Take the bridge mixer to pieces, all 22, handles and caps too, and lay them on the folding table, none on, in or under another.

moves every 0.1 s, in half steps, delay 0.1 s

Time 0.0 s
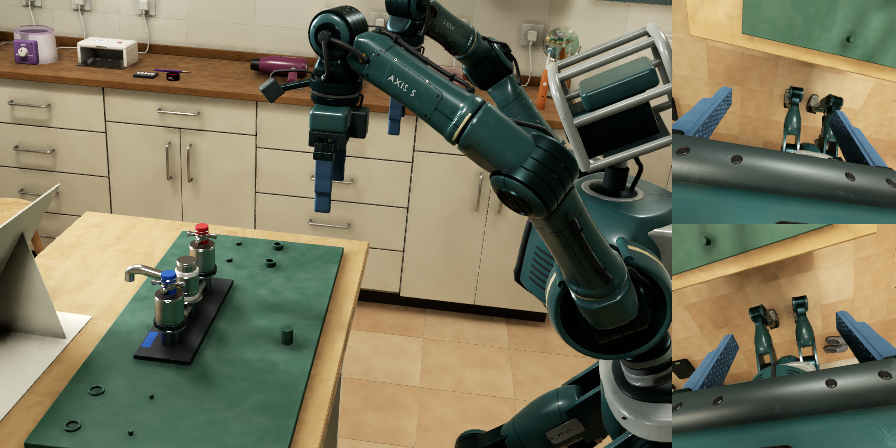C524 R533604597500600500515500599110e580584643 L503602501500600500514500599110e565582476

hold
R500496500 L500496500
R500482500e500482500 L500482500e500482500
R500466500e500464500 L500466500e501464498
R500452500e500454500 L500452500e499454502
R500444500e501454494 L500444500e498454508
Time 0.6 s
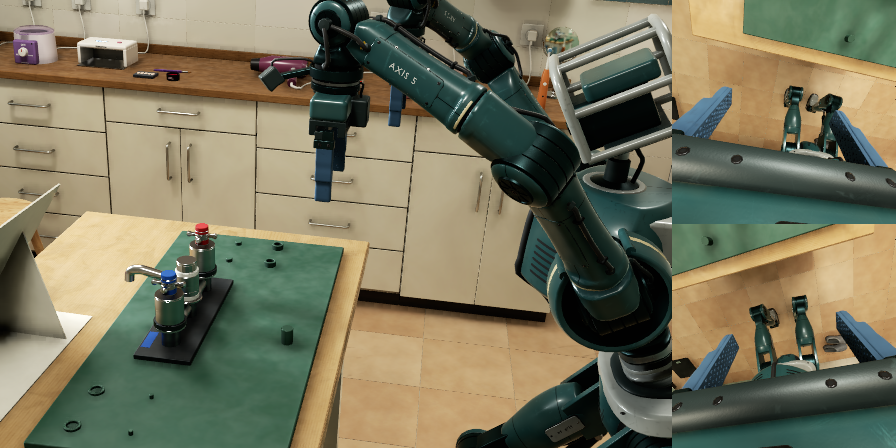C524 R533597597500600500515500599110e580578643 L503595501499600500514500599110e565576476

R500450500e500454496 L500450500e499456506
R501456498e501458498 L500456500e499458502
R500458500e499458502 L500458500e501458498
R500456500e500456500 L500456500e500456500
R499458502e501456503 L500458500e499456497
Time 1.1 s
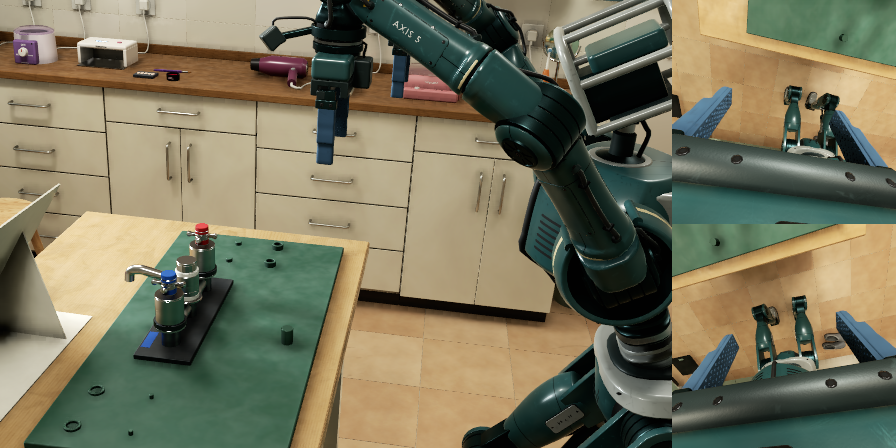C524 R533585597501600500515500599110e580566642 L503583501499600500515500599110e565565477

R500468500e501458507 L500468500e502458492
R500484500e501474507 L500484500e503474490
L500496500
hold
hold
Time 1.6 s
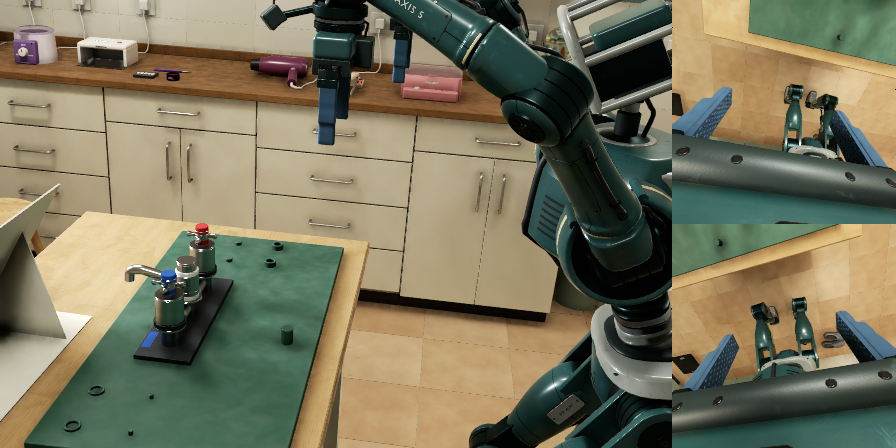C524 R533581597501600500515500599110e580561643 L503579501500600500514500599110e565559476

hold
hold
B506500501
B519501502
B534503503
B548504504
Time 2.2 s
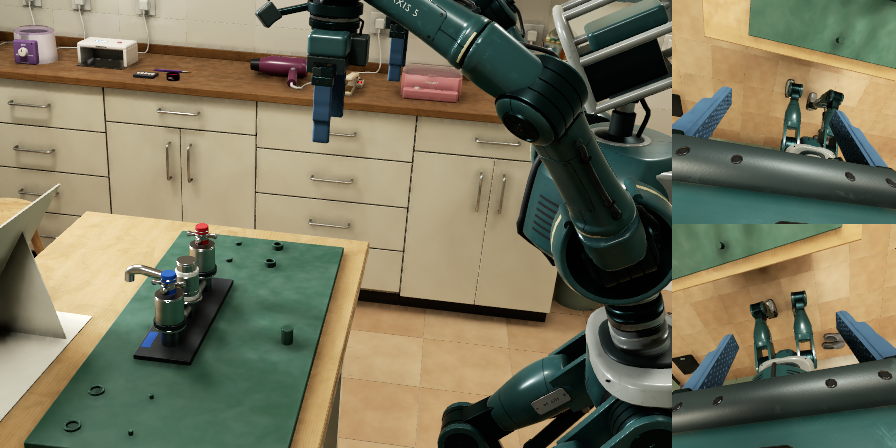C524 R527580597500600500515500599110e573561643 L498578501499600500514500599110e558559476

B557505505
B561505505
B560505505
B554504505
B543504504
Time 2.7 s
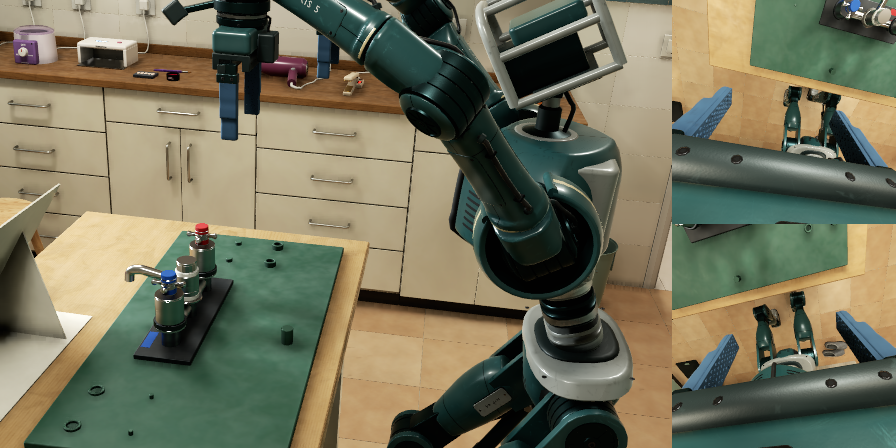C524 R495581597501600500513500599110e541561644 L467579501500600500512500599110e530559477

B529503503
B514501502
hold
hold
hold
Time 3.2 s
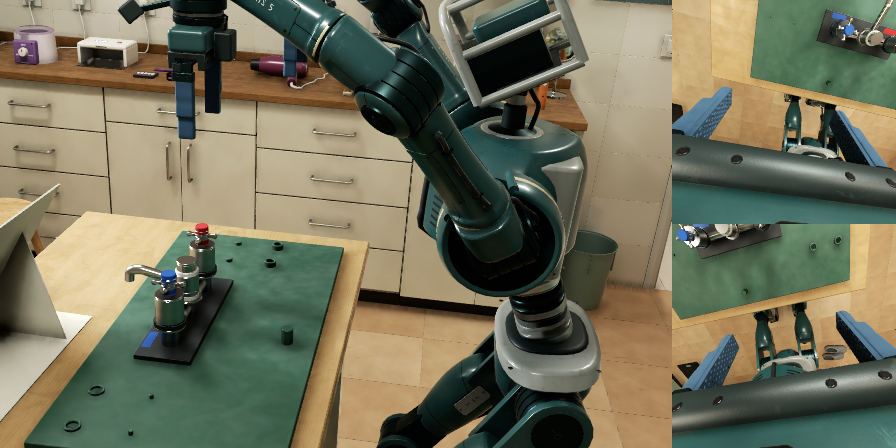C524 R488580597500600500512500599110e533561644 L461578501499600500512500599110e523559477

hold
hold
hold
hold
R491512500500500500460e503498499 L496514507500500500460
R482528499500500500460e505496498 L490528518498500499460
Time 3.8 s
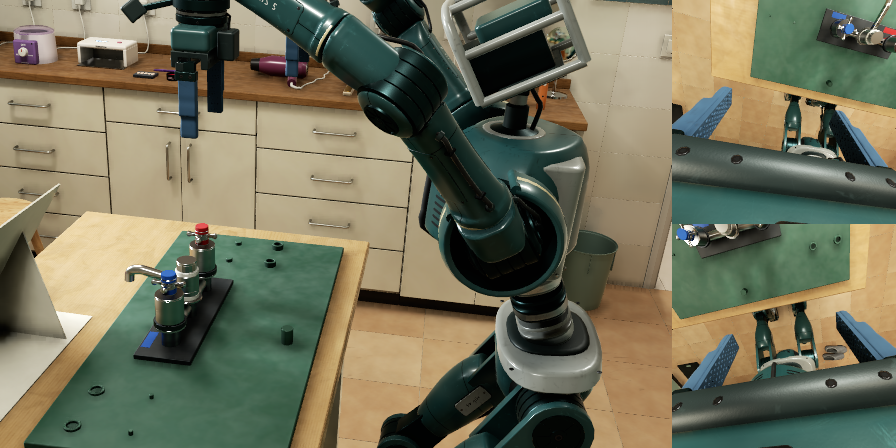C524 R487580597500600500512500599110e533560644 L460579500499600500512500599110e523559477

R471548498502500501460e505496498 L485548528498500499460
R465560497500500500460e496504500 L480560537500500500460
R456572496500500500460e480516503 L478574545500500500460e473524492
R452580496500500500460e471526502 L473578549500500500462
R450582495499500502466 L472582551
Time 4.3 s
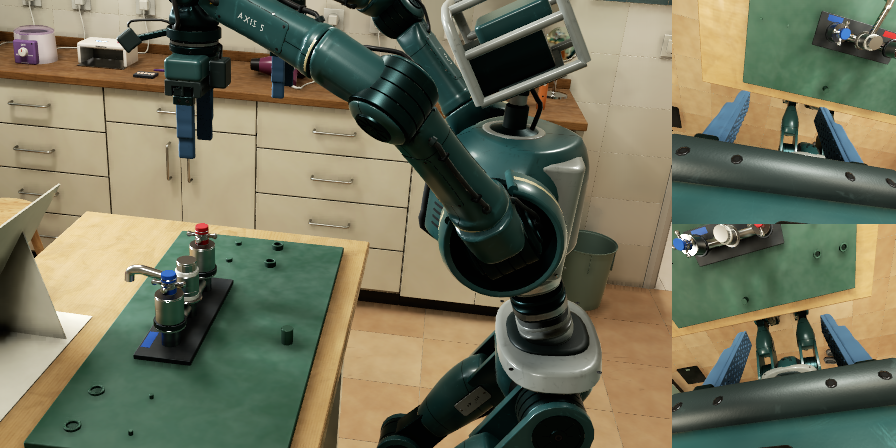C524 R478595596500600500513500599070e530563644 L456593510500600499512501599065e517564476

R450582495 L474582552
R450580495 L475582550
R449582497 L473584549
R449582497500500500500e467534489 L473582549e461536517
R452584496e466542488 L474582552e461538522
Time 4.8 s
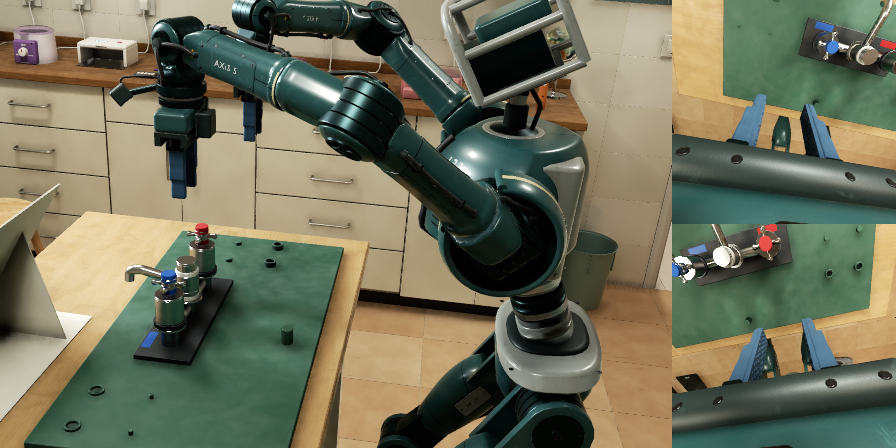C524 R464619595500600500513500599040e521572643 L448617524500600499512501599040e508571481

R452582496 L475582550e464534528
R452582496 L475584550e467532534
R452582496 L475582550e468534537
R453582495 L473582549e468536542
R455576495 L475576546e472536539
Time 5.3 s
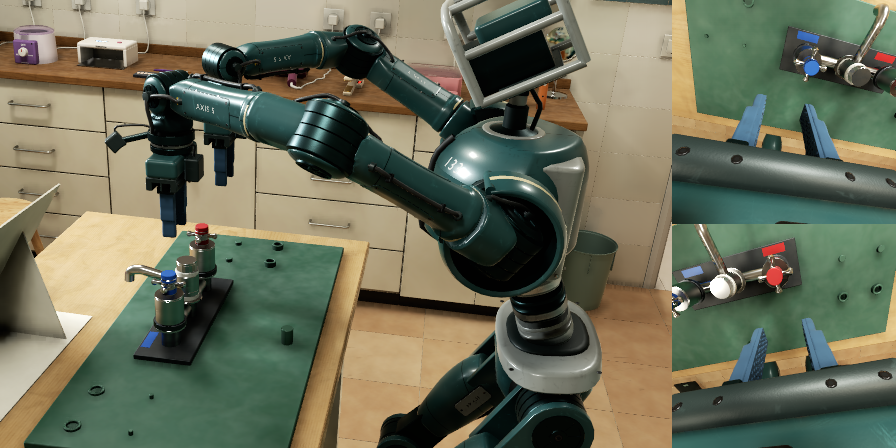C524 R451640594500600500513500599040e512584638 L441639537500600499512501599040e499580490

R461568497 L481570540e476534535
R471554498 L485554528
R480538498 L489538519
R491520500 L494520511
hold
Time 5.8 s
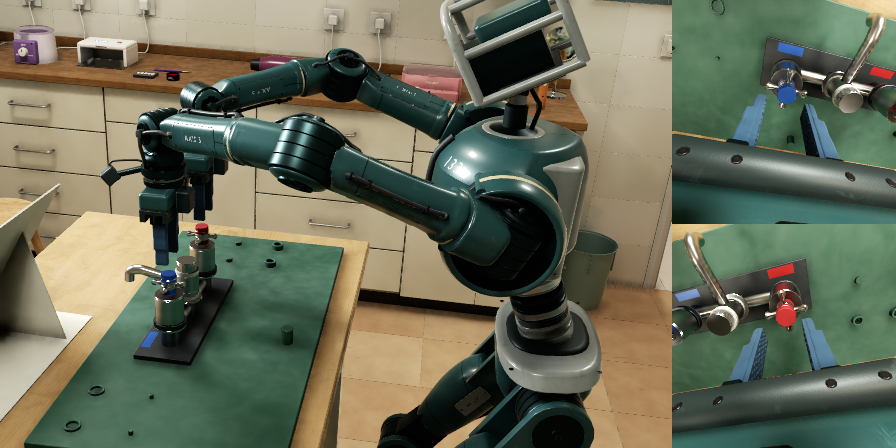C524 R445653594500600500513500599040e508592633 L437651544500600499512501599040e495587497

R500500500 L500500500
hold
hold
hold
R500516504 L501524498500502500500
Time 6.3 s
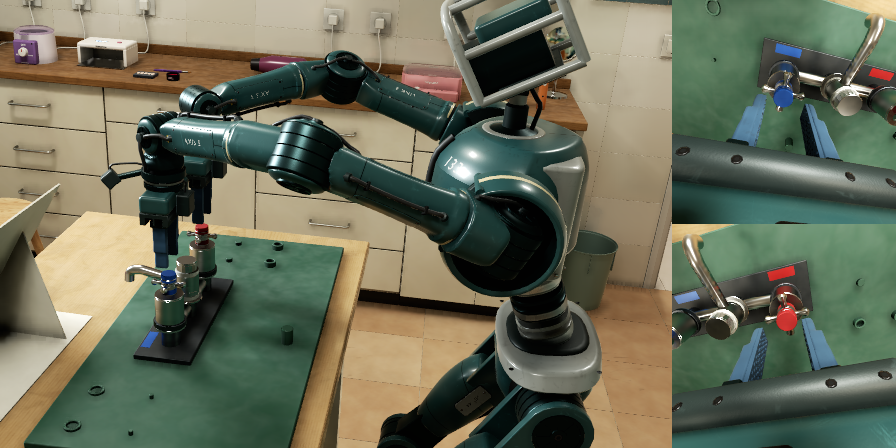C524 R444653594500600500513500599040e508592633 L437652544500600499512501599040e495587497

R501532507 L501544498
R499532506 L501544498
R499516502 L500524500
R500504500
L500502500
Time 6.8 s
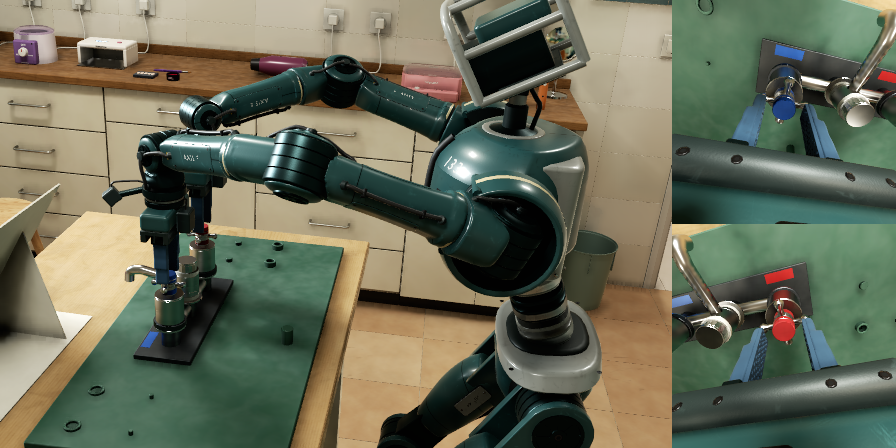C524 R444658595500600500513500599040e507595635 L438659544500600499512501599040e493590496

hold
R500500500498500499475 L500500500503500499476
hold
R500500500500500500500 L500500500500500500500
hold
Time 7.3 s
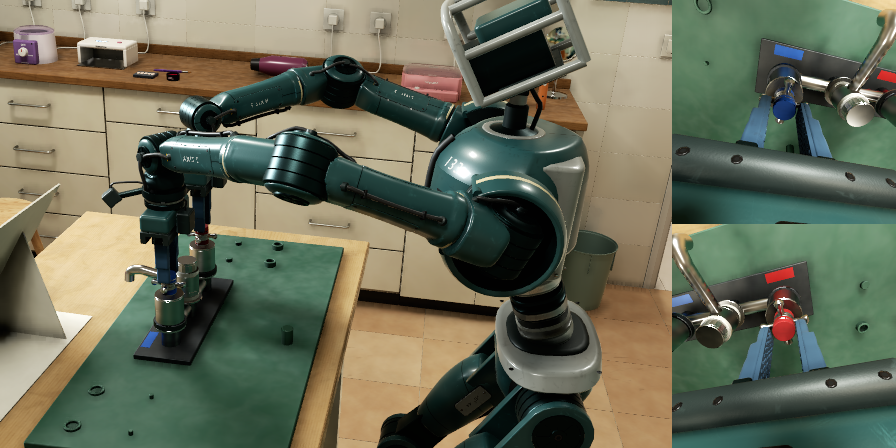C524 R444658595500600500513500599024e507595635 L438659544500600500512500599025e493591495

hold
hold
L500500500500500500492
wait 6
R500492500 L500490500
R500482500 L500480500
R500470500 L500472500
R500472500 L500474500
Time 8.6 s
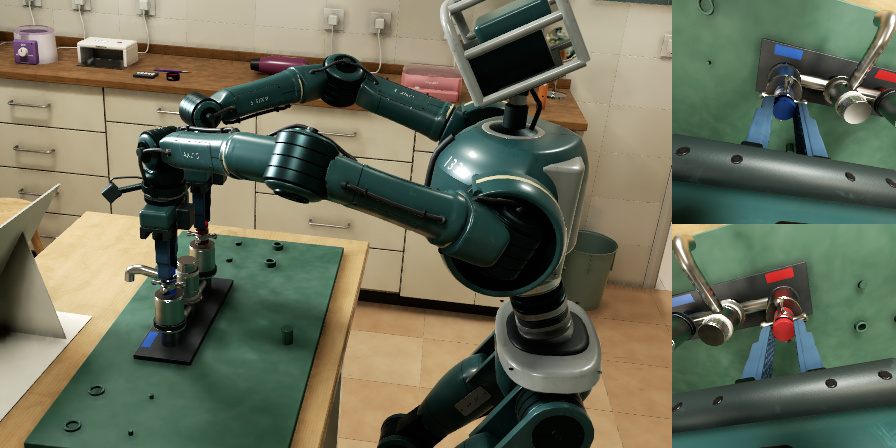C524 R444655595500600500513500599023e507594635 L438656544500600500512500599024e494589495

R500482500 L500484500
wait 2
L500500500
R502498501 L500498500
R502492505 L501490494
R507482513 L503482486
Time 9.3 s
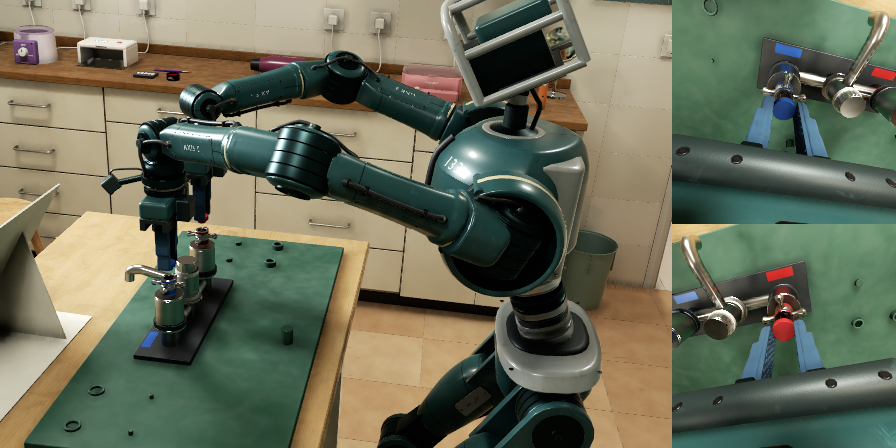C524 R445653595500600500513500599023e508592635 L438653544500600500512500599024e494588495

R517480532 L509480464
R528484552 L515486444
R537508570 L519510424
R540536577 L521536416
R536564568e529512568 L519564424
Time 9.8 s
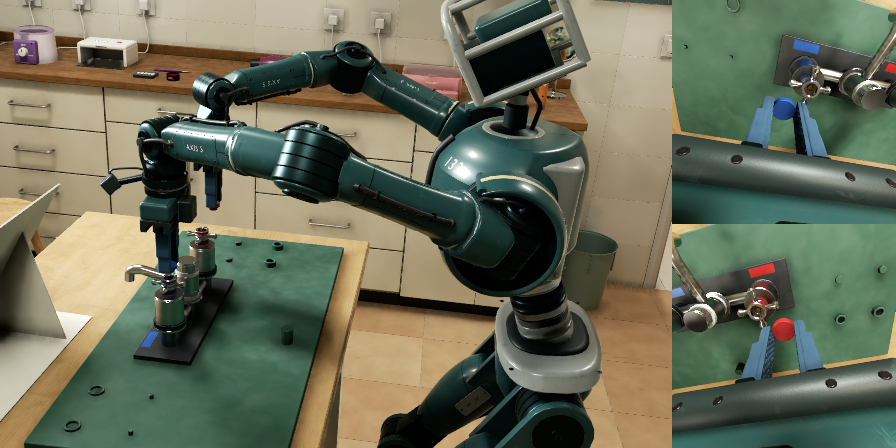C524 R451651607500600500513500599023e514590650 L441652530500600500512500599024e498587480

R531582556 L515582440
R523594540 L512596454e500550459
R516600529 L508600468e494566465
R510604519 L504602480e490564481
R506600510 L503600486e489552494
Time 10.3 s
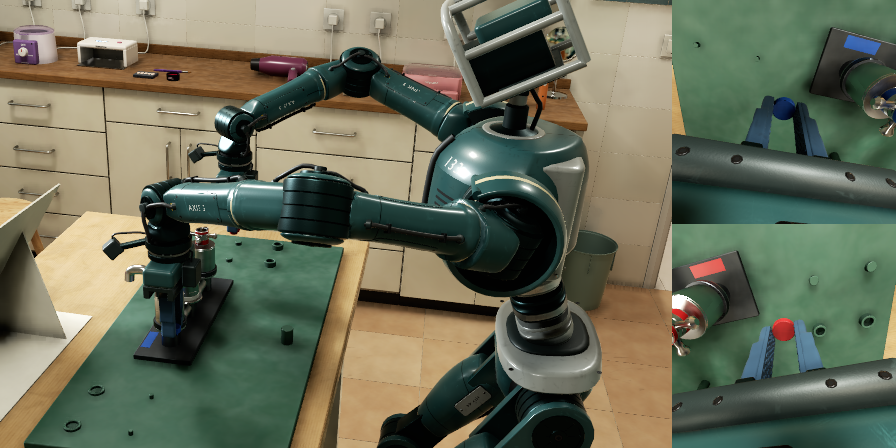C524 R458674619500600500513500599023e516599659 L444675517500600500512500599024e498600470

R503584506 L502584492e492536502
R501564503 L502564496
R500538500 L500538500
R500518500499500502517 L500520500500500500516
R500506500
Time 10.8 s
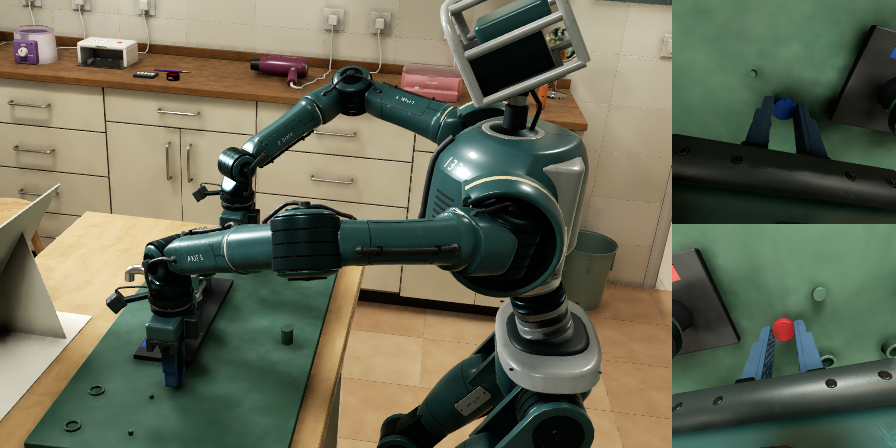C524 R458691620500600500513500599023e514606659 L444692516500600500512500599024e496607471

L500502500
hold
hold
hold
R500484500 L500484500
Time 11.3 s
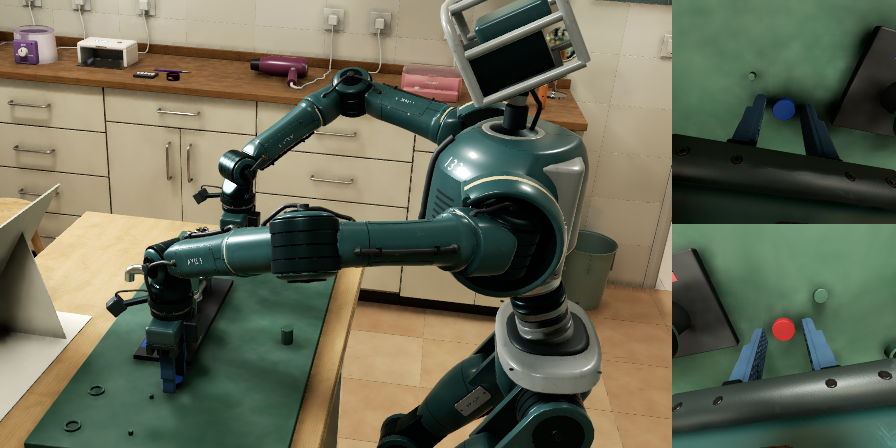C524 R458692620500600500513500599040e514606659 L444693516500600500512500599040e496607471

R500466500500502500506 L500466500500502500506
R500442500500514500500 L500442500500514500500
R499428497500528500500 L499426502500528500500
R495412493500536500500e510450494 L498412508500536500500e511460497
R492406486501536498500e506448485 L495406518500538500500e508458507
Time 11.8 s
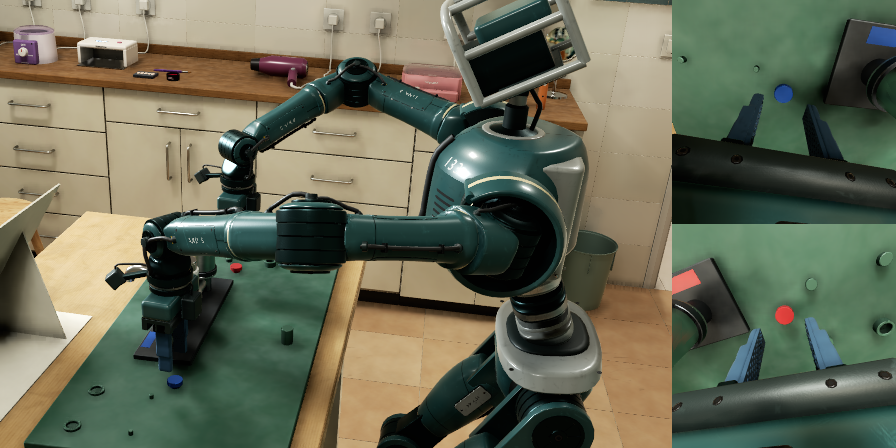C524 R458677619500600500529500596046e517598660 L444677516500600500528500596046e499601469

R485406473501536498500e499454472 L491410534500536500500e499462522
R478416458500536500500e490464460 L488418551500536500500
R468432441500536500500e479474443 L483432568500536500500
R462448431500536500500e472482427 L480446578500536500500
R461470426498536499500 L478466581501536498500
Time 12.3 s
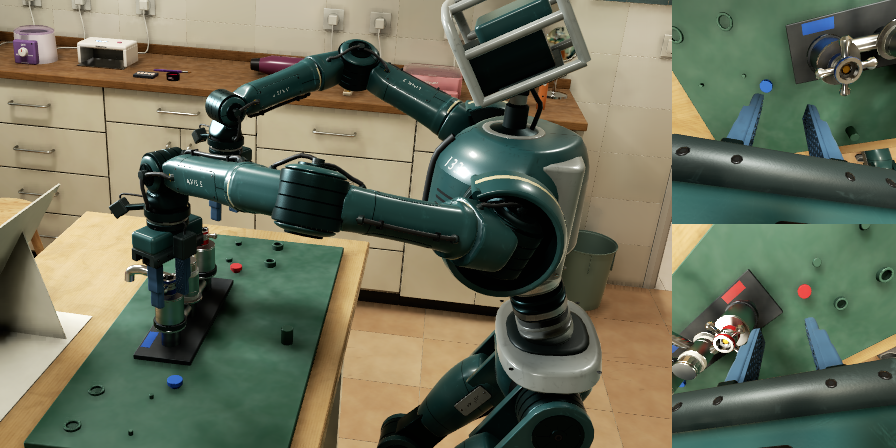C524 R450655606500600500561500579046e513589647 L440656533500600500561500579046e496593480

R463490430498536499500 L481484576500536500500
R472504443500536500500 L485500560500536500500
R480510462500532500500 L490512538500532500500
R489508483500520500500 L495510518500520500500
R496504495500508500500
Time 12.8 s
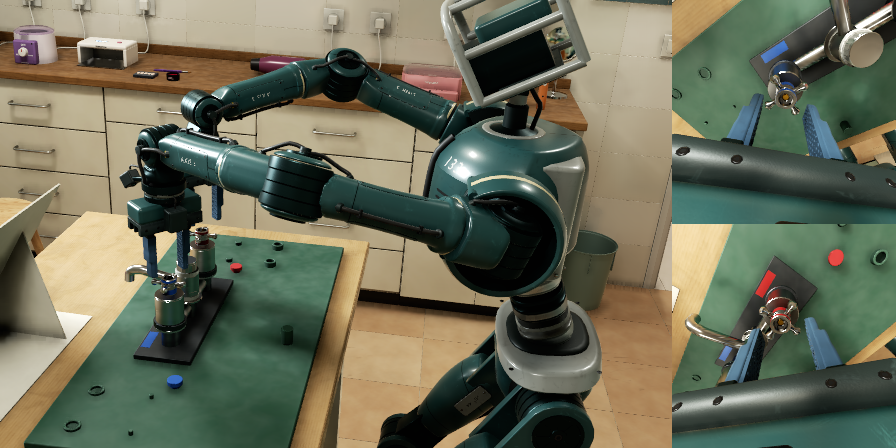C524 R444656595500600500579500561046e508592633 L437657544501600500579500561046e492596493

hold
hold
hold
hold
R500524500 L500524500
R500544500 L500546500
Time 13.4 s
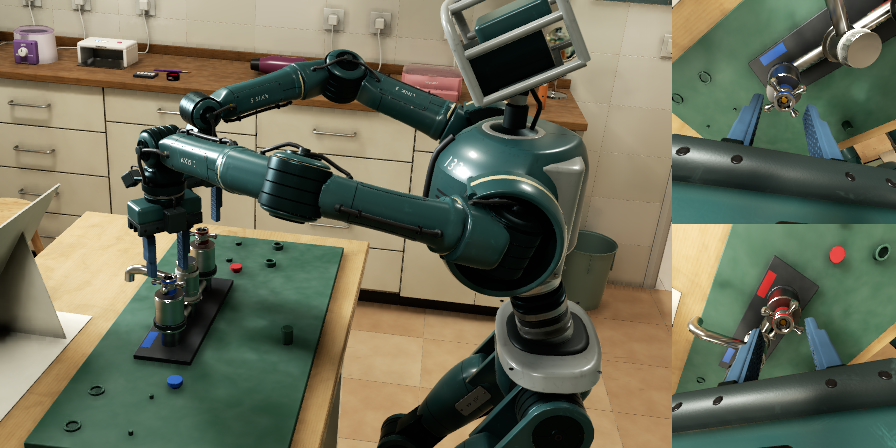C524 R444656595500600500579500561046e508593634 L437657544500600500579500562046e492597493

R500544500 L500544500500502500500
R500524500 L498524499
hold
hold
hold
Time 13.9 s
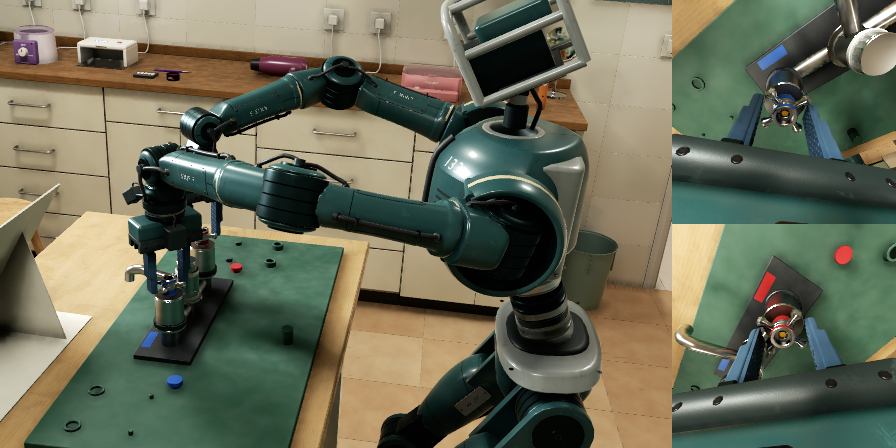C524 R444664595500600500579500561046e507595634 L437664544500600500579500561046e491600492

R500500500500500500474 L500500500500500500475
hold
hold
hold
hold
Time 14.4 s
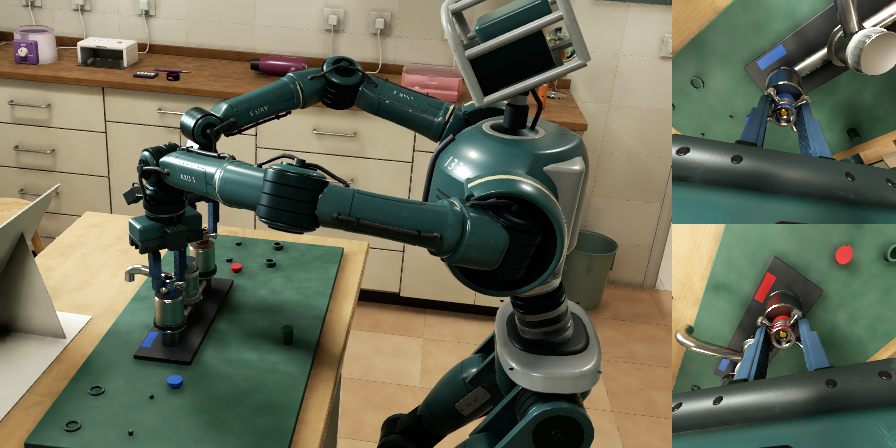C524 R444664595500600500579500561030e507595634 L438664544500600500579500561029e491600492

hold
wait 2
R503492499 L497492501e504488502
R503480499 L497480501
R503456499 L498456499
R505444503500498500500 L503444495502498501500
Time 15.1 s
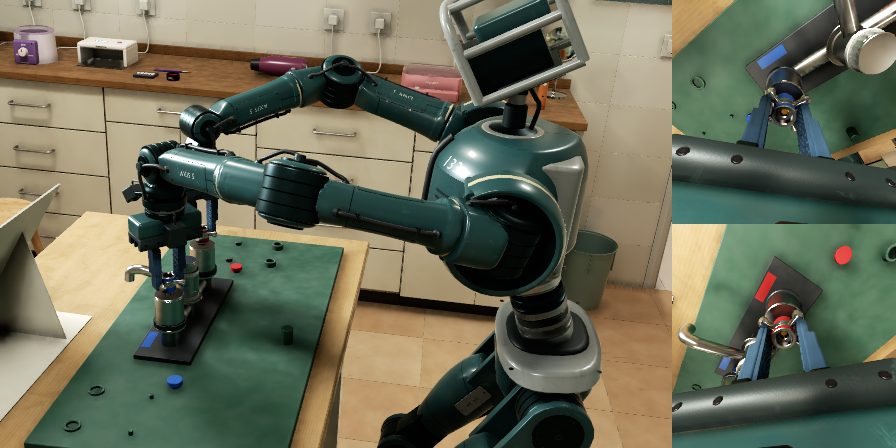C524 R444660595500600500579500561029e507594634 L437660544500600500579500561029e491597492

R523464520500490500500 L522462473500484500500
R546494537500480500500 L540490449500472500500
R560516549500474500500e535478574 L550514434500466500500e528486420
R565530552500472500500 L553528433500464500500e531492423
R567538553500472500500 L552540435498462499500e531500428
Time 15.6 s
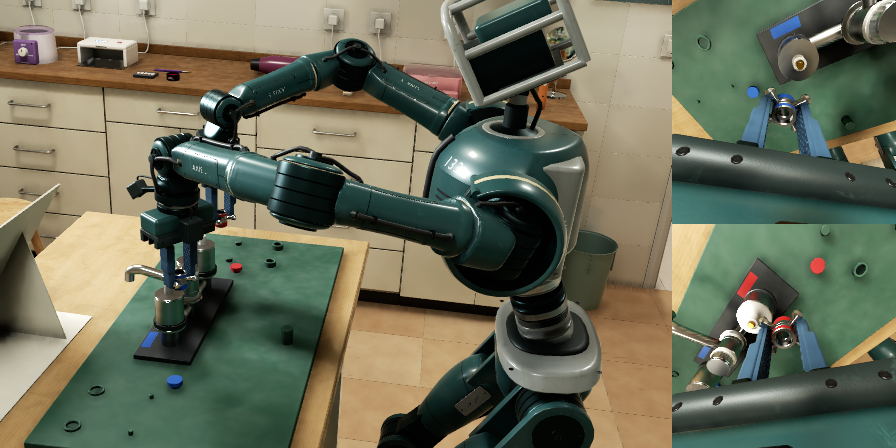C524 R456659604500600500567500574029e514588648 L447659531499600500563500578029e497593477

R565540552500472500500 L549544436499464497500e530506432
R563542551501474498500 L548546437501464498500
R563542551501474498500 L548546437500464500500
R563544551500472500500 L549548440500464500500
R562546550500472500500 L549550440500464500500
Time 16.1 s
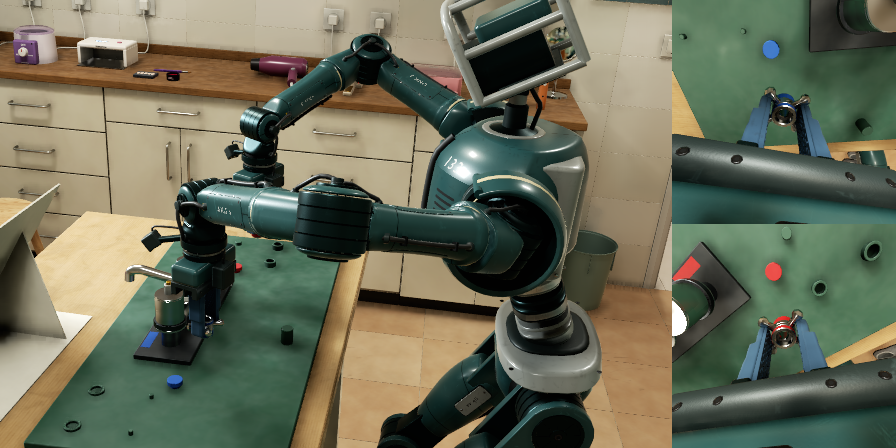C524 R473670617500600500547500588029e524590665 L459671515499600500535500594029e506596460

R561550547500474500500e540536561 L545554443500464500500e538536443
R559552546500474500500e540542556 L544554442500466500500e539540446
R554556543500474500500e538544551 L542556445499480497500e538542452
R548558538500472500500e534548542 L539556451e538544457
R536554526501472498500e521542528 L530552462500498500500
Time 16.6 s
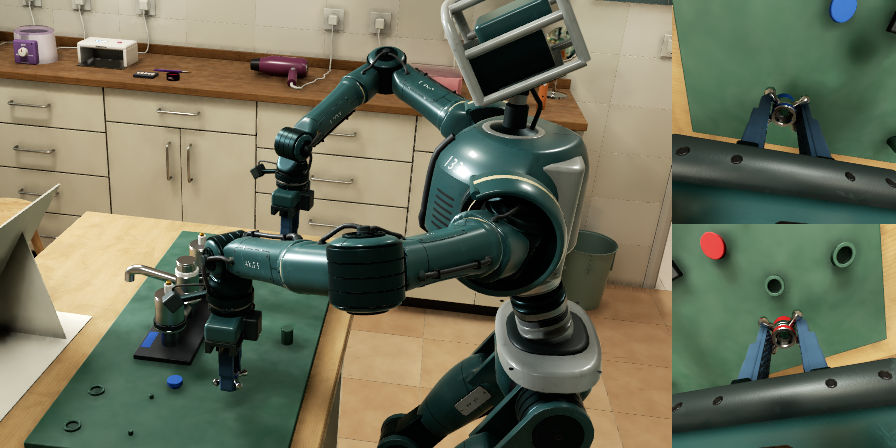C524 R487684629500600499524501597029e534600679 L471685501500600500513500599029e516606446

R521546516501476498500 L520542477
R508530507502484501500 L509528489500500500500
R503518504500494500517 L502518496500502500517
R500506500 L498506499500500500500
hold
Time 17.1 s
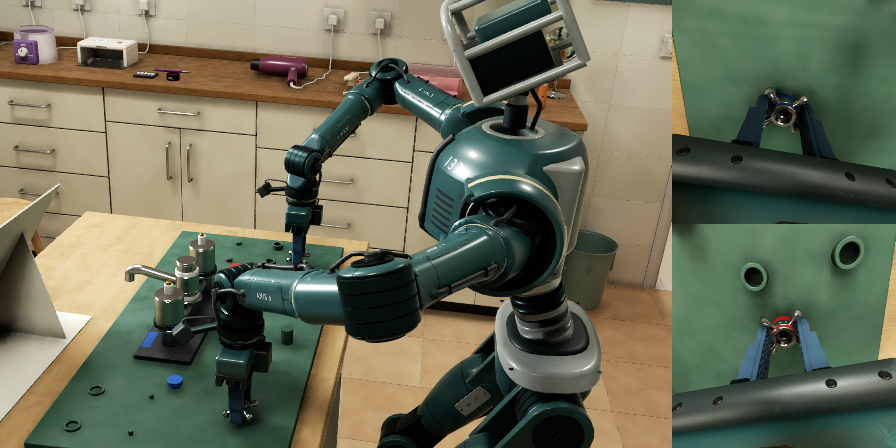C524 R490692631500600500512500599044e535605681 L473692497500600500512500599046e518609444

L500500500
hold
hold
R500482500 L500482500
R498462499 L499462502
R493438496 L492440510
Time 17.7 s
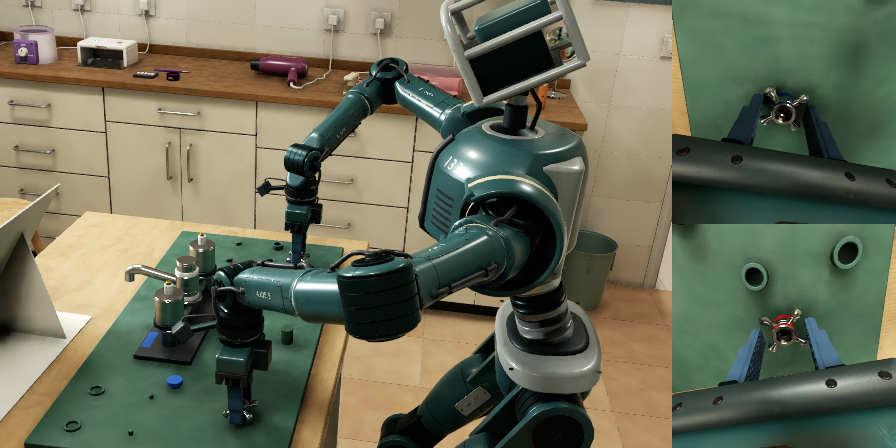C524 R490688631500600500513500599046e536603681 L473689498500600500512500599046e519608444

R483428489502500501484 L484432521500500500484
R462428470 L467432543
R440436451500500500500 L451440564
R424448440e440472439 L440448576
R420456438e437474429 L438454580
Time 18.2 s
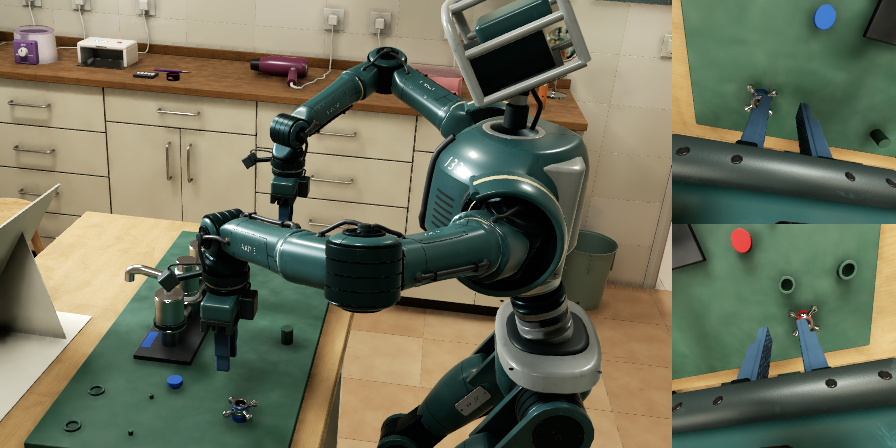C524 R479671622500600500513500599030e529596673 L464672510500600500512500599030e510602453

R418460434e437484424 L437456582
R419464435 L438460580
R418466434 L436460583
R418470434 L437464582e457486595
R420474438 L440468576e464488594
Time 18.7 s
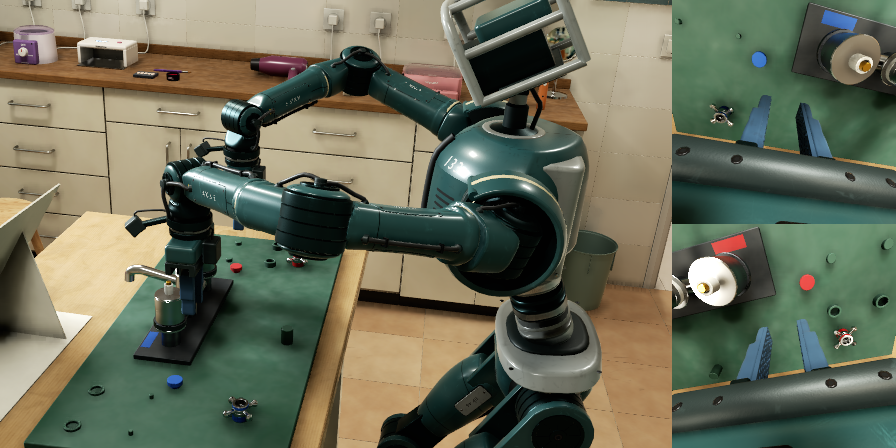C524 R457661605500600500513500599030e514594652 L447662531501600500512500599030e496597476

R430480445 L446476569
R445488458 L458488555
R462496470 L471500536
R478498486 L485502519
R492498493500500500500
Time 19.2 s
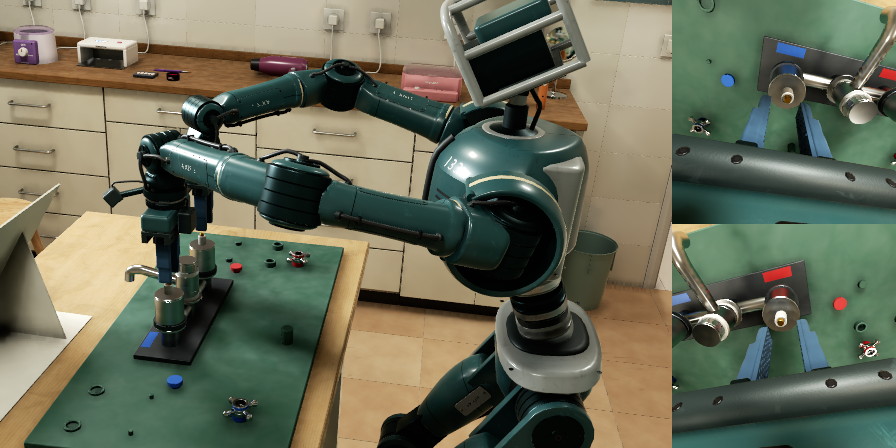C524 R444658595500600500512500599030e507598636 L438659544500600500512500599030e491598492

R499500502
hold
hold
R500500500
R500512500 L500512500
R500534500 L500534500
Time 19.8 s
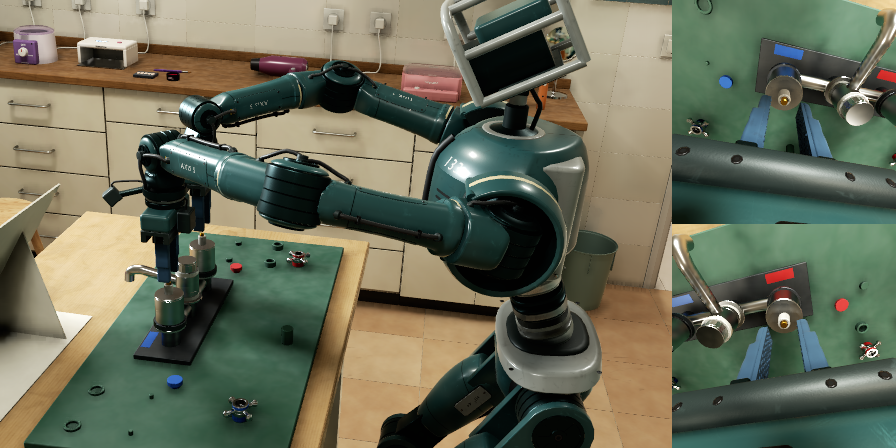C524 R444658595500600500512500599030e506598636 L438659544500600500512500599030e491599491

R500544500 L500544500
R499532502 L498534499
R500514500 L500516500
R500504500
hold
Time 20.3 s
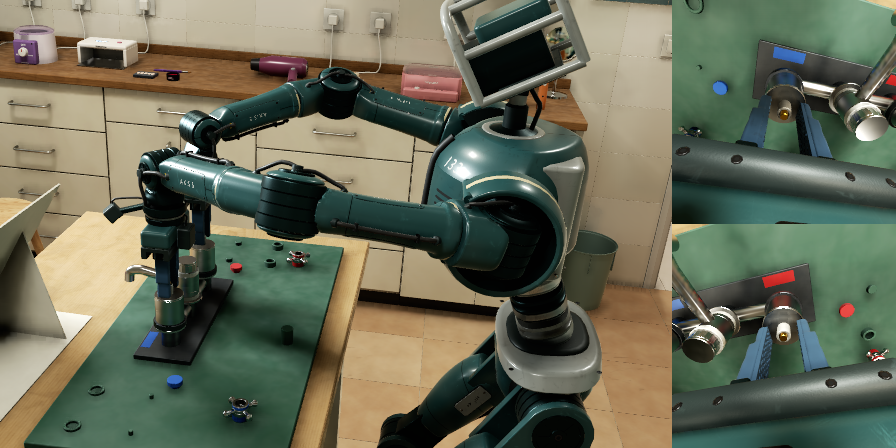C524 R444665595500600500513500599030e506601636 L438666544500600500512500599030e491602491

hold
R500500500500500500478 L500500500500500500478
hold
hold
hold
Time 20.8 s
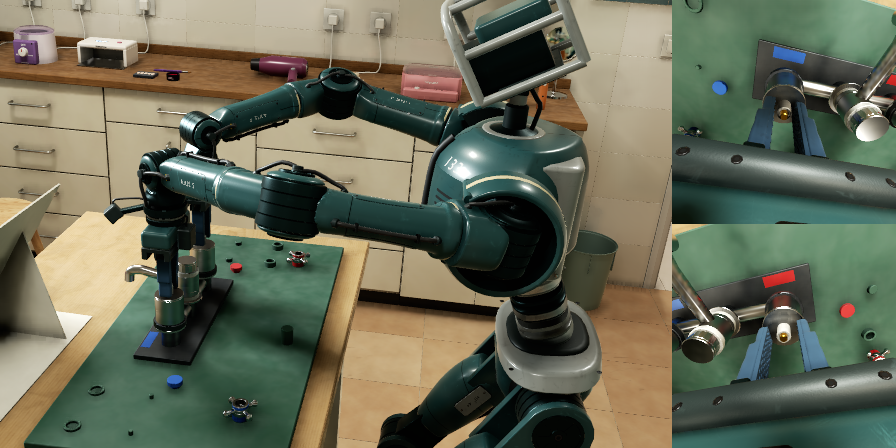C524 R444666595500600500512500599030e506601636 L438666544500600500512500599015e491602491

hold
hold
hold
hold
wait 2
R500490500 L500490500
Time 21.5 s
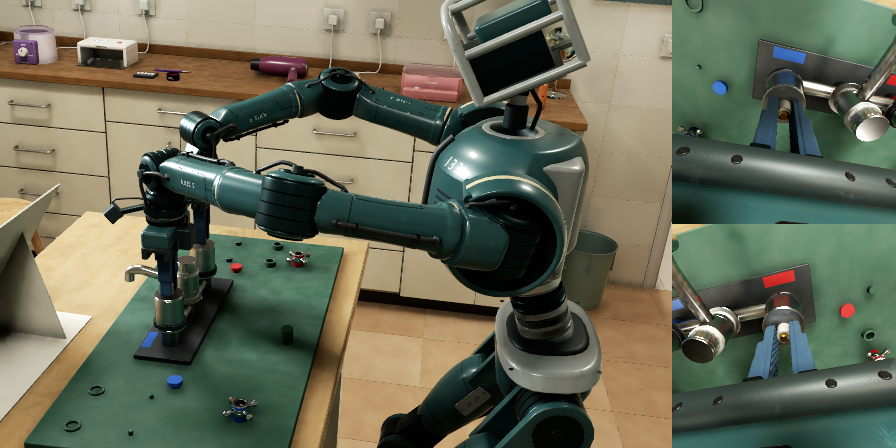C524 R444666595500600500512500599014e506601636 L438666544500600500512500599014e491602491

R500476500 L500476500
R500454500 L500454500
R500446504 L498446495e506470501
R506478531 L497476469
R509522558 L496522441
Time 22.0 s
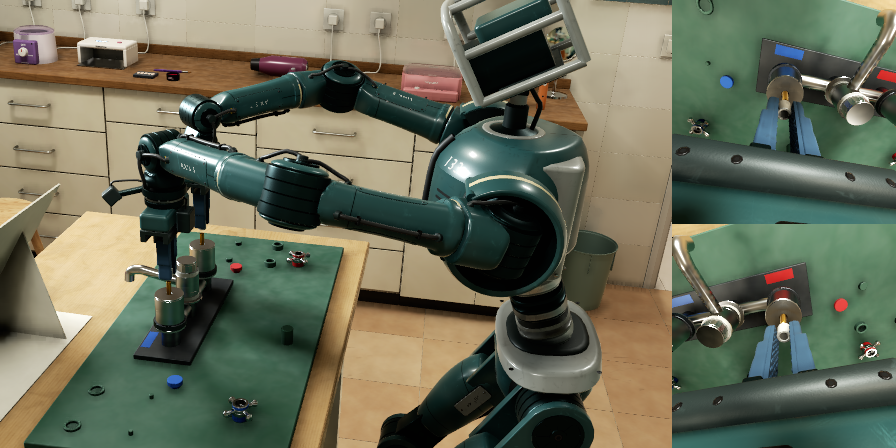C524 R445657597500600500512500599014e507597638 L437657541500600500513500599014e492597490

R512558570e517514560 L497558427
R511570568500500500500 L495570431
R512576561 L495578438
R510582556 L497582443e504536468
R509588546 L497586452e503534479
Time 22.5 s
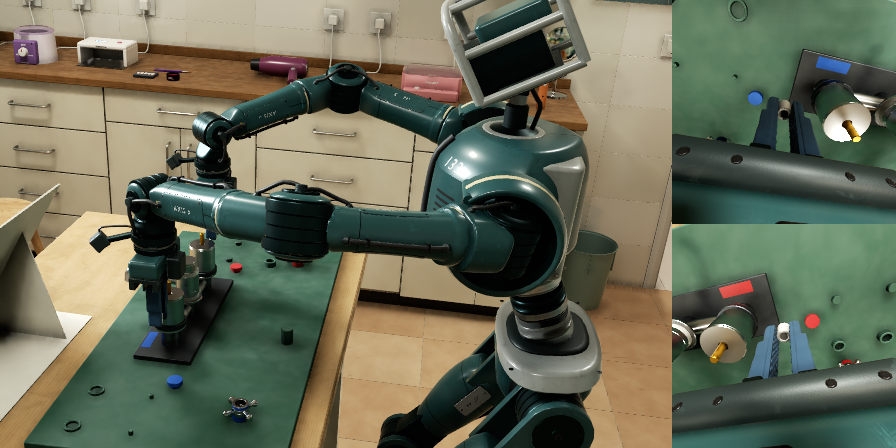C524 R448677615500600500513500599014e511604651 L436678523500600500512500599014e494606478

R507586538 L498586462e501536487
R504576523 L499576477
R500558512 L500558488
R501536503 L499536497
R500518500500500500516 L500520500500500500516
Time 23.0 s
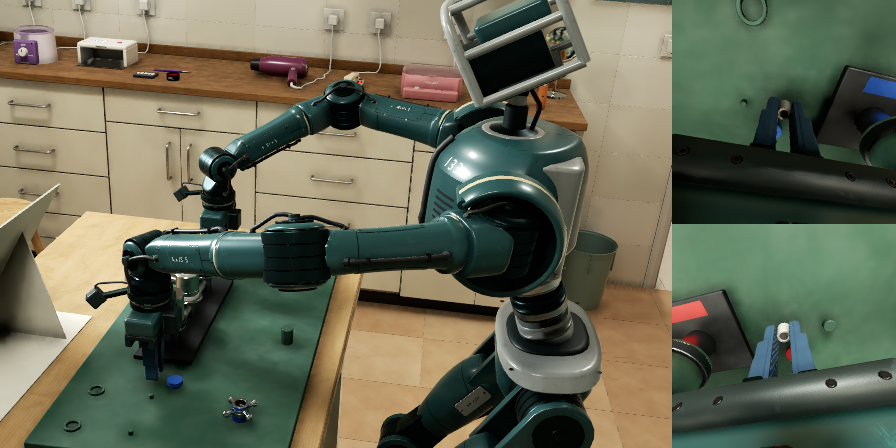C524 R449692620500600500513500599014e511612654 L436693519500600500512500599014e493614477

hold
hold
hold
hold
hold
R500486500 L500486500
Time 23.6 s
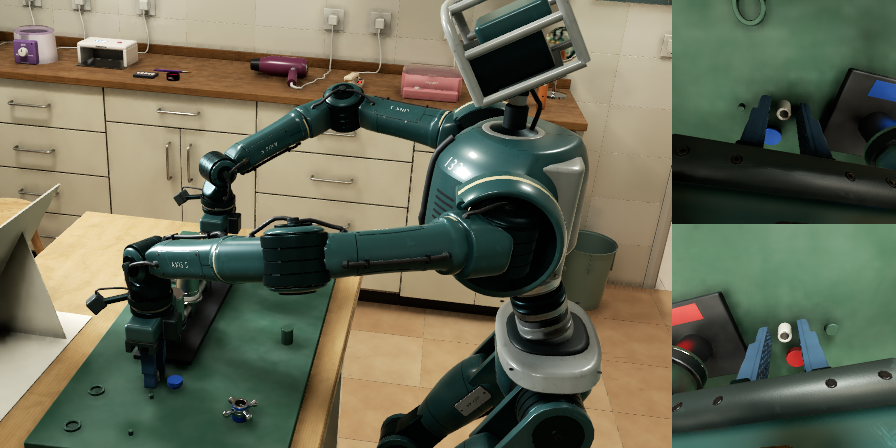C524 R449693619500600500513500599030e510613653 L436694519500600500512500599030e493615477

R500468500 L500468500
R500446500 L500446500
R500432500500500500536 L500430500500500500536e506462494
R498418495 L501416507e505456498
R498410487 L499410513e504456505
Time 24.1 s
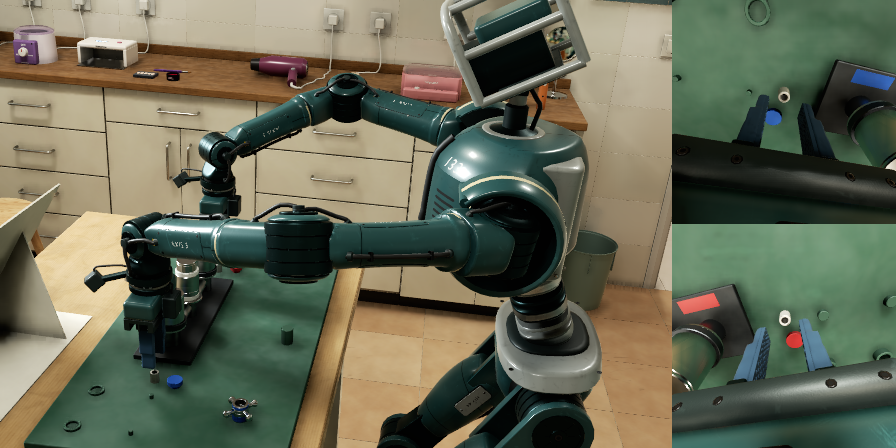C524 R449679619500600500512500599043e512606655 L436679519500600500512500599043e495607475

R497410476 L502412526
R492414464e497458473 L502416538
R490430447e489464457 L504430555
R488444431 L504444568
R487468424 L504466575
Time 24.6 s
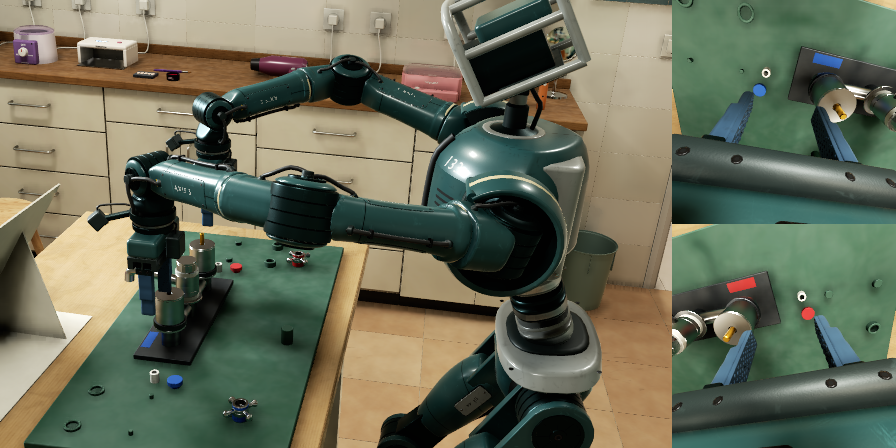C524 R447658608500600500512500599066e510596646 L437659531500600500512500599066e494598482

R487486429 L506486572
R490504444 L505504557
R494510460 L503510540
R497510480 L500508521
hold
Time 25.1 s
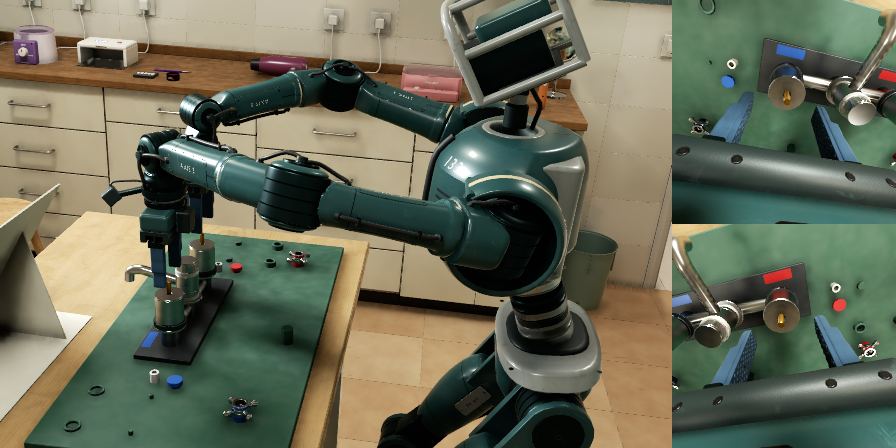C524 R444658595500600500513500599066e507597636 L438659544500600500512500599066e491599491

hold
hold
R500522500 L500524500e499504502
R500546500 L500546500
R500560500 L500560500
R500556500 L500556500
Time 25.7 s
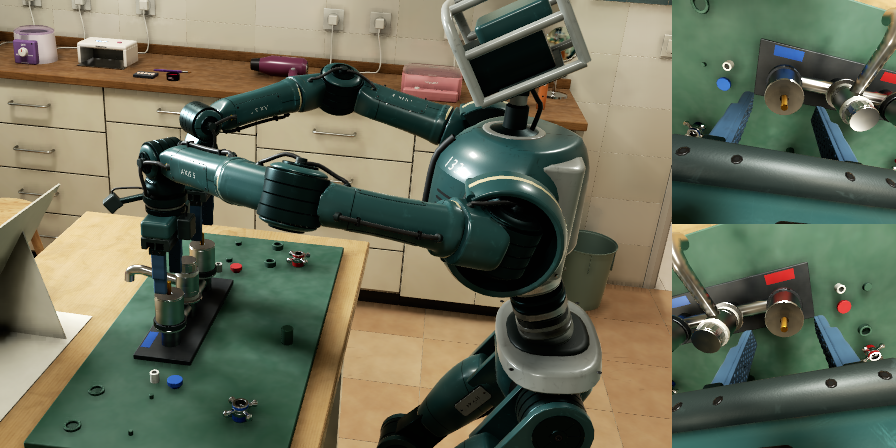C524 R444664595500600500512500599066e506601636 L437665544500600500512500599066e491602492

R500540500 L501542498
R500522500 L501524498
R500508500
L500502500
hold
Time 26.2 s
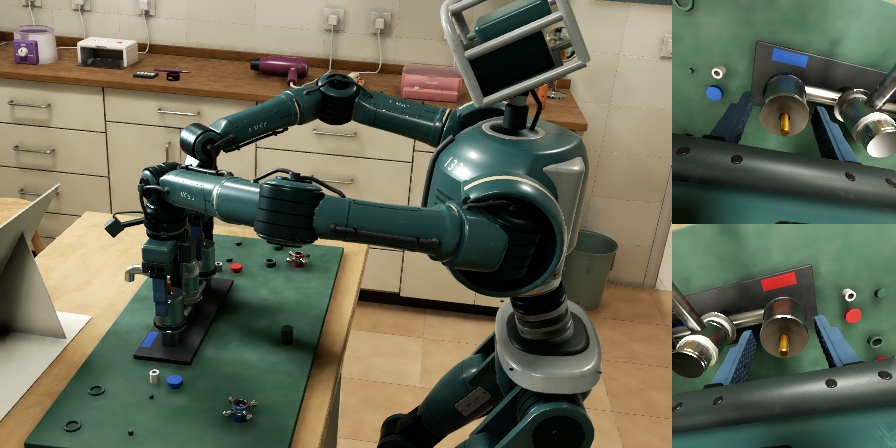C524 R444672595500600500512500599066e505604636 L438672544500600500512500599066e490605491

R500500500500500500474 L500500500500500500474
hold
hold
hold
hold
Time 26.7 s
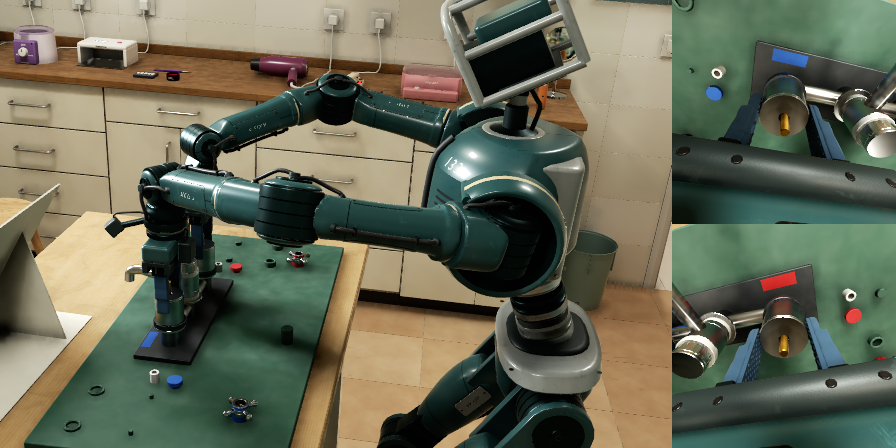C524 R444672595500600500512500599048e505604636 L438672544500600500512500599049e490605491

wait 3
R500490500 L500490500
R500478500500508500500 L500480500500504500500
R500460500500544500500e505470496 L500460500500518500500
R499444502500584500500 L500444500500534500500
R500426500500604500500 L500424500500542500500
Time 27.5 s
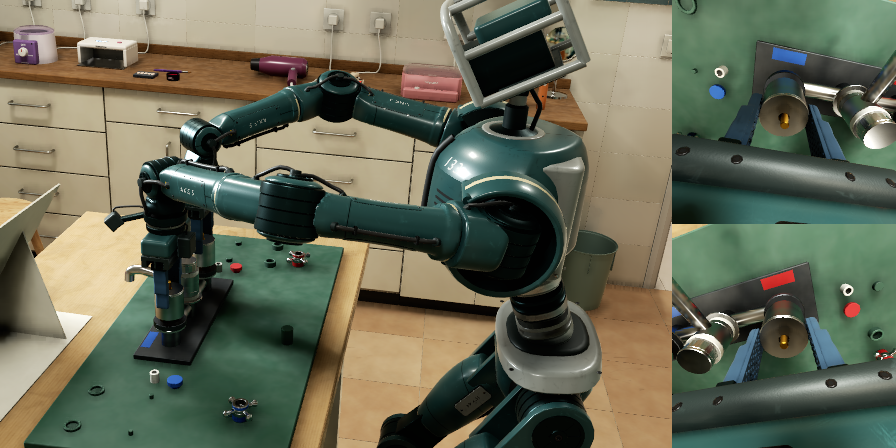C524 R444664595500600500542500591048e506599636 L437665544500600500525500597049e491602491

R500418500500606500500 L500418500498544499500e511462506
R504412502500610500500 L503412499500544500500
R511422504500610500500 L510422494500542500500
R534464512500608500500e525454525 L532462479500542500500
R560510519498608499500e534456551 L553508465500544500500
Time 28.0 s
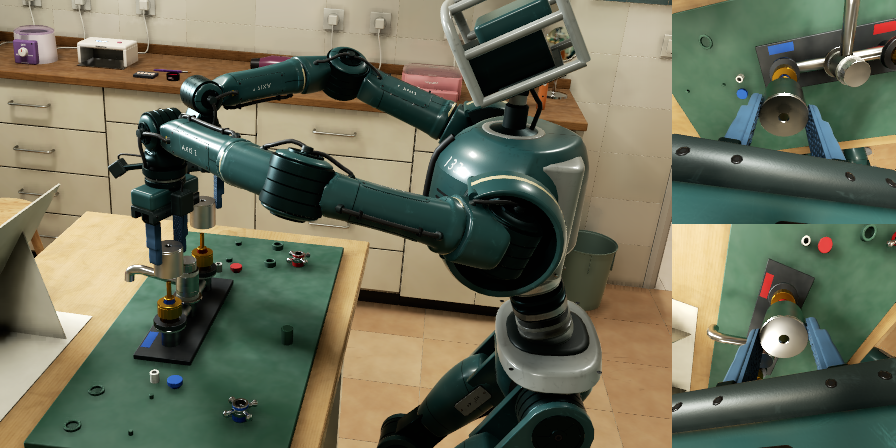C524 R446646595499600500596501526048e510587636 L439646543500600500556500583049e493594489

R571542525498610499500e536464559 L562542459500544500500
R569550524498612499500e533470548 L561552460498544499500
R565556522498610499500e526480540 L560558462499542497500
R564558521498608499500e521496541 L556560465501542498500
R562560520498610499500e515514547 L553562465501542498500
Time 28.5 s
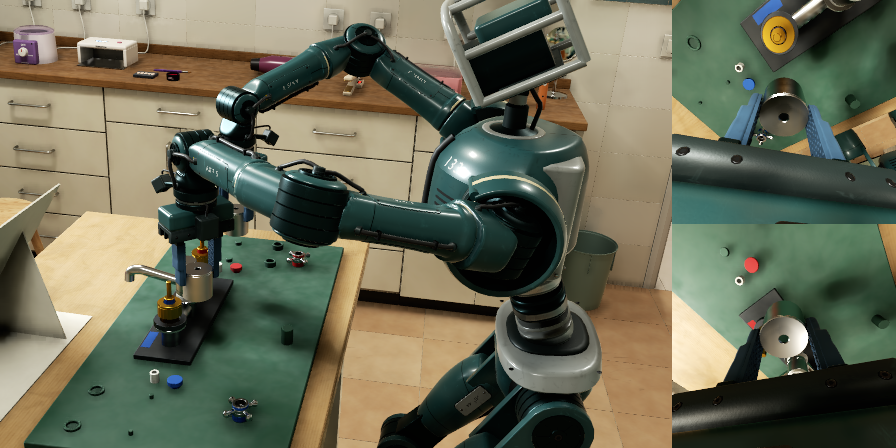C524 R465659602499600500569500428048e518581649 L456660532500600500586500551049e499598470

R559562521498610499500e512524545 L553562465500542500500
R557564520498610499500e511526543 L551564466500544500500
R557566520501602498500e507534541 L550566468500544500500
R553564516501566498500e505544541 L546566471500542500500
R547566514e503544536 L543566471500542500500
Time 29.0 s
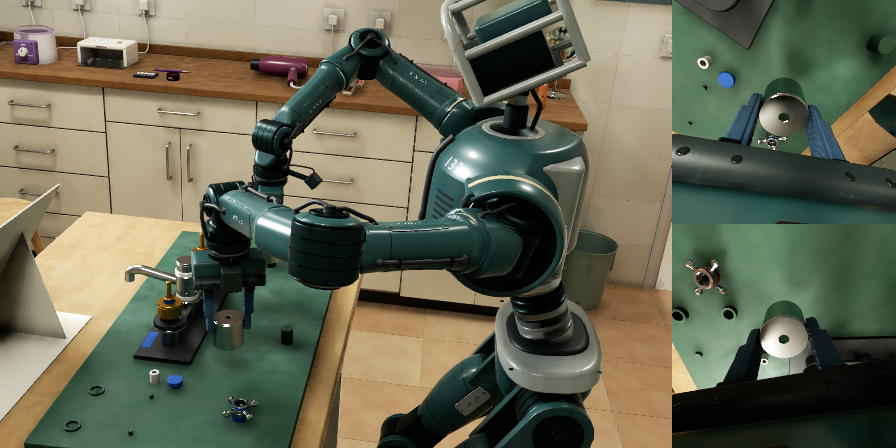C524 R478674607500600500493500400048e521589660 L468675524499600500598501518049e504605459

R534558512e501534523 L532558479501544498500
R523546508500500500500e498532515 L521546487499540497500
R510530503e499528513 L507528495500524500500
R502516501500500500518e500522512 L501516498499510502518
R500506500 L500506500
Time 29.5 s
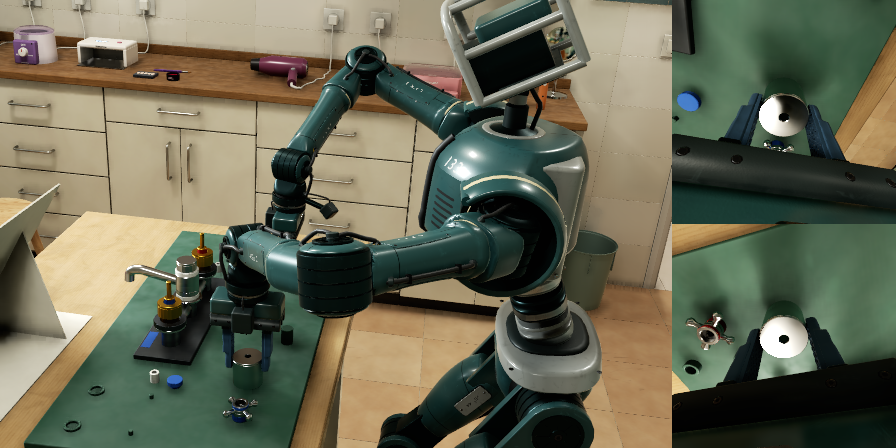C524 R485686609500600500488500401049e520597664 L473687520500600500599500488049e506610456

hold
L500500500
hold
hold
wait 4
R500484500 L500484500
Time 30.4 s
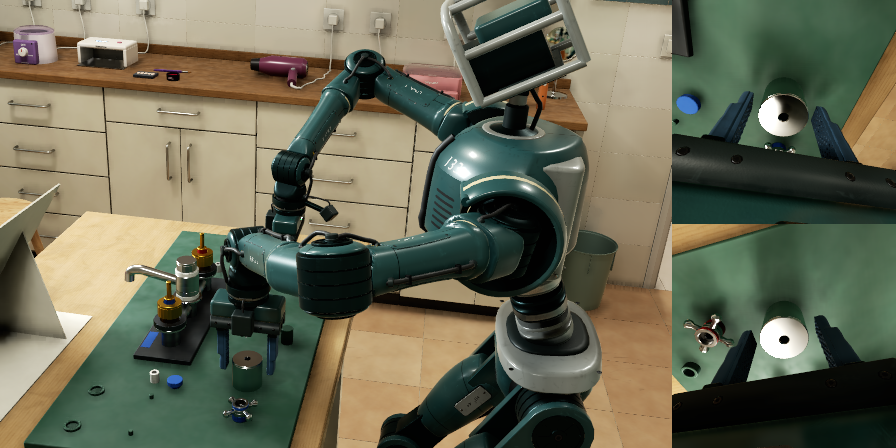C524 R485687609500600500488500401066e520597664 L474687520500600500599500487067e506610456

R497466501500506500500 L500466500500504500500
R484446496500530500500 L493446505500530500500
R467438489500558500488 L482438513500560500488e497472510
R444436481498572499500 L458440527501576498500e481472531
R431438476498576499500 L437448540501578498500
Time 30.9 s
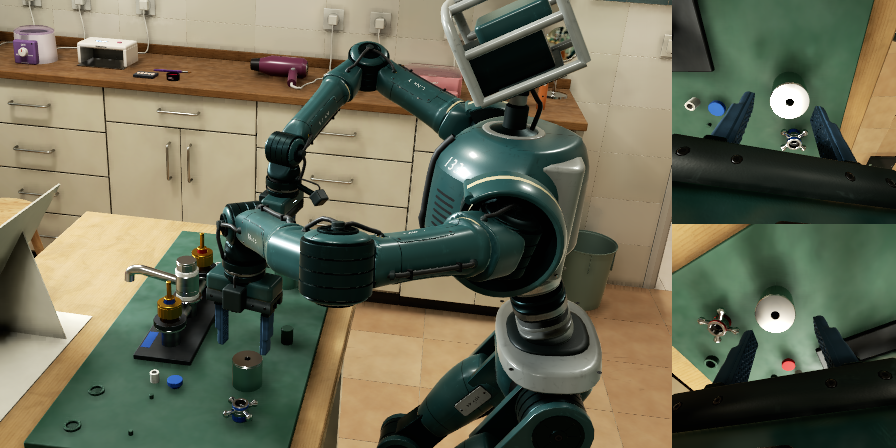C524 R477672606500600500449500414054e521592662 L468673524500600500585500448055e505605458

R420440472500576500500 L425454550500578500500
R417446473500574500500 L424460552500578500500
R415448472500574500500 L422460551500578500500
R415454472500574500500 L422462551500578500500e466492577
R418464471500576500500 L426466548499578502500e470494579
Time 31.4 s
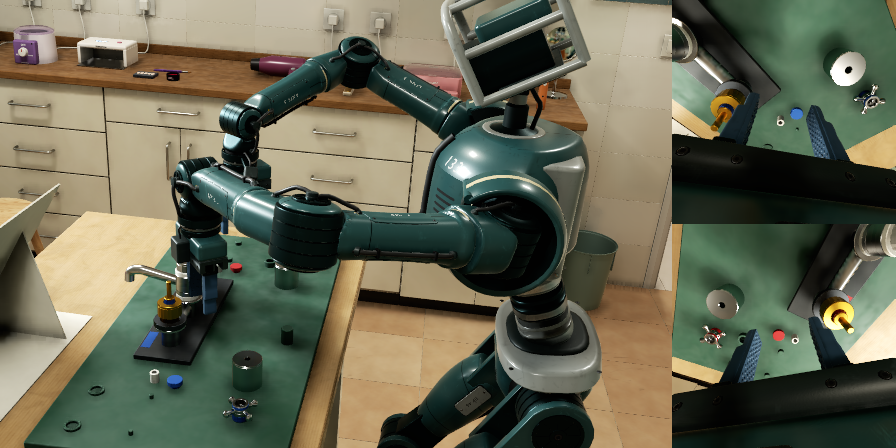C524 R457659599500600500409500459054e513588646 L450663536501600500538500407055e495603477

R425478475500576500500 L433472543501578503500e476500573
R443496483500574500500 L449482534502578501500e484502558
R466512488500568500500 L464490524502574501500
R482512495499544502500 L480494512501548503500
R494506499501518503500 L494498503499518502500
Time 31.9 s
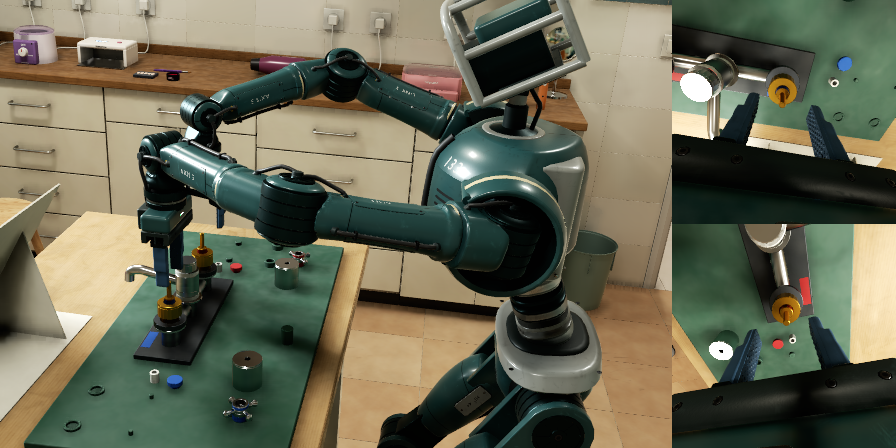C524 R444658595500600500402500517054e508592633 L438659544500600500477500403055e491603490

hold
L500500500500500500500
hold
hold
R500516500 L501518498
R500534500498502499500 L501536498
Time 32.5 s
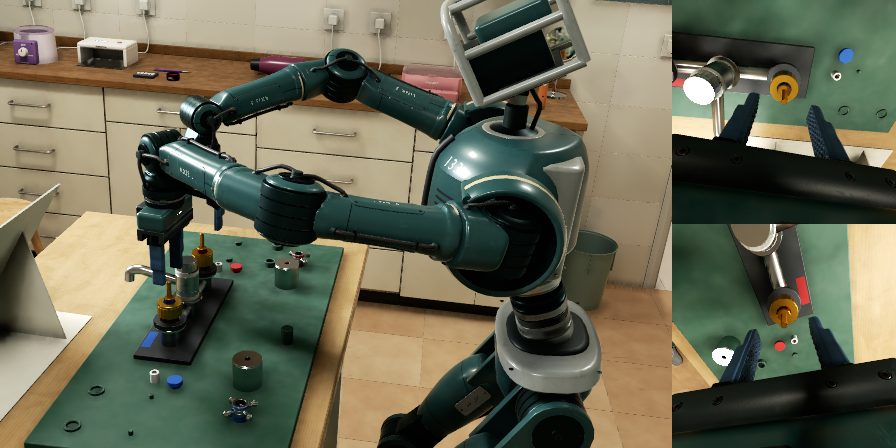C524 R444659595499600500402499519054e508592633 L438660544500600500476500403055e490604490

R500556500 L500556500
R500564500500504500500 L499564502500502500500
R500560500 L502562501
R500546500500502500500 L500546500e499514502
R500530500500502500500e497510494 L500528500e500506500
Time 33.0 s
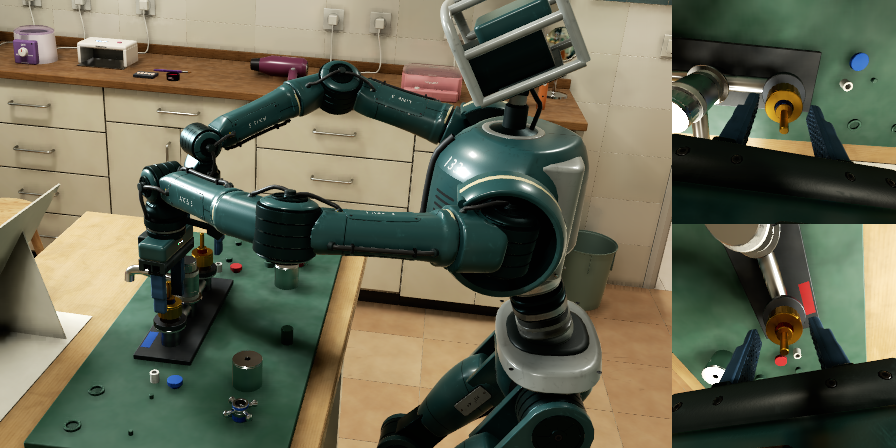C524 R444674595500600500402500521054e506599633 L438675544500600500475500403055e490611490

R500516500500504500500 L500514500
R500504500 L500506500
hold
L500500500500502500500
R500500500500500500477 L500500500500502500477
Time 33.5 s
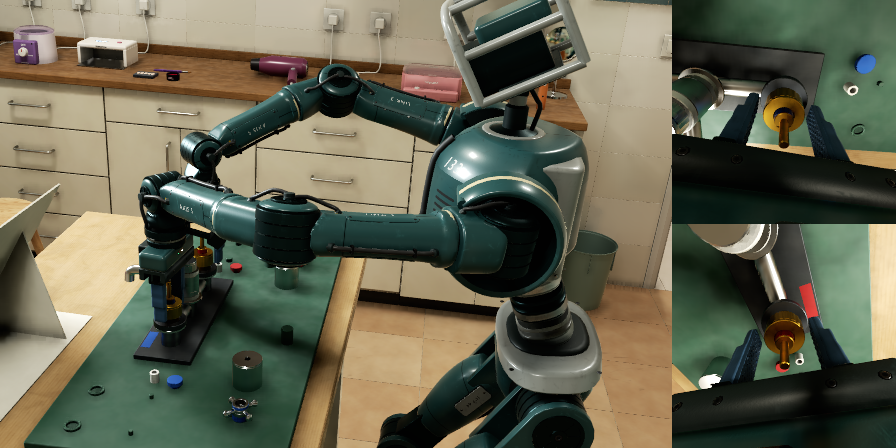C524 R444675595500600500403500523054e506599632 L438676544500600500474500403055e490611490

hold
hold
hold
hold
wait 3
R500500500500454500500 L500500500500454500500
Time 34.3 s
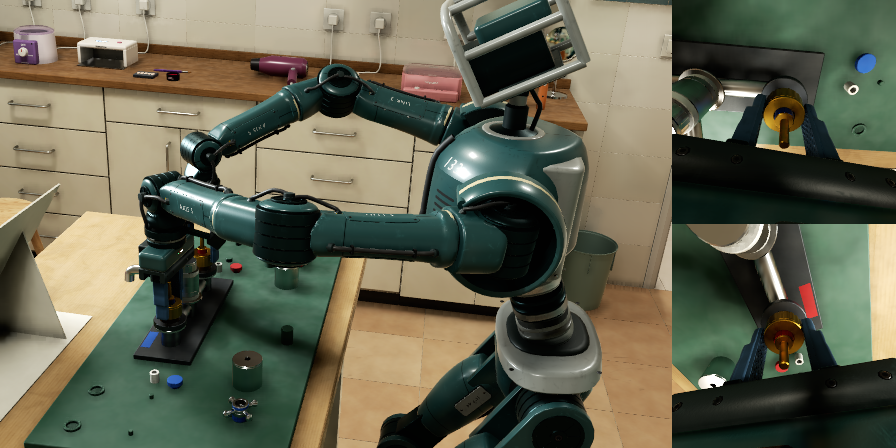C524 R444675595500600500403500523040e505599632 L438676544500600500474500403040e490612490

R500500500500408500500 L500500500500408500500
R500500500500386500500 L500500500499386502500e499494502
R500500500500386500500 L500500500499386502500
R500500500499384502500 L500500500500384500500e501486503
R500500500499384502500 L500500500500384500500
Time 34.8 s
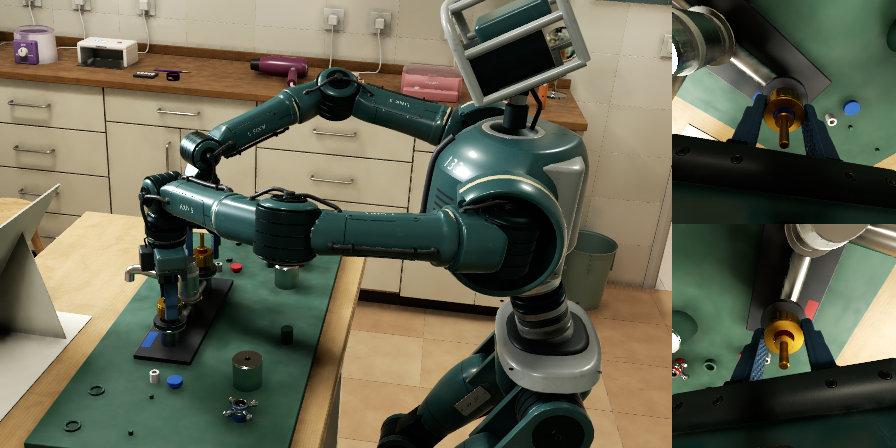C524 R444675595500600500423500436039e505602634 L438676544500600500562500421040e490610490

R500500500499384502500 L500500500500384500500
R500498500499386502500 L500500500500384500500
R500498500499384502500 L500500500500384500500e501490503
R500498500499386502500 L500500500498386499500
R500498500499384502500 L500500500498384499500
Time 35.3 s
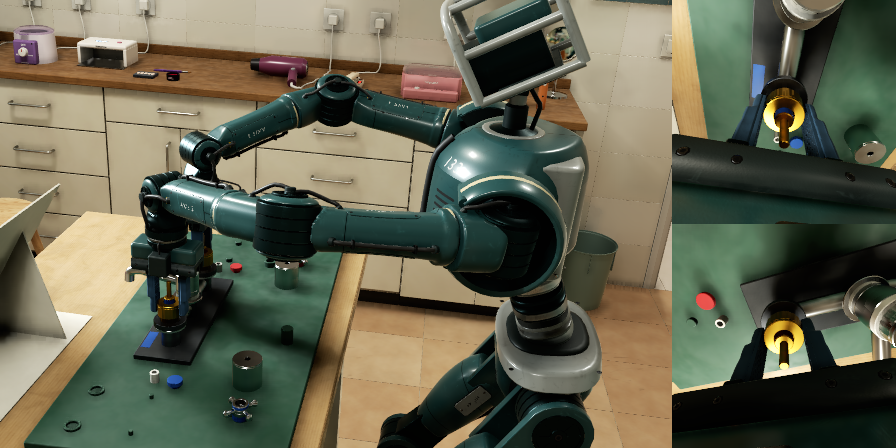C524 R444675595501600500505500400039e505605636 L438676544500600500600500502040e490608491

R500498500499384502500 L500500500500384500500e501490503
R500498500499386502500 L500500500500386500500
R500498500499384502500 L500500500500384500500
R500498500499386502500 L500500500500386500500e500492504
R500498500499386502500e499500502 L500500500500386500500
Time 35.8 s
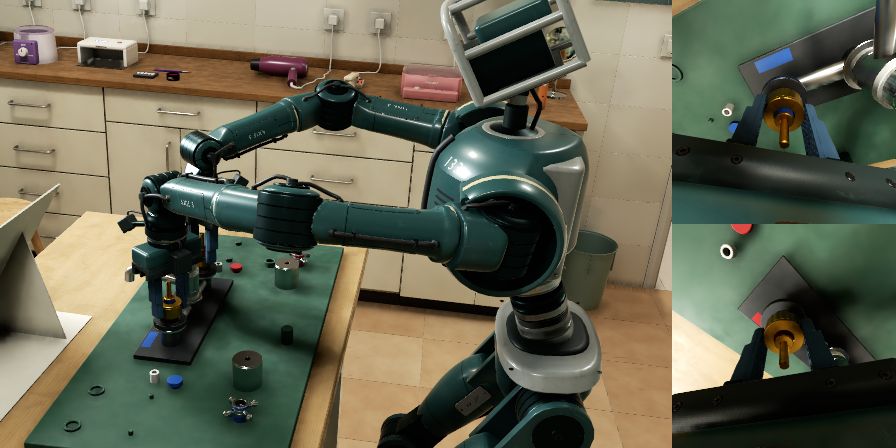C524 R444675595500600500589500454039e505608637 L438676544500600500549500587040e490606492

R500498500502384501500 L498500499500384500500
R500498500502384501500 L498500499500384500500
R500498500501386503500 L498500499500386500500e501486507
R500498500501386503500 L498500499498386499500
R500498500501386503500 L498500499497384501500
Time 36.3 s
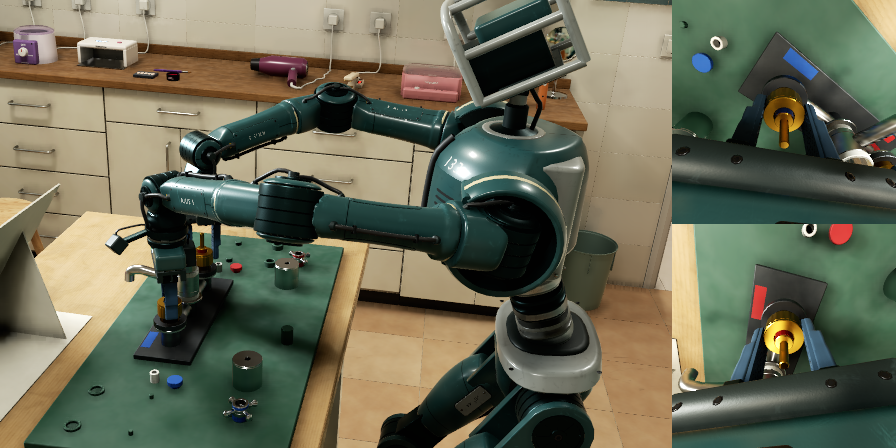C524 R444675595500600500585500552039e505609637 L438676544500600501451499587040e490603493

R498498499499384502500 L498500499497384501500
R498498499499384502500 L499500497498384499500e502486508
R498498499499392502515 L499500497500392500514
R500498500499432502512 L499500497500432500511
R500500500500474500500 L500500500500474500500
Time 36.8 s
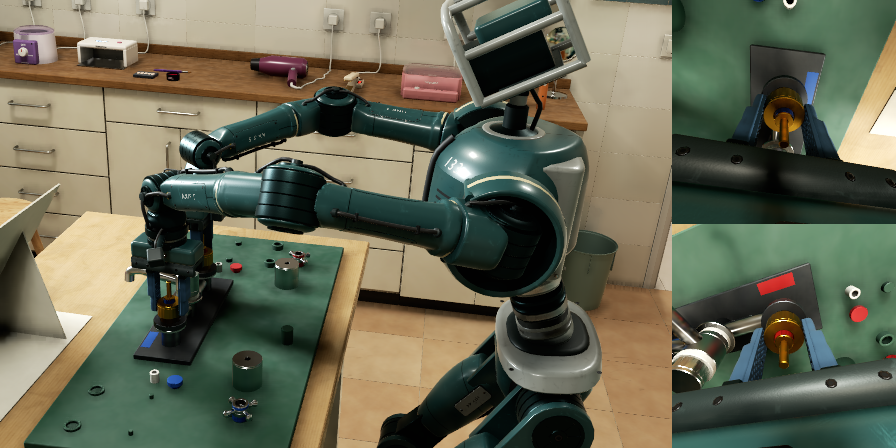C524 R444675595500600500501500600051e505611638 L438676544500600500400500504051e491601494

R500502500500496500500
hold
hold
hold
R500500500500546500500 L500500500500546500500
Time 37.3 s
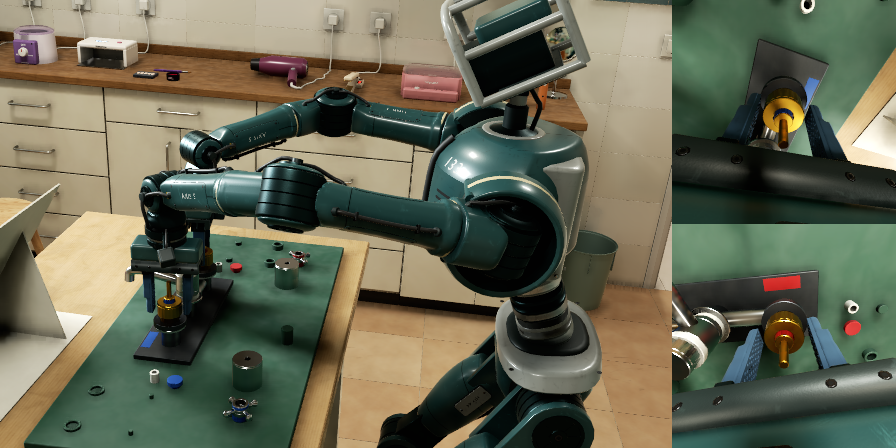C524 R444675595500600500499500600051e505611638 L438676544500600500400500502051e491601494

R500500500500592500500 L500500500500592500500
R500500500500614500500 L501500498500614500500e498508495
R501500498498614499500 L500500500500614500500
R500500500498614499500e500484496 L500500500500614500500
R500500500498616499500 L500502500500616500500
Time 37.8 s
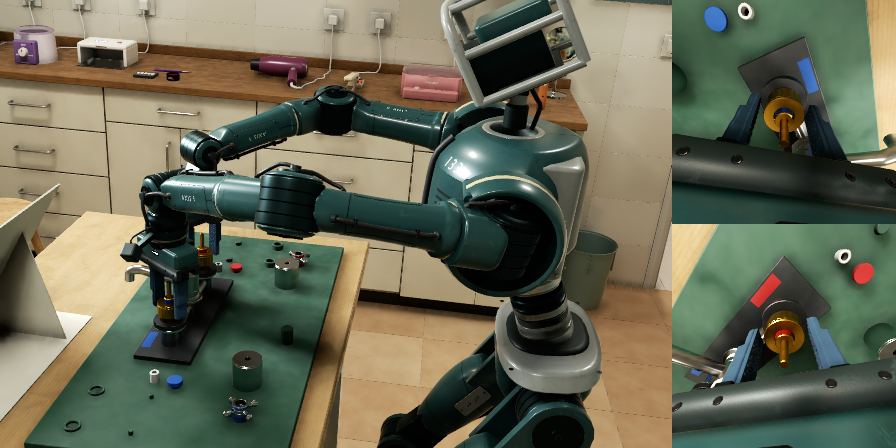C524 R444675595500600500579500561051e505609638 L438676544500600500442500581051e490604493

R500498500500616500500 L500500500500614500500e499508497
R500500500500616500500 L500500500500616500500
R500500500500614500500 L499498502500616500500
R500500500498614499500 L500500500498616499500e497510501
R500500500498614499500 L500500500500614500500
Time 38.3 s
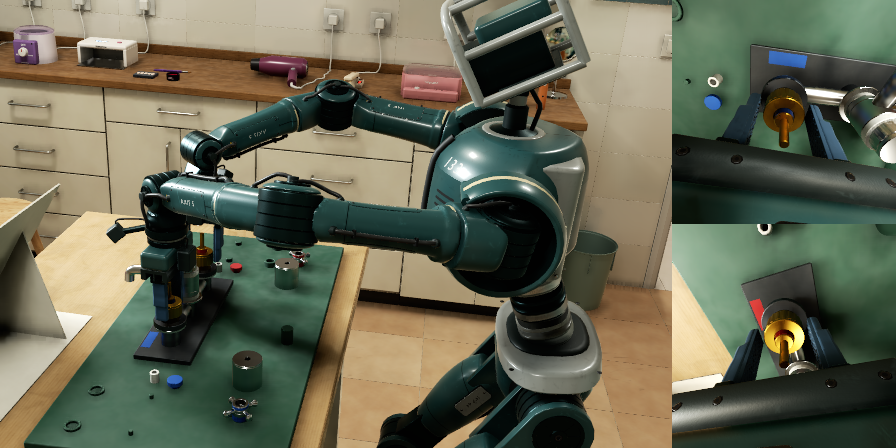C524 R444675595500600500593500464051e505607637 L438676544500600500540500592051e490606492

R500500500498616499500 L500500500500616500500e500508496
R501500498500614500500 L501502498500614500500
R500500500501616498500 L500500500500614500500e501502498
R500500500499616497500 L500500500500614500500
R500500500498614499500 L500498500500614500500
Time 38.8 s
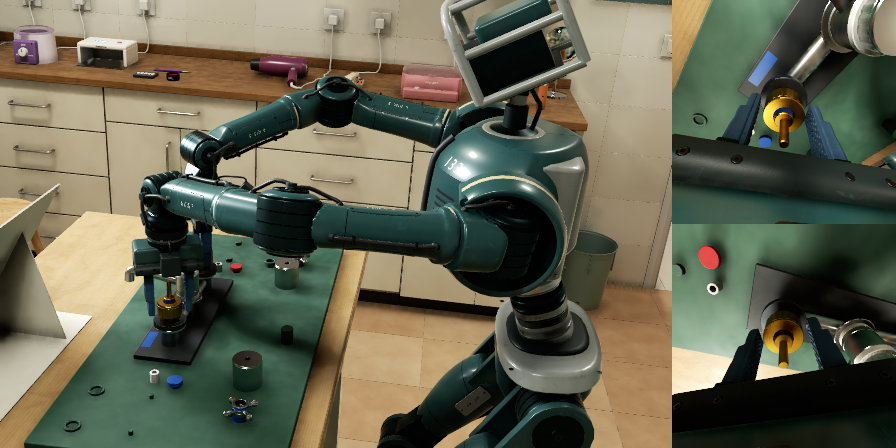C524 R444675595500600500516500401051e505605636 L438676544500600500599500513051e490608491

R500500500500614500500 L500500500500616500500e498508499
R500500500500614500500 L500500500500614500500
R500500500500614500500 L500500500500614500500
R502500501500616500500 L500500500500616500500e501502498
R500500500500614500500e500484488 L499500502500614500500
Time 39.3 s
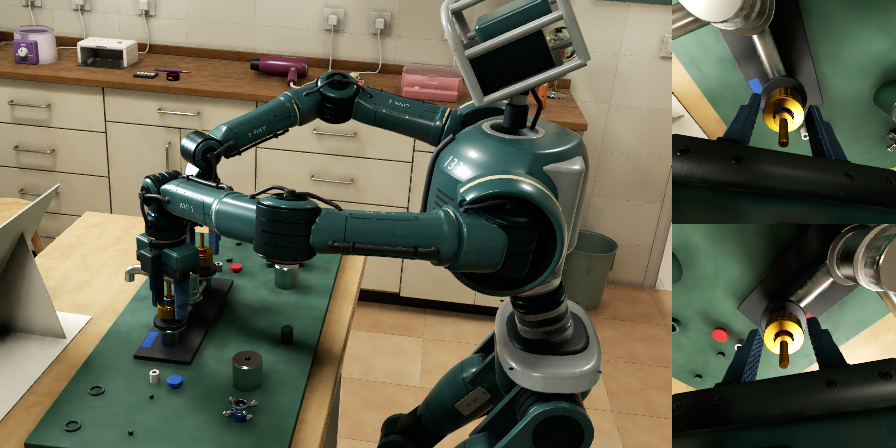C524 R444675595500600500423500436051e505602635 L438676544500600500562500421051e490610490

R500500500498614499500 L500500500500614500500
R500500500498616499500 L500500500500616500500
R500500500499608497500 L500502500500608500500
R500500500501568498500 L500500500500568500500
R500500500500528500500 L498500499500528500500
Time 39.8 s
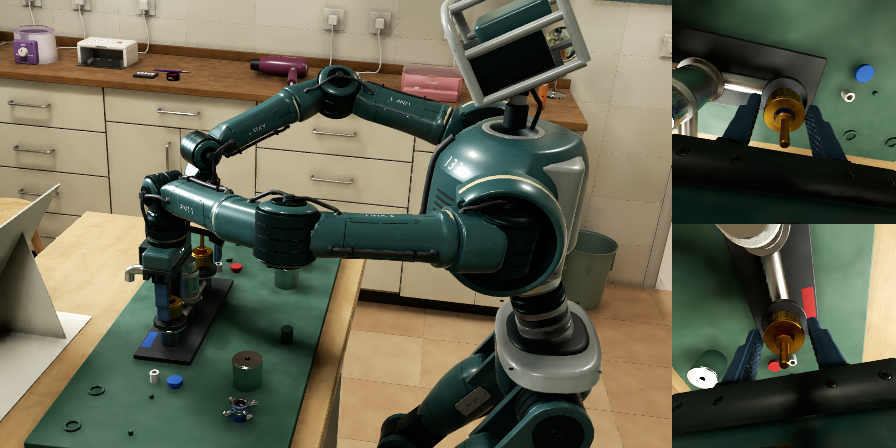C524 R444675595500600500402500521051e505599632 L438676544500600500476500403051e490612490

hold
R501500503500500500481 L502500501500500500480
R500500500 Le499494502
L500500500
hold
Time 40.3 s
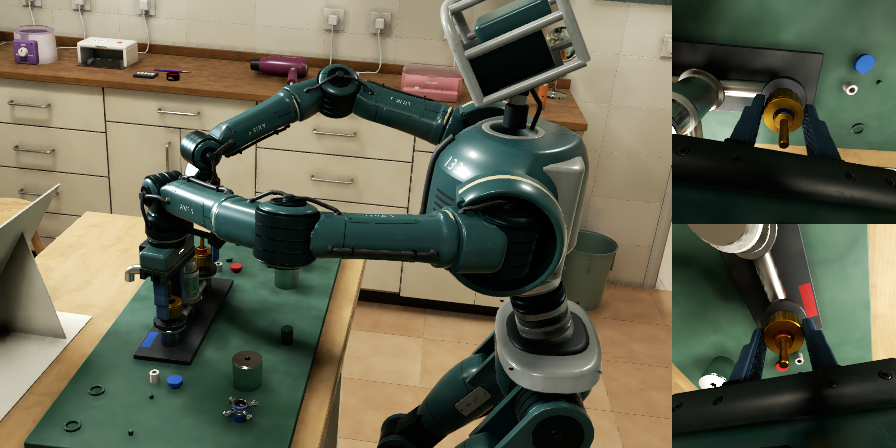C524 R444675595500600500403500523041e505599633 L438676544500600500474500403041e490612490

hold
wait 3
R501500498500454500500 L498500499500454500500
R501500498500408500500 L498500499500408500500e502492501
R501498498500386500500 L498500499500386500500
R501498498500384500500 L498500499500384500500
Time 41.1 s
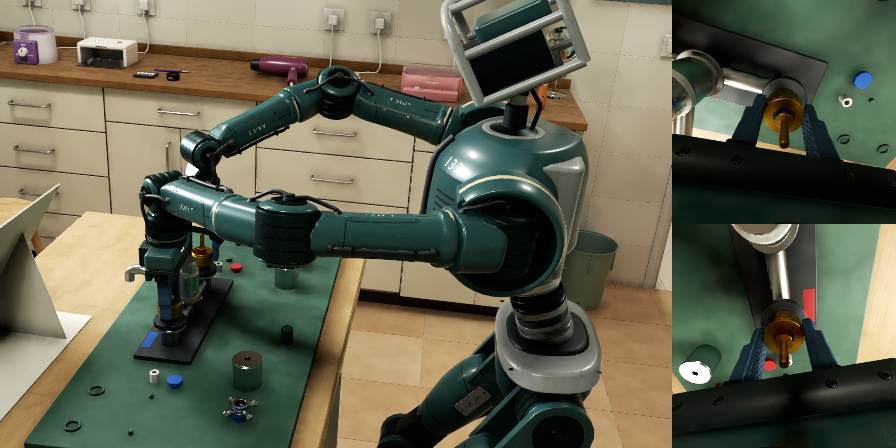C524 R444675595500600500402500482040e505602634 L438676544500600500515500401040e490611490

R501498498500384500500e499506506 L498500499500384500500e501494503
R501498498499384502500 L498500499500382500500
R501498498499382502500 L498500499499382502500
R501498498499384502500 L498500499499384502500e502490501
R500498500499382502500 L498500499500382500500
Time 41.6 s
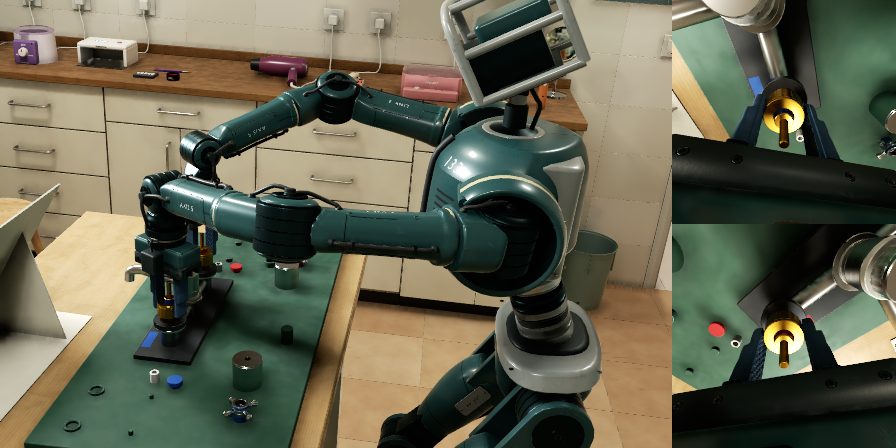C524 R444675595500600500465500406040e505604635 L438676544500600500592500462040e490609491

R500498500499384502500 L498500499500384500500
R500498500500384500500 L499500497500384500500e502488501
R500498500500386500500 L499500497500384500500
R500498500500384500500 L501500498498384499500
R500498500499384502500 L501500498498384499500
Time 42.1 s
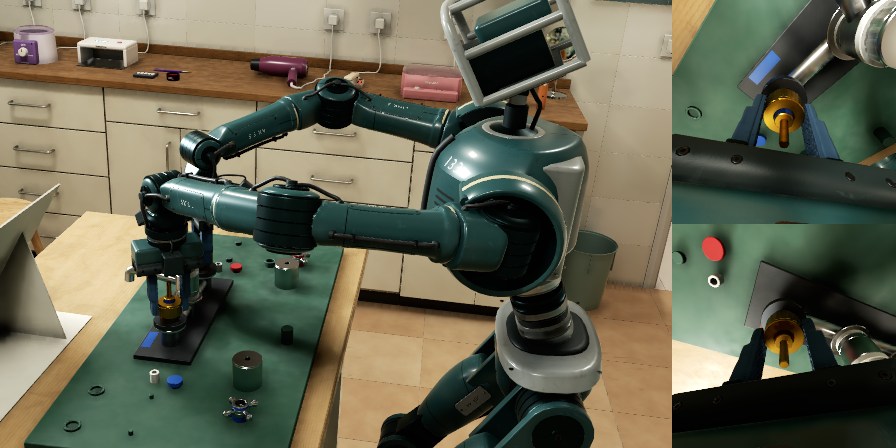C524 R444675595500600500562500422040e505607636 L438676544500600500580500560040e490607491

R500498500501384503500 L501500498498384499500e502488505
R500498500501384503500 L501500498500384500500
R500498500502384501500e502500501 L501500498500384500500
R500498500501386503500 L501500498500386500500
R500498500501384503500 L500500500498384499500e502486508
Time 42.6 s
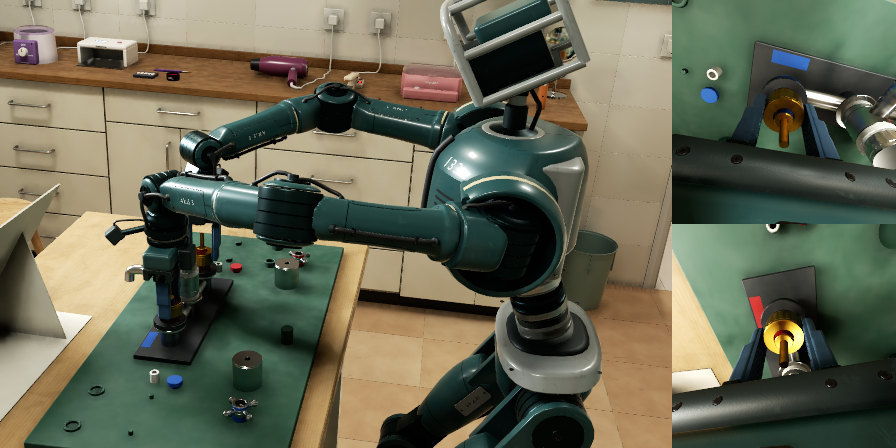C524 R444675595501600500599499513040e505609637 L438676544500600500490500599040e490605492

R500498500501384503500 L500500500498384499500
R498498499501386503500 L500500500498386499500
R498498499499384502500 L500500500498386499500
R498498499499386502500 L500500500498386499500e503486506
R498498499499394502514 L500500500498392499515
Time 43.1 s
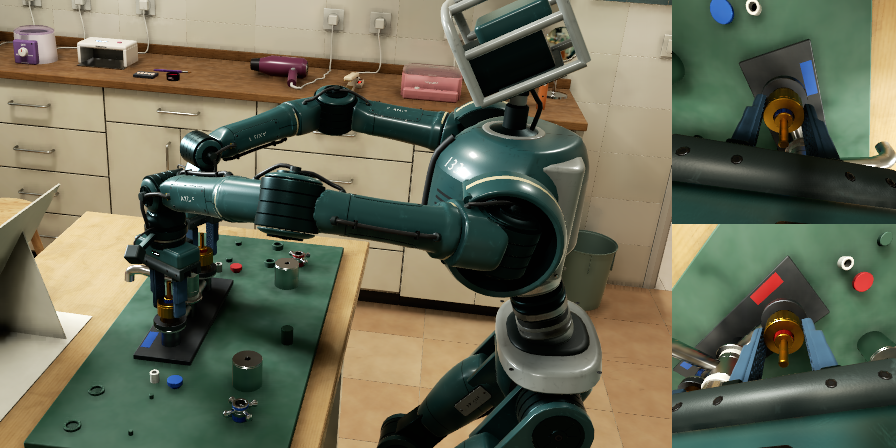C524 R444675595500600500539500592040e505611638 L438676544500600501410499543040e490602493

R498498499499430502511 L500500500498430499511
R500500500500470500500 L500500500498472499500
hold
L500500500500500500500
hold
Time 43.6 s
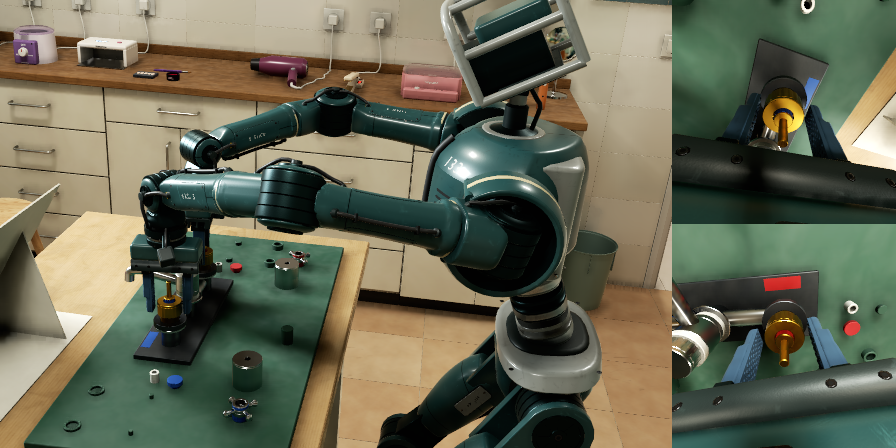C524 R444675595500600500499500600051e505611638 L437676544500600500400500502051e490601494

hold
R500500500500546500500 L502500501500546500500
R500500500500592500500 L502500501500592500500e499506497
R500500500498614499500e501486498 L500500500500614500500
R500500500498616499500 L498498499500614500500
R500500500500616500500 L500500500500616500500
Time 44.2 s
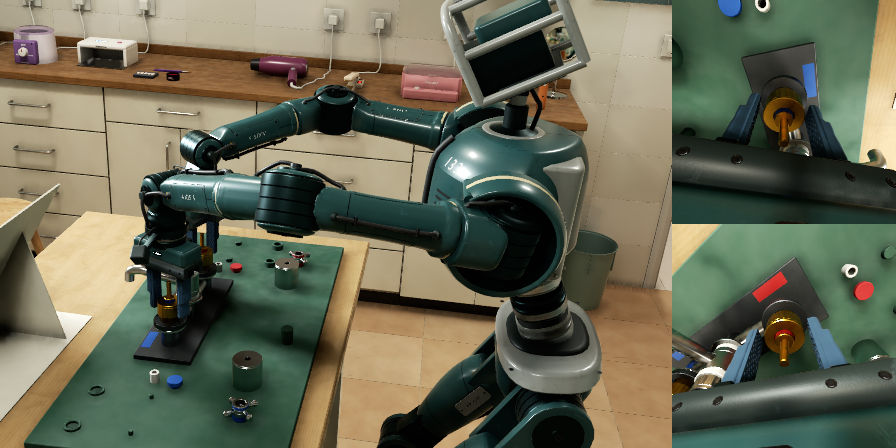C524 R444675595500600500566500575051e505609638 L438675544500600500427500568051e490603493

R500500500500614500500 L500502500500614500500e500508496
R500500500498614499500 L500500500500616500500
R500500500498616499500 L500498500500616500500
R500500500498616499500 L500500500501614498500e498508499
R500500500500616500500 L500502500501616498500
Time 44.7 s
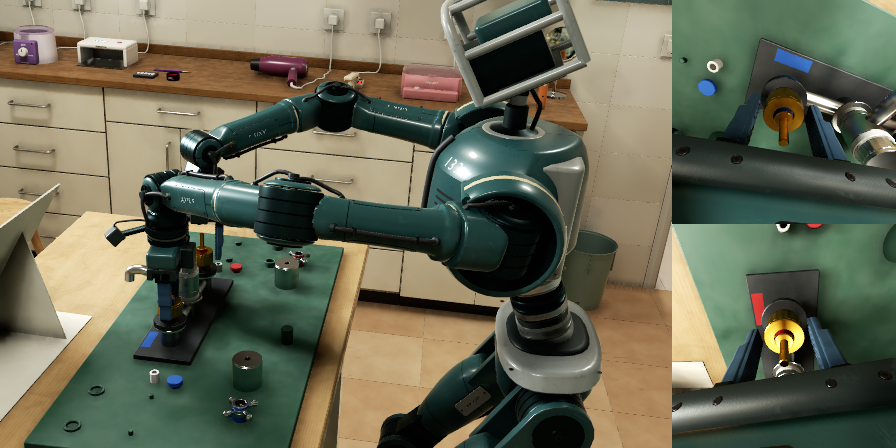C524 R444675595500600500598500483051e505608637 L438676544500600500520500598051e490606492

R502500501500614500500 L500498500500614500500
R500500500498616499500 L500500500500616500500
R500500500498616499500 L500500500500616500500e498508499
R500500500499616497500 L500502500500616500500
R501500498501616498500 L500500500500616500500
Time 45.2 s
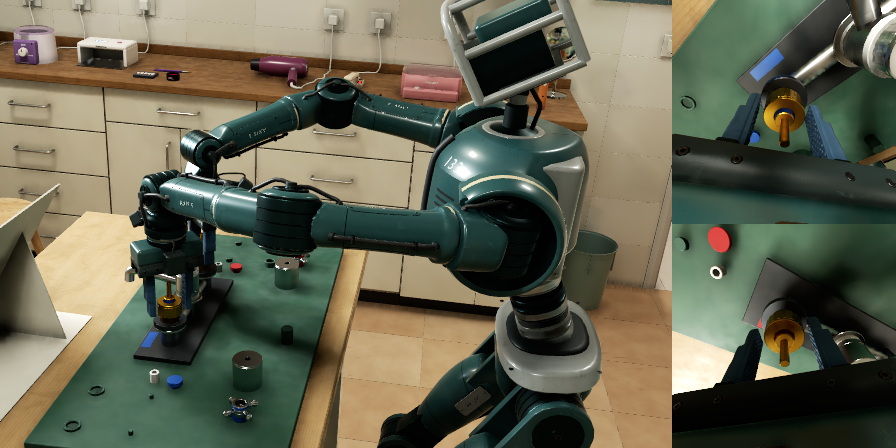C524 R444675595500600500536500407051e505606636 L438675544500600500594500533051e490608491

R500500500500616500500e502484492 L500500500500616500500e499504497
R500500500500614500500 L500500500500614500500
R500500500500614500500 L500498500500614500500
R500500500500616500500 L500500500500616500500e498508499
R500500500498616499500 L498500499500616500500
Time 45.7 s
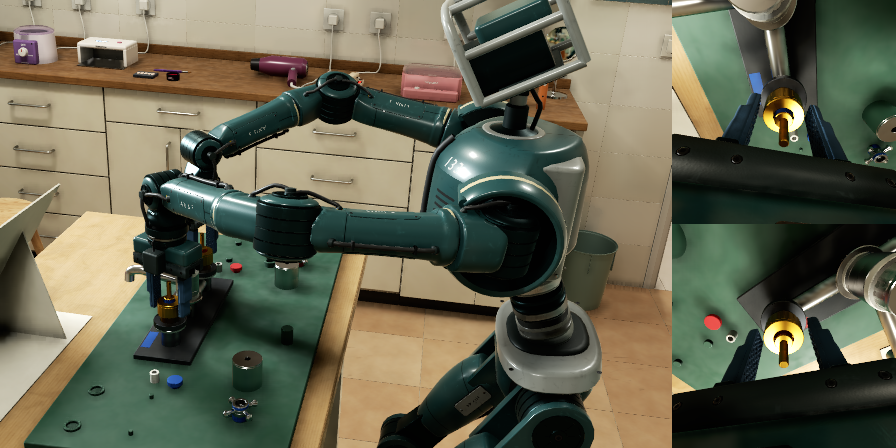C524 R444675595500600500438500422051e505603635 L438675544500600500577500436051e490610491

R502500501498614499500 L500500500500614500500e501500498
R500502500499614497500 L500502500501614498500
R500500500501614498500 L500500500501614498500
R500500500500608500500 L500500500500608500500e501502498
R500500500500568500500 L500500500502570501500
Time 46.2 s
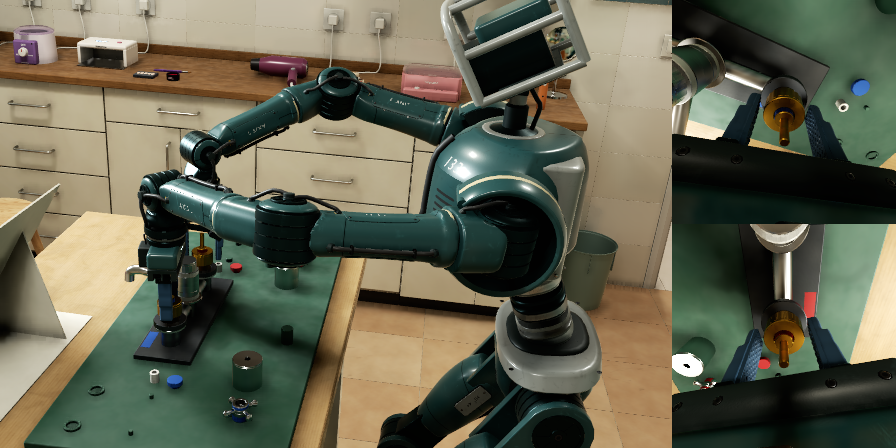C524 R444675595500600500401500511051e505600633 L438676544500600500486500401051e490612490

R500500500500526500500
L500500500500504500500
R500500500500500500480 L500500500500500500480
hold
hold
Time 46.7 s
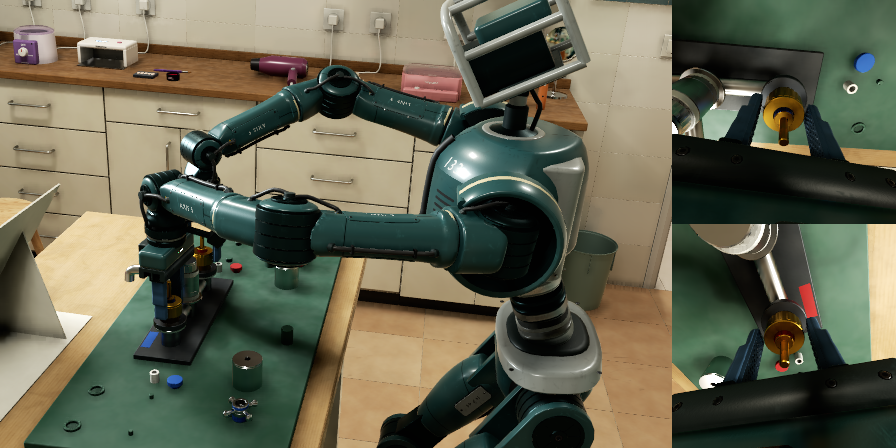C524 R444675595500600500403500523040e505600633 L438675544500600500474500403040e490611490

hold
hold
hold
R500500500500454500500 L500500500500454500500
R500500500500408500500 L500500500500408500500
R500500500500386500500e501506507 L500500500498386499500e503494504
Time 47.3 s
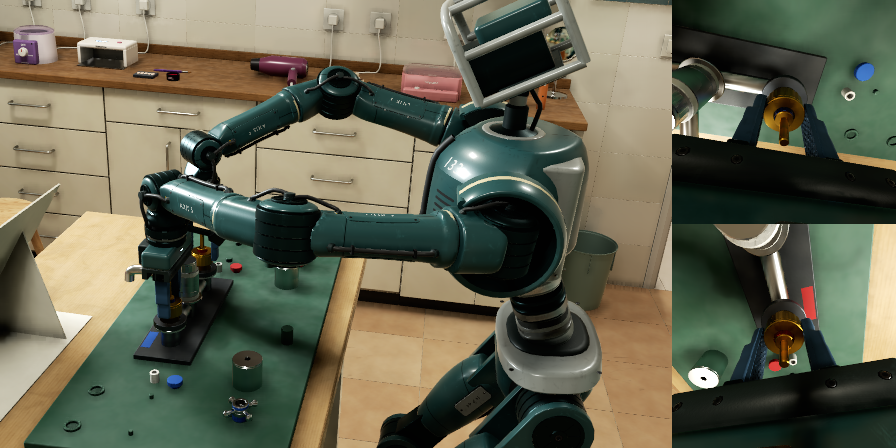C524 R444675595500600500402500481039e505601634 L438675544500600500515500401039e490611490

R500500500500386500500 L500500500498386499500
R500498500500386500500 L500500500498384499500
R500498500499386502500 L500500500500386500500e502488501
R500498500499386502500 L500500500500386500500
R500498500501386503500 L500500500498386499500
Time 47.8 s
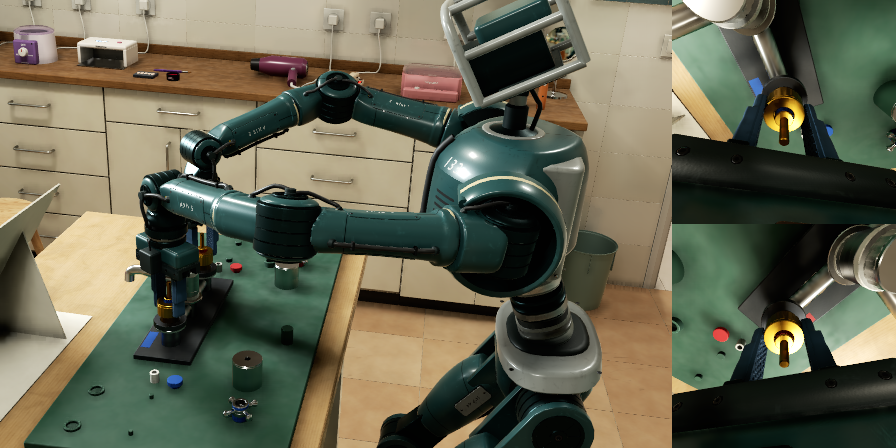C524 R444675595500600500455500411039e505604635 L438675544500600500588500452039e490609490

R498498499501384503500 L500500500498382499500
R498498499499384502500 L500500500498384499500e500494504
R498498499500384500500 L500500500500384500500
R498498499499386502500 L500500500500386500500e501488503
R498498499499386502500 L500500500500386500500
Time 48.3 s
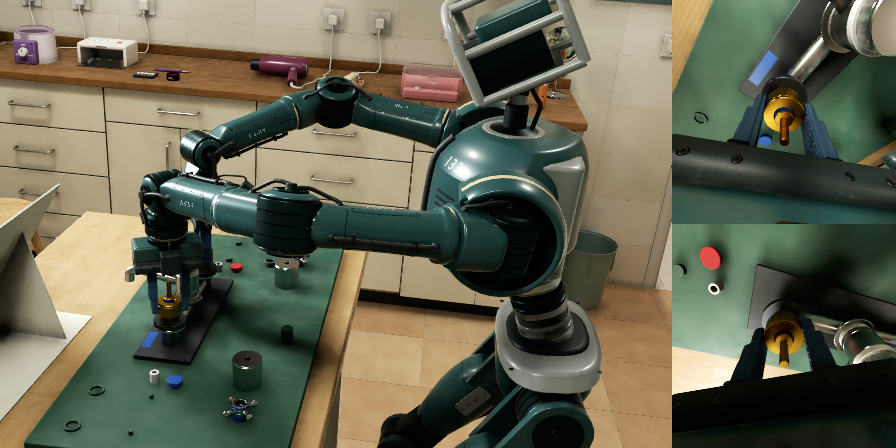C524 R444675595500600500554500416039e505606636 L438675544500600500586500551039e490608491

R498498499499384502500 L500500500500384500500
R498498499499384502500 L500500500500384500500e500490504
R498498499499386502500 L500500500500386500500
R498498499501386503500 L498500499499386502500
R498498499501386503500 L498500499497386501500e500490509
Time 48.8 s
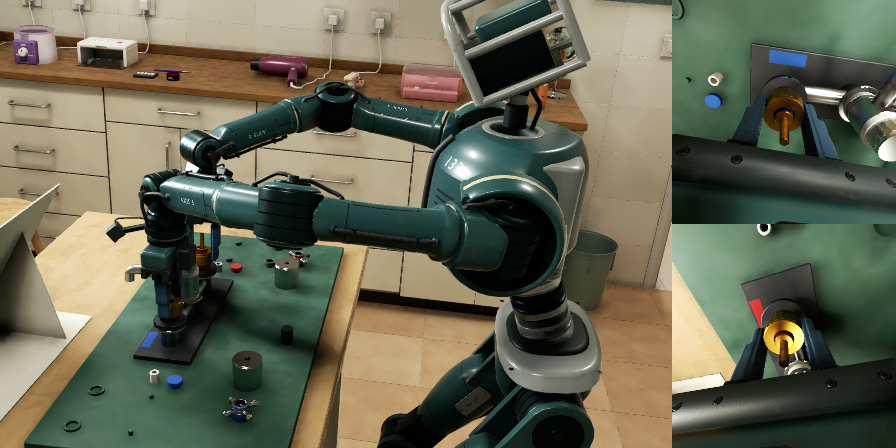C524 R444675595500600500600500503039e505609637 L438675544500600500500500600039e490606492

R498498499501384503500 L498500499498384499500
R498498499501384503500 L500500500500384500500e501486507
R498498499501386503500 L500500500500386500500
R500498500501384503500e499498502 L500500500500384500500
R500498500499384502500 L500500500500384500500
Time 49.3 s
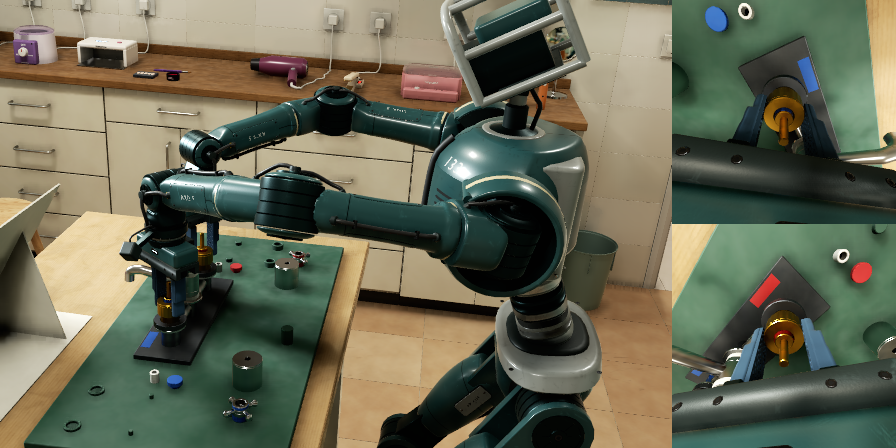C524 R444675595500600500540500592039e505610638 L438675544500600500409500542039e490603493

R500498500499392502514 L500500500498392499514e502486508
R500498500499430502512 L500500500498430499512
R500498500499472502500 L500500500500472500500
R500502500500496500500
hold
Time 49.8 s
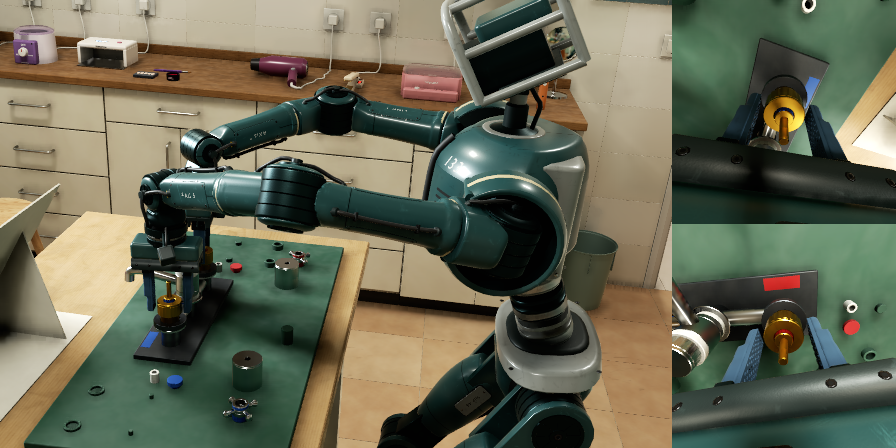C524 R444674595500600500499500600051e505611638 L438675544500600500400500502051e490601494

hold
hold
hold
R500500500500546500500 L500500500500546500500
R500500500500592500500 L500500500500592500500
R501500498498614499500 L500500500500614500500e500508496
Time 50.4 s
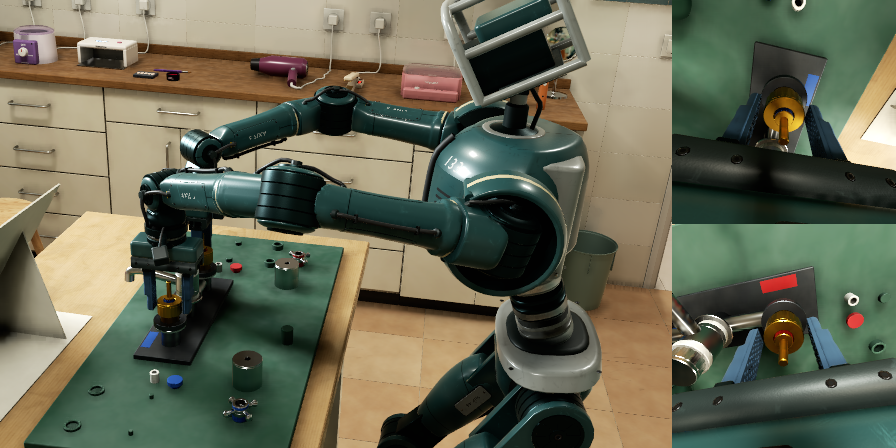C524 R444674595500600500530500595051e505610638 L438675544500600500406500533051e490602493

R501500498498614499500 L500500500500614500500
R500500500498616499500 L500500500500616500500
R500498500500614500500e500488496 L499502497500614500500e498510495
R500500500500614500500 L498500499500614500500
R500498500500616500500 L500500500500616500500
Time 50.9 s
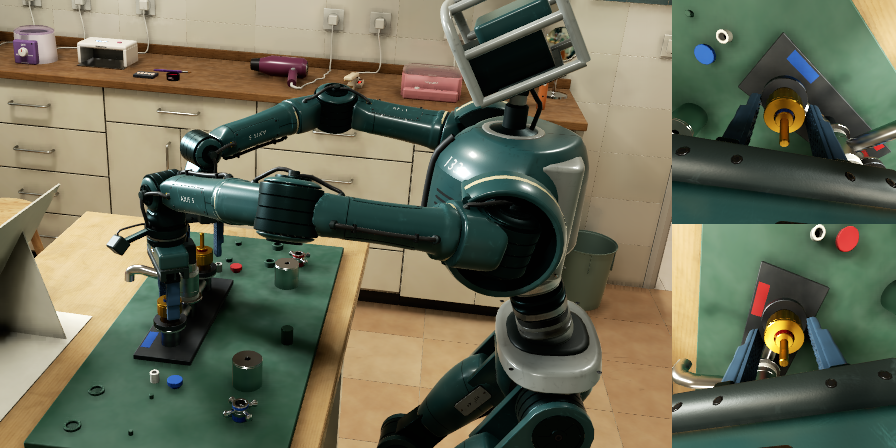C524 R444674595500600500597500524051e505608637 L437675544500600500479500598051e490605492

R500502500498614499500 L502500501501614498500e499508497
R500500500498614499500 L500500500500614500500
R500500500498616499500 L499498502500616500500
R500500500500616500500 L500502500500616500500e499510497
R500500500500614500500e502486496 L500502500500614500500
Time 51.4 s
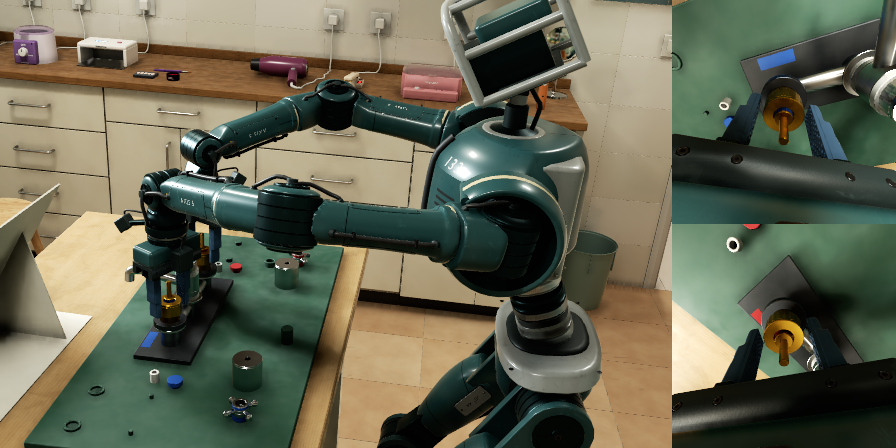C524 R444674595500600500563500422051e505607637 L438675544500600500580500560051e490607491

R500500500498614499500 L500500500500614500500
R500500500498616499500 L500498500500616500500
R500500500501614498500 L498500499500614500500e502502496
R500500500501614498500 L500502500500614500500
R500500500500616500500 L500500500500616500500
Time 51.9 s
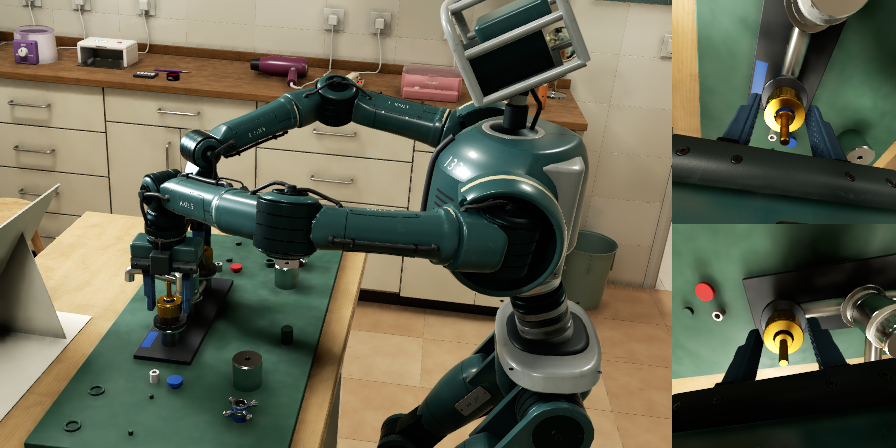C524 R444674595500600500465500406051e505604635 L438675544500600500593500462051e490609491

R500500500498616499500e501484494 L500500500500616500500e501506498
R500500500498614499500 L500500500500614500500
R500500500500614500500 L502498501500616500500
R500500500500616500500 L500500500500616500500e498508499
R500500500500616500500 L498500499500614500500
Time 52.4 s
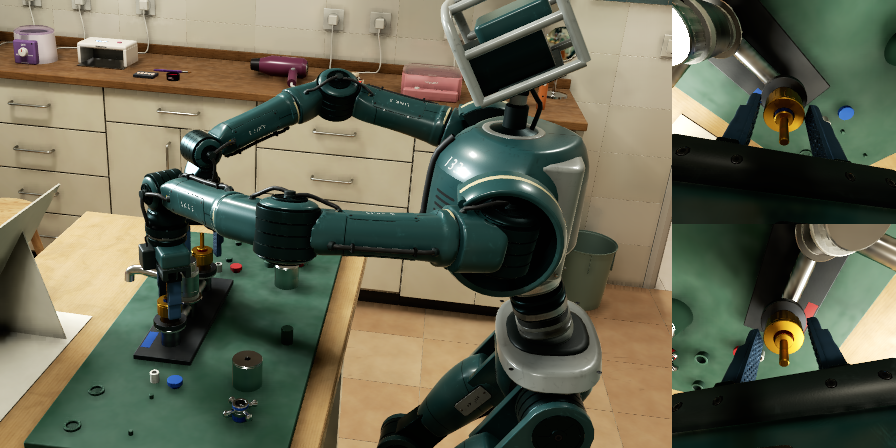C524 R444674595500600500404500472051e505601634 L438675544500600500525500403051e490611490

R500500500498606499500 L500500500500606500500e499500502
R503502499499570497500 L500502500500570500500
L500500500500528500500
R500498500500504500500
R500498500500500500480 L500500500500500500480
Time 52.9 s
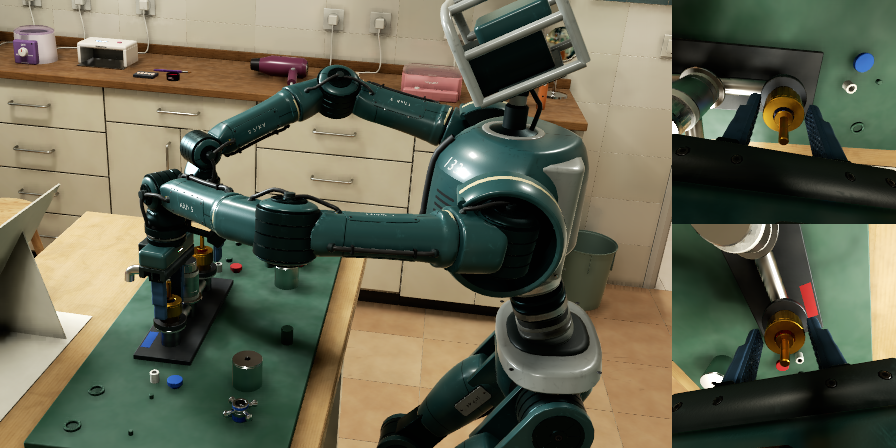C524 R444674595500600500403500523051e505600633 L438675544500600500474500403051e490611490

hold
R500500500
hold
L500500500
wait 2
R500500500500454500500 L500500500500454500500
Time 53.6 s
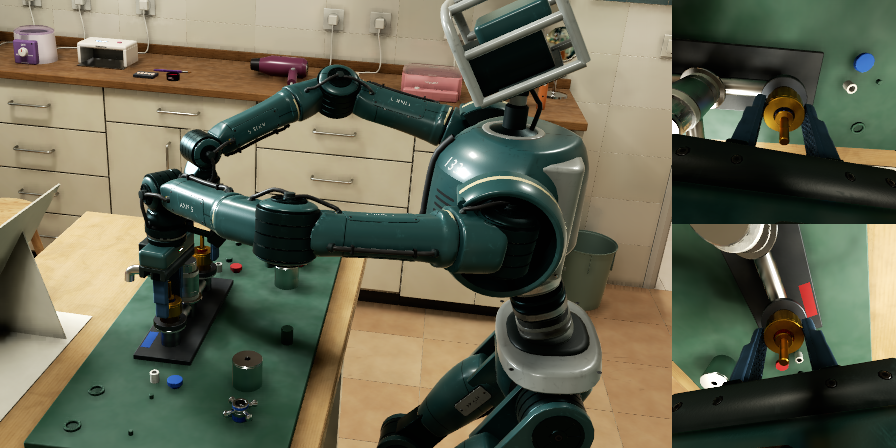C524 R444674595500600500402500521040e505599633 L438675544500600500477500403041e490611490

R500500500500408500500 L500500500500408500500
R500500500499386502500 L500500500500386500500e498496504
R500500500499386502500 L500500500500386500500
R500500500501386503500 L500500500500386500500e502488501
R500500500501386503500 L500500500500386500500
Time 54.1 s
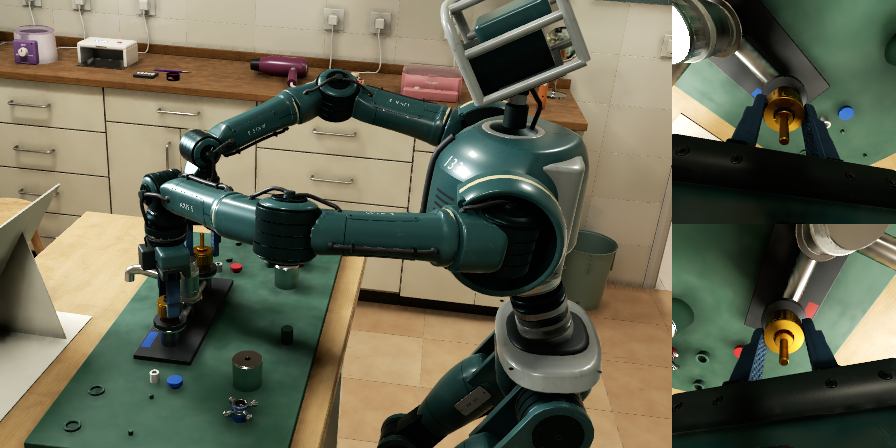C524 R444674595500600500423500436040e505602635 L438675544500600500562500422041e490610490

R500500500499384502500 L500500500500384500500
R500500500500386500500 L500500500500386500500e499496502
R500500500500386500500 L500500500500386500500
R500500500499386502500 L500500500500386500500e500488504
R500500500499384502500 L500500500500384500500
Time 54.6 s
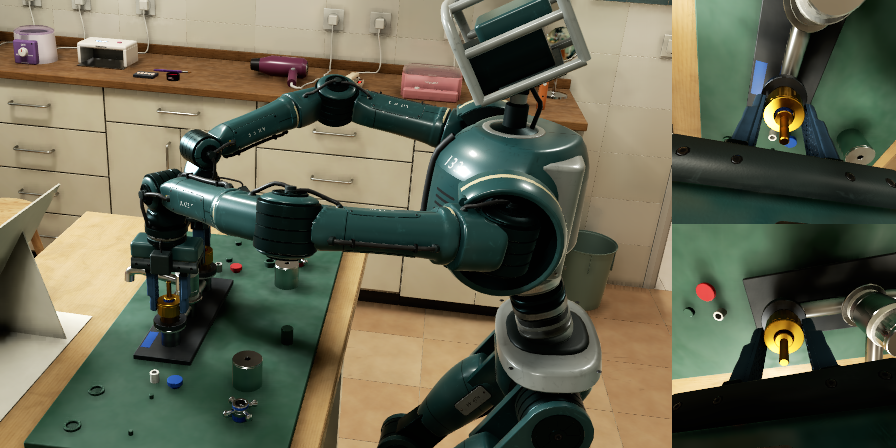C524 R444674595500600500526500403040e505605636 L438675544500600500597500523041e490608491

R500500500500384500500 L500500500498384499500
R500500500500384500500e500504500 L500500500498384499500e500492504
R500500500500384500500 L500500500500384500500
R500498500502386501500 L500500500500386500500e501490503
R500498500501384503500 L500500500500384500500
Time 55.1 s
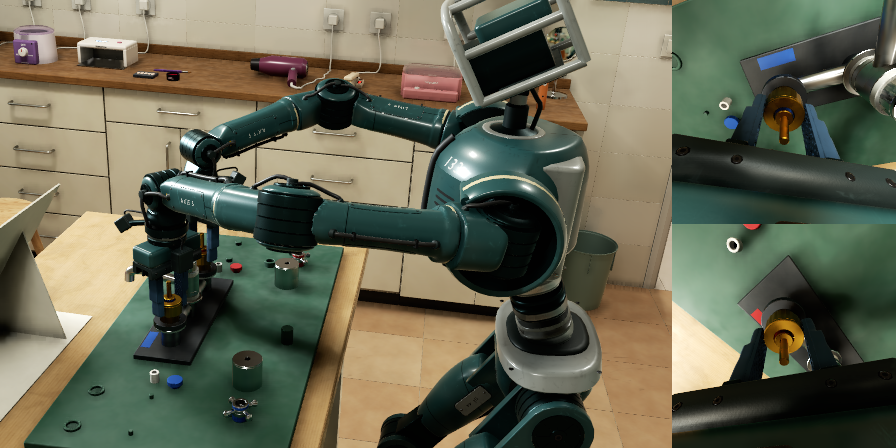C524 R444674595500600500593500463040e505607637 L438675544500600500540500592041e490606491

R500498500501384503500 L498500499500384500500e502486505
R500498500501384503500 L498500499500384500500
R500498500501386503500 L498500499497384501500
R500498500499386502500 L498500499498386499500
R498498499499384502500 L498500499498386499500e500490509
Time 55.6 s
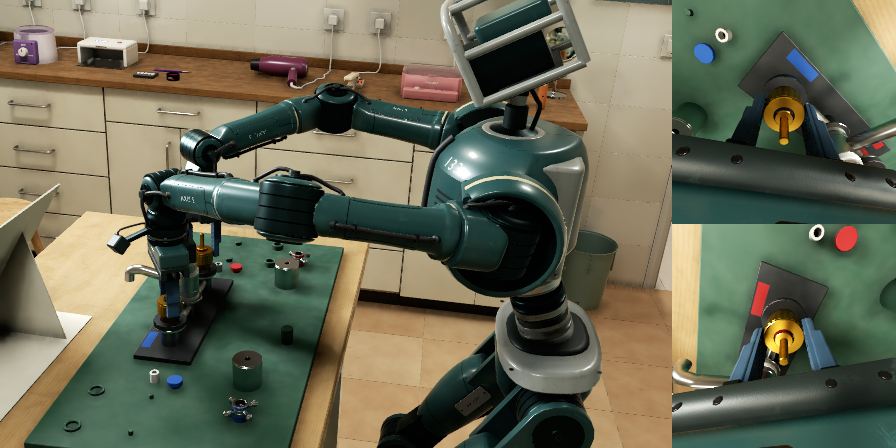C524 R444674595500600500573500568040e505610638 L438675544500600501434500575041e490604492

R498498499499384502500 L498500499497384501500
R498498499499384502500 L499500497497384501500e502484508
R498498499499394502500 L499500497498392499500
R498494499499430502500 L500496500500430500500
R498492499499472502500 L500494500500472500500
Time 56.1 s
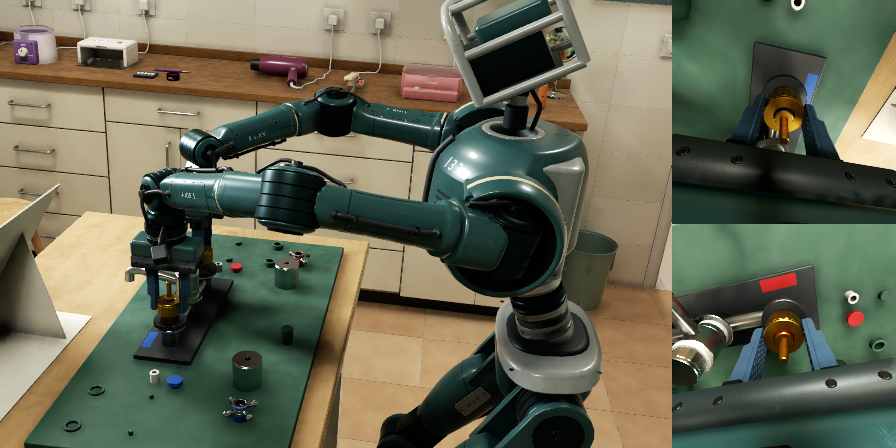C524 R444674595500600500501500600040e505611638 L438675544500600500400500504041e490601494

R500494500 L500494500
hold
L500498500
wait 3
R500490500 L500490500
R500476500 L500476500500504500500
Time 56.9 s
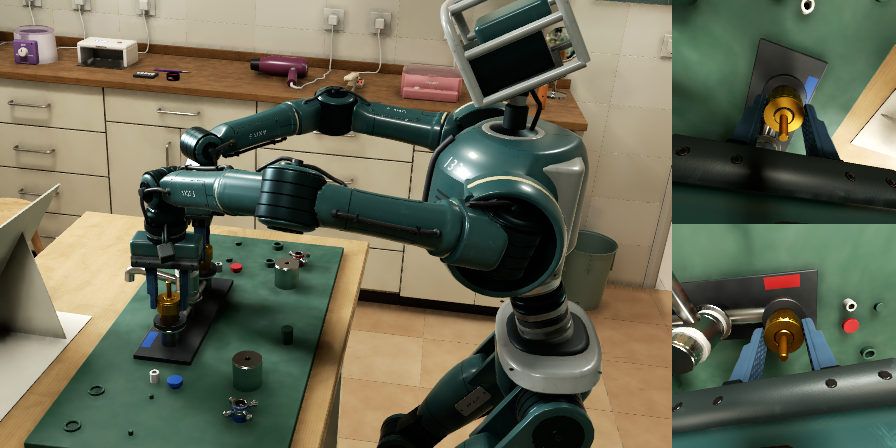C524 R444673595500600500499500600040e505611638 L438674544500600500400500502041e491601494

R500456500500502500500 L500456500500524500500
R500440500500504500500 L500440500500544500500e508472498
R499420502500504500500 L500420500500556500500e510464499
R506414506502504501500 L502416496500558500500e512466495
R529444523500504500500 L516444479500558500500e514476471
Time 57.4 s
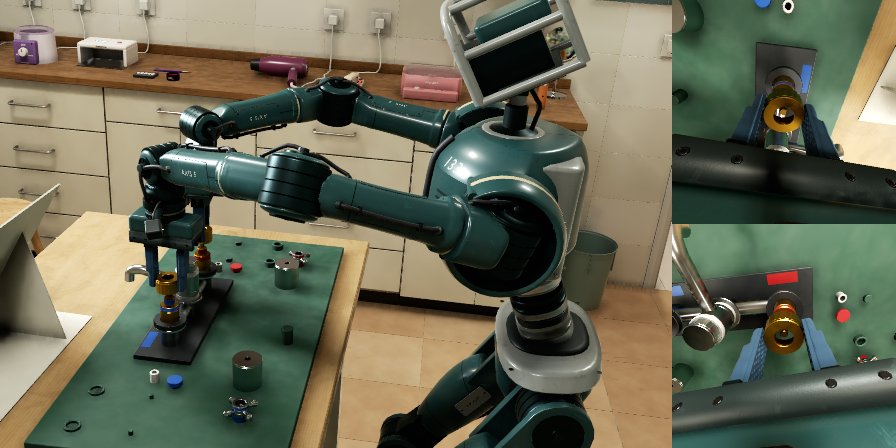C524 R444658595500600499502501600040e506602638 L438659544500600500406500533041e493594493

R551488544501506498500e528480570 L530488457500558500500e515490444
R561526554e533496585 L538532448500558500500
R561548552500504500500e533510580 L539558446500558500500
R556566547500504500500e532522570 L538576448499558497500
R549572543498506499500 L534576450499556497500
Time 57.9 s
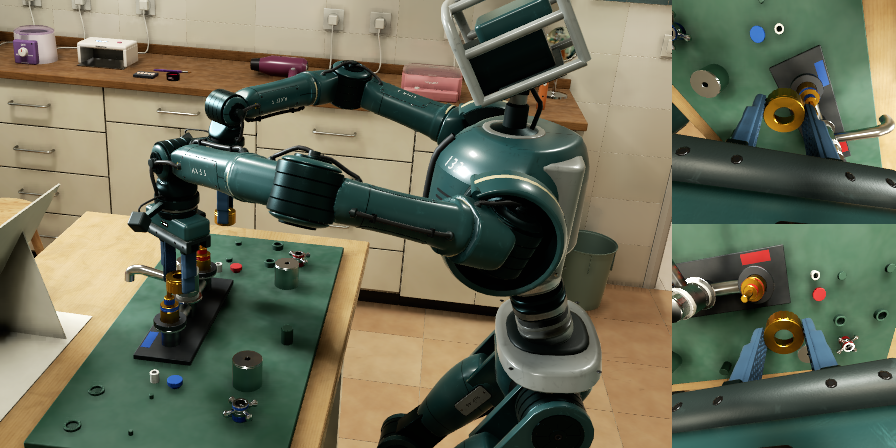C524 R459662607499600500506500600040e514602657 L447665531500600500439500579041e496596477

R545578539 L533578452501558498500
R539582533501504498500 L532578454500558500500
R532584525500504500500 L533580457500558500500e516530459
R523584517500506500500 L528578461500556500500
R514574512500506500500 L520566472500556500500
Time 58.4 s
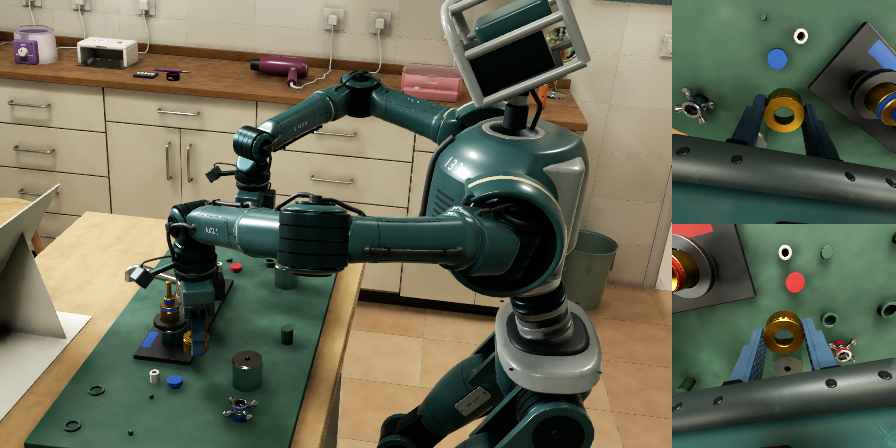C524 R468682615500600500510500600040e519612667 L454683520500600500482500598041e500605465

R506556506500504500500 L511552483500554500500
R502534501 L507534492500536500500
R502518501500502500515 L504518497500514500514
R500506500500500500514
hold
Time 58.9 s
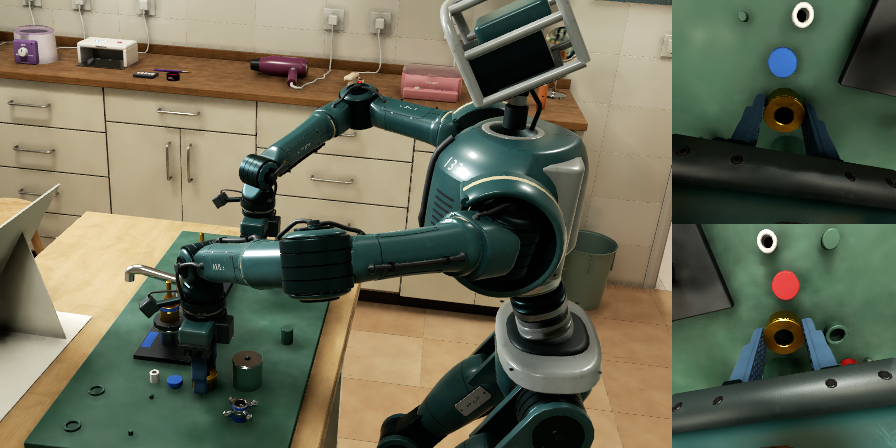C524 R469693616500600500513500599045e519616667 L457693517500600500513500599048e500610464

hold
hold
hold
R500500500
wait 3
R500486500 L500486500
R500468500 L500468500
R498444499e504468502 L499446502e506472497
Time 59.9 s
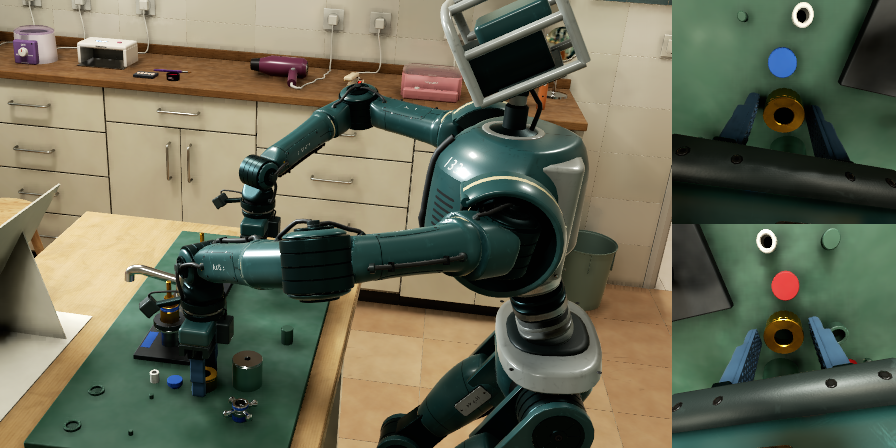C524 R469690616500600500512500599054e519614667 L456690517500600500513500599055e501608463

R496432495500500500472 L496432507500500500472e507462499
R481422485 L485422519
R469420474 L475418532
R456424464 L466424545
R451434457 L461434554
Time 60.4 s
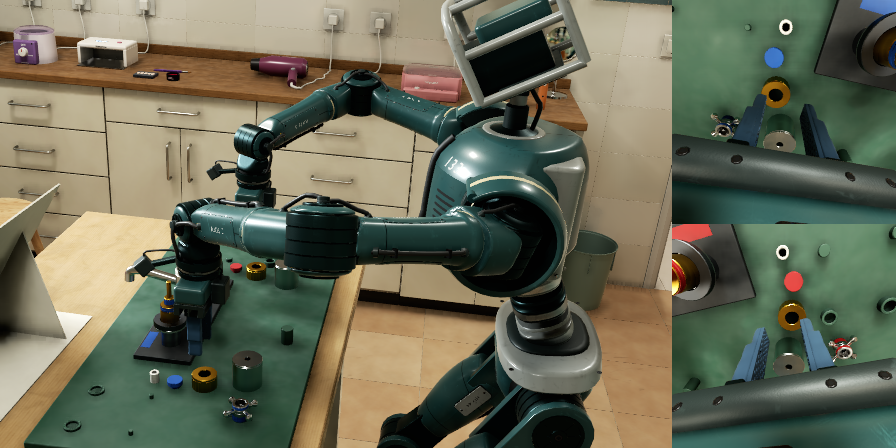C524 R464672612500600500512500599027e517606662 L453673522500600500513500599031e500600468

R445442451 L456440563
R441450449 L454450563
R441458449 L455460564
R445470454 L458472559e479492575
R456488464 L468486546
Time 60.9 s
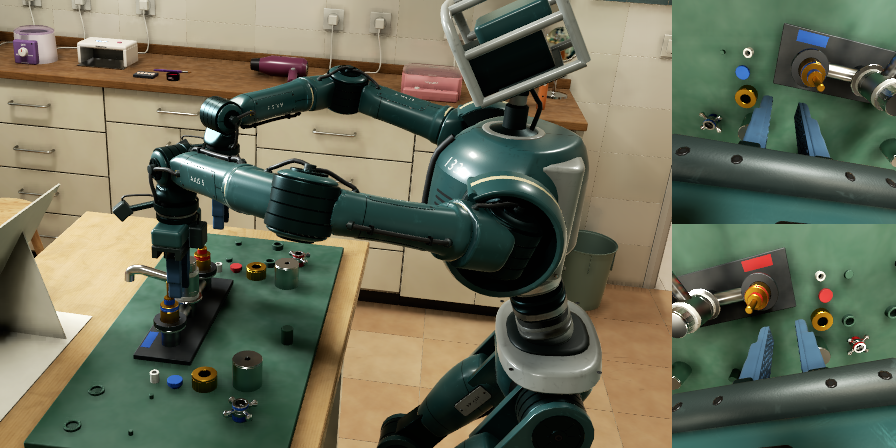C524 R450659599500600500512500599026e508602644 L442660538500600500513500599027e493597486

R471500475 L476498530
R484504487 L488504514
hold
hold
hold
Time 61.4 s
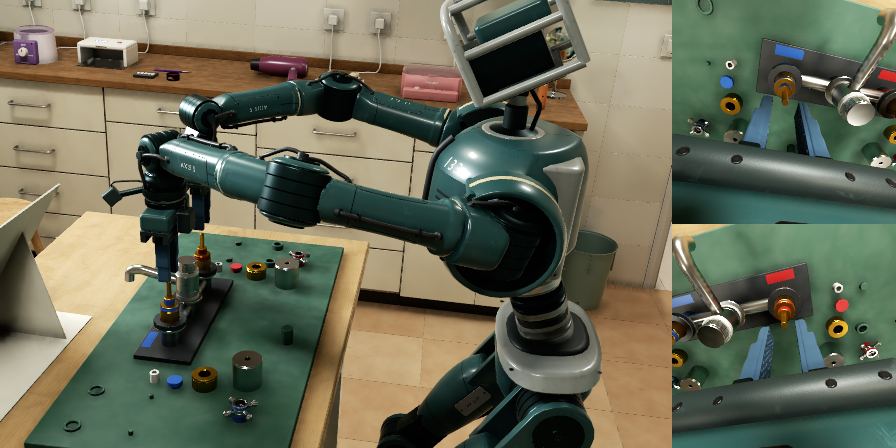C524 R444658595500600500512500599026e506603638 L438659544500600500513500599027e492598492

R500514500 L500514500
R500530500 L500530500
R500548500501502498500 L500548500
R500554500 L499554502
R500550500500500500500 L500550500
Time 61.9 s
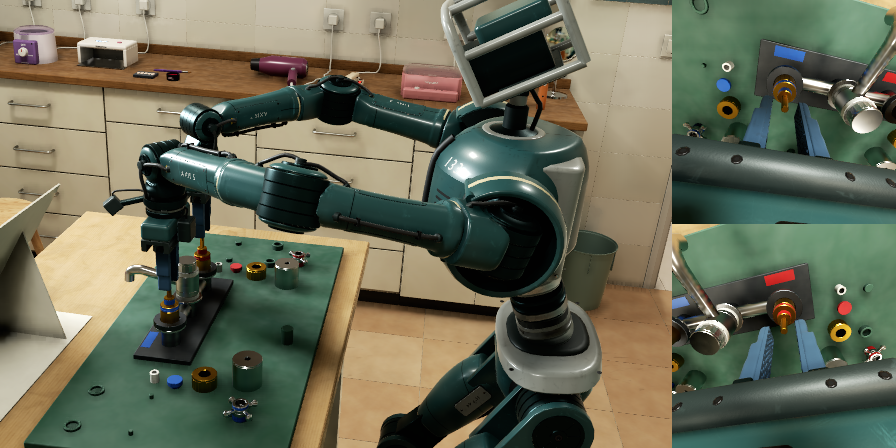C524 R444665595500600500513500599026e505607638 L438666544500600500513500599027e491602492

R500538500 L500538500
R500524500 L502524501
R500514500 L500514500
hold
hold
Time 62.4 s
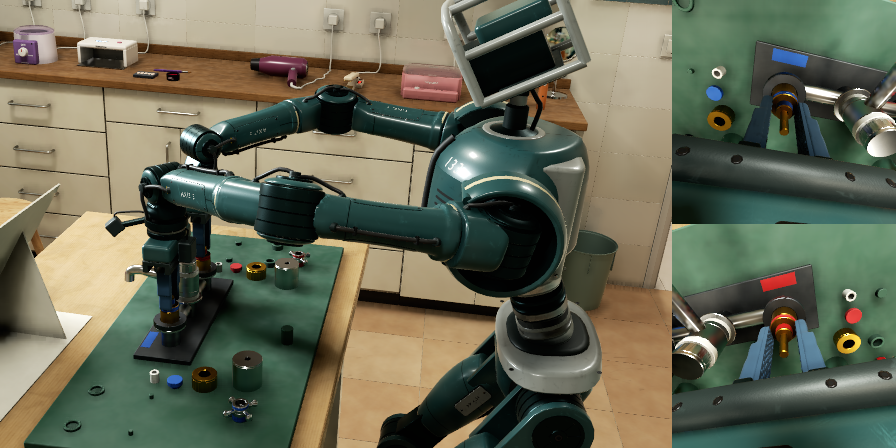C524 R444672595500600500513500599026e505610638 L438672544499600500513500599027e490605492

R498500499500500500483 L500508500500500500483
hold
hold
hold
hold
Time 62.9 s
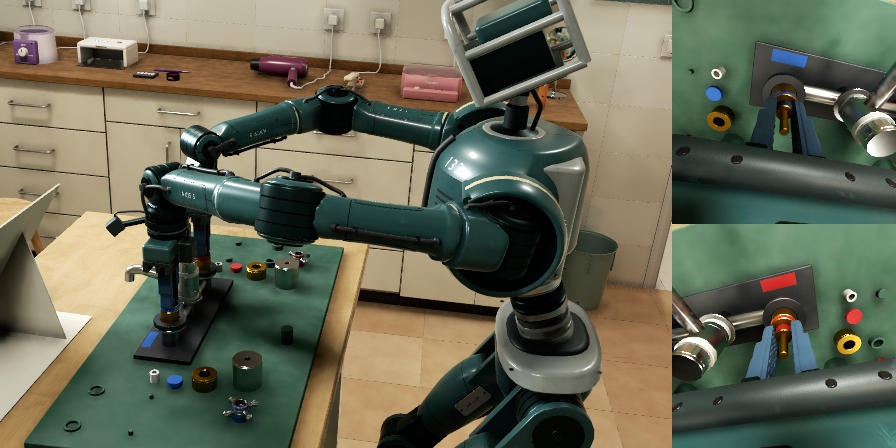C524 R444672595500600500513500599017e505610638 L438672544499600500513500599017e490605491

hold
R500490500 L501498498e498494504
R500478500 L501484498e501484503
R500458500 L500460500
R501446503 L498438499
R497454519 L491432484
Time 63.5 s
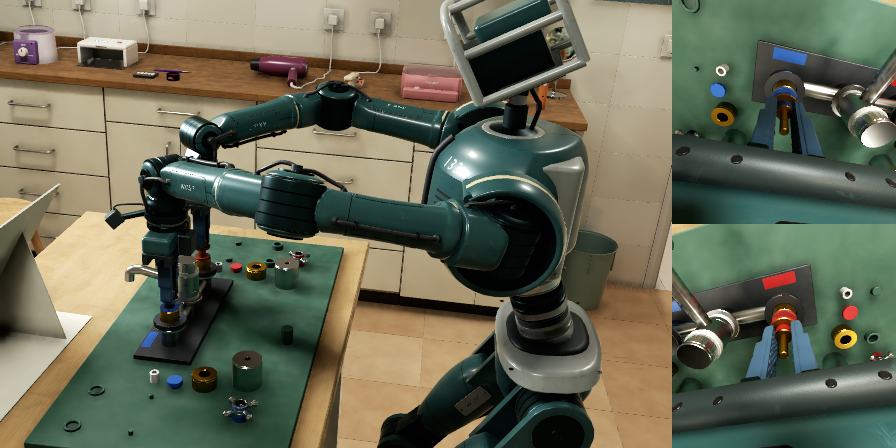C524 R444664595500600500513500599017e505607638 L437663543499600500513500599017e491601491

R490476538 L481444464
R486514554 L473490446
R483544564 L469538437
R484562566 L469570437e494538483
R484566566 L469578440e495536488
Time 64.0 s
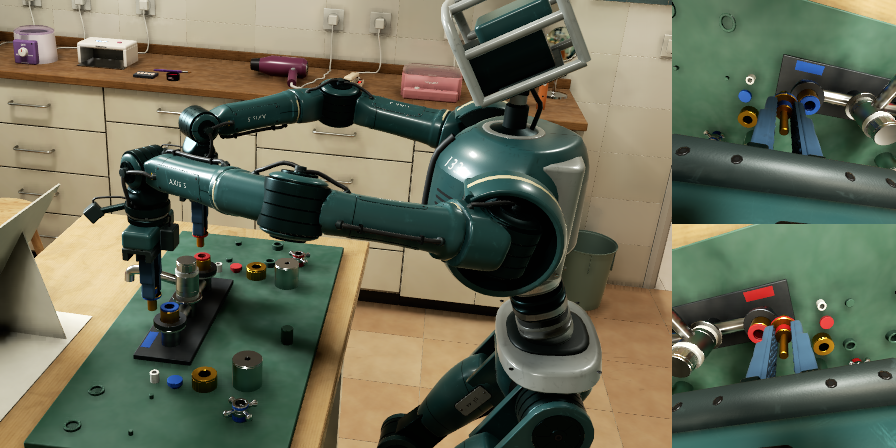C524 R441669608500600500513500599017e507610644 L431666530500600500513500599017e491603487

R487568561 L473580449500500500500
R488568555 L477580455
R490558538 L483570468
R495548522 L491554479
R500530509 L496534491
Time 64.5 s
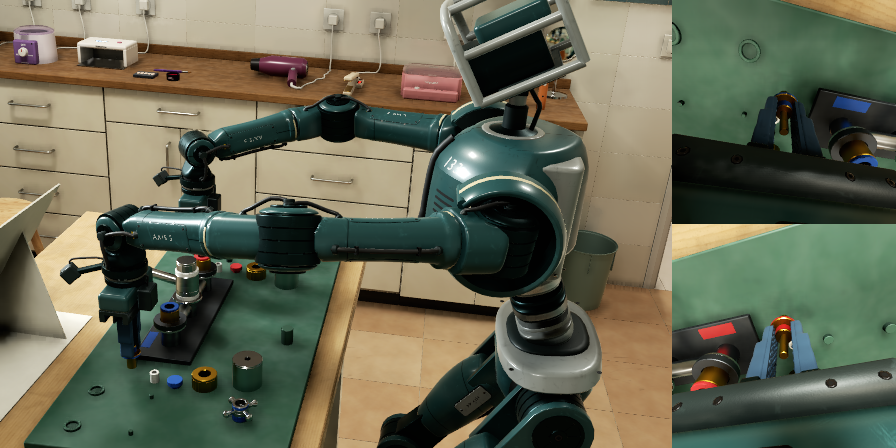C524 R438685620500600500513500599017e507618647 L426685520500600500513500599017e490613486

R500516504500500500514 L497518496500500500515
R500506500500500500509 L499506502500500500509
hold
hold
hold
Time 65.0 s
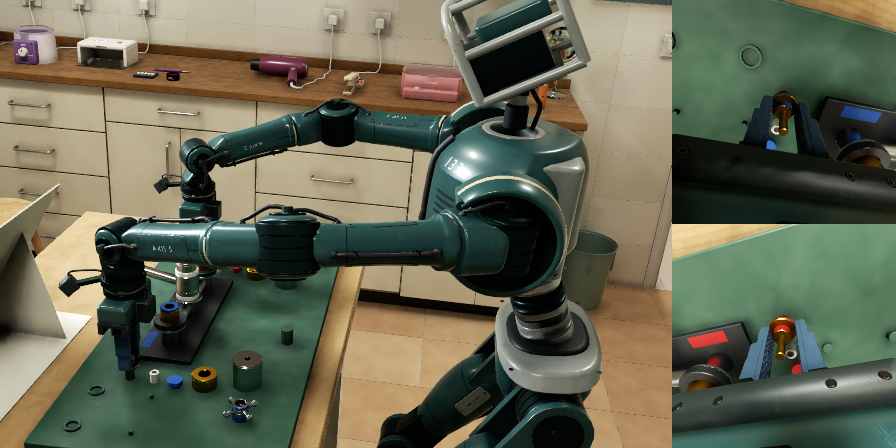C524 R438687621500600500513500599026e507619647 L425687520500600500513500599026e490615486

hold
R501486498 L500486500
R500470500 L500470500
R499446502e503466504 L500446500
R499434497500500500518 L503434504500500500518e505462496
R505430478 L510432519e505458498
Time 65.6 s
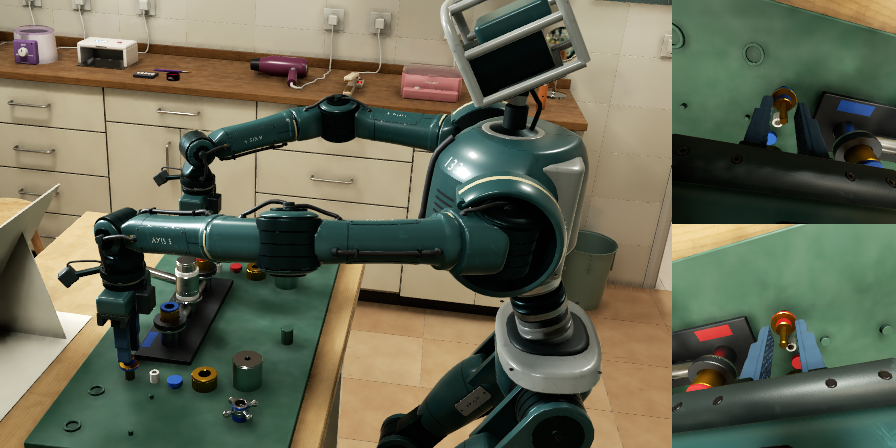C524 R438678621500600500513500599031e508614647 L426678520500600500513500599032e491610485

R511440451 L520444538e503462506
R517458427 L531464560
R519476417 L537484573
R520492418 L538498576
R518504426 L535500569
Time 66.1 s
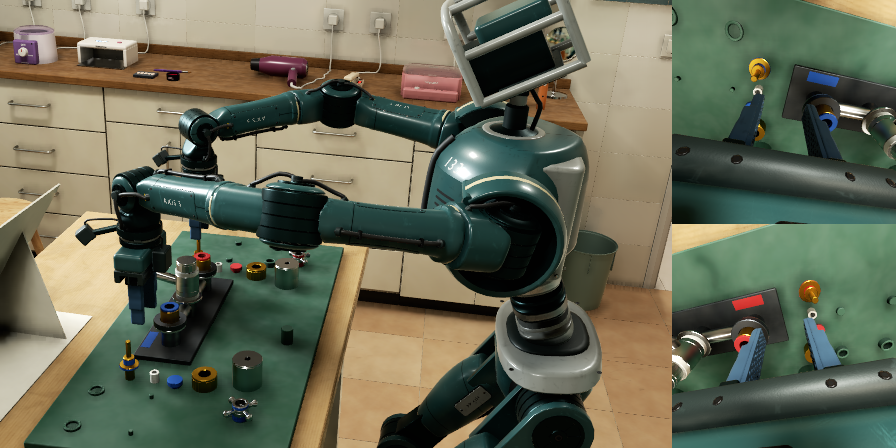C524 R442668605500600500513500599044e506608642 L432669533500600500513500599044e491604488

R513512443 L527504554
R508516465 L519508536
R504512484 L510508519
hold
hold
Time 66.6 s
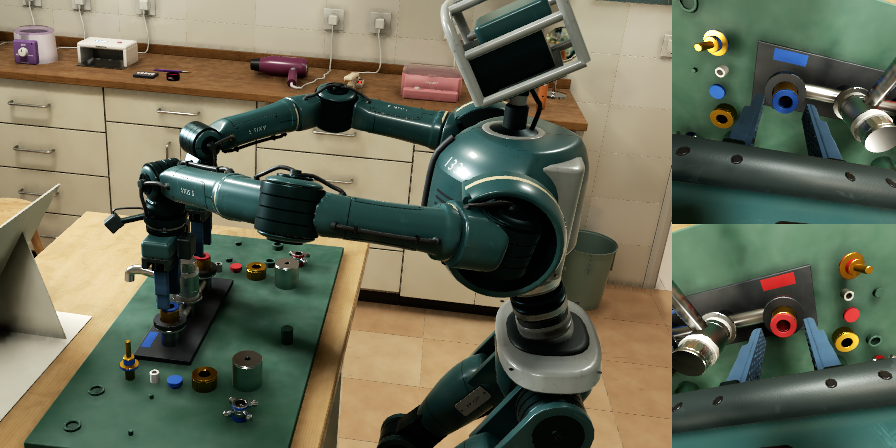C524 R444671595500600500513500599044e505609638 L438671544500600500513500599044e490604492

hold
R498512499 L498512499
R498522499 L498522499e498504504
R500522500 L500520500
R499512502 L500510500
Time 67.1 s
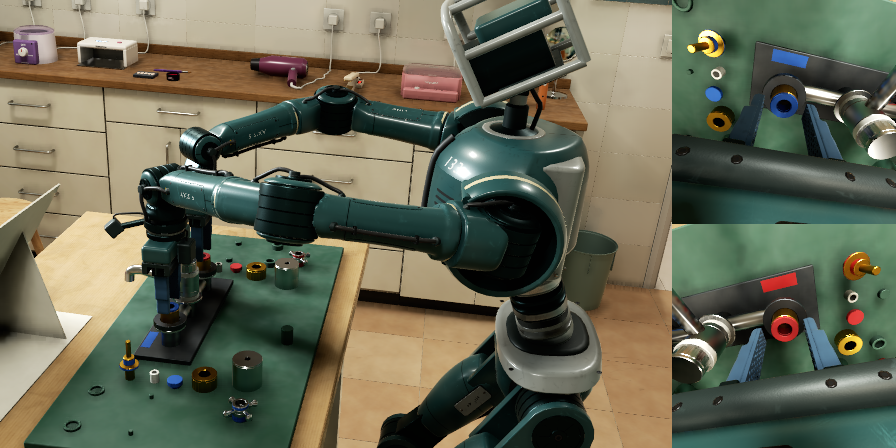C524 R444674595500600500513500599044e505610638 L437674544500600500513500599044e490604492

hold
L500502500
hold
R500500500500500500477 L500500500500500500477
hold
hold
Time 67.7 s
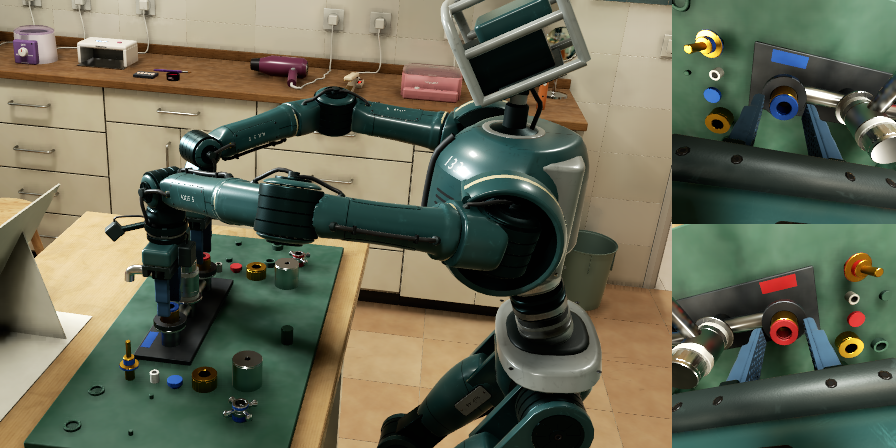C524 R444675595500600500513500599034e505611638 L437674544500600500513500599032e490605492

hold
hold
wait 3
R500490500 L500490500
R502476501 L502476501
R503456499 L503456499
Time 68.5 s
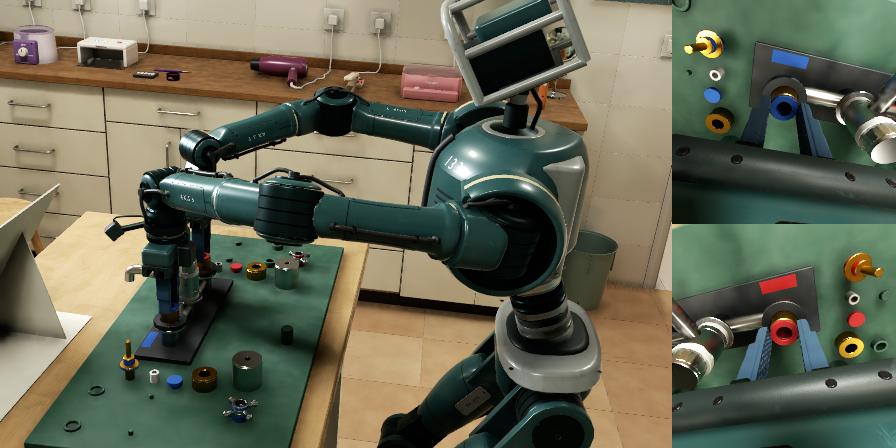C524 R444673595500600500513500599030e505610638 L437672544500600500513500599030e490604492

R510448499 L511448497
R541470495 L541470493
R576506494 L573506488e518480446
R591532493 L590532486e520486443
R589542492 L590542486
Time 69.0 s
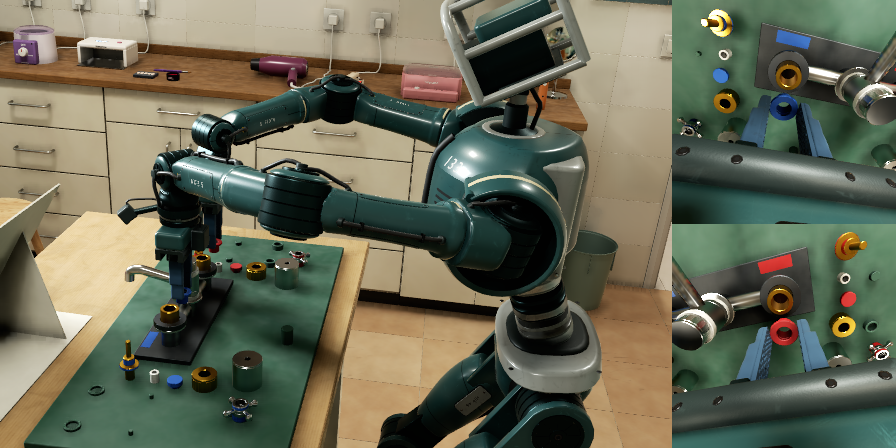C524 R455668594500600500513500599030e508606647 L448667542499600500513500599030e494598482

R589550492e518504542 L588552485
R586554493498500499500 L583554486
R579556493 L578558486
R572560494 L572560489
R553556495 L555556491
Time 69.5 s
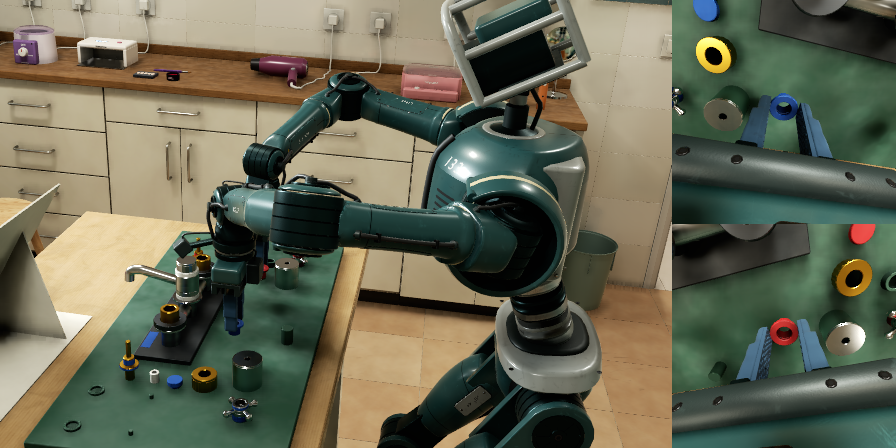C524 R478683592500600500513500599030e512609656 L471683538500600500513500599030e497601473

R534548496 L534546496
R515532497 L515532497e497510501
R505518498500500500515 L505518498500500500514e498502504
R500506500500500500514 L500506500
hold
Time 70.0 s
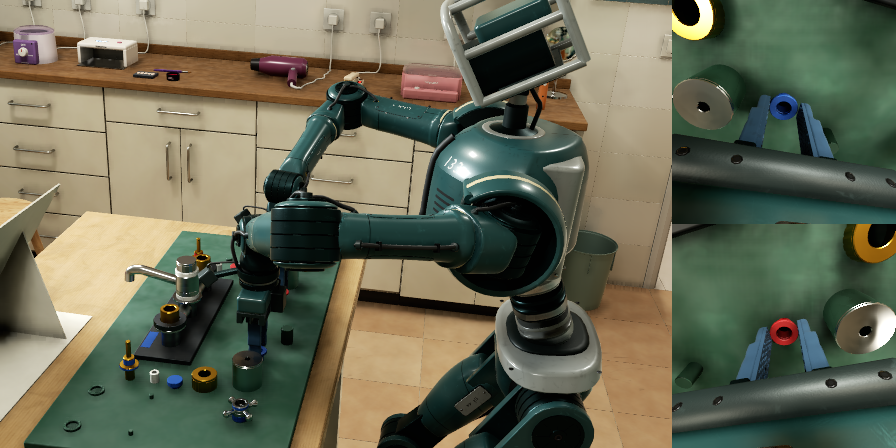C524 R483691591500600500513500599043e512613656 L476690538500600500513500599044e496604472

hold
hold
hold
R500486500 L500486500
R500468500500500500528 L500468500500500500528
R500448500 L498446499
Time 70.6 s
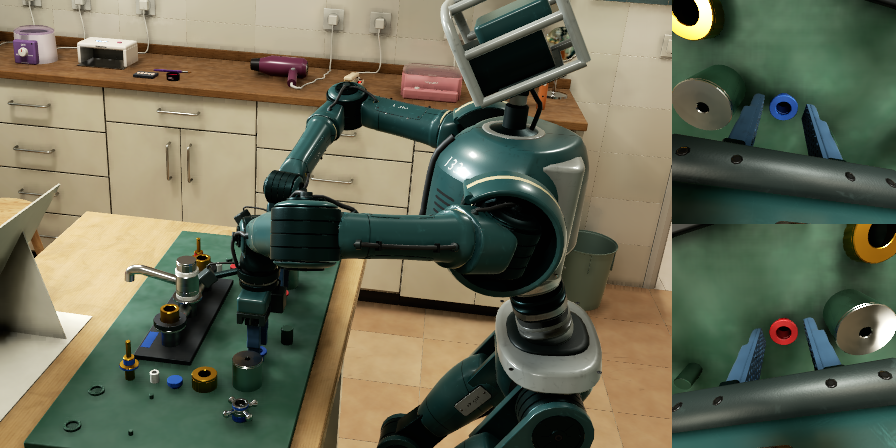C524 R483689591500600500513500599045e512611656 L476689538500600500513500599044e497603472

R495438502 L494436499
R466444504 L468438505
R434458507e492480482 L440452510e495482522
R416474507 L419468515e485492535
R411480508 L412478515e481502542
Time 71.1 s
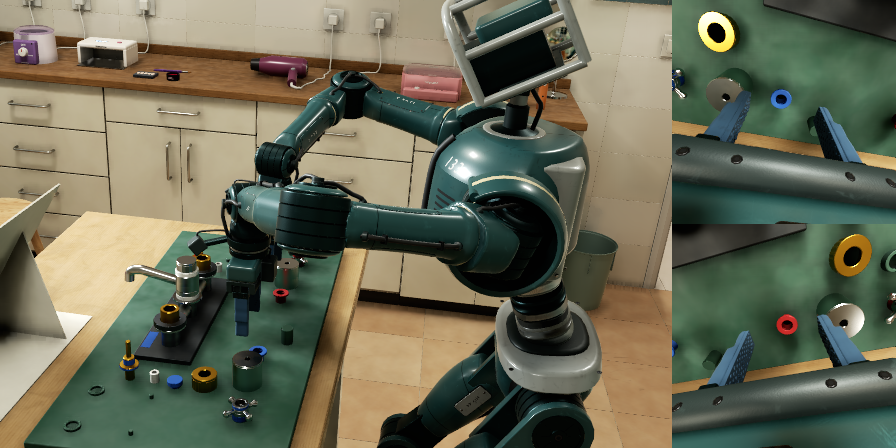C524 R471675592500600500513500599072e511606654 L465674539500600500513500599072e497598474

R409484507 L410486514e478510547
R411486508 L410490514e478514552
R416490508 L414492514e480514553
R425494507 L424498513
R443496505 L441500508
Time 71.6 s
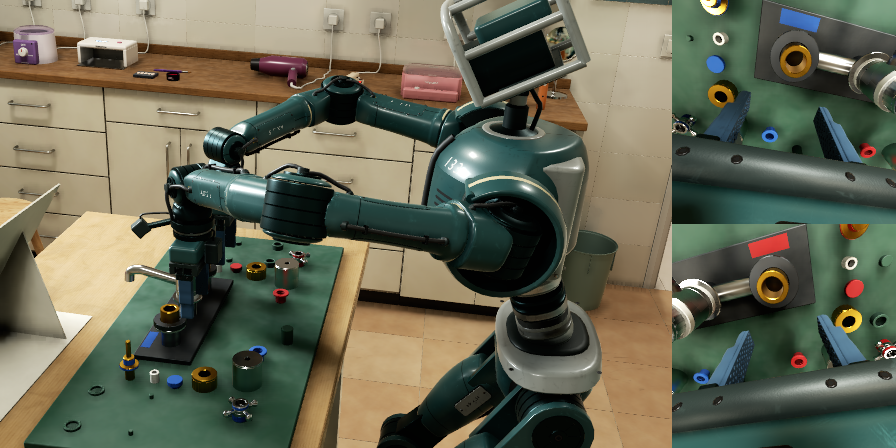C524 R451672594501600499513501599072e506608642 L445671543500600500513500599072e492601488

R460500503 L460504506
R478502502502500501500 L480504503
hold
hold
hold
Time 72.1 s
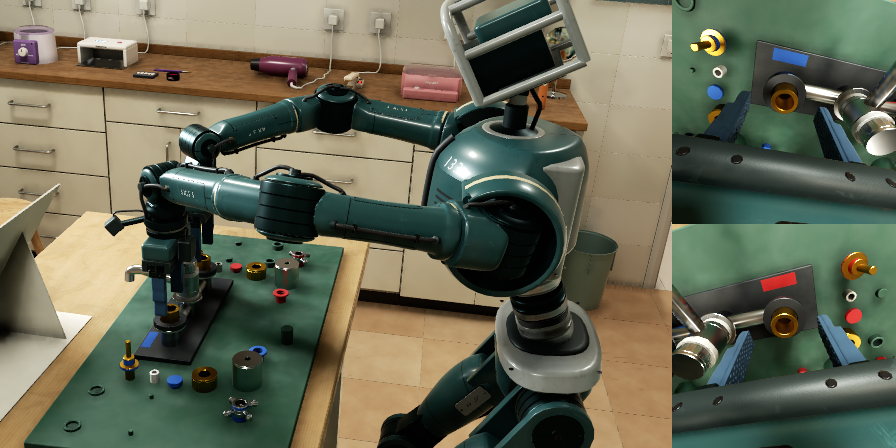C524 R444672595500600500513500599072e505609638 L438672544500600500513500599072e490604492

R500516500 L500516500
R500534500 L500532500
R500544500 L500542500
R500540500 L499540502
R500528500 L500528500
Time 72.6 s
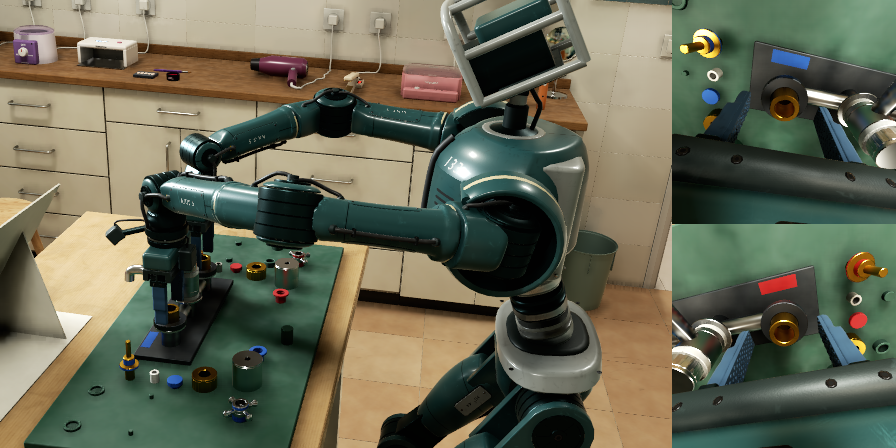C524 R444679595500600500513500599072e504613637 L438679544500600500513500599072e490607492

R500516500 L500516500
L500506500
R500502500
hold
R500500500500500500474 L500500500500500500474
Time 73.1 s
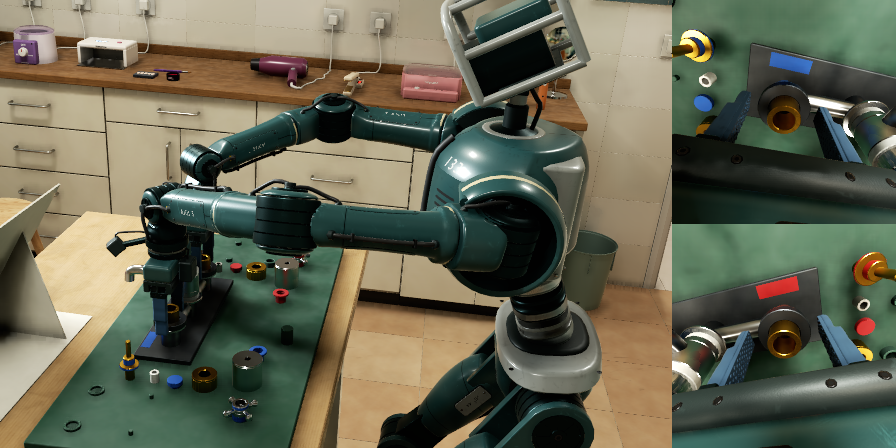C524 R444682595500600500513500599072e504614637 L438681544500600500513500599072e489609492

hold
hold
hold
hold
hold
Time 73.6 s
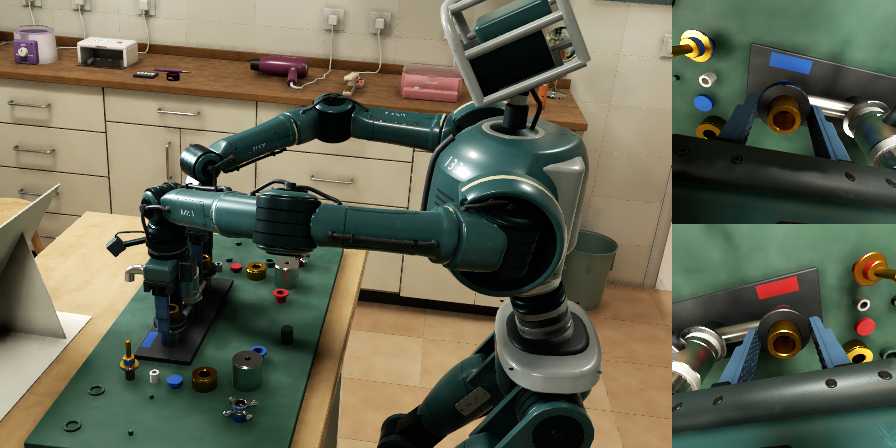C524 R444682595500600500513500599055e504614637 L438681544500600500513500599055e489609492

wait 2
R500490500 L500490500
R500476500 L500476500
R500454500 L500454500e503474499
R503438499 L500438500e505466498
R507428499 L507428499e508460493
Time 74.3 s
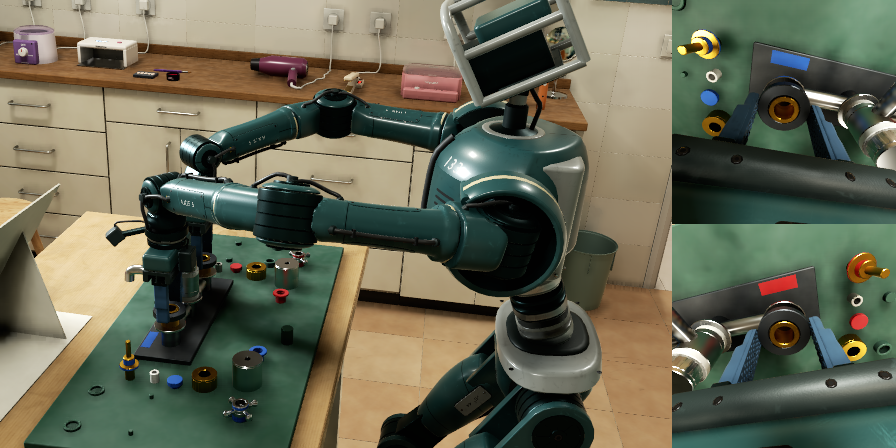C524 R444673595500600500513500599055e505610638 L438673544500600500513500599055e490604492

R519436499 L518434496e510462485
R542482498 L542482491e511478467
R564534496500500500500 L562536486e512498454
R572568494 L571570487
R569576495 L568574489
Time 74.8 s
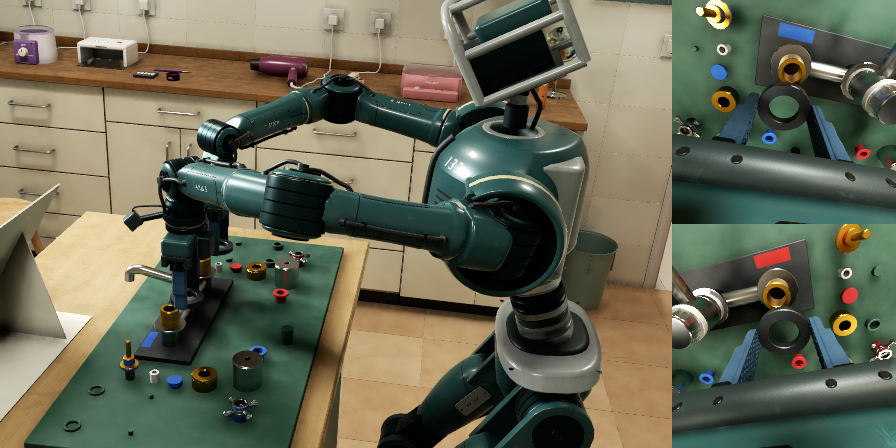C524 R458675594500600500513500599055e508607647 L451674541499600500513500599055e493600483

R559580496 L559580489
R549580497 L549580490
R533570498 L532572495e497522496
R519556499 L520556497e496518503
R507536499 L507536499
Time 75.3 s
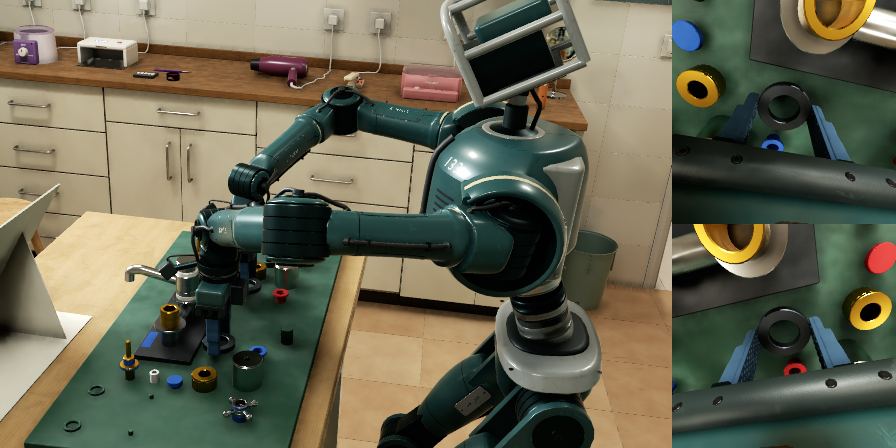C524 R467692593500600500513500599055e509615651 L460691540500600500513500599055e493607479

R501518498499500502517 L503518499500500500517
R498506499 L498506499
R500502500500500500500
hold
hold
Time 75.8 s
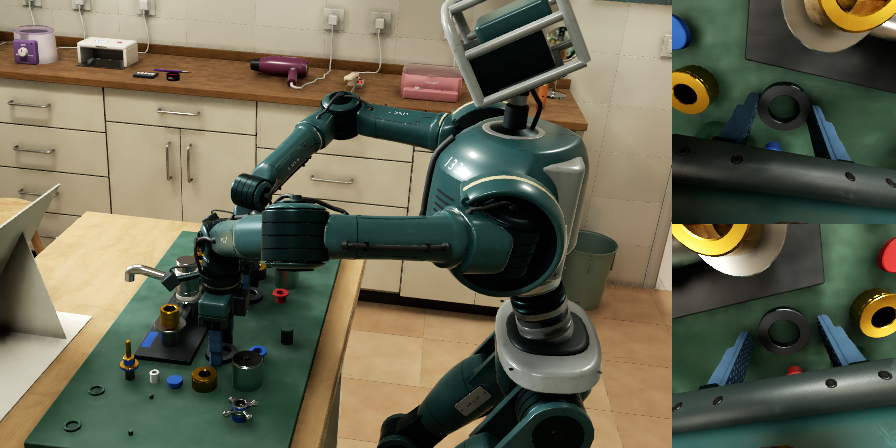C524 R467694593500600500513500599072e509617651 L460694540500600500513500599057e493608479

hold
hold
hold
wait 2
R501490503 L502488501
R503476504500500500503 L501474503500506500476
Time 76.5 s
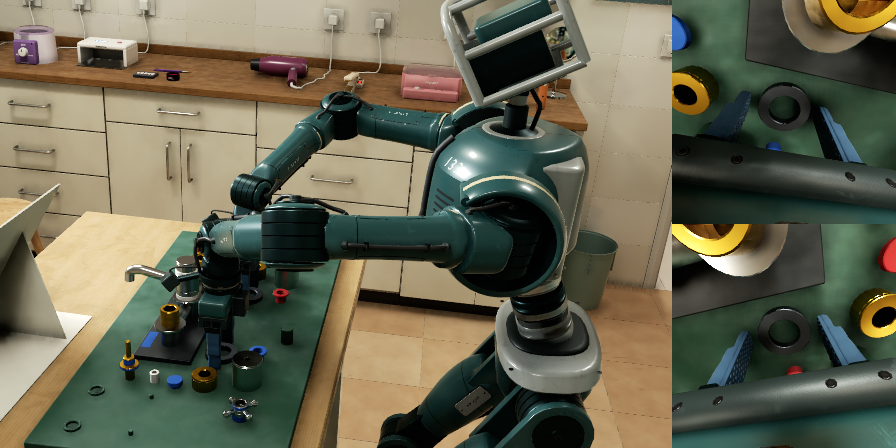C524 R467694593500600500513500599072e509616651 L460693540500600500513500599072e493608479

R508462514e509470516 L499458502500544500500
R517456523e515466527 L496446503500586500500
R523450533500500500495 L493436508501608498500
R525448537 L490432515500612500500e502478505
R525446541 L486432522500612500500e498478515
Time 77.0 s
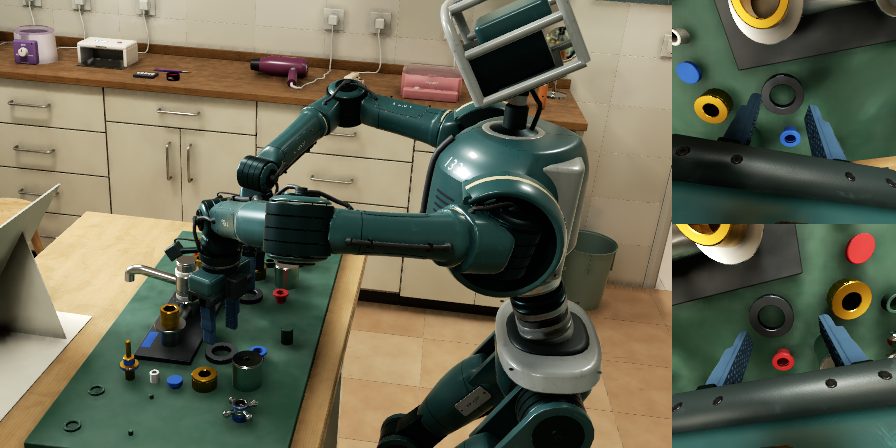C524 R471683599499600500513500599070e514609659 L459681541500600500567500575048e494603478

R528446541 L482436529500612500500e495480525
R529446543 L476442535500612500500
R527446542 L471448541500612500500
R529446543 L467456548500612500500
R530448541 L464466553500612500500e486500563
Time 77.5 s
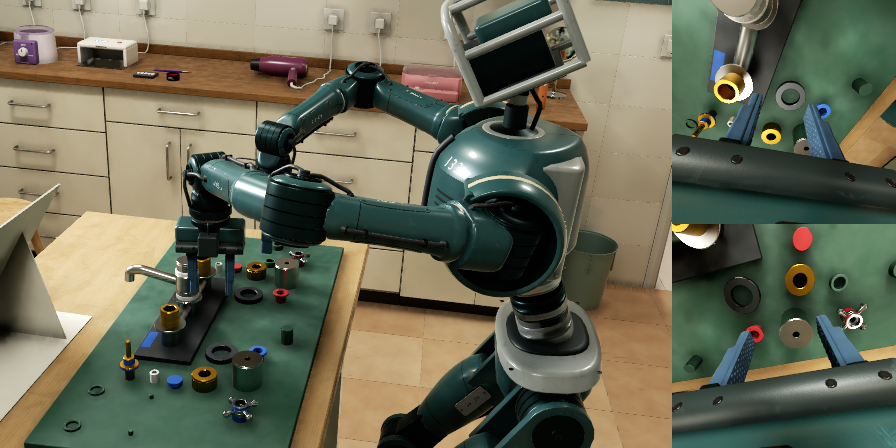C524 R478669609499600500513500599070e523602670 L453665549500600500599500484048e492601487

R530448541 L462474557500612500500e486504570
R527450542 L461480558500612500500e489508574
R526454540 L463490555500612500500e493514571
R524460536 L466496550502614501500e496512569
R520470529 L474502538502612501500
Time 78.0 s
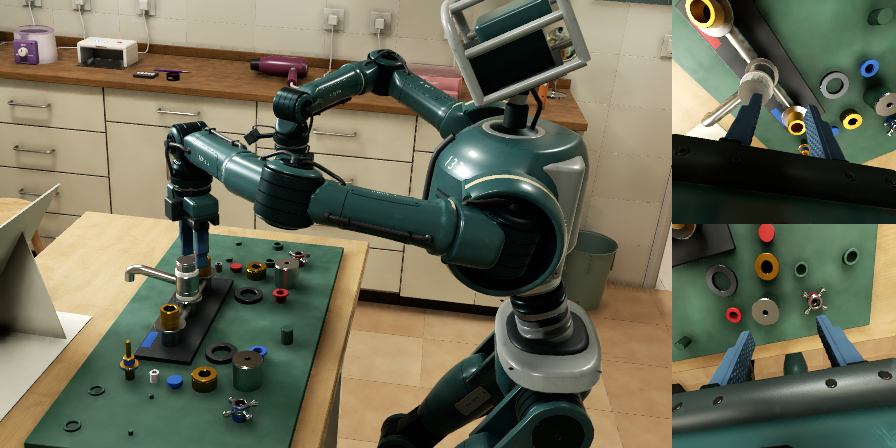C524 R485656620499600499512501599070e534598678 L444660564501600500540499408048e489603506

R515480522 L481506526501604503500
R508490511 L491506513501568503500
hold
L498500499500504500500
L498500499
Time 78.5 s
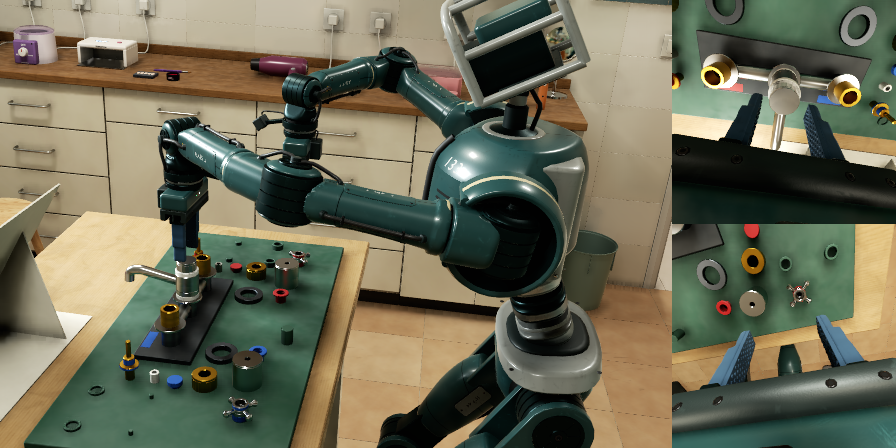C524 R488653623500600499512501599070e537598680 L441660569500600500481500402048e489606511

R500500500
hold
hold
L500520500
L500538500
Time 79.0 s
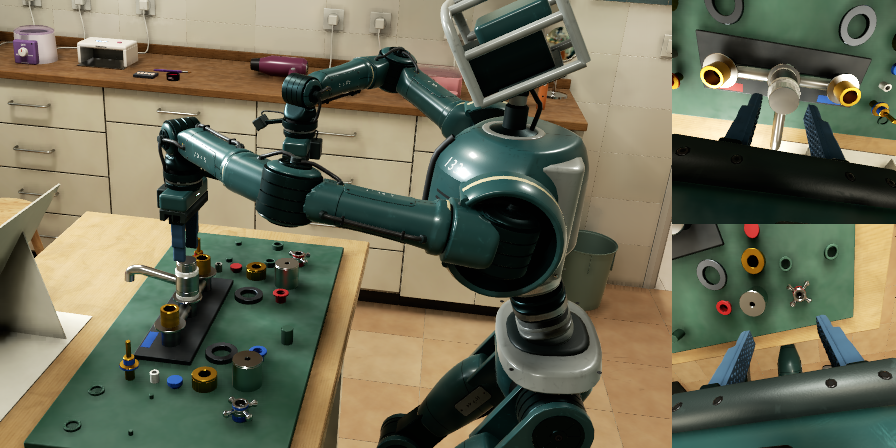C524 R488652623500600499512501599070e537598680 L441662569500600500481500402048e489606511

L501536498
L500518500
R500500500502500501500
L500502500
L500500500500500500479
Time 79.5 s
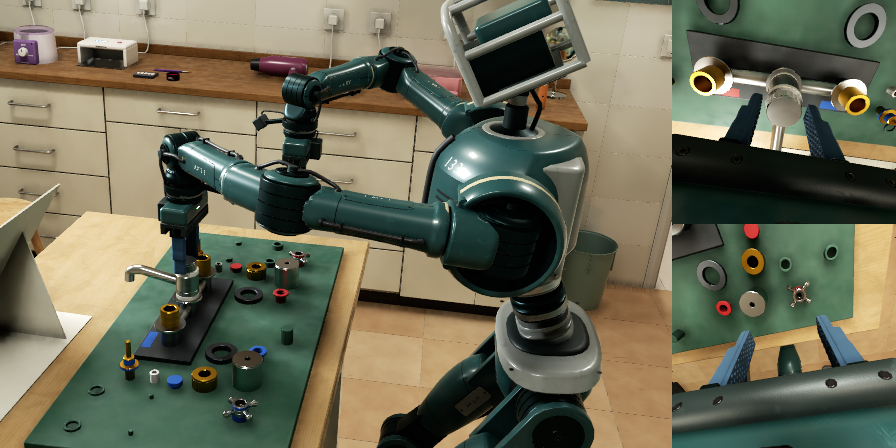C524 R488653623499600500512500599070e537598680 L441667569500600500481500402048e489609511

hold
hold
hold
L500500500
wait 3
L500500500500456500500e502490501
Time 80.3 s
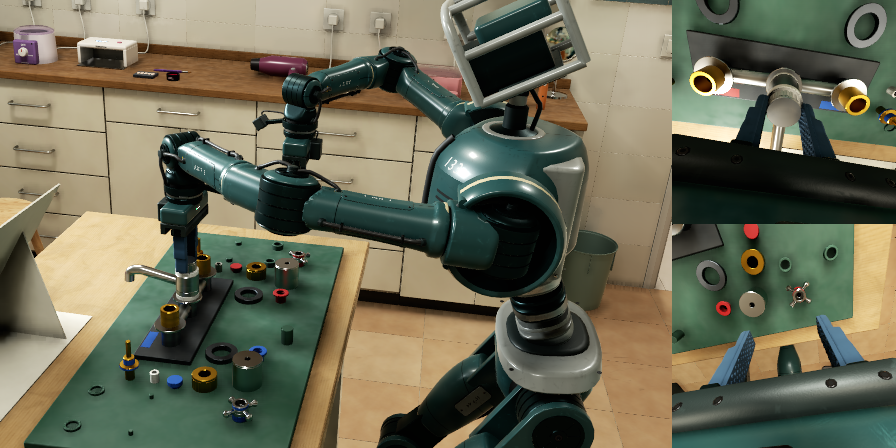C524 R488653623500600500512500599070e537598680 L441667569500600500481500402035e489609511

L500500500500410500500
L500500500500386500500
L500500500500384500500
L500500500500384500500e502488501
L500500500500384500500
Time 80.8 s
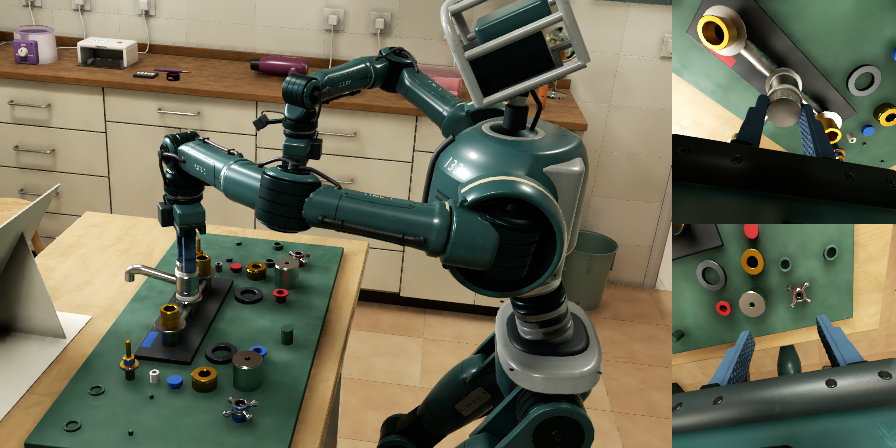C524 R488653623500600500512500599070e537598680 L441667569500600500559500419035e489607511

L500500500500384500500
L500500500498384499500
L500500500498386499500e502492505
L500500500498384499500
L500500500500386500500
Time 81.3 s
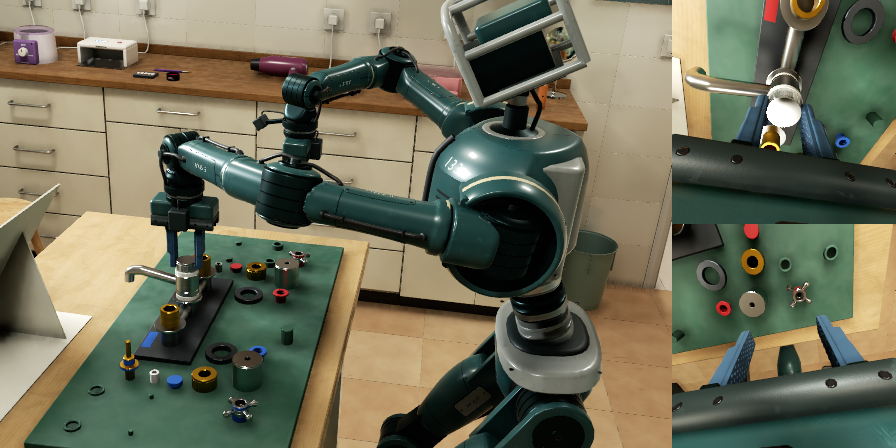C524 R488652623499600500512500599070e537598680 L441667569500600500598500519035e489605511

L500500500500384500500e501490503
L500500500500384500500
L500500500500386500500
L500500500498384499500e503490506
L500500500498384499500
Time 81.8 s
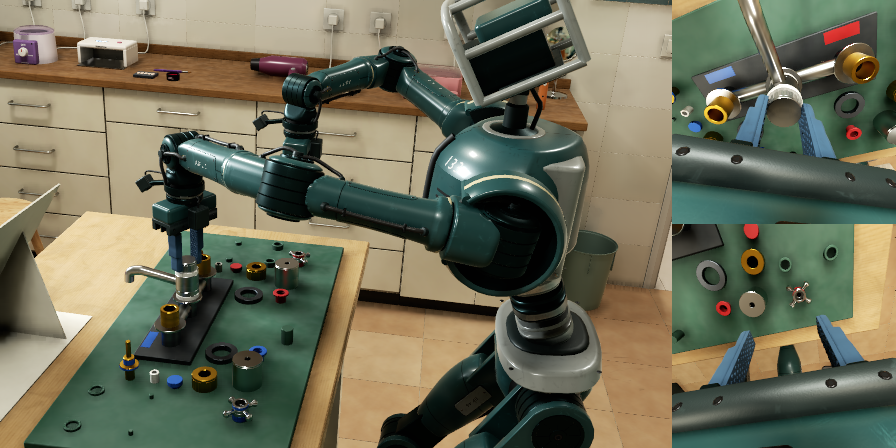C524 R488653623500600500512500599070e537598680 L441667569500600500544500590035e489603512

L500500500500384500500
L500500500499386502500e504486502
L500500500497384501500
L500500500498386499500
L500500500500386500500e503490504
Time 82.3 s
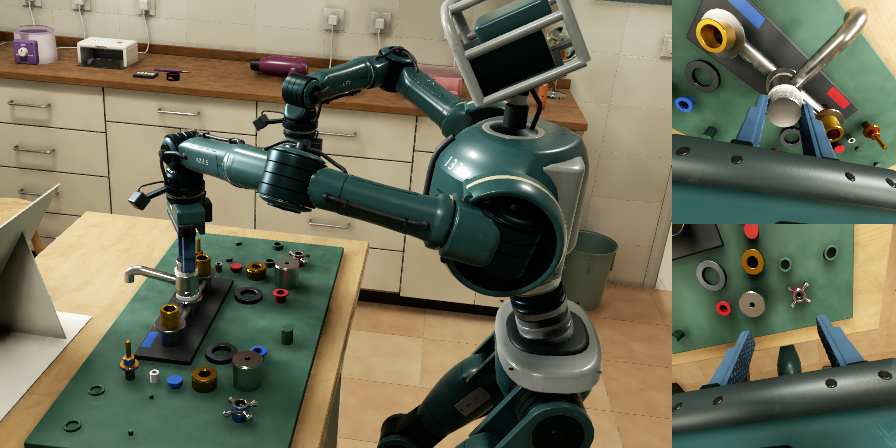C524 R488653623499600500512500599070e537598680 L441667569500600500445500584035e490601513

L500500500500384500500
L500500500498384499500
L500500500498392499514e504490509
L500500500500432500511
L501500498500472500500
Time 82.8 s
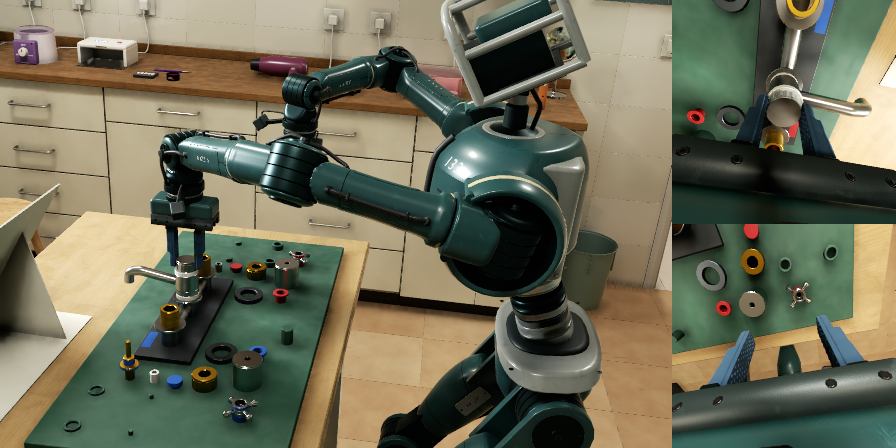C524 R488653623500600500512500599070e537598680 L441667569500600500400500501041e491598514

hold
L498500499
hold
hold
hold
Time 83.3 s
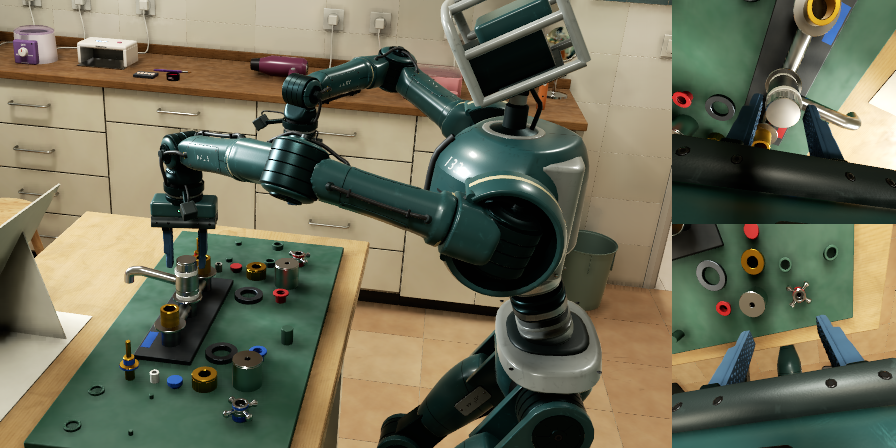C524 R488653623500600500512500599070e537598680 L441667569500600500400500496046e491598514

L500500500500546500500
L500500500500592500500e499504497
L500500500500614500500
L502500501500614500500
L500502500500614500500
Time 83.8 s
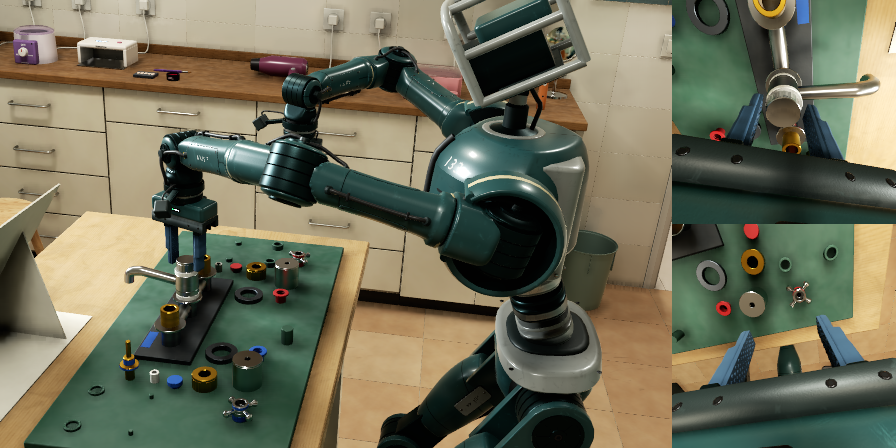C524 R488653623499600500512500599070e537598680 L441666569500600500422500563046e490600513

L500500500500616500500e497510496
L500500500500616500500
L500500500500614500500e498506499
L500500500500614500500
L500498500500614500500
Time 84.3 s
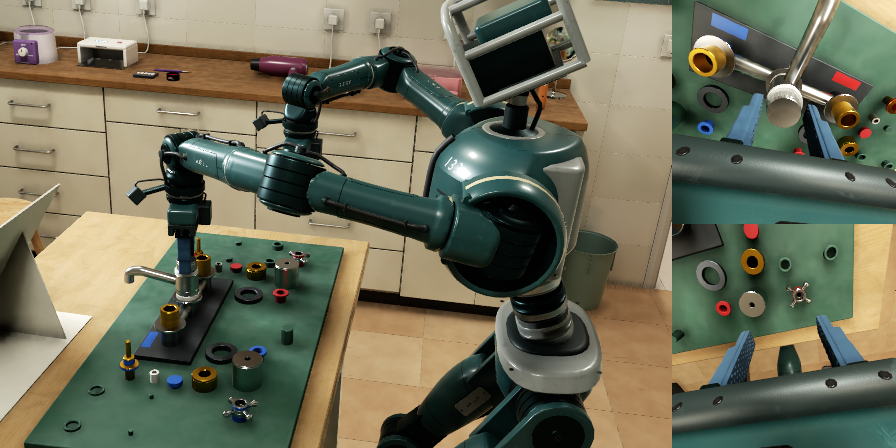C524 R488653623500600500512500599070e537598680 L441666569500600500524500597046e490603512

L500500500501614498500e498508499
L500502500500614500500
L500500500500616500500
L500500500500616500500e498508499
L498500499500614500500
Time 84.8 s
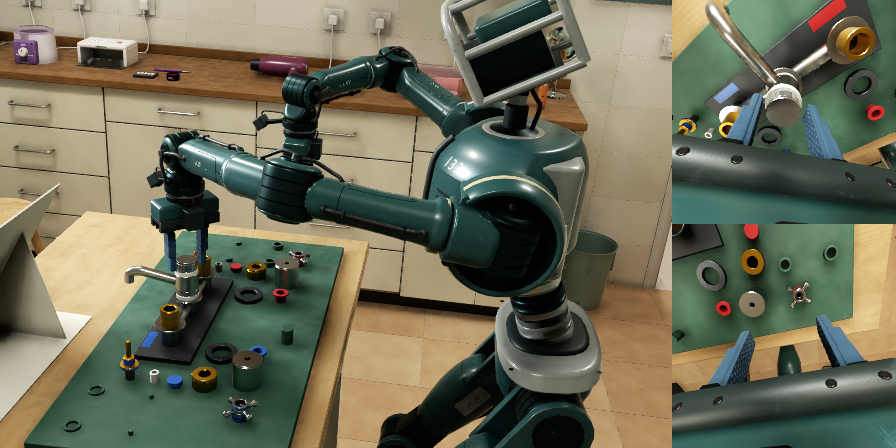C524 R488653623500600500512500599070e537598680 L441666569500600500596500529046e489605511

L500500500500614500500
L502500501500614500500e498508499
L500500500500616500500
L500500500500616500500e500502500
L500500500500616500500
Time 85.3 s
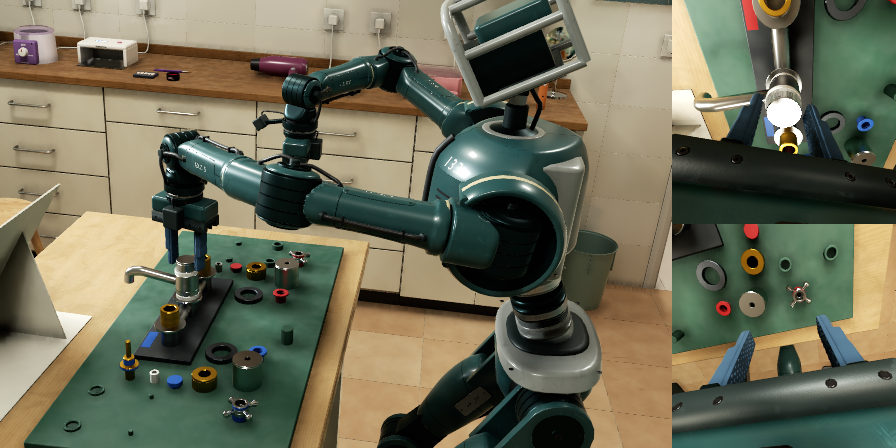C524 R488653623500600500512500599070e537598680 L441667569500600500581500441046e489607511

L500500500500614500500
L500500500500614500500e501502498
L500500500500616500500
L500500500500608500500
L500500500501570498500
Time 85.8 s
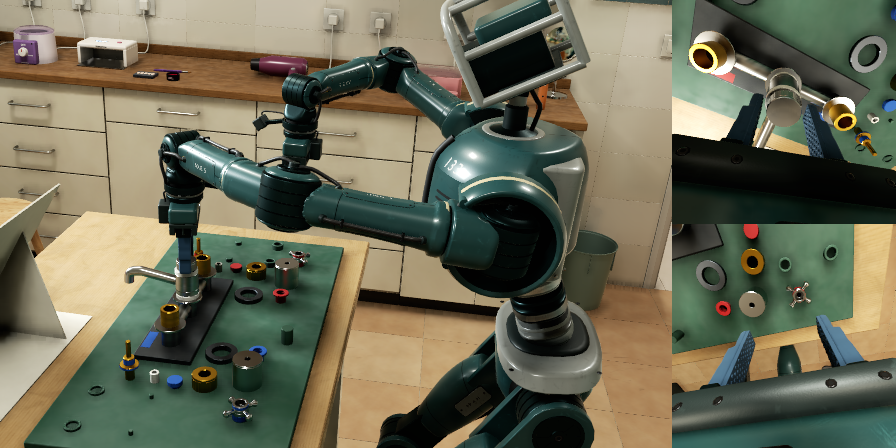C524 R488653623500600500512500599070e537598680 L441666569500600500492500400046e489608511

hold
hold
L500500500500500500480
hold
hold
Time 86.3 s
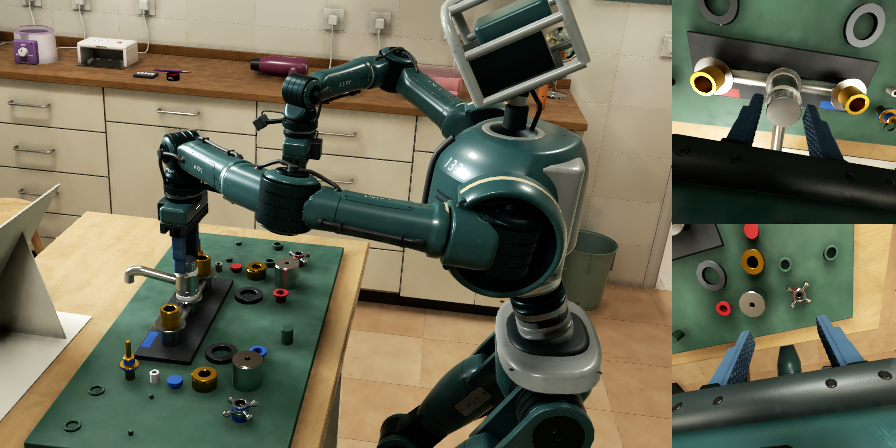C524 R488653623500600500512500599070e537598680 L441666568500600500480500402037e489609511

hold
L500500500
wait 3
L500500500499454502500e501494498
L500500500499408502500
L500500500500386500500e502488501
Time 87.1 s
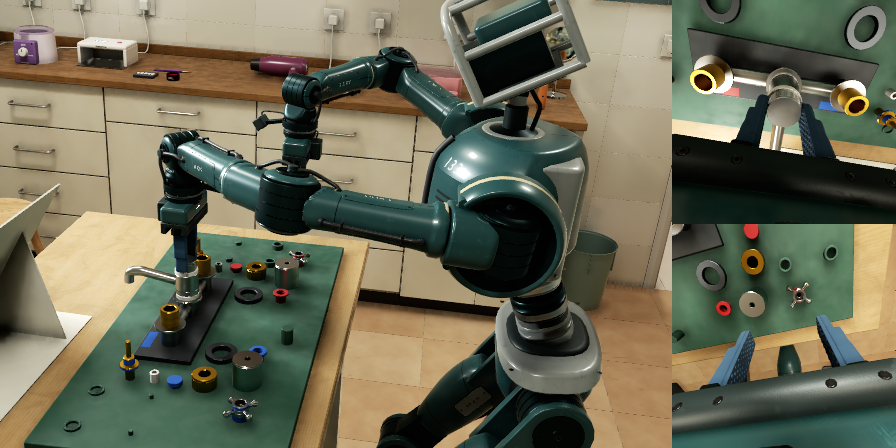C524 R488652623499600500512500599070e537597680 L441666569500600500501500400035e489608511

L500500500500384500500
L500500500500384500500
L500500500500386500500
L500500500498386499500e503490504
L500500500498384499500
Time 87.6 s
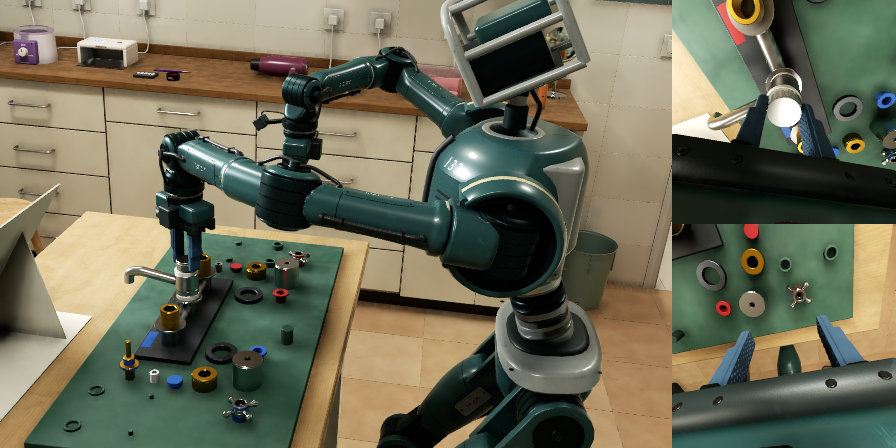C524 R488652623499600500512500599070e537598680 L441666569500600500591500459035e489607511

L500500500498384499500
L500500500500386500500e501492503
L500500500500386500500
L500500500500384500500
L500500500498384499500e502494505
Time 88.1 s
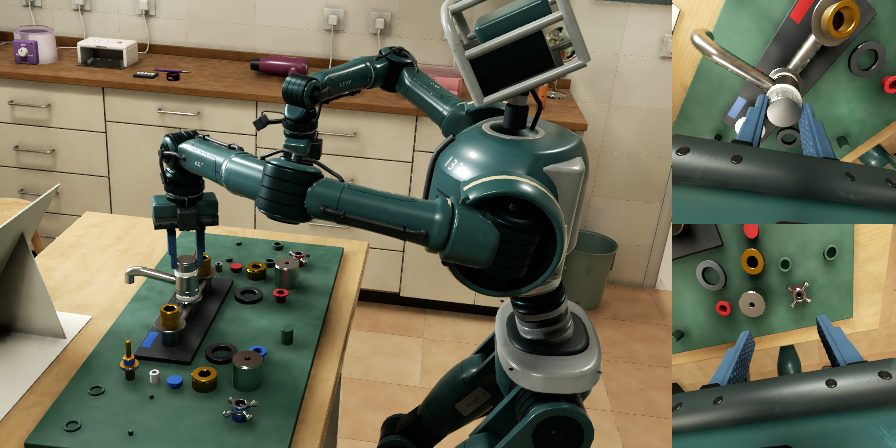C524 R488653623500600500512500599070e537598680 L441666569500600500588500548035e489605511

L500500500498384499500
L500500500500386500500e503486504
L500500500499384502500
L500500500499386502500
L500500500500386500500
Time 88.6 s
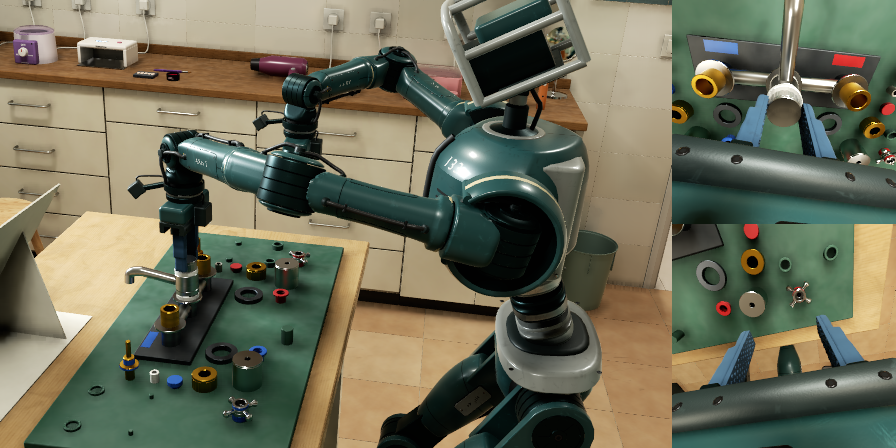C524 R488653623499600500512500599070e537598680 L441666569500600500504500600035e490602512

L500500500500384500500e502488505
L500500500498384499500
L500500500498386499500
L500500500498386499500e505488507
L500500500498384499500
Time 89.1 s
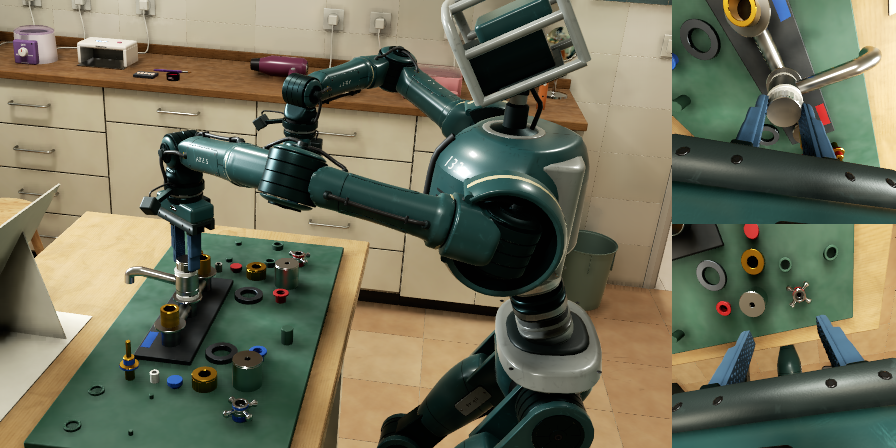C524 R488653623500600500512500599070e537598680 L441666569500600500411500546035e490600513

L500500500498392499514
L500500500498430499511
L500500500500474500500
L501500498500496500500
hold
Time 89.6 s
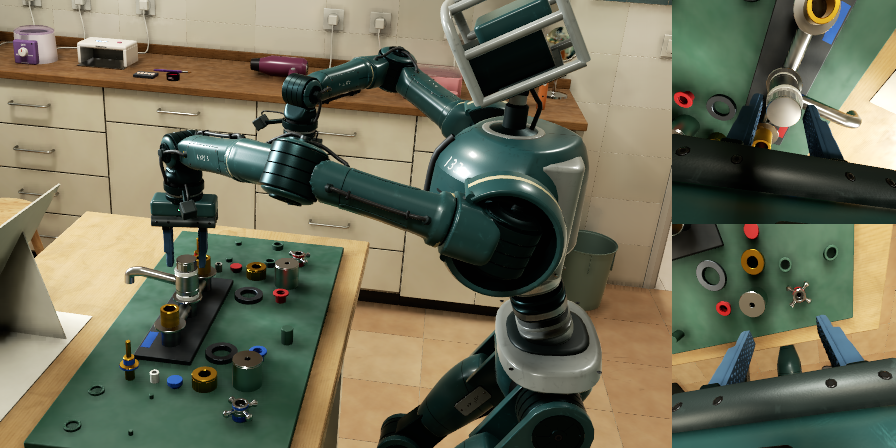C524 R488653623500600500512500599070e537598680 L441666569500600500400500496046e491599514

L500500500
hold
hold
hold
L500500500500546500500e501500498
L500500500500592500500
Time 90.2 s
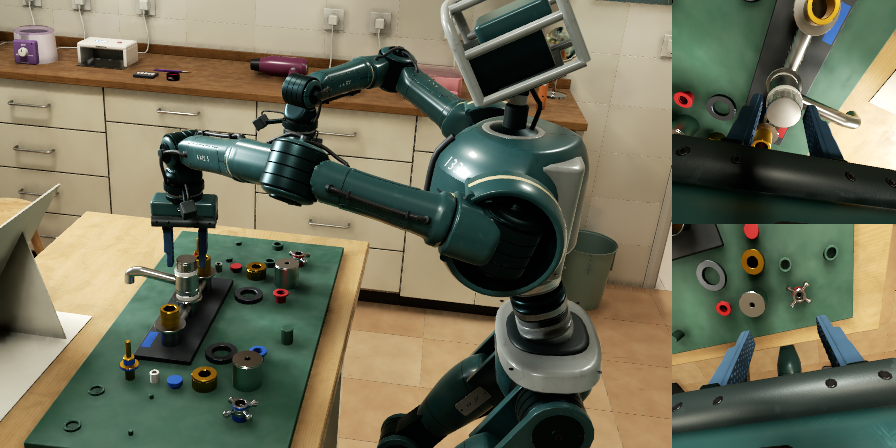C524 R488653623500600500512500599070e537598680 L441666569500600500400500498046e491599514

L500500500500614500500
L498502499500614500500e499506497
L500500500500614500500
L500498500500614500500
L500500500500616500500
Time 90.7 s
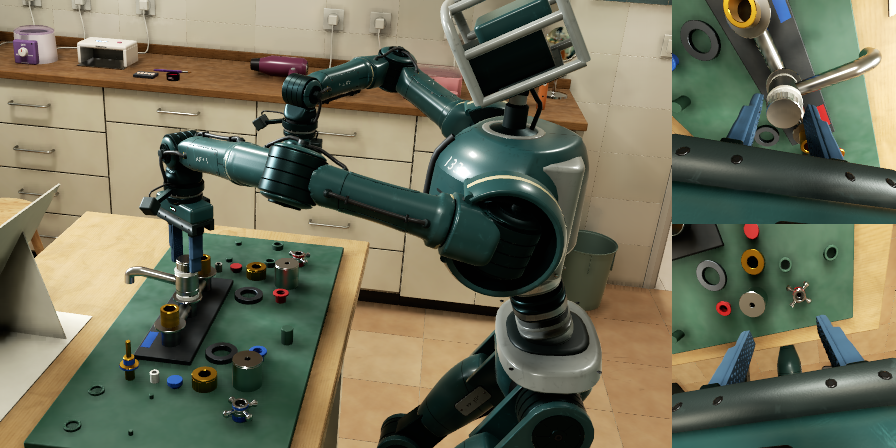C524 R488653623500600500512500599070e537598680 L441666569500600500445500584046e490601513

L498502499501616498500e499508497
L500502500501616498500
L500498500500614500500
L500500500500614500500
L500500500500614500500e499506497
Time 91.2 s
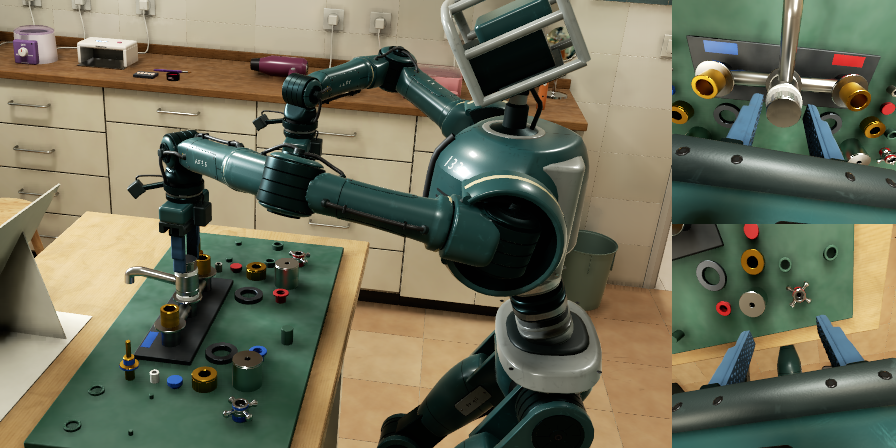C524 R488653623499600500512500599070e537597680 L441666568500600500544500590046e489604512

L500502500500614500500
L500498500500616500500
L500500500500616500500e498508499
L500500500500616500500
L500500500500614500500e500500500
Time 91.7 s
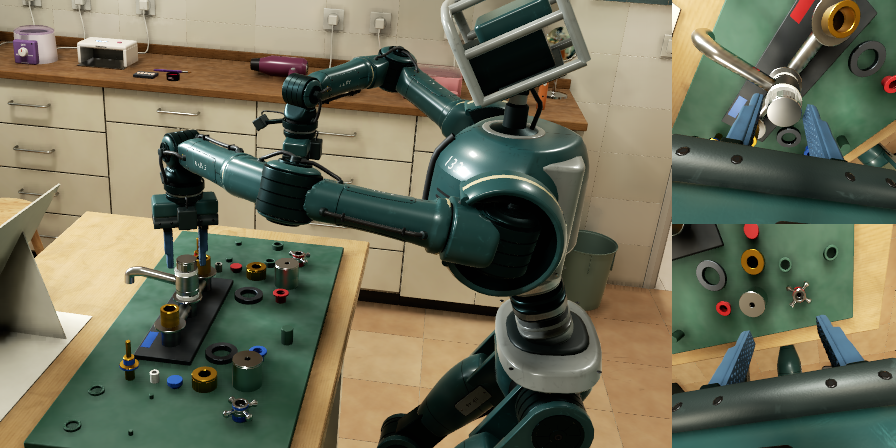C524 R488653623500600500512500599070e537598680 L441666568500600500600500509046e489606511

L500500500501614498500
L500500500500616500500
L500502500500616500500
L500500500500614500500e500502500
L500500500501614498500
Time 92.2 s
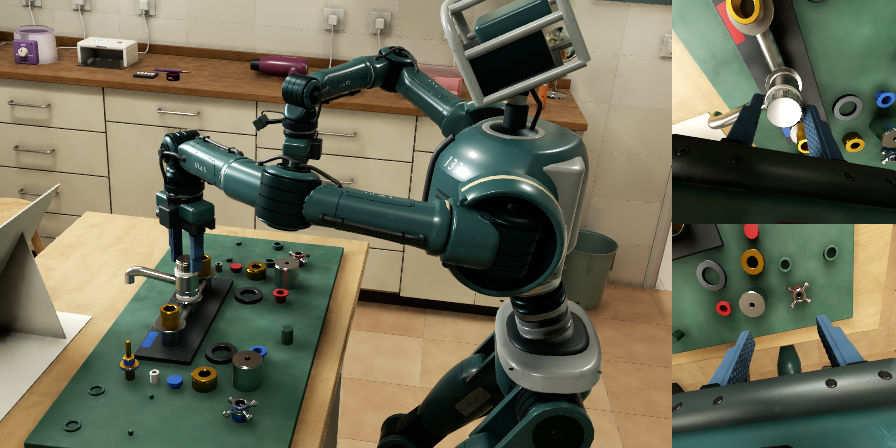C524 R488653623500600500512500599070e537598680 L441666568500600500550500414046e489608511

L500500500500616500500
L500500500502608501500e497506496
L500500500500570500500
hold
L500500500500504500500
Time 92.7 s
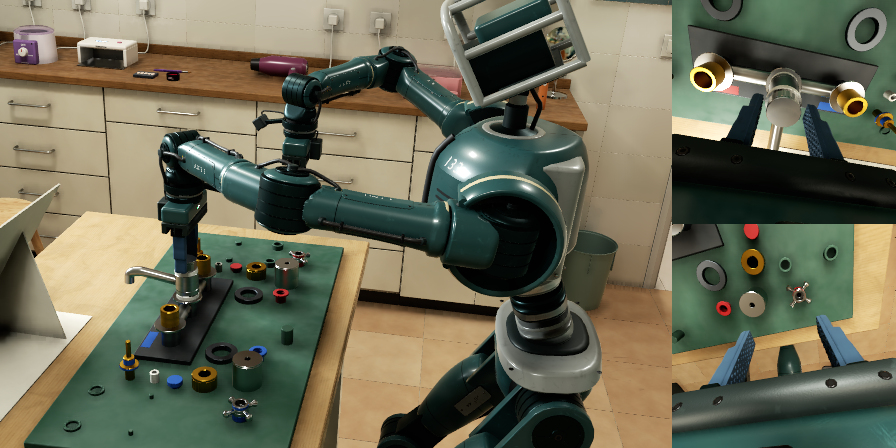C524 R488653623499600500512500599070e537597680 L441666569500600500480500402046e489609511

L500500500500500500480
hold
hold
hold
hold
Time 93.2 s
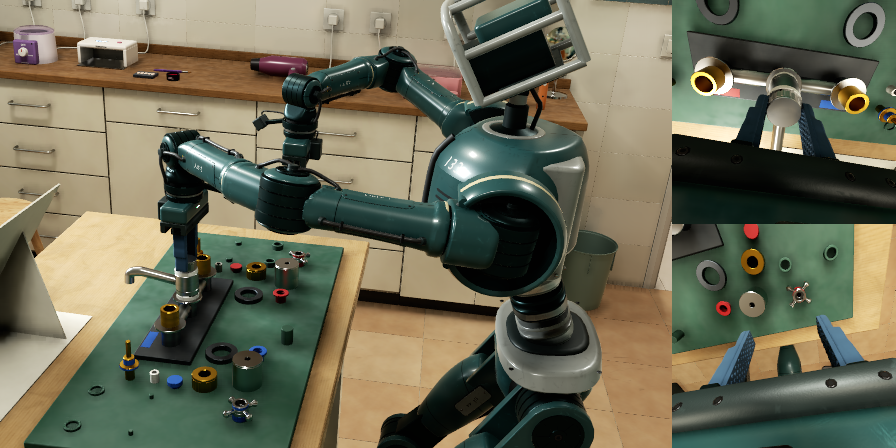C524 R488653623500600500512500599070e537598680 L441666569500600500480500402035e489609511

hold
L500500500500454500500
L500500500500408500500e502490501
L500500500500386500500
L500500500500384500500
L500500500500386500500
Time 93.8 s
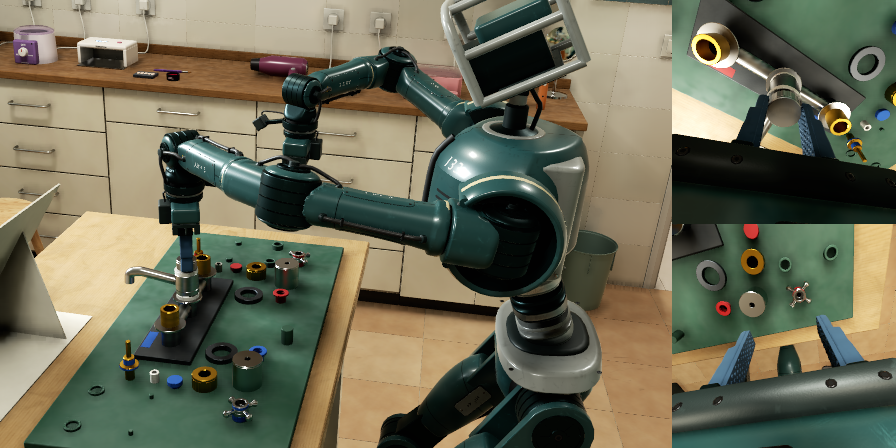C524 R488653623500600500512500599070e537598680 L441666569500600500541500409035e489608511

L500500500500384500500e502490501
L500500500499386502500
L500500500499384502500
L500500500500384500500
L500500500500384500500e501492503
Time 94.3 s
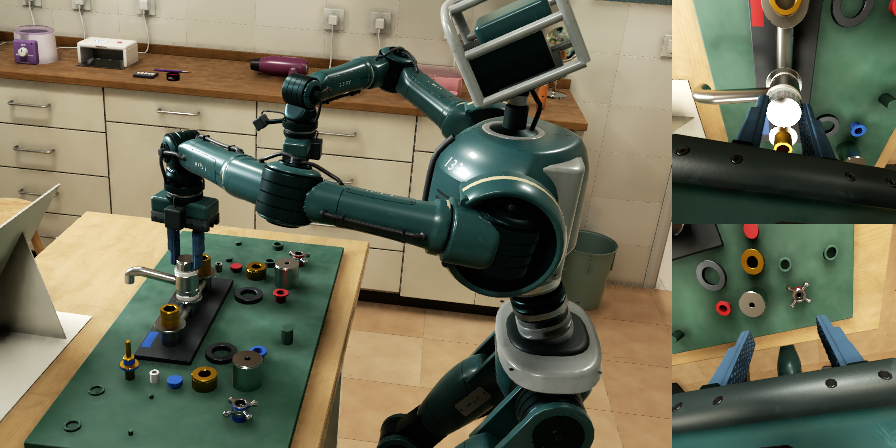C524 R488653623500600500512500599070e537598680 L441666569500600500599500488035e489606511

L500500500500386500500
L500500500500386500500e503486504
L500500500500384500500
L500500500500384500500
L500500500500384500500
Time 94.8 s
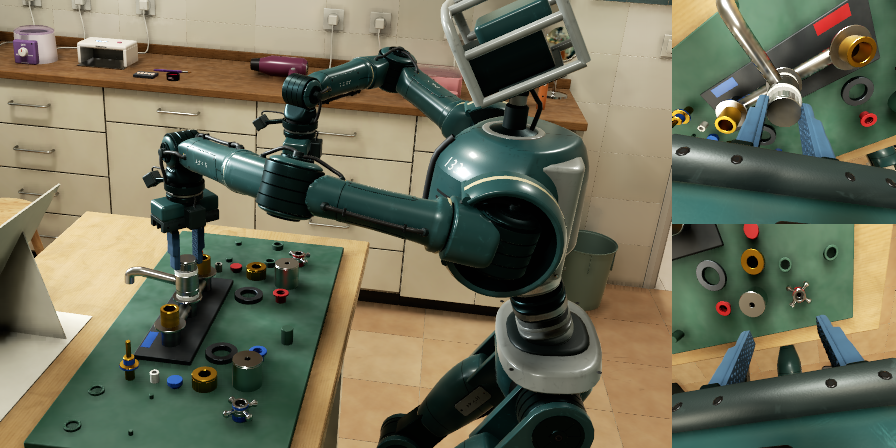C524 R488653623500600500512500599070e537598680 L441666569500600500561500579035e489604512

L500500500498384499500e502490508
L500500500498384499500
L500500500500386500500
L500500500499386502500e503488504
L500500500497384501500
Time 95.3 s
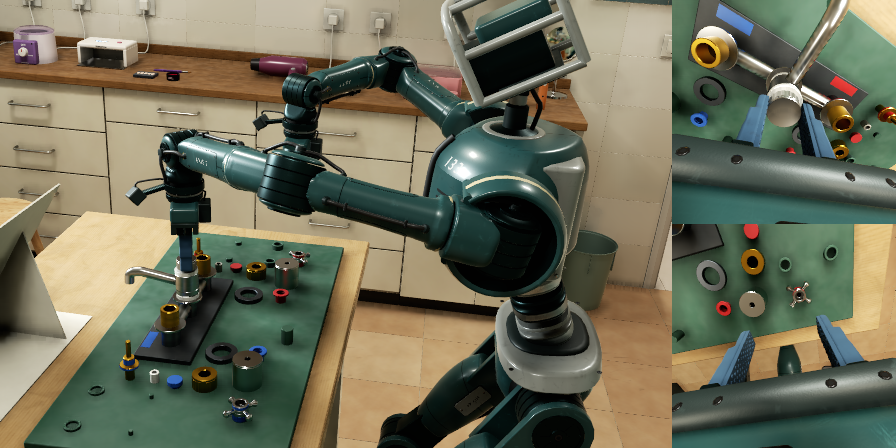C524 R488653623499600500512500599070e537598680 L441666569500600501463500593035e490601513

L500500500498386499500
L500500500500384500500e503488504
L500500500500384500500
L500500500498392499514e505488507
L500500500498430499512
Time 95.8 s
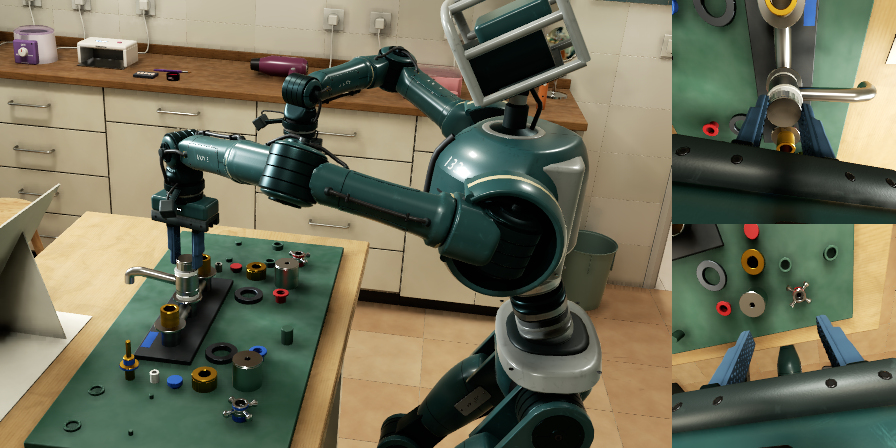C524 R488653623499600500512500599070e537597680 L441666569500600500400500508035e491599514

hold
L500500500500496500500
hold
hold
L498500499500546500500
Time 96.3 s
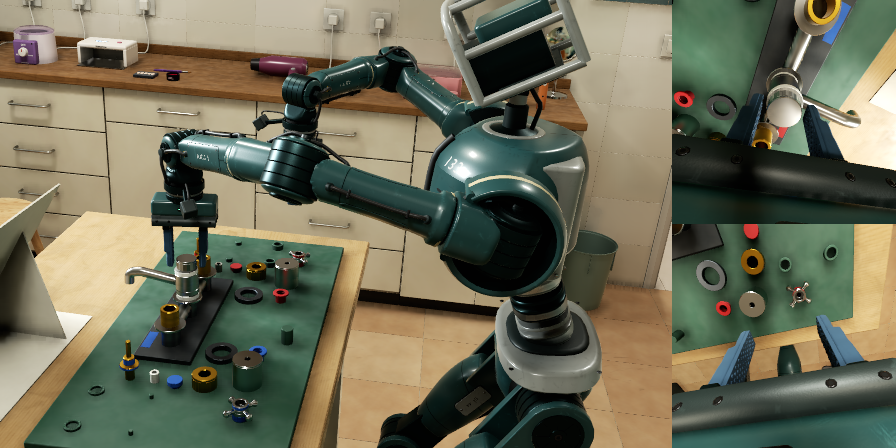C524 R488653623500600500512500599070e537598680 L441666569500600500400500496047e491598514

L498500499500592500500e499508493
L500500500500614500500
L502500501500616500500e497508496
L502500501500614500500
L500500500501614498500
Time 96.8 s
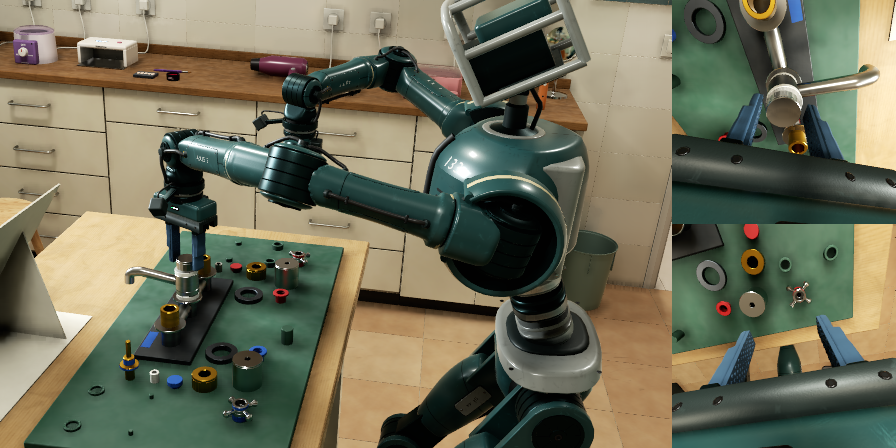C524 R488653623500600500512500599070e537598680 L441666569500600500429500571047e490601513

L498500499501616498500e499508497
L498502499500614500500
L500500500500614500500
L503500499500616500500e497506496
L500500500500616500500
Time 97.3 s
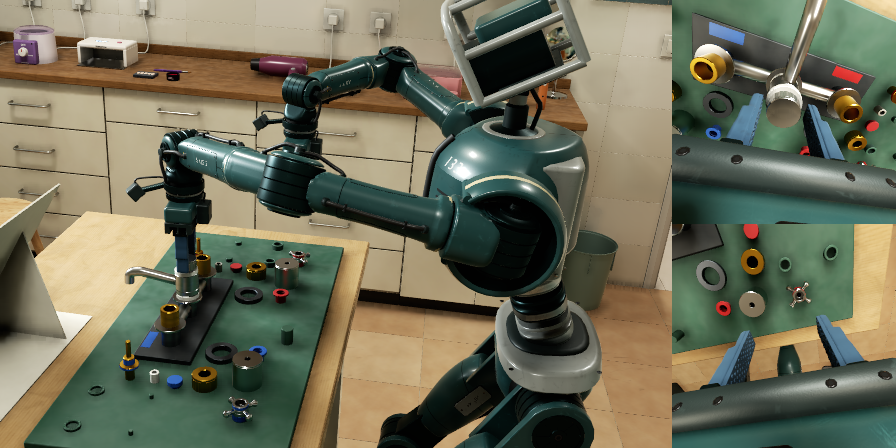C524 R488653623500600500512500599070e537598680 L441666569500600500524500597047e489603512

L500500500500616500500
L500500500500614500500e498506499
L500500500500614500500
L500500500500616500500
L500500500501616498500e498510499
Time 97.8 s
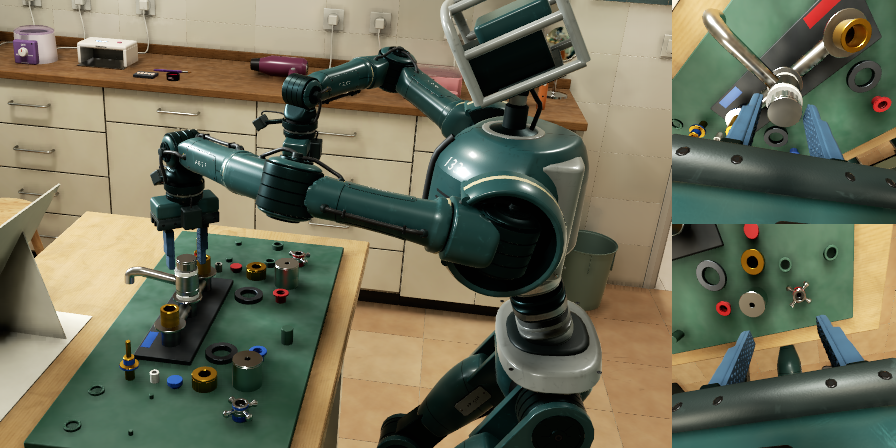C524 R488653623500600500512500599070e537598680 L441666569500600500596500529047e489606511

L500500500501614498500
L500500500500614500500
L500500500500614500500e500504500
L500500500500616500500
L499500502502614501500
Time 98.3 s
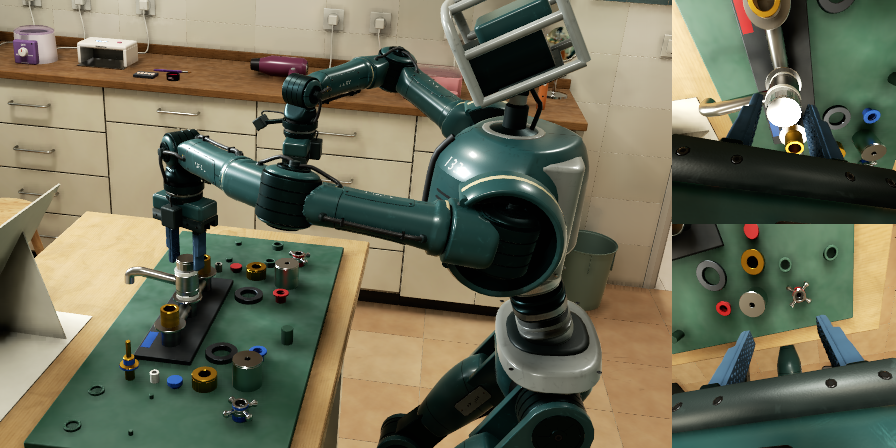C524 R488653623500600500512500599070e537598680 L441666568500600500567500426047e489607511

L500500500502616501500e497506496
L500500500500616500500
L500500500500606500500e499500502
L500502500500568500500
L500500500500526500500
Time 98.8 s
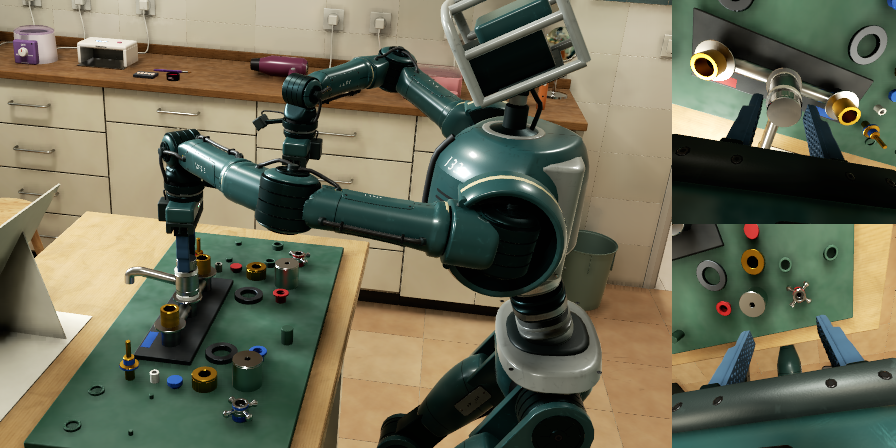C524 R488653623499600500512500599070e537597680 L441666569500600500486500401047e489608511

L500500500
L500500500500500500480
hold
hold
hold
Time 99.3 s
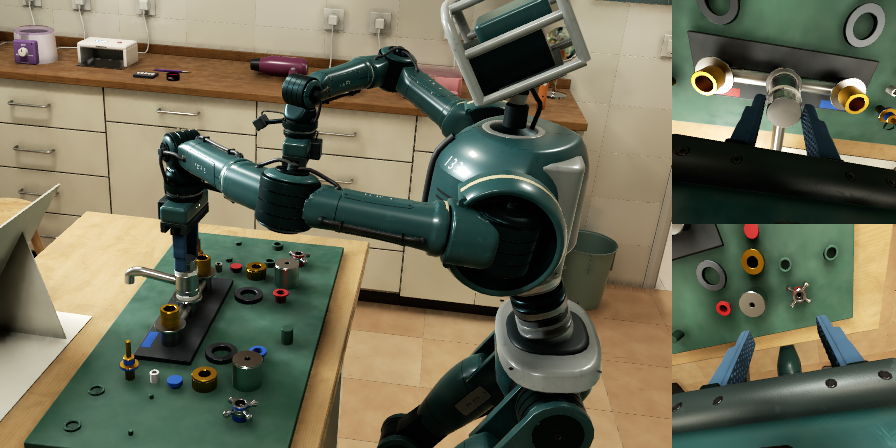C524 R488653623500600500512500599070e537597680 L441666569500600500480500402036e489608511

hold
hold
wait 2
L500498500500454500500
L500498500500408500500
L500498500500386500500e502490501
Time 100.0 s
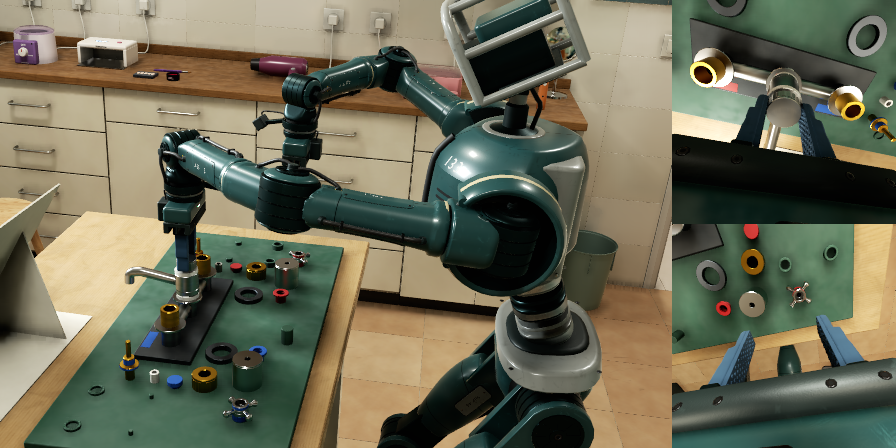C524 R488653623500600500512500599070e537597680 L441666569500600500512500401035e489609511

L500498500500386500500
L500498500500386500500
L500498500500384500500e501492503
L500498500500384500500
L500498500498384499500
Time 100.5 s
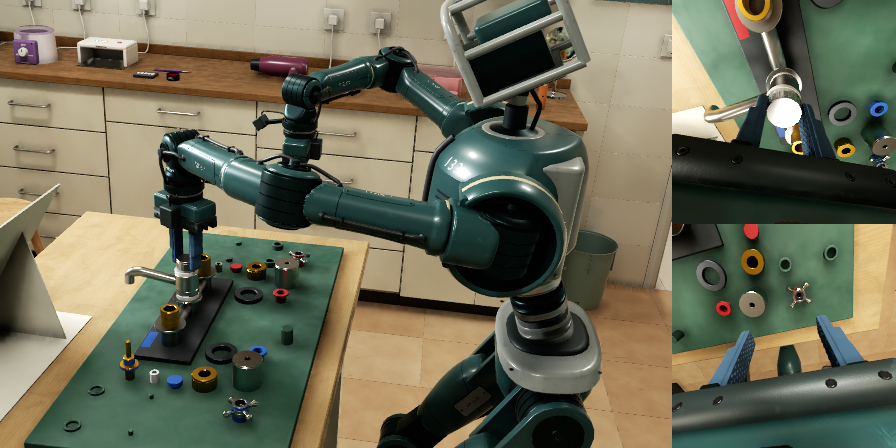C524 R488653623500600500512500599070e537598680 L441666569500600500591500458035e489606511

L500498500498384499500e503490504
L500498500500386500500
L500500500500386500500
L500500500498384499500
L500500500498384499500e503488506
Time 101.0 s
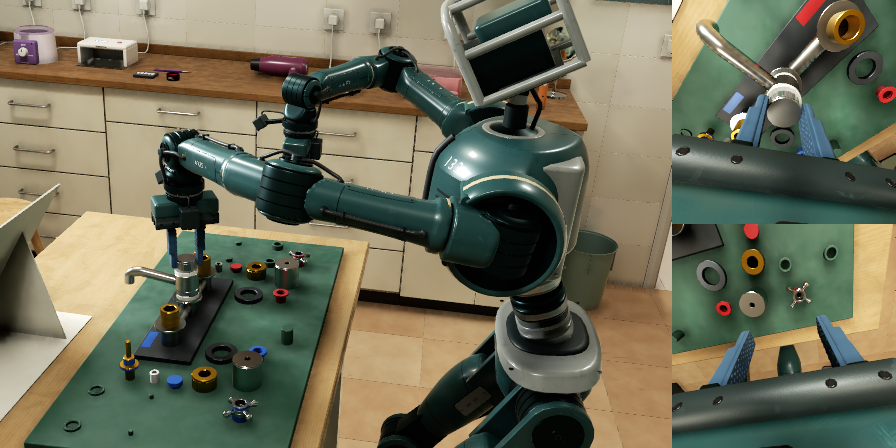C524 R488653623499600500512500599070e537598680 L441666569500600500583500556035e489605511

L500500500500384500500
L500500500499384502500
L500500500499386502500
L500500500500386500500e502488505
L500500500498386499500
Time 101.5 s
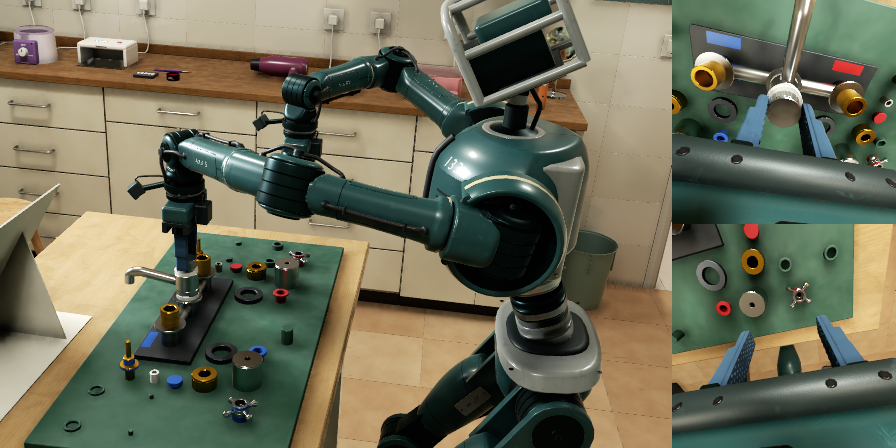C524 R488653623500600500512500599070e537598680 L441666569500600500494499600035e490603512

L500500500498384499500
L500500500500384500500e503488504
L500500500500384500500
L500500500498384499500
L500500500498384499500e505488507
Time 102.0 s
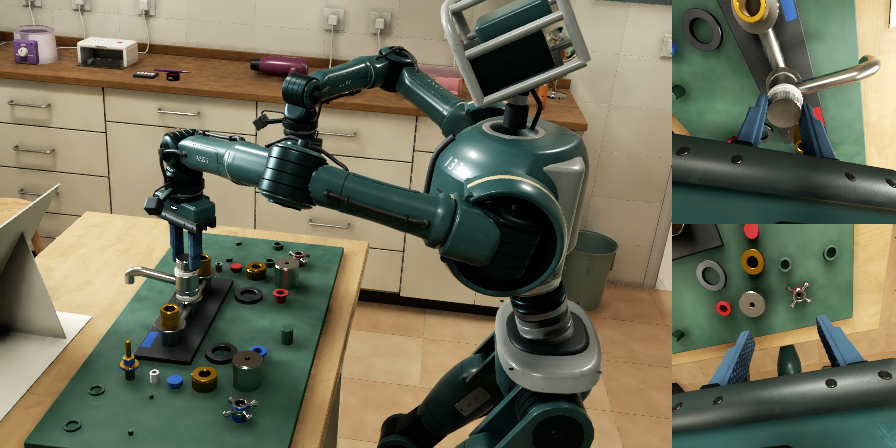C524 R488653623499600500512500599070e537598680 L441666569500600500407500536035e490600513

L500498500498392499500
L500496500500432500500
L500492500500472500500
hold
hold
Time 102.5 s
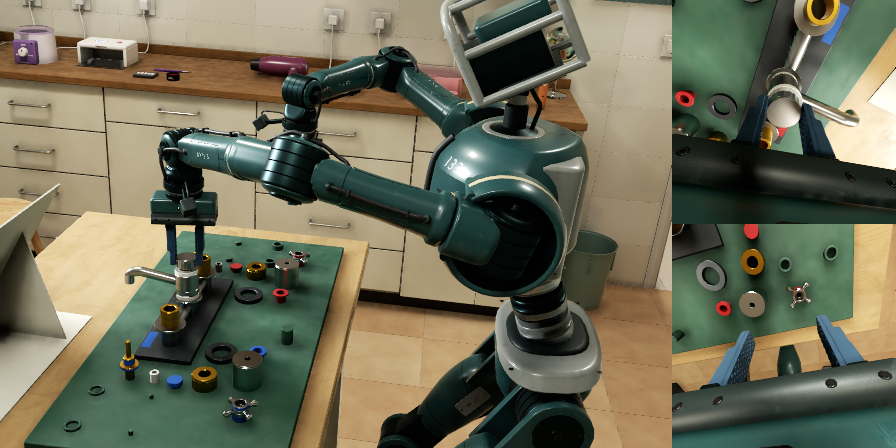C524 R488653623500600500512500599070e537598680 L441665569500600500400500495035e491598514

hold
L500490500
L504480497500506500500
L523476492500532500500
L545484484500562500500
L568504476500578500500e506474435
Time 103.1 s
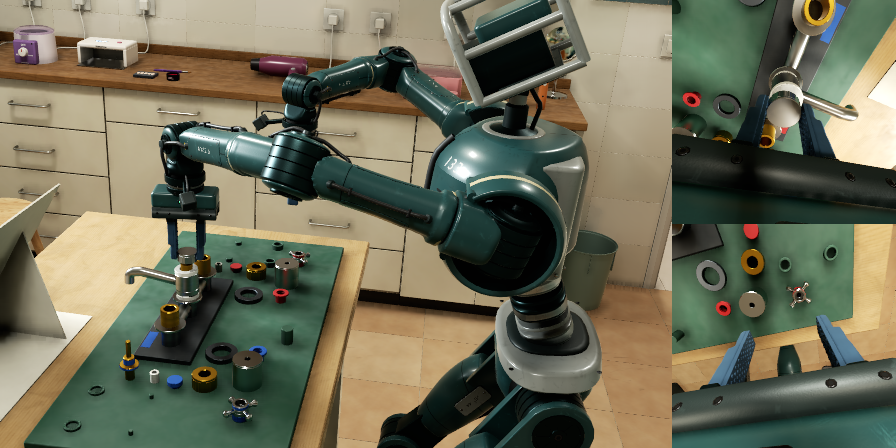C524 R488653623500600500512500599070e537598680 L444661568500600500401500510035e491595509

L580526471500582500500e505482432
L583546470501580498500e504496438
L579556473501580498500
L573564476499578497500
L567570478499580497500
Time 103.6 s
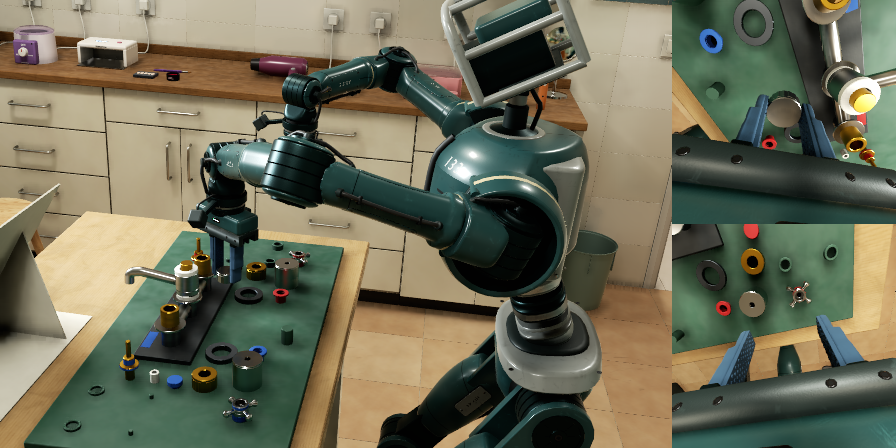C524 R488653623500600500512500599070e537598680 L463671561499600500433499574035e492595494

L559576480501580498500e495532477
L545578484500580500500e493534487
L531570490500580500500e492536498
L515556494500574500500e493534501
L504534497500546500500
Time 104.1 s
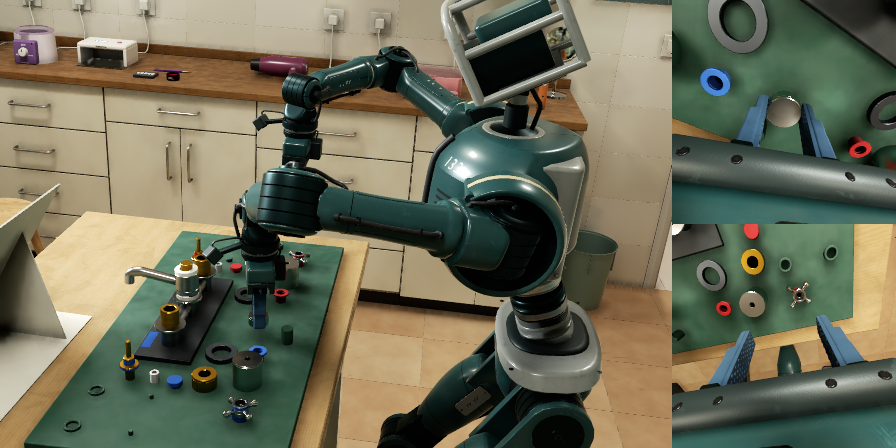C524 R488653623499600500512500599070e537597680 L475690557500600500499500600035e490604491

L500518500500518500514
L500506500500504500513
L500502500
hold
hold
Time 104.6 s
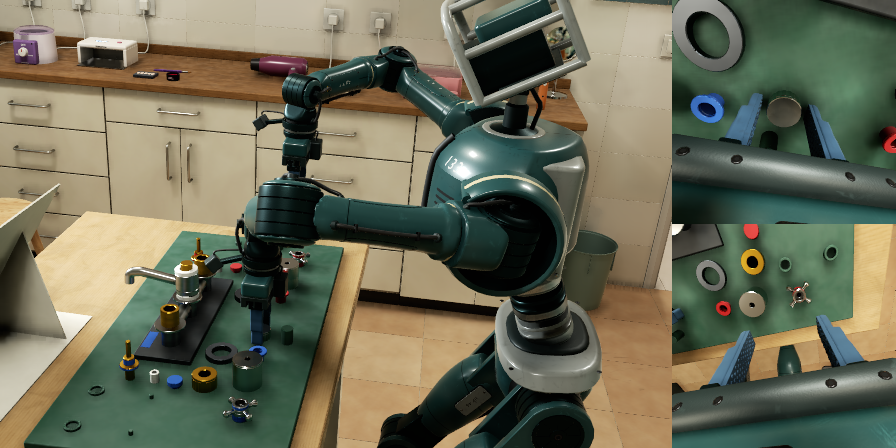C524 R488653623500600500512500599070e537597680 L476693556500600500513500599048e490605491

hold
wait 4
L500482500
L497464501500500500510
L480446507
L458438514
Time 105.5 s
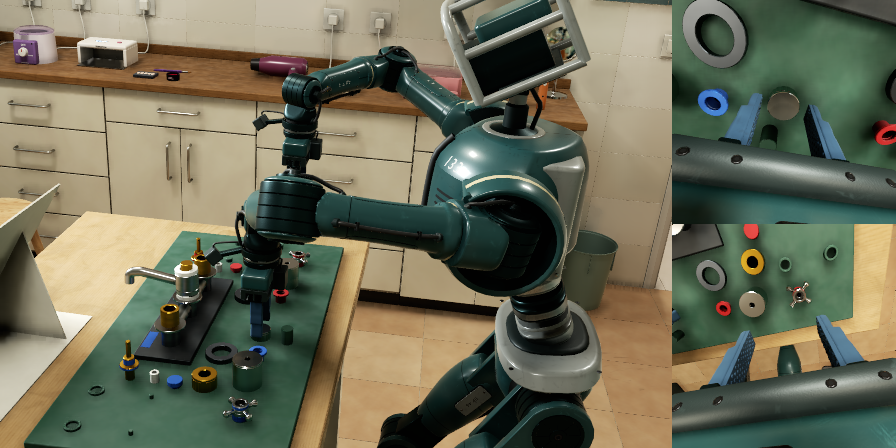C524 R488653623499600500512500599070e537597680 L473685557500600500513500599058e491602490

L435434523
L421434527e498484538
L413436530e496488548
L412438531e497494555
L417446530e497500560
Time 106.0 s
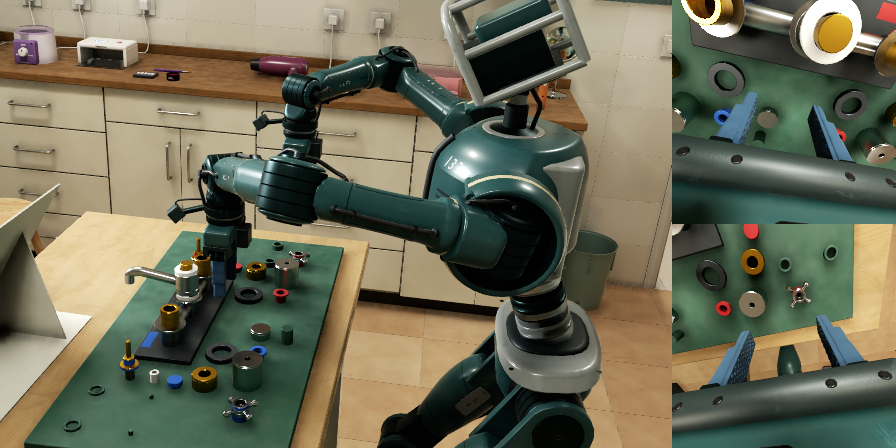C524 R488653623500600500512500599070e537598680 L452668565500600500513500599058e490599500

L426454526e498504561
L441466520e501506553
L457478515
L477490508
L492498502
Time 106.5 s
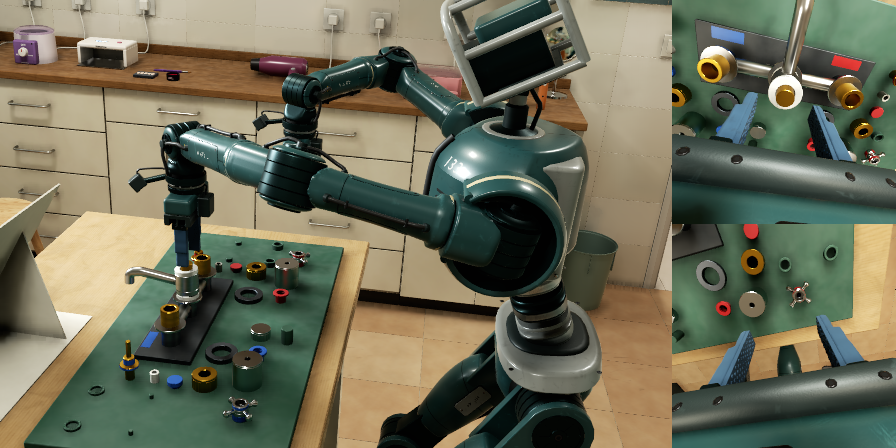C524 R488653623499600500512500599070e537598680 L441662569500600500513500599058e490601512

hold
hold
L498522499
L498542499
L501540498
L500522500
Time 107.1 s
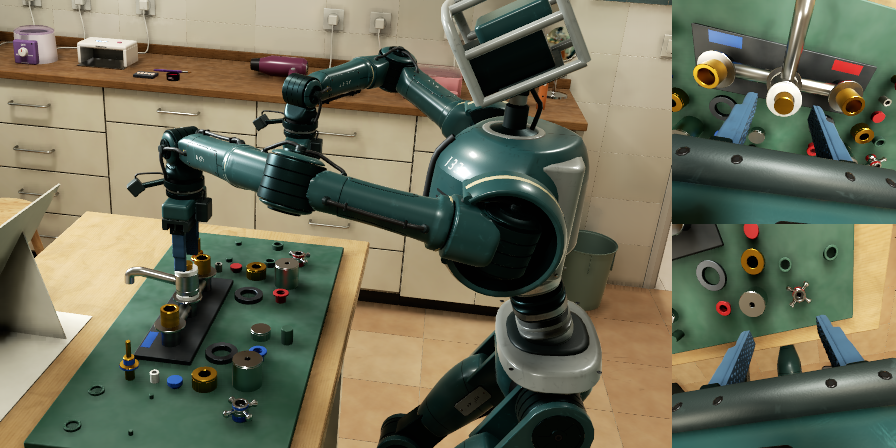C524 R488653623500600500512500599070e537598680 L441667569500600500513500599058e489604512

L500508500
hold
hold
L500500500500498500474
hold
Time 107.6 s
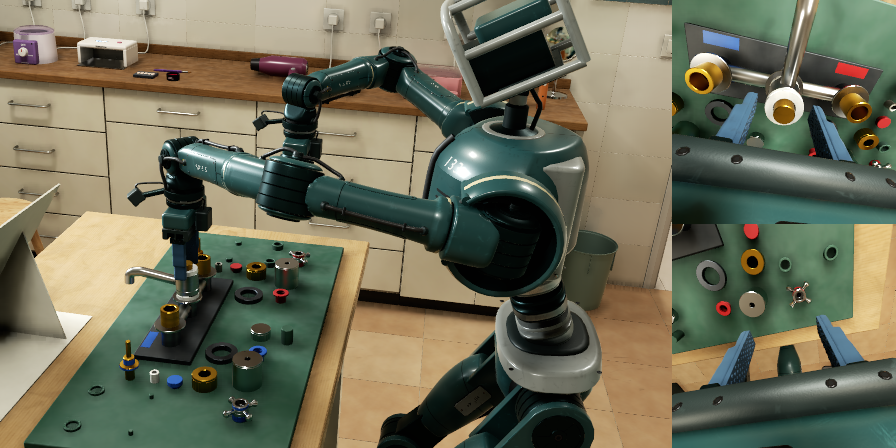C524 R488653623500600500512500599070e537598680 L441669569500600500512500599053e489604512

hold
hold
hold
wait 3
L500490500
L500476500
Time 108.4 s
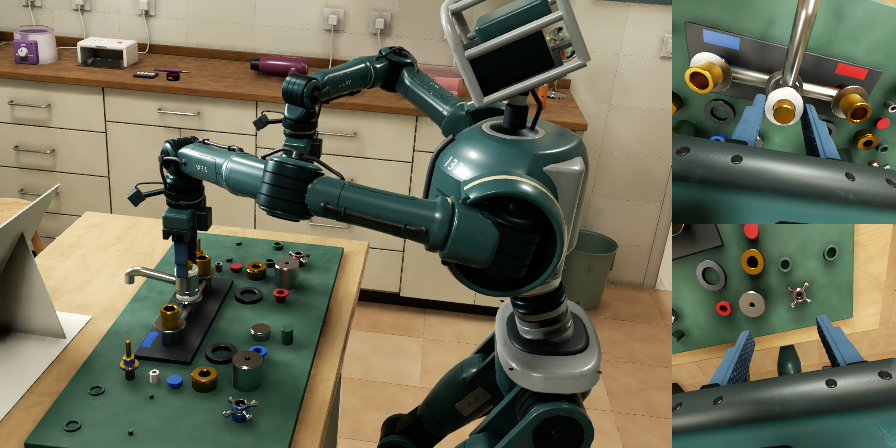C524 R488653623500600500512500599070e537598680 L441669569500600500512500599041e489604512

L500456500
L507448499
L536474501e506468476
L571512505e503476461
L587538507e503486458
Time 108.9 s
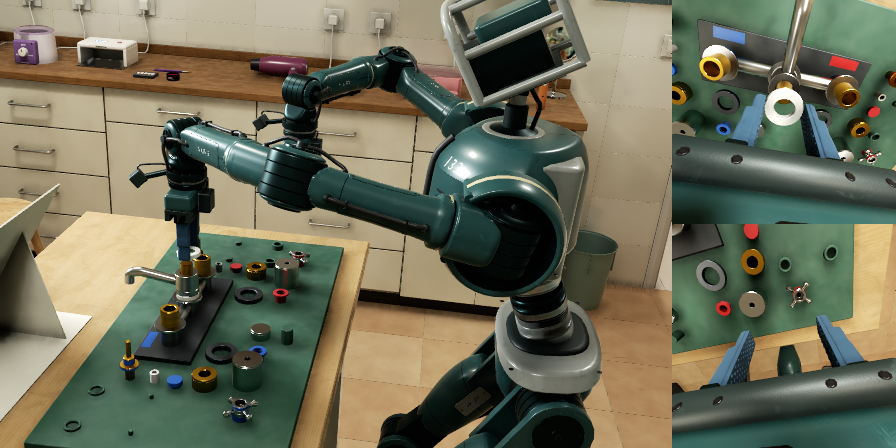C524 R488653623500600500512500599070e537598680 L445661569500600500512500599041e490598508

L587546507e502492467
L584552505
L584554505
L581558506
L579560507
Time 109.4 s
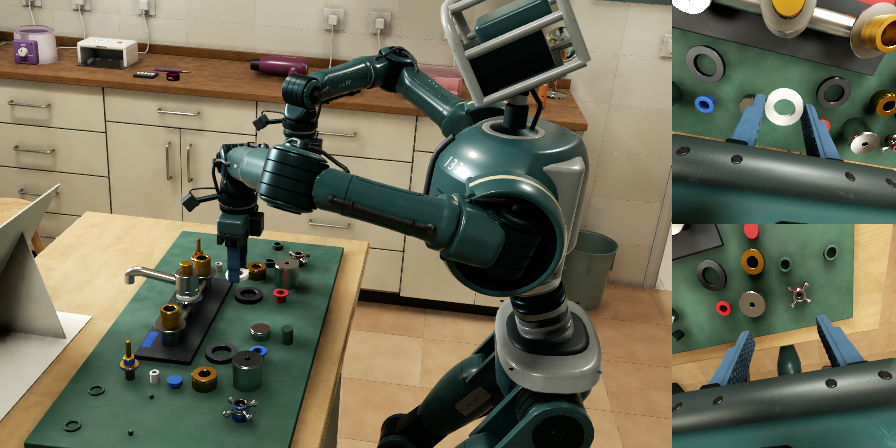C524 R488653623500600500512500599070e537598680 L468674571500600500512500599041e490598502

L572564506
L563566505e496518511
L544562504e496518511
L524550502e496520511
L511534501e497514505
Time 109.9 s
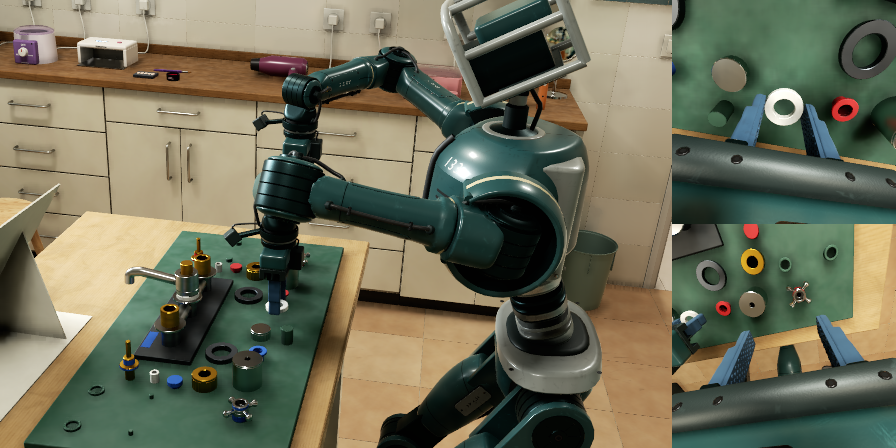C524 R488653623500600500512500599070e537598680 L484691572500600500512500599041e489603505

L502518501500500500517
hold
L500502500
hold
hold
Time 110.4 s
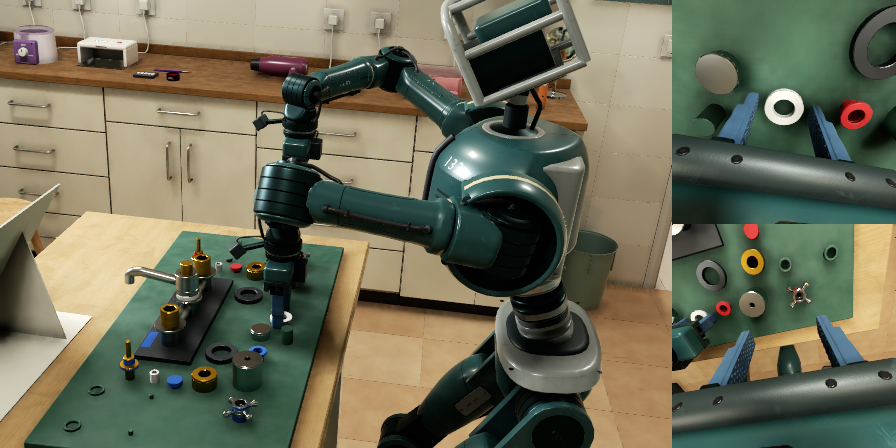C524 R488653623500600500512500599070e537598680 L484694572500600500512500599058e489605506

hold
L498486499
L491470500
L471454498
L452448496
L434444496
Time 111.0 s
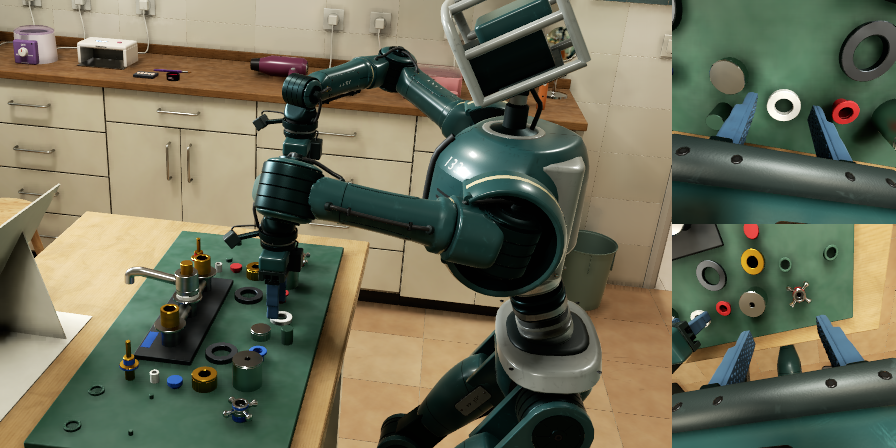C524 R488653623500600500512500599070e537598680 L479686571500600500512500599058e490601503

L425444495
L419444494e504486502
L417446493e502490508
L417446493e501494514
L419450494e501500519
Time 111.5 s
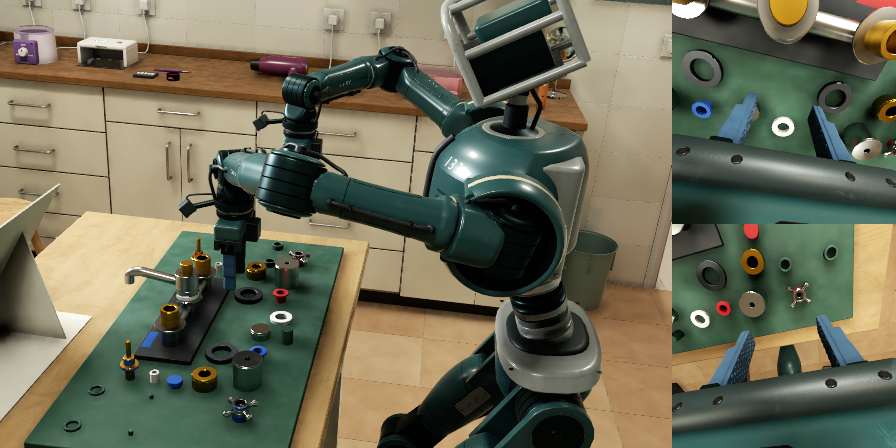C524 R488653623500600500512500599070e537598680 L458671570500600500512500599058e490599504

L422456496e502502526
L429462495e501504532
L443472496e501504530
L461484497e501506523
L479494497e500506512
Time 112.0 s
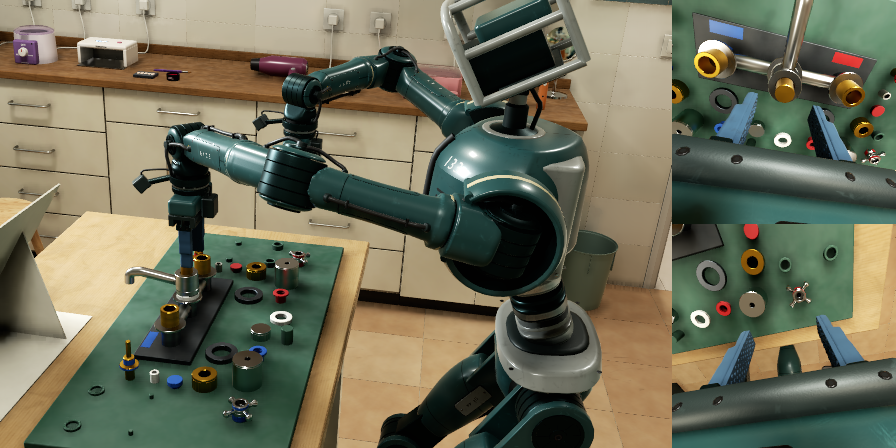C524 R488653623500600500512500599070e537598680 L441662568500600500512500599058e490600512

L491498500e502500505
hold
hold
L500514500
L500530500
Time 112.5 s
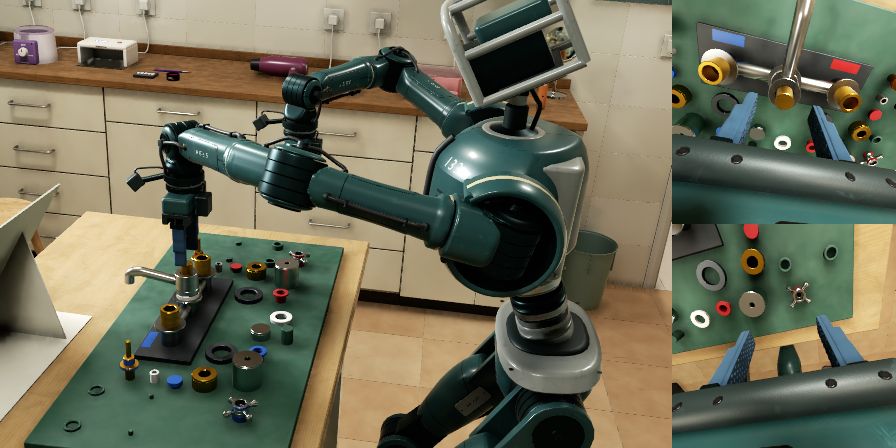C524 R488653623500600500512500599070e537598680 L441663568500600500512500599058e490601513

L500550500
L500558500
L500554500
L500542500502502501500
L500526500
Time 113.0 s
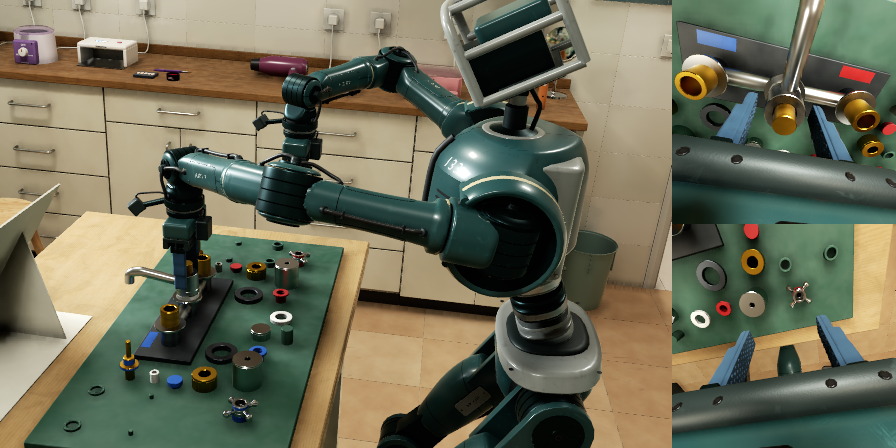C524 R488653623500600500512500599070e537598680 L441676568500600500513500599058e489608512

L500514500
hold
hold
L500502500500500500460
L500500500500500500460
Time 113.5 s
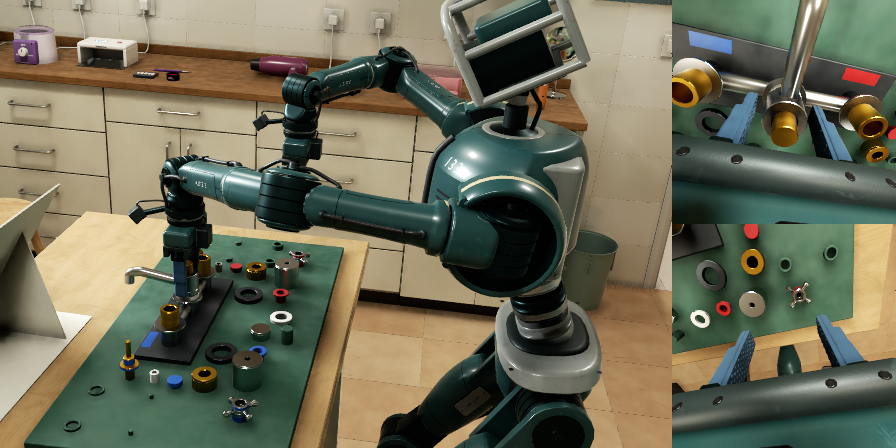C524 R488653623500600500512500599070e537598680 L441677568500600500513500599053e489609512

L500500500500500500460
L500500500500500500460
L500500500500500500490
L500500500500500500490
L500500500500500500490
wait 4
L500490500
L500476500e502482501
L500450500e505466498
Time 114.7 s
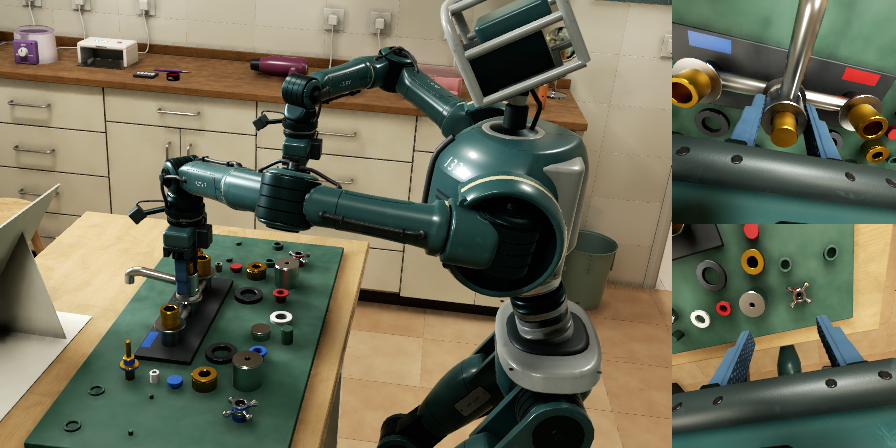C524 R488653623500600500512500599070e537598680 L441677569500600500513500599042e489608512

L500430500
L500418500
L500408491
L506426460
L509460425e507466426
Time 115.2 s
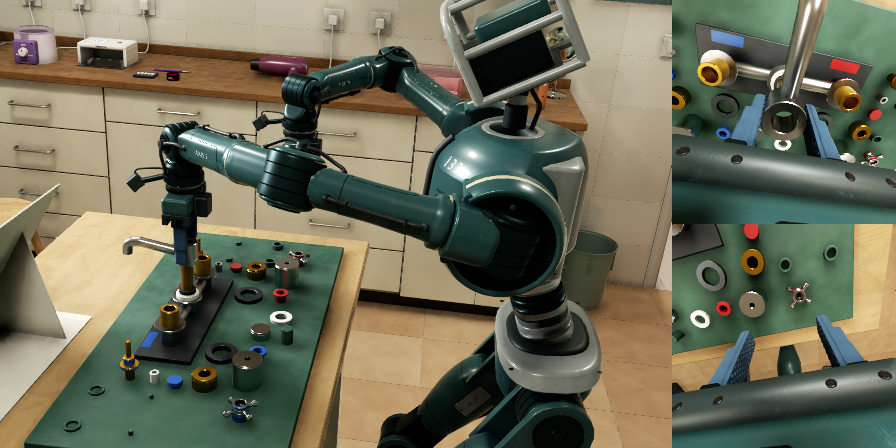C524 R488653623500600500512500599070e537598680 L441657567500600500513500599042e491598509

L510490403e508478406
L512506399e512490404
L514518400e514500407
L514522400e519504412
L511526401e523506417
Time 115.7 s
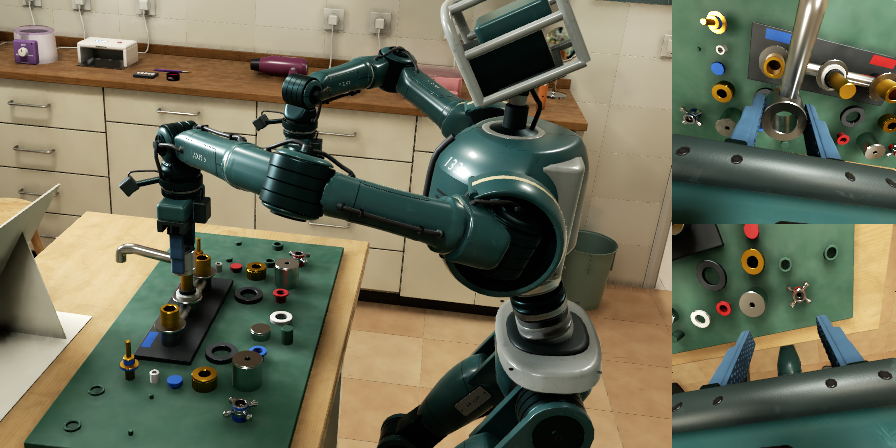C524 R488653623500600500512500599070e537598680 L444658540500600500513500599042e494595484

L510528403e525510422
L513534407e527514426
L513538407e529518431
L512542408e531522435
L510544412e529524443
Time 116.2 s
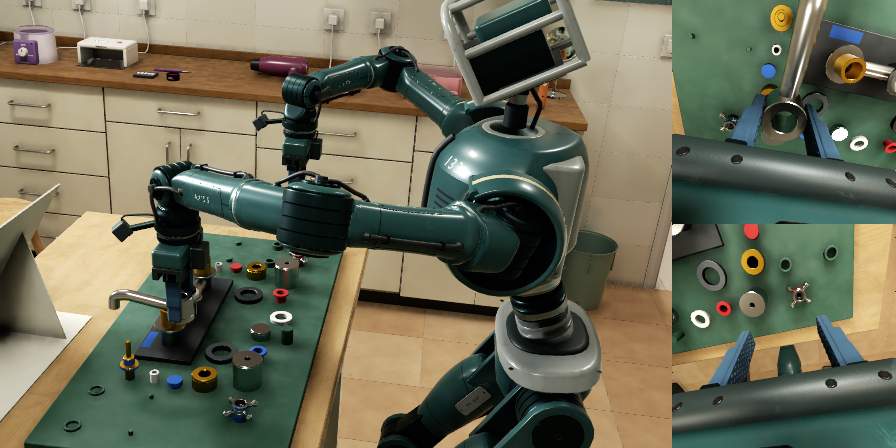C524 R488653623500600500512500599070e537598680 L447666518500600500513500599042e502599465

L511552414e532522447
L510558419
L509566430
L507572442
L506568460
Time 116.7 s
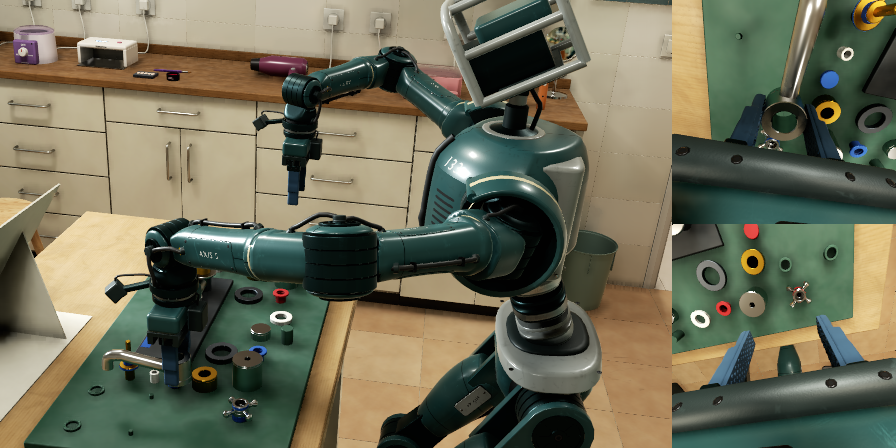C524 R488653623500600500512500599070e537598680 L449681497500600500513500599042e508607454

L503554479
L501532494
L500518500500500500516
hold
hold
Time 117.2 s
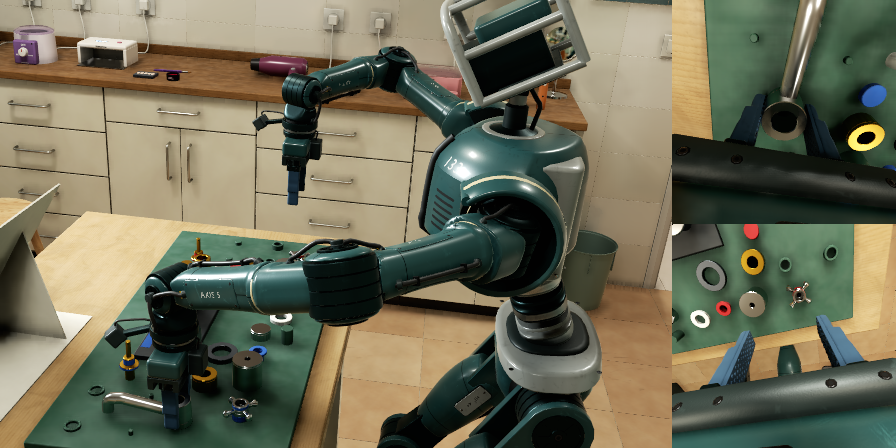C524 R488653623499600500512500599070e537598680 L450692493500600500513500599051e508611453

hold
hold
hold
L500484500
L500466500
L499442502e510472494
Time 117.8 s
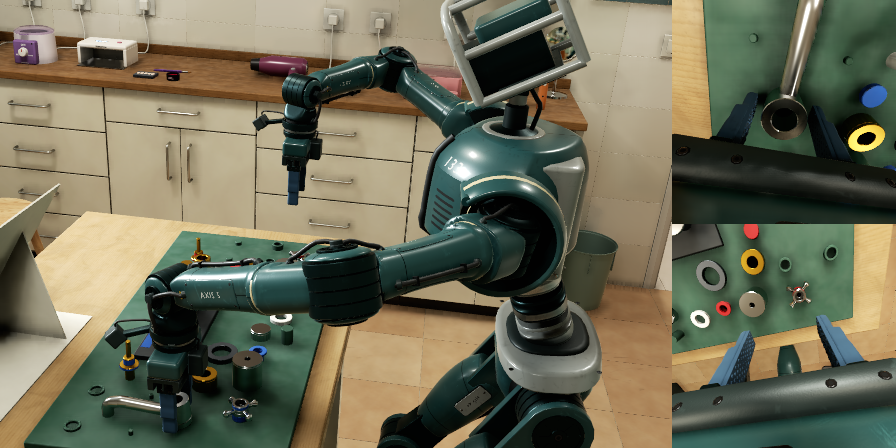C524 R488653623500600500512500599070e537598680 L450689493500600500513500599058e509610453

L500430509500500500486e507464499
L494436540
L491454575
L487464598
L488470601
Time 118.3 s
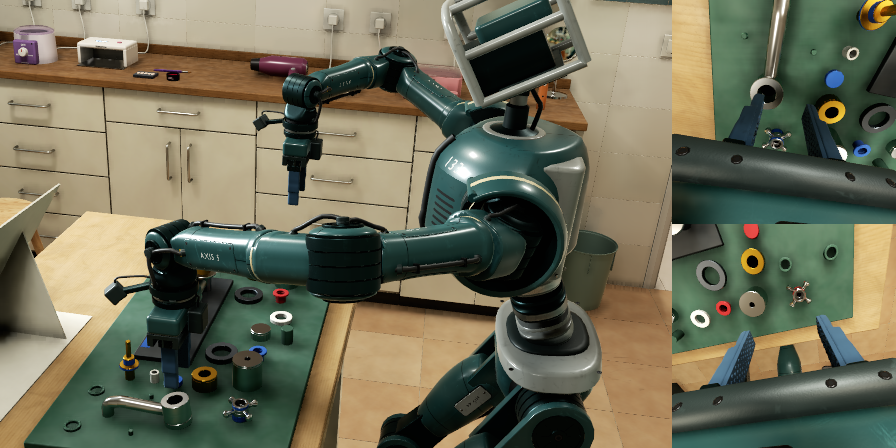C524 R488653623500600500512500599070e537598680 L449675504500600500513500599044e504603459

L488472601e461482567
L489474599e463482571
L488472601e466484575
L486474600e469490577
L488476601e471492582
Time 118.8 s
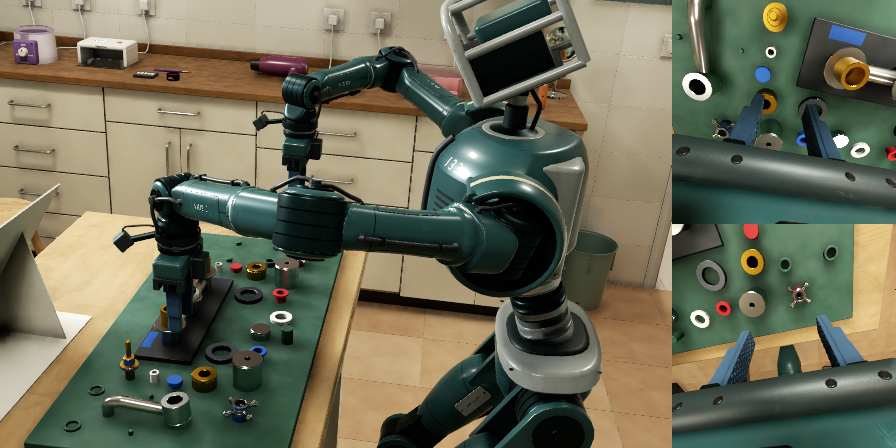C524 R488652623499600500512500599070e537598680 L446668530500600500513500599044e495599478

L487478602e476496585
L488480601e479500589
L488482601e484504592
L489484594e489504590
L489488586e495508584
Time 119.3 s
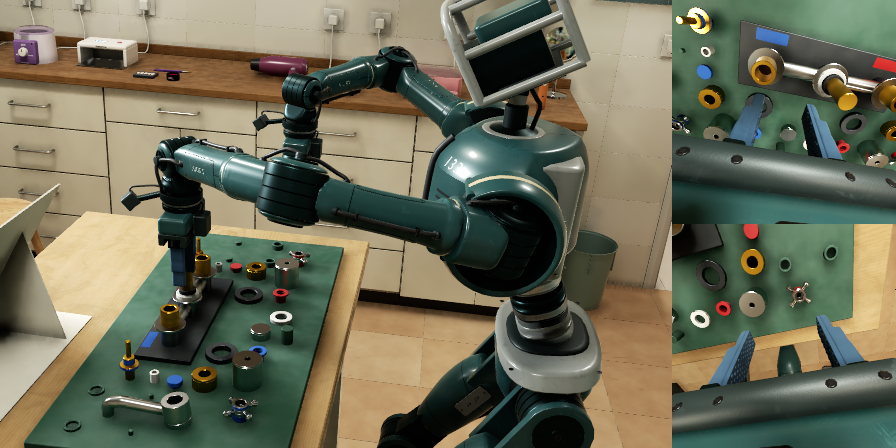C524 R488653623500600500512500599070e537597680 L442662556500600500513500599044e490599502

L490496563e498510565
L495504543e500508546
L497504521
L498502508
hold
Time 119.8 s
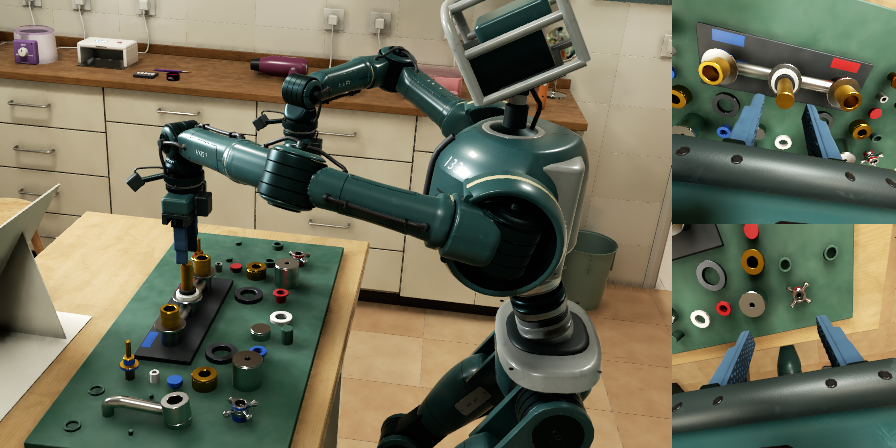C524 R488653623499600500512500599070e537597680 L441662569500600500513500599044e490601512

hold
L500516500
L500534500
L501556498
L499566497
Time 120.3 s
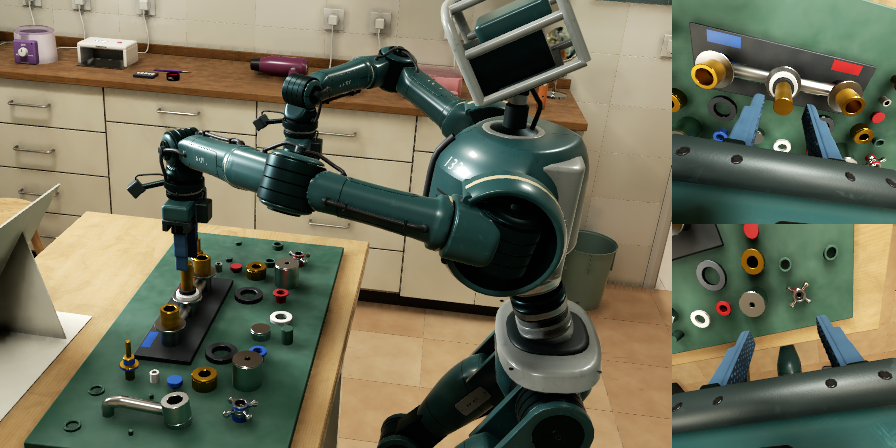C524 R488653623500600500512500599070e537597680 L441668569500600500513500599044e489604512

L500562500
L500548500
L500530500
L500516500
hold
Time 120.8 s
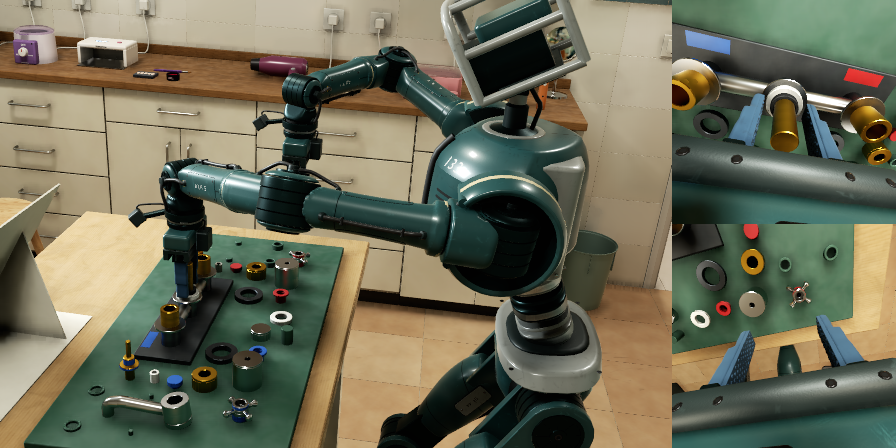C524 R488653623500600500512500599070e537597680 L441679569500600500513500599044e489610512

hold
L500500500500498500477
hold
hold
hold
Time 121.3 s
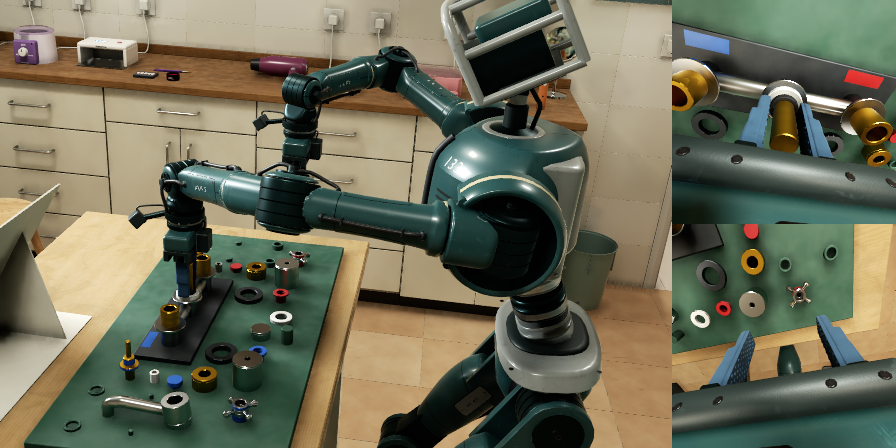C524 R488653623500600500512500599070e537597680 L441679569500600500512500599030e489610513

hold
hold
L500490500
L500476500
L500456500e504472497
L500438500e506464497
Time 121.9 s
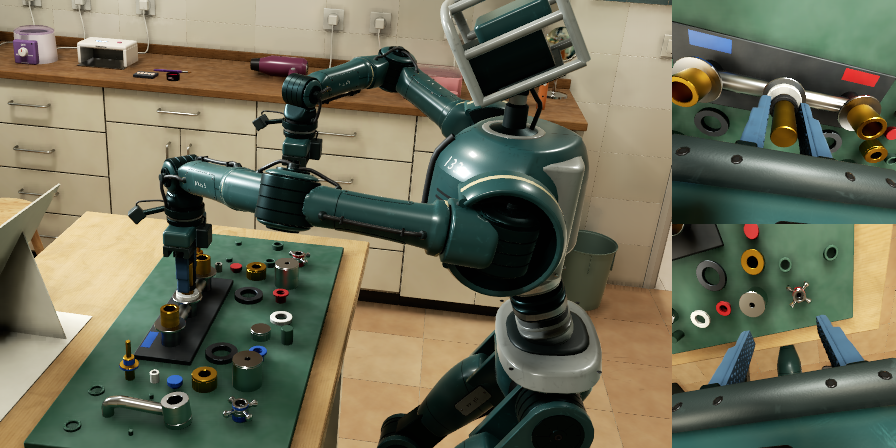C524 R488653623500600500512500599070e537597680 L441675569500600500512500599030e489607512

L500420500e507458499
L505414498e509454496
L527446485
L550494471
L559540464
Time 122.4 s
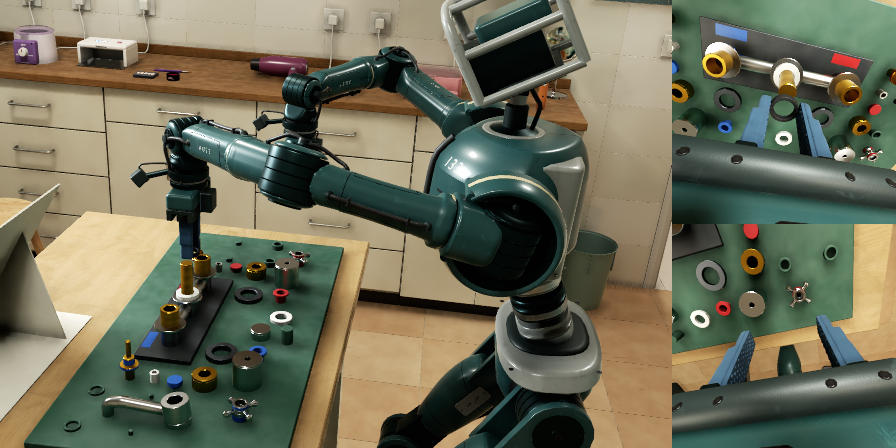C524 R488653623500600500512500599070e537598680 L446661566500600500512500599030e490598506

L557564467
L549582472
L543586476e499524465
L537590479e497526480
L529586484
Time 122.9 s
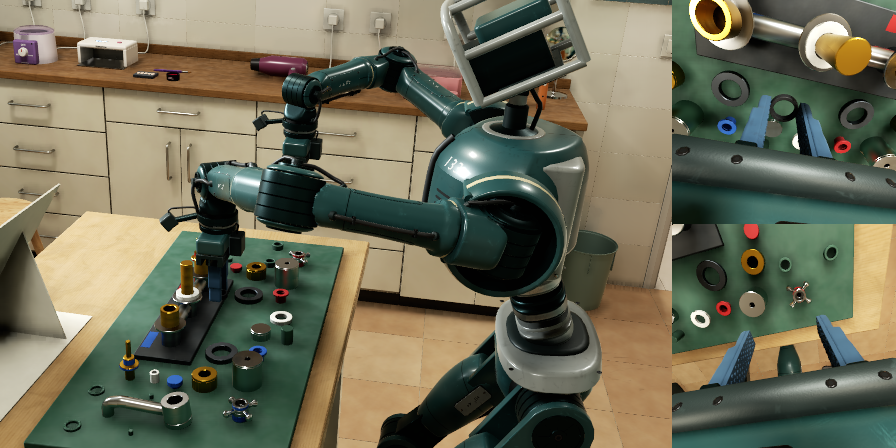C524 R488653623500600500512500599070e537598680 L459683558500600500512500599030e490603495

L519576490
L509558496
L503536499
L500518500499500502514
L500506500
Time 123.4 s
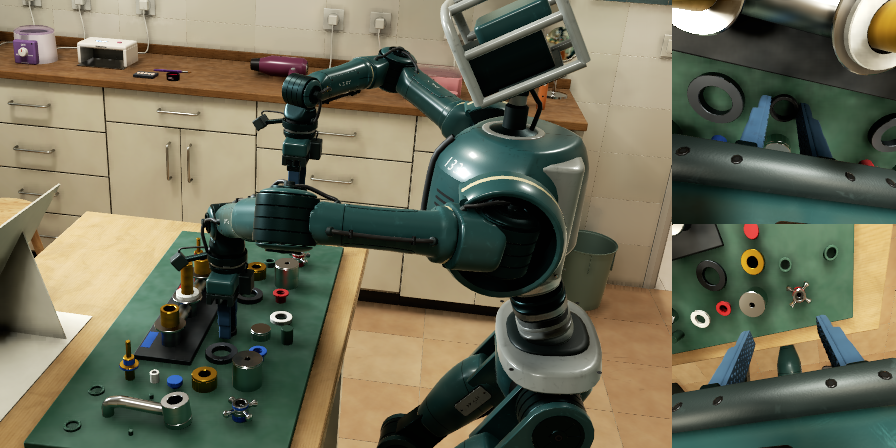C524 R488653623500600500512500599070e537598680 L461694557500600500512500599030e489609494

hold
hold
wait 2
L497486501
L495472502500500500512
L484454509
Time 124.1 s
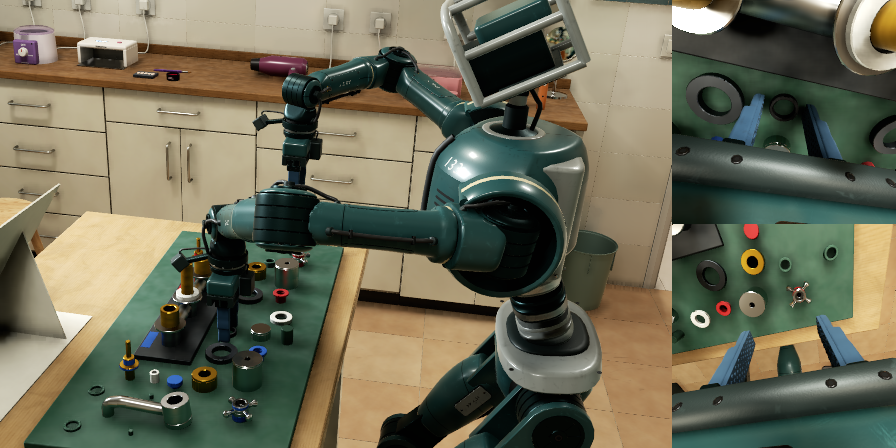C524 R488653623500600500512500599070e537598680 L460692557499600500512500599044e489608494

L472446517e502474517
L462436523
L457432524
L453430527
L453432527
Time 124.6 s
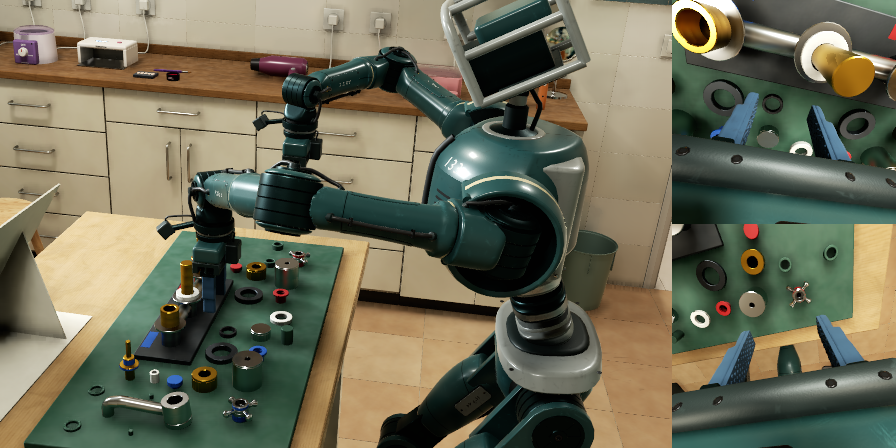C524 R488653623500600500512500599070e537598680 L451675563500600500512500599056e489603501

L454436525
L460446523
L467460518
L476474514
L486488508
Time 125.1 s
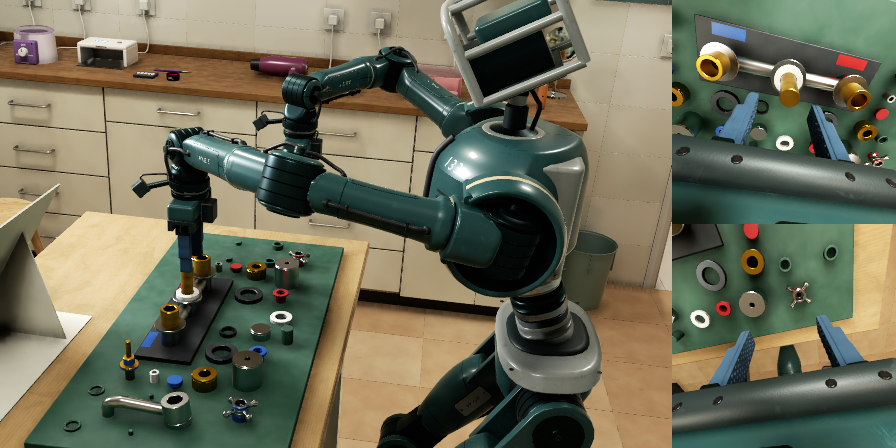C524 R488653623500600500512500599070e537598680 L442663568500600500512500599056e490601511

hold
hold
hold
L498518499e500502500
L498538499e497512501
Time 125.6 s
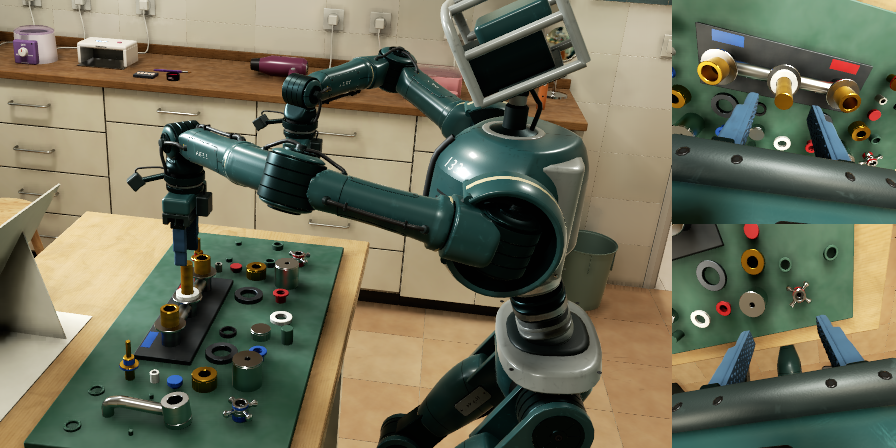C524 R488652623499600500512500599070e537598680 L441663569499600500512500599056e490602512

L500560500501502498500e496528500
L500572500e495536502
L500568500500500500500
L502552501
L500532500
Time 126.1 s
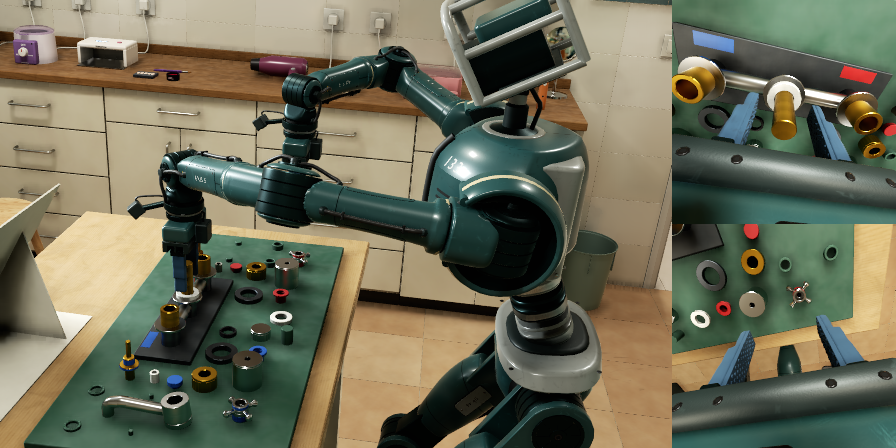C524 R488653623499600500512500599070e537597680 L441679569500600500512500599056e489609513

L500518500
hold
hold
hold
L500500500500500500476
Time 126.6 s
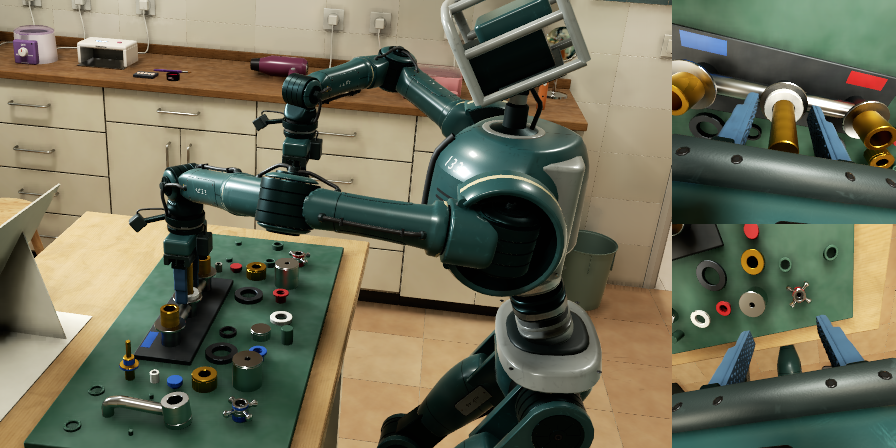C524 R488653623500600500512500599070e537597680 L441681569500600500512500599056e489611513

hold
hold
hold
hold
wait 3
L500490500
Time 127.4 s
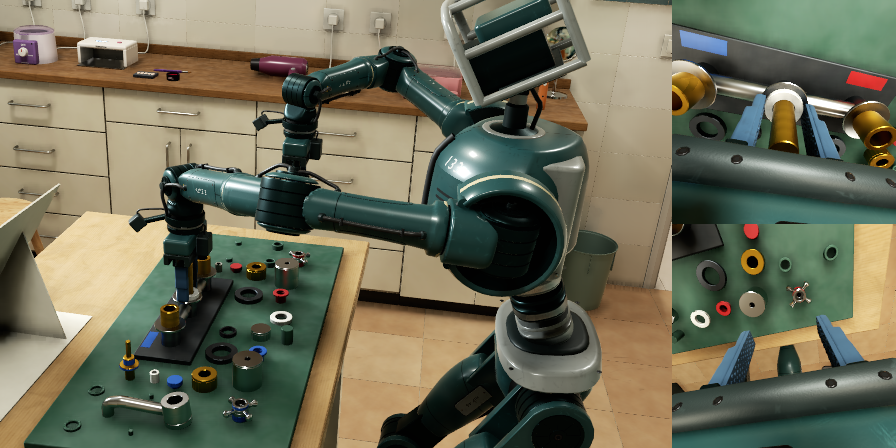C524 R488653623500600500512500599070e537597680 L441681569500600500512500599041e489611513

L500474500
L500450500
L500432500
L500412500e508454498
L503402499e512444500
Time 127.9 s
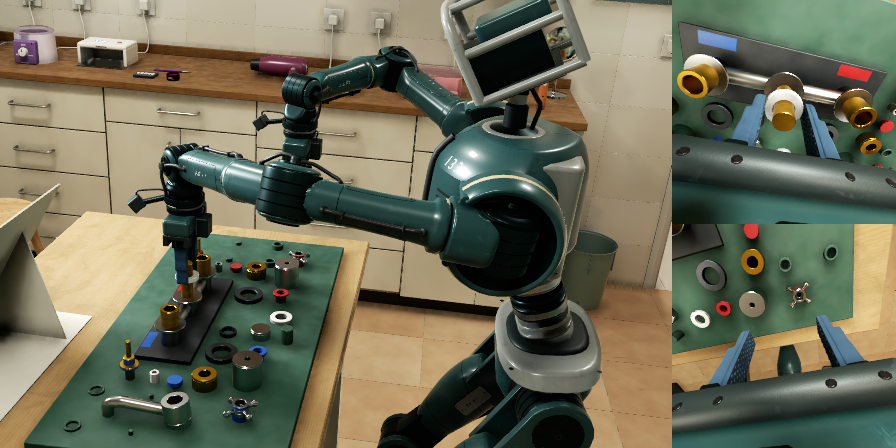C524 R488653623500600500512500599070e537597680 L441667569500600500512500599041e489604512

L520422504
L541462509
L553522511
L555568512
L555598512
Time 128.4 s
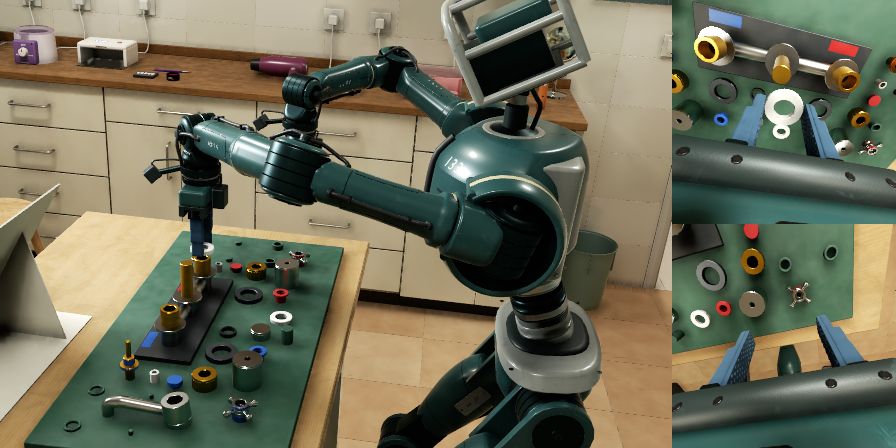C524 R488653623499600500512500599070e537598680 L451663571500600500513500599041e490598508

L551600512e493532492
L547600510e494534499
L541596509e494534506
L528580507
L519564503
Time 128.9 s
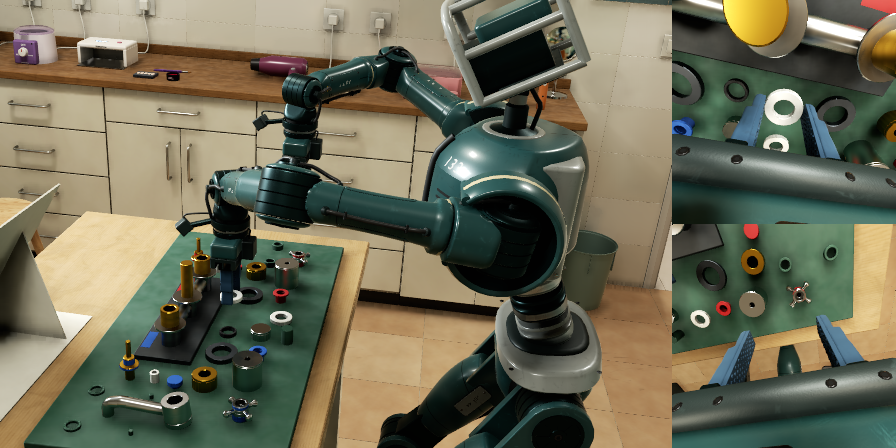C524 R488653623499600500512500599070e537597680 L462688573500600500512500599041e489607508

L509540500
L504520502500500500515
hold
L500502500
hold
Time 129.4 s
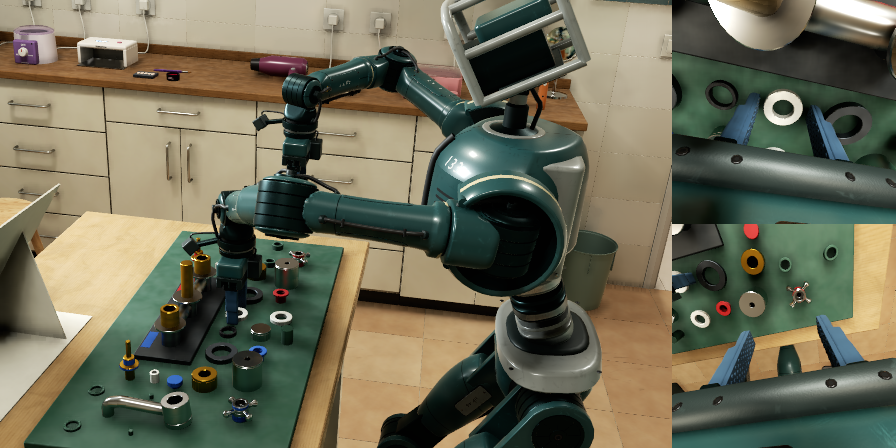C524 R488653623500600500512500599070e537597680 L463694573500600500513500599056e488611509

hold
hold
L500482500
L500466496500500500514
L504454472
L509452443
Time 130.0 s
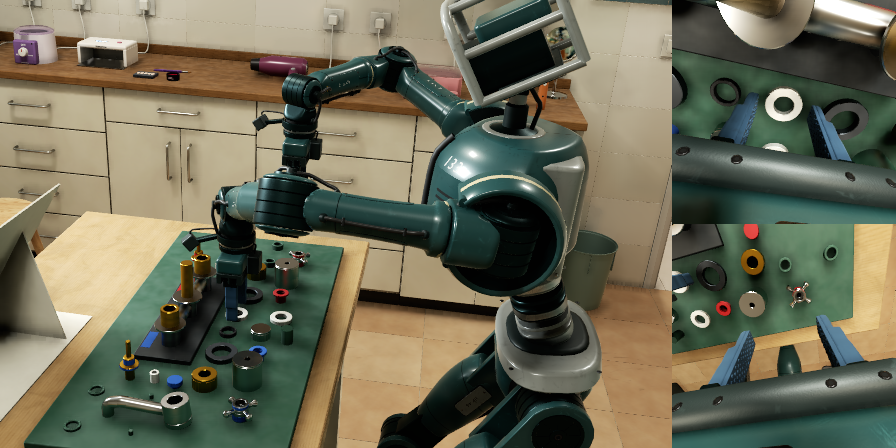C524 R488653623500600500512500599070e537597680 L463688571500600500513500599069e489607506

L509448421e513454418
L513446411e520454410
L514446407e526460407
L514446407e532466408
L514448407e538470411
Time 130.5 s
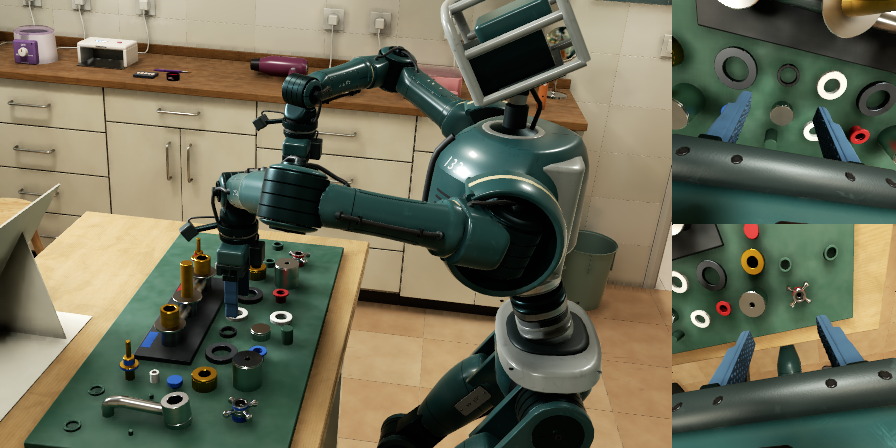C524 R488653623500600500512500599070e537598680 L466676551499600500513500599070e494597483

L515450406e544474412
L514450405
L514450405
L513450407
L514452407
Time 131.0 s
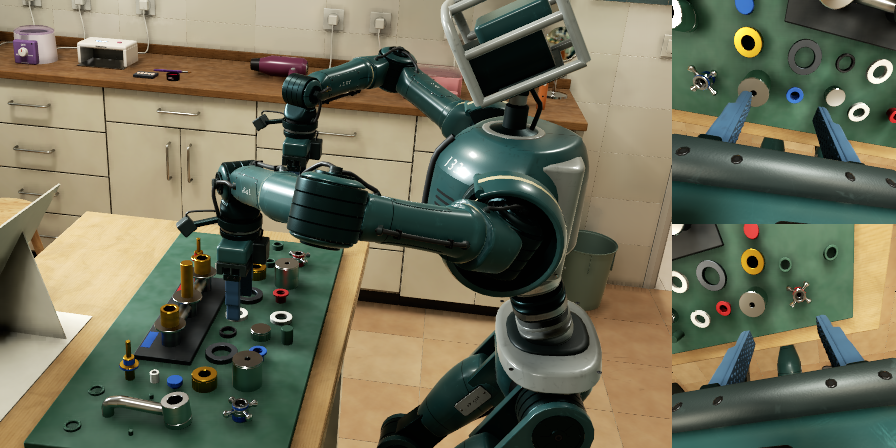C524 R488653623500600500512500599070e537598680 L470661524500600500513500599070e507593460

L514456412
L511462422e552500447
L509472439
L506482455
L504492477
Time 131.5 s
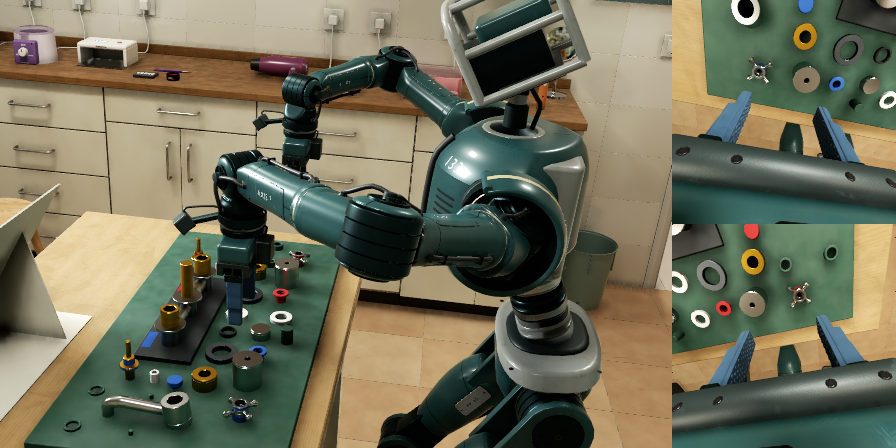C524 R488652623499600500512500599070e537597680 L473653507500600500513500599070e519594447

L500496491
hold
hold
hold
hold
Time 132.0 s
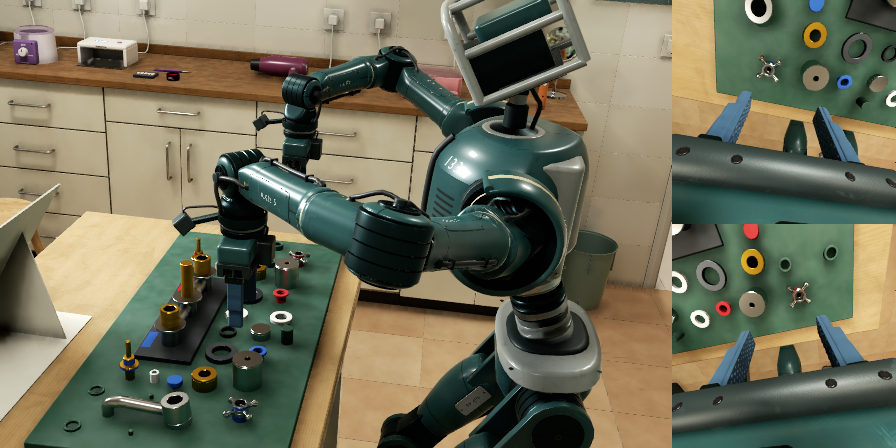C524 R488653623500600500512500599070e537597680 L473652505500600500513500599070e520594447

hold
hold
hold
hold
hold
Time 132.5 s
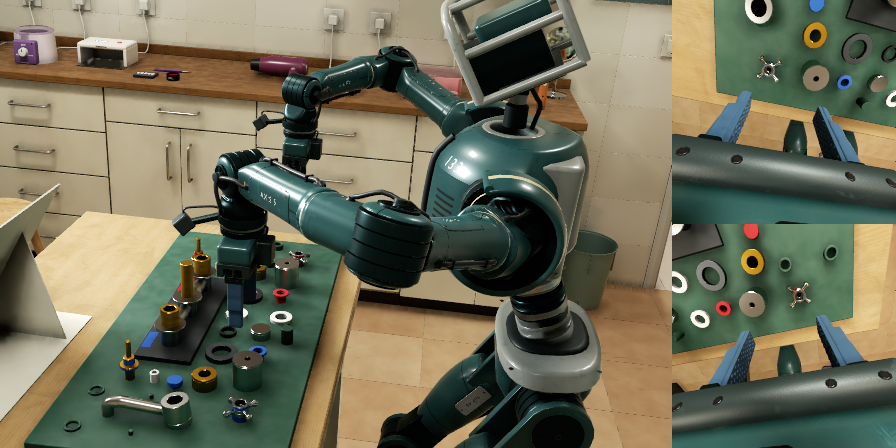C524 R488653623500600500512500599070e537597680 L473652505500600500513500599070e520594447

done
